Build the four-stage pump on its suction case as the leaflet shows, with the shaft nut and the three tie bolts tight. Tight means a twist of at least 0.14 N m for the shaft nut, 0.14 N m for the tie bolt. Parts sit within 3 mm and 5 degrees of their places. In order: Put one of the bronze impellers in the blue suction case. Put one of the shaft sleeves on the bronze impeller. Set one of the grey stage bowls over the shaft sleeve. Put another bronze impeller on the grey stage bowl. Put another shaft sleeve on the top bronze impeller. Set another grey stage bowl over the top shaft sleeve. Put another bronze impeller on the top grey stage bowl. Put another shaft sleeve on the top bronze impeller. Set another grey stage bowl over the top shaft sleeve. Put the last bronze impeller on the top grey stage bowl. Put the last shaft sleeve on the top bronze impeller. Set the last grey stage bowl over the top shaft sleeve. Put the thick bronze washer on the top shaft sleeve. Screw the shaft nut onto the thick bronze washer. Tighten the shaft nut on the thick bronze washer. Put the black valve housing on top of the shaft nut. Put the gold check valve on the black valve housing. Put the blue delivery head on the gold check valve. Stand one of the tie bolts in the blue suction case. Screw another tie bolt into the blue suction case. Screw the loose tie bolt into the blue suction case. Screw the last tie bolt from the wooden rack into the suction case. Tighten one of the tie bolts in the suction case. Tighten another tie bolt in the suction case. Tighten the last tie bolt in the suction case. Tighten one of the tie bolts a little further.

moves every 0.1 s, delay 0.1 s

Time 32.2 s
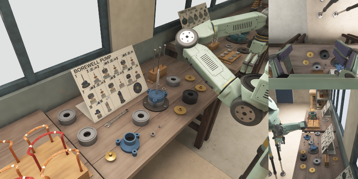C537 R646623461500600500430500429120e559587453

hold
B500499501
B501495505
B503489510
B504483516
B505478520
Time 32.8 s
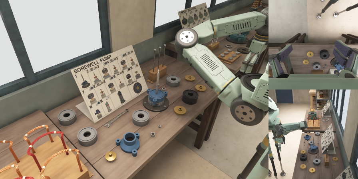C537 R645623464500600500431500427120e559587454

B506474525
B508470529
B509465533
B510462536
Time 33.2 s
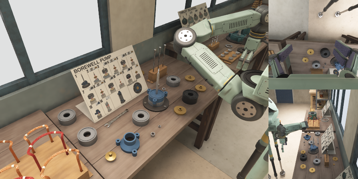C537 R642623473500600500437500422120e557587456

B511460538
B512458541
B512456542
B512455543
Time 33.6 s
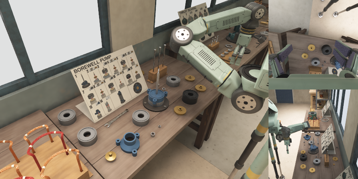C537 R637623486500600500446500416120e553587461

B512455543
B511456542
B511457541
B511459539
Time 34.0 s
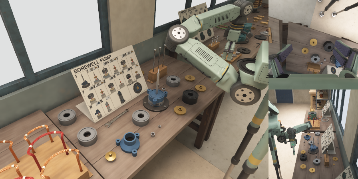C537 R629623500500600500456500410120e549587464

B511461538
B509464534
B508468531
B507472527
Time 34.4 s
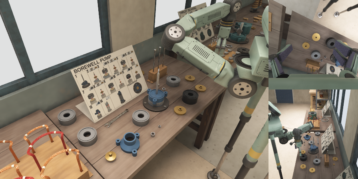C537 R622624510500600500465500406120e546587467

B506477522
B505482517
B503487512
B502492508
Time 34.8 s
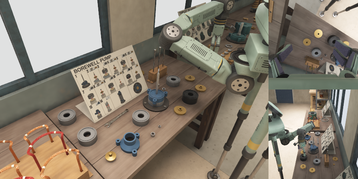C537 R616623517500600500472500404120e544587469

hold
hold
hold
hold
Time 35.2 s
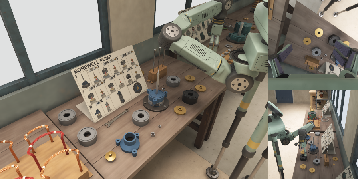C537 R615623518500600500473500404120e543587468

hold
R489498493500498499480
R477496486499496498500
R464493480499493496500
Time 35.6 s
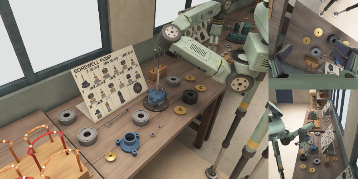C537 R611623515501600500475500403115e541589464

R457492476499490495500e483505441
R449492472499486493500e486502424
R445493468498484492500e491504417
R444494469499483491500e500503418
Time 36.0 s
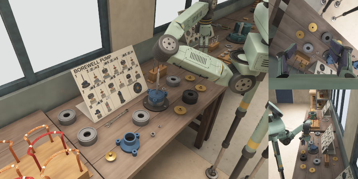C537 R591619504511599500493501400100e535592436

R444495470499481490500e508502421
R443495471500480490500e515500427
R443496471501481490500e516506439
R442497470501482491500e520502444
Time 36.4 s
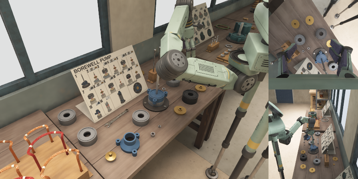C537 R568617491525597506520500402100e540593406

R445498470501484492500e519503455
R450498473502486494500e520497464
R456500476502489496500e516498474
R468501482501493498500e510499485
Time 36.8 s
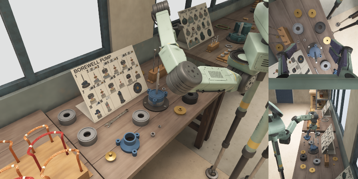C537 R548617480533593514539500408100e548594390

R477501486500496499500
R486500491
R492500495500499500500
R497500499
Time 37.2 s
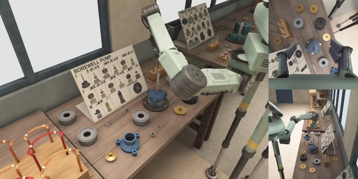C537 R541617475534593516543500410100e549595387

hold
hold
hold
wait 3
R506509494500500500490
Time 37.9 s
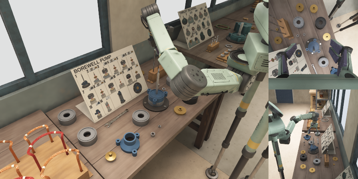C537 R540617475533593516543500410100e549595387

R512519489e508508485
R516529485e518503475
R518535483e520505473
R522542482e519515472
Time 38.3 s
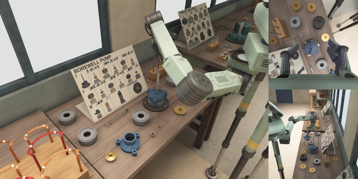C537 R547628470533593516543500410090e555597379

R525547481500500498500
R527548480503500493500
R527544480505500488500
R526540480507500484500
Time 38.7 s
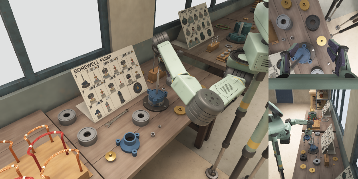C537 R557647462541589520543500410090e563612367

R524538481507500483500
R518535483507500485500e525542483
R511533485505500488500e522532487
R505529490
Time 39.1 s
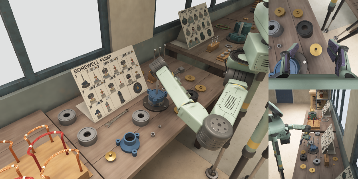C537 R565662455559576528543500410090e573630360

R503523495
R501514499500501500500
R500508500
hold
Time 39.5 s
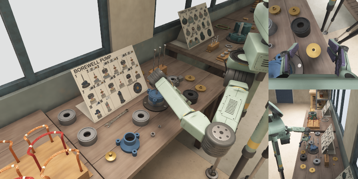C537 R566669454561574529543500410090e575635359

R500501500
hold
hold
R501507499
R501515499
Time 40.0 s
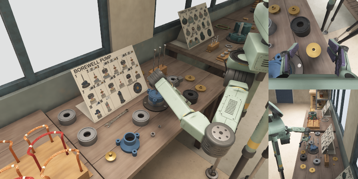C537 R566669454560574528543500410090e575635359

R502523499500499500500
R502527498
R502526498
R501521499500500500491
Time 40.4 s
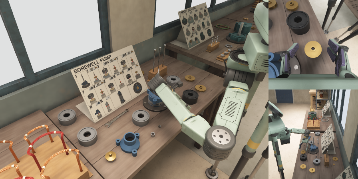C537 R567679453560574529543500410090e578641359

R500514500
R500509500
hold
hold
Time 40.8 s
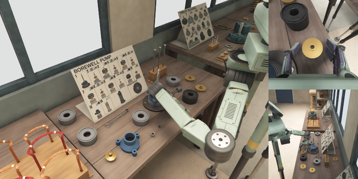C537 R567684453561574529543500410081e579643359

hold
R500500500500500500473
hold
hold
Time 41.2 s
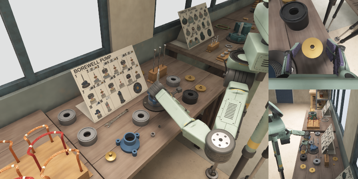C537 R567685453560574529543500410077e579643359

hold
hold
hold
hold
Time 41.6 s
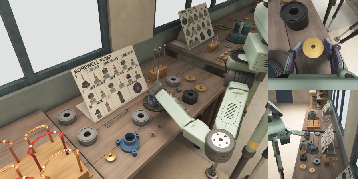C537 R567684453560574529543500410067e579643359

hold
hold
hold
R500490501
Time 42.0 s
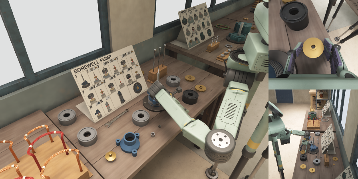C537 R567684453560574529543500410066e579643359

R500478501
R500464500
R500455500500499500500
R499448502500496500500
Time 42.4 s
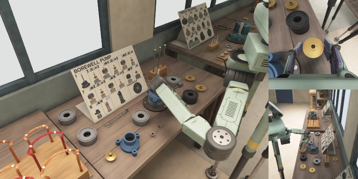C537 R567672453560575529544500410066e577637359

R497444505500494500500e495469498
R493445508500493499500e493467500
R489447510500492499500
R483449512501491499500
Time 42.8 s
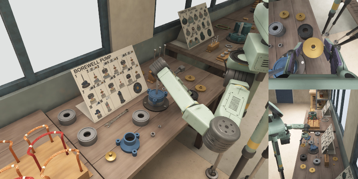C537 R564650456556575534552499415066e574624359

R477450514501490499500
R470453515501491499500e484472512
R464456516500491500500e482471515
R461463518500492500500e479473520
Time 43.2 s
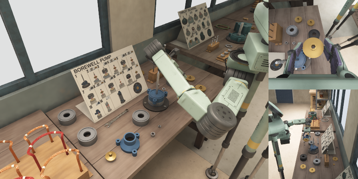C537 R555632461553575541561500421066e570615362

R460469520501494500500e477477523
R462479519501496500500
R467487516
R476499511
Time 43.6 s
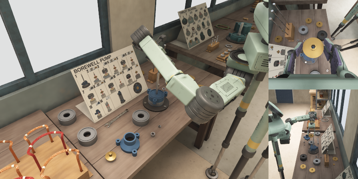C537 R537620469550574545567499426066e558605373

R486509507
R494511504
R499506502
hold
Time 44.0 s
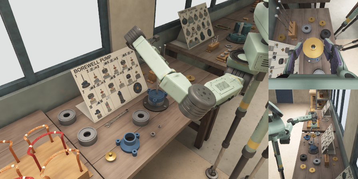C537 R534623471550574545567500426066e556606375

hold
R500500499
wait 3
R500501501500501500500
R500503501
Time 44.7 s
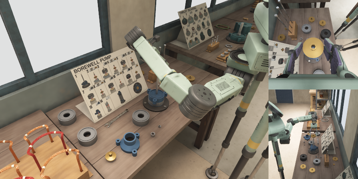C537 R534623471549575545567500426066e556606375

R500507501
R500511501
R500513500
R501514500
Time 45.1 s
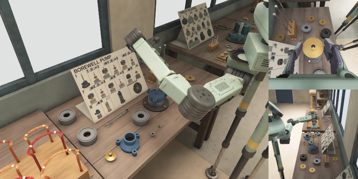C537 R534627471550575545567500426066e555609375

R501514500
R500514500e501505498
R501518500e502506497
R503524500e502510497
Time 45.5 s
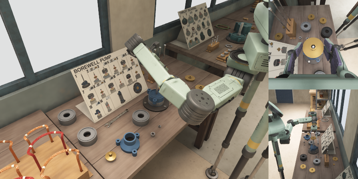C537 R534633471550575545567500426066e556612374

R503531500e502517496
R502537500e502518496
R502541499
R501544499
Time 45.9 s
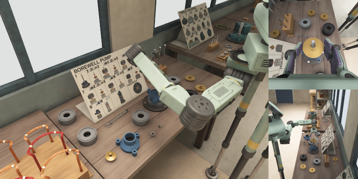C537 R534646471549575545567500426066e557619372

R501541499
R501533499
R501523499
R501517499
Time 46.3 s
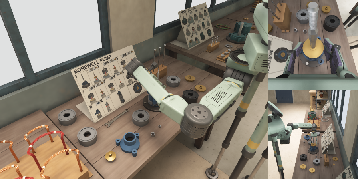C537 R534661471549574545567500426066e558627371

R500510499
R500507500499500500517
hold
hold
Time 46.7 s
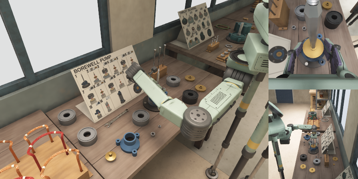C537 R534665471549575545567500426070e558628371

hold
hold
hold
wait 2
R495494493
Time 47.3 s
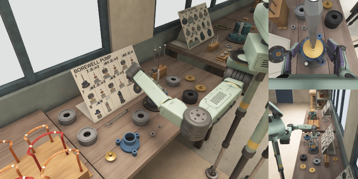C537 R534665471549575544567500426084e558628372

R491488484
R490487472500498500500
R493491463500494500500
R493494454500490500500e534497472
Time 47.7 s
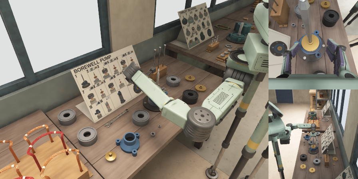C537 R531661461548575546570500428084e563626367

R493496449500486500460e541497470
R494499447500484500460e546500470
R496502448500483500460e546502474
R496503449500482499463
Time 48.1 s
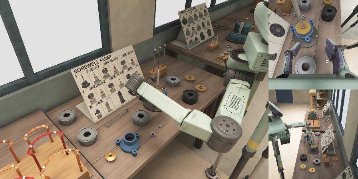C537 R529660440536575556584500445071e581626355

R494502448500482500500
R494505451500483500500
R494507452499484500500
R495509457499488500500
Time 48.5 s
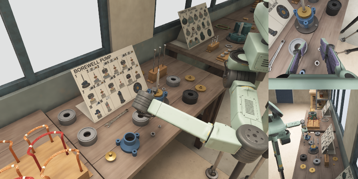C537 R527662419521574563595500468042e598628349

R495509466500492500500
R497513478
R499516489e506504499
R500512497499500500500
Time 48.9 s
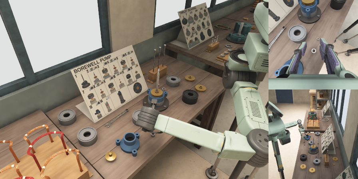C537 R526667409517574565597501475042e603631348

R500507498
hold
hold
hold
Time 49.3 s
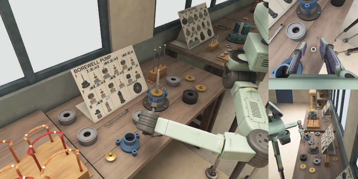C537 R526669408516575565597500475042e603631348

R501506501
R501513501
R502522500
R503526499
R502524499
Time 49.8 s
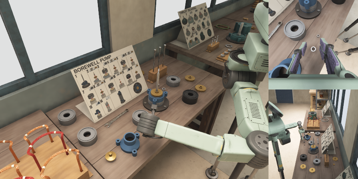C537 R526675408517575565597500475042e605635348

R501519499500500500492
R500513499
R499509499
R499505499
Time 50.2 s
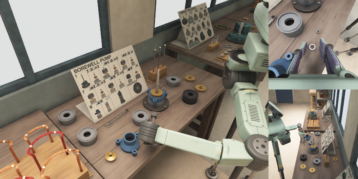C537 R527682408517574565597500475034e605638349

hold
hold
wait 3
R500500500500500500475
hold
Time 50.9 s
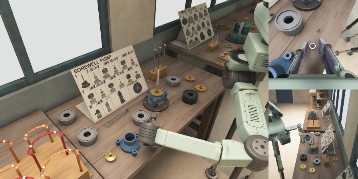C537 R527683408516575565597500475034e605638349

hold
hold
hold
hold
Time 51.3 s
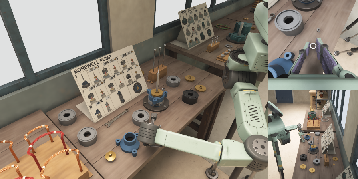C537 R527683408516575565597500475020e605638349

hold
hold
hold
hold
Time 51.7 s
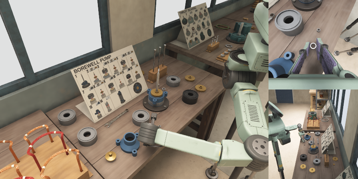C537 R527683408516575565597500475019e605638349

R500488501
R500476503
R503466510
R507463518
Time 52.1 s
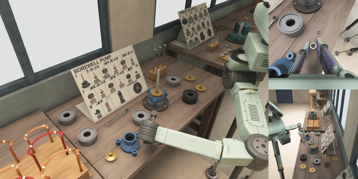C537 R527677408516575564597500475019e605635348

R509461527
R509461533
R509462537e492479500
R509464539
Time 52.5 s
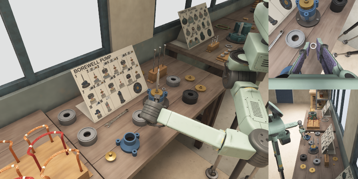C537 R530661420516575564597500475019e603627348

R508464541
R506466542
R503465542
R501464542
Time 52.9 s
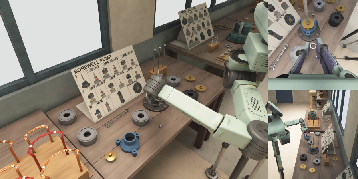C537 R533647437517575564597500475019e595618350

R501464543e474474511
R501467542e475472513
R501466541e474472516
R501466538
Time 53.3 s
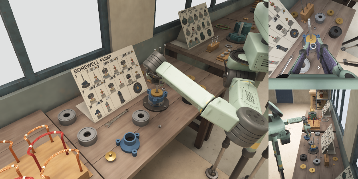C537 R533632454517575564597500475019e584607355

R502469533
R504474528
R504487519
R504498512
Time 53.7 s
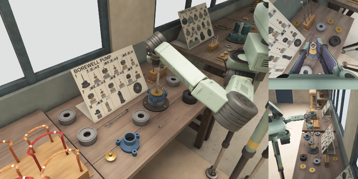C537 R534621468517575564597500475019e577599360

R502505505
R501505502
R500503500
hold
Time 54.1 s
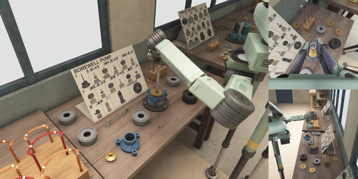C537 R535622470517574565597500475019e577600360

hold
hold
R500502500
R500504500
R500508500
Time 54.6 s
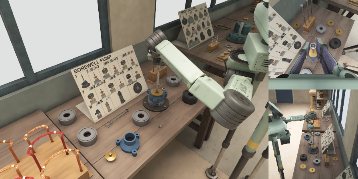C537 R535623470517575565597500475019e577600360

R500511500
R501514500
R501515501
R501518501
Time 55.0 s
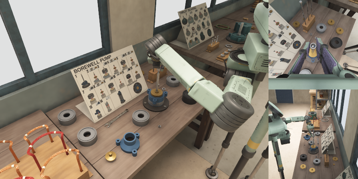C537 R535628470516574565597500475019e577603359

R501523500
R500531500e502509497
R501538501e501512497
R501541500e500515498
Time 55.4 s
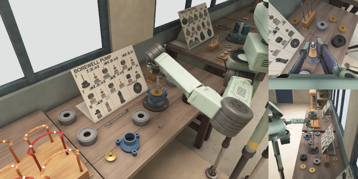C537 R535640470516574565597500475019e578607358

R501542500e499521498
R501538500e500517498
R501533499
R501525500
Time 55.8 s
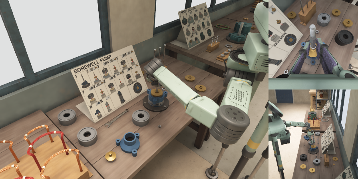C537 R535655470516574565597501475019e578615357

R501517500
R501510500
R501506500499500499517
R501503500
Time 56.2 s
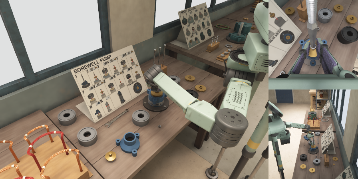C537 R535660470516574565597501475019e578617357

hold
hold
hold
hold
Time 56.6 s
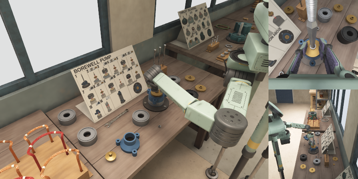C537 R535661470517575564597500475037e577617357

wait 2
R498492493
R496483487500500500540
R496471484500500500540
R498462487500500500540
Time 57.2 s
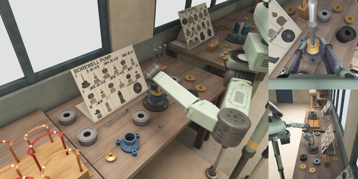C537 R534655466517575564597500475045e580615356

R499454492500500500540
R501450499500501500540
R507452513501501500540e495474507
R513461527501500500540e490473511
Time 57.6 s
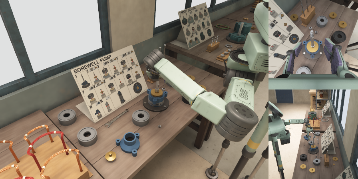C537 R534635465517575564597500475079e581606357

R518476540500500500537
R520490547
R521504547
R523511545
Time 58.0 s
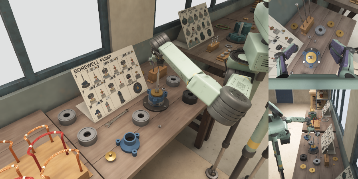C537 R542629483517575564597500475114e573597364

R525519545e479485521
R524524544e478485524
R523528544e476484528
R520529541e473493530
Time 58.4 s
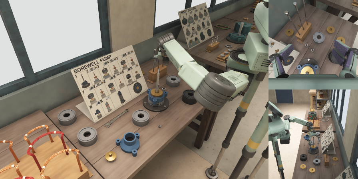C537 R551638501517575564597500475116e563590374

R520531540e470499533
R521532537e470505533
R523534533e472507533
R525536528e474511532
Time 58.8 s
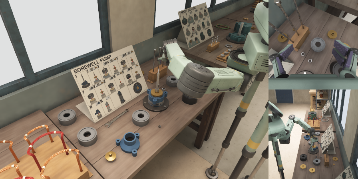C537 R559651516517575564597500475116e551591387

R523537519e481508526
R520535510e486510519
R512529503e489517508
R506522501e492517505
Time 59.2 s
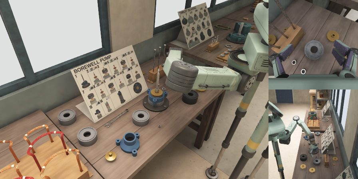C537 R567665522517575564597500475116e544596396

R501514500
R500507500
R500503499
hold
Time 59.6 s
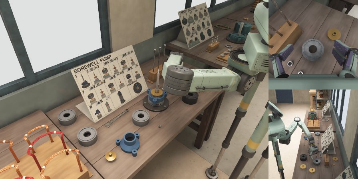C537 R568669522517575564597500475116e543599396

hold
hold
R499506501
R499514502
R499522502
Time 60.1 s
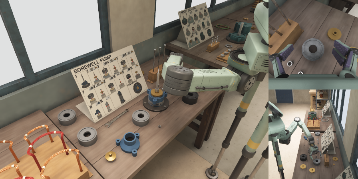C537 R567671522517575564597500475116e542600397

R499525501
R500524499
R500520498500500500489
R501514499
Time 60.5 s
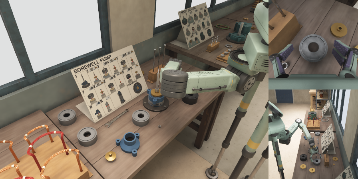C537 R567681522517575564597500475116e540606399

R501510500
R501505500
hold
hold
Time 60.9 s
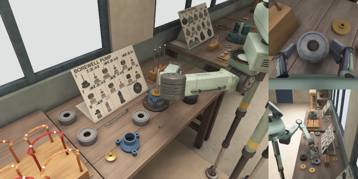C537 R567683522517575564597500475105e539608399

hold
hold
hold
R500500500500500500473
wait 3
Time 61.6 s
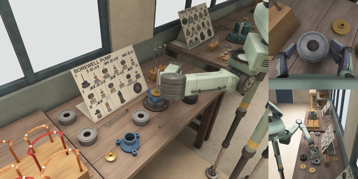C537 R567683522517575564597500475095e539608399

hold
hold
hold
hold
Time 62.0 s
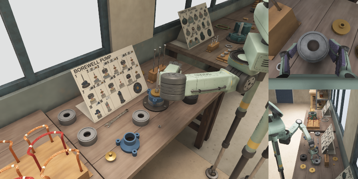C537 R567683522517575564597500475091e539607399

hold
hold
R500489500
R499477499
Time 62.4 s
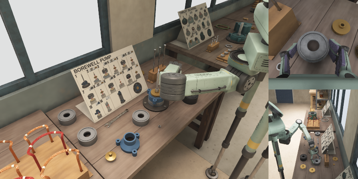C537 R567683522517575564597500475091e539607399

R497463497
R493454491
R490449486
R488447483
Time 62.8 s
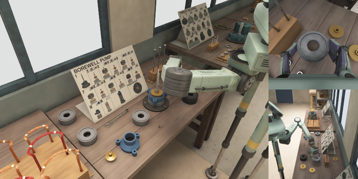C537 R566668519517575564597500475091e545598392

R485448480
R482451477
R479455475
R477457472
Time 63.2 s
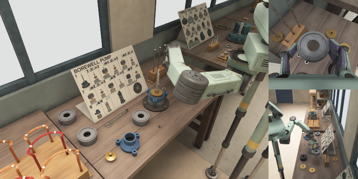C537 R560648510517575564597500475091e554599380

R475459468
R474461465
R472464462
R473468462
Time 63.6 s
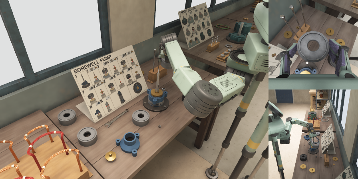C537 R550632497517575564597500475091e562603370

R472471460
R472472457
R475478460
R479486466
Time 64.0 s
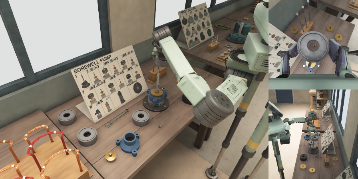C537 R540621480517575564597500475091e568606364

R486497476
R491504484
R496506492
R499504496
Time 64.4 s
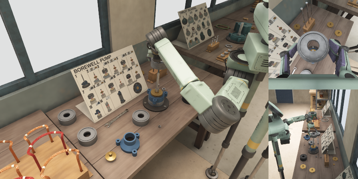C537 R535621471517575564597500475091e571609362

hold
hold
hold
R500509499e503504497
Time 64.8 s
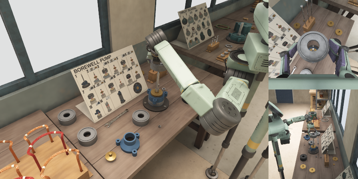C537 R535622471517575564597500475091e571610362

R501520499e505509495
R501530499e505515495
R501535499e505518495
R501543499
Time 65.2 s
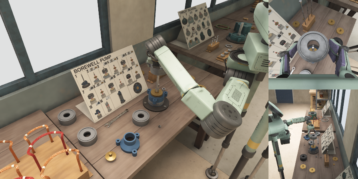C537 R535631471517575564597500475091e573615360

R501546498
R501546497
R500544496
R500538496
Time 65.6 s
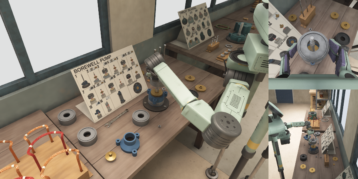C537 R535651470517575565597500475091e576626358

R500531499
R501523501500500500500
R501516501
R500509500
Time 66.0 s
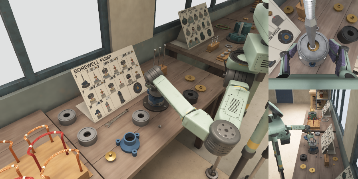C537 R535664470517574565597500475091e577632358

R500506500500500500517
hold
hold
R500501500
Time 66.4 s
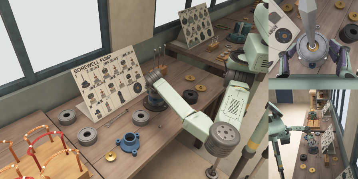C537 R535666470517574565597500475101e577633358

hold
hold
hold
hold
R499489494
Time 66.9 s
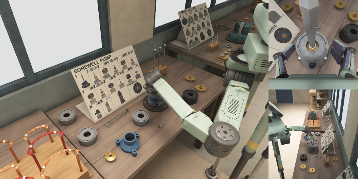C537 R535666470517574565597500475108e577633358

R497478490
R497465495500502500500
R500458505499506500500
R508453516499510500500e476471513
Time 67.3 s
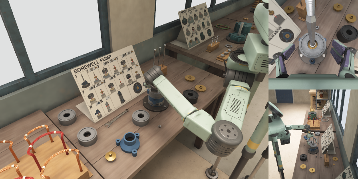C537 R534656468518575564596500473108e575627358

R517453523499512500482
R526457530499514501500
R530466533499516501500
R536476536499517500500
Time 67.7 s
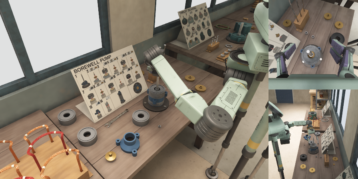C537 R542638478528576558590500457098e563615367

R540486535499518500500
R545496534499519501500
R547505532499520501500
R548513528499519501500e474496535
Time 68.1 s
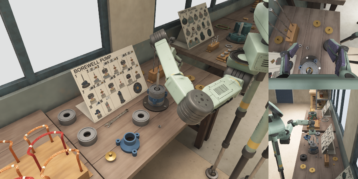C537 R558633492541578548576500435090e551611380

R551518526499519501500e475498536
R550522522500519501500e478500535
R550525518500518501500e479505538
R550529513500518501500e481507537
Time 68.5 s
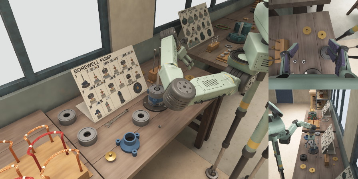C537 R578641503550579534556500417090e541610395

R550532510499516501500e483505537
R547533506500514501500
R546535504500513501500
R538532501500510501500
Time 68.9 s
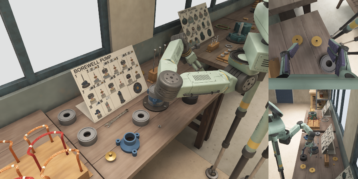C537 R599654507555581521536500407090e534613410

R529530499500508501500
R517525498
R508520498
R502513499
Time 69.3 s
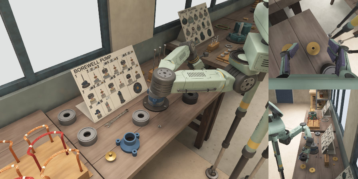C537 R609666507556581516527500404090e532616417

R500508499
R499503500500500500500
hold
hold
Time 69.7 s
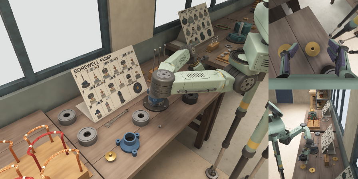C537 R609669506556581516527500404090e532617417

R500500500
R500501500
R500507501
R500515501
R500523502
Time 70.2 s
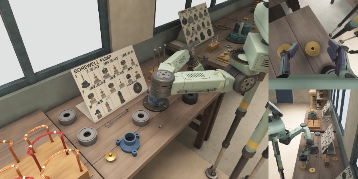C537 R609672507556581516527500404090e532618417

R500528502
R500526502
R500522501500500500491
R500515500
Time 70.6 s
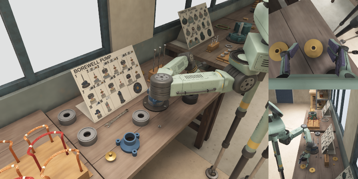C537 R609682507557581516527500404090e532623419

R499509500
R499504500
hold
hold
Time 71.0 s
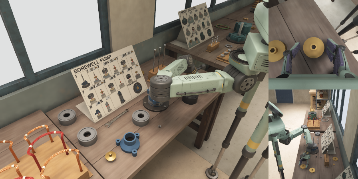C537 R609685507557581516527500404081e532624419

hold
hold
hold
R500500500500500500473
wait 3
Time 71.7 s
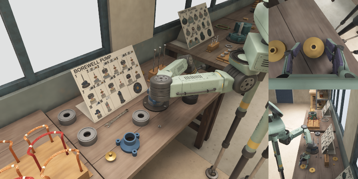C537 R609685507557581516527500404070e532624419

hold
hold
hold
hold
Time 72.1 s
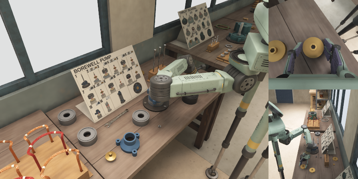C537 R609685507557581516527500404067e532624419

hold
hold
R499489498
R497477496
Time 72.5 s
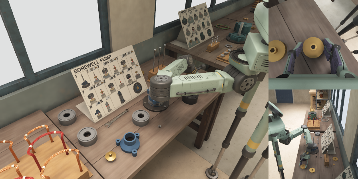C537 R609683507557581516527500404067e532623418

R489468491
R480464486
R472461484
R467459484
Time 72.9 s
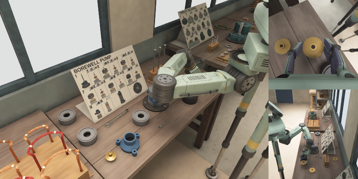C537 R602669502556581516527500404067e535618408

R463459485500497500500
R460461485500493500500
R458462485499487500500
R457464486499484499500
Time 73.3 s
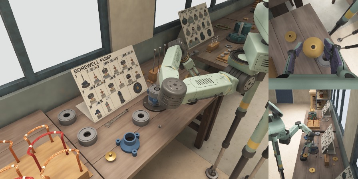C537 R586652496554581522536501407067e541613393

R458467486500482499500
R457466486500480500500e524486467
R459467485500480500500e524484471
R459467485500482500500e521484478
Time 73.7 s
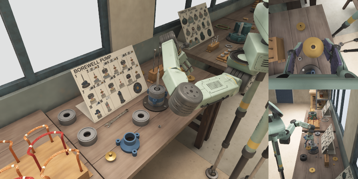C537 R569639490547581535560500420067e551608380

R456469484500485500500
R454470483500488500500
R453471480500493500500
R455474478
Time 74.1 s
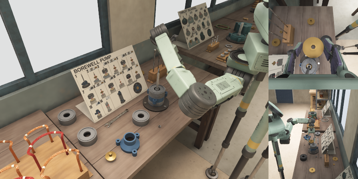C537 R551626482540581543573500431067e556604375

R458480476
R466489477499500500500e501497500
R476499481e502500498
R485506487e502503497
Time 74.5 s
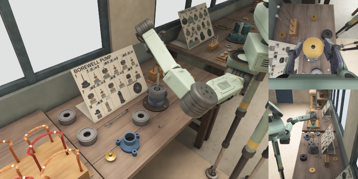C537 R537621473540581543573500432067e557604375

R493508494
R497506498
R500503500
hold
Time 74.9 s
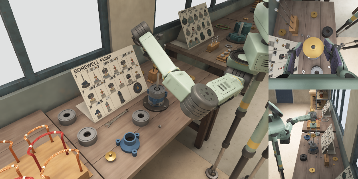C537 R535623471540581543573500432067e557605374

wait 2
R500501501
R499503501500499500500
R499508500
R500512500
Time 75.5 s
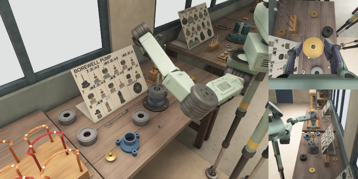C537 R535624471540581543573500432067e557606374

R500514500
R499514500
R499514500
R499514500
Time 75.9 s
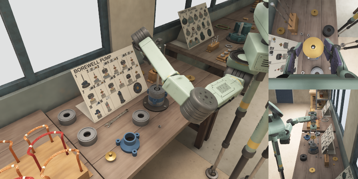C537 R535629471540581543574500432067e557609373

R500518500
R500523500
R500530500e502515496
R500536499e504517494
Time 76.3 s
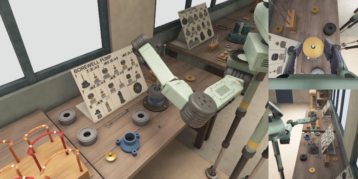C537 R534638471540581543574500432067e557615372

R500536499e505518493
R500533498e504517495
R500525499
R499517499
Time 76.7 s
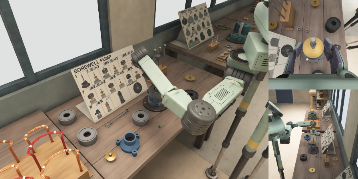C537 R535653471540581543574500432067e559622370

R499510499
R500506499500500500517
R500503499
hold
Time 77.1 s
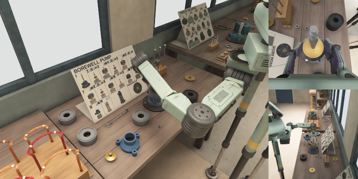C537 R534657471540581543573500432068e559623370

R500500500
hold
hold
hold
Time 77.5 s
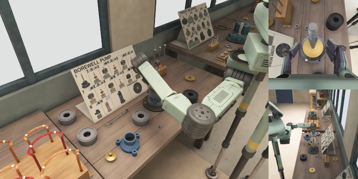C537 R534657471540581543573500432084e559623370

hold
R495491496
R489481492500499500500
R478473492500496500500
R468470496500492500500
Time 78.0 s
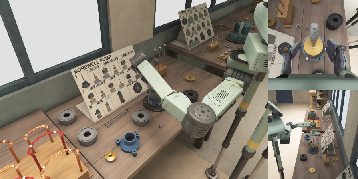C537 R532652469540581543574500433084e559620371

R462471505500487500500
R461473513500483500460
R467478520500481500460
R473483525500481501460e494479510
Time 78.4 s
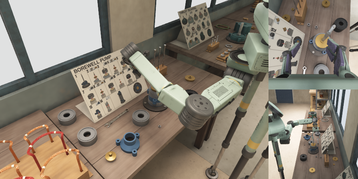C537 R516640471531581550586499449082e554613375

R481490530500481501463e495482509
R489496534500481501500
R498502535500480500500
R505506535501480500500
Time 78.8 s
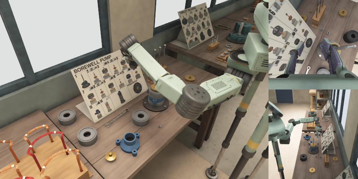C537 R509637484516581556596500473049e552606379

R512510532501481501500
R516512530501481501500
R519514526500480500500
R521514523500480500500
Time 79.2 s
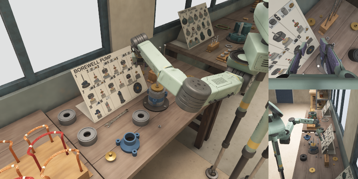C537 R514641497500581559600500500042e554598380

R523517519500481500500
R526519518500481500500e502479508
R528521518501481500500e495493511
R529523518501481500500e487506514
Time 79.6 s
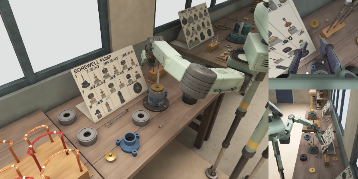C537 R523647505484582556596500527042e554590384

R532526518500481500500e479517519
R532528517500482500500e474522526
R531528514501484500500e477515529
R528526510501488500500
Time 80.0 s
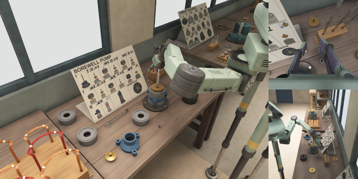C537 R535658512470581550586500551042e545596394

R518523505500493500500
R508520503
R502515501
R501508500
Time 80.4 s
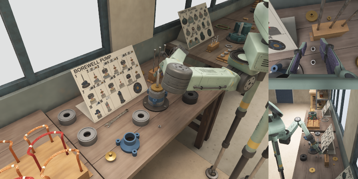C537 R542667515466581548581500558042e541600399

R500503499
hold
hold
hold
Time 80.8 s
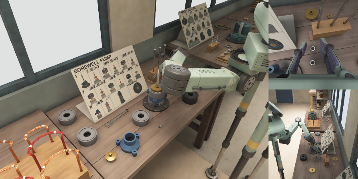C537 R542669514466581548581500558042e541600399

R500507499
R499515498
R500523498
R500527499
R500525499
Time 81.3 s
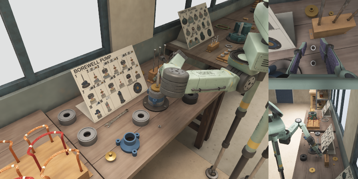C537 R542676514466581548581500558042e539606399

R500520499500500500492e497512501
R500513499e499506503
R501509500
hold
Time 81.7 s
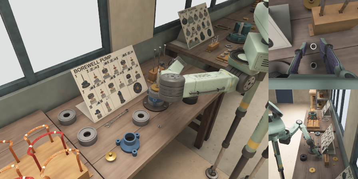C537 R542683513466581548581500558034e538610400

R500501500
hold
hold
R500500500500500500475
hold
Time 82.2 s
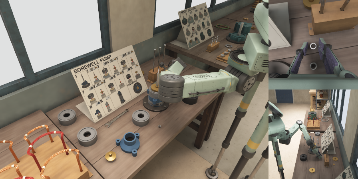C537 R542684514466581548581500558034e538611400

hold
hold
hold
hold
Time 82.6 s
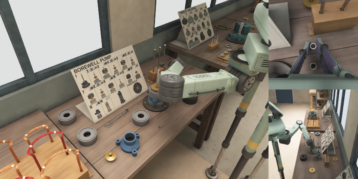C537 R542684514466581548581500558020e538611400

hold
hold
hold
hold
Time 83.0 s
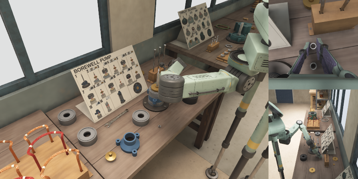C537 R542684514466581548581500558019e538611400

R499490499
R498477497
R499463495500503500500
R501455492500506500500
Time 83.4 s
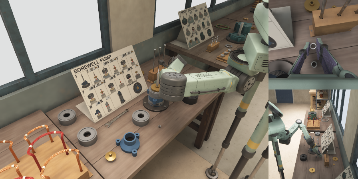C537 R541678513466581548582500558019e539608399

R503450488500510500500e526461472
R505450484500514500500
R506450481500516500500
R506450479500518500500
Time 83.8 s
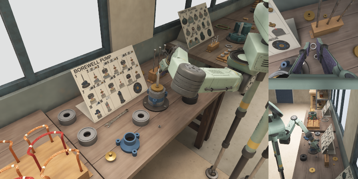C537 R543655506475581553591501542019e553591385

R506453475500519499500e528510462
R505454471501519499500e524525463
R502458463501519499500e521535467
R498463458500519500500e519536471
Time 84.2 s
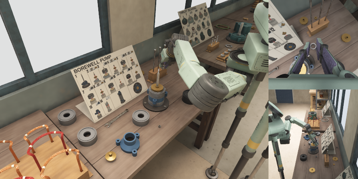C537 R545636494489581558598500518019e564598370

R490468456500517500500e516531479
R484470457500515499500
R481474461499512499500
R481480468499509500500
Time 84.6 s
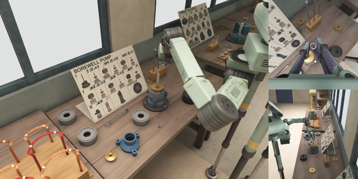C537 R540624477502581559600500497019e570609363

R483491478499505500500
R486500487
R492505494
R497505498
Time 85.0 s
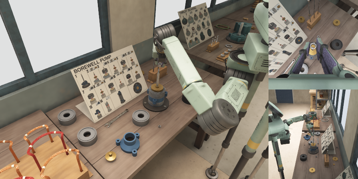C537 R535622470505581558600500492019e570611362

hold
hold
hold
R500502500
R500504500
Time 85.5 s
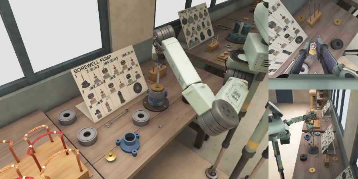C537 R535623470504581558600500492019e570612362

R500508500
R500512500
R500514500
R499515500
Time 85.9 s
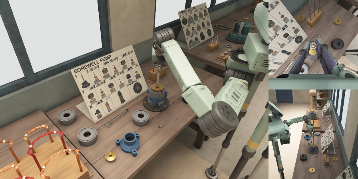C537 R535626470505581558600500492019e571614361

R499518500
R499523501
R499530501
R498536501
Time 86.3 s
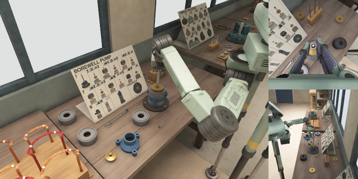C537 R535635470505581558600500492019e572620360

R498535501
R499530501
R499523501
R500517501
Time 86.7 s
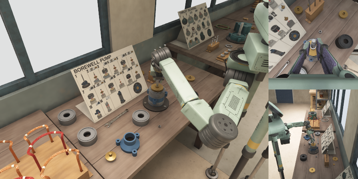C537 R535648470505581558600500492019e573627359

R500511501
R500506500500500500517
R500503500
hold
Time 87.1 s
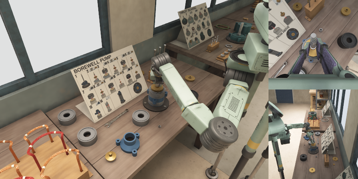C537 R535652470505581558600500492021e574628359

hold
hold
hold
hold
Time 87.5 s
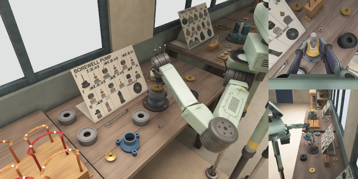C537 R535652470505581558600500492037e574628359

hold
R499494492
R496489482500499500540
R489488470500497500540
R482492464500495500540
R472497462500492500540
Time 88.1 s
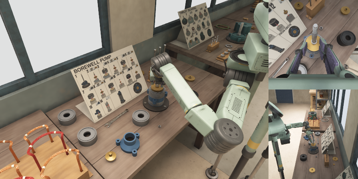C537 R532648462503581558600500495044e580628356

R463501464500488500540
R457503466500486500540
R453504467500484500540
R452505470500483500540
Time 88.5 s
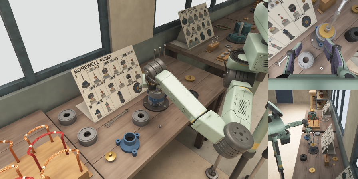C537 R517649447493581559599500512078e584629354

R452507472499482501534
R452507473499481501500
R453507474499480501500
R454507474500480500500
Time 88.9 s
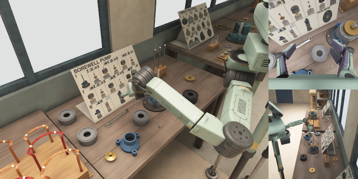C537 R497651435479581555593499536113e583628355

R454508473500480500500
R455509472499481501500
R455509472499481501500
R454510472500482501500
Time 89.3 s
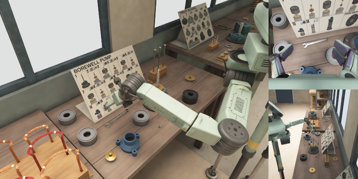C537 R479655423466581547580499560116e579626356

R451510471500483501500
R452512472499484501500
R454514472499485501500
R460516475500489501500
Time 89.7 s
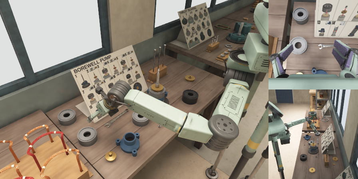C537 R462659413457581539566499575116e573625360

R467518480500492501500
R479518488
R490517496499498501500
R497511500
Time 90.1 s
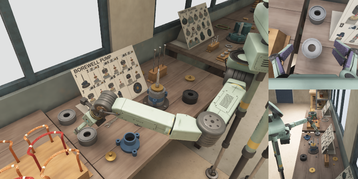C537 R449666404452581534557499582116e566628365

R500507501
hold
hold
hold
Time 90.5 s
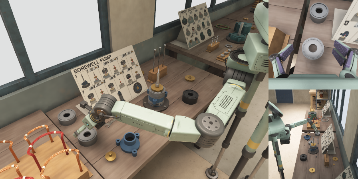C537 R449669404452581533557500582116e566629365

R500508500
R500515500
R499524500
R499525501
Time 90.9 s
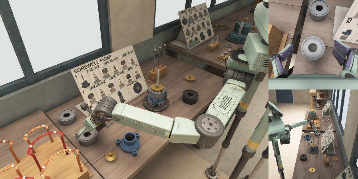C537 R448674404452581533557500582116e566632365

R499524501
R499519500500500500489
R500513499
R501509500
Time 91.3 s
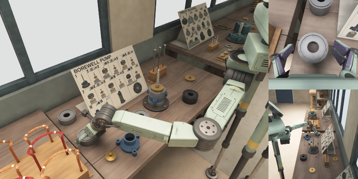C537 R448683404452581533557500582109e566636365

hold
R500501500
hold
hold
R500500500500500500473
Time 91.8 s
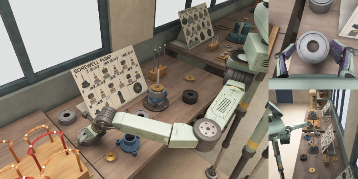C537 R448684404452581533557500582105e566637365

hold
hold
hold
hold
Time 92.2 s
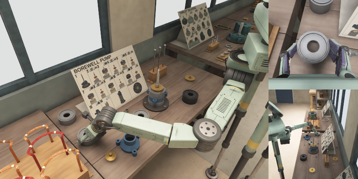C537 R448684404452581533557500582092e566637365

hold
hold
hold
hold
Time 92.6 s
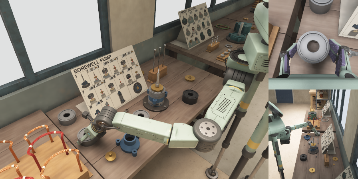C537 R448684404452581533557500582091e566636365

hold
R502490502
R506479506
R514468513500502500500
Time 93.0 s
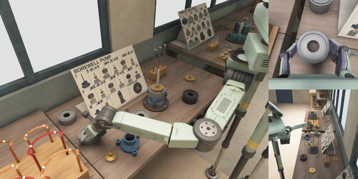C537 R449681405452581533557500582091e567635365

R524465520500505500500
R532466525500508501500
R537467529501511500500
R538468530501513500500
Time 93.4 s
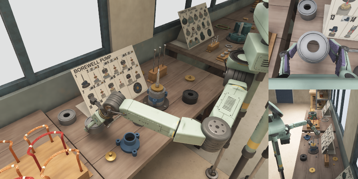C537 R461668415455581538565500576091e573629360

R536468530501514500500
R536467530500515500500
R537465530500516500500
R538466529500517500500
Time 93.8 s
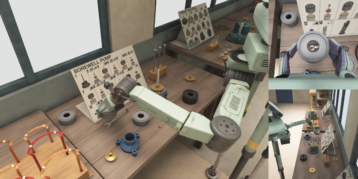C537 R476655427464581546579501562091e576625358

R538468529501518500500
R539468528501518500500
R539469528501518500500
R541468529500518500500
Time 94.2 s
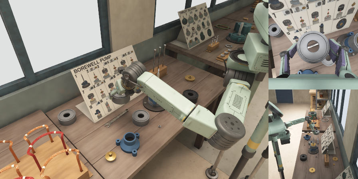C537 R491643439476581553591500541091e577621357

R541468531500518500500
R541469530501517500500
R540472529501517499500
R542472530501516499500
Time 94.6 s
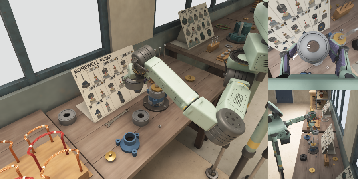C537 R507632451489581557598500518091e575617359

R543472532501515500500
R543474532501513500500
R542477531501512500500
R538482527500510500500
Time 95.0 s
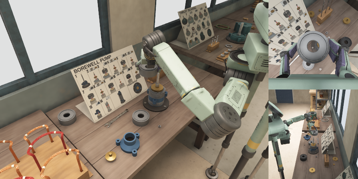C537 R525622464500581558600500499091e571612361

R532487523500507500500
R522497515501504500500
R513506509
R505508503
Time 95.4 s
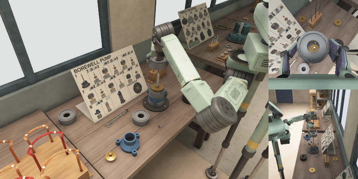C537 R534621471504581558600501492091e569611363

R501505500
hold
R500499499
hold
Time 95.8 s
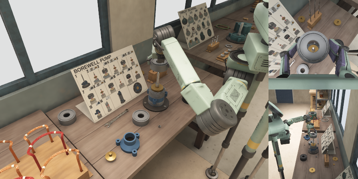C537 R535623471504581558600500492091e569612363

hold
R500505499
R500513499
R501521498
R501526498
R501532499
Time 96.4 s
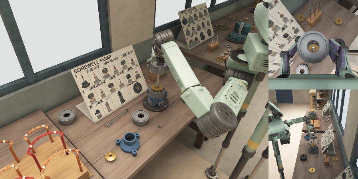C537 R535630471504581558600500492091e571617361

R501536500
R501537501500500499500
R501536501e506517496
R500531500
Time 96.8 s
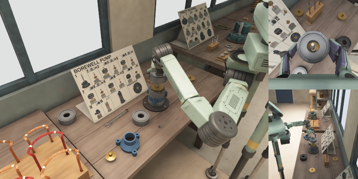C537 R535645472505581559600500492091e573625360

R500525499
R500517499
R500511499
R500506498
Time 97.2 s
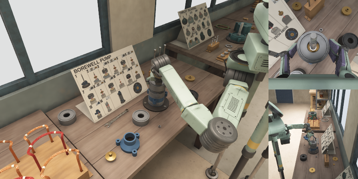C537 R535655472505581559600499492091e574630359

R501506499500500500517
hold
hold
hold
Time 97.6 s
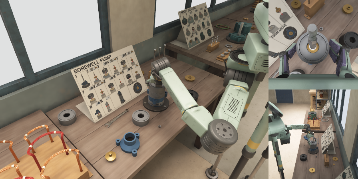C537 R535657471505581559600500492101e575631359

hold
hold
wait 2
R500490495
R501479492
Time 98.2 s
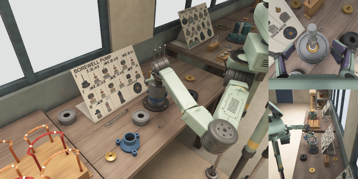C537 R535657471505581558600499492108e575630359

R505469501500501501500
R509465515500502500500
R515468531500504500500
R521473540500505500482
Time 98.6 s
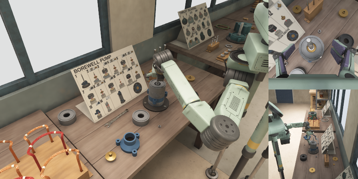C537 R538645473506581558600500491108e570622361

R527481546500507500500
R530488547500507500500
R531496546501507500500
R532500546501508500500
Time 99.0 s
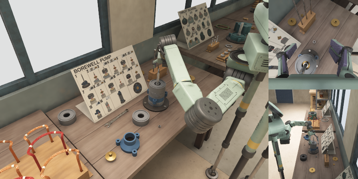C537 R548638492511582557598500482092e556612373

R534504545501508499500
R536506543501508500500
R538509541501508500500
R539512539501508500500
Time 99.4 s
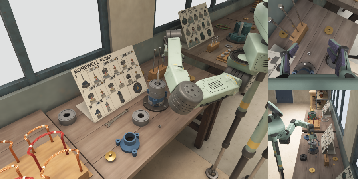C537 R562639510517581556596500471090e544607390

R538516536501507500500
R539519534501506500500
R539522530501505500500
R539525526500504500500
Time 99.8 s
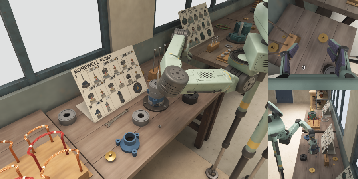C537 R578646525522581554592500462090e537602408

R540528522
R540530519501501500500
R533532513
R524533507
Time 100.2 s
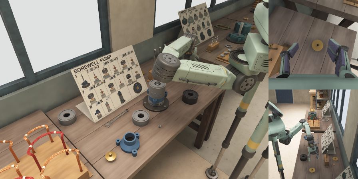C537 R594657534524581553591500459090e534599425

R513530503
R506524500
R501514500
R500508500
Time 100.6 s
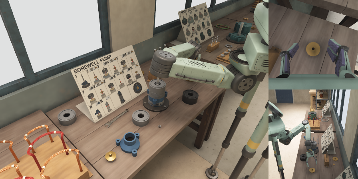C537 R599668535524581554591500459090e532603430

hold
hold
hold
R500507499
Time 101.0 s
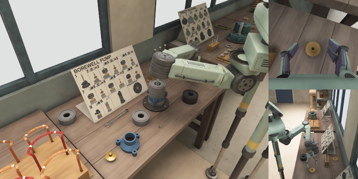C537 R599669536524581554591500459090e532603430

R500515499
R500523499
R500526500
R500525501
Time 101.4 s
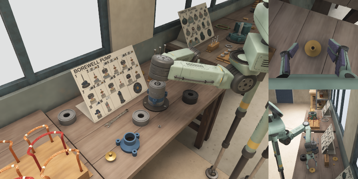C537 R599677535524581554591500459090e531609432

R501521501500500500491
R500515500
R500509500
hold
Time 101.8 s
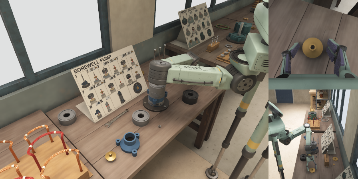C537 R599684536524581554591500459081e530614433

hold
R500500499
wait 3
R500500500500500500473
hold
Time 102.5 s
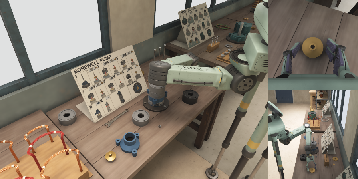C537 R599684535524581554591500459081e530614433

hold
hold
hold
hold
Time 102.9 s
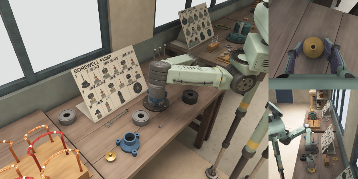C537 R599684535524581554591500459066e530614433

hold
hold
hold
hold
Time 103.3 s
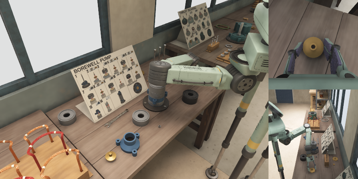C537 R599684535524581554591500459065e530614433

R498489498
R494477495
R483468489500502500500
R473465482500504500500
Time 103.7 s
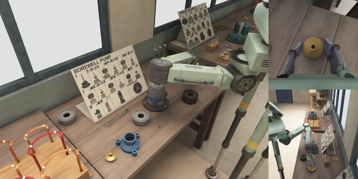C537 R596677533524581553591500458065e532607427

R467464477500506500500
R465463473500507500500
R464463470500509499500
R464464468500510499500
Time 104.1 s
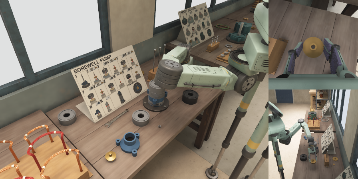C537 R582662522529581551586500450065e538603405

R463464467500511499500
R464465468500511500500
R464466469500511500500
R464466469499511500500
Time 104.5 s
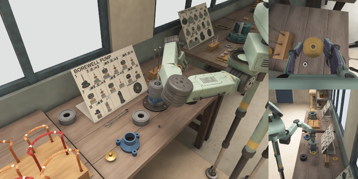C537 R568647509537581546578501437065e543609391

R463465467499511500500
R463465466499512500500
R464466464500511500500
R465468462500510500500
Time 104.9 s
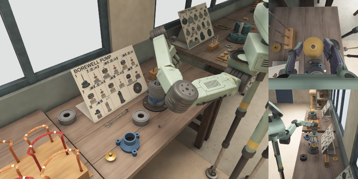C537 R553633495543581540567500426065e546611386

R464470459500509500500
R464475459499508500500
R467480462499507500500
R474486468499505500500e503495497
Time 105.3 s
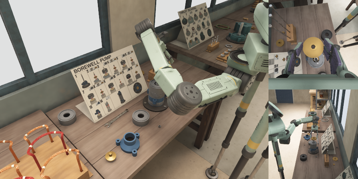C537 R539622478547581535559500419065e548610384

R482494477499503500500e506490494
R488502485e508485493
R494506492e506492494
R498506497500500500500e503500496
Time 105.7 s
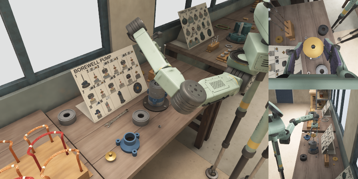C537 R534622471549581533556500417065e551606381

Re501502498
hold
R500500500
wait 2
R500501499
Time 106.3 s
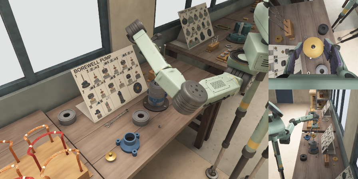C537 R534623471548581533556500417065e551607381

R501503499
R501508499
R500512500
R499514500
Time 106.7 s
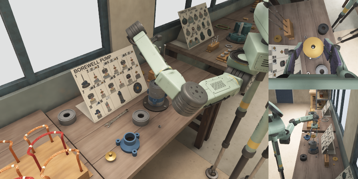C537 R534626471549581533556500417065e551609380

R499515500
R500515500
R500515500
R500518500
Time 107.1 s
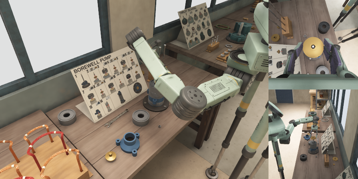C537 R534632471548581533556500417065e551612379

R501522500e503509495
R501526500
R501526500
R500522500
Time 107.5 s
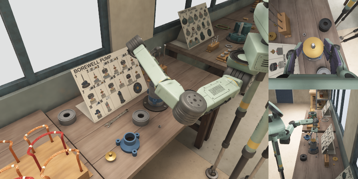C537 R534642471548581533557500418065e552617378

R500516500
R500510500
R500506500500500500519
R500503500
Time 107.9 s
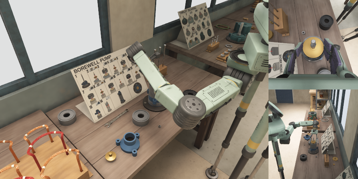C537 R534647471549581533556500417067e552620377

hold
hold
hold
hold
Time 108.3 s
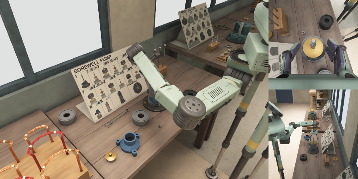C537 R534648471549581533556500417084e552620377

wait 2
R496489498
R493476496500499500500
R495464497499494501500
R500458500498489502500
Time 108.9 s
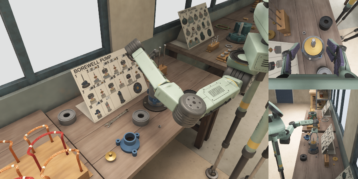C537 R532639470547581534559500419084e552616378

R505459505497485503500e512468491
R508464509497482504460e514465492
R510470514497480504460
R513475518496480503460
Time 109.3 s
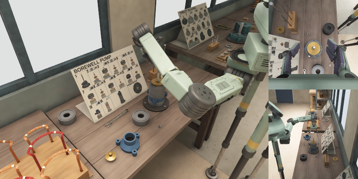C537 R535624473534585540577500436080e557602375

R514484522496480503462
R514493523496481503500
R513502522496481502500
R511509521496480502500e505482505
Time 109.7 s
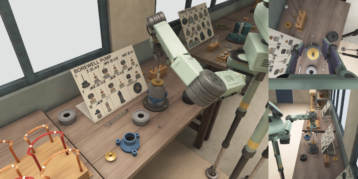C537 R541620483519589542591500459046e561590376

R509516520496480501500e496496506
R508520519496481501500e490503509
R507522517496481501500e491500510
R507523516495480501500e489500513
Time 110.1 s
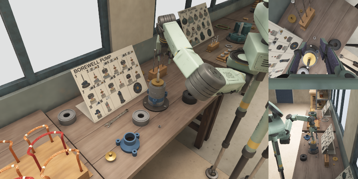C537 R544628491506592539599500486042e559588380

R506524514495480501500e485504515
R506524512495481500500e486502516
R505526510495480500500e486503517
R505527510495480499500e486501519
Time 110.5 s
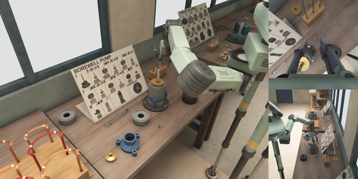C537 R547638496496595532599500514042e553589386

R505528510495481499500e483505522
R505529510495481499500e483505524
R506532509495480499500e481512525
R505535508496480498500e483511525
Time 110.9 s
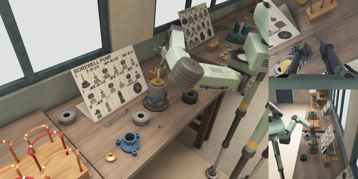C537 R549650500490597523591500541042e546592396

R505537506496483498500e486508521
R503536503497486498500
R502531501498492499500
R500524500
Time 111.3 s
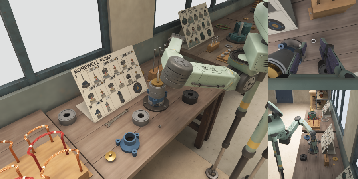C537 R550665502488598517582500558042e541595403

R500515500
R501508500
R501503500
hold
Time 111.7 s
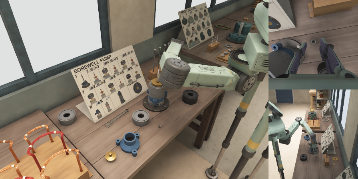C537 R550669502488598516582500558042e540596404

hold
R500507500
R501515500
R502523500
R501525500
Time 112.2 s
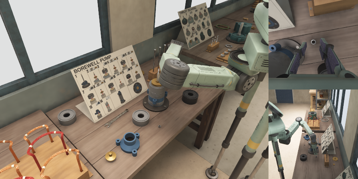C537 R550672502488598516582500558042e539598404

R500524500
R500520500501499500492
R501514500
R501509500500500500500
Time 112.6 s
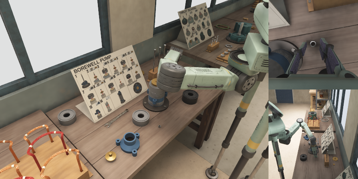C537 R551682502488598517581500558041e538603405

R500505500
R500502500
hold
hold
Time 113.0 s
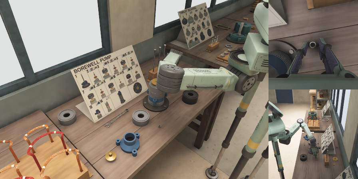C537 R551684502488598517581500558034e537604406

hold
hold
R500500500500500500475
hold
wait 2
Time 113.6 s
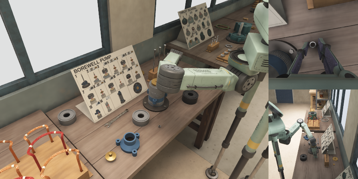C537 R551684502488598517581500558027e537603406

hold
hold
hold
hold
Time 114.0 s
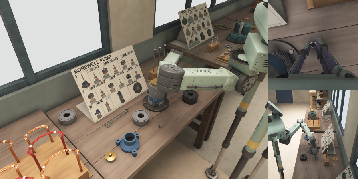C537 R551684502488598517581500558019e537603406

hold
hold
R499488500
R497475499
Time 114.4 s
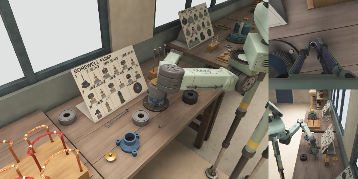C537 R551684502488598517581500558019e538603406

R494462495
R492457490
R491451485
R490446481
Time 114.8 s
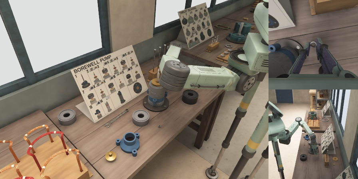C537 R548668499488598517581500558019e543595399

R491446480
R490445480
R489446480
R488446477e516492481
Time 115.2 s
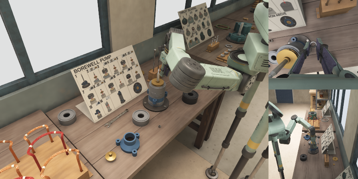C537 R544646491488598517581500558019e551588389

R488450472
R487454467
R487466467
R487477471
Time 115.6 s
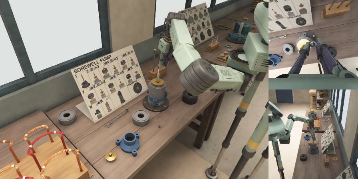C537 R540627481488598517582500558019e557587382

R488491477
R490502484
R494506492
R498505498
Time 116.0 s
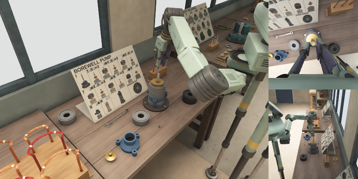C537 R535623471488598517582500558019e562590376

R500503501
hold
hold
hold
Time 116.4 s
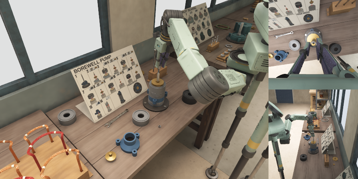C537 R535624471488598517581500558019e561590376

R500501500
R500503500
R501507500
R501511500
R500514499
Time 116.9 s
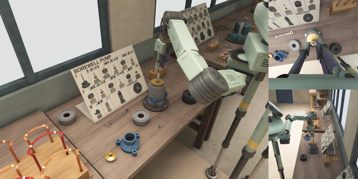C537 R536626471488598517581500558019e561591375

R500515499
R500518500
R499522501
R500525502
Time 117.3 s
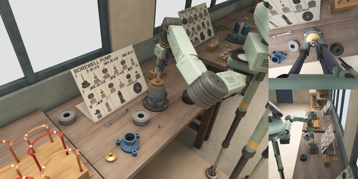C537 R535634471488598517581500558019e561594374

R501526502
R501521501
R501516501
R500510500
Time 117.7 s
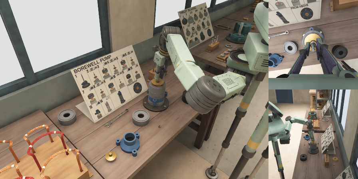C537 R535643471488598516581500558019e560598373

R500505500500500500518
hold
hold
hold
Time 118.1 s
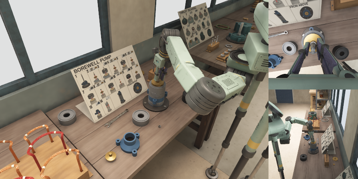C537 R535644471488598516581500558030e560598373

R500500500
hold
hold
hold
R503491495
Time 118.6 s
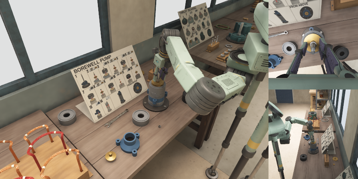C537 R535644471488598516581500558037e560598373

R506484489500500500540
R509484476501500500540
R509491463500500500540
R499497452500500500540
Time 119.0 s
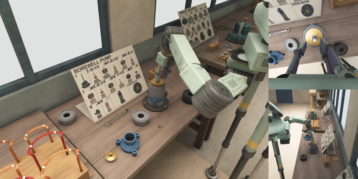C537 R539639462488598517581500558052e568599366

R487501447500500500540
R474504449500500499540
R466506455499500499540
R458507461499500500538
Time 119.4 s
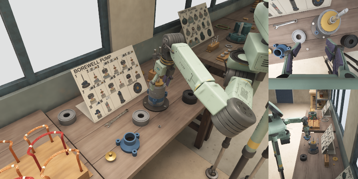C537 R530640442488598518582499558087e580608357

R454508464
R450509469
R447511472500499501500
R445511475502498502500
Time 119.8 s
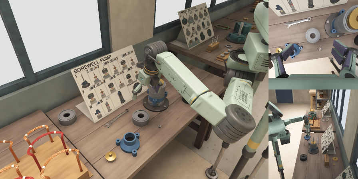C537 R511643428489598518581499558116e579612357

R445511477504496504500
R443511479506495506500
R443511483507495507500
R442512487508494508500e483520510
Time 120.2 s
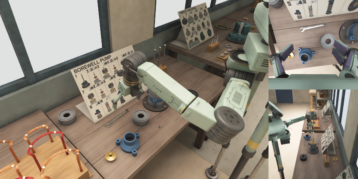C537 R488647419482595525578498562116e573618360

R442512492508493509500
R442513493509493509500
R442513493509493510500
R442512496509492511500
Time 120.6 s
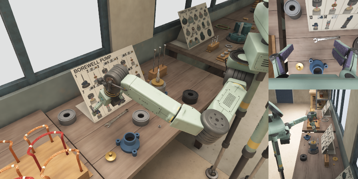C537 R468652416471590533573498568116e567623363

R441512500509492511500
R441512504509492511500
R445512506508493511500
R445511510507493511500
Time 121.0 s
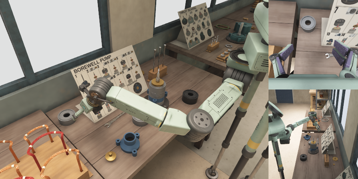C537 R442657416454579541565499576116e557631373

R446511515507493510500
R447511523506494509500
R451512530505494509500
R463511536504495508500
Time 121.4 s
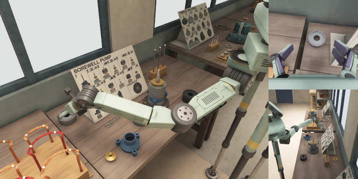C537 R424661422443570543560499580116e548633383

R477510535503496506500
R489512527
R496515517
R500513507
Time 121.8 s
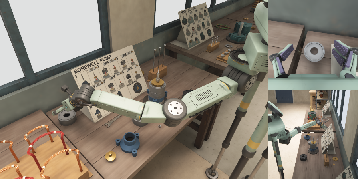C537 R415667434437565543557500582116e542637394

R500507504
hold
hold
hold
R499507501
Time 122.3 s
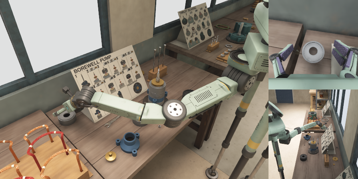C537 R415669435437565543556500583116e542638394

R499515501
R499523501
R498526501
R499526502
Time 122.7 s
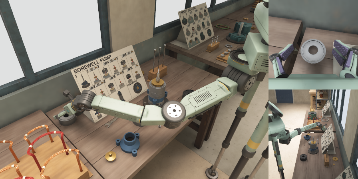C537 R415676435437565543557500582116e542641395

R499522502500500500489
R500515500
R501509499
R501505499
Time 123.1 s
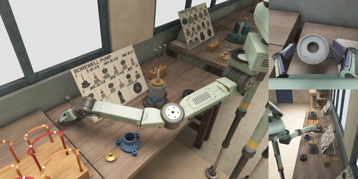C537 R415684436437565543557500582104e543645397

hold
hold
hold
R500499500500500500473
hold
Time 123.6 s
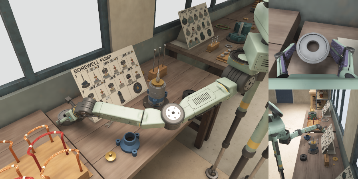C537 R415684436437565543557500582105e543645397

R500500500
hold
hold
hold
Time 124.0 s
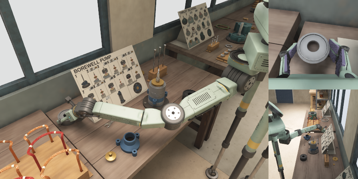C537 R415684436437565543557500583092e543645397

hold
hold
hold
hold
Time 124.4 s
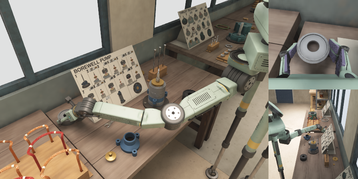C537 R415684436437565543557500582091e543645397

R500489500
R500476499
R502458494501503501500
R508448487500507501500
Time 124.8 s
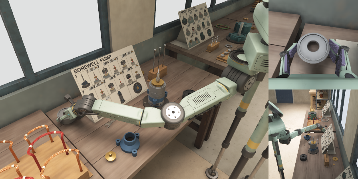C537 R415676435438565544558500582091e543641395

R515447481500511501500
R522450478500513500500
R532454477501515500500
R541457480501517500500
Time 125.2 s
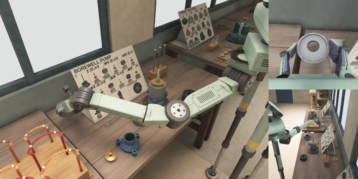C537 R424657427446565554571500571091e545634388

R547460485501519501500
R549464492501520500500
R552469498500521500500
R554473503500521500500
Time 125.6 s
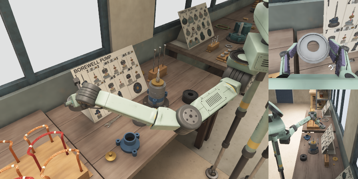C537 R443643423462565566587500550091e553631378

R557477510501521500500e514506485
R557479516501521500500
R557482520501521500500
R555482521500520500500
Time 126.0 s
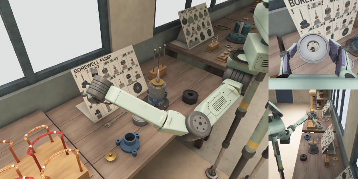C537 R466635429482565574597501524091e558634372

R556483522500518499500
R554484523501517499500
R554484525501515499500
R553484527501513500500
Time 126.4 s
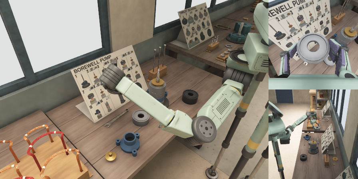C537 R488630439500565576600500500091e562636369

R551483529501508500500
R548484531501505500500
R549485533
R551486534
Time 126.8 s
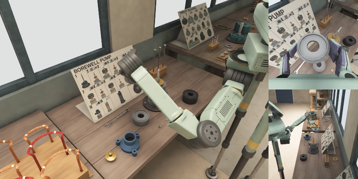C537 R507624451505565576600501493091e566638366

R552487535
R549489533
R544491531
R537493526
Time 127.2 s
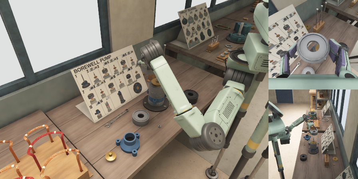C537 R527620465505565576600501493091e568637364

R527498520
R517503512
R508505505501500499500
R503504501
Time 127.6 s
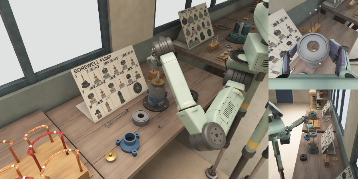C537 R535622471506565576600500492091e569638364

hold
hold
hold
R500506499
R499515499
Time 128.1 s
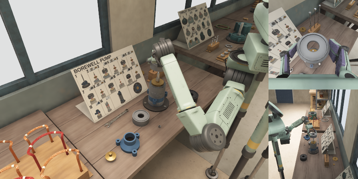C537 R535622471506565576600500492091e569639364

R499523500
R500527500
R500533500
R500535500
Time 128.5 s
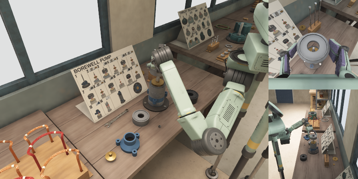C537 R535633471506564576600500492091e573648364

R500532499
R501524499
R501517499
R501512500
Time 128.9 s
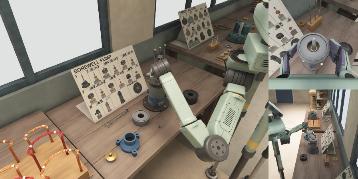C537 R535645471506564576600500492091e578657365

R500507499
R500504499500500500517
R500502500
hold
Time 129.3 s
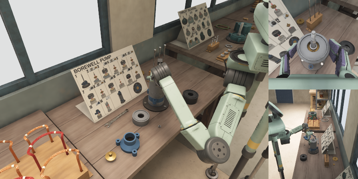C537 R535648471506564576600500492095e579658365

R500501500
hold
hold
hold
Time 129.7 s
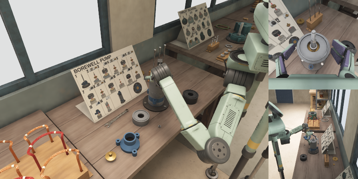C537 R535649471506564576600500492108e579658365

hold
R500490495
R499479492
R498469502499501500500
R497464518498502500500
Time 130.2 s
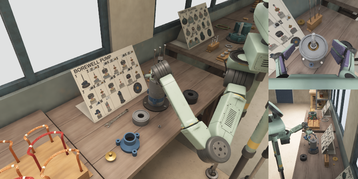C537 R534643469506564576600500493108e578656364

R496463533494505501500
R494466542491507501482
R492471546489510502500
R489476546488511503500
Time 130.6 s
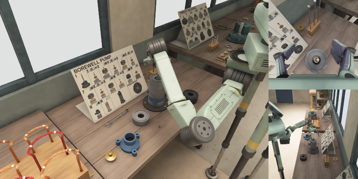C537 R532628485512573567598500483101e555631375

R488481548486512504500
R488486550486511504500
R489490550486511505500
R488494548486512506500
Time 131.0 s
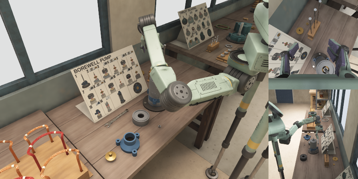C537 R527621505518586548594499466090e539611399

R488498546486512507500
R487503545487512508500
R487507544487511509500
R487510546487512509500
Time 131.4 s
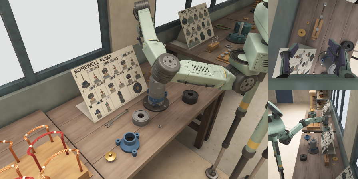C537 R521621524516595527587499450090e534598427

R485516547488512509500
R483522546488512510500
R484532542489511510500
R486540539490510510500
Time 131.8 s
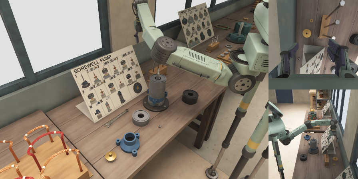C537 R515629543508599508577499436090e536595455

R490543528493507508500
R493541518495505506500
R495534509
R498526504
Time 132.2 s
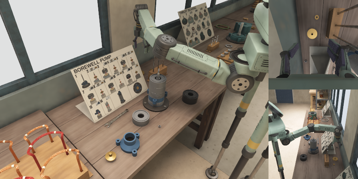C537 R512644551501600500572499430090e538600467

R498515501500500501500
R499507500
hold
hold
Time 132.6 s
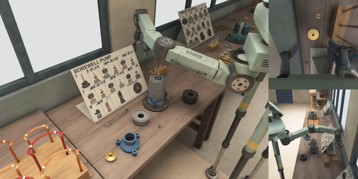C537 R512648552500600500572500430090e538602466

hold
hold
Re502489499
Re505478499
R500500500e508472498
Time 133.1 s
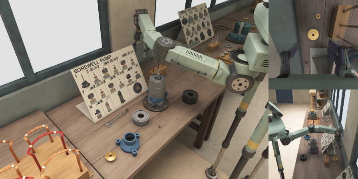C537 R512648552500600500572500430090e538598466

Re510472499
Re511473501
Re512474503
Re513476504
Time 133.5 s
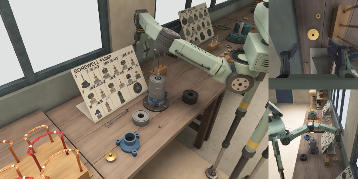C537 R512649552500600500572500430090e543587467

Re512479505
hold
hold
hold
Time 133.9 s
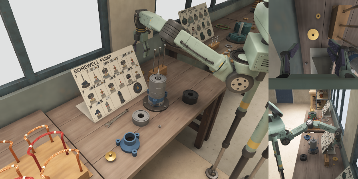C537 R512648552500600500572500430090e546582468

hold
R500508499
R500517499e492513496
R499526499e487523495
R499530500e488525496
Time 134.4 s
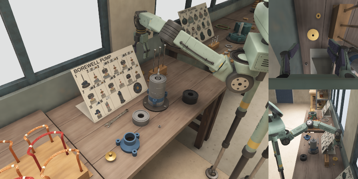C537 R512653551500600500572500430090e543587467

R499532500
R499532499
R499531500
R500532500
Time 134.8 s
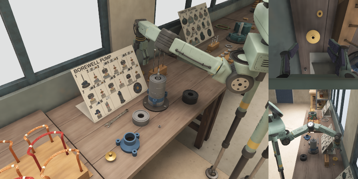C537 R511666551500600500572500430090e540594467

R500532501
R500532500
R499528500
R499523501500500500491
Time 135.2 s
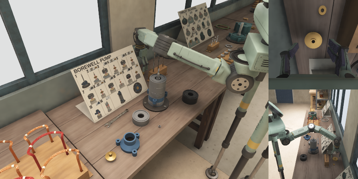C537 R511679551500600499572500430090e538600467

R500516502
R501511501
R500505500
hold
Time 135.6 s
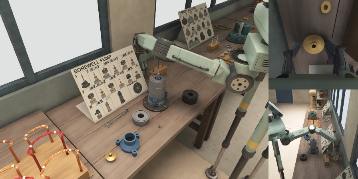C537 R512685552500600499572499430081e538603468

hold
hold
R500500500500500500473
hold
hold
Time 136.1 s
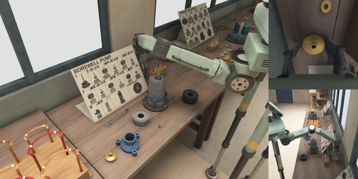C537 R511685552500600500572500430076e538603468

hold
hold
hold
hold
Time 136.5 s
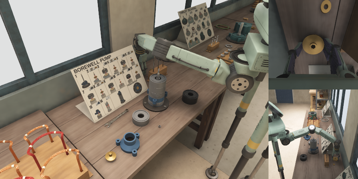C537 R511685552500600499572500430065e538603468

hold
hold
hold
R501488500
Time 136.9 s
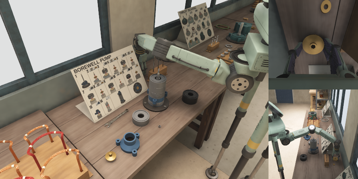C537 R511685552500600499572500430065e538603468

R501476499500501500500
R501462497501502500500
R501455496500504500500
R501447494500506500500
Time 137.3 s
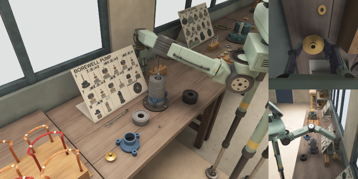C537 R512672551500600500569500428065e539596466

R502444492500508500500
R504443488500510500500e500485485
R506445486499510500500e497494485
R505447481499511499500e496496481
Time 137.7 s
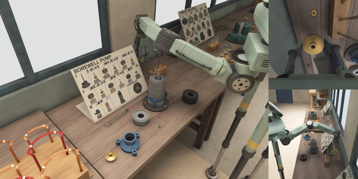C537 R513649546499600500560501420065e539589460

R506448475500512499500e498489477
R508452469500512500500
R511456465499513500500
R513461460499513499500e499491465
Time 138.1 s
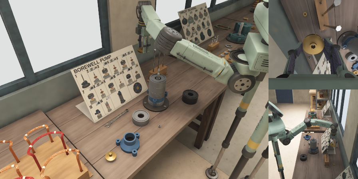C537 R517629535499600500545501411065e540583448

R513465454499513499500e498496459
R512472450499513499500
R512477448499513499500
R513483447499513499500
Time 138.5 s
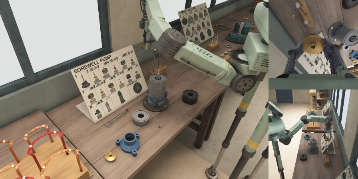C537 R521618518499600500530501405065e540581435

R513487444499512499500
R513493444499511499500
R513498445500511499500
R515504445500510499500e516507447
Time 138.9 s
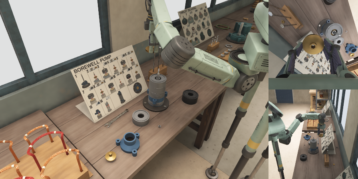C537 R528613493499600501511501401065e544582409

R516508448499509499500e519506450
R516513455499507499500
R513517464499505499500
R508520477
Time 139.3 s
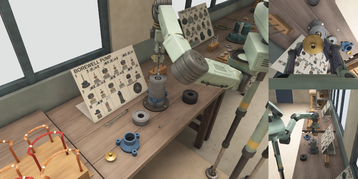C537 R534618475499600501501501400065e551586390

R503520488
R501514496
R500508499
hold
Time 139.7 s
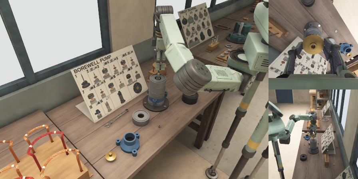C537 R535624471500600500501500400065e552590387

hold
hold
R501501500
R501503500
R500507500500501500500
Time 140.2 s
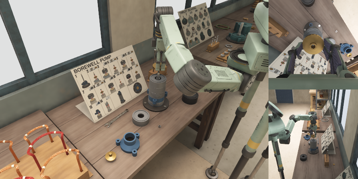C537 R535625472500600500501500400065e552590387

R500510500
R500513500
R500514500
R499515501
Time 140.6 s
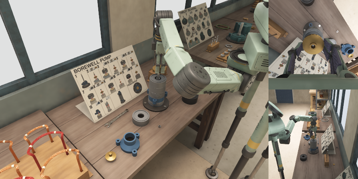C537 R535630472500600500500500400065e551593386

R498515501
R498516501
R499516501
R499515501
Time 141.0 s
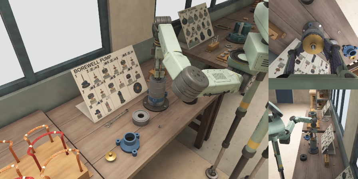C537 R535636472500600499500499400065e550596385

R499512501
R499507501
R499505501501500501519
hold
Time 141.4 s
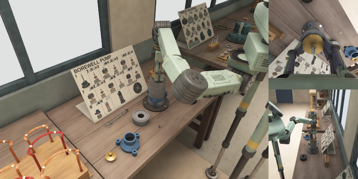C537 R535640472500600500500500400067e550598385

R500501501500500500500
hold
hold
hold
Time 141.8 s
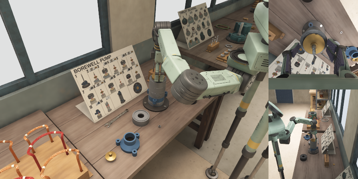C537 R535641472500600500500500400084e550598385

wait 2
R500488499
R500475498500500500476
R501462499500498500500
R501458500500495499500e506476506
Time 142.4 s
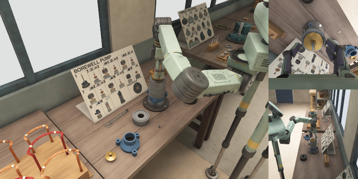C537 R535632472500600500501500400077e551594386

R499461503500486496500e506474508
R497469505501476493500e506476508
R493478506502470492500
R490482506502468493500
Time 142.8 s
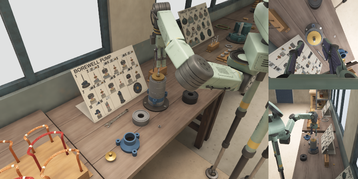C537 R534618473507600503529500404060e553584389

R488484507503468493500
R487486509504469493500
R486488510505469494500e500499501
R486489509505470495500e497505500
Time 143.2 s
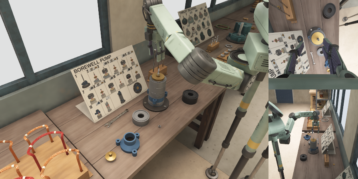C537 R528612476513598512569500427060e554581390

R490491506505474496500
R494494502505480497500
R498497500503489499500
R499500500501496500500
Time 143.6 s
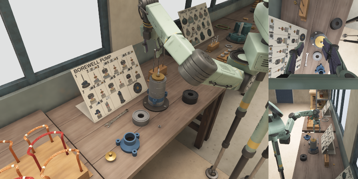C537 R525609478513597522587500450060e555581388

hold
R500500500500500500500
hold
B498496500
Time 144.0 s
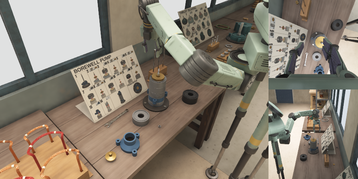C537 R525610478513597523587500451060e555581388

B494488500
B489479500
B484471501
B481466501
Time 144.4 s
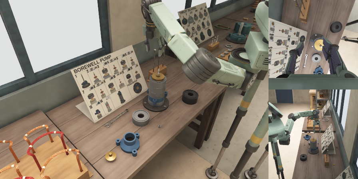C537 R531610484513597523587500451060e561581394

B479462501
B479460500
B479461501
B481464501
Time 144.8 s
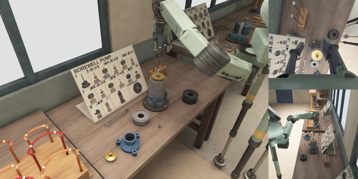C537 R544610497513597522587500451060e574581407

B484470501
B488477500
B492485500
hold
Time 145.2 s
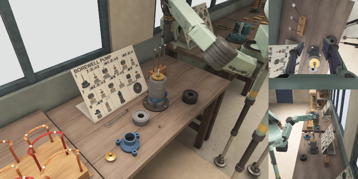C537 R551609505512597522587500451060e582581415

hold
hold
hold
hold
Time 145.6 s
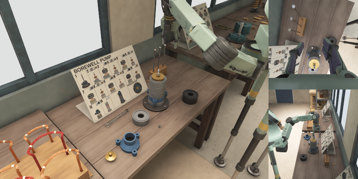C537 R551610505513597523587500451060e582581415

hold
hold
R493499508500500500472
R484499517500499500500
R476500526502491499500e481507523
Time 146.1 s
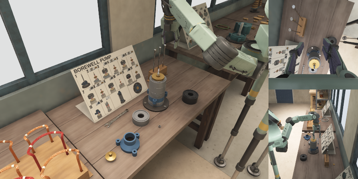C537 R550609507513597523587500451058e580581419

R472502529504482498500e482511520
R471505528506475498500e484515514
R473507525507471499500e489515507
R475507523508468500500e495509502
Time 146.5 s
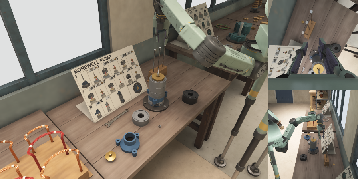C537 R538611518508595530597499475032e573586425

R477506522508468500500e496508501
R478505520507468501500e496509500
R478507520508468502500
R478508519508468503500
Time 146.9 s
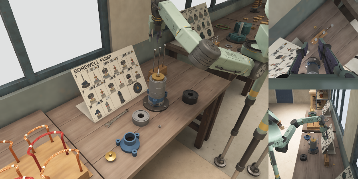C537 R529613526492591540598500519032e571589426

R479508518507468503500e498502503
R481508516507468504500e495504506
R482508516507468505500e493507509
R482508513506469505500e494501512
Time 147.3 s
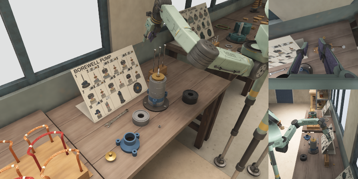C537 R520617534470587540580500560032e570589429

R482510514506469506500e490506519
R481511513505468507500e491500524
R482512513504468507500e490501530
R483512511503468507500e489503535
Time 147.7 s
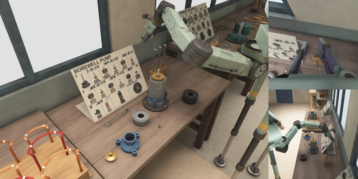C537 R513621539448581527547500588032e566590438

R483514510502469507500e490502539
R481516508501469508500e492500543
R480517507500468508500e494500547
R480519505500468508500e496502549
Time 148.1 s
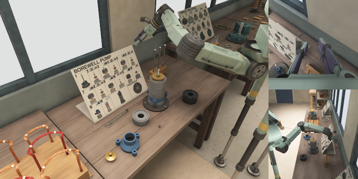C537 R505627543433575503505500600032e562591455

R478521504499468508500e497507554
R477523501498469508500e499512555
R477525498497470507500e502514555
R476523494497473506500
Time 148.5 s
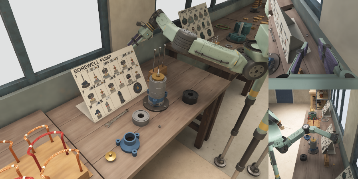C537 R496636544432567471461500592032e561595477

R477522492497477505500
R481520491498486503500
R486517493499494502500
R492511495
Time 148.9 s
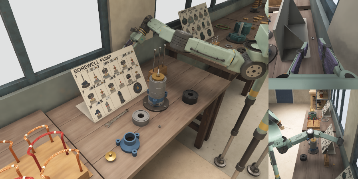C537 R487644541439562451438500578032e562602489

R497507498
R499504500
hold
hold
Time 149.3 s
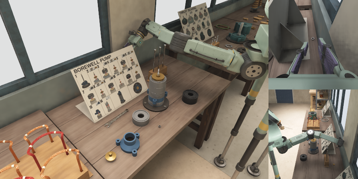C537 R486647540439562451437500578032e562603489

hold
Re501496502
Re505485504
Re507479507
Re509477508
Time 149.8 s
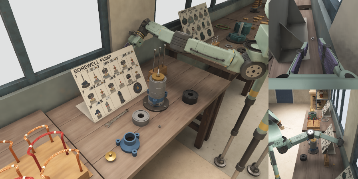C537 R486647540438562451437500578032e564598490

Re510478508
Re511479510
Re511481511
Re510484510
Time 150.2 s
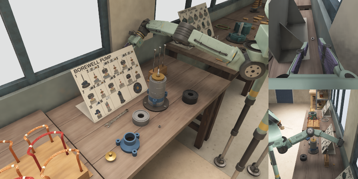C537 R486647540438561451437500578032e568590494

hold
hold
hold
hold
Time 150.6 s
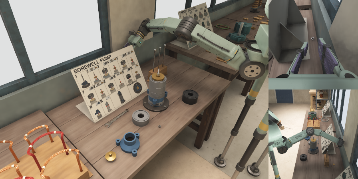C537 R486647540439562451437500578032e569588495

R498506499
R496513497500501500500e493511495
R493520495e489519490
R491522493500502499500e488520487
R487522490501503499500e487521485
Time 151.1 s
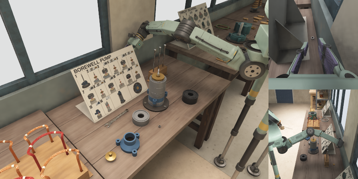C537 R484652539438562451438500579032e566594492

R485522488501503498500e489519484
R482522484502503498500
R481521483502502498500
R481521481501502499500
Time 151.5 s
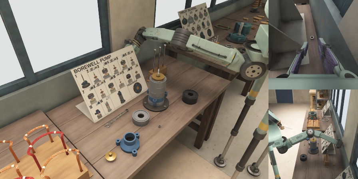C537 R477661533438564455441500581032e562600486

R482521482
R483521483500501500500
R484520484
R487518486500501501500
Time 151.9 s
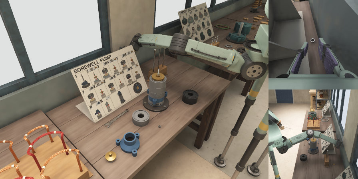C537 R470670526438565456442500582032e560606483

R489516489499500502500
R490514492
R491513494499500501500
R494508497
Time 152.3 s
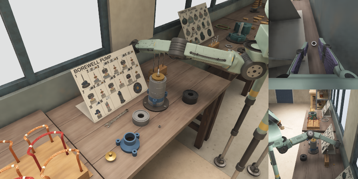C537 R466676522437564455442500582032e559610483

R497505499
R499502500500500501500
hold
hold
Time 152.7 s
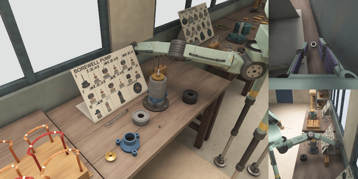C537 R465679521437563455442500582032e559611483

hold
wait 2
R499501500499500501500
R497503499
R496504499499500502500
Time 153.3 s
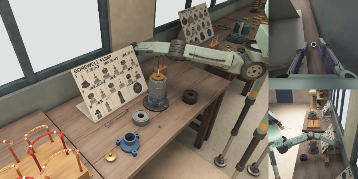C537 R464679521436562455442500582032e559612484

R496504498499500502500
R497504499498500502500
R497504498498500502500
R497504498498500503500
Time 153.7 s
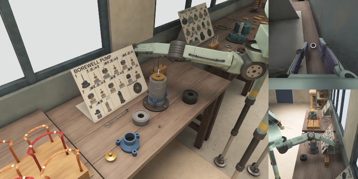C537 R463680520434559453442501582032e559614485

R496503498e500507499
R496504498499500502500e499510499
R496504497499500502500e499508499
R498504498499500502500e499508498
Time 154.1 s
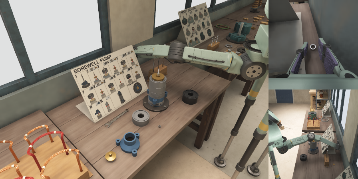C537 R461682519433557452442500582032e559617485

R498504499e500506500
R499504499499500501500
hold
R501501500
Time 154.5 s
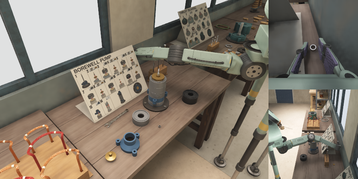C537 R460683519432555451442500582032e559619485

R500502500
R500502500
hold
hold
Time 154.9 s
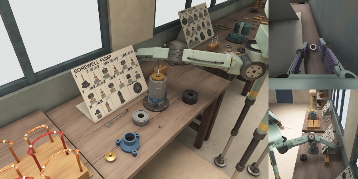C537 R461684519432554451442500582032e559619485

hold
R500500500500500500476
hold
hold
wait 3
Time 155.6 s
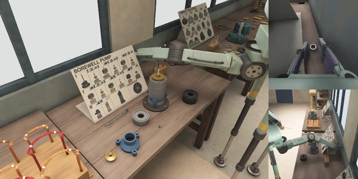C537 R461684519432554451442500582026e559619485

hold
hold
hold
hold
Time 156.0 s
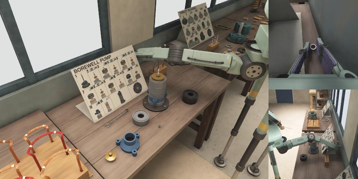C537 R461684519432554451442500582020e559619485

hold
hold
R501498501500500499500
R503495502501500499500
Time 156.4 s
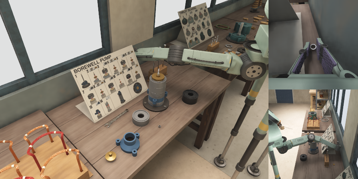C537 R461684519432555451442500582019e559619485

R504491503501500499500
R505490503501500498500
R505489503501499497500
R505489503502499498500
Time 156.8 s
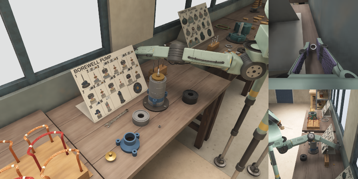C537 R462681520433556452442500582019e559617485

R505491503
R504494502501500499500
R502497501
hold
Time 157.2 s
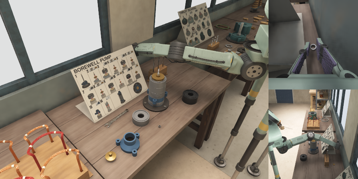C537 R464677521434559453442500581019e559613483

hold
hold
R502493502500500499500
R504485503501500498500
R509478508502500498500
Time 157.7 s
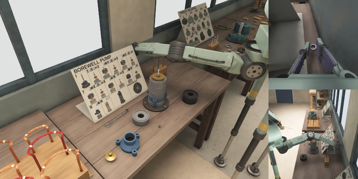C537 R465675522435559453442500581019e559611483

R513477512502500497500
R518475517
R522475520
R525478524500499500500
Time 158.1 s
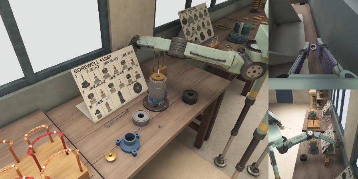C537 R471666527436562455442500582019e560604483

R526480526500498500500
R525479524499497500500
R521474520499497501500
R518469514499497501500
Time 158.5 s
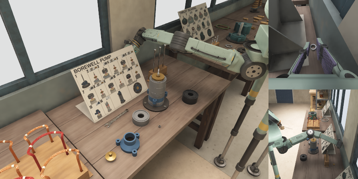C537 R481656537437562453440500580019e563600489

R517467510500497500500
R521468507
R528472506
R539475500
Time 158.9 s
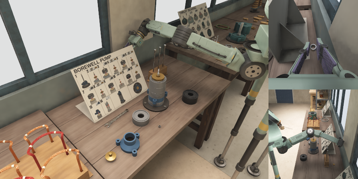C537 R489644541438562451438500578019e565592490

R546476492
R548480481
R548482473
R542484465
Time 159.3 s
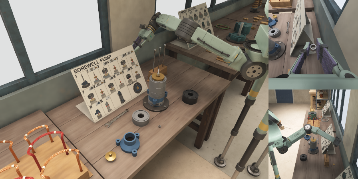C537 R508635537437561452439499579019e568580478

R537484460e503483458
R533485456499501499500e503488452
R531486453498503500500e502496447
R527486450498506502500e508493442
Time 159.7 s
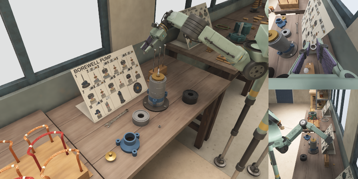C537 R523628522437561453440500580019e570574459

R523486448498508502500e510498438
R519486447497509503500e514502435
R518488445497509503500e521503432
R515488443498508503500
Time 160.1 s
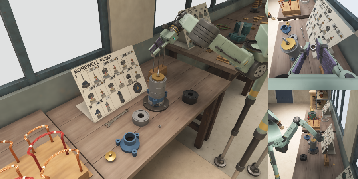C537 R532622501429557460451500587019e576574433

R512489443499506502500
R507493448
R502500458
R500507471
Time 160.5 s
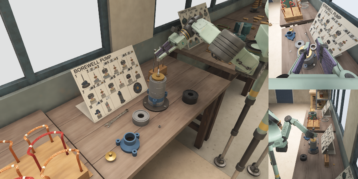C537 R537618480424555464457499590019e590576410

R500512483499500500500
R500511493
R499507497
hold
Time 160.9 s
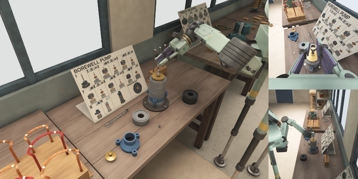C537 R537622473424555464457500590019e592578406

hold
hold
R500501500
R499503500
R499508500
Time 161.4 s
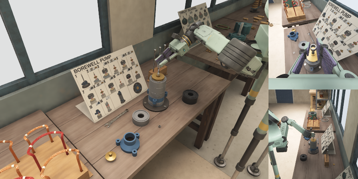C537 R537623473424555464457500590019e592579406

R499512500
R500514500
R501514500
R501514500
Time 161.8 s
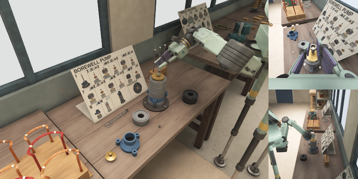C537 R537628473424555464457500590019e591580406

R500514499
R500511499
R500509499
R500506500
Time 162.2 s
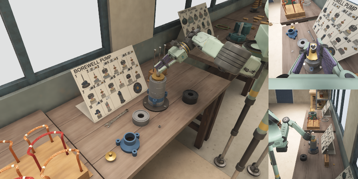C537 R537633473424555464457500590019e589582406

R500504500500500500517
hold
hold
hold
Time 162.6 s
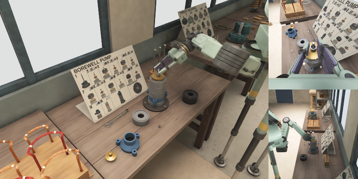C537 R537634473424554464457500590031e589582406

hold
hold
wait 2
R504492504
R505484507500500500540
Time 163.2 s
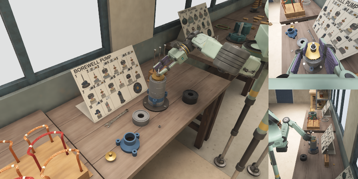C537 R537634473424555464457500590037e589582407

R494476504501500499540
R477475498502500497540
R464486485503502493540
R460502474504503490540
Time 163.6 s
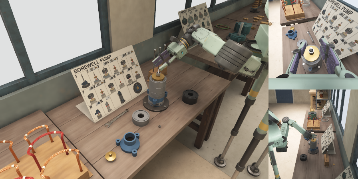C537 R532625473426558465457500590053e592581404

R462517465505504488540
R467526463506505486540
R473533462507505484540
R477537462507505484532
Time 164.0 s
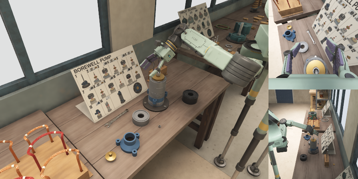C537 R517632459437573474463501593089e597593393

R483540462506505484500
R489541464506505484500
R495544466505505484500
R500544470504504486500
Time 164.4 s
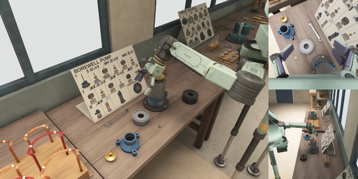C537 R511648444454588485469500595116e601605387

R502541477503503489500
R502536485502502492500
R502528493501501496500
R502523498
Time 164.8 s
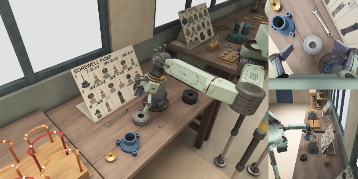C537 R512664436467594491473500596116e603612385

R501514501
R500508501
hold
hold
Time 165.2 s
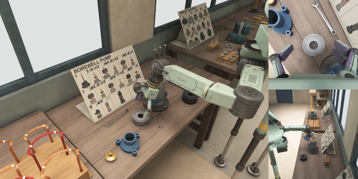C537 R512670436467594491473500596116e603614385

hold
R499507501
R499516501
R500525502
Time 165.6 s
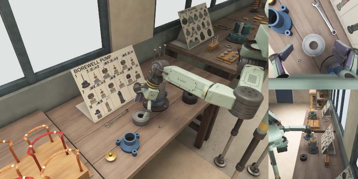C537 R512672436467594491473500596116e602616385

R500528503
R500525503
R500520501500500500489
R500513500
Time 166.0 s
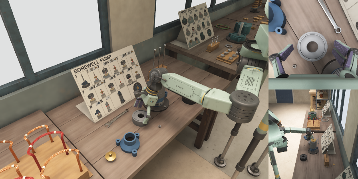C537 R512682437468594491473500596115e602620385

R500509500
R499504500
hold
hold
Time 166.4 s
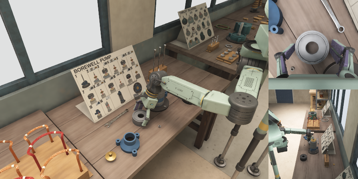C537 R512685437467594491473500596105e602622385

R501500500
R501500500500500500473
hold
hold
hold
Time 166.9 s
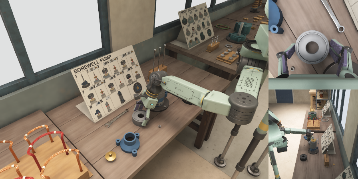C537 R512685437467594490473500596093e602622385

hold
hold
hold
hold
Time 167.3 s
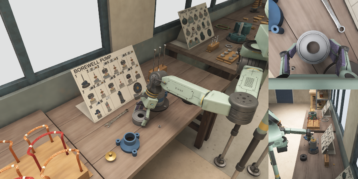C537 R512685436468594490473501596091e602622385

hold
hold
R500489500
R500476500
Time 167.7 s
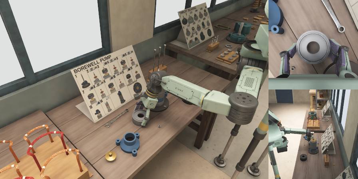C537 R512684437468594491473500596091e602621385

R500459500
R503449502
R505442504
R507439507
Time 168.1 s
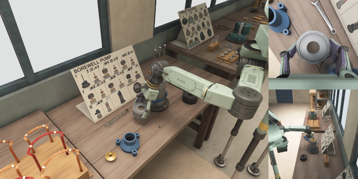C537 R513666437468594491473500596091e603612385

R511439511
R514442515
R517445521500502500500e500475506
R518448526500505500500
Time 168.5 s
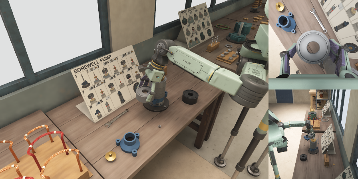C537 R518643443467594491474500597091e603600387

R520452531500507500500
R521455534500507500500
R523458539500507500500
R523463543500507500500
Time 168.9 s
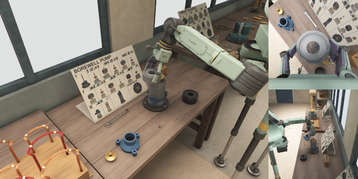C537 R527625457467594494483500599091e601591392

R522474542500506500500
R520488535500505500500
R513503522
R507512510
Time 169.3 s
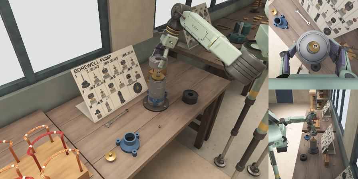C537 R534619471466594496491501600091e598585397

R502512502
R501507500
hold
hold
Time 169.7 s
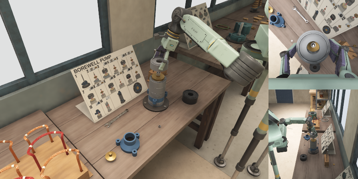C537 R535623472466594497490500600091e597587396

hold
R500505500
R500513501
R501521499
R502523498
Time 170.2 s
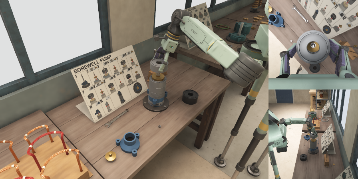C537 R534627472466594497490500600091e597589396

R502522498
R501520500
R500515501
R501511501
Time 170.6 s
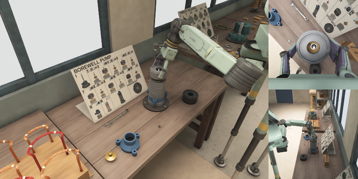C537 R535637471466594497490500600091e597593394

R501505500e498507498
R500504500500500500517e498506499
hold
R500500500500500500500
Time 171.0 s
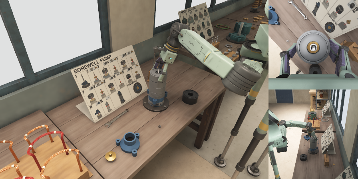C537 R535640472466594497490500600093e596595394

hold
hold
hold
hold
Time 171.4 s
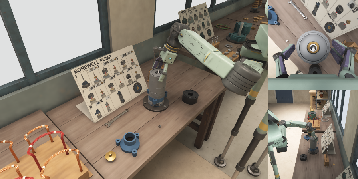C537 R535640472466594497490500600108e596595394

hold
R499490501
R496479503
R488472512
R481473523500501499500
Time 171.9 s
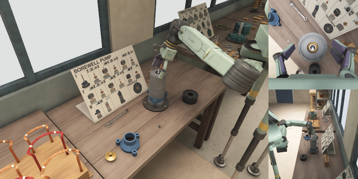C537 R533633473466594497490500600108e595591396

R479476537500502498500
R480481545500503497460
R484488552500504496460
R488496553500505496460
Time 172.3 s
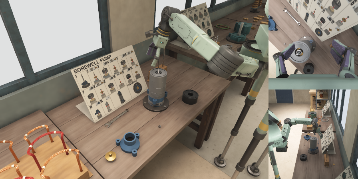C537 R524625491471596498494500600105e582585413

R491502555500506495460
R492506557501506495460
R495510557501507494460
R497514555500507494463
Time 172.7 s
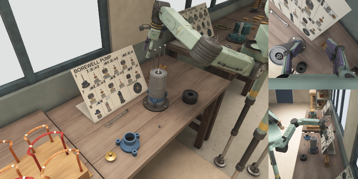C537 R521627514479598501503500600071e570585432

R500516554500507494500
R502518555500507494500
R506521552500507494500
R509523549499507494500
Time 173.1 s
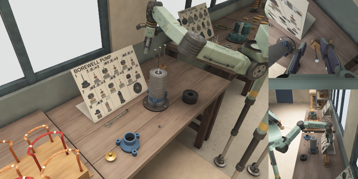C537 R521634535488599501513500599044e563589452

R511526547499506495500e491519543
R512529548500506495500
R514532544500505495500
R517533538500505496500
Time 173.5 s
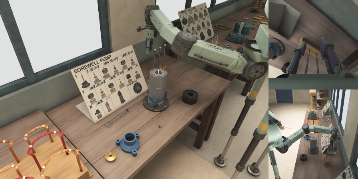C537 R526645554497600501521500598044e560597470

R519533531499504497500
R516529522500503498500
R512524513
R508519506
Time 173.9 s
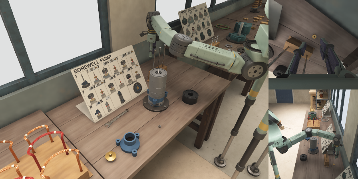C537 R532657564500600500525500597044e560603478

R505512503500500500500
R502507501
hold
hold
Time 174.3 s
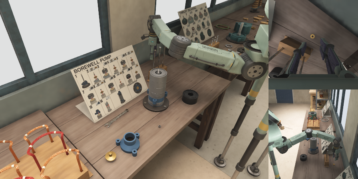C537 R534661565500600500525500597044e559605479

hold
hold
Re501494500
Re504481501
Re508470502
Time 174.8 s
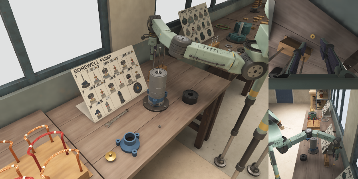C537 R534661565500600500525500597044e560602479

Re510467504
Re512467505
Re513468507
Re514471509
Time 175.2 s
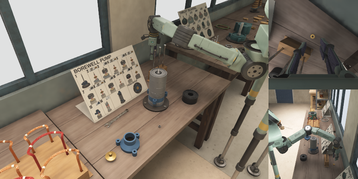C537 R534661565500600500525500597043e565588481

Re514475509
hold
hold
hold
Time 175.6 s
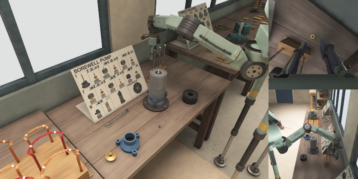C537 R534661565500600500525500597043e568582483

R499509499
R499518499e492514497
R499528499e487526494
R498532499e487528497
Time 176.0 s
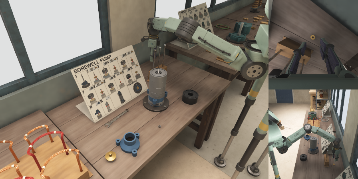C537 R533667565500600500525500597043e565587482

R499535499
R499534499
R499530500
R499524500500500500493
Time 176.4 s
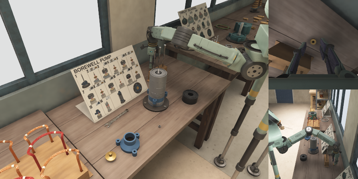C537 R533681564500600500525500597044e562595483

R501517500
R502511500
hold
hold
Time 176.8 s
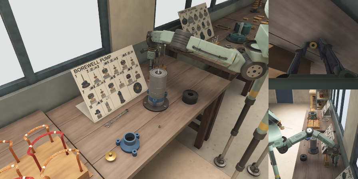C537 R533686564500600500525500597036e562598483

hold
hold
hold
R500500500500500500473
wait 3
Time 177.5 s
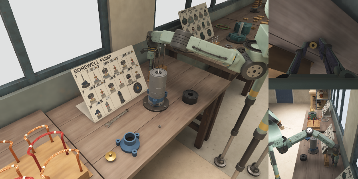C537 R533686564500600500525500597030e562598483

hold
hold
hold
hold
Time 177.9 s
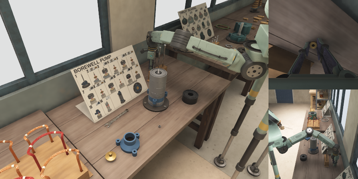C537 R533686564500600500525500597022e562598483

hold
hold
hold
hold
R500488500
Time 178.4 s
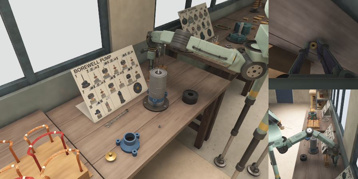C537 R533686564500600500525500597022e562598483

R500475500
R500462500
R500455500e504485494
R498448498e502489492
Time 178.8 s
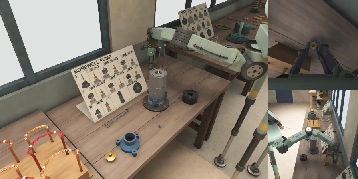C537 R533675565500600500525500597022e563592481

R497444494e500494487
R497442488e499496483
R497443483e499496483
R496445477e500493481
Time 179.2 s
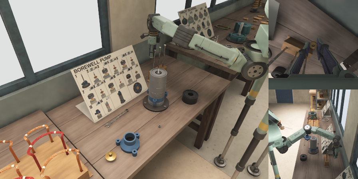C537 R532652561500600500525500597022e563589475

R496449473e503487480
R495452469
R496454466
R496457461
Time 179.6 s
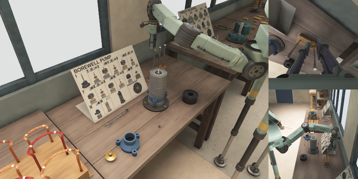C537 R531631550500600500525500597022e565583466

R497461456e505492467
R498467451e504497462
R499474449e507496461
R499478448
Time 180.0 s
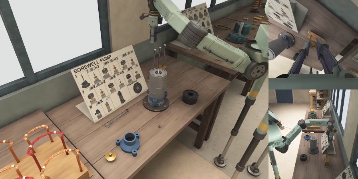C537 R530616532500600500525500597022e568579451

R499482446
R500489445
R501495442
R503498440
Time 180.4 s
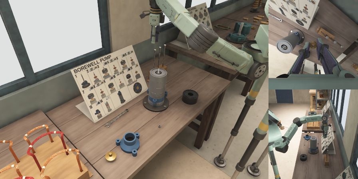C537 R530609513500600500525500597022e572577438

R504501442
R506507444
R508512445
R510515452e525508461
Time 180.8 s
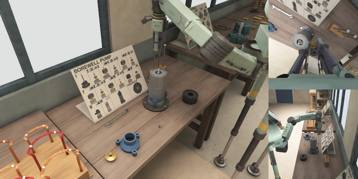C537 R532610488500600500525500597022e581579418

R510516460e523508467
R508517475e516508477
R504517488
R501513496
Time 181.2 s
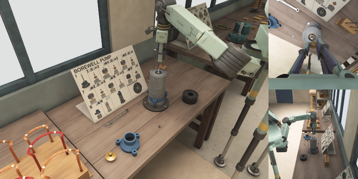C537 R536617472500600500525500597022e590584404

R500507499
R500503500
hold
hold
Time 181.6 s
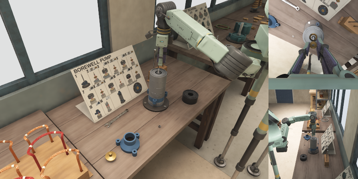C537 R537620471500600500525500597022e590585404

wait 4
R499503500
R497506500
R495510501
R495511502
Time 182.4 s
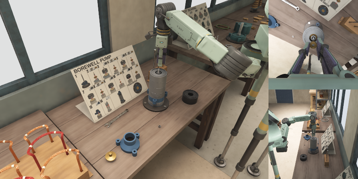C537 R536622471500600500525500597022e590586404

R497510502
R499508501
R500506501
hold
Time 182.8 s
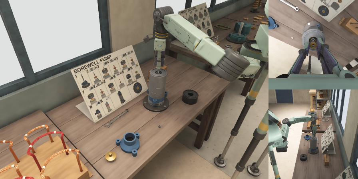C537 R535626472500600500525500597022e589587403

R500501500
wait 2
R500501500
R500503500
R500504500
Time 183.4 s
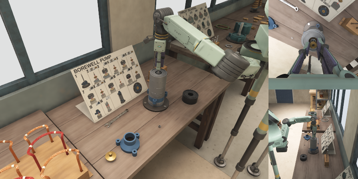C537 R535626472500600500525500597022e589588403

R501504500
R501504500
R500504499
hold
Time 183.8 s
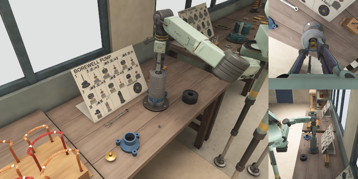C537 R535628472500600500525500597022e589589403

hold
hold
R500504500
R500508500
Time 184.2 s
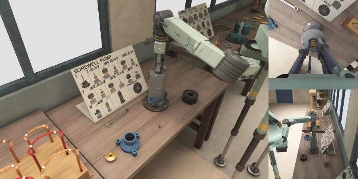C537 R535629472500600500525500597022e589589403

R500510500
R500508500
R501505500
R501502500500500500515
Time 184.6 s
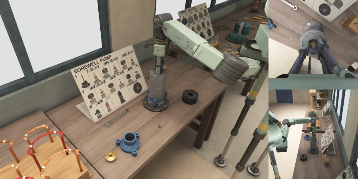C537 R535632472500600500525500597022e589590402

R501501500500500500514
hold
hold
hold
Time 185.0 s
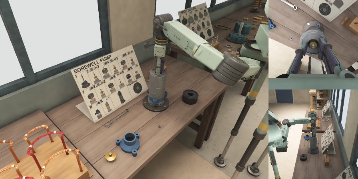C537 R535633472500600500525500597036e589590402

hold
R500489500
R500478498
R503471487
R506476473
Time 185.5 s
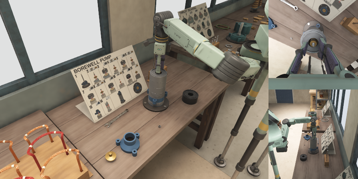C537 R535627471500600500525500597036e590587402

R508491461
R507508456500500500503
R504523455500498500500
R501530457500496500500
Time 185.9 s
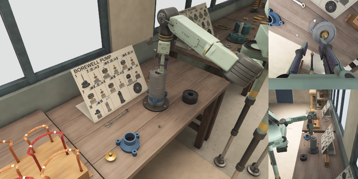C537 R538625455500600500525500597037e601591392

R499535459500495499495e526509481
R498538461500494499500e524507484
R497539462499493500500e521512485
R497541466500493501500
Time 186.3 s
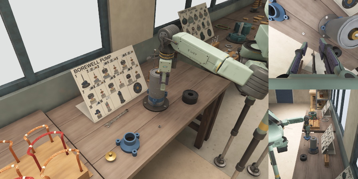C537 R538640438501600500517499599034e610596385

R497544470500493500500
R498547475500493500500
R498544482500495500500
R499539489499497501500
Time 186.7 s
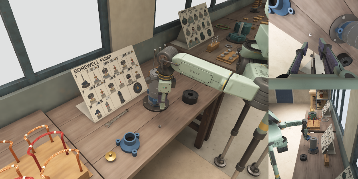C537 R537656428501600501508499600034e614603381

R500530495499498501500
R500523499
R500514500
R499508499
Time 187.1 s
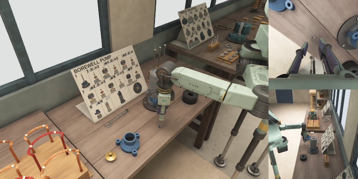C537 R537670425500600500505500600034e615610380

hold
hold
hold
R500507501500501500500
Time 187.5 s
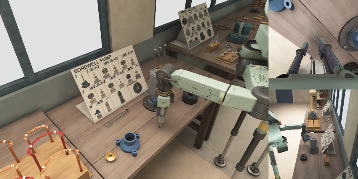C537 R536671424500600500505500600034e615610380

R500515501
R499524501500502500500
R498528500500503500500
R498526499
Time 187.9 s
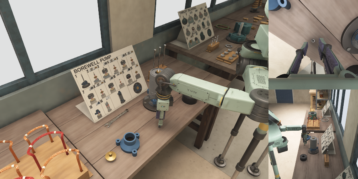C537 R536680425500600500508500600034e614615380

R498520499500500500492
R499513500
R499509500500500500500
R500505500
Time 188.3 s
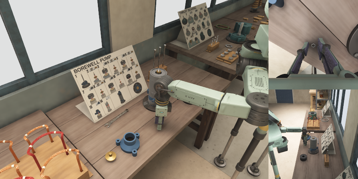C537 R535686425500600500508500600026e614618380

hold
hold
hold
hold
R500500500500500500474
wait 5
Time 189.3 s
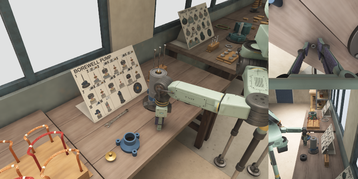C537 R536686425500600500508500600024e614618380

hold
hold
hold
hold
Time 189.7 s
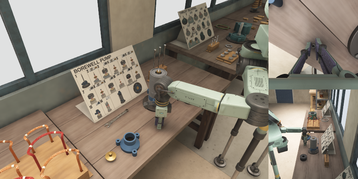C537 R536686425500600500508500600012e614618380

hold
hold
hold
hold
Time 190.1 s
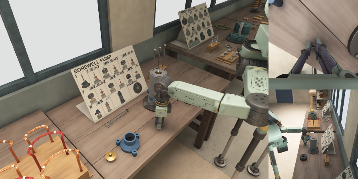C537 R536686425500600500508500600012e614618380

R501488500
R501475500
R501461501
R502453504e500481502
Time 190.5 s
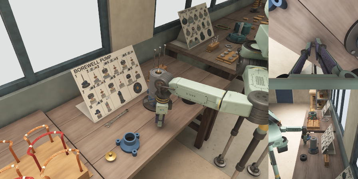C537 R536678425500600500508500600012e614613380

R503445508e500476503
R504442512
R503442518500502499500
R502445523500505499500
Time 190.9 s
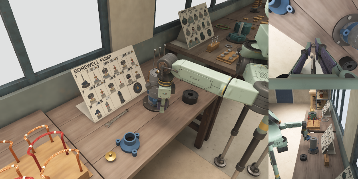C537 R537657428500600500509500600012e614605381

R499449530500508499500
R498454535500510500500
R498459541501512500500
R500463545501513500500
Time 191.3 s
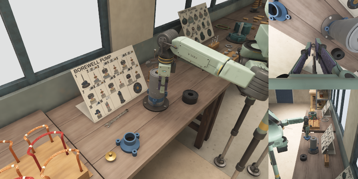C537 R537635443500600500523500597012e606592388

R500468550500513500500
R500471552500512500500
R500474548500510500500
R501479538500507500500
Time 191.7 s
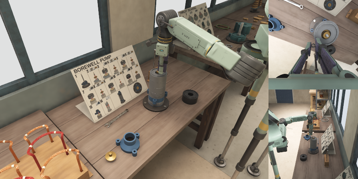C537 R536623463500600500539500592012e596585399

R501489527
R500500517
R499506508
R499506502
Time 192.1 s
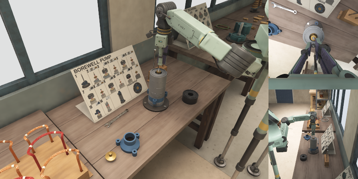C537 R536621471500600500541500591012e592582404

hold
hold
R500500500
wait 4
R497504501
R494508502
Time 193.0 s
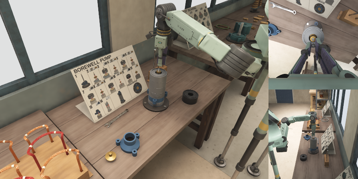C537 R536622471500600500541500591012e591583403

R493511503
R494510503
R497508501
R499505500
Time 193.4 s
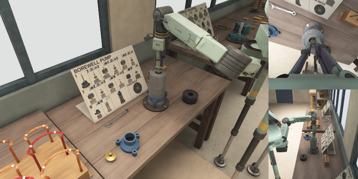C537 R534626472500600500541500591012e589585404

hold
hold
hold
R500501500
R500503500
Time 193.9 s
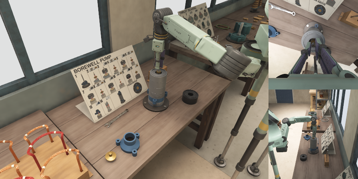C537 R534627472500600500541500591012e590585404

R499505500
R499505500
R500500500
hold
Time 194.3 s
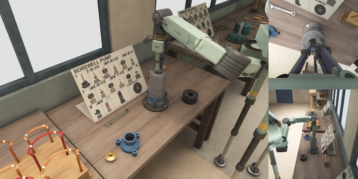C537 R534627472500600500541500591012e589585404

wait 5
R499501500
R499502500
R499503500
hold
hold
hold
R500503500
R500502499
R499502499
R498503500
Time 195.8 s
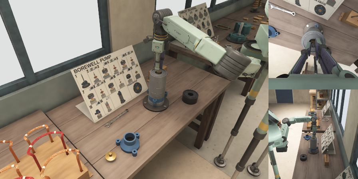C537 R534627472500600500541500591012e589586404

R499503501
R500502501
R501503501
R501503502
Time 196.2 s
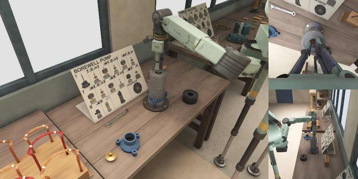C537 R533627472500600500541500591012e589585404

R502502501
R502502500
R502503499
R501503498
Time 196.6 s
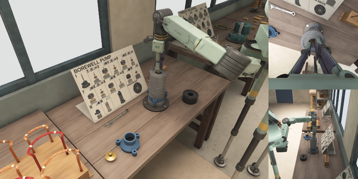C537 R534627472500600500541500591012e589585404

R499502498
R499501499
R500501500
R500502500500500500500
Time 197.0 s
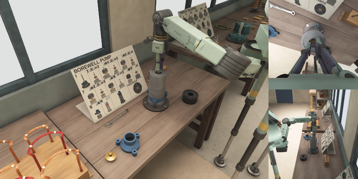C537 R534628472500600500541500591012e590586403

R500502500
R500502500
R500503500
R500503500
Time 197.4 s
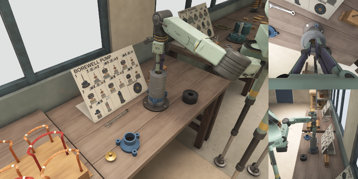C537 R534629472500600500541500591012e590586403

R500503500
R500503500
hold
R500504500
hold
R500503500
hold
hold
hold
R500500500
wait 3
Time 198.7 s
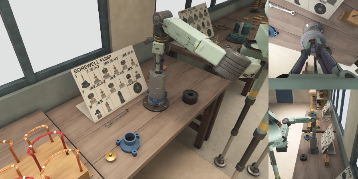C537 R534629472500600500541500591012e590586403

hold
R500500500500523500500
R500500501500545500500
R500500501500556500500
R501500500500557500500e495510500
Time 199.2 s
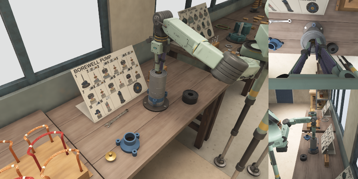C537 R534629472500600500580500560012e587591403

R501500500500558500500e499504499
R501500499500557500500e502497499
R501500499500558500500e501499499
R500501499500558500500e499503500
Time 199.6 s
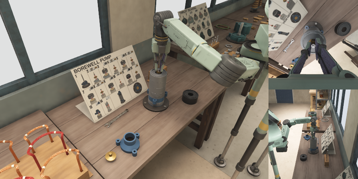C537 R535629472500600500600500493012e587592402

R500501498499558500500e501499500
R500501498499558500500e501500499
R499501497500558500500e502497499
R499501497500558500500
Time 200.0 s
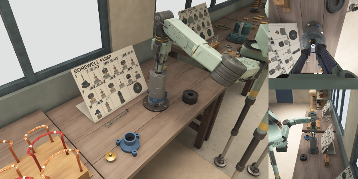C537 R535629472500600500555500417012e587592402

R498501498500558501500e502499499
R498501498499558501500e500501500
R497501498499557501500e501498500
R497501498500555501514e501498500
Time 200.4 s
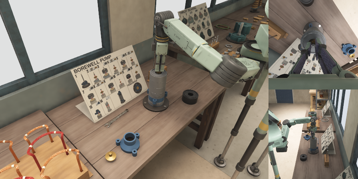C537 R535630471500600500477500403012e587593402

R497501498500533501507
R497501499500506501500
R499501501499474500500
R499500503500451500500
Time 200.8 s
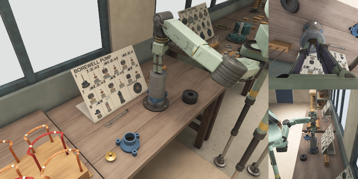C537 R534630471500600500463500407019e588591402

R500499502500439500500
R500500500500437500500
R500500499500436500500e506489501
R500500500500436500500e503495500
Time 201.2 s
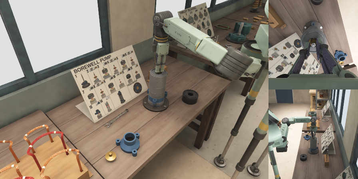C537 R534630471500600499547499412019e591584403

R499500500500436501500e500500500
R499500500500438501500e499501500
R500501500500437500500e500500500
R500501500501436500500e499502499
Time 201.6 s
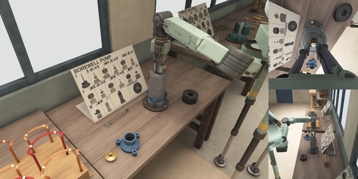C537 R534630471500600499598500482019e591584403

R501500500500436500500e501500499
R501500500500437500500e500502499
R501500500500437500500e500501500
R500501500500437500500e500501499
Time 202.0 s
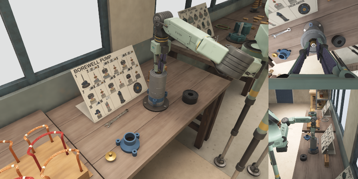C537 R535630472500600500576500565019e591584403

R500501500500436500500e501499500
R500500501500436500500e501498500
R500500500500436500500e500501500
R500500500500436500500e501498500
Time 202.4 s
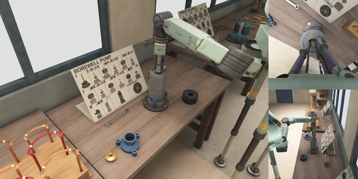C537 R535630472500600500497500600019e591584403

R500501500500436500500e499503499
R501500500500437500500e500500499
R501500500500438500500e500502499
R500500500500438500500e501497501
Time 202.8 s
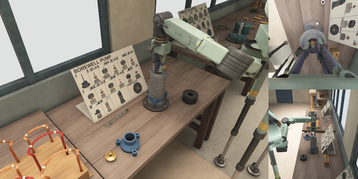C537 R535630472500600500420500560019e591584403

R500500500500437500500e500499501
R500500500500440500500
R500500500500461500500
R500500500500484500500
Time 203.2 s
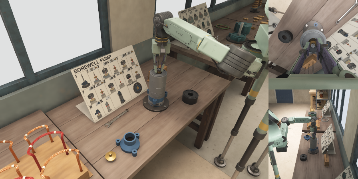C537 R535630472500600500401500487019e593581403

hold
hold
R500500500500503500481
R500501500500509500500
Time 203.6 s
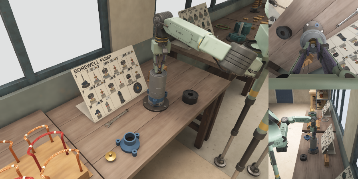C537 R535630472500600500401500486019e593581403

R500501500500529500500e493515497
R500501500500549500500
R499501500500561500500
R499501500500563500500
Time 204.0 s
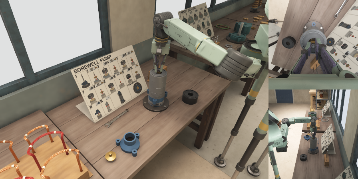C537 R535631472500600500410500544011e589588402

R499500500500563500500
R499500500500563500500e496508500
R499500501500564500500e498504500
R499500501501564501500e501498500
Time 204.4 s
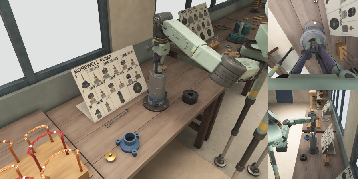C537 R535631472501600499477501597010e587593402

R499500501501564500500e500502499
R498500501501562500500e501498500
R499500501500563500500e499502500
R499500500500563500500e501498500
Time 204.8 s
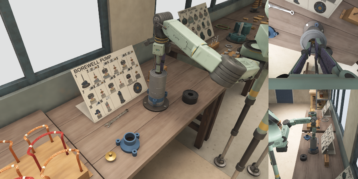C537 R535631472500600499562500579010e587593402

R499500501500563500500e500500500
R499500501500563500500e501497500
R499500500500563500500
R499500500500564500500e501498500
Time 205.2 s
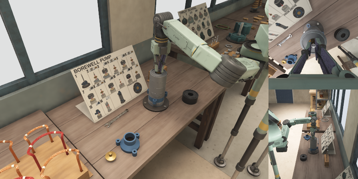C537 R535631472500600499599500512010e587593402

R499500500500564500500
R500500500500564500500e502496500
R499500499500562500500e500500500
R499500499500562500500e502495500
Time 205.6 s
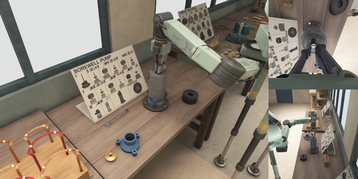C537 R535631472500600500563500423010e587593402

R499500499500563500500e499501501
R499500499500564500500e501496501
R498500499499564500500e499501501
R498500499500558500514
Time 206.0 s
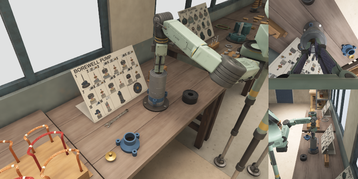C537 R535631472500600500490500401010e587593402

R498500499500536500509
R498500499500507501500
R499500500499474501500
R500499500499451500500
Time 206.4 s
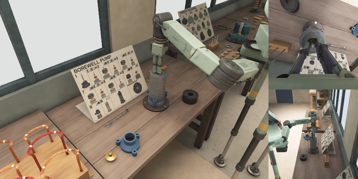C537 R534631472499600500463500407020e586594402

R500500500500440500500e510477501
R500500500500436500500
R501500500500437500500
R500500500501437500500e506490500
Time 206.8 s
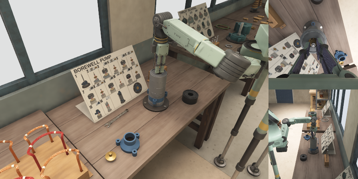C537 R534631472500600499547499412019e590585403

R500499500501436501500e504495500
R501499500500437500500e500501499
R501500501500436500500e499501500
R500500501500437500500e499501500
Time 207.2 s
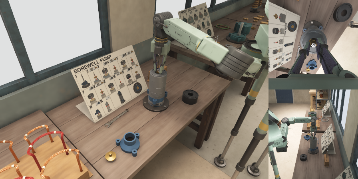C537 R535631472500600500598500482019e591584403

R500500500500437500500e501499500
R500499500500436500500e502497500
R500500499500436500500e500501499
R500500499500436500500e501499500
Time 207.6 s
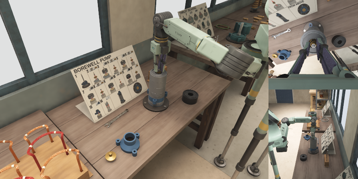C537 R535631472500600500576500565019e591584403

R500500500500436500500e499503499
R500499501500437500500e500500500
R500500501500436500500e499502500
R500500500500436500500e502497500
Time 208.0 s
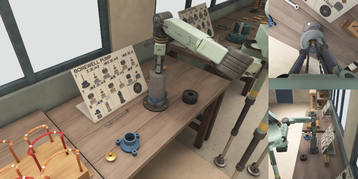C537 R534630472500600500497500600019e591584403

R501500500500436500500e501499500
R501500500500436500500e500500500
R500500500500436500500e500500500
R499500499500436500500e499502500
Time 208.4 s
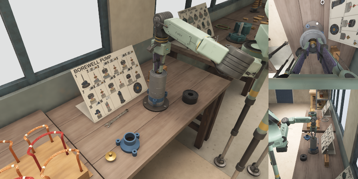C537 R534631472500600500420500559019e591584403

R499500499500438500500e501497501
R500501500500441500500
R500500500500462500500
R500500500500484500500
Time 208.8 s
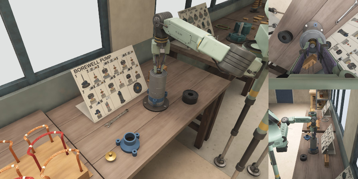C537 R534631472500600500401500488019e593580404

hold
hold
R500500501500503500480
R500500501500509500500
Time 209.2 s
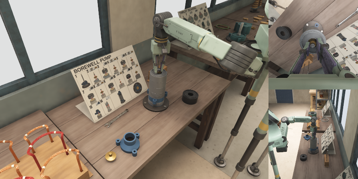C537 R534631472500600500401500487019e593580404

R500500500500529500500
R500500500500549500500
R499500499500561500500e488526496
R499500499500563501500
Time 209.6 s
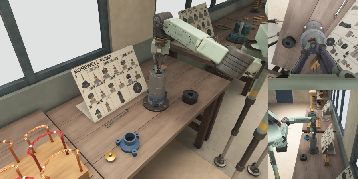C537 R535631472501600500410501544012e590587403

R499500499500563501500
R498500499500564500500e496509499
R498501500500565500500
R498501500500565500500e499502500
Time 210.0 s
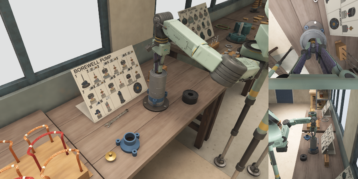C537 R535631472501600500477500597012e587593402

R498500500500564501500e499502500
R498500500500564501500e501497500
R498500500500564500500e500500500
R498500500500564500500e501498500
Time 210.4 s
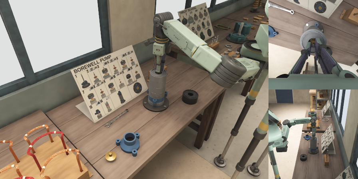C537 R535631472501600500561500579012e587593402

R498500501500564500500e500500500
R499499501501564500500e501498500
R499499501501565500500e500501500
R499499501500565500500e500499500
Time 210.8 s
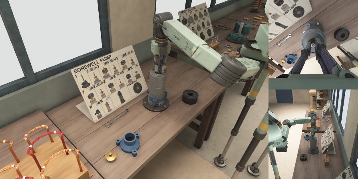C537 R535631471501600500600499502012e587593402

R499499501500564501500e499501500
R499499501501564500500e501498500
R499499501501565500500e500500500
R500500501500563500500e501498500
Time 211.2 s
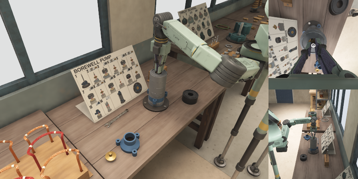C537 R535631471500600500563500423012e587592402

R500499500500563501500e500501500
R500499500500564500500e499504499
R500499500500563500500e500500500
R500500500500560500514
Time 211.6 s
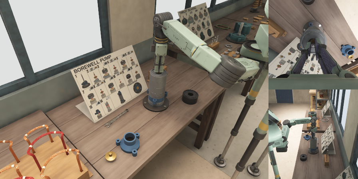C537 R534631472500600500480500402012e587593402

R500500500500537500508
R500500500500507500500
R500500500500474500500
R500500500500451500500e509482500
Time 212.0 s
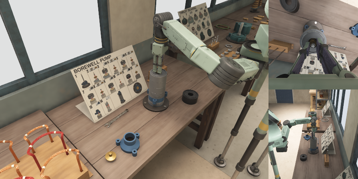C537 R534631472500600500463499407020e587593402

R500500500500439500500
R500500500500436500500
R500499500500436500500e508484501
R500499500501437500500e505491500
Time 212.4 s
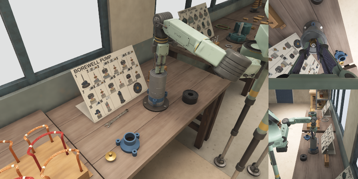C537 R534631472500600499537499407020e590587403

R500499500500437501500e501500499
R500500500500437500500e501499500
R500500500500437500500e500500500
R499500499500436500500e502497500
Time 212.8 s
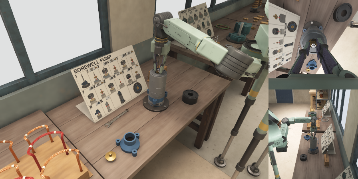C537 R534631472500600499598500481020e591584403

R500500500500436500500e499502499
R500499500500436500500e500500500
R500499501500437500500e499501500
R499499500500437500500e499502500
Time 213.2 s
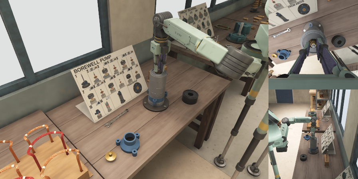C537 R534630472500600500575500566020e591584403

R499499500500438501500e500499500
R500500500500436501500e501499500
R500500501500437500500e502496501
R500500501500436500500e499502500
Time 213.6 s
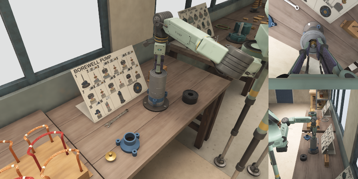C537 R534630472500600500497500600020e591584403

R500499500500437500500e500499500
R500500500500436500500e499502499
R500500499500437500500e500501499
R500500500500437500500e500501500
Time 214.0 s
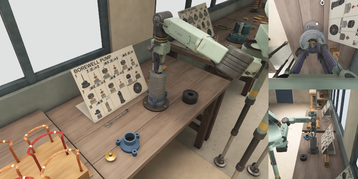C537 R534630472500600500420500560020e591584403

R500499499500437500500e504494501
R500499500500441500500e502498500
R500500500500461500500
R500500500500483500500
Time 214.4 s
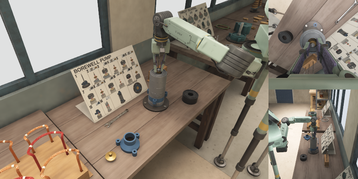C537 R534630472500600500401500488020e591583403

hold
hold
R500501500500503500480
R500502501500509500500
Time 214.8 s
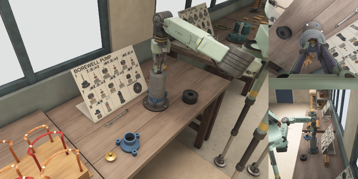C537 R534630472500600500401500486019e592583403

R500501501500529500500e493515497
R499501500500550500500
R498501500501561500500
R498501500501564500500
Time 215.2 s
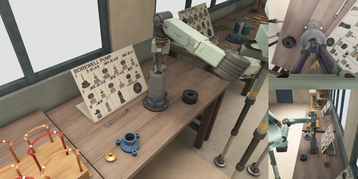C537 R535630472501600500410501543012e588590402

R498501500501564501500e496509499
R498501500500564501500
R498501500500563501500e501498500
R498500501500564500500
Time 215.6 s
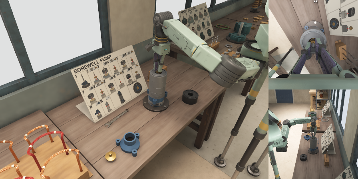C537 R535630472501600500477500597012e587593402

R498501501501564500500e502497500
R498501501501564500500
R498501501501564501500e502497499
R498500501501564501500e500501499
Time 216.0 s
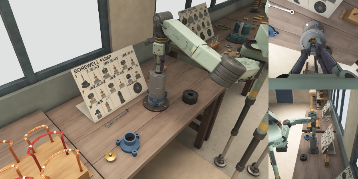C537 R535630472501600499561500579012e587593402

R498500501501564500500e502496500
R499500501500564500500e499503500
R499500501501564500500e502498499
R499501500501565500500
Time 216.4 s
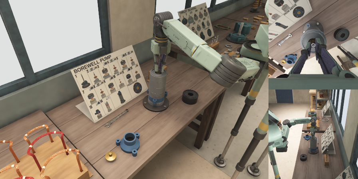C537 R535630471500600499600500502012e587593402

R499501500500564500500e500500500
R499500500500564500500e499502500
R499500500500564500500e502496500
R499500500500565500500e500501500
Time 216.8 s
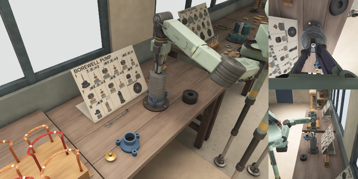C537 R535630472500600500564500423012e587593402

R499500500500564500500e501497500
R499500500500563500500e499501500
R499500500500562500500e500500500
R499500500500559500515e500500500
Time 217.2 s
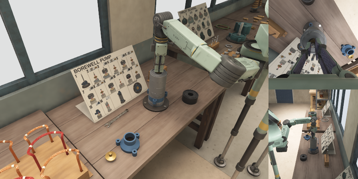C537 R535631472500600500479500402012e587593402

R499500500500536500507
R499500500500507501500
R500500501500474501500
R500500500500451500500e509481501
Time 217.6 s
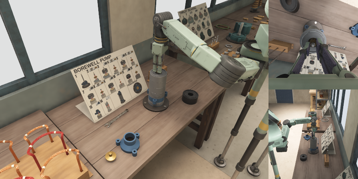C537 R534631472499600500462499407019e587592402

R500499500500439500500
R500499500501436500500
R500500500501435500500e505491501
R501501500500436500500e502497500
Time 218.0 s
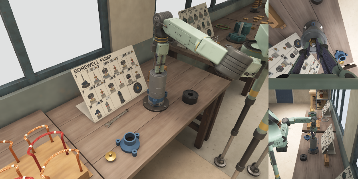C537 R534630472500600500548500412019e591584403

R501501500500438500500e500501500
R501500500500436500500e500501499
R500500500500437500500e501500499
R500500500500436500500e499502499
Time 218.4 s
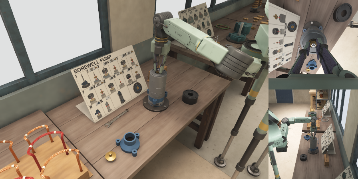C537 R535631472500600500598500480019e591584403

R500500500500436500500e502497500
R500500500500437500500e500501500
R500500500500437500500e501498500
R500501501500436500500e499502499
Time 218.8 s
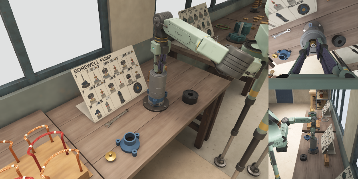C537 R535631472500600500577500564019e591584403

R500500500500436500500e500501499
R500500500500437500500e500501500
R500500500500437500500e499502500
R501500500500436500500e500500500
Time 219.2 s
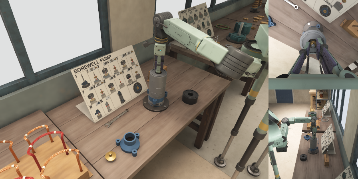C537 R535631472500600500496500600019e591584403

R500501500500437500500e499503499
R500500499500437500500e502496501
R500500500500436500500e500500500
R500500500500436500500e501498500
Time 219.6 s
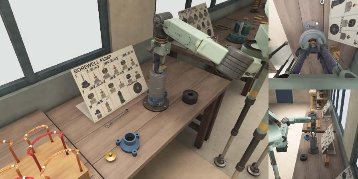C537 R535631472500600500420500560019e591584403

R500501500500437500500e499502500
R500501500500440500500
R500500500500461500500
R500500500500484500500
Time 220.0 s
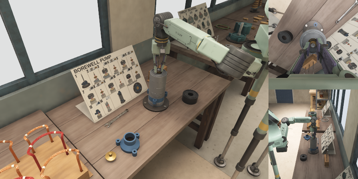C537 R535631472500600500400500492019e592583403

R500500500500497500500
hold
hold
R499500500500503500481
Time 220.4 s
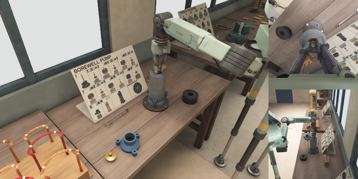C537 R535631472500600500401500485019e593581403

R499501500500509500500
R499501500500529500500e492515498
R498501500500549500500
R497500500500561500500
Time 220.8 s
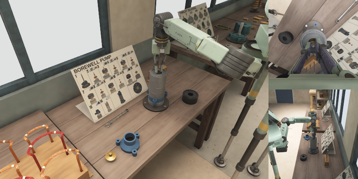C537 R535631472500600500401500512013e591584403

R497500500500563501500
R497500500500563501500
R497500500501563500500e496508500
R496500500501564500500e497504501
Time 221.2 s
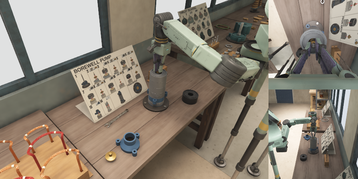C537 R535631472501600500446501584012e587592402

R497500500500564501500e501498500
R497500501500564501500e499501500
R497500501501564501500e501497500
R497500501501564501500e500500500
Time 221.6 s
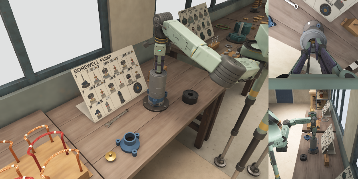C537 R535631472501600500542500591012e587593402

R497500500501562501500e502497500
R498500500500548501500
R498500501500533501500
R498500501500524501500
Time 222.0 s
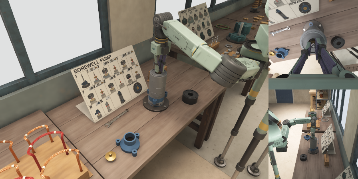C537 R535631471500600499590500544012e587593402

R498500501501522500500e500499500
R498500500501521500500e505491499
R498500500500521501500
R498500500500521501500
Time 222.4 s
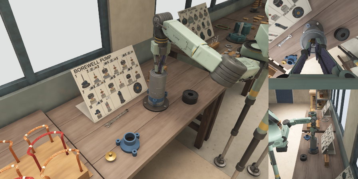C537 R535631471500600499599500516012e588592402

R498500500500522500500
R498500500500522500500
R498500500500522500500
R498500500500521501500e501498500
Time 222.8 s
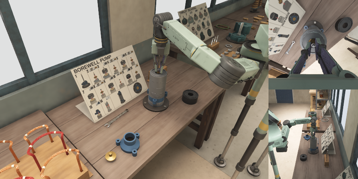C537 R535631471500600499599499486012e586595402

R498500500500522501500e505490500
R498500500500521500500
R498500500500521500500
R499500500500521500500
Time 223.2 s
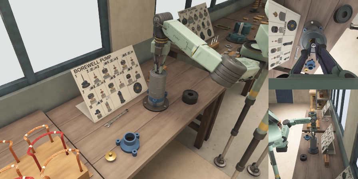C537 R535631471500600499590499457012e587593402

R499500500501522500500
R499500500500522500500e501497500
R499500500500524500500e504490500
R498500500500538500500
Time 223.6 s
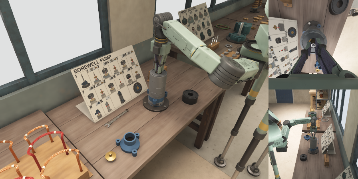C537 R535631472500600499573500432012e587593402

R498500500500553500500e501498500
R498500500500562500500e500501500
R497500500500561500500e502495500
R497500499500547500500e501496501
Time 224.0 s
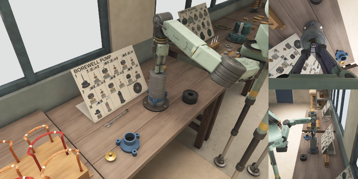C537 R534631472500600500503500400012e587593402

R497500499500532501500
R497500499500524501500
R497500499500521501500
R497501499500521501500
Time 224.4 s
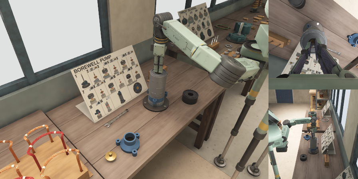C537 R534631472500600500465500407012e587594402

R497501499500520501514
R497501499500513501508
R497501499500504501500
R499501500500499500500
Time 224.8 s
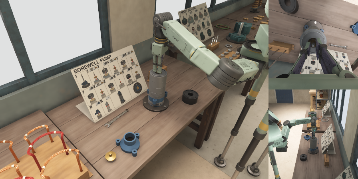C537 R534631472500600500448500415018e586596402

R500501500500498500500
R499501500500497500500
R499501500500493500500
R500501500500474500500
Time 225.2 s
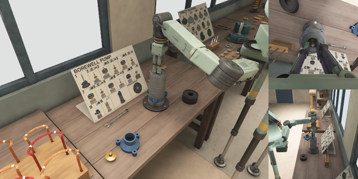C537 R534631471500600500452500412020e586595402

R500501500500452500500
R500501500500439500500e511477500
R500501501500436501500
R500500500500436500500
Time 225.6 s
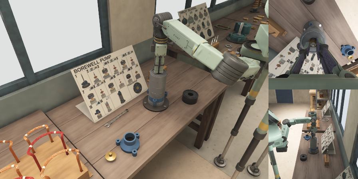C537 R534631472500600500527500404020e590587403

R500500500500437500500e505490501
R500500500500436500500e503495500
R501501500500437500500e500502499
R500501500500437500500e500502499
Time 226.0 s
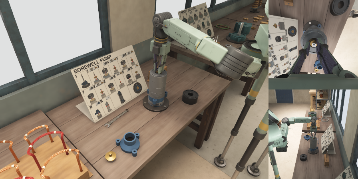C537 R534631471500600499592500461020e591584403

R499501500500437500500e500501500
R499500501500437500500e501499500
R500500501500437501500e501498500
R500500501500436501500e499502499
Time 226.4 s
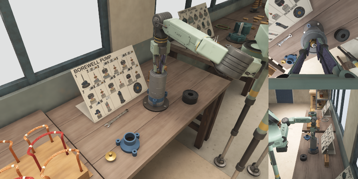C537 R534631472500600500589500546020e591584403

R500500500500437500500e500499500
R500500500500436500500e499502500
R500499500500436500500e500500500
R500500500500436500500e500502499
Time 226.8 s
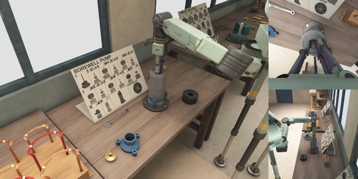C537 R534631472500600500520500598020e591585403

R500500499500436500500e502497500
R501501499500437500500e501500499
R501500500500438500500e500502499
R500500500500438500500e500500500
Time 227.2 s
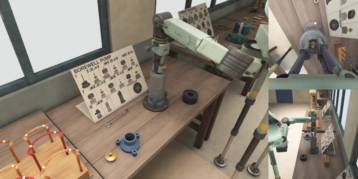C537 R534631472500600500444500583020e591584403

R499500500500436500500e499502500
R499500500500436500500e501497500
R500500500500440500500
R500499500500461500500
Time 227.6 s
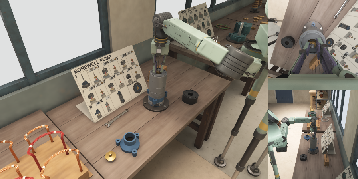C537 R534631471500600500400500499020e592582403

hold
hold
R500500500500500500500
R500500500
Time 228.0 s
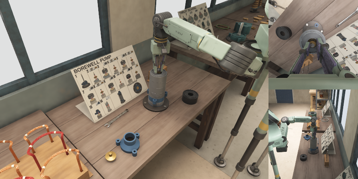C537 R534631472500600500401500485020e593581404

R500500500500500500480
R500501501500503500500
R501501501500509500500
R500500501500529501500
R499500501500549501500e490521497
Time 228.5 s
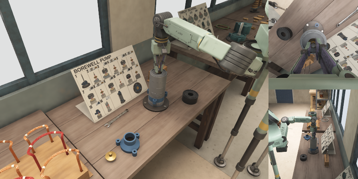C537 R535631472500600500400500494013e592582403

R499500501500561500500
R499501501500564500500
R499501501501565500500
R499501501501565500500e496511498
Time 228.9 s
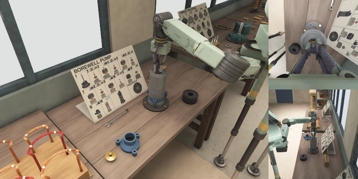C537 R535631472500600499428501570011e588591402

R499501501501564500500
R499501501501564501500e501500499
R499501501501564500500
R499501501501563500500e502497500
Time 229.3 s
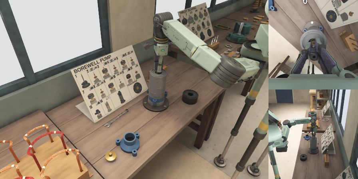C537 R535631472500600500500500600011e587593402

R499501501500564500500
R499501501500564500500e500499500
R499501502500563500500e499501500
R499501502500564500500e501497500
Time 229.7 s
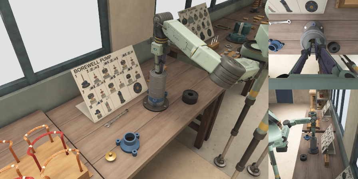C537 R535631472500600499584500554011e587593402

R499501502500564500500e499501501
R499501502500563500500e500500500
R499501501500564500500e499501501
R499500501500563499500e500498501
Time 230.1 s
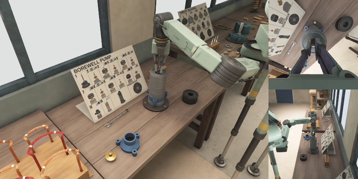C537 R535631472500600499595500468011e587593402

R499500501500564499500e499500501
R499500501500564500500e500498501
R499500501500564500500e500500500
R499500501500563500500e499502500
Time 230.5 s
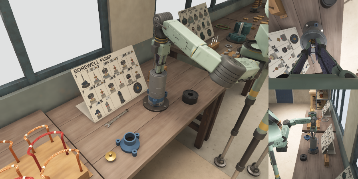C537 R535631472500600499534499406011e587593402

R498500500500563500500e500501499
R498500500500560500514
R498500500500537500509
R499500501501507500500
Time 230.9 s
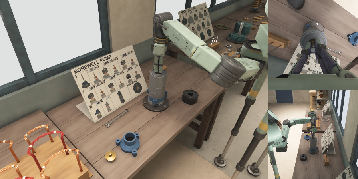C537 R535631472500600500453500412014e586595402

R500500500500474500500e506489499
R500500500500451501500
R500501500500439501500
R501501500500438500500
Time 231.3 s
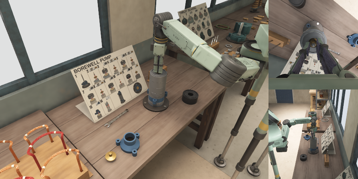C537 R534631472499600500493500400020e589589402

R501501500500437500500
R500502500500436500500e505491501
R500502501501437500500e499503499
R500502501501436500500e500502499
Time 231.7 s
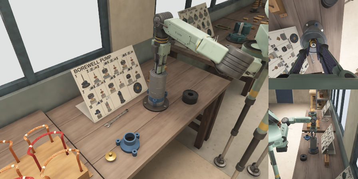C537 R535631472500600499573500432020e591585403

R500502500500436500500e500501499
R500501500500436500500e502498500
R500501500500438500500e499503499
R500501500500438500500e500501499
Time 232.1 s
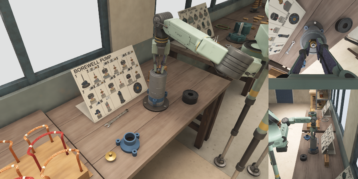C537 R535631472500600499599500516020e591584403

R500501500500437500500e499502499
R499501500500437501500e502498500
R499501500500436501500e501500500
R499500500500436500500e499501500
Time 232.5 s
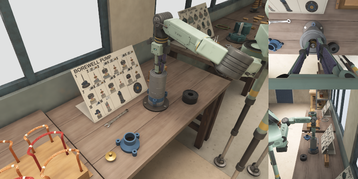C537 R535631472500600500551500586020e591584403

R500500500501436500500e500500500
R500500501500436500500e499502499
R501500500500436500500e500500500
R500500501500436500500e499502500
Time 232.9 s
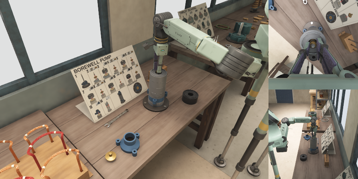C537 R535631472500600500464500593020e591585403

R500500500500437500500e502497500
R500500500500437500500e500500500
R500501499500437500500
R500501499500441500500e501499500
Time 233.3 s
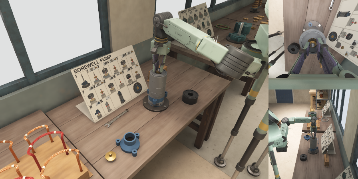C537 R534631472500600500405500531020e592583403

R500501500500461500500e498504499
R500501501500484500500
R500501500500497500500
hold
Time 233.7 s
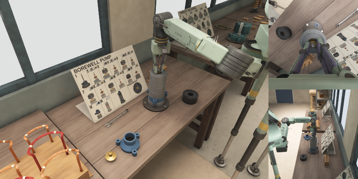C537 R534631472500600500401500485020e591584403

R500501500500501500480
R500501500500503500500
R500501501500509500500
R500501501500529500500
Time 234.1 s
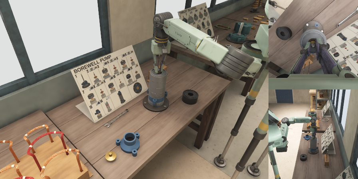C537 R535631472500600500400500490013e591585403

R499500501500550500500
R499500501500561500500
R499500501501564500500
R499500501501564500500e495512499
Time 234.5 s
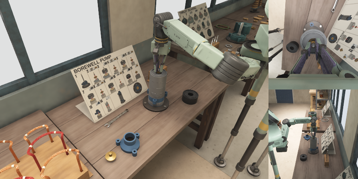C537 R535631472501600500421501562011e588592402

R498500501501564500500
R499500501500563501500e500500500
R499500502501565501500e500500500
R499501502501565500500e503494500
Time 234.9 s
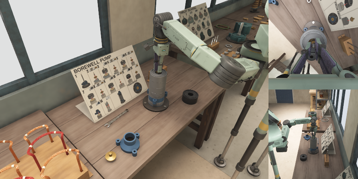C537 R535631472500600499499501600011e587593402

R499501501501561500500
R499501501501548500500e498505500
R499501501500534500500e501498500
R500501502500524500500e503493500
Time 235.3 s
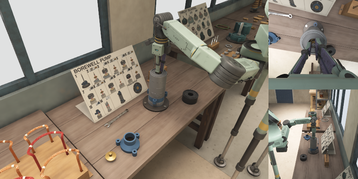C537 R535631472500600500562500578011e587593402

R500500502500521500500
R500500501500521500500
R500500501500524500500
R500500501500539500500e501498500
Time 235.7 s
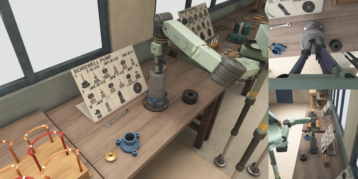C537 R535631472500600499583500556011e587594402

R500500500500495500500e501498500
hold
hold
R500500500500499500500
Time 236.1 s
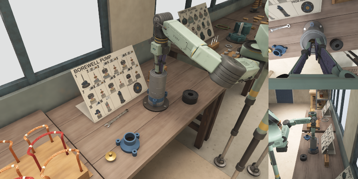C537 R535631472500600500580500560011e587593402

hold
R500500500500500500514
R500500500500500500509
hold
hold
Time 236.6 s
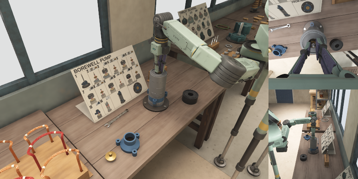C537 R535631472500600500580500560018e587593402

R500501500500499500500
R502501498500494500500
R503501497500490500500
R503501497500492500500
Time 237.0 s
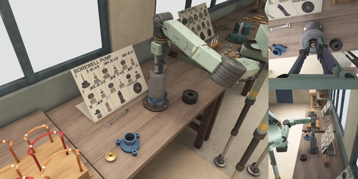C537 R535631471500600500576500564020e588592401

hold
hold
hold
hold
R500500499500506500500
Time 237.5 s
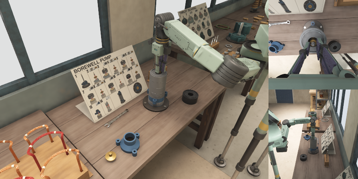C537 R536631471500600500573500568020e589592401

R500500499499510500500
R500500500499508500500
R500500500500504500480
hold
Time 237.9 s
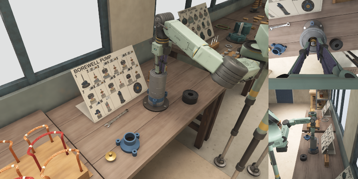C537 R536631471500600499579500561020e588593401

R500500500500500500500
hold
hold
hold
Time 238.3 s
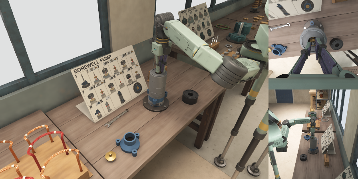C537 R536631471500600499580500560012e588593401

hold
hold
R500500500500503500500
R499500500500517500500e500500500
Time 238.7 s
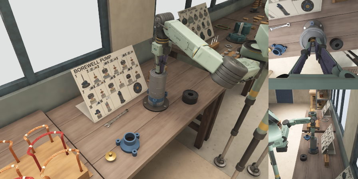C537 R536631471500600499580500560012e588593401

R498500500500533500500e501497500
R498500500500542500500
R499501500500542500500e499502500
R499501500500528500500
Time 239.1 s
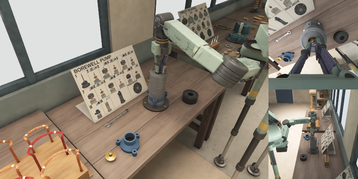C537 R535631470500600499598500520012e588593401

hold
hold
hold
R500501501500517500500e499502500
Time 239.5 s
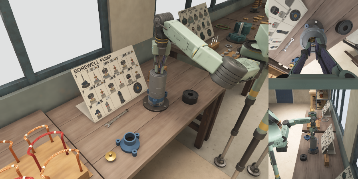C537 R535631470500600499600500503012e588593401

R499501501500533499500e501495501
R498501501500542499500
R499501501500541500500e497504501
R500501501500527500500
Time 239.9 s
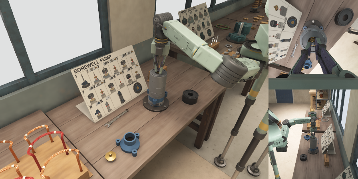C537 R534631470500600499592500461012e587594401

hold
hold
hold
R500500501500517500500e504491501
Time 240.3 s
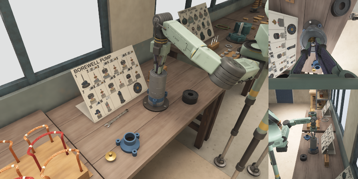C537 R534631470500600499584500446012e587594401

R500500501500533500500
R500500502500542500500e498502501
R500500502500541500500e500497501
R501500502500526500500
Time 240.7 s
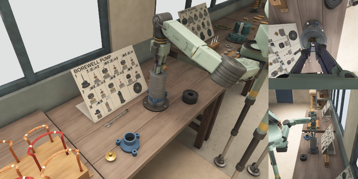C537 R534631471500600500553500415012e587593402

R501500501500511499500e502494501
hold
hold
R501500501500516500500
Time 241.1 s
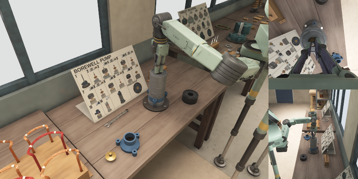C537 R533631471500600500539500408012e588591402

R501500502500532500500
R501500503500541500500e498502501
R501500503500538500500e500496502
R501500502500525500500
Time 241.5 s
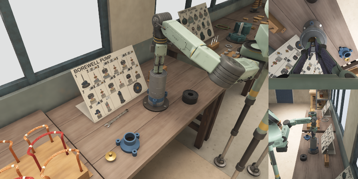C537 R533631472500600500498500400012e587592403

R501500501500510500500
hold
hold
R501500501500514499500
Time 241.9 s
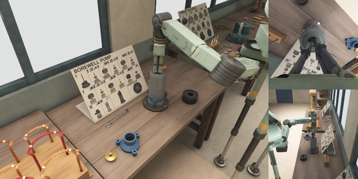C537 R533631472499600500483500401012e587592403

R501500501500527499500
R502500502500534500500
R502500501500532500500
R501500501500521500500
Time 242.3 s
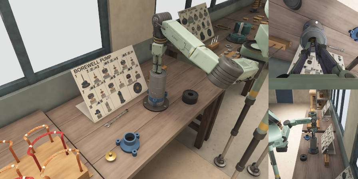C537 R533631472499600500449499414012e585596403

hold
hold
hold
R501500500500500499514
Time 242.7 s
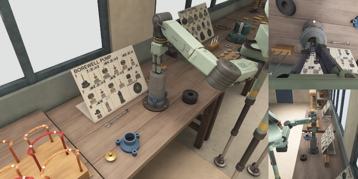C537 R533631473499600500439499421012e584597403

R501500500500500499507
hold
hold
R499500499500492500500
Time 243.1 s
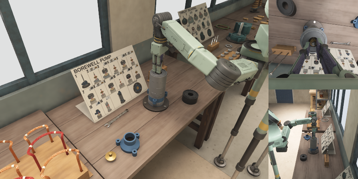C537 R534631473500600500439500421019e584597403

R499499499500476500500
R499499498500463501500e508486498
R499499498500459501500
R499500497500459500500
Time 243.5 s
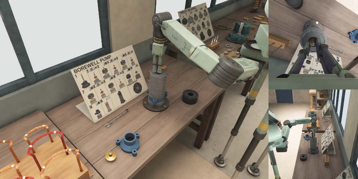C537 R533631472500600499478499402019e587592403

R499500498501459500500
R500500498500467500500
R500499500500484500500
R500499500
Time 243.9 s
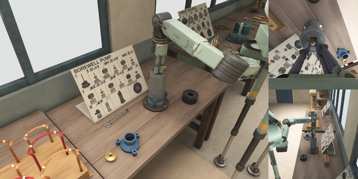C537 R533631471500600499522499402019e589589403

hold
R500500500500500500500
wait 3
R500501499500487500500
R500502499500477500500
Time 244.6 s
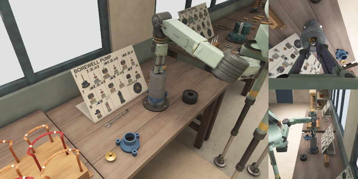C537 R533631471500600499523499403019e589588403

R500502500500481500500
R500501500500492500481
hold
hold
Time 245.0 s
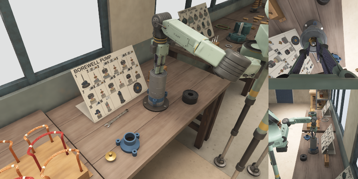C537 R533631471500600500544500410018e590587403

hold
R500500501
hold
hold
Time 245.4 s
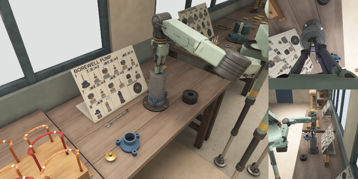C537 R533631471500600499544499410012e590587403

hold
R500500501500503501500
R500501501501517500500e499504499
R500501502501530500500
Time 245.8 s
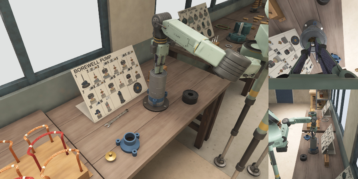C537 R533631471500600499541499409012e590587403

R500502502500525500500
R500502501500512500500
hold
hold
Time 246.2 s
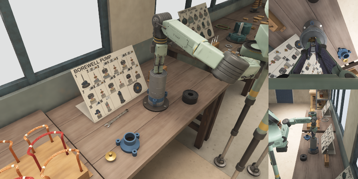C537 R533631471500600500516500401012e589589403

R500501501500519500500
R500501502500534500500
R501501502500530500500
hold
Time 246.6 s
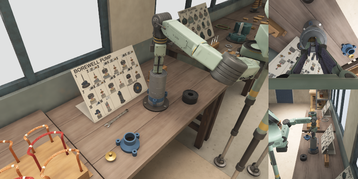C537 R533631472500600500489500401014e587592403

hold
hold
R500502500500501500514
R500502500500501500512
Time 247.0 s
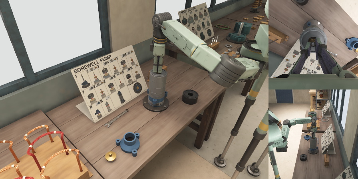C537 R533631472499600500483500401014e587593402

hold
R500502500
hold
hold
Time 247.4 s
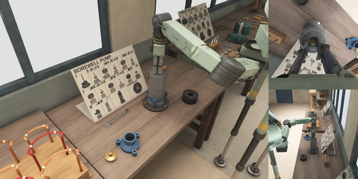C537 R533632472499600500482500402026e587593402

R501494500
R501484500
R509478499
R522481498
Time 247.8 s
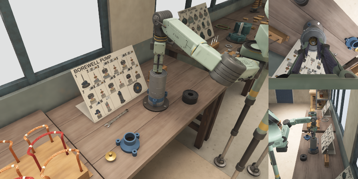C537 R535626472499600500482500402026e588590403

R535495499
R544511503
R548523506500500498540e515504485
R547528507499499495540
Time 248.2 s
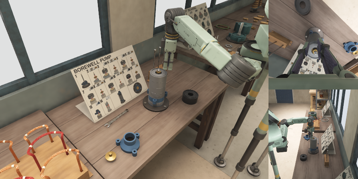C537 R551629473499600500482500402027e594590397

R547530507499498492540
R547533508499497489540
R544533507498496487540
R541534506498496486540
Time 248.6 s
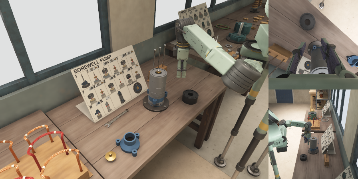C537 R570642476512599498486499401057e596594394

R537535506499496486540e495512500
R534538508499496487540
R527537508499497489540
R520536507499498492532
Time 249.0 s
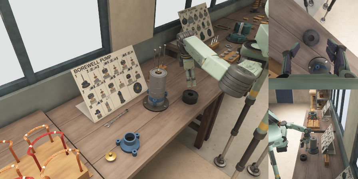C537 R583657479529596497491499400093e592600395

R512530504500499495500
R505524502
R502517501
R500510501
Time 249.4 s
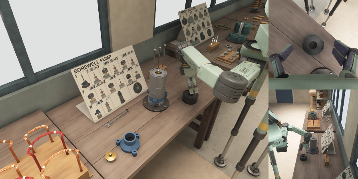C537 R587667480534594497492500400116e590606395

R500504501
hold
R500500500
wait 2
R499507499
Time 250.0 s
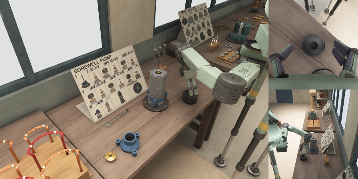C537 R587668480533594497492500400116e590606395

R499514498
R499522498
R499525498e499510499
R499524498e499508500
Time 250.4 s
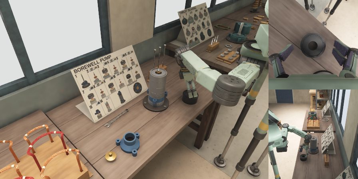C537 R586675480534594497492500400116e589610395

R500520498500500500489
R500514499
R499509500
hold
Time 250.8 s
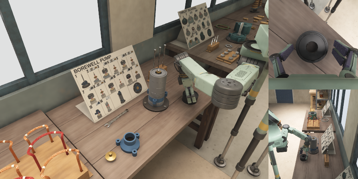C537 R586682479534594497492500400110e589613395

R500501501
hold
R500500500
hold
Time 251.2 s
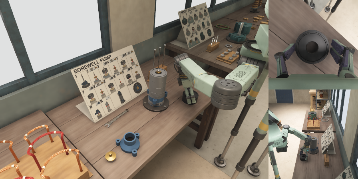C537 R586683479534594497492500400105e589613395

hold
R500500500500500500473
hold
hold
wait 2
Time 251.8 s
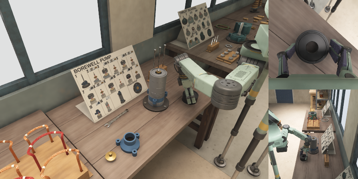C537 R586683480534594497492500400092e589613395

hold
hold
hold
hold
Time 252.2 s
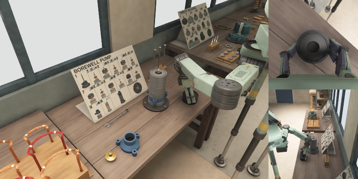C537 R586683480534594498492500400091e589613395

hold
R500490500
R500477500500499500500
R499461500500496500500
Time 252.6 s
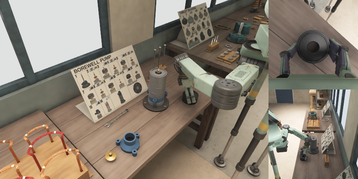C537 R586681480534594497492500400091e589611395

R497452499500492500500
R493447499500488500500
R489449500500485499500
R485451501500482499500
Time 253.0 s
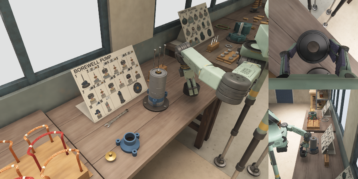C537 R584662479533594502505500400091e594602393

R483454500500481499500e512475499
R481459499500482500500e512476500
R478460499500481500500e510479501
R475462499500481500500e508481503
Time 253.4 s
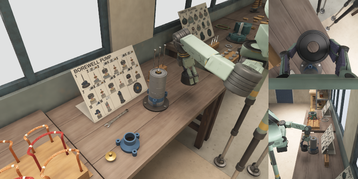C537 R577644479532594510531500405091e599592393

R474465498500482500500e507481504
R472466497500481500500e507481504
R471468496500481500500e500492503
R467471494500482501500e494501503
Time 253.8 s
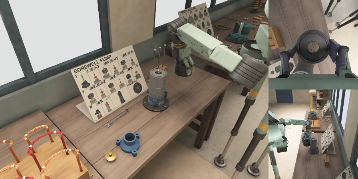C537 R566630478529594519555500417091e601586394

R460472492500481500500
R455475490500482500500
R452478489500483501500
R456487490500487501500
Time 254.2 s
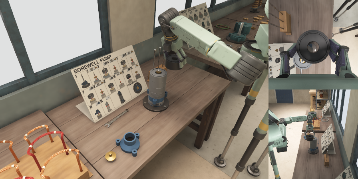C537 R552620475524594525573499432091e598585397

R462496492500490501500
R474505495
R485510497500498501500e495503503
R495509499e499502500
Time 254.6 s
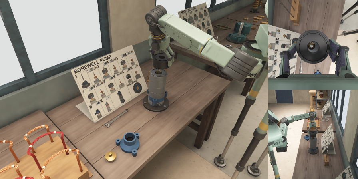C537 R536619471520594528582500443091e593585401

R499505499e500500500
R500501499
hold
hold
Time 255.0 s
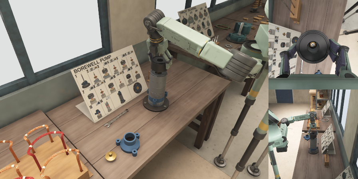C537 R535622471519594528582500443091e593586400

hold
R500505501
R500512501
R500515500
R500511499
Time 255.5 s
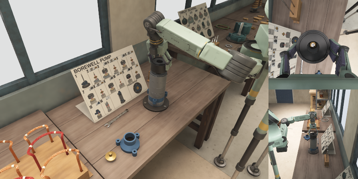C537 R535625471519594528582500443091e593588399

R500506499
R500505500500500500517
hold
R500500500
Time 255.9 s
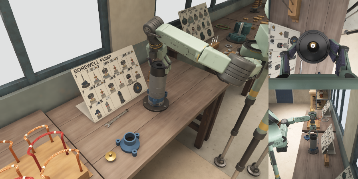C537 R535629471519594528582500443093e593589399

hold
R500501500
hold
hold
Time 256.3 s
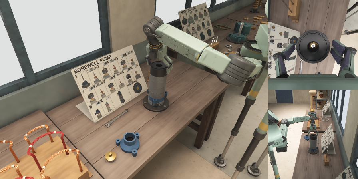C537 R535629471519594528582500443108e592589399

hold
R499491496
R497483489500499500500
R490483475500495500500
R483491462501490499500
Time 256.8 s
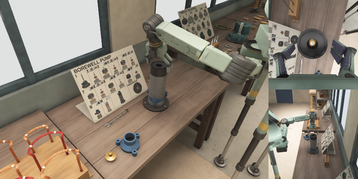C537 R534625468519594528583500444108e593588399

R478498454501485499500e512501490
R477502452502482499460e512503489
R477506457502480499460e510504490
R476510461502480499460e507506492
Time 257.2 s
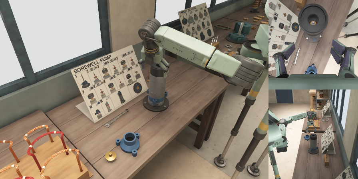C537 R524624448513593535594500467103e598589394

R477511465502480500460
R479509468502480500460
R480509469502480500460
R480511470502480500460
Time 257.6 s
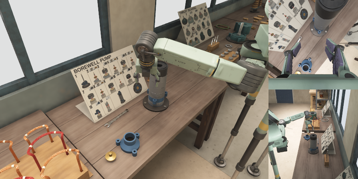C537 R516628434503591540600500495069e600592392

R479513470502480501467
R479512471502480501500
R481512474502480501500
R482512475502480501500
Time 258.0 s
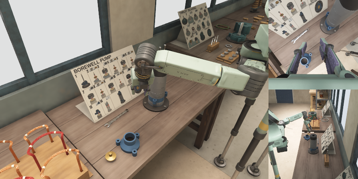C537 R507633422490590542597500523036e602595390

R481514474502479501500
R479514472502480501500
R479514472501480501500
R480515471501480502500
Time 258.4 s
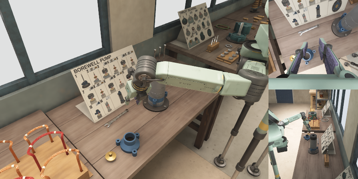C537 R499639411478589540587499550036e602598388

R481516471502479502500
R480516469502479502500
R479517469501480502500
R477519467501480502500e495505502
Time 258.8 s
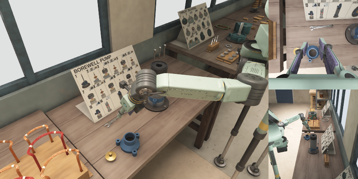C537 R491646399465587534569499572036e602602387

R475522463501480503500
R475524462501480503500
R478525465500483502500
R482525470500487502500
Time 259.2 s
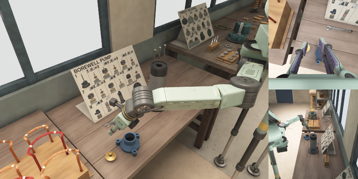C537 R482655383455586525547499588036e598607389

R488523481500493501500
R494521490
R498514498
R500508500
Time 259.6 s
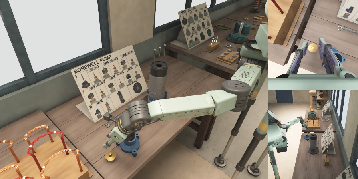C537 R479664378453585522542499591036e594612391

hold
hold
hold
R500507500
R500515500
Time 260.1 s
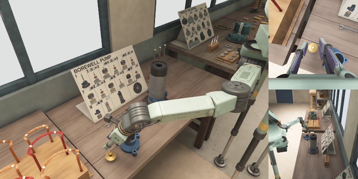C537 R479665378452585522542500591036e595612390

R500524501500499500500
R499526501
R499525500
R500520500500500500490
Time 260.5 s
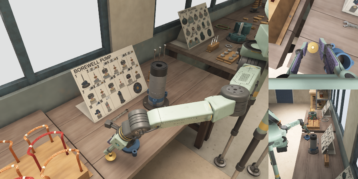C537 R479675378452585522541500591036e595617390

R500514500
R500509500
R500505500
hold
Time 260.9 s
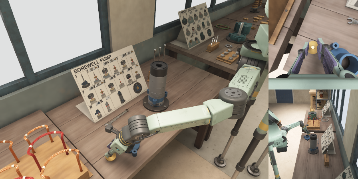C537 R479679378452585522541500591026e594620390

hold
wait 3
R500500500500500500474
hold
hold
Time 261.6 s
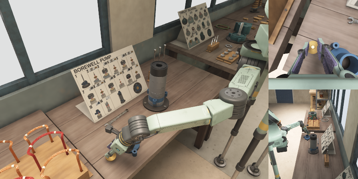C537 R479679378452585522541500591023e595620390

hold
hold
hold
hold
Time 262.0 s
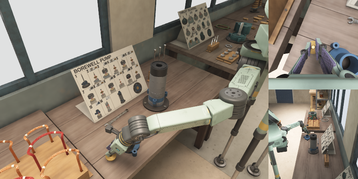C537 R479679378452585522541500591013e595620390

hold
hold
hold
R502489501
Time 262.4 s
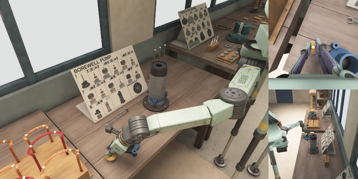C537 R479679378452585522541500591013e595620390

R505477504
R511466513500501501500
R519463523
R524463531500502500500
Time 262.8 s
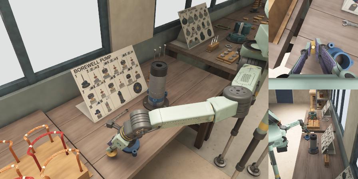C537 R482670382452585522541501591013e601612386

R527461536
R526463537500503499500
R526464538501503499500
R525465540501503500500
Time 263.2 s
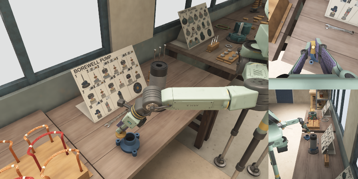C537 R491657394452585522543501590013e611602383

R525465542501503500500
R525466542501503500500
R525467541501503499500e515488499
R525466540500503499500e512498497
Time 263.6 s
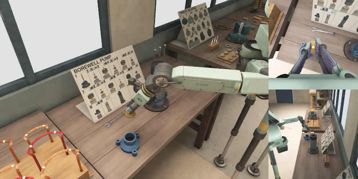C537 R502641413453585524547501588013e621589383

R523467538500503500500e509498498
R524466540501504500500e506500498
R525465541501504500500e504497500
R526467543e500501500
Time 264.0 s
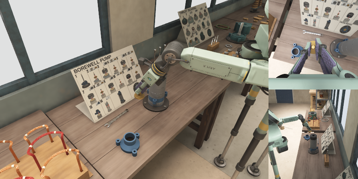C537 R512628429454585526551501586013e624589382

R526469546500503500500e497498502
R527472547500503500500e492501502
R527473547501503500500e492495504
R528475546501503499500e490496505
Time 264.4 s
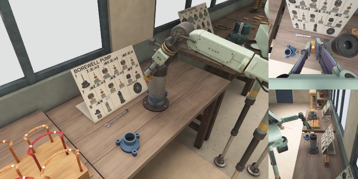C537 R522617446455585527553501585013e624588383

R528476547e487496506
R525483543500502500500e484499506
R520492537e481504505
R512503524501501500500e485509502
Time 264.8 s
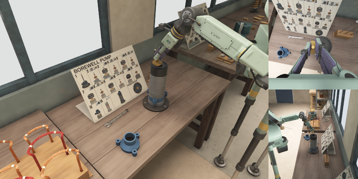C537 R533608466456585528556501583013e617586386

R506510515
R501509505
R500506502
hold
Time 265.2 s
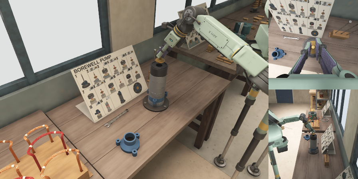C537 R536611471456585530556500583013e615589386

hold
hold
R500505500
R500511501
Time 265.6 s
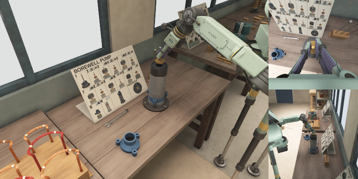C537 R536612472456585530557500582013e615589386

R500513500
R500510500
R500507500
R500505500500500500516
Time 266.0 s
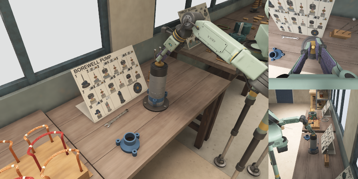C537 R535617472456585530556500583013e615591385

hold
hold
hold
hold
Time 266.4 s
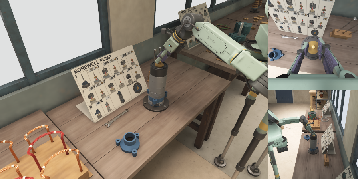C537 R535617472456585530556500583029e615591385

hold
R502492494
R502485486500500499540
R495486473500500500540
R485496464500500500540
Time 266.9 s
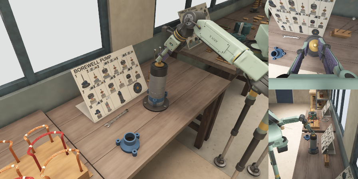C537 R535613466456585530557500582035e618592383

R479506456500500500540
R477512453500500500538
R476516453
R475520453
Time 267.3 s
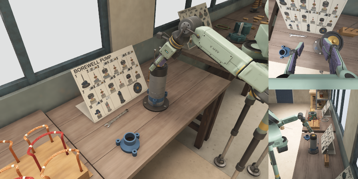C537 R526617447456585530557500582069e621600380

R476522455
R478524457
R480526458
R481526460
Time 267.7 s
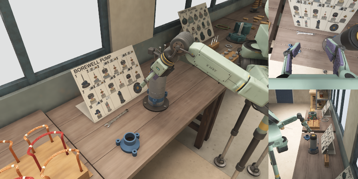C537 R517626429457585530557500582080e621608378

R481527460
R481528461
R481529460
R480530460
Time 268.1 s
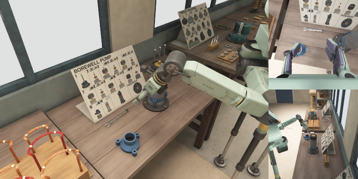C537 R511636415457585530557500582080e621614377

R480532462
R480534464
R483534471
R486532479
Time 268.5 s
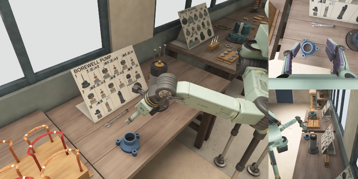C537 R502652398457585531557499582080e616623379

R492526489
R496522495
R498514498
R499508499
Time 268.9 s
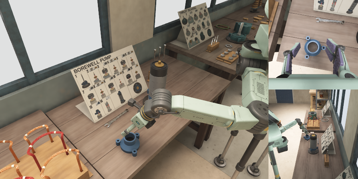C537 R500661395456585530557500582080e615627379

hold
hold
hold
R500507500
R500515499
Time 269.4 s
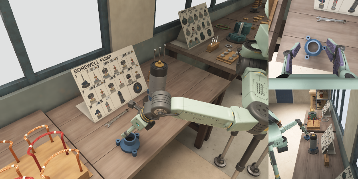C537 R500662395456585530557500582080e615628379

R500523499
R500525499
R500524500
R500520501500500500489
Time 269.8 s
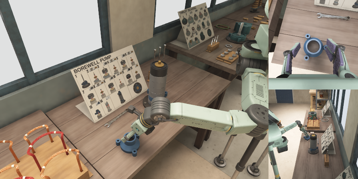C537 R500671395456585530557500582080e616633380

R501513501
R501509500
R500504499
hold
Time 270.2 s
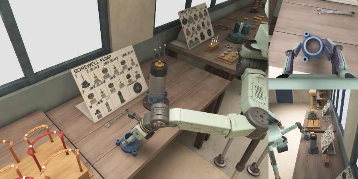C537 R500676395456585530557500582069e616635380

hold
R500500500
hold
hold
R500500500500500500473
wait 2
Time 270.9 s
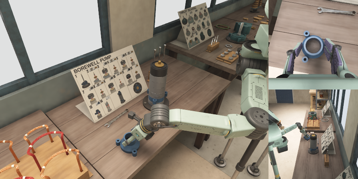C537 R500676395456585530557500582065e616635380

hold
hold
hold
hold
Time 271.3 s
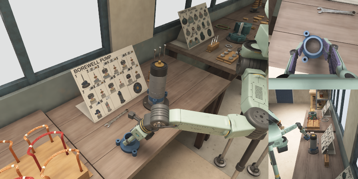C537 R500676395456585530557500582058e616635380

hold
hold
hold
R501489500
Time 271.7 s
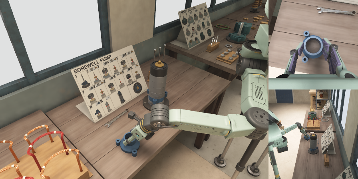C537 R500676395456585530557500582057e616635380

R502476501
R506461503500502500500
R511451508500504500500
R515445515500506501500
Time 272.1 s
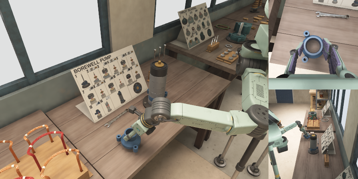C537 R502664396458585531559500581057e617629379

R516445522500508501500
R517447526500509500500
R516448529500510500500
R517451532501511500500
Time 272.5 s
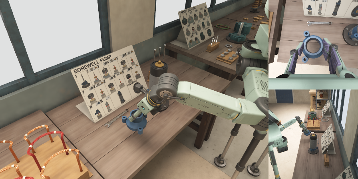C537 R509643406462585535568500574057e618619378

R518454535501512501500
R519455537501512501500
R519455540500512500500
R520455543500512500500
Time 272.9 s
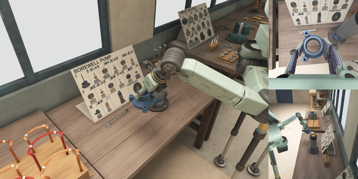C537 R516625421468585541579500562057e616611379

R521456545500512500500
R520459545501512500500
R517463544501512500500
R516466546501511501500
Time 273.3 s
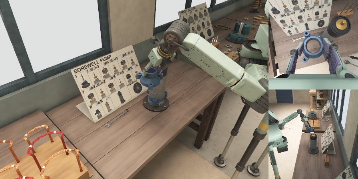C537 R523610439475585546588500548057e612602383

R519465548501511501500
R521467548500509500500
R520470547500508500500
R517479545501507500500
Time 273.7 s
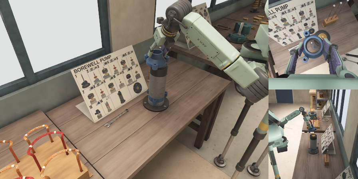C537 R531597459482585549594500535057e606594388

R514489540501505500500
R509503526501503500500
R505511512
R502512501
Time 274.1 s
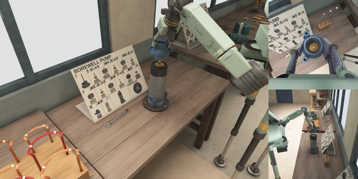C537 R535597471484585550595500530057e602593390

R501507498
hold
hold
hold
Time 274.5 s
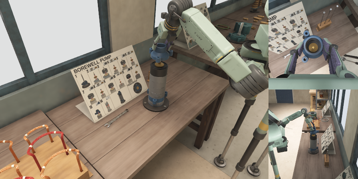C537 R535599471484585550595500531057e603595389

R500506500
R500514500
R501521499
R502521498
R501517498
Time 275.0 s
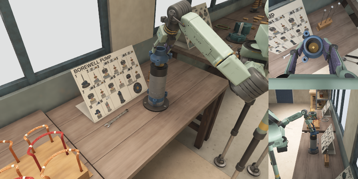C537 R535606471484585550595500531057e604600387

R501512498
R500507499
R500505500500500500515
hold
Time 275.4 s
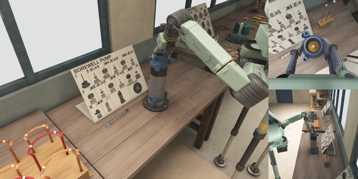C537 R535612470484585550595500531057e604602386

hold
hold
hold
hold
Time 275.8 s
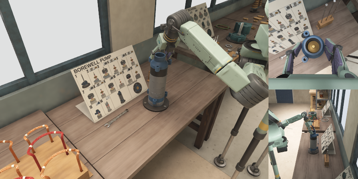C537 R535612470484585550595500531072e604602386

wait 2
R501492500
R500485504
R499485519500503501500
R497491535501506501500
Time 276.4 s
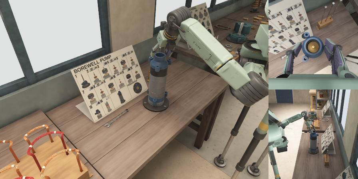C537 R535607473484585551596500529072e602599388

R498495547502510500500
R501496550503513500461
R502498553504515501500
R502501555505516501500e468503528
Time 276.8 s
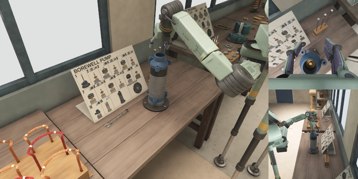C537 R535606490492583555599500515068e593598395

R502503555505516500500
R503502553504514500500
R501503553503511500500
R499505552502508501500
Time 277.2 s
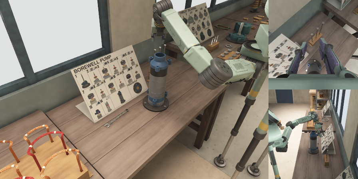C537 R535607515505580560600499492033e577599411

R497510546
R496513535501501500500
R497516519
R499516507
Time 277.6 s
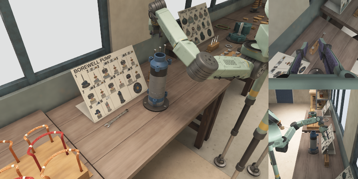C537 R534612530508579560599499488033e570600421

R500512501
R500506500
hold
R499501499
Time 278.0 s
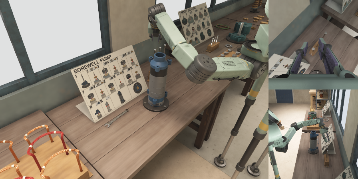C537 R534615531507579561599500489033e570602421

hold
hold
R501507501500502500500
R502514501500504500500
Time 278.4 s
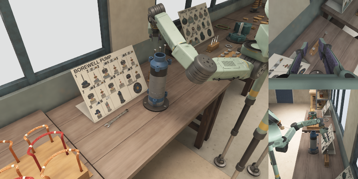C537 R534616531508579561599500488033e570602420

R501523501500507500500
R500526501500507500500
R500525501500505500500
R500520500500502500493
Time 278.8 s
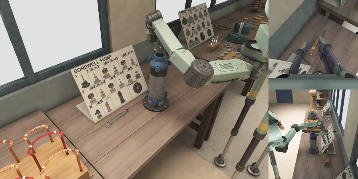C537 R534626531513579560598500479033e568609421

R500513500
R500508500
R500504500
hold
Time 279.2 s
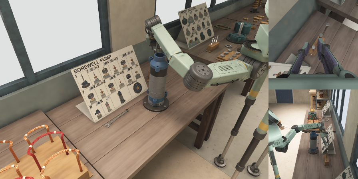C537 R534630531513579560598500479027e568611420

hold
R500500500500500500473
hold
hold
hold
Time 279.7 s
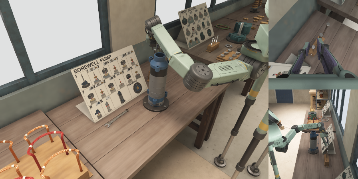C537 R534630531513579560598500479016e568611420

hold
hold
hold
hold
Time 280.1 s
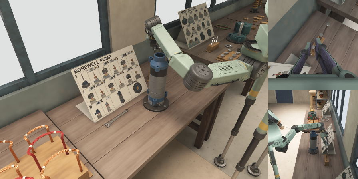C537 R534630531513579560598500479012e568611420

hold
hold
R500488500
R500475500
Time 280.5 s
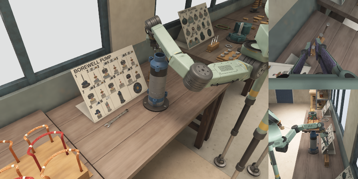C537 R534629531513579560598500479012e568611420

R501462500
R501455499
R501446499
R501444498500499500500
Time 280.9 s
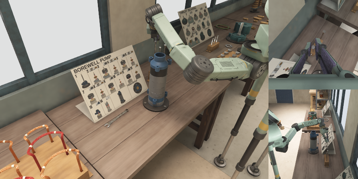C537 R534611531513579560598500479012e568601424

R500446494500494500500
R498451488500487501500
R497460481501482501500
R497469478501481500500
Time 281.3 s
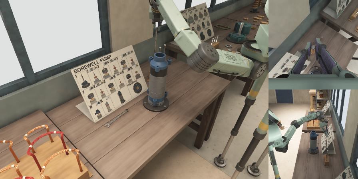C537 R534591526503579561600501494012e573589423

R497476476500480500500
R498478476500480500500e517488483
R498481477500481500500e512496486
R496483478500481500500e508500489
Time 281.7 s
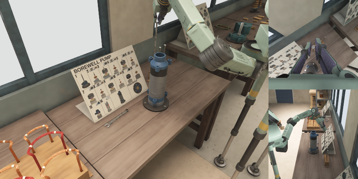C537 R533581517486579560597500522012e580584416

R496484478500480500500e508498490
R498484479500480500500e507498492
R498484480500480500500e507495494
R497483481500480500500e505495498
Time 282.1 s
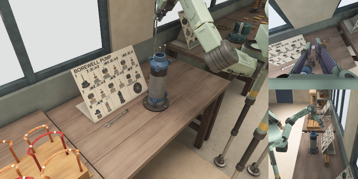C537 R532575508470579554587500549012e583583412

R497483480500480500500e509490497
R498483479500480500500e513486496
R498481477500480500500e509488498
R497481476500480500500e507489500
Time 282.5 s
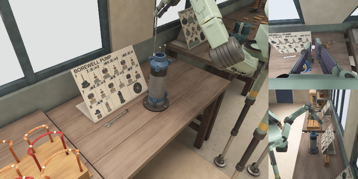C537 R531568499456579543570500571012e587579411

R494480474500480500500e511485500
R494479472500480500500
R495479470500483500500
R495481470500485500500
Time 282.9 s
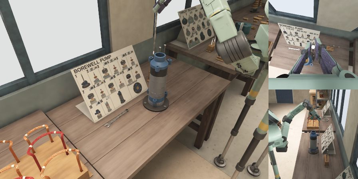C537 R529560489447579531551500586012e591574411

R496490475500491500500
R497500484
R498505491
R499505497
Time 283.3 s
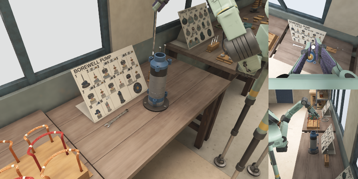C537 R528558480444579526541500591012e596572408

R500502501499500500500
R500501501
hold
hold
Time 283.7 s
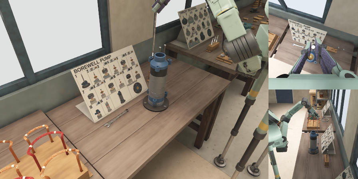C537 R528558480444579525541500591012e596572408

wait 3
R499500500
R497500501
R495500503
R494500503
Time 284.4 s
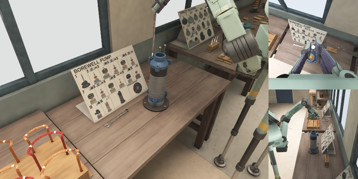C537 R526558481444579525541500591012e595571409

R495501503
R497502501
R499503500
R500504499
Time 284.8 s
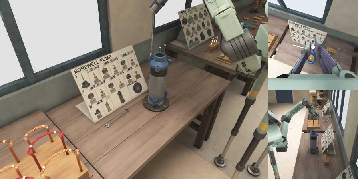C537 R525559481444579525541500591012e595572409

R500505499
R500506500
R500506500
R501505500
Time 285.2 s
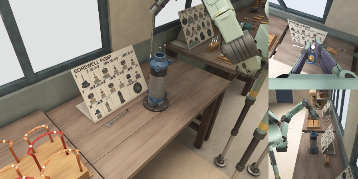C537 R525562481444579525541500591012e594573408

R501504500
hold
R500501500
hold
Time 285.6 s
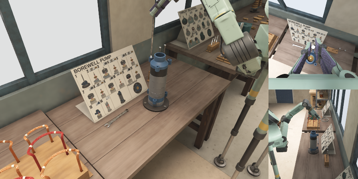C537 R525563481444579525541500591012e595574407

hold
R501511500
R502524499
R502537499501500501500
R502543499
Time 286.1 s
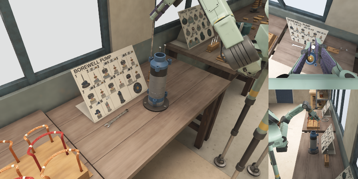C537 R526571481443579525541500591012e595579403

R503551499e499532481
R504555499500500500500
R503557498
R503555497
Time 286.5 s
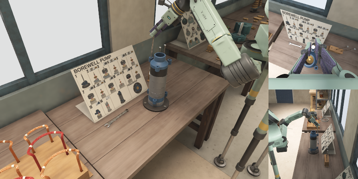C537 R527593481442577525541501591012e596592395

R502547498
R501539499
R500531500
R500524501
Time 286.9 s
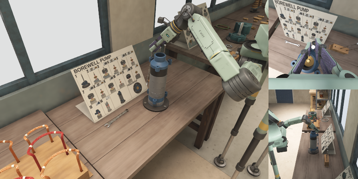C537 R527609481441577526541500591012e597601391

R500516501
R500509500
hold
R501500500499500499515
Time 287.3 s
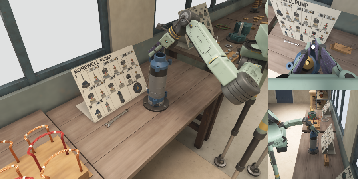C537 R526614481442578526541500591012e597603390

R501500500499500499506
hold
R500500498500500500500
hold
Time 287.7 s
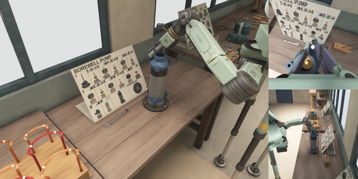C537 R527614481443578525541501591018e597603391

hold
R500488499
R500477501
R502472511
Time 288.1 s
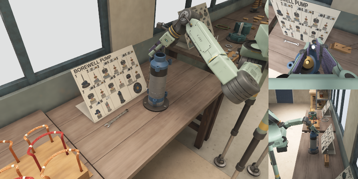C537 R527610481443578525541501591018e597600391

R505477523
R510488538500503500500
R514497548501507501516
R518503553501510502500
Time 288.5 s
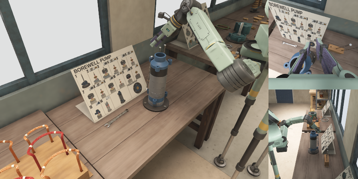C537 R530604495444578528545500589018e590593399

R520503555502512502500e476498525
R519502556502514502500
R518502557502515502500
R517504555502513502500
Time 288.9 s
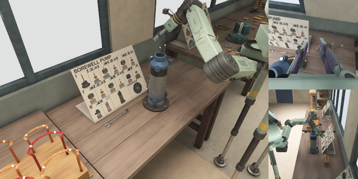C537 R537605518448576539561501580034e581591410

R518506555502512502500
R514511548502510502500
R510515539502507501500
R506518522501504500500
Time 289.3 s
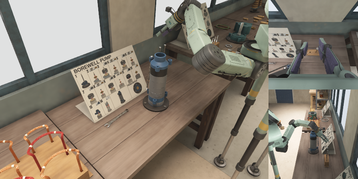C537 R543609537452574548571500571034e573590422

R503518508501502500500
R501513500
R501507499
R501503499
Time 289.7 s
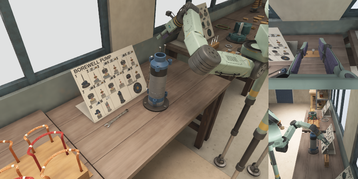C537 R544615540453573549572500569034e572593422

hold
hold
hold
R499507500500498500500
R499515501500496500500
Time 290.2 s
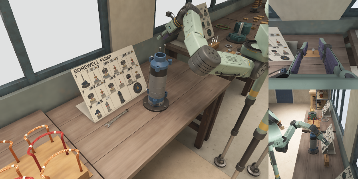C537 R544616539452573549571500570034e572593422

R499523501500493500500
R500526501500493500500
R501525499500495500500
R501521499500498500492
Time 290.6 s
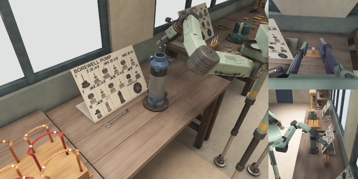C537 R544626540449573545565500576034e571594423

R500514499
R500509500
hold
hold
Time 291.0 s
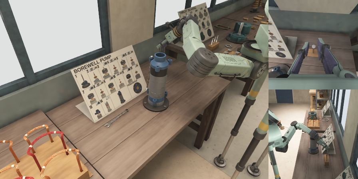C537 R544630539448573544565500576026e570596423

hold
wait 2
R500500500500500500474
hold
hold
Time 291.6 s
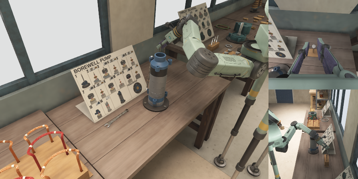C537 R544630539448573544565500576019e570596423

hold
hold
hold
hold
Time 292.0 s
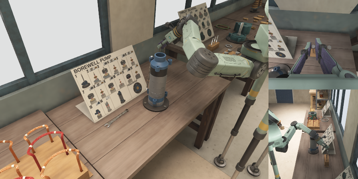C537 R544630539448573544565500576013e570596423

hold
hold
hold
R500489501
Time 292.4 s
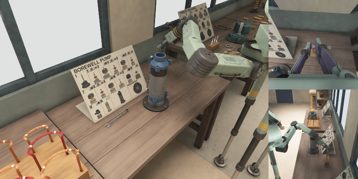C537 R544630539448573544565500576012e571596423

R500477501
R500462501
R500453500
R499446500
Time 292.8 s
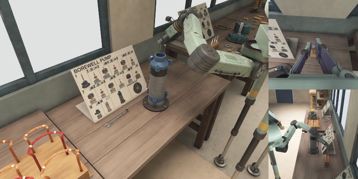C537 R544617540449573544565500576012e572590424

R499443500e500487512
R496445494500499500500e496496512
R492448486500498500500e500494505
R491451475500496501500e509488494
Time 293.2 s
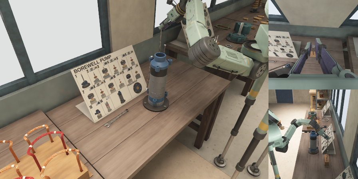C537 R543597538449574544565500576012e572586427

R493452467500495501500
R495455459500495501500
R495459455500495500500
R494463454500495500500
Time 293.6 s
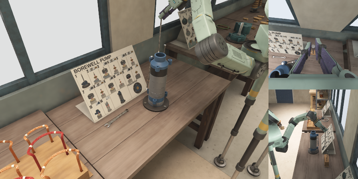C537 R540575521445573540559500581012e578580421

R494467455500494500500
R495469453500494500500
R496470451500494500500
R496473448500494501500
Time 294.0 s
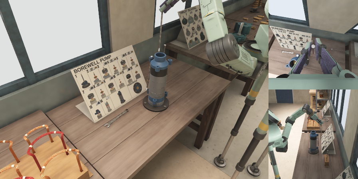C537 R539562502443573536553500585012e586578414

R495477447500494501500
R495481445500494500500
R495483444500494500500
R495487444499495500500
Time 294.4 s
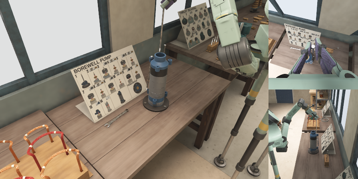C537 R537554480440573532546500589012e593578405

R495491445499496500500
R495500451499497500500
R496508462500497500500e516511480
R497514475e514511483
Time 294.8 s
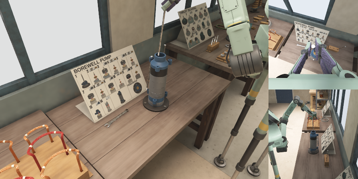C537 R536553460438573529542500591012e600582397

R497517486
R496519496
R494519502
R494518504
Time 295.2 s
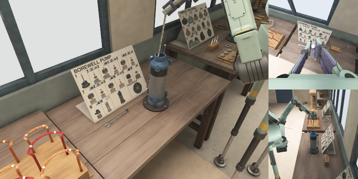C537 R536554456436571529541500591013e603584394

R495516504
hold
hold
hold
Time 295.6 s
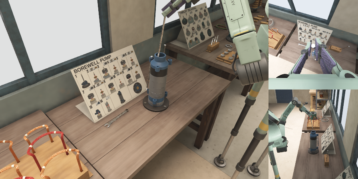C537 R536556456437572529541500591012e603585394

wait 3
R494511504498500497500
R494512504497500496500
R494513504496500496500
R494513503
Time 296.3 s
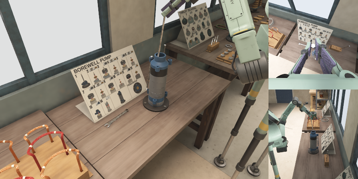C537 R535556456438573527541501591011e602584394

R493513502497500496500
R493514502
R495516504
R498501501500500500500
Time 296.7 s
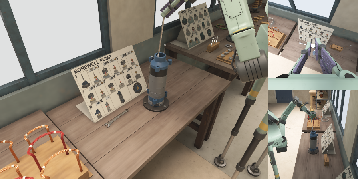C537 R535556456438574526541502591011e602583395

hold
R497501501
hold
hold
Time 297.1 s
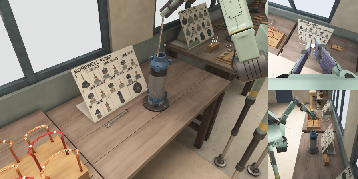C537 R534556456438574526541501591011e602583395

hold
R500502501498500498500
R500504501496500496500
R500504499496500496500
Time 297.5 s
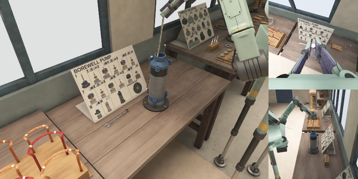C537 R534556456440576525541502591011e602582396

R499505498
R499505498
hold
hold
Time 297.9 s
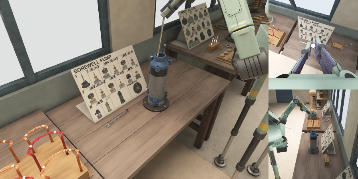C537 R535556455441577524541502591011e602581396

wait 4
R498504501
R497504502498500497500
R496504503498500496500
R496504503498500496500
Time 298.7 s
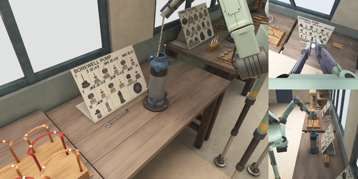C537 R534556456443579524541502591011e602580397

R497505503498500496500
R497505503498500496500
R497506503
R497508503
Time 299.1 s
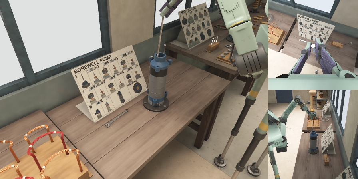C537 R534556456445581522541502591011e601578399

R499501500500500500500
R498501501499500499500
R498501501
hold
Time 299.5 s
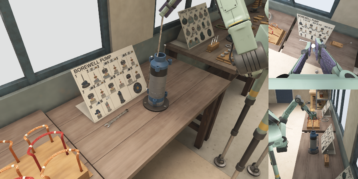C537 R533556457446581522541502591011e601577400

hold
hold
R499500501499500499500
hold
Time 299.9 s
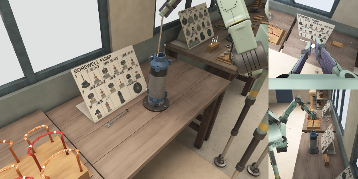C537 R533556457446581522541502591011e601578399

R502500499
R505501497
R505501497
hold
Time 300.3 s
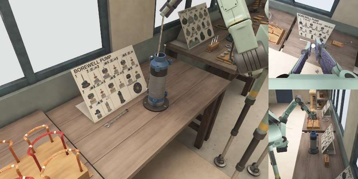C537 R534556456446581522541503591011e601578399

R500500500
hold
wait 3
R499500500
R497500501
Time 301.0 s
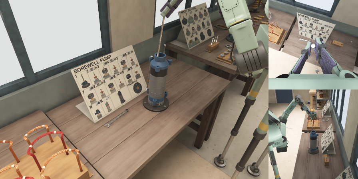C537 R534556456446582522541503591011e601577399

R495501502
R494501502
R495502502
R497504501
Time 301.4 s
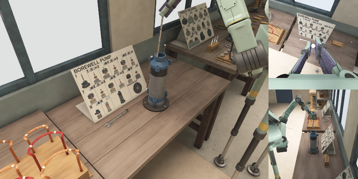C537 R533556457447582522541503591011e600577400

R499506501
R500500500
R499500500
hold
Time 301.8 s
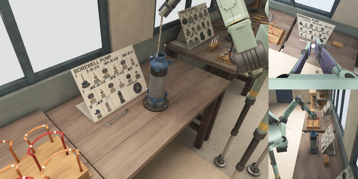C537 R532556457446582522541503591011e600577400

hold
hold
hold
R499500500
R500499500
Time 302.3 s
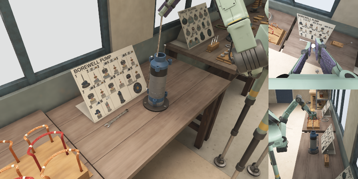C537 R532556457446582521541503591011e600577400

R504499498
R508499497
R507499497
hold
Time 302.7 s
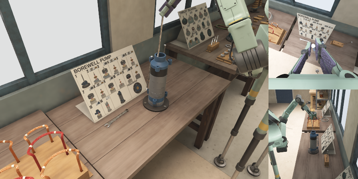C537 R534555456446582521541503591011e602577399

hold
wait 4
R499500500
R498500501
R498502501
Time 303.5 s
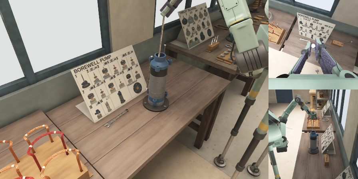C537 R534555456447582521541503591011e601577400

R499504500
R500506500
R500500500500500500500
hold
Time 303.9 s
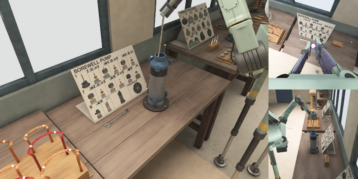C537 R534556456446581522541503591011e602577399

hold
R500500500
hold
hold
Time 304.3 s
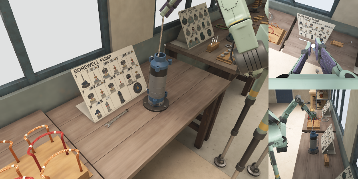C537 R534556456446581522541503591011e601577399

hold
R500499500
R501499499
R502499499
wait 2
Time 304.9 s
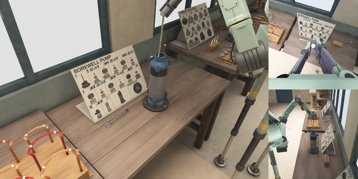C537 R534555456446582521541503591011e602577399

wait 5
R499500500
R497501501
R495501502
R495500502
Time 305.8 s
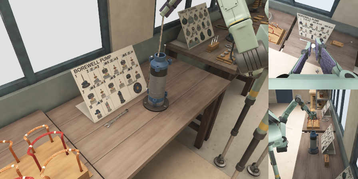C537 R533556456446582522541503591011e601577400

R495500502
R496502502
R497504502
R499505501
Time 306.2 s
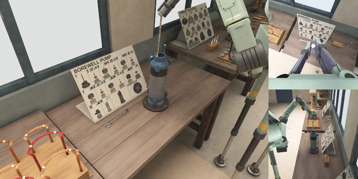C537 R532556457446581522541503591011e600577400

R500500500
R499500500
hold
hold
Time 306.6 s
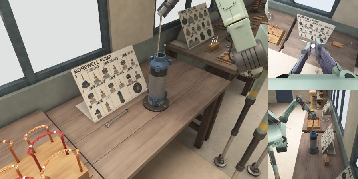C537 R532556457446582522541503591011e600576401

hold
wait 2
R501499500
R506499498
R511499496
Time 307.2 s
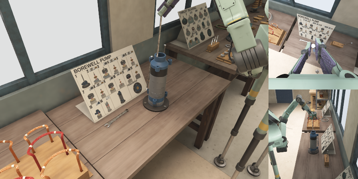C537 R532555457446582521541503591011e601576400

R509499496
hold
R500500500500500499500
R500500501
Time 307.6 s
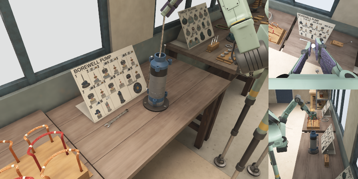C537 R535555456446582521541503591011e602577399

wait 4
R499500500
R499501500
R500503500
R500504499
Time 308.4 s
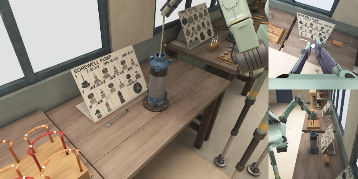C537 R534556456447582521541503591011e602577399

R500506499
R499500500
hold
hold
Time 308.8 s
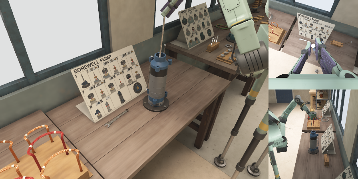C537 R535556456447582522541502591011e602577399

hold
hold
hold
R500500499
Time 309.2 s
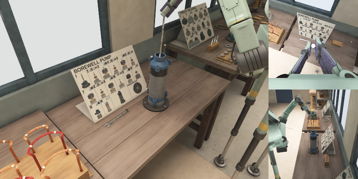C537 R534556456447582521541503591011e602577399

hold
hold
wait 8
R498500501
R496500502
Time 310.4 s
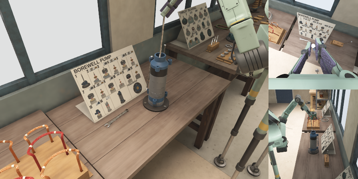C537 R534556456447582521541503591011e602577399

R495500503
R494500503
R494500502
R494501501
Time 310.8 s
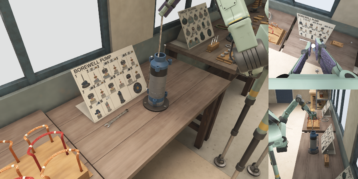C537 R532556457447582521541503591011e601576400

R495502501
R497503501
R499505501
R500500500500500500500
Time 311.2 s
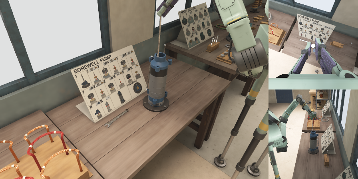C537 R531556457446582522541502591011e600576401

R499500500
hold
hold
hold
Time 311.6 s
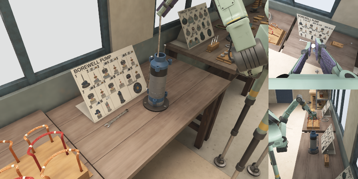C537 R531556457447582522541502591011e600576401

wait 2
R501499500
R507499497
R513498495
R511498495
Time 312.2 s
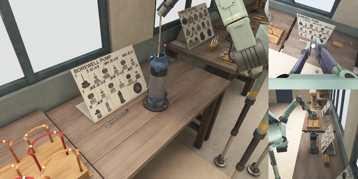C537 R532555457447582522541502591011e602576400

hold
R500500500
hold
hold
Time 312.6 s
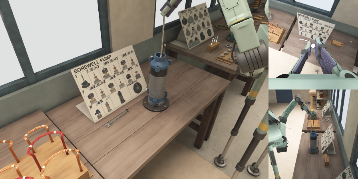C537 R534555456447582522541502591011e602576399

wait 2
R501494506501500501500
R503487511503500501500
R503482510503500502500
R502482504503500504500e496498505
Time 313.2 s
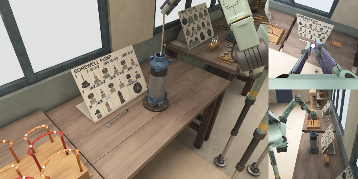C537 R535552459446581524541500591011e602574401

R499488497503500506500e495506499
R497494495503501506500
R495499493
R496500494
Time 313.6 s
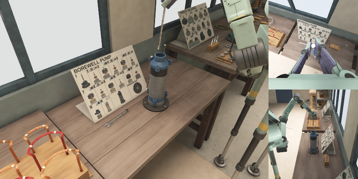C537 R535547458441576527541500591011e601576400

R497501496
hold
hold
hold
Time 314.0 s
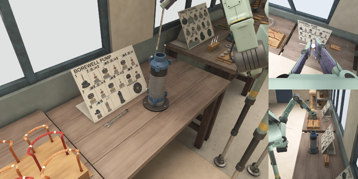C537 R534548456441576527541500591011e601577400

hold
R504504501
R508509501
R508515500
R505517500
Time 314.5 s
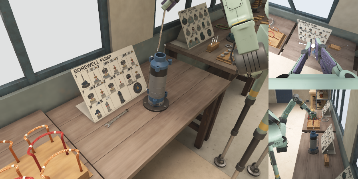C537 R536551457440575527541501591011e602579398

R502517501
R501514504500500500500e505506493
R500508508e504500497
R499501513
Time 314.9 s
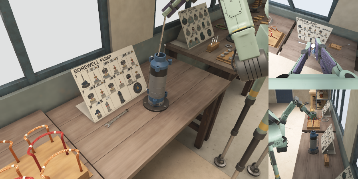C537 R536557458440575527541500591011e603582395

R498497518
R496497521
R497498522
R497498522
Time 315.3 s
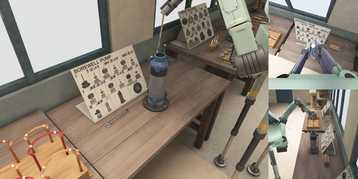C537 R535556465440576527541500591011e601580398

R497499521
R497499520
R498500519
R499500516
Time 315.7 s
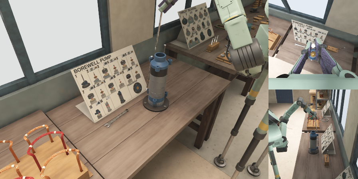C537 R534556474440576527541500591011e598576403

R499500514
R499499511
hold
R500499501
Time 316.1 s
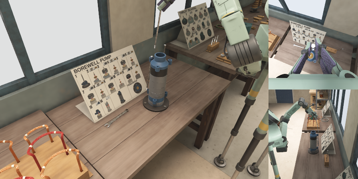C537 R533556479440576527541501591011e597574405

R502498494
R504494488
R505488485
R505483485
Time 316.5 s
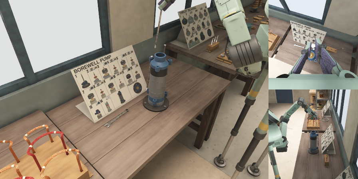C537 R535553475440575527541500591011e598574404

R503483489
R502486493
hold
hold
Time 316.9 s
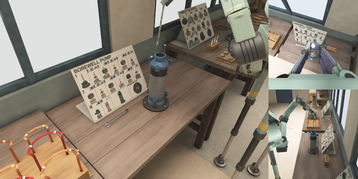C537 R536548472440576527541500591011e600571405

R500500500
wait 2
R499499501499504500500
R497499501498509501500
R495500500498514502500
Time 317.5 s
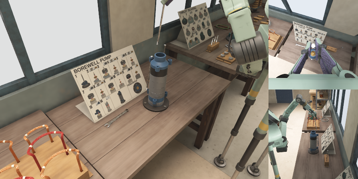C537 R535548472441576528545501589011e599572405

R495500498498516502500
R495500496497517502500
R496500494496517502500
R496500491496517502500
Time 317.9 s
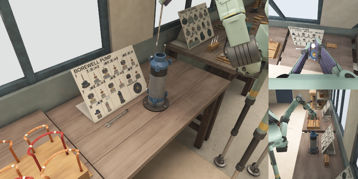C537 R533548471447576538564506577011e595576405

R496500489497517502500
R496499487497518502500
R497499487496518502500
R498499486496517502500
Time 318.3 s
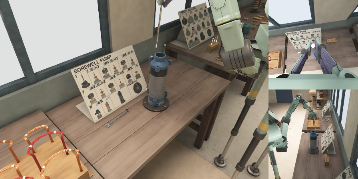C537 R532548466455576547581511558011e592579406

R498500485496517502500e501498501
R498500485497517502500e502495501
R500500486496518502500e503494502
R500500489496518502500e502493504
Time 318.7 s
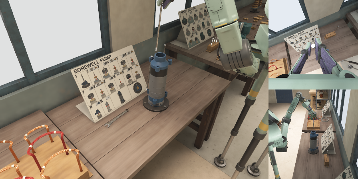C537 R531548460466578553592516536011e592578406

R500501491496517502500e500493506
R501502494497517502500e499494506
R502504496497517502500e502493504
R502508499496517502500e504493502
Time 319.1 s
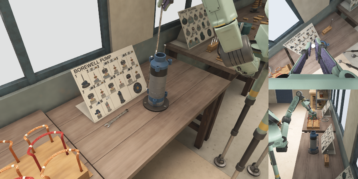C537 R531548457477580556597520511011e593575408

R503512501496517502500e504495499
R503514503497514502500e502500497
R503513503498510501500e500503497
R502512502
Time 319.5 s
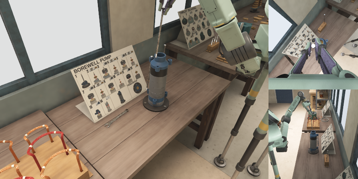C537 R532553457487582556597523489011e594575407

R500510501
R499508500500500500500
R499506500
R500504500
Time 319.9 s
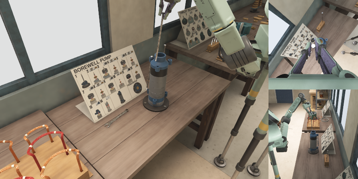C537 R533557458489582555596523486011e594577406

R500502500
hold
hold
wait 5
R498506499501501497500
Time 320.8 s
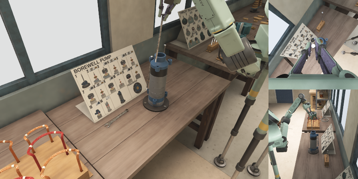C537 R532558458488582555596523486011e594578405

R496511498501501494500
R496512498501501494500
R498507499
R500504500500500499500
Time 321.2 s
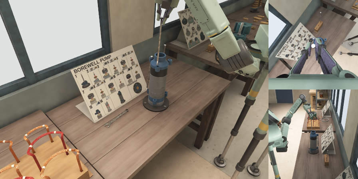C537 R531562457495582557598516485011e591580406

hold
hold
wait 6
R501502500
R501503500
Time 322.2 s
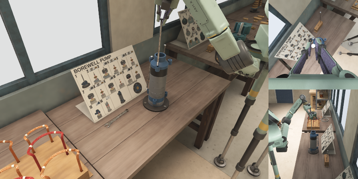C537 R531563457495582557598516485011e591580405

R500504500
R500504500
R500505500
R500505500
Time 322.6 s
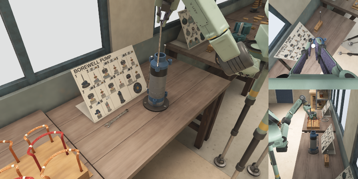C537 R531564457495582557598516485011e592582404

R499505500
R499505500
R499504500
R500504500
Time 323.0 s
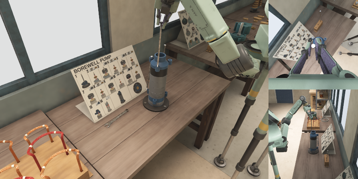C537 R531567457495582557598516485011e592583403

R500503500
hold
hold
R500508500500501500500
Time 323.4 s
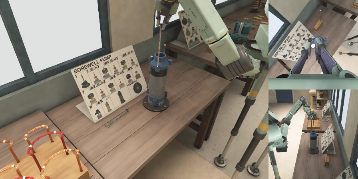C537 R531568457495582557598516485011e592584403

R500517499500502500500e505508491
R499527499501504500500e509510486
R500532500501505500500
R500537501500506500500e505520486
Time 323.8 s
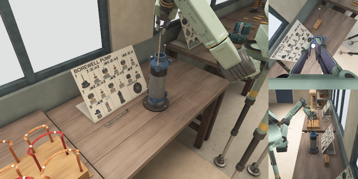C537 R531575457497582557597516482011e594589398

R500539501500506500500e507516487
R501539500500506500500e508517487
R501541500500505500500
R499541499500503500500
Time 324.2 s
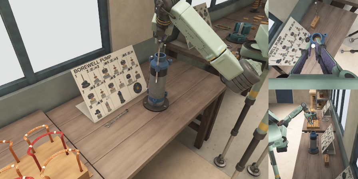C537 R531591457502582557595516474011e597597393

R498539498
R498533499
R499527501
R499521501
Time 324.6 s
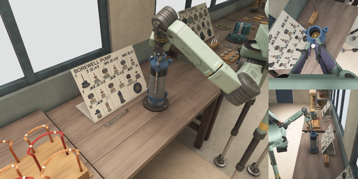C537 R531607457503582557595516472011e598606389

R500516500
R500510500
R500506501
hold
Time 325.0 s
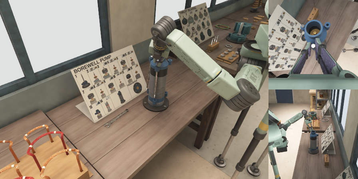C537 R531613457503582557595516472011e598609388

R500501501
hold
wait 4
R502500499
R503500498
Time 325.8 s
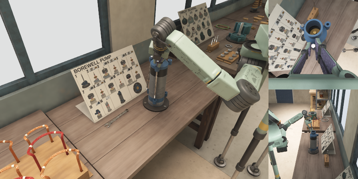C537 R531613457503582557595516472011e599610388

R503500498
hold
R500500500
hold
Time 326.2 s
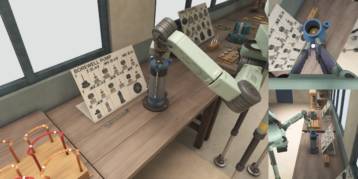C537 R532613457503582557595516472011e599610388

R499500501
hold
R500500500
hold
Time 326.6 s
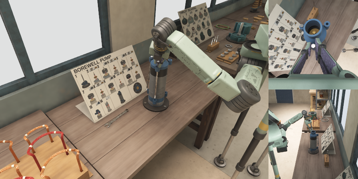C537 R531613457503582557595516472011e599610388

hold
hold
R500500500500500500514
R500500500500500500507
hold
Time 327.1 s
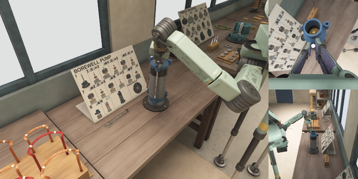C537 R531613457503582557595516472014e599610388

hold
hold
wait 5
R501492500
R501484500499499500500
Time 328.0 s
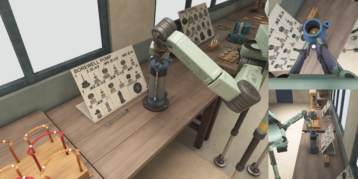C537 R531612457503582557595516472018e599609388

R499476503497494500500
R496476507495487499500
R494481513491479499500e508463505
R494490517489472498500
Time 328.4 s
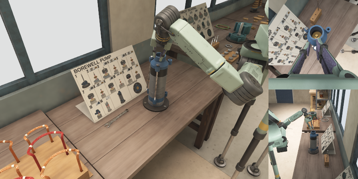C537 R530603460495586551598513487018e600599390

R494495518487468497500
R494497517488467496500e501465515
R494498516488467494500e492473520
R495498515490467493500e483481523
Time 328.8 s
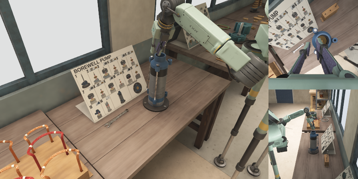C537 R528602467482594529595509531018e600584396

R496499515490467492500e482480527
R497500517491467490500e478484530
R496502518492467489500e479484532
R495504519493467489500e476489534
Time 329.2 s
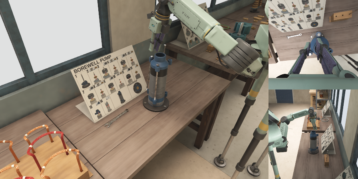C537 R526602474487599509572503569018e591577408

R495508520494466489500e475496533
R495513521496468489500
R496520514498480493500
R498523507
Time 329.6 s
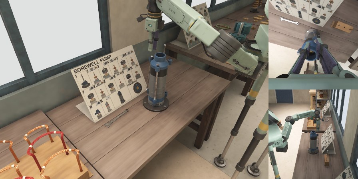C537 R524607481500600500538500592018e583576419

R500520502
R500514501500500500500
R501508501
R501505501
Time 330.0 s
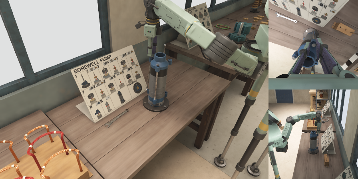C537 R524613482500600500537500593018e582578418

hold
hold
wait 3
R500502500500501500500
R501504500500502500500
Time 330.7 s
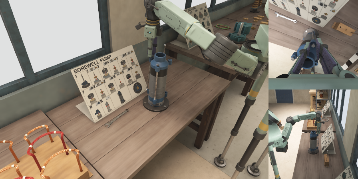C537 R524614482500600500538500593018e582579418

R501505500
R500505500
R500504500
hold
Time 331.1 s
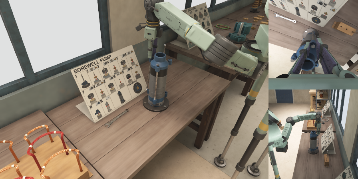C537 R524616482500600500539500592018e582580417

hold
R500500500500500500482
hold
hold
hold
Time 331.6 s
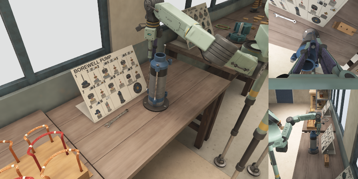C537 R524616482500600500539500592013e582580417

hold
hold
hold
hold
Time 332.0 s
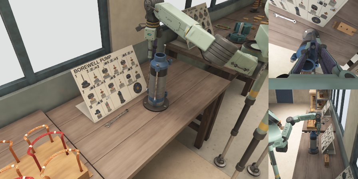C537 R524616482500600500539500592012e582580417

R500497500
R501494500
R501491500
R503490500
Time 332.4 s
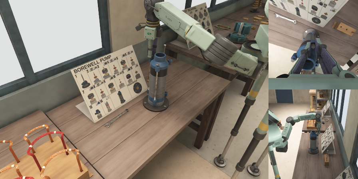C537 R524615482500600500539500592012e582579417

R502489501499501498500
R502489501499501496500
R500492501498500494500
R499500501498500494500
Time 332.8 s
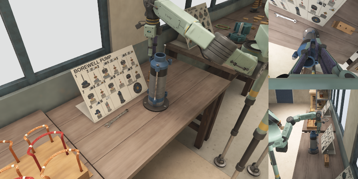C537 R524612482503600499540500592012e581578420

R499500501498500496500
hold
hold
hold
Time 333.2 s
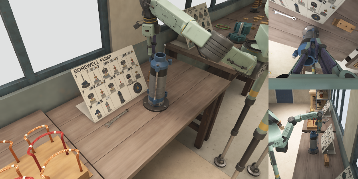C537 R524612482508600497540500592012e579578422

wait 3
R500500499501500501500
R500500499501500502500
R499500499501500502500
R499500500501500502500
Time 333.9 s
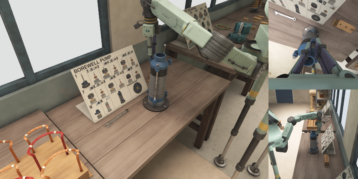C537 R524612482506600498539500592012e580578421

R499500500
hold
hold
R499500500500500501500
hold
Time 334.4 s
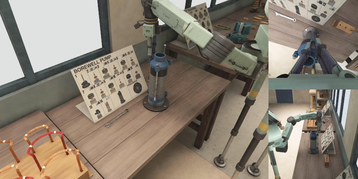C537 R524612482505600499539500592012e580578420

hold
hold
R500501500
R499503500500500501500
R499505500
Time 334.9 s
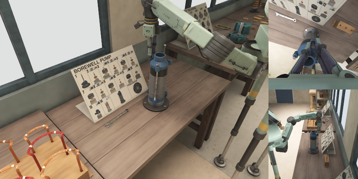C537 R524613482504600498539500592012e581578420

R499505500
hold
hold
R499501499
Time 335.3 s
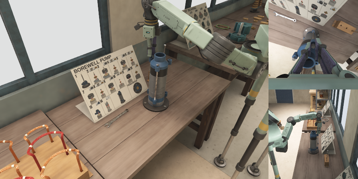C537 R524614482504600498539500592012e580579420

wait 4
R499501500
R499502501
hold
R499501501500500501515
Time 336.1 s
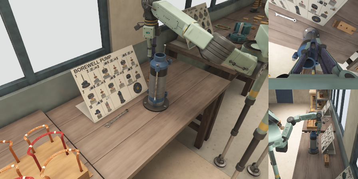C537 R524614482504600498539500592012e580579420

R500501500500500501507
hold
hold
hold
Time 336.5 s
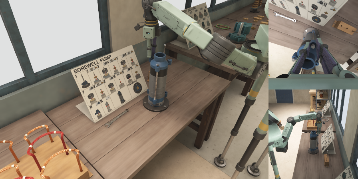C537 R523615482503600498539501592019e581579419

hold
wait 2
R501489501
R502480503
R503478513500501501500
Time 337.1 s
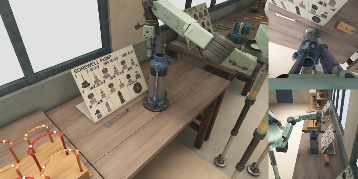C537 R524611482503600498539500592019e581577420

R505486525501502503500
R509498537503504507500
R513507544506506511515e491512501
R516508547508507514500e490517498
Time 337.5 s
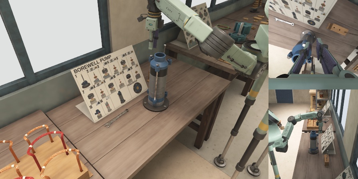C537 R527609496494600502544501590021e579577424

R515506546509508514500e493513498
R517503543509508514500e491514501
R519501542509508514500e490517501
R520500541510509514500e492514501
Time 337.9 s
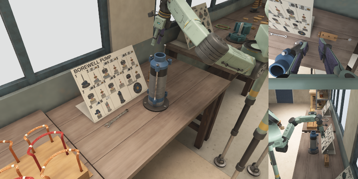C537 R534610514474595515554501584034e575583424

R521499540510509514500e490516504
R522497540511508513500e487520506
R523496541512508513500e489515508
R524494543512509512500e493506510
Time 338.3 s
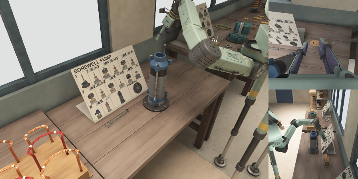C537 R542609531460586532563500578034e571589426

R526495544511509512500e493502514
R523502540509506509500
R519510534507505507500
R510515520
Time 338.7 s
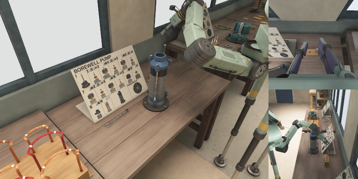C537 R551609546452575546569500572034e569589431

R504515508
R500512501
R499507499
hold
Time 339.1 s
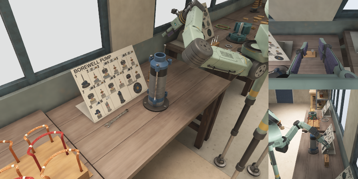C537 R553615549452573548571500571034e567591433

hold
hold
R500506499
R499514498
R499523498500499500500
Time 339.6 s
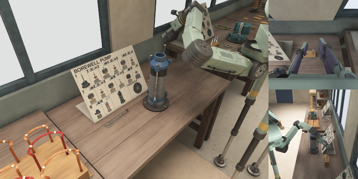C537 R552617549452573548571500571034e567592433

R500527499
R501525499500499500500
R500520500500499500492
R500513500
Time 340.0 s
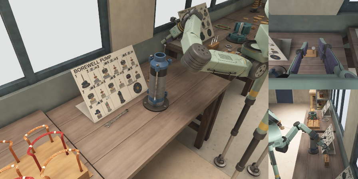C537 R552626549451573547570500572034e566595432

R501510500
hold
R500502500
hold
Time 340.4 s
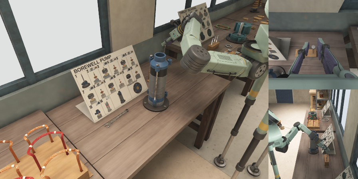C537 R552629549451573547570500572026e566597432

hold
hold
hold
R500500500500500500474
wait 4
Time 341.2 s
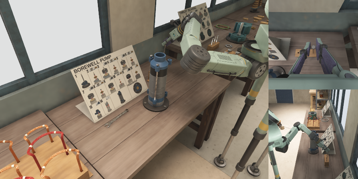C537 R552629549451573547570500572013e566597432

hold
hold
hold
hold
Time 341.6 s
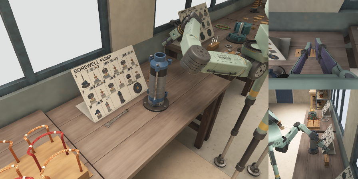C537 R552630549451573547570500572012e566597432

hold
R501489499
R501477499
R501465500
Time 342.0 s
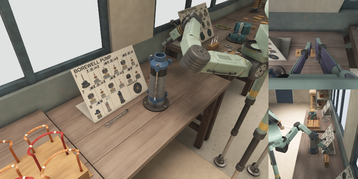C537 R553627549451573547570500572012e566595432

R501458501
R499451501
R499446500
R499450489501499500500e507486499
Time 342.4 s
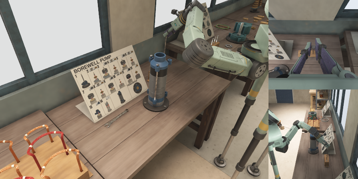C537 R553609549451574547570500572012e569587434

R499454476501498501500e502501494
R499458464500496501500e504503487
R500460458500494500500e509497481
R501466455500493500500
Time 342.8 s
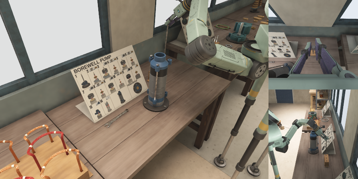C537 R553592540450573546568500574012e570587431

R501469451500492500500
R500473449500492500500
R499475449500492500500e524492468
R498476449500491500500
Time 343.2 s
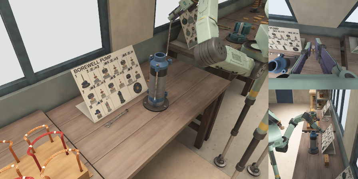C537 R554578519445573541559499581012e579583417

R498475449499491500500
R498475451499492500500
R497474451500492500500
R497473451500492500500
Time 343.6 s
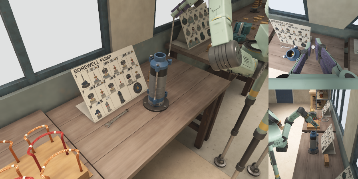C537 R553568498441573534550500587012e588581408

R497473452500493500500e532490477
R497477458500495500500e536488478
R498482464500496501500e528493483
R498490474
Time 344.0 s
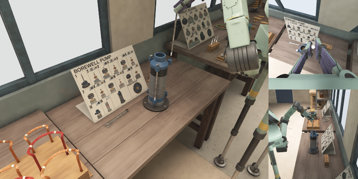C537 R552558480439573529543499591012e600578400

R497498484
R498503491
R499504497
R500503500
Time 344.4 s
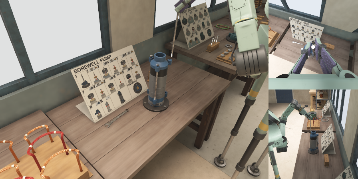C537 R552557474438573529541500591012e602580397

hold
hold
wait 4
R499501500
R497502501
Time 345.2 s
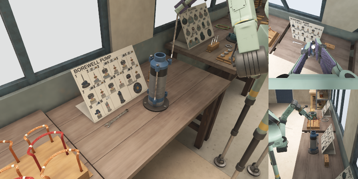C537 R552557474438573528541500591012e602580397

R495503501
R495504501
R497504500
R499504499
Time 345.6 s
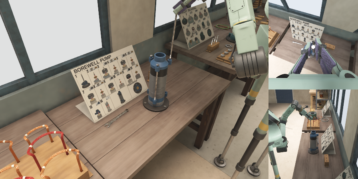C537 R550559474438573528541500591012e601581397

R501504499
R501505500
R501505501
R500505500
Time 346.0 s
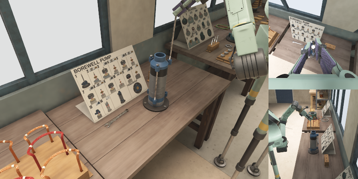C537 R550561474438573528541500591012e601582396

R499505500
R499505500
hold
hold
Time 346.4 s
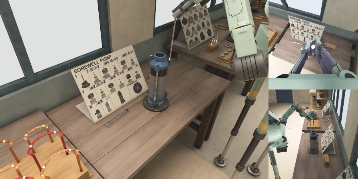C537 R550563474438573529541500591012e601584396

R500500500
hold
R500502500
R500511500
R500522500499500500500e508508490
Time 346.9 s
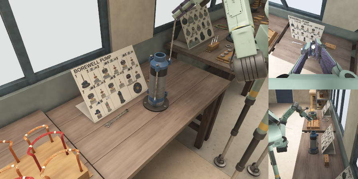C537 R550564474438573528541500591012e601585395

R500534500e514512485
R500542501e512518484
R500549501e505527486
R499552500
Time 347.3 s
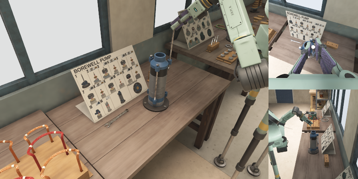C537 R550581475438573528541501591012e605592389

R500555500
R500552499
R500546500
R500538501
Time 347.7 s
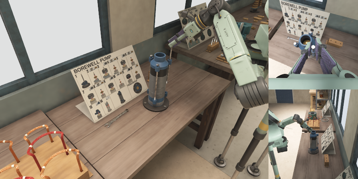C537 R549602475437573528541501591012e607607384

R500527501
R500518501
R500511500
R500507500
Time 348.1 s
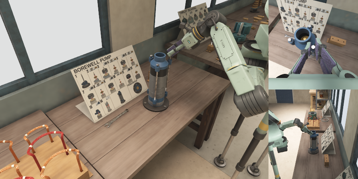C537 R549611475438573528541500591012e608612383

hold
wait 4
R500500500
R500502499
R500503499
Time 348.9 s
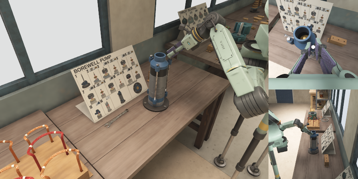C537 R549612475438573528541500591012e608613382

R501503500
R502502500
R501503500
hold
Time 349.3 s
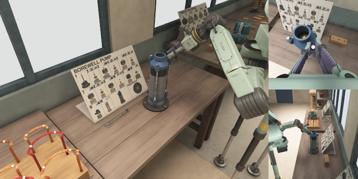C537 R550613475438573528541500591012e609614382

hold
R501500499
hold
hold
R500500500
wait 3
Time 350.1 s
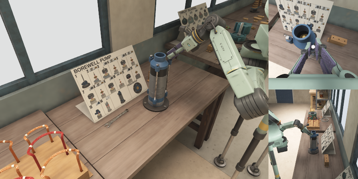C537 R549614475438573528541500591012e609614382

R500500500500500500514
R500500500500500500506
hold
hold
hold
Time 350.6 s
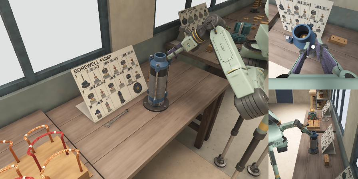C537 R549614475438573528541500591018e609614382

hold
R500500499497500494500
R500501499495500489500
R499501500493500484504
R499502501491500481500
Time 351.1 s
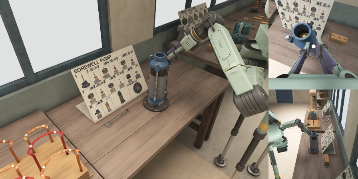C537 R549614475445580525542500591018e605608385

R498501502490500478500e480463521
R498502502490500478497e487458521
R498502500490500478500
R499501499490500480500
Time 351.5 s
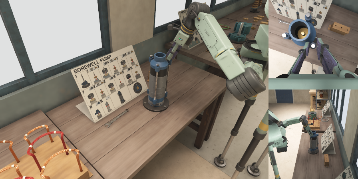C537 R549615475469594515542499591021e600596391

R499501500491500482500
R499501500493500486500
R500501500495500490500
R500500500497500494500
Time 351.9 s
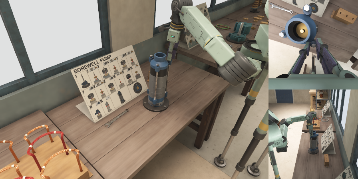C537 R548615475496600502542499591019e592587401

R500500500498500497500
hold
hold
R501501501500502500481
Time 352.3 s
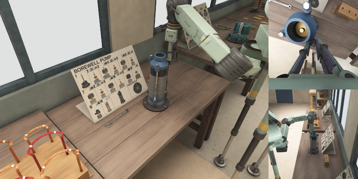C537 R548615475500600500542500591019e591586402

R501501501500508500500
R501501501500525500500e502498499
R500500501500543500500e501498500
R500500501500554500500e501499500
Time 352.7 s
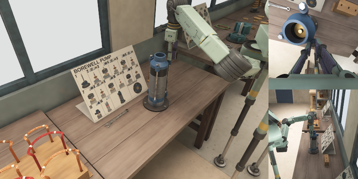C537 R549615475500600500562500579012e591586402

R500501501500555500500e500501500
R500501501500555500500e498503500
R501501501500555500500e499501500
R501501501500556500500e502497499
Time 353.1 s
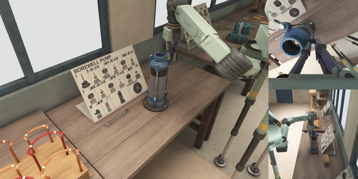C537 R548615475500600499599500513012e590587402

R501501502500557500500e500500500
R501501502500557500500e500499501
R501501502500551499514e497504501
R502501502500532499507
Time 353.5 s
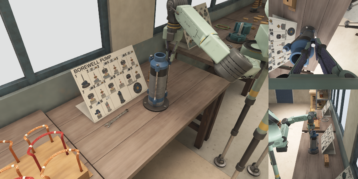C537 R548615475499600499585500447012e591586402

R502501501500506499500
R501500499500474500500
R500500499500451500500
R500499500500439500500
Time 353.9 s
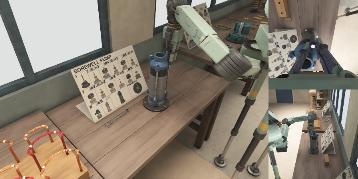C537 R549616475500600499583500444019e593583402

R500499500500437500500e514480501
R500500500500436501500e508489500
R500500500500437500500e503498499
R500500500500437500500e502499499
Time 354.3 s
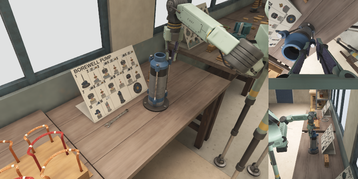C537 R549616476500600499596500529019e597577403

R500500500500437500500e500501499
R500500500500437500500e499503498
R500500500500441500481e502499499
R500500499500464500500
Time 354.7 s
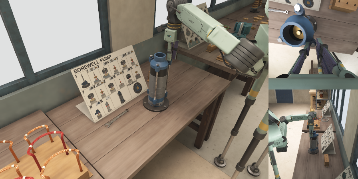C537 R549616476501600500539500592019e597577403

R500500500500492500500
R500501500500526500500
R500501501500549500500
R500501501500562500500
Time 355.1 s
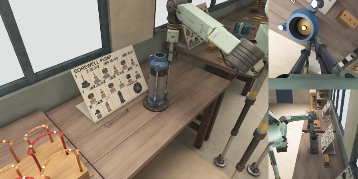C537 R549616475500600500541500591012e594581402

R500500501500563500500e487519500
R500500501501564500500e495508500
R500500502501564500500e498504500
R501500502500566500500e499501500
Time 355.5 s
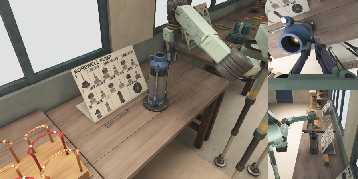C537 R548616475500600500596500527012e591587402

R501500502500565500500e500499500
R502500502500564500500e499501500
R502500502500560499515e500499501
R502500502500538499508
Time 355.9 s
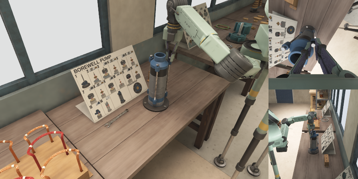C537 R548616475499600500581500442012e590587402

R502500501500509500500
R500500500500475500500e511485499
R500500499500451500500
R500499500500440500500e517476501
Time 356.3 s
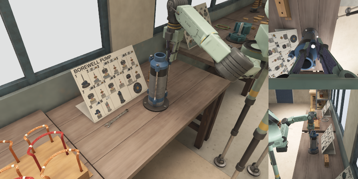C537 R548616475500600499583500444020e594581402

R500500500501437500500e511486500
R499500500501436500500e504496499
R500500500500437500500e500500500
R500500500500437500500e499502500
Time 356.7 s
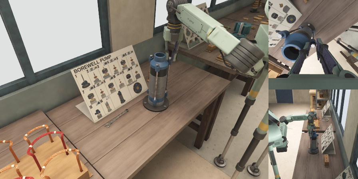C537 R549616475500600500596500528020e597578403

R500500499500436500500e502498500
R500499499500437500500e501499499
R500499499500440500500e497504499
R500500500500462500500e495507499
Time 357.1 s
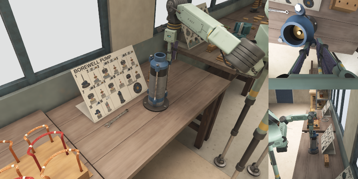C537 R549615475500600500538500592020e597578402

R500500500500484500500
hold
hold
R499501501500503500480
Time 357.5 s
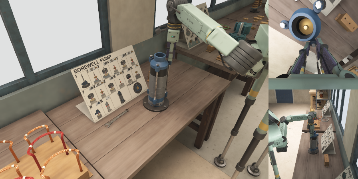C537 R549615475500600500515500599020e596579402

R499501501500509500500
R499501501500529500500
R500500500500549500500
R500500500500561500500e487519500
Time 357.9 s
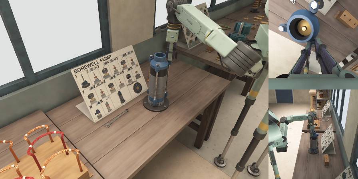C537 R548616475500600500541500591012e592584402

R500500501500563500500e493511500
R500500501500564500500e497505500
R500500501500563500500e500500500
R500500501500563500500e501499500
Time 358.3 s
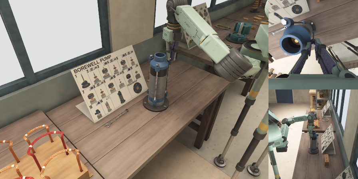C537 R548616475500600500596500526011e590587402

R500500501500564499500e499502500
R500500501500562499500e499501500
R500500500500559499514e499500500
R500500500500536500509
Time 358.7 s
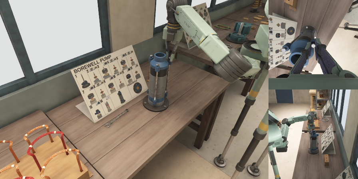C537 R548616475500600500580500441011e590587402

R500500500500507500500e503496500
R500500501500474500500
R500500501500450500500
R500499501500438500500
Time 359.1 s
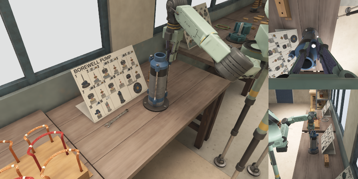C537 R548616476500600500582500443020e593582403

R500500499500436500500e512483501
R500499499501436500500e504496499
R500500500501437500500e499502499
R500499501500435500500e499501500
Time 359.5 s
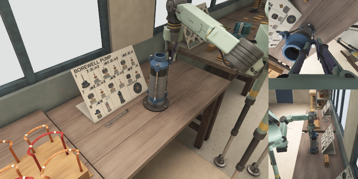C537 R548616476500600500596500529020e596578403

R501499501500437500500e500499501
R500499500500437500500e500500500
R500500500500441500480e502498500
R500501500500464500500
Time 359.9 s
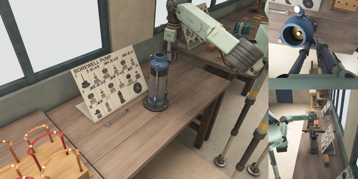C537 R548615476500600500538500593020e596577403

R500501500500493500500e497504500
R500500501500526500500
R501500502500550500500
R501500502500562500500
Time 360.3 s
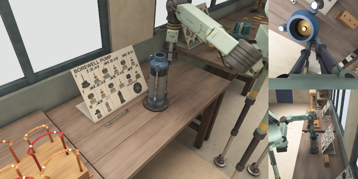C537 R548616476500600500540500592012e593582402

R501500502501565500500e489517500
R501501502501566499500e497504500
R501501501500564500500e499501500
R501501501500565500500e498503500
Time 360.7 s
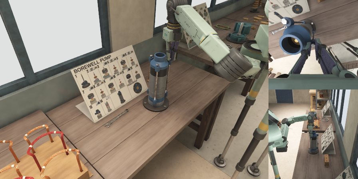C537 R548616476500600500596500527012e590586402

R500501501500564499500e500500500
R500501501500566499500e500499501
R500500501500561500515e499502500
R500500500500538500507
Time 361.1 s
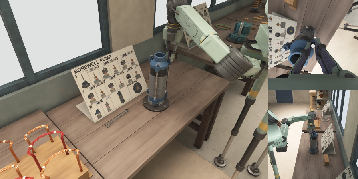C537 R548616475500600500582500442012e590587402

R501500500500509500500
R500500500500475499500
R500500500500451500500e517474500
R500500500500440500500
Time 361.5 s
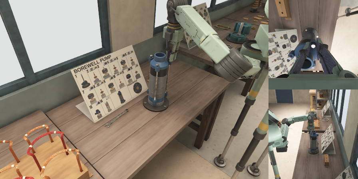C537 R548616476500600500582500443019e593583402

R500500500500437500500e513481501
R500500500501436500500e504496500
R500500500501436500500e502499500
R501499500500437500500e502499500
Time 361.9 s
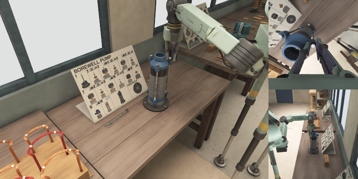C537 R548616476500600500596500528019e597578403

R501498500500436500500e500499500
R500499500500437500500e499501500
R500500499500441500500e499501500
R500501500500461500500
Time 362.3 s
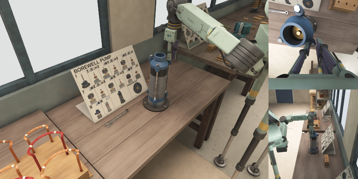C537 R549615476500600500548500588019e597577403

R500500500500484500500e499501500
R500500500500497500500
hold
hold
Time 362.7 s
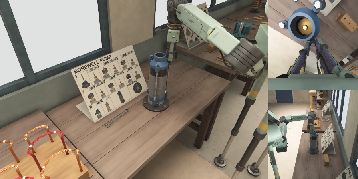C537 R549615476500600500515500599019e597578402

R500500500500503500481
R501501499500509500500
R501501499500529500500
R500501500500549500500
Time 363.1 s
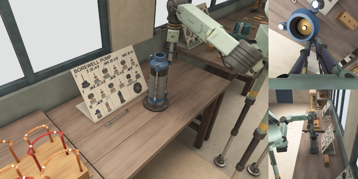C537 R549616475500600500532500595013e595580402

R500500501500561500500e483523501
R500500501500564500500e489515501
R500500501500564500500e495506501
R501500501500564500500e497504501
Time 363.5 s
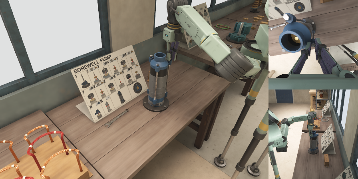C537 R548616475500600500593500537012e591587402

R501500502500565500500e499501501
R501500502500565500500e501497501
R502500502500564500500e502496500
R502500501500560499515e498502500
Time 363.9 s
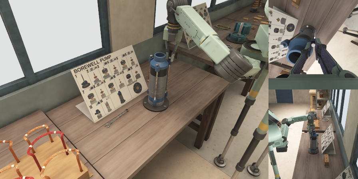C537 R548616475499600500587501451012e591587402

R502500501500538499507
R500500501500508500500
R499500500500475500500
R500500500500451500500
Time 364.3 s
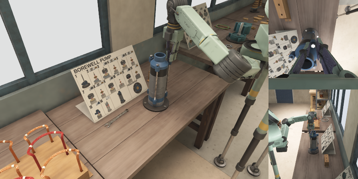C537 R548616476500600500576500435019e591586402

R500499500500439500500e522469501
R500499500500437500500e515479501
R500499500500437500500e507491501
R500500500500436500500e501499499
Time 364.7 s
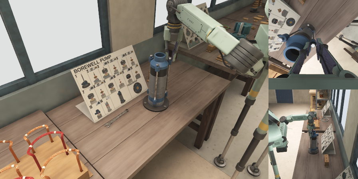C537 R549616476500600500599500517019e596578403

R500500500500436500500e501499499
R500499500500436500500e500501499
R500500500500437500500e498504499
R499500500500442500481e502499500
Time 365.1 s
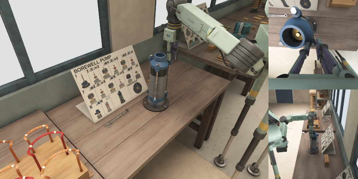C537 R548615476500600500548500588019e596578403

R500500500500464500500
R501501500500492500500
R501500501500526500500
R501500501500550500500
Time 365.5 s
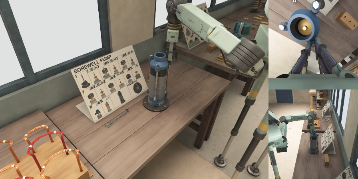C537 R548616475500600500531500595012e596578403

R501500501500562500500
R501501502500565500500e486520500
R501500501500565500500e494509500
R501500501501565499500e497504500
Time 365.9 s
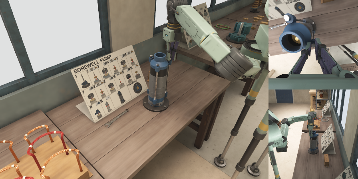C537 R548616475499600499592501538011e591586402

R502500501500566499500e499502500
R502501501500565499500e500500500
R502501501500565499500e499502500
R502500500500560499514e500499500
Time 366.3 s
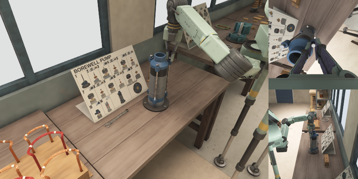C537 R548616475499600500587501452011e590587402

R502500500500538499508
R502500500500508499500
R500500500500476500500e510485500
R499501500500452500500
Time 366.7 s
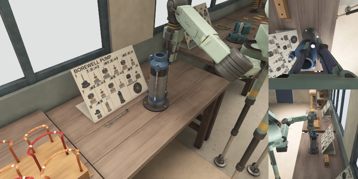C537 R549616475500600500577500436019e592585402

R500500500500439500500e516476502
R501499500500436500500e511485501
R500499499500436500500e504495500
R500499499501436500500e501499500
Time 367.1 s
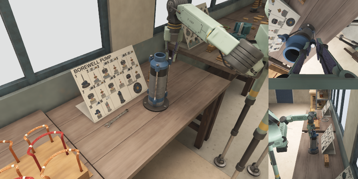C537 R549616475500600499598500518019e597578403

R500499500501437500500e500502499
R500500500500436500500e502498500
R500500501500437500500e500499501
R500501500500440500500e496504500
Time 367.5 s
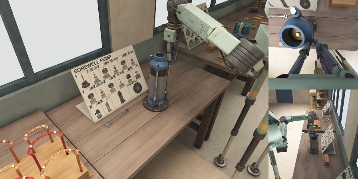C537 R549616475500600500547500588019e597577403

R500501500500462500500e495507499
R500500500500485500500
hold
R500500500500500500500
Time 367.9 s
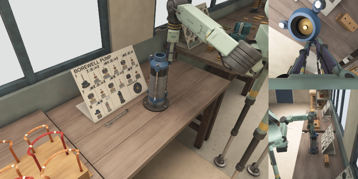C537 R549616476500600500515500599019e596579402

R500500500500501500481
R500500499500503500500
R500499499500509500500
R500500499500528500500
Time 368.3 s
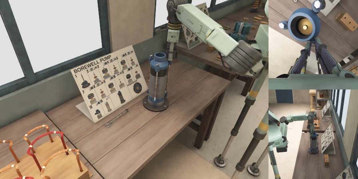C537 R549616475500600500521500598013e595580402

R500500500500549500500
R500500500500560500500e487519500
R500500500500562500500e493510501
R500500500500563500500e497504501
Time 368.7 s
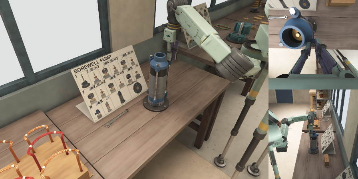C537 R549616475500600500583500556012e591587402

R500499500500563500500e500499500
R501499501500563500500e500499500
R501499501500563500500e498501501
R501499501500563500500e499500501
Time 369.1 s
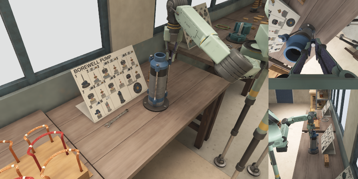C537 R548616475500600500596500471012e590587402

R501499501500560500514e500500500
R502499501500537500507
R501499500500508500500e503495500
R500500500500474500500
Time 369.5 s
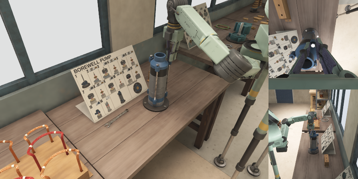C537 R549615475500600500568500427019e591587402

R500500499500451500500
R500500500500439500500
R500500500500436500500e513482502
R500500500500436500500e504494501
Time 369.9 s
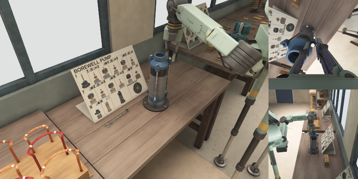C537 R549615475500600499600500494019e597577403

R500500500501436500500e499503499
R500500500501437500500e501499499
R500500500500437500500e501499500
R500500500500437500500e499501500
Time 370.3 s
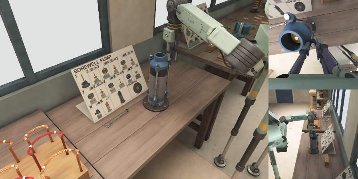C537 R549616475500600500565500576019e597577402

R500500501500442500481e499501500
R500501500500463500500
R500501500500493500500
R500500500500526500500
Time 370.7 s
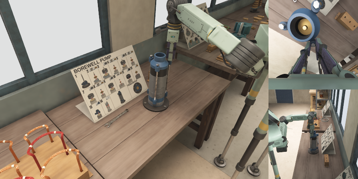C537 R549616475500600500520500598013e597577402

R500500500500550500500
R500500500500561500500
R501500501500564500500e486520501
R501500501500564500500e496506501
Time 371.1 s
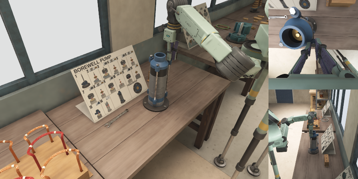C537 R548616475500600500583500556012e591587402

R501500501500564500500e499502500
R501500501500563500500e499501500
R501500501500563499500e501498500
R502500501500562499500e501498500
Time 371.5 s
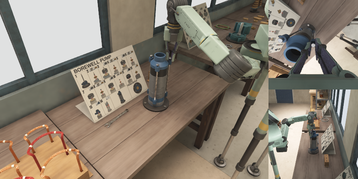C537 R548616475500600500595500470012e590587402

R502500501500559500515e499502500
R502500501500536500507
R501500500500508500500
R499500500500474499500e510484500
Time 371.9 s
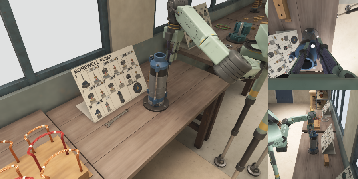C537 R549616475499600500568500426019e590588402

R500500500500450499500
R501500500500438500500
R500500500500437500500e513482501
R499500500500437500500e503496500
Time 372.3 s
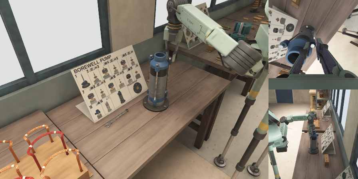C537 R549616476500600500599500484019e596579402

R499500500500436500500e500500500
R500500500500436500500e501500499
R501499499500437500500e501500499
R501500500500437500500e500502499
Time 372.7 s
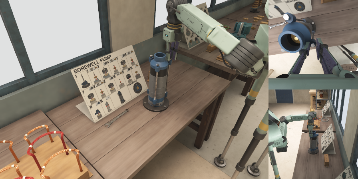C537 R549616475500600500566500575019e597578402

R500500500500441500500e500501500
R500500500500462500500e499501500
R500499500500484500500
R500500500
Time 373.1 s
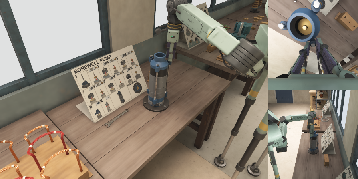C537 R549616476500600500515500599019e597578402

hold
R500500500500501500481
R500500500500503500500
R499501500500508500500
R499501500500524500500
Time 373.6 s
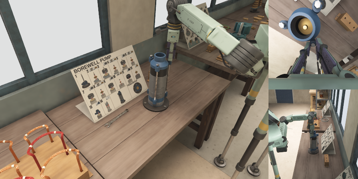C537 R549616475500600500518500598013e596579402

R500501500500542500500
R500500500500551500500
R500500500500552500500e491514500
R500500500500552500500e494510500
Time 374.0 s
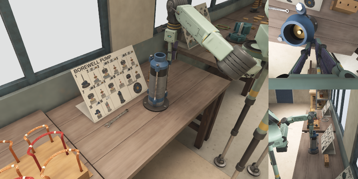C537 R549616475500600500569500572012e591586402

R500500500501552500500e499502500
R500500501501554500500e499502500
R501500501500554500500e500499500
R501500501500552500500e500499500
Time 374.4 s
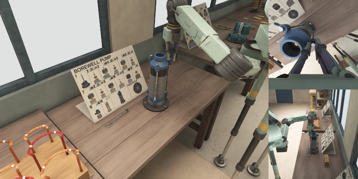C537 R548616475500600500600500506012e590587402

R501501501500552500500e499501500
R502501501500553500500e501499500
R502501501500550500514e499503500
R502501501500529499507
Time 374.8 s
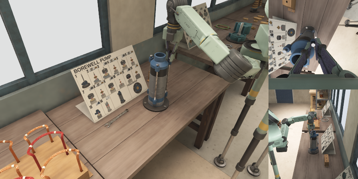C537 R548616475499600500578500438012e590587402

R502500500500505500500
R500500500500474500500
R500500499500451500500
R499500499500439500500
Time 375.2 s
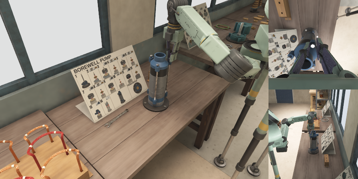C537 R549616475500600500577500436019e591586402

R499500499500436500500e514479501
R500499500500437500500e507490501
R500500500501437500500e502498500
R500499500500436500500e501499500
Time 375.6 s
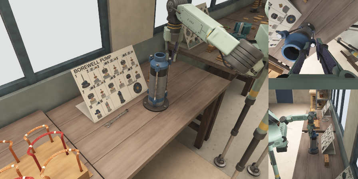C537 R549616475500600500596500528019e597578402

R500499500500436500500e499500500
R500499501500436500500e498503500
R500500501500440500481e502498500
R500500500500464500500
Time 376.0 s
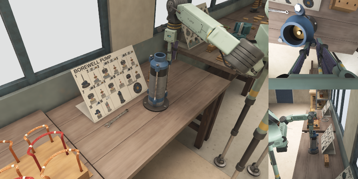C537 R549616476500600500538500592019e597578403

R500500500500493500500
R500500500500526500500
R500501500500550500500
R500501500500562500500
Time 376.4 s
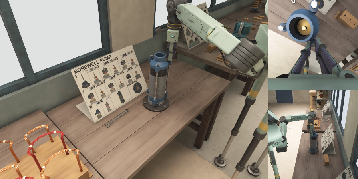C537 R549616475500600500541500591013e594582402

R500501500500562500500e488519499
R500501500500564500500e495509499
R500501500500565500500e498504499
R500501500500563500500e500501500
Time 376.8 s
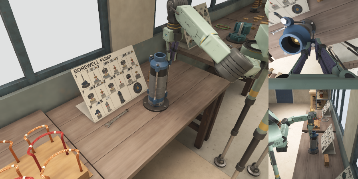C537 R548616475500600500597500526012e590587402

R500501501500564499500e501499500
R501501500500563499500e499502500
R501501500500559500515e500501499
R501501500500536500507e502498499
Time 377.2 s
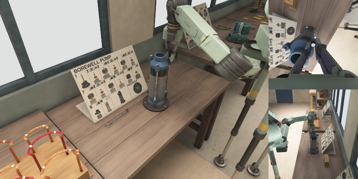C537 R548616475500600500581500441012e590587402

R502501500500508500500
R501500500500474499500
R500500501500450499500
R500500501500439500500
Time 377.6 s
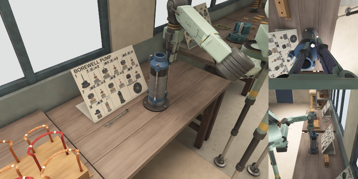C537 R549616475500600500577500436019e592585402

R500500500500438500500e513482501
R500500499500436500500e504496500
R499500499500437500500e499503499
R500500500500437500500e502498500
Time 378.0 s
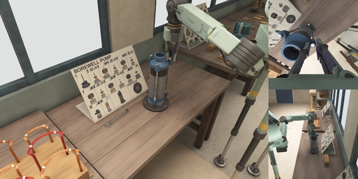C537 R549616475501600500598500518019e597577402

R500500500500438500500e502497500
R501500500500436500500e500501499
R500500501500440500500e500500500
R500500501500461500500e500499500
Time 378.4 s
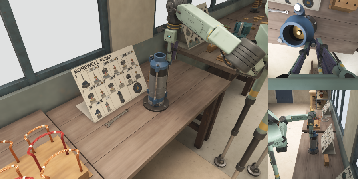C537 R549616475501600500538499592019e597577402

R500499500
hold
R500500500500500500500
hold
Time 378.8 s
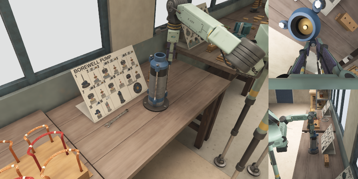C537 R549616476501600500516500599019e597577402

hold
R500500500500503500481
R500500500500509500500
R500500500500528500500
R500501500500549500500
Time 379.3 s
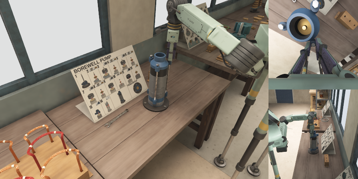C537 R549616475500600500533500595013e596579402

R500501500500561500500
R500501500500564500500e489518500
R500501500500563500500e498504500
R501501501500563500500e500501499
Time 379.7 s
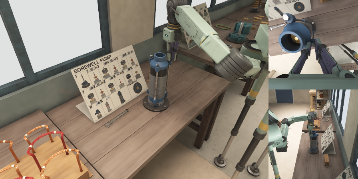C537 R548616475500600500593500536012e591586402

R501501501500564500500e499503499
R501501501500563500500e500500500
R501502501500564500500e501499500
R502502501500559500514e499501500
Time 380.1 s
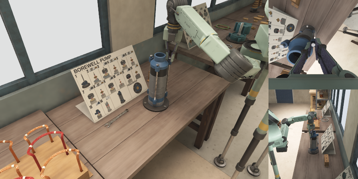C537 R548616475499600500586500450012e591586402

R502502501500536499507
R503502501500508499500
R501501500500475500500
R500501500500451500500e518474500
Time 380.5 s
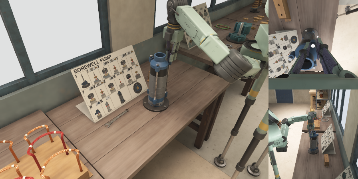C537 R549616475500600500571500429019e590587402

R499501500500439500500
R499501499500435500500e513481502
R500500499500436500500e504496500
R500500499501435500500e499503499
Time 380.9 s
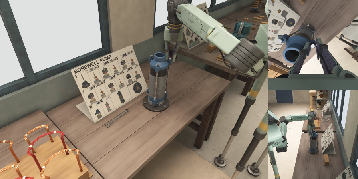C537 R549616476500600500599500516019e597578402

R500500499500436500500e501499500
R500500499500436499500e502498500
R500500499500436499500e501498500
R500500500500441500481e500501499
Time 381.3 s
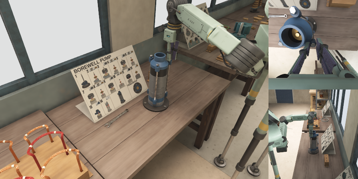C537 R549616475501600500548500588019e597577402

R500500500500464500500
R500500501500493500500e496506500
R500500501500525500500
R500500501500549500500
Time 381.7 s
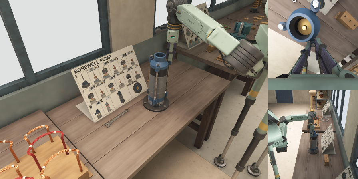C537 R549616475500600500532500595013e595580402

R500500501500561500500
R500500501500565500500e489516500
R500500501501565500500e498503499
R500499501501563500500e500500499
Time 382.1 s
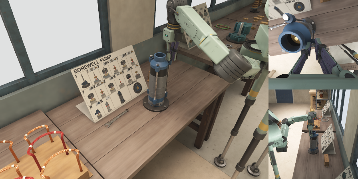C537 R548616475500600499593500537012e590587402

R501499501501565500500e499502500
R501499501500565500500e501500500
R501500501500565500500e501499500
R502500501500559500514e499501500
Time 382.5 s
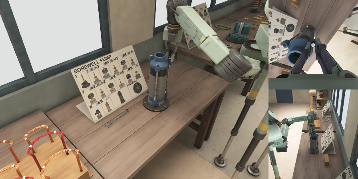C537 R548616475499600500587500450012e590587402

R502500501500537499507
R502500500500508499500
R500500500500475500500
R499500500500451500500e518474500
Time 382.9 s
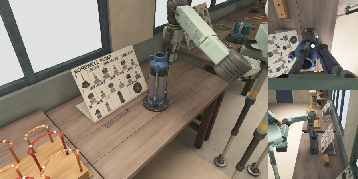C537 R549616475500600500571500430019e590588402

R500500500500440500500
R500500500500436500500e514480501
R500500499500437500500e503496500
R500500499500436500500e502499499
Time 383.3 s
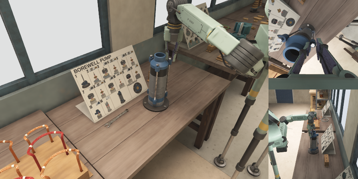C537 R549616475500600500598500518019e596578402

R500499500500437500500e503497500
R501499500500437500500e502498500
R500500500500436500500e499502499
R500500500500441500500e502498500
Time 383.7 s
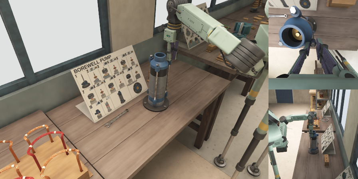C537 R549616475500600500548500588019e597578402

R500500500500462500500
R500500500500484500500
hold
hold
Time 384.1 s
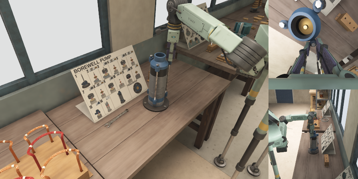C537 R549616475500600500515500599019e598576403

R500500500500503500481
R500500501500509500500
R500500501500529500500
R501500501500550500500
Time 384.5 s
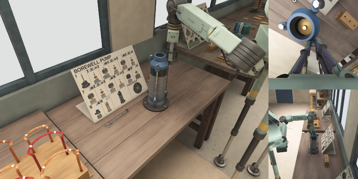C537 R549616475500600500532500595013e596578402

R501500501500561500500
R501501501500564500500e487518500
R500501501500564500500e491513500
R500501501501564500500e496506500
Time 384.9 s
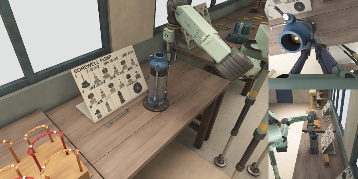C537 R549616475500600499593500537012e591586402

R501501501500565499500e501500499
R502501501500564499500e503497499
R502501501500565500500e500502499
R502501501500560499514e501500499
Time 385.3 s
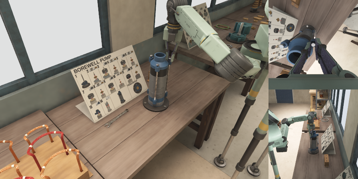C537 R548616475499600500587501450012e591587402

R502501501500537499507
R501500500500507500500
R500500500500475500500e510486499
R500500499500451499500
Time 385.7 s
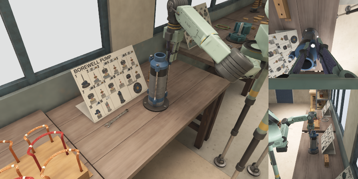C537 R549616475500600500576500435019e592584402

R500500499500438500500e517476501
R500500500500437500500e511485501
R500500501501436500500e505494500
R500499500501438500500e499502499
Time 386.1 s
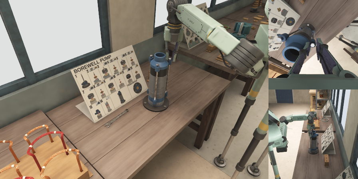C537 R549616475500600500598500518019e597577402

R500500500500437500500e499502499
R500500501500437500500e499500501
R500500501500437500500e501498501
R500499501500441500481e498503500
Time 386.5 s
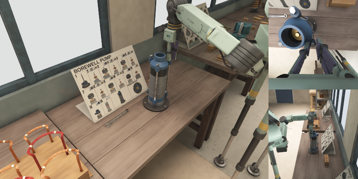C537 R549616476500600500549500587019e597578402

R500500500500463500500e496506499
R500501500500492500500
R501501501500526500500
R501501501500550500500
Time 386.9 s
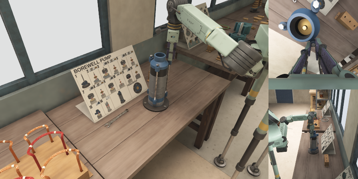C537 R549616475500600500531500595013e594581402

R501501501500562500500e487519500
R501501502500564500500e490514501
R501501502500564500500e495506501
R501502502500565499500e500499500
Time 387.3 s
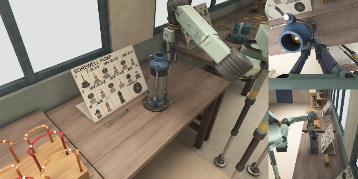C537 R548616475499600500593501538012e590587402

R501502502500565499500e499502500
R501502502500566499500e498503501
R501502502500565499500e500499501
R501502502500559499514e501498500
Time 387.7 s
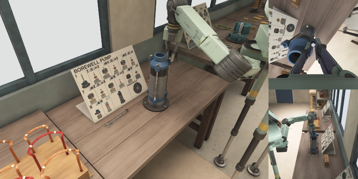C537 R548616475499600500587500450012e590587402

R502502502500536499507
R502502501500509499500
R501501500500476500500e510486499
R500501499500451500500
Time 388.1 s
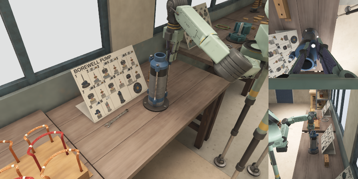C537 R548616476500600500576500435019e592585402

R500501500500438500500e518475500
R500501499500437500500e511485501
R500500499500436500500e504494501
R500500499500436500500e501499500
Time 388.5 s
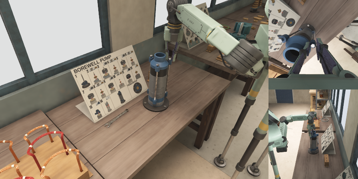C537 R549616476500600500599500516019e597578403

R499500500500436500500e499501500
R500500500500436500500e501498501
R500500501500435500500e500499500
R500500500500440500500e497505499
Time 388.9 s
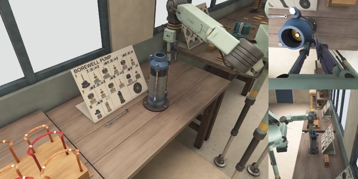C537 R549616476500600500548500588019e597577403

R499500500500462500500e495507499
R499500500500485500500
R500500501500497500500
hold
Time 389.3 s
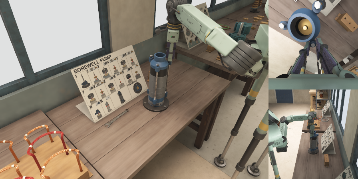C537 R548616476500600500516500599019e595579402

hold
R499500499500503500481
R499500499500509500500
R499500499500529500500
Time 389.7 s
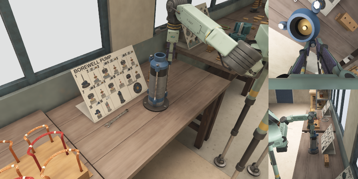C537 R548616476500600500521500598014e595580402

R500500499500549500500
R500500500500561500500e488519499
R500500500500564500500e493511500
R500500500500563500500e497505500
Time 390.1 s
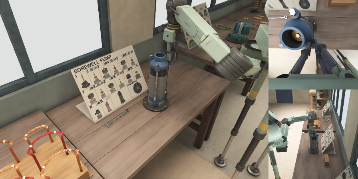C537 R548616475500600500583500556012e590587402

R500501500500564500500e501500499
R501500500500563500500e502499499
R501500500500563500500e499502500
R501501500500563500500e500500500
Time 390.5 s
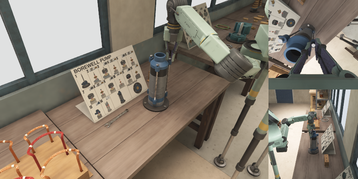C537 R548616475500600500595500470011e590587402

R501501499500559500514e500500500
R501501499500536500508
R501501499500507499500e502497500
R500501499500475499500
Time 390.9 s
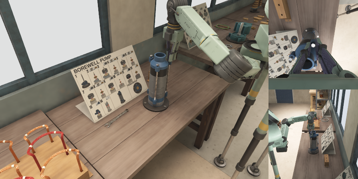C537 R548616475500600500568500427019e591587402

R500501499500451500500
R500501500499438500500
R499501500499435500500e512481502
R499501500500435500500e503496500
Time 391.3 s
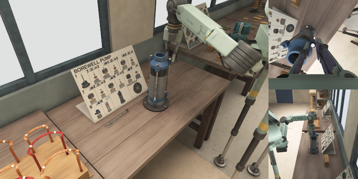C537 R549616476500600499600500494019e596578403

R499501499501436500500e499503499
R499500499500436500500e502498500
R500500500500437500500e501497501
R500500500500436500500e499501500
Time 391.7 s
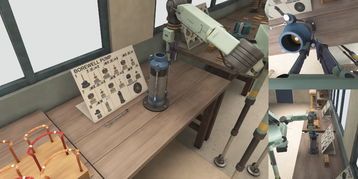C537 R548616476500600500567500575019e597577403

R500500500500441500481e500500500
R501500500500464500500e499501500
R501500500500492500500
R500500500500526500500
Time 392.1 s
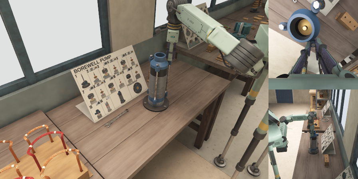C537 R548616475500600500518500598013e597578402

R500500500500550499500
R501500500500561499500
R501501500500564500500e489517500
R501501500500563500500e499503500
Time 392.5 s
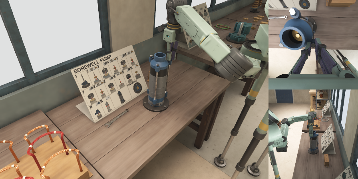C537 R548616475500600500583500556011e590587402

R501501500500561500500e499501501
R500500500500485500500e499501500
hold
hold
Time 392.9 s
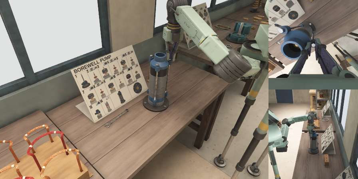C537 R548616475500600500590500543011e590587402

hold
hold
R501500500500499500514
R501500500500499500508
hold
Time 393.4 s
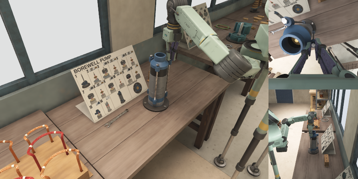C537 R548616475500600500587500549013e590587402

hold
R499497500
R499488500
R498479499500503500500
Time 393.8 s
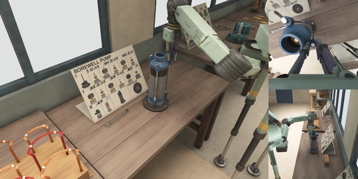C537 R548615475500600500587500550019e590586402

R495472498500510500500
R491472494500520499500e501486508
R486480489500533499500e502490505
R483489483500543500500e503495500
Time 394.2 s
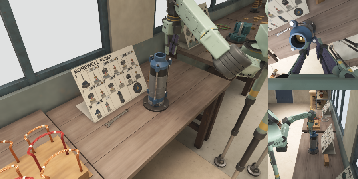C537 R546604474500600500595500532019e590582405

R483496482500549500500e503499498
R483498482500550501500e501502498
R484500483500549501500e498507498
R482503481500550501500e498507497
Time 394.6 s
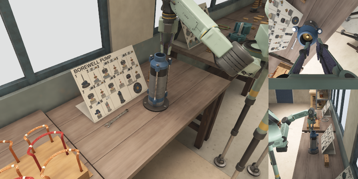C537 R539602466500600500594500465019e590583404

R481509480499548500500e498508496
R482514481499542500500e503505494
R490522489500524500500e507502492
R498524496e508504491
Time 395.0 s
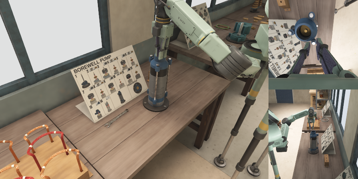C537 R532607459500600500557500418019e591585402

R501522499
R500516499
R499510499
R500505500
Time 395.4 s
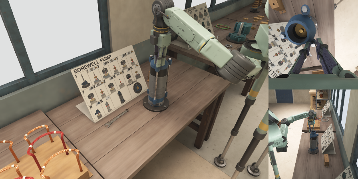C537 R532615458500600500554500416019e592588400

R500502500
hold
hold
R499501500500503500481
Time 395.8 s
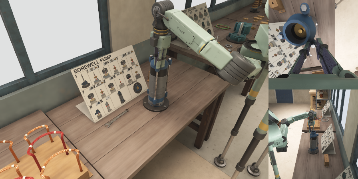C537 R532616458500600500555500416019e592588400

R499501500500508500500e501498500
R499500500500524500500e504493500
R500500500500539500500
R500500499500548500500e502497500
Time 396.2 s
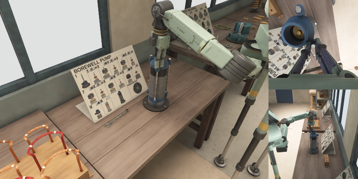C537 R531616458500600500527500404012e592587400

R500499499500550500500
R500499499500550501500e497505500
R500499499500547501514
R500499499500527500508
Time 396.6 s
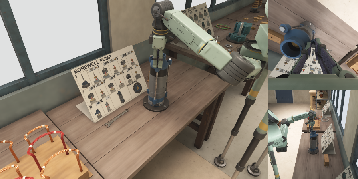C537 R531616458500600500460500409011e591589400

R500499499500504500500
R500500500500475500500
R500500500500453500500
R500499500500440500500
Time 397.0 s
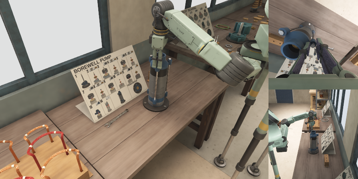C537 R531616458500600500473500404019e591589400

R500499500500438500500e513477502
R501499500500439500500
R500499500500439500500
R500499500500439500500e505491502
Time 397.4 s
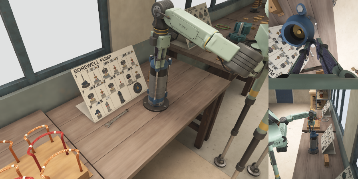C537 R531615458500600499564500423019e597578401

R500499500500442500481e501498501
R500500500501465500500
R500500500500494500500
R500500500500525500500
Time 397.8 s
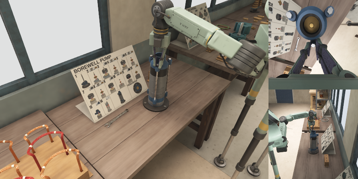C537 R531615458500600500593500464013e598578401

R501500500500548500500
R501500500500559500500
R501500500500563500500
R501500499500562500500e496508499
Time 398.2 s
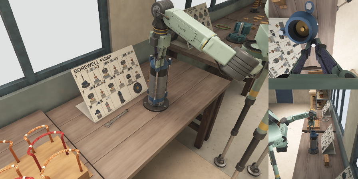C537 R531615458500600500545500410012e593586400

R501500499500562500500
R501500498499561500500e495508500
R500500498499557500515e499502500
R500500498499535500508
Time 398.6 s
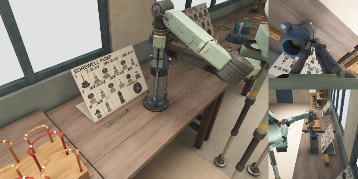C537 R531616458500600500462500407013e592589400

R501500499500507500500
R500500500500476500500e506489500
R500500500500452500500
R501499500500442500500
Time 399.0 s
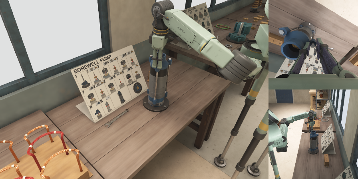C537 R531615458500600500484500401020e594584400

R501500501500439500500e513477504
R500499501500439500500e508486503
R500499501500439500500e505492502
R499500500501440500500e500501500
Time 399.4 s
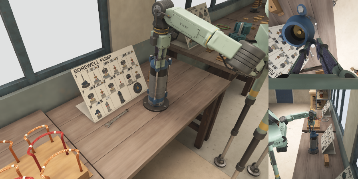C537 R532615458500600499565500424020e597578401

R500500499500443500480
R500500499500466500500
R500500499500494500500
R500501499500525500500
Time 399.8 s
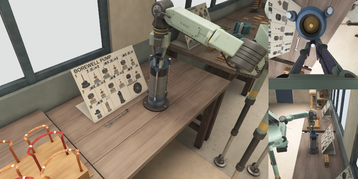C537 R531615458500600500593500464013e598577402

R501501499500548500500
R501501499500558500500
R501501499500561500500
R501501499499563500500e491515499
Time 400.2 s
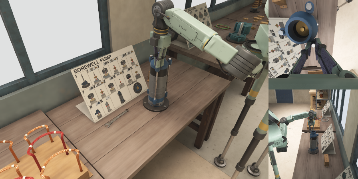C537 R531615458499600500545501411011e594585400

R500501499499563499500e496506500
R500501499499561499500
R500501498499558500514
R500501498500536500508
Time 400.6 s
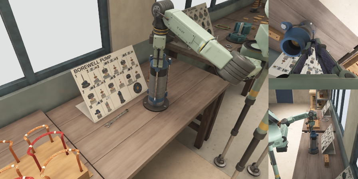C537 R531615458500600500463500407013e591590400

R500500499500508500500
R500499501500475500500
R500499501499452500500e510481501
R500500500500441500500
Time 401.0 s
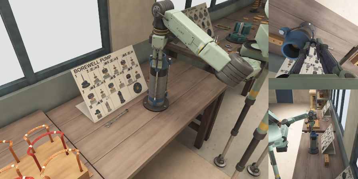C537 R531616458500600500484500401019e592588400

R500499500500439500500
R500499500501440500500
R500499500500439500500
R500499500500440500500e507489502
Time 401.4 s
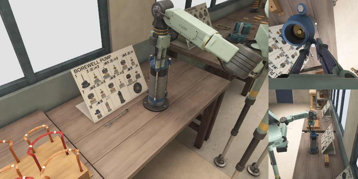C537 R531615458500600500565500424019e597579401

R500499500500444500500e502496501
R500500500501462500500
hold
hold
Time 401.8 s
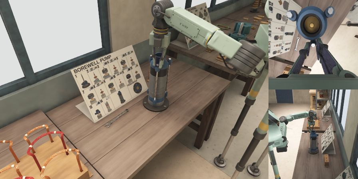C537 R531615458500600500595500469019e598578401

hold
R500501500500503500481
R500501500500509500500
R500501500500528500500
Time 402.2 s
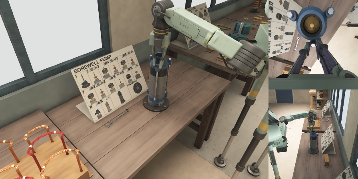C537 R531615458500600500593500464016e597579401

R500501500500547500500
R501501500499559500500
R501501499499561500500
R501500499499562500500e496508499
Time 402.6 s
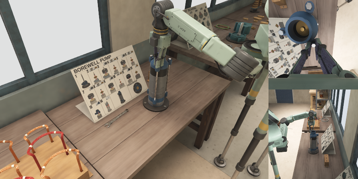C537 R531615458499600500554500416012e594584400

R500500499500561500500e497505500
R500500499500562500500e498503500
R500500499499558500514e499502500
R500500499499535500508
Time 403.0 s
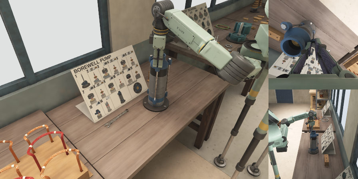C537 R531616458500600500462500408011e592588400

R500500498499507500500
R500500499500475500500
R500500500500452500500e511482501
R500500500500441500500
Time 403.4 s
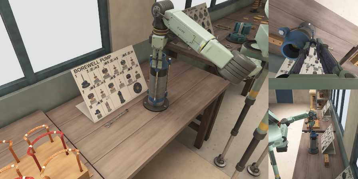C537 R531616458500600500484500401020e594585400

R500499500500440500500
R500499500501438500500e509484502
R500499501501439500500e505491502
R500499500500439500500e501498500
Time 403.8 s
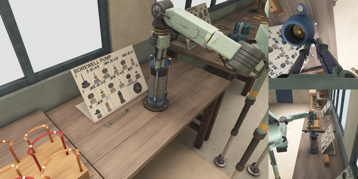C537 R531615458500600500565500424020e598578401

R500500500500444500480e501499500
R500501500500465500500
R500502499500493500500
R500501499500525500500
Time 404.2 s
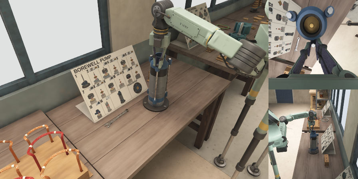C537 R531616458500600500593500464013e598578401

R500500500500548500500
R500500500500560500500
R500500500500562500500
R500500500500560500500e495509499
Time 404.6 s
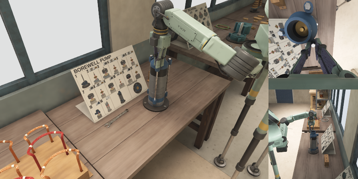C537 R531616458500600500544500410012e593586400

R500500499500561500500e498505499
R500500499500561500500
R500501499500558500514
R500500499500534500507
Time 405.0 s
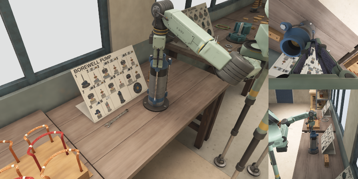C537 R531616458500600500462500408012e590591400

R500500500500507500500e501499500
R500500501500475500500
R501500501500452500500
R501499500500440500500
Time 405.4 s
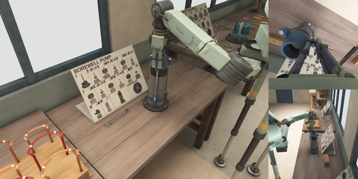C537 R531616458500600500484500401019e592588400

R500499500500440500500
R500499500500438500500e513477503
R500500500500438500500
R500499500500438500500e508488501
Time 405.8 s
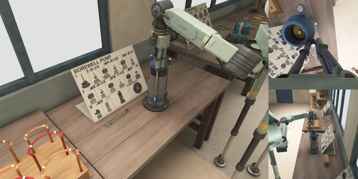C537 R531615458500600499556499417019e595582401

R500500500500444501481
R500501500500466500500
R500501500500493500500
R500500500501525500500
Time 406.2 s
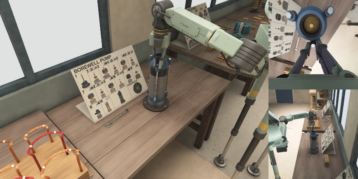C537 R531616458500600499593500464012e598577402

R501500500500548500500
R501500500500560500500
R501500500500563500500
R500500499500562500500e491515499
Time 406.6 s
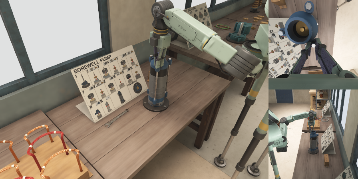C537 R531616458499600500554500416012e595583400

R500500499500561500500e496506500
R500500499500562500500
R500499499499557500514
R500499498499535500508
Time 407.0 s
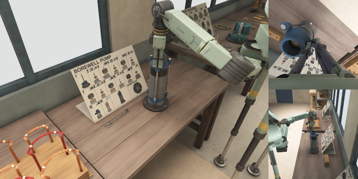C537 R531616458500600500462500408013e591590400

R500499499500507500500
R500499500500475500500e506489500
R500500500500452500500
R501499500500442500500
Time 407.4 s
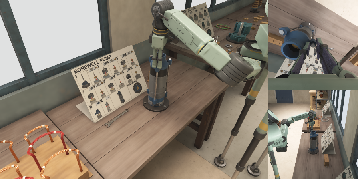C537 R531616458500600500483500401019e592587400

R501499500500438500500
R501499500500438500500e514477503
R500500500501439500500
R500500500501439501500e506491501
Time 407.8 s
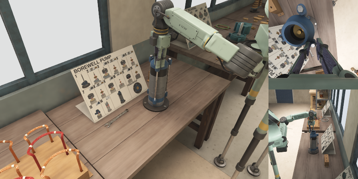C537 R532615458500600500564500423019e597579401

R499500500500442500500e501498500
R499501500500463500500
hold
hold
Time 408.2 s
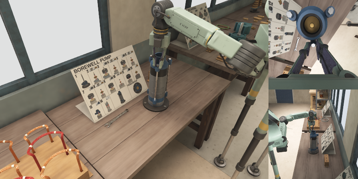C537 R531615458500600500595500469019e598578401

R501500500500500500500
hold
hold
R499500500500503500480
R499501500500509500500
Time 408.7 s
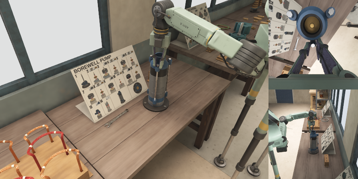C537 R532615458500600500595500468019e598578401

R499501500500528500500
R500500500500547500500
R500500499500559500500
R500500500500560500500
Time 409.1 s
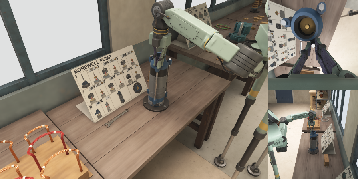C537 R531616458500600500570500429012e594584400

R500500499500561500500e495508500
R500500499500561500500
R500500499499562500500e498504500
R500500499499556500514e499500501
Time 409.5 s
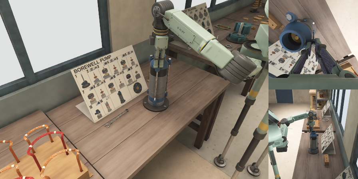C537 R531616458500600501491501400011e592589400

R499500499499535500508
R499500499499507500500
R500500501500475500500
R501500501500452500500e511481501
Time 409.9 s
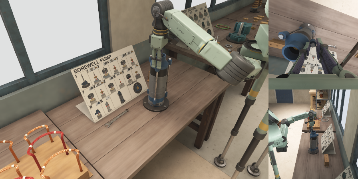C537 R531616458500600500457500410019e592587400

R501500500500440500500
R500499500500439500500
R500500500500438500500e509484503
R500500501500438500500e505490502
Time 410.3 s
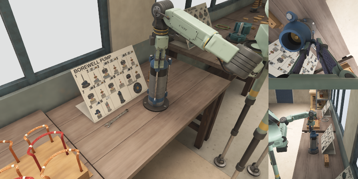C537 R531616458500600500536500407019e597579401

R500499501500438500500e501498500
R500499500500443500481e501499500
R500500499500466500500
R500501499500492500500
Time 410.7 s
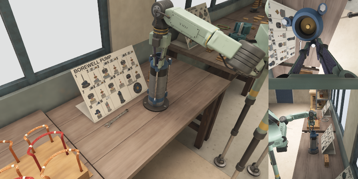C537 R531616458500600500593500463018e598578402

R500501500500525500500
R501501499500548500500
R501501499500559500500
R501501499500563500500
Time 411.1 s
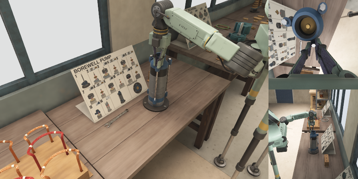C537 R531616458500600500571500430012e594584400

R501501499500563500500e495510499
R501501499500562500500e498504500
R500501499499563500500
R500501498499557500514
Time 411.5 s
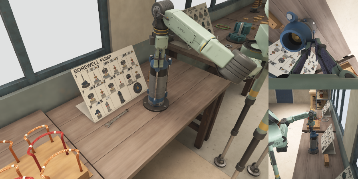C537 R531616458499600501492501400011e592588400

R500501499499535500508
R500500499499508500500
R500499500500476500500
R500499500500453500500e510482500
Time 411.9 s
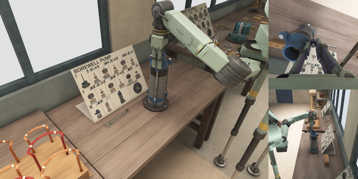C537 R531616458500600500457500410020e591590400

R500500500500441500500
R500500500500438500500
R500500500500439500500
R499500500500438500500
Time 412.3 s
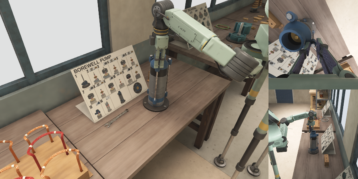C537 R531616458500600500536500407019e595582401

R500499500500438500500e508488502
R500499500501443500480
R500500500500465500500
R500500500500493500500
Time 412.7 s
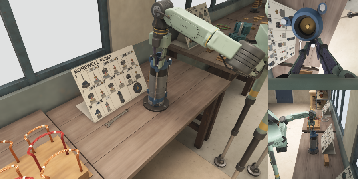C537 R531616458500600500593500463016e598577402

R501500500500525500500
R501500499500548500500
R500500499500559500500
R500500499500561500500
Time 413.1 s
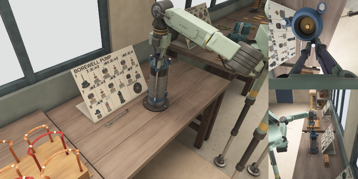C537 R531616458500600500570500429012e595583400

R500500499500562500500e492515498
R500500499500561500500e498505499
R501500499500561500500
R501500498500557500514
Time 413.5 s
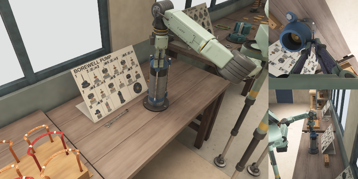C537 R531616458500600500491500400011e592588400

R500500498499535500508
R500501499499507500500
R500500500500475500500
R500500501500452500500e510482500
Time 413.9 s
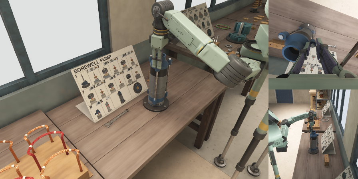C537 R531616458500600500457500410019e591590400

R500499500500441500500
R500499500500438500500
R500499500501438500500
R500499500500439500500
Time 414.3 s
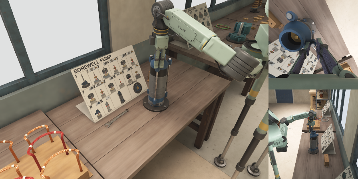C537 R531616458500600500537500407019e596581401

R500499501500440500500e506489502
R500500501500443501500e502496501
R499501500500463501500
R500500499500485500500
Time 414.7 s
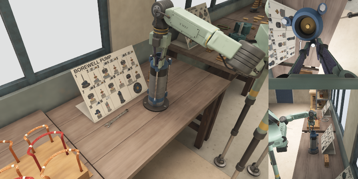C537 R531616458500600500593500463019e598578401

hold
R500500500
R500500500500500500481
R500501500500502500500
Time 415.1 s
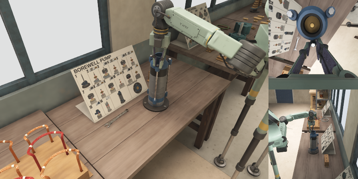C537 R531615458500600500595500468019e598578401

R501501500500509500500
R501501500500528500500
R502500500500548500500
R502500499500559499500
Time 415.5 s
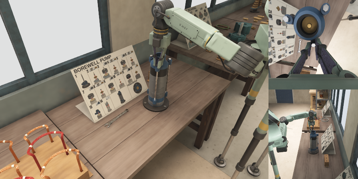C537 R531615458499600500578501437012e596582400

R502501499499562499500
R502501499499562500500e496508499
R502500499499562500500
R502501499499561499500e500501500
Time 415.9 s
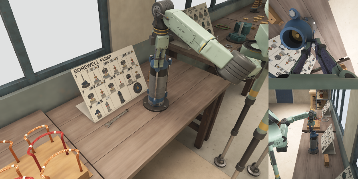C537 R531616458499600500503500400012e592588400

R501501498499558499514e499501500
R501500498499536499507
R500500499500508500500
R500500501500476500500
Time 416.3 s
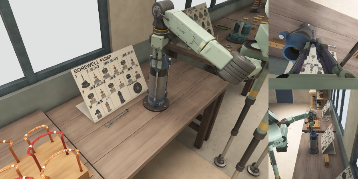C537 R531616458499600500454500411019e592588400

R500499500500452500500
R500499500500440500500e513477503
R500499500500439500500
R500500500500438500500e510482503
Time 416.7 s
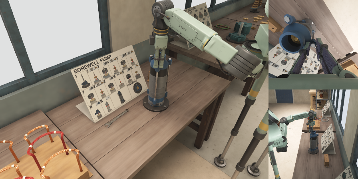C537 R531616458500600499527500404019e596580401

R500500501501439500500e505492501
R500501500501439500500e500500500
R500501500500443500481e501499500
R500500500500466500500
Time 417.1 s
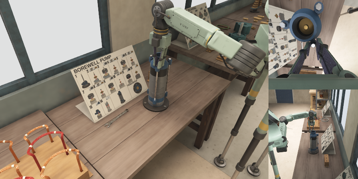C537 R531616458500600500590500456018e598578401

R500500500500494500500
R500500499500525500500
R500500499500548500500
R500500499500558500500
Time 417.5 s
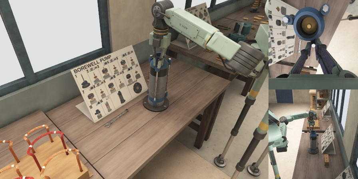C537 R531616458500600500583500445012e597579401

R500500499500561500500
R500501499500561500500e495509499
R500501499500561500500e498504500
R500500499500561500500
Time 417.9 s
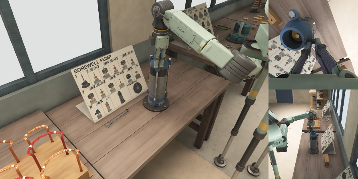C537 R531616458500600500502500400012e593587400

R500500499500556500514
R500500499500535500508
R500499499500507500500
R500499500500475500500
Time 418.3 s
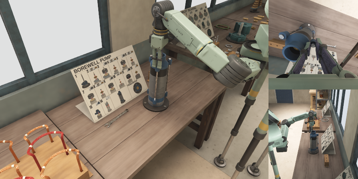C537 R531616458500600500453500411020e590591400

R500500501500452500500e510482500
R500500500500440500500
R500499500500438500500
R500499500500438500500
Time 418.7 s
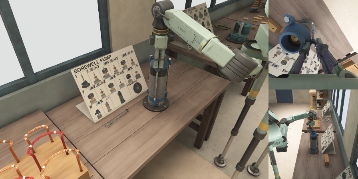C537 R531615458500600500527500404020e594584400

R500500500500439500500
R500500499500438500500e508488502
R500500500500443500480
R499500500500465500500
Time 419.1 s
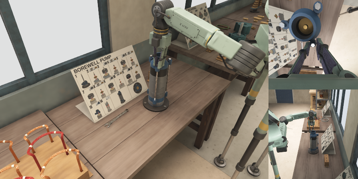C537 R531615458500600500585500447020e597579401

R500500500500493500500
R500500500500525500500
R500500500500548500500
R500500500500560500500
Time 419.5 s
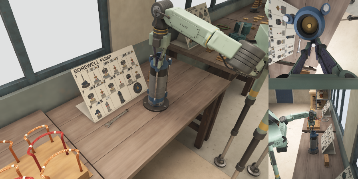C537 R531616458500600499578500437012e596580401

R501500499500562500500
R501500499500561500500e492515498
R501500499500561500500e497506499
R501500499500561500500
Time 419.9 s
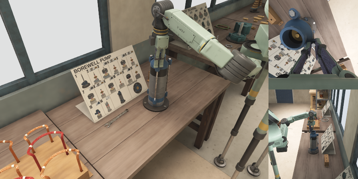C537 R531616458499600500502500400012e593587400

R501500499500557500514
R501500499500536500507
R500500499500507500500
R500500500500475500500e506488500
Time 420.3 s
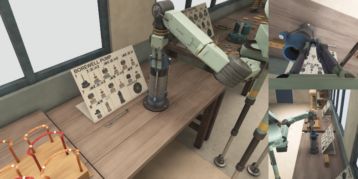C537 R531616458499600500454500411019e590591400

R500500500500452500500
R501500500500441500500
R500500500500439500500
R500500500500438500500
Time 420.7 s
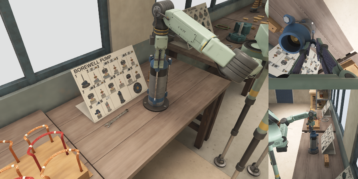C537 R531616458500600500525500403019e595584400

R500500500501437500500
R500500500501439500500e507489502
R499499500500443500500e502496501
R499500500500463500500
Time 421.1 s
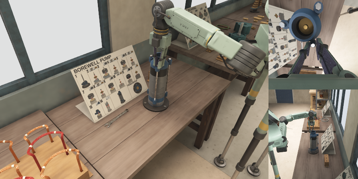C537 R531616458500600500590500456019e597578401

hold
hold
R500500500500500500500
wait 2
R500500500500503500481
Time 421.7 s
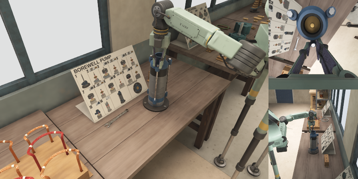C537 R531616458500600500595500469019e598578401

R500500500500509500500
R501500500500528500500
R501500499500548500500
R501500499500560500500
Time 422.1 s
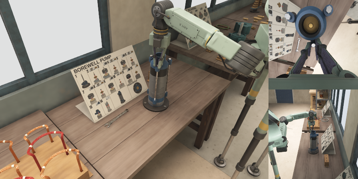C537 R531616458499600500583500445012e595582400

R501500499500561500500
R501500499499561500500e495508500
R501500499499561500500e498504500
R501500499499562500500e501499500
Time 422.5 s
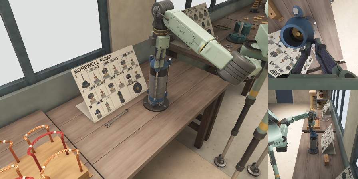C537 R531616458499600500514500401012e592588400

R501500499499558499514e499501501
R500500499499535499508
R499500500500508500500
R500500500500475500500
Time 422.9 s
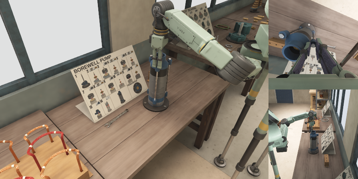C537 R531616458500600500452500412020e592588400

R501500500500452500500
R500499500500440500500e513477502
R500499500500440500500
R500500500500438500500e510482503
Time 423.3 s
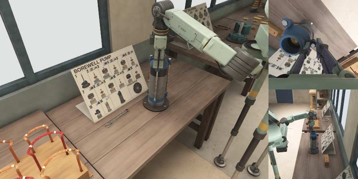C537 R531616458500600500516500401020e596580401

R500501501500439500500e504492502
R499500500500439500500e500500500
R500500500500444500480e501499500
R500500500500466500500
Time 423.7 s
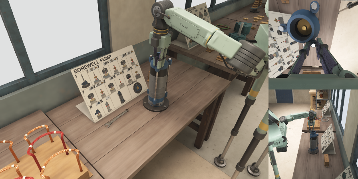C537 R531616458500600500585500448020e597578401

R500500500500494500500
R500500499500525500500
R501500499500548500500
R501500499500560500500
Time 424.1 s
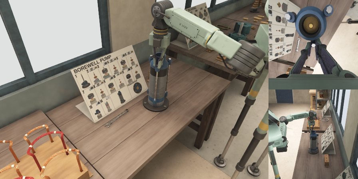C537 R531616458500600500584500446012e596581401

R501500499500562500500
R501500499500562500500e495510499
R501500499500562500500e498504500
R501499499500562500500
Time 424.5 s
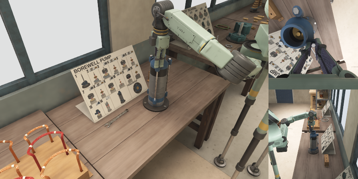C537 R531616458499600500513500401012e593587400

R500499499499557500514
R500499498499536500508
R500499498500508500500
R500500499500475500500
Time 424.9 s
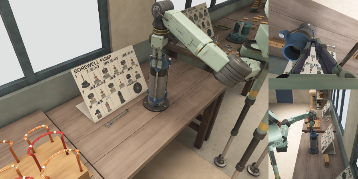C537 R531616458500600500453500412019e590591400

R500501500500452500500e510482500
R500500500500441500500
R500499500500439500500
R500499501501438500500
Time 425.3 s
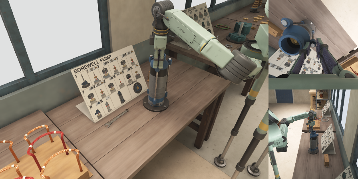C537 R531616458500600500516500401020e594584400

R500500500500439500500
R500500500500439500500e507488502
R500499500500443500480
R500500500500464500500
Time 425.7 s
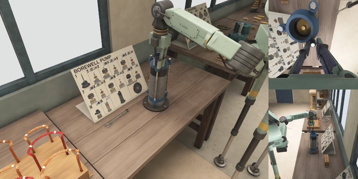C537 R531616458500600500585500448020e598578402

R501500500500493500500
R500500501501525500500
R501500501500549500500
R500500500500560500500
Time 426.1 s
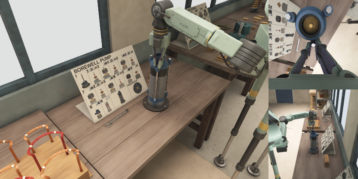C537 R531616458500600500584500446012e596580401

R500501500500562500500
R500501499500562500500e491516498
R500501499500562500500e497507499
R500501499500562500500
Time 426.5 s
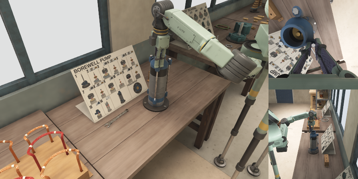C537 R531616458500600500513500401011e593587400

R500501498500558500514
R500501498500535500508
R500501499500507500500
R500500501500475500500e506489500
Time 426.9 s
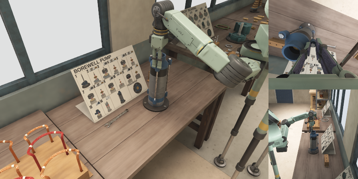C537 R531616457500600500452500412019e590591400

R500500501500453500500
R500500500500441500500
R500500500500439500500
R500500500500439500500e513477503
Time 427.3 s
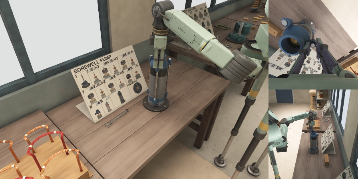C537 R531616458499600500516500401019e595584400

R500500500500439500500
R500500499500439500500e507489502
R500500500501443500500
R500500500501462500500
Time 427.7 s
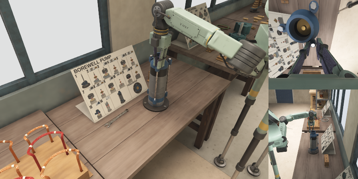C537 R531616458500600499579500439019e598578401

hold
hold
R499500500500500500500
hold
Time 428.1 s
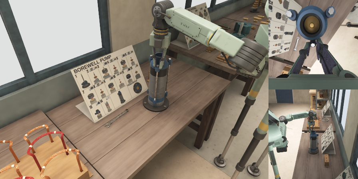C537 R531616458500600500595500468019e599576402

R500500500500500500481
R501501500500503500500
R501501500500509500500
R501500501500528500500
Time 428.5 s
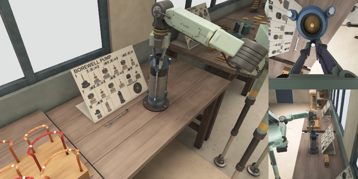C537 R531616458500600500594500466013e599577401

R501500501500548500500
R502500501500560499500
R502500500499562499500
R502500500499562500500e491514499
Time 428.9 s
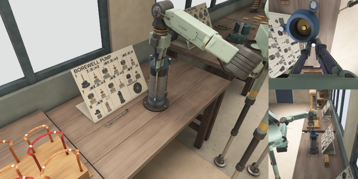C537 R531616458500600500555500416012e594585400

R502500500500563500500e497506499
R502500499500562499500
R502501499500558499514
R502501498500536499507
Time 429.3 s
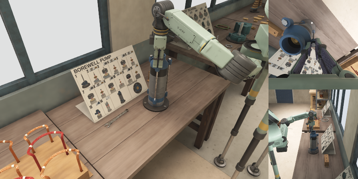C537 R531616458499600500472500404012e591590400

R501500499500508500500
R500500500499476500500e506489500
R500500501499453500500
R500500500500441500500
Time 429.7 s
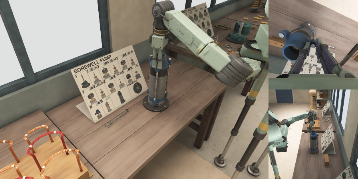C537 R531616458499600500473499404019e593587400

R500500500501439500500
R499500500501439500500e513478503
R499500500500439500500
R499500500500438500500e506489502
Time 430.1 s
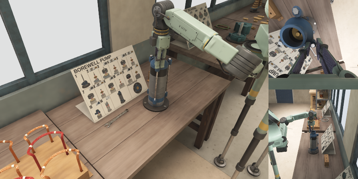C537 R531616458500600500556500417019e597579401

R500500500500443500481e501499500
R500500500500465500500
R500500499500492500500
R501500500500525500500
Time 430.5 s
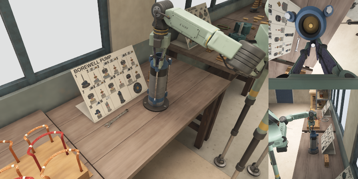C537 R531616458500600500594500465013e598578401

R501500500500548500500
R501500500500559500500
R501500500500561500500
R501500500500561500500e495509499
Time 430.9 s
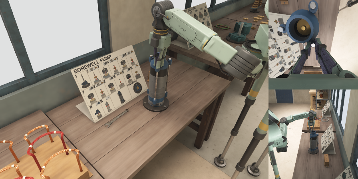C537 R531616458500600500553500415012e593587400

R501500500500561500500e498505499
R502500500500563500500e498504499
R501500500500557500515e499502500
R501500500500536500507
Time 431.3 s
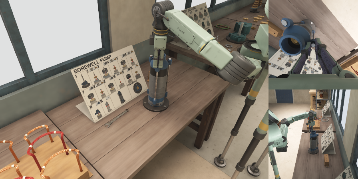C537 R531616458499600500482500402012e592588400

R501500500499507500500
R500501500500476500500
R500501500500453499500
R500500500500441500500e512478503
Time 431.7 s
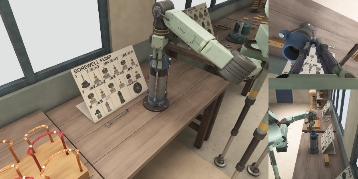C537 R531616458499600500473500404019e594585400

R500500500500438500500
R500500500500439500500e508486502
R499500501501439500500e504492502
R499500501500439500500e500499500
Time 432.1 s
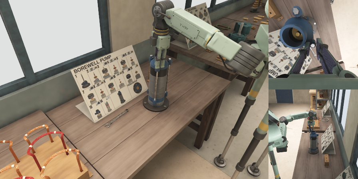C537 R532616458500600500556500417019e597579401

R500500500500443500481
R500500500500465500500
R500500499500493500500
R501499499500525500500
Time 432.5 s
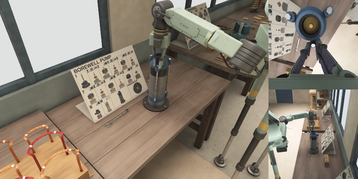C537 R531616458500600500594500465013e598577401

R501500500500548500500
R502500500500559500500
R502500500500561500500
R502500499500563499500e492515499
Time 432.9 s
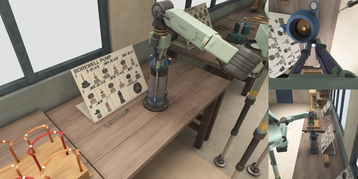C537 R531616458499600500555501416012e594586400

R501500499499563499500e496507500
R501500499499563500500
R501500499499558500514
R501500499500536500508
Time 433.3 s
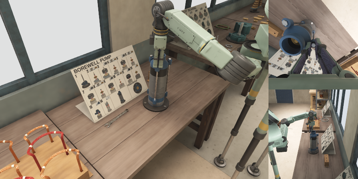C537 R531616458499600500471500404012e591590400

R501500499500508500500
R500500500500476500500e506489500
R500500500500452500500
R499500500500441500500
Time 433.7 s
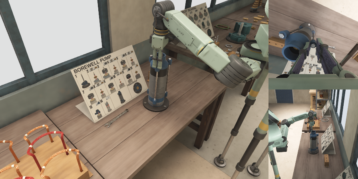C537 R531616458499600500473500404020e592588400

R499500500500439500500
R499500501500438500500e512477504
R500500500500438500500
R500500500500438500500e507488502
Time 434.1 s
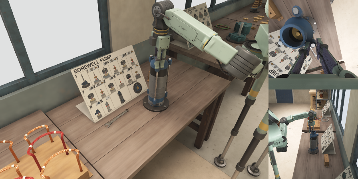C537 R531616458500600499556500417020e597579401

R500500500501443500500
R499500500501462500500
R500500499500485500500
hold
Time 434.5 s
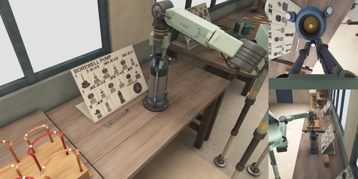C537 R531616458500600500595500468020e599576402

hold
R500500500500503500480
R499500500500509500500
R499500501500528500500
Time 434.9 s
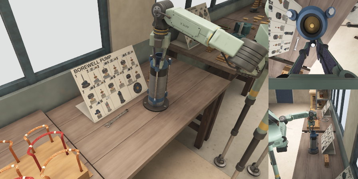C537 R531616458500600500594500466017e598577401

R500500501500548500500
R501500500500559500500
R501500500500561500500
R501499500500562500500e492514499
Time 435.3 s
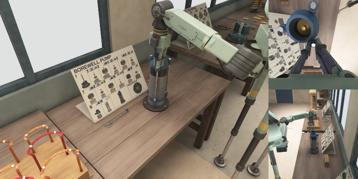C537 R531616458500600500554500416012e593585400

R501499499500562500500e497505500
R501499499500561500500
R501499499500557500514
R501499499500535500507
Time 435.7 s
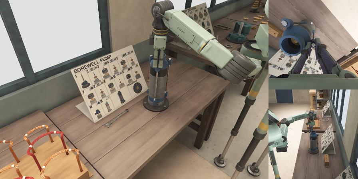C537 R531616458499600500471500404012e591590400

R501499500500507500500
R500500501500475500500e505489501
R500501501500452500500
R500501500500441500500
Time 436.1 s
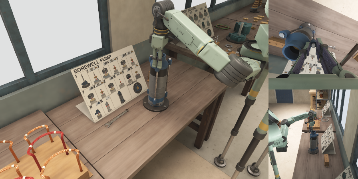C537 R531616458499600500473500404019e592587400

R500500500500439500500
R499500501500439500500e512477504
R499500500500438500500
R500500499501439500500e506490502
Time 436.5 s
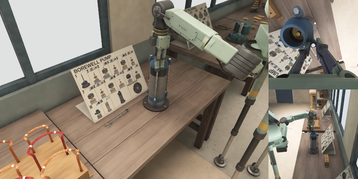C537 R531616458500600499556500417019e597579401

R500500499501443500481e502499499
R500500499500464500500
R500500500500493500500
R501500500500525500500
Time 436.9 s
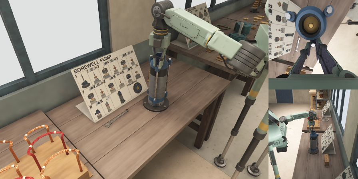C537 R531616458500600500594500465013e598578401

R500500500500548500500
R501500500500559500500
R501500500500562500500
R501500499500563500500e495509499
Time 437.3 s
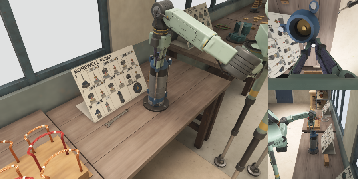C537 R531616458499600500554500416012e593587400

R501500499499561500500
R501499499499561500500e497505500
R501499500499556500515e499501501
R501500499500535500508
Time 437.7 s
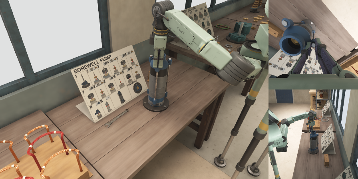C537 R531616458499600500480500402012e592589400

R501500499500508500500
R500500500500475499500e505489501
R500500501499452499500
R500500500499441500500
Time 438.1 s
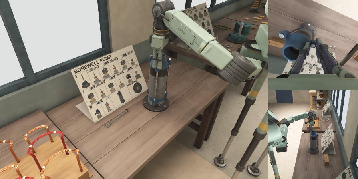C537 R531616458500600500473500404020e594585400

R500500499500438500500
R500500500501438500500e508487502
R500500501500439500500e506491502
R500500500500438500500e501498500
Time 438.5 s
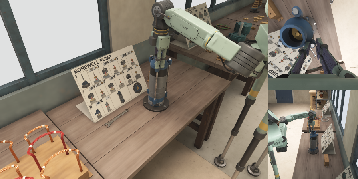C537 R532616458500600500555500417020e597579401

R500500499500442500480
R499500500500465500500
R499500500500493500500
R500500500500525500500
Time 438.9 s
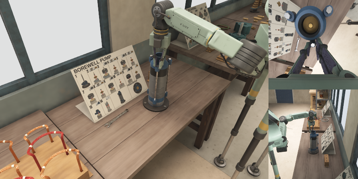C537 R531616458500600500594500466013e598577401

R502500500500548500500
R502499500500560500500
R502499500500562500500
R502499499500563500500e493512499
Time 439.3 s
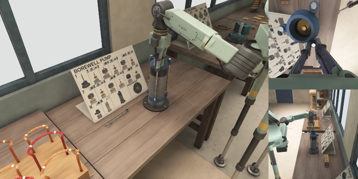C537 R531616458500600500563500423012e595583400

R501499499500560500500e497505500
R500500500500493500500e500500500
hold
hold
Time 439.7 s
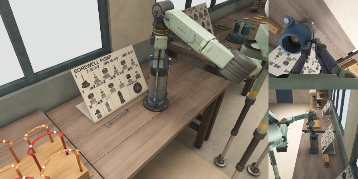C537 R531616458499600501524501403012e593587400

hold
hold
R501500500500500500514
R501500500500500500508
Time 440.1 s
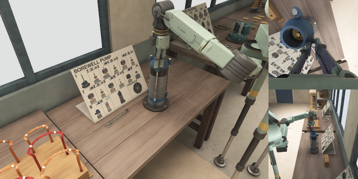C537 R531616458499600500531501405012e593587400

hold
hold
R499499501
R499490501
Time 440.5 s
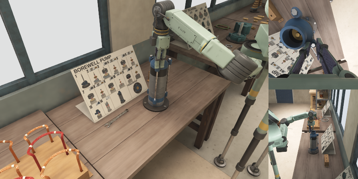C537 R531616458499600500531501405019e593586400

R500480500499499499500
R499473501499490500500
R498473503499479500500
R498479506500464500500
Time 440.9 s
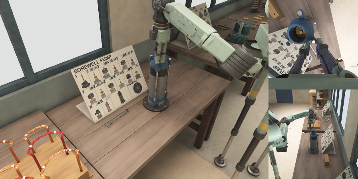C537 R531606459499600499544500410020e593580403

R498488509500453500500
R498494511500447500500
R498496511500446500500e500488510
R497497510500445501500e496497507
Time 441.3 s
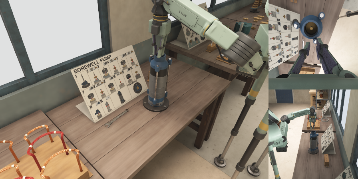C537 R530602463500600499592499461020e594573408

R497499509500446500500e495499506
R498499509500446500500e493501506
R498498510500445500500e495499506
R498499510500444501500e494501506
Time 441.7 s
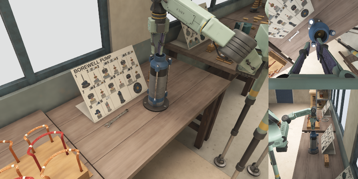C537 R529602467501600499593500537020e592573411

R498500509500445501500e494501505
R498500509500445500500e495501505
R497500508500445500500e493502505
R498500508500445500500e496499506
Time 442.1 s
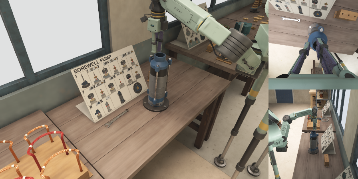C537 R528602470501600499549500587020e590573413

R498501508500445501500e496500505
R498501508500446501500e497499505
R498501509500444500500e494502505
R497501509500444500500e493502506
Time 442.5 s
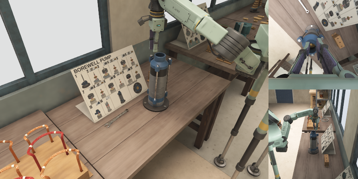C537 R527602474501600500464500593020e588573415

R498502509500445500500e494502505
R498503510500445501500e495500506
R498504512500444500500e495500507
R497506512500444500500e492504507
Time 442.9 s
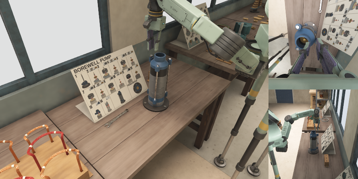C537 R526603478500600500409500541020e585573418

R496509511500447500500e493503506
R497516508500462500500e496504501
R499523504500482500500
R500524501
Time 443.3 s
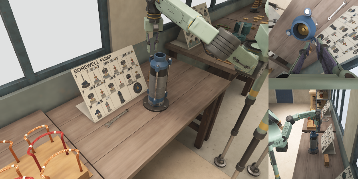C537 R525608481500600500400500490020e584574419

R499518500
R499511500
R500507500
R500503500
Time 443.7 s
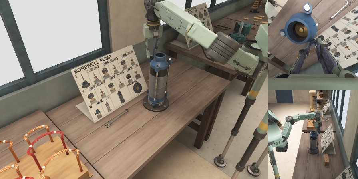C537 R525615482500600500401500489020e583577417

hold
hold
hold
R500500500500502500480
R500501500500508500500
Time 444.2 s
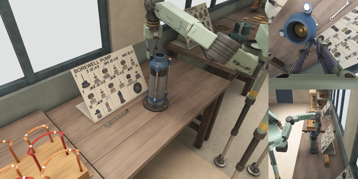C537 R525615481500600500401500490020e583577417

R500501500500528500500
R501501500500549500500
R500500500500560500500
R500500500500562500500
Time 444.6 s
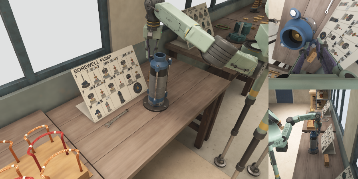C537 R525616482500600500411500546016e580582416

R499500500500562500500e489520501
R499500500500563500500e495509501
R500500500500562500500
R500500500500561500500e501499499
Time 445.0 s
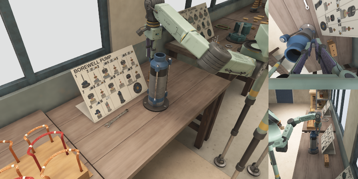C537 R525616481500600500479500598012e578587416

R500500500500561500500e500499500
R500500500500558500514
R500500500500535499508
R501500500500507499500
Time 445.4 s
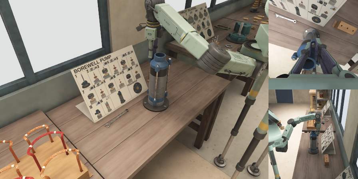C537 R525616481500600499550500587017e577588416

R501500500500474500500
R500500500500451501500
R500499500500439501500
R500499500500437500500
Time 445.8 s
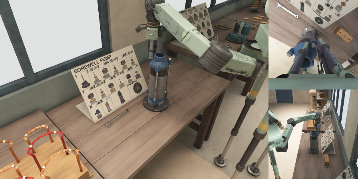C537 R525616481500600500496500600023e580584416

R500499500500437500500
R500500499500435500500e509484501
R500500500500436501500e505493500
R500500500500437501500e500501499
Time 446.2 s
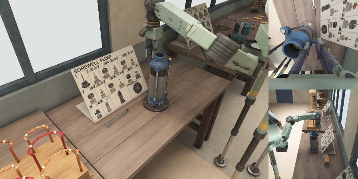C537 R525615481500600500419500559020e583578416

R500500501500437500500e500500500
R500500501500442500481
R500500500500463500500
R500500500500492500500
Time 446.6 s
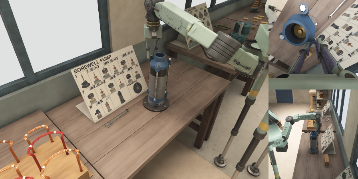C537 R525615481500600499401500488014e584575417

R500501500501526500500
R499501500500549500500
R499501500500561500500e488522498
R499501500500564500500
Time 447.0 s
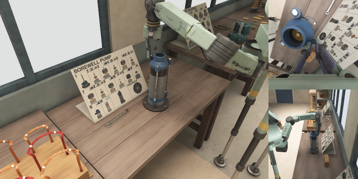C537 R525615481500600499405500531012e583578416

R499501500501565499500
R499501500500563499500
R500501500500563500500e497507499
R500501500501563500500
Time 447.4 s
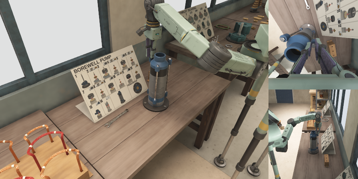C537 R525615481500600499476501597011e578587416

R501500500500564500500e502498499
R501500500500558500514
R501500500500536500508e500499500
R501500500500507499500
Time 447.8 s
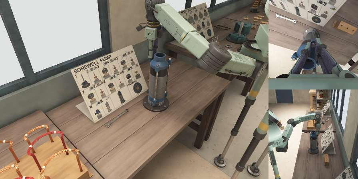C537 R525615481500600500550500587018e578587416

R500500500500474500500
R500500500500451500500
R500499500500439500500
R500499500500436500500
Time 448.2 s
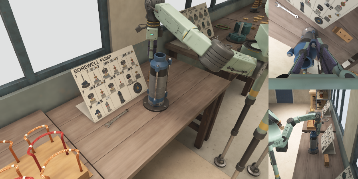C537 R525615481501600500497500600020e580582416

R500499500500436500500
R500500500500437500500e504494500
R500499500500437501500e502498500
R500500500500437501500e500501499
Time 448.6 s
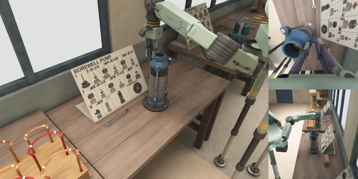C537 R525615481500600500420500559020e583578417

R500500500500437500500
R500500500500440500500e504493501
R500500500500460500500
R500500500500485500500
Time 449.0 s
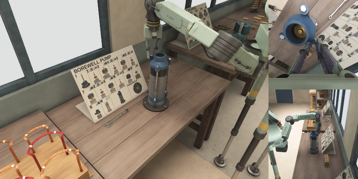C537 R525615481500600500401500487020e584576417

R500500500
hold
R500500500500501500480
R500501500500502500500
R501501500500508500500
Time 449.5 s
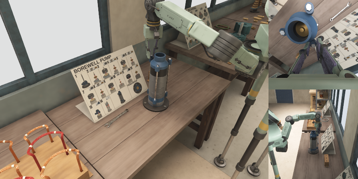C537 R525615481500600500401500486016e584576417

R501501500500529500500
R500500500500550500500e489519497
R500500500500562499500
R500500500500563499500
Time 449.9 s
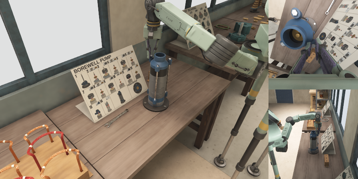C537 R525616481500600500410500543012e581582416

R501500500500563500500
R501500500501563500500
R501500500500564499500e497506500
R501500501500563499500
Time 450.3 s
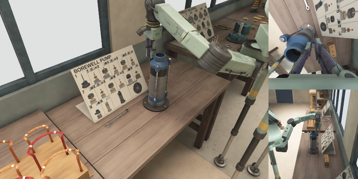C537 R525616481500600500477500597012e578587416

R501500501500563499500e501498501
R501500500500559499514
R501500500500536499508
R501500500500507500500
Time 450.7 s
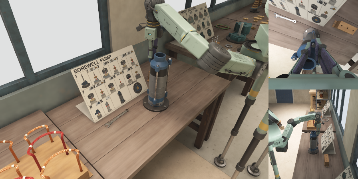C537 R525616481500600499550500587017e577588416

R500500500500474500500
R500499500500451500500
R500499500500439500500
R500500500500437500500
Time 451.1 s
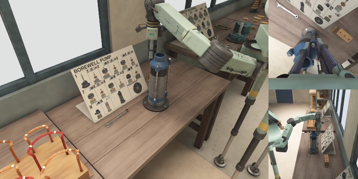C537 R525615482501600499496501600020e580583416

R500499500500436501500
R500499500500437501500e506490500
R500499499500437500500
R500501500500437500500e501500499
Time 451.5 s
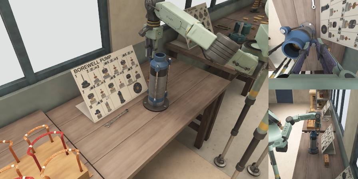C537 R525615482500600500426500568020e583578417

R500500500500437500500e502498500
R501500500500442500480
R500500500500464500500
R500500500500493500500
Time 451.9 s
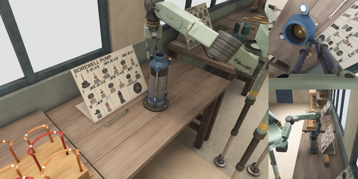C537 R525615481500600500401500488014e585575417

R500501500500526500500
R500501500500549500500
R500501501500561500500
R501501501500565500500
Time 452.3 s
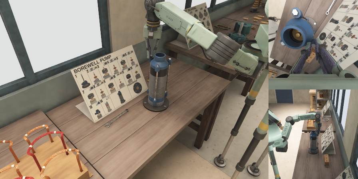C537 R525615481500600500409500542012e582580416

R501501501500564500500e488522498
R501501501501565499500
R501501501501564499500e494511500
R502501501500564499500e498505500
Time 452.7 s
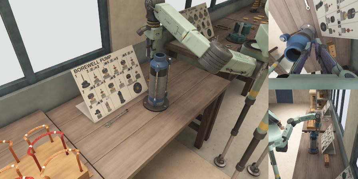C537 R525615481500600500476500597012e578586416

R502501501500565499500e499502500
R502501501500560499514e500500500
R502501500500537499507
R501501500500508499500
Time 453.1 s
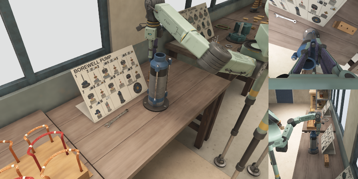C537 R525616481500600499550500587017e578587416

R500500500500474500500
R499500501500450500500
R500499500500438500500
R500499500500437500500
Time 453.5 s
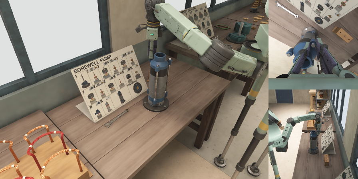C537 R525616482501600500496501600019e581582416

R500499499500437501500e509486500
R500499499500438501500e504493500
R500500500500437500500e500501499
R500500500500436500500e501499500
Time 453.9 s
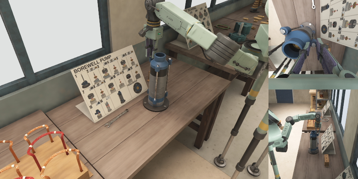C537 R525615481500600500419500559019e583578416

R500500501500437500500e500500500
R500499501500442500500e501498500
R500500501500461500500
R500500500
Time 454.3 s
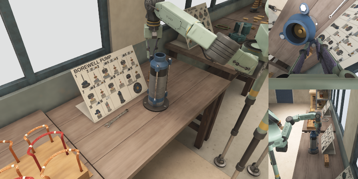C537 R525615482500600500401500487019e583577417

hold
hold
R500500500500503500481
R500501500500509500500
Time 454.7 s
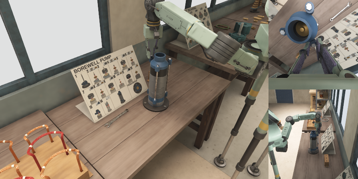C537 R525615482500600500401500486018e583577417

R500501500500528500500
R500501500500549500500
R500501500500562500500
R500501500500563500500e489522499
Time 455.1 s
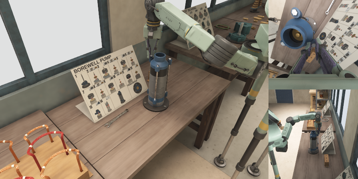C537 R525615482500600500410500543012e581582416

R500501500500563499500
R500501501500564499500e495509501
R500501501501564499500
R501501501501564499500e500500499
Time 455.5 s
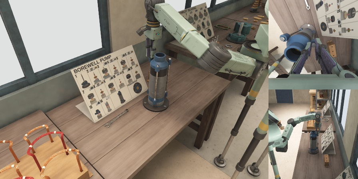C537 R525615481500600499476501597012e578587416

R501501500500564499500e500500500
R501501500500559500515e501499499
R501501500500537500508
R501501500500508499500
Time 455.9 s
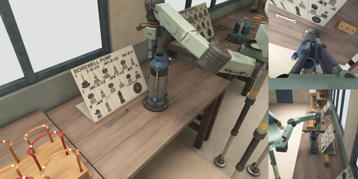C537 R525616481500600499550501587016e578587416

R500500500500474499500
R500500501500450500500
R500499500500439501500
R500499500500437501500
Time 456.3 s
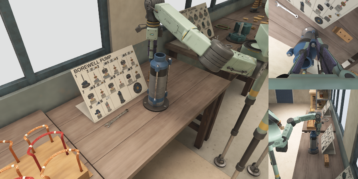C537 R525616482500600499497501600020e580582416

R500500500500436500500e509484501
R500500500500437500500e505492500
R500500500500437500500e502497500
R500500500500436501500e502498500
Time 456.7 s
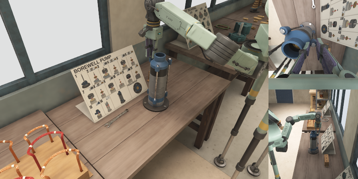C537 R525615482501600500420501560020e583578417

R500500500500436501500e500502499
R501500500500441500480e500500500
R500500500500464500500
R500501500500493500500
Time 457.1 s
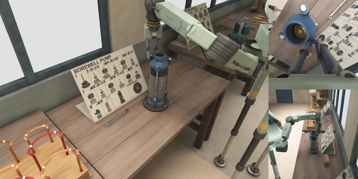C537 R525615481500600500401500488013e583577417

R500501500500526500500
R500500500500549500500
R500500500500561499500
R500500499500564499500e488522499
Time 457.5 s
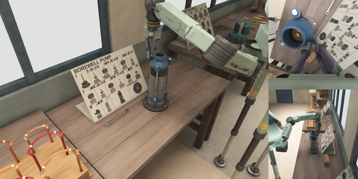C537 R525616481500600499410500543012e581582416

R500500499501563499500
R500500499501563500500e496508499
R500500500500564500500
R500501500500563500500e502497500
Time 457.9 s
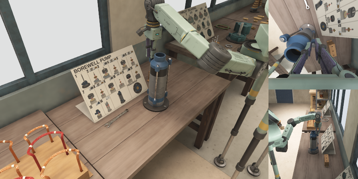C537 R525616481500600500477500597012e578587416

R500501500500563499500
R500501500500559499514e500500500
R500501500500535500508
R501500500500508500500
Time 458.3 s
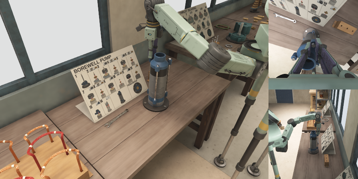C537 R525616481501600500547500588016e578587416

R500500500500474500500
R500500500500451500500
R500500500500438500500
R500499500500437500500
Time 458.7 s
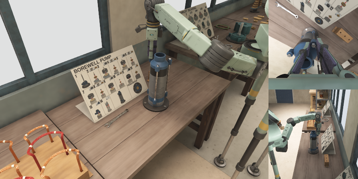C537 R525616481500600500496500600020e580582416

R500500500500437500500
R501500501500436500500e505491501
R501500501500436501500e501499500
R500499500500437501500e500501500
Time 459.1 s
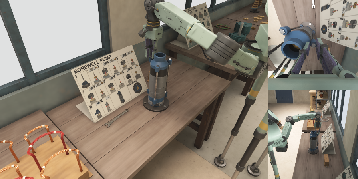C537 R525616482500600500420500560020e583578417

R500499500500436500500e501499500
R501500500500441500500e500500500
R500501501500461500500
R500500500500484500500
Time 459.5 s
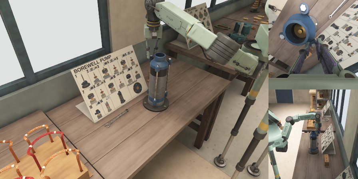C537 R525616482500600500401500487020e583578417

hold
hold
R500501500500503500480
R500501500500509500500
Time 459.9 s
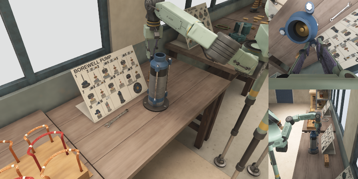C537 R525615482500600500401500485020e583577417

R500500500500525500500
R500499500500541500500
R499500500500550500500
R500500500500552500500
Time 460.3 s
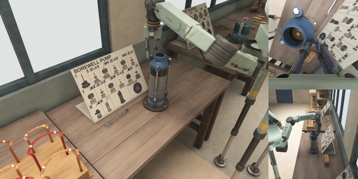C537 R525615482500600500406500535015e581581416

R500501500500552500500e490518500
R499500500500553500500
R499500500500553500500e497504501
R500501500500553500500
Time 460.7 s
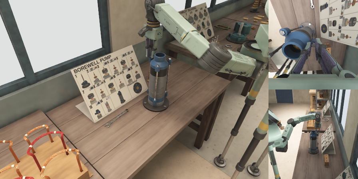C537 R525615481500600500454500589012e578587416

R500501500500553500500e499502500
R500500500500553499500e501499500
R500500500500553499500
R500500500500550500515e499501500
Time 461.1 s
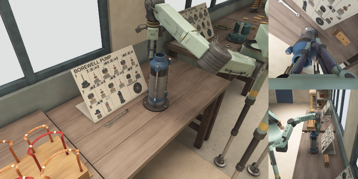C537 R525616481500600500518500598012e578587416

R500500500500530500508
R500500500500504500500
R500500500500473500500
R500500500500450500500
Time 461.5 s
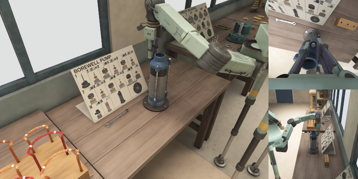C537 R525616481500600500538500592020e578586416

R500499500500439500500
R500500500500436500500
R500500500500435500500
R500500500500435500500e506491500
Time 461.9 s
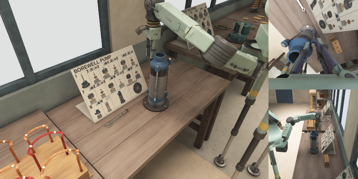C537 R525616481501600500453501588020e582578417

R500500500500437500500e502499499
R500501500500438500500e500502499
R500500500500437500500e503495500
R501500500500441500480e501499500
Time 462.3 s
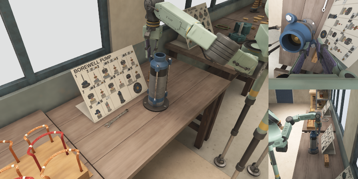C537 R525616481500600500402500520020e583577417

R501500500500463500500
R500501500500492500500
R500500500500526500500
R500500500500550500500e489518499
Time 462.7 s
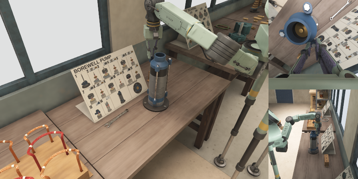C537 R525616481500600500400500502012e583579416

R500500500500561500500
R499500501500564500500
R499500501500563500500
R499500501500564500500e496506501
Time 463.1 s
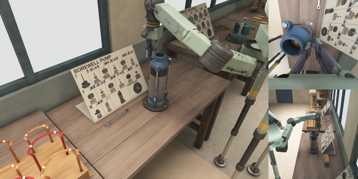C537 R525616481500600499437501578012e578586416

R500499501501564500500
R500499501501563500500e501498500
R500499501501564499500
R500499501500558499515e500500500
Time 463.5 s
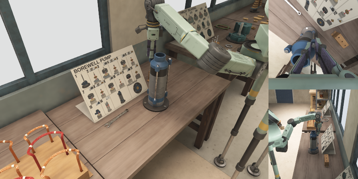C537 R525616481500600499510501599012e578587416

R500499500500536500508
R501500500501508500500
R501501500501475500500
R500501500500451500500
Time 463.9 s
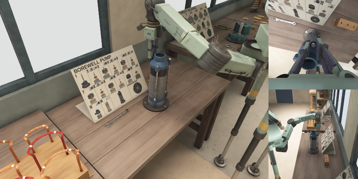C537 R525616481500600500538500592020e578586416

R500499500500438500500
R500499500500437500500
R500500500500437500500
R500500500500436500500e506490501
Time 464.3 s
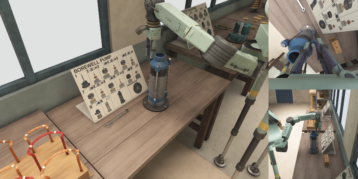C537 R525616482500600500453500588020e582578417

R501500500500437500500e501499500
R500500500500436500500e499503499
R500500500500437500500
R501500500500441500500e501498500
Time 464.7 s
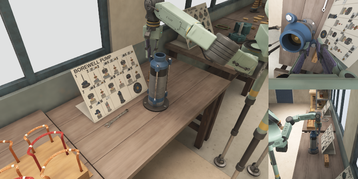C537 R525616482500600500402500520020e583577417

R501500500500461500500
R500501500500484500500
hold
R500499500
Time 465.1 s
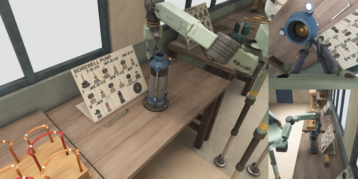C537 R525616481500600500401500484020e583577416

R500499500500501500480
R499500501500503500500
R499501501500509500500
R500501500500529500500e493512499
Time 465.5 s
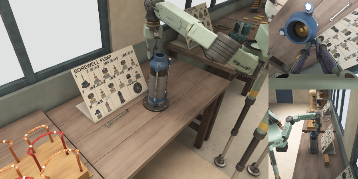C537 R525616482500600500401500489012e583578417

R499500500500550500500
R499500500500560500500
R499500500501563500500
R500500501501563500500
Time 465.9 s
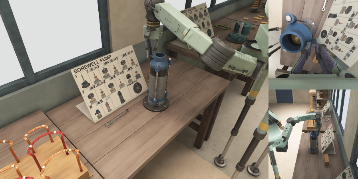C537 R525616481500600499414501552012e580583416

R500500501501564500500e496507500
R500500501500564500500
R500500501500564500500e500499500
R500500501501564499500
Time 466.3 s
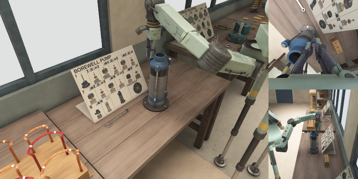C537 R525616481500600499487501599012e578587416

R500501501501560499514e499502500
R500501501500536499508
R500500501500508500500
R500500500500475500500
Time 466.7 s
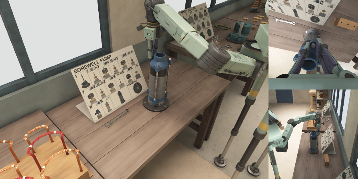C537 R525616482500600499549500587020e577587416

R500500499500451500500
R500499499500438500500
R500499500500437500500
R500499500500437501500
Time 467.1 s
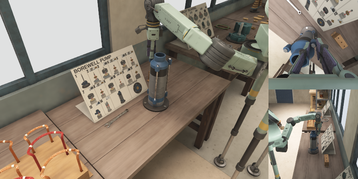C537 R525616482501600500474501597020e581581416

R501500500500437501500e506490500
R501499500500436501500e502498499
R500500500500436500500e499501500
R500500500500436500500
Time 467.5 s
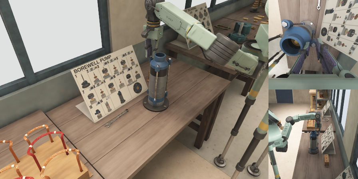C537 R525615481500600500409500541020e583578417

R501500500500441500480e502497500
R501500500500463500500
R499501500500492500500e496509499
R499500500500526500500
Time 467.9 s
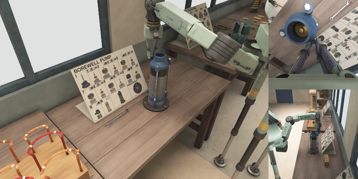C537 R525616482500600500401500489012e583578417

R499500500500550500500
R499500500501562500500
R500500500501563500500
R500500500500565500500
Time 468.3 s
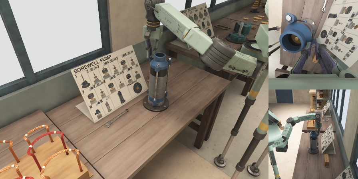C537 R525616481500600500421500562012e579585416

R500500500500564500500e496506500
R500500500500563500500
R500499500500562499500e500499501
R500500501500563499500
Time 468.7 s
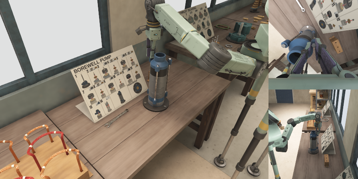C537 R525616481500600499499501600012e578587416

R501500501500559499514e503495500
R501500500500536500508
R501500500500508500500e505491499
R500501500501475500500
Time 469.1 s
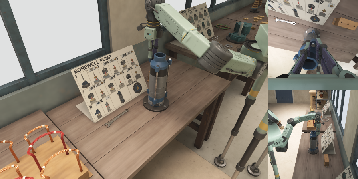C537 R525616481500600499549501587020e579585416

R500501500500451500500
R500500500500439500500
R500499500500435500500e509484502
R500500499500436500500e504493500
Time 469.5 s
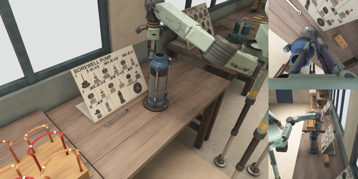C537 R525616481500600500474500597019e582579416

R502500500500437500500e502497500
R501501501500436500500e501499500
R500500501500436500500e500501500
R500500501500437500500e500500500
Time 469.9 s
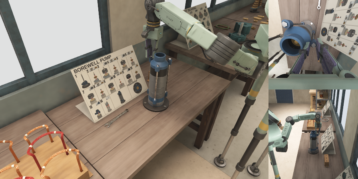C537 R525616482500600500408500540019e583578417

R500500500500441500500
R500500500500462500500
R500499500500483500500
hold
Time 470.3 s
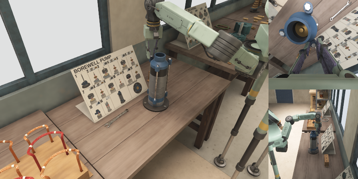C537 R525616482500600500401500485020e584575417

hold
R500499500500503500480
R500500500500509500500
R500500500500525500500
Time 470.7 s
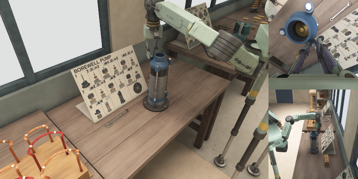C537 R525615482500600500401500489015e584576417

R500501500500541500500
R499500500500550500500e490519497
R499500500500553500500
R499500500500552500500
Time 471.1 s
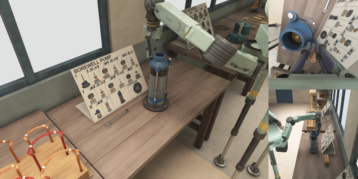C537 R525616482501600499414501551012e580582416

R499500500501554500500
R499500500501553500500
R499500500501553500500e498504500
R500500500501553500500
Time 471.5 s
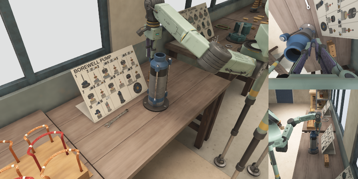C537 R525616481501600499462501593011e578586416

R500500501501553500500e499503499
R500501501500552500500e501498500
R500501501500550500514
R500501501500530500508
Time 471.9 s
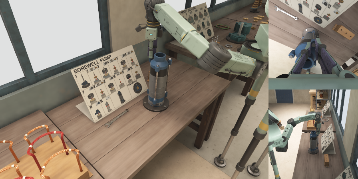C537 R525616481500600499543501590012e578587416

R500501501501505500500
R500500500501474500500
R500499500500451500500
R500499500500438500500
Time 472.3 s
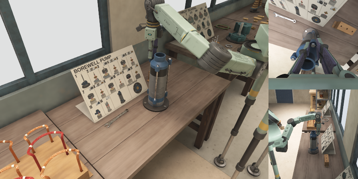C537 R525616482500600500519500598020e579585416

R501500500500437500500
R501500499500436500500
R501499500500436500500e506490501
R500500500500436500500e502496500
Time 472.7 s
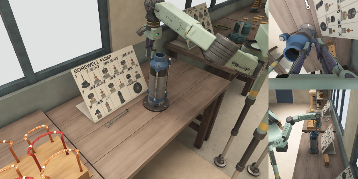C537 R525615482500600500435500576020e583578417

R499501501500437500500e499502500
R500500500500436500500
R500500500500441500480e504494501
R500499499500464500500
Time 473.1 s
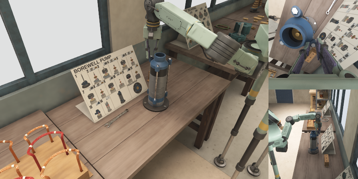C537 R525616482500600500400500508020e583577417

R500501500500493500500
R500501500500526500500e494511498
R499501500500550500500
R499501500500561500500
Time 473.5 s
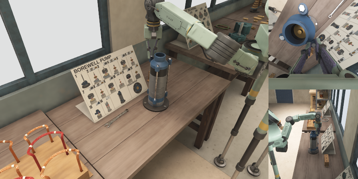C537 R525616482501600500402501521012e582580416

R499501500500564500500
R499501500501564500500
R499501501501565500500
R499501501501565500500e496508500
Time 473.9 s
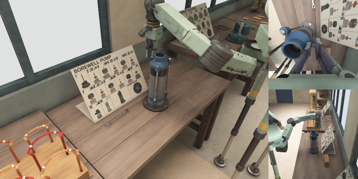C537 R525616481501600500455501589011e578586416

R499501501501565500500
R500501501501564500500e501499499
R500501501501560500515
R500501501501537500508
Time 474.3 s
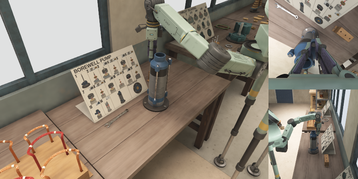C537 R525616481500600499540500592013e578587416

R500501501500509500500
R500500500500475500500
R500499500500451500500
R500499500500439500500
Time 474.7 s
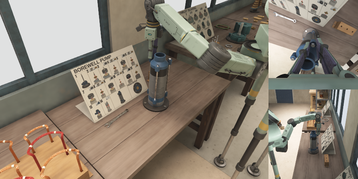C537 R525616482501600500520500598020e579585416

R500499500500435500500
R500499500500436501500
R499499500500437501500e506490500
R500500500500437500500
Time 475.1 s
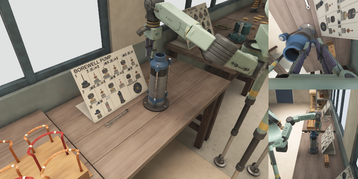C537 R525615482500600500435500576020e582578417

R500501500500436500500e500500500
R500500499500436500500e502498500
R500499500500440500500
R500499499500461500500
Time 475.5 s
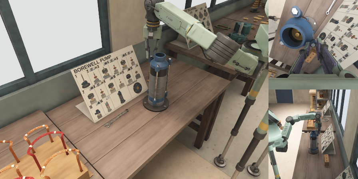C537 R524616482500600500400500499020e584576417

hold
hold
hold
R501500500500503500480
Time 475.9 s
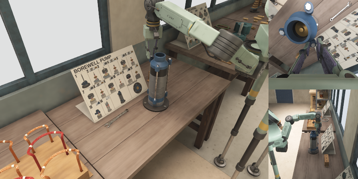C537 R525616481500600500401500485020e585575417

R501500501500509500500
R500500500500529500500
R500501500500549500500
R499501500500561500500
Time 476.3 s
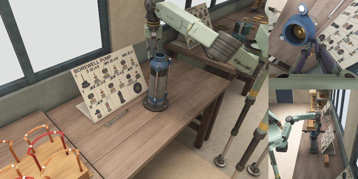C537 R525616482500600500403500522012e583578417

R499501501500563500500e487522499
R499501501500563500500
R500501501501562500500
R500500500501564500500e496509499
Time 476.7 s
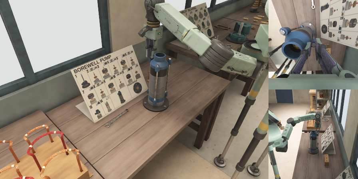C537 R525616481500600499455501589012e578586416

R500500500501565499500e498505499
R500500501500564499500e499502500
R500500501500558499514e500500500
R501500501501536500508
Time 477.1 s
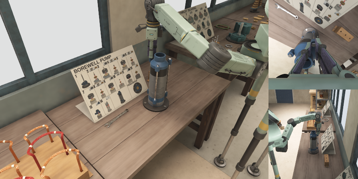C537 R525616481500600499541501591013e578587416

R500500501501508500500
R500500500500474500500
R500501500500450500500
R500500500500439500500
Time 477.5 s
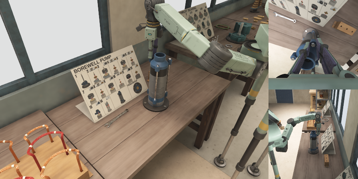C537 R525616482500600500519500598020e579584416

R500500500500436500500
R500499499500437500500e508485502
R501500499500436500500e505492500
R500500500500437500500e500501499
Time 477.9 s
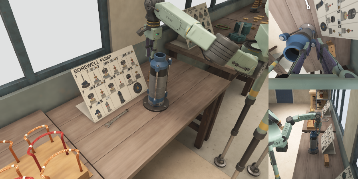C537 R525616481500600500436500576020e583578416

R500500500500436500500e501499500
R500500500500436500500e500500500
R500500500500440500480e501498500
R500500500500463500500
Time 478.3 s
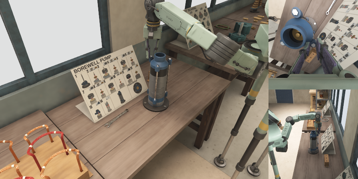C537 R525615481500600500400500498019e583578416

R500501500500494500500
R501501500500526500500
R500501500500549500500
R500501500500561500500
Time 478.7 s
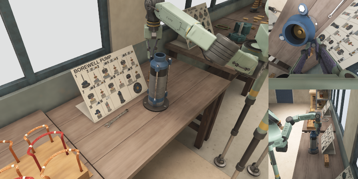C537 R525616481500600500401500511012e583579416

R500501500500564500500e489520500
R500501500500564500500
R500501501500563500500e495509501
R500501501500562499500
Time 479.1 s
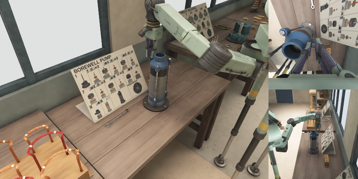C537 R525616481500600499457500590012e578587416

R500501501500563499500e499501500
R500501501500565499500e500500500
R500501501501559500514e501499499
R501501501501537500508
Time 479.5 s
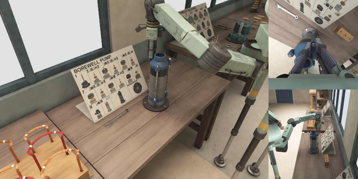C537 R525616481500600499532501595012e578587416

R501501501501507500500
R500500500500474500500
R499500500500450500500
R500500500500439500500
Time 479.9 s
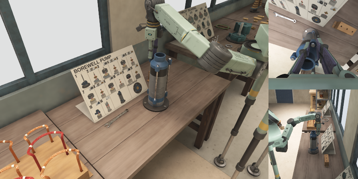C537 R525616482500600500519500598020e579584416

R501500500500437500500
R501499500500436500500e509484501
R501500500500437500500e505492501
R500500500500436500500e502497500
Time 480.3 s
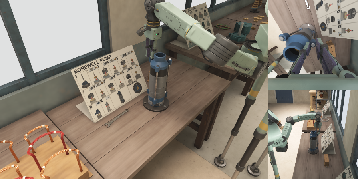C537 R525616482500600499436500577020e583578417

R500500500500436500500e501498500
R500499500500436500500e501498500
R500500500500440500500e501500499
R500500500500460500500
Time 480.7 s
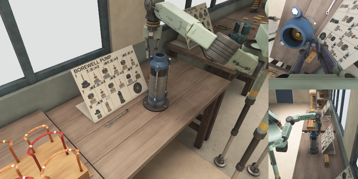C537 R525616482500600500400500498020e583578417

hold
hold
hold
R500500500500503500480
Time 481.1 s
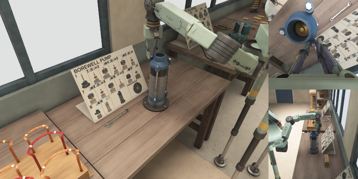C537 R525616482500600500401500485020e583577417

R500500500500509500500
R500500500500528500500
R500500500500549500500
R499500500500561500500e489521498
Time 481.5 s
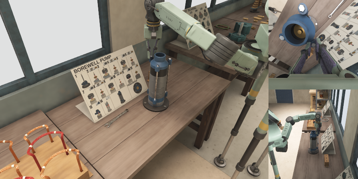C537 R525616482500600500403501522012e581580416

R500500500501563500500
R500500501501564500500
R500500501500564500500e496507501
R500501501500564500500e498504501
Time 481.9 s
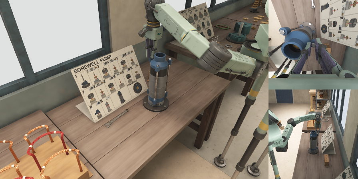C537 R525616481500600499456501590012e578587416

R500501501500563500500e501498500
R500501501501563499500e500501499
R500501501501560499514e499501500
R500501501500536499508
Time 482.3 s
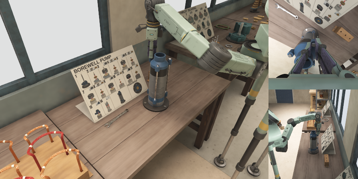C537 R525616481500600499541500591014e578587416

R500501501500507500500
R500500500500474500500
R500500500500451500500
R500501500500439500500
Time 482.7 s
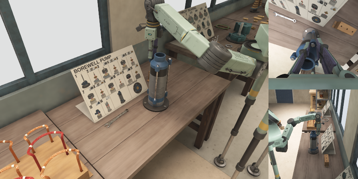C537 R525616482501600499519501598020e579584416

R501500499500437501500
R501500499500436500500
R501500499500435500500e506491500
R501501500500436500500e501500499
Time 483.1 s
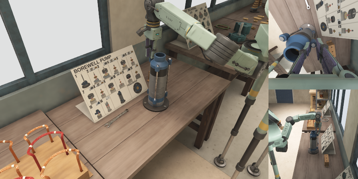C537 R525616482501600500435501576020e583578417

R500500500500437501500e500502499
R500500500500437500500e501499500
R500500501500441500480e500500500
R500500500500464500500
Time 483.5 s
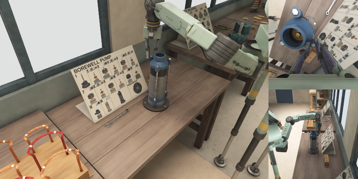C537 R525616481500600500400500499020e583578417

R500500500500492500500
R500500500500525500500
R499500500500549500500
R499500500500562500500
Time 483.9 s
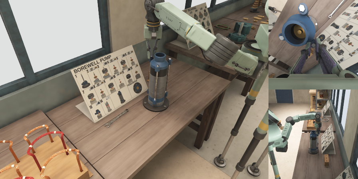C537 R525616481500600500402500522012e581581416

R499500500500564500500e489521499
R499500500501564500500
R500500500501564500500e495509500
R500500501500563500500
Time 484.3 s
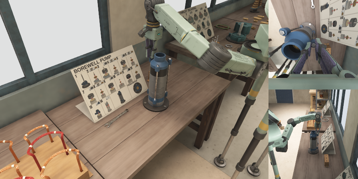C537 R525616481501600500455501589012e578587416

R500500501500564500500e502497500
R500500501500563499500
R500500501501560499514e500500500
R500500500500497500508e500499500
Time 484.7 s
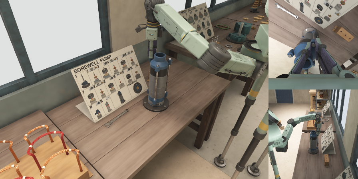C537 R525616482501600499540500591013e577588416

hold
hold
hold
hold
R500500500501480500500
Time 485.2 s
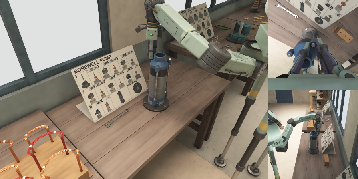C537 R525616481500600499519501598020e578587416

R500500500501460500500
R500500500501450500500
R501500501500448500500
R503501503500447500500
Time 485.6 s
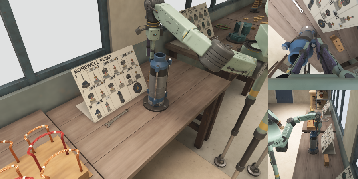C537 R524616481500600500466500594020e581582416

R504501503500447500500
R501500502500448500500e502496501
R499500502500448500500
R498501502500449500500e498502502
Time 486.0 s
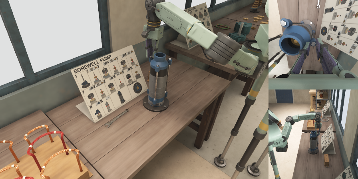C537 R525616483500600500411500546020e583578417

R498500501500451500500e498502501
R499500501500469500500
R499500500500488500500
hold
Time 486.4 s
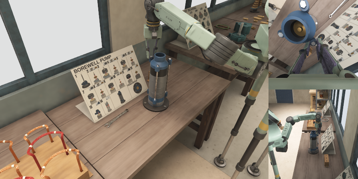C537 R525616483500600500400500493020e582578417

hold
hold
R500500500500499500500
R500500500500498500480
R499500500500498500500
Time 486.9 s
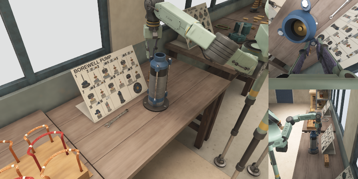C537 R525616483500600500400500491019e582578417

hold
hold
hold
hold
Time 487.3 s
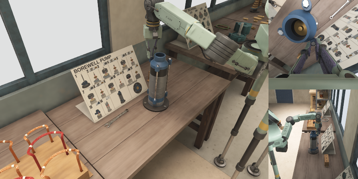C537 R524616483500600500400500490013e582578417

hold
hold
R500499500500503500500
R500500500500519500500
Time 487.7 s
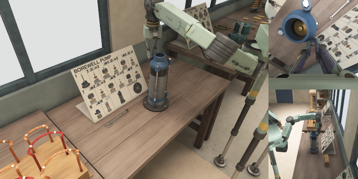C537 R525616483500600500400500491012e582578417

R501500499500533500500
R501500500500528501500
R500500500
hold
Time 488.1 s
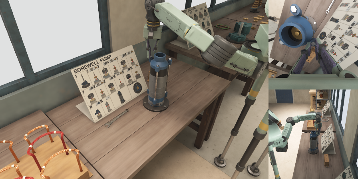C537 R525616483500600500403500523012e581580417

hold
R499500500501501500514
R499500500501501500507
R500500500500501500500
hold
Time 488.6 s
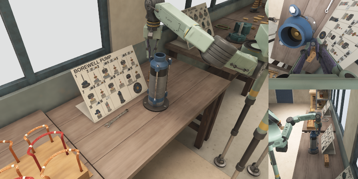C537 R525616483500600501403500524019e581581417

R501495500
R500485499
R504475499500505500500
R510469498500514500500
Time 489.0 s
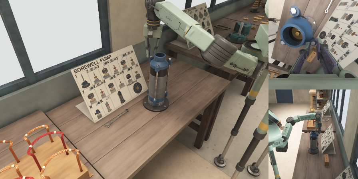C537 R525612482500600500403500524019e582578418

R518471495500527500500e504498497
R526481492500541500500e503508489
R531491490500551500500
R533497490500554499500
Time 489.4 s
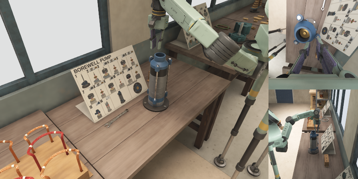C537 R533602480500600501423499564019e584580414

R534503489500554499500e508513480
R536511489500554500500e518505476
R530519489499543500500e524497476
R515526494499521499500e517500483
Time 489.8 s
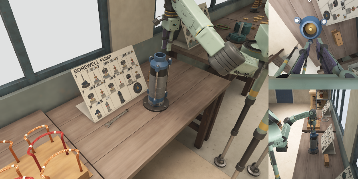C537 R547604476499600501487499599019e590583405

R504528497500507499500
R500523500
R501515500
R501509501
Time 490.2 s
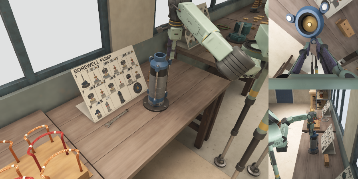C537 R550613475500600500499500600019e592585402

R500504500
hold
hold
R500500500
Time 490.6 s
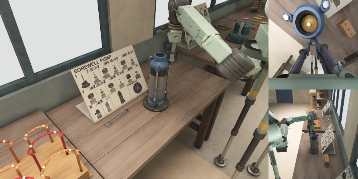C537 R550616475500600500498500600019e592586401

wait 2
R500500501500498500500
R500501502500497499500
hold
R499500501500499500481
hold
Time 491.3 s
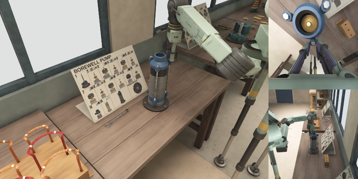C537 R550616476501600500496500600019e592586402

hold
hold
hold
hold
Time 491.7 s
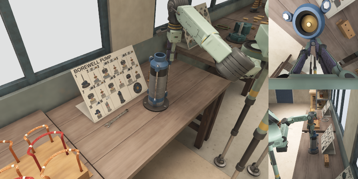C537 R550616476500600500495500600013e592586402

hold
hold
R500500500500503500500
R500500499500519500500e499503499
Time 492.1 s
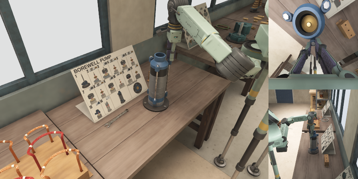C537 R550616476500600500496500600012e591586402

R500501499500533500500e500501499
R501501499500527500500
R502501500500513500500
R502501500
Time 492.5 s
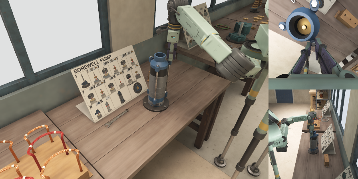C537 R549616475500600500527500596013e591586401

hold
R500500500500500500500
hold
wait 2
R501500500500500500514
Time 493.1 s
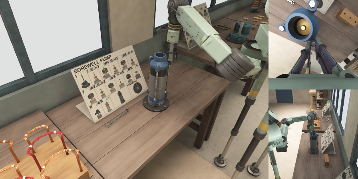C537 R549616475499600500528500596013e591586401

R501500500500500500507
hold
hold
R500499500
R500493501500501499500
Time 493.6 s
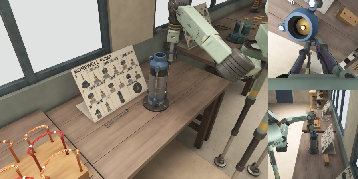C537 R549616475499600500528500596020e592586401

R501484502500502499500
R500474500500508499500
R497469496500516500500
R490474491500530500500e500491506
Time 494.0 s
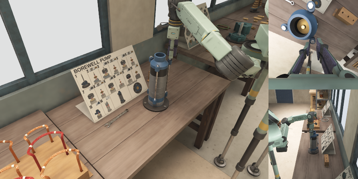C537 R549608475501600500535500594020e591583404

R484484487500542500500e504490503
R482493484500550500500e504494500
R483497484500551500500e501500499
R484499485500551501500e496507499
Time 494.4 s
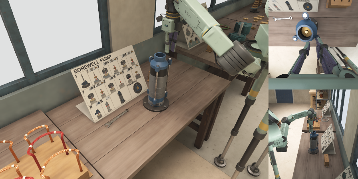C537 R544602470501600500581499558020e591581404

R483500485500552501500e496507499
R483502485500552501500e498505499
R483504484499552500500e500502499
R481508483500551500500e498506498
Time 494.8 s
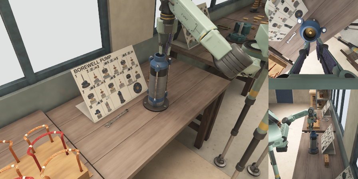C537 R537603463500600500599500489020e590584404

R480513483500549500500e499506497
R485520488500534501500e504503494
R493525495500515501500e506504492
R499524500e504506493
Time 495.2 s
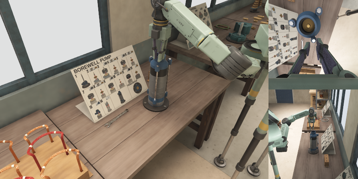C537 R530609458500600500578500438020e591586402

R501520501
R501512500
R501506499
hold
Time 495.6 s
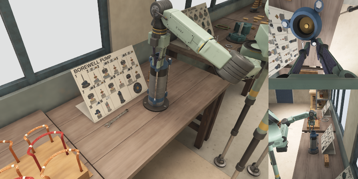C537 R530616458500600500578500437020e592588400

R500501499
hold
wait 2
R501501499500502500500
R501501498500504500500
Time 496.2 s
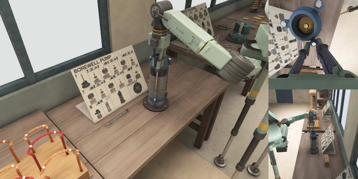C537 R530616457500600500577500436020e592588400

R501501498
R501500499499501500480
hold
hold
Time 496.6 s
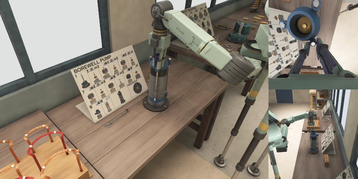C537 R531616457500600500576500434015e592588400

hold
hold
hold
hold
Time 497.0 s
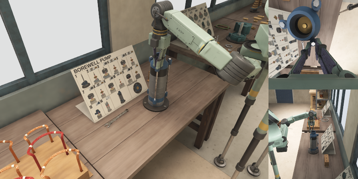C537 R531616457500600500576500434012e592588400

hold
R500500500500503500500
R500501500500519500500e504493500
R500501501500533500500
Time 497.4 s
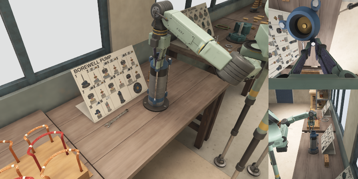C537 R530616457500600500569500427012e592588400

R500502501500527500500
hold
R501502500500503500500
hold
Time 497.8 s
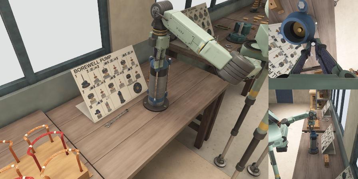C537 R530616457500600500550500413012e592588400

hold
R500502501500519499500e503494501
R500502501500535499500e502495501
R500502501500530500500
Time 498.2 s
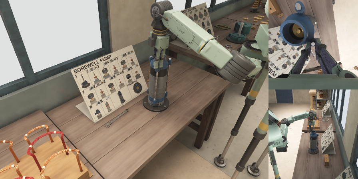C537 R530616458500600500528500404012e592586400

hold
hold
hold
R500502500500509500500
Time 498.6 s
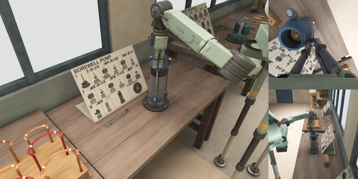C537 R530616458500600500518500402012e592587400

R500502500500516500500
R500502500500514500500
hold
hold
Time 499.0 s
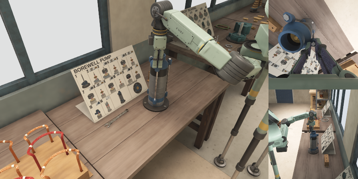C537 R530616458500600500504500400012e591588400

R500502500500513500500e502496500
R500501501500523500500e504492501
R500501501500520500500
R499502500
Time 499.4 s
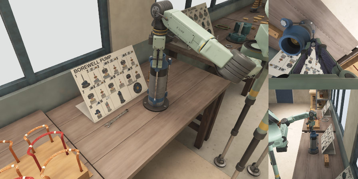C537 R530616458500600500483500401012e592586401

hold
hold
R500500500500500500500
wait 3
R500500500500500500514
R500500500500500500507
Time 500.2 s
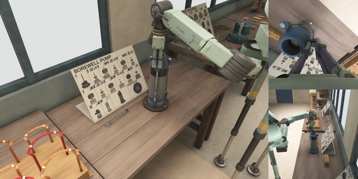C537 R530616458500600500481500402013e592586400

hold
hold
R499501500500494500500
R499501499500480500500
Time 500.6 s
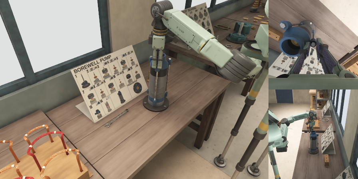C537 R530616458500600500482500402019e592586400

R499501499500473500500
R499501499500481500500
hold
hold
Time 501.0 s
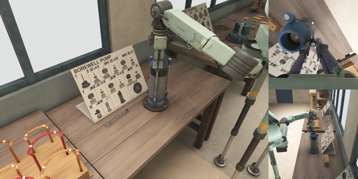C537 R530616458500600500509500400020e594584401

hold
hold
R499501500500498500500
R498500500500496500500
hold
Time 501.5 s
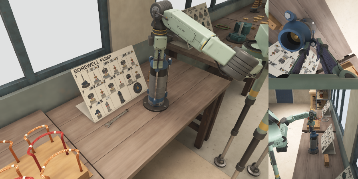C537 R530616458500600500512500401020e594584401

R499500500499499500480
hold
hold
hold
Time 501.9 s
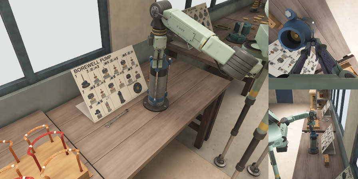C537 R530616458500600499513499401013e593584401

hold
hold
hold
hold
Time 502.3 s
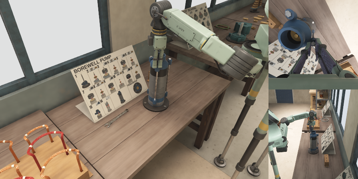C537 R530616458500600499513499401012e593584401

R500500500500503500500
R500501501501517500500
R500501501501529500500
R500501501500525500500
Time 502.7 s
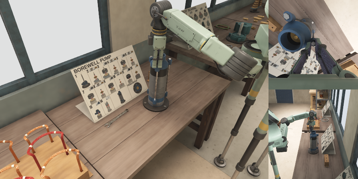C537 R530616458500600500499500400012e593585401

hold
hold
hold
R500501500500502500514
R500501500500502500507
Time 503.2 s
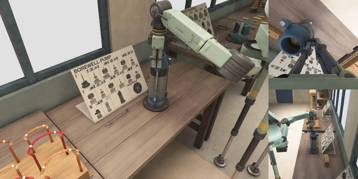C537 R530616458500600500484500401013e592587401

hold
hold
R499496501
R500487501
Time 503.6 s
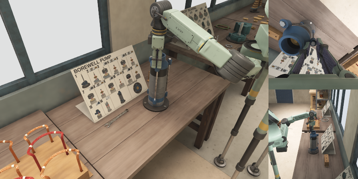C537 R530616458500600500483500401020e591587401

R502477501
R506469501
R514467500500500500540e510481503
R526470499500500500540
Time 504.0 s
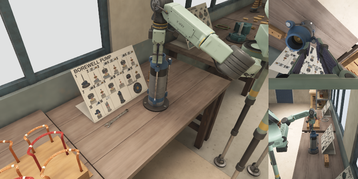C537 R531606459500600500483500402020e593581403

R535476498500499500540
R536487497500500500540
R532494496500500500540
R526498496500500499537e512504489
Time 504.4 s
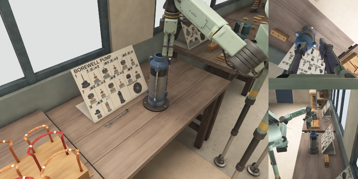C537 R545598458499600500483500401048e601578399

R520499497
R513500498500500499500
R507500498
hold
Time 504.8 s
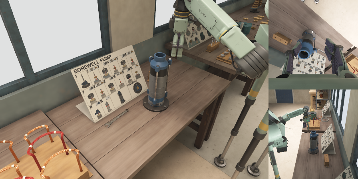C537 R552597457499600500483500401081e604579396

R501501500
hold
hold
hold
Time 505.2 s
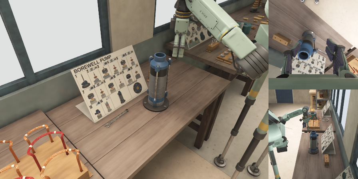C537 R552598457500600500483500401080e604579396

hold
hold
hold
hold
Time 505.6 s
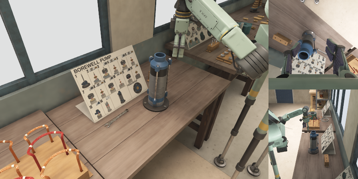C537 R552598457500600500483500401080e604579396

hold
hold
hold
hold
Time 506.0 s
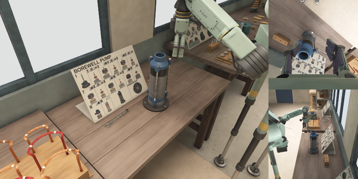C537 R552598457500600500483500401080e604579396

done
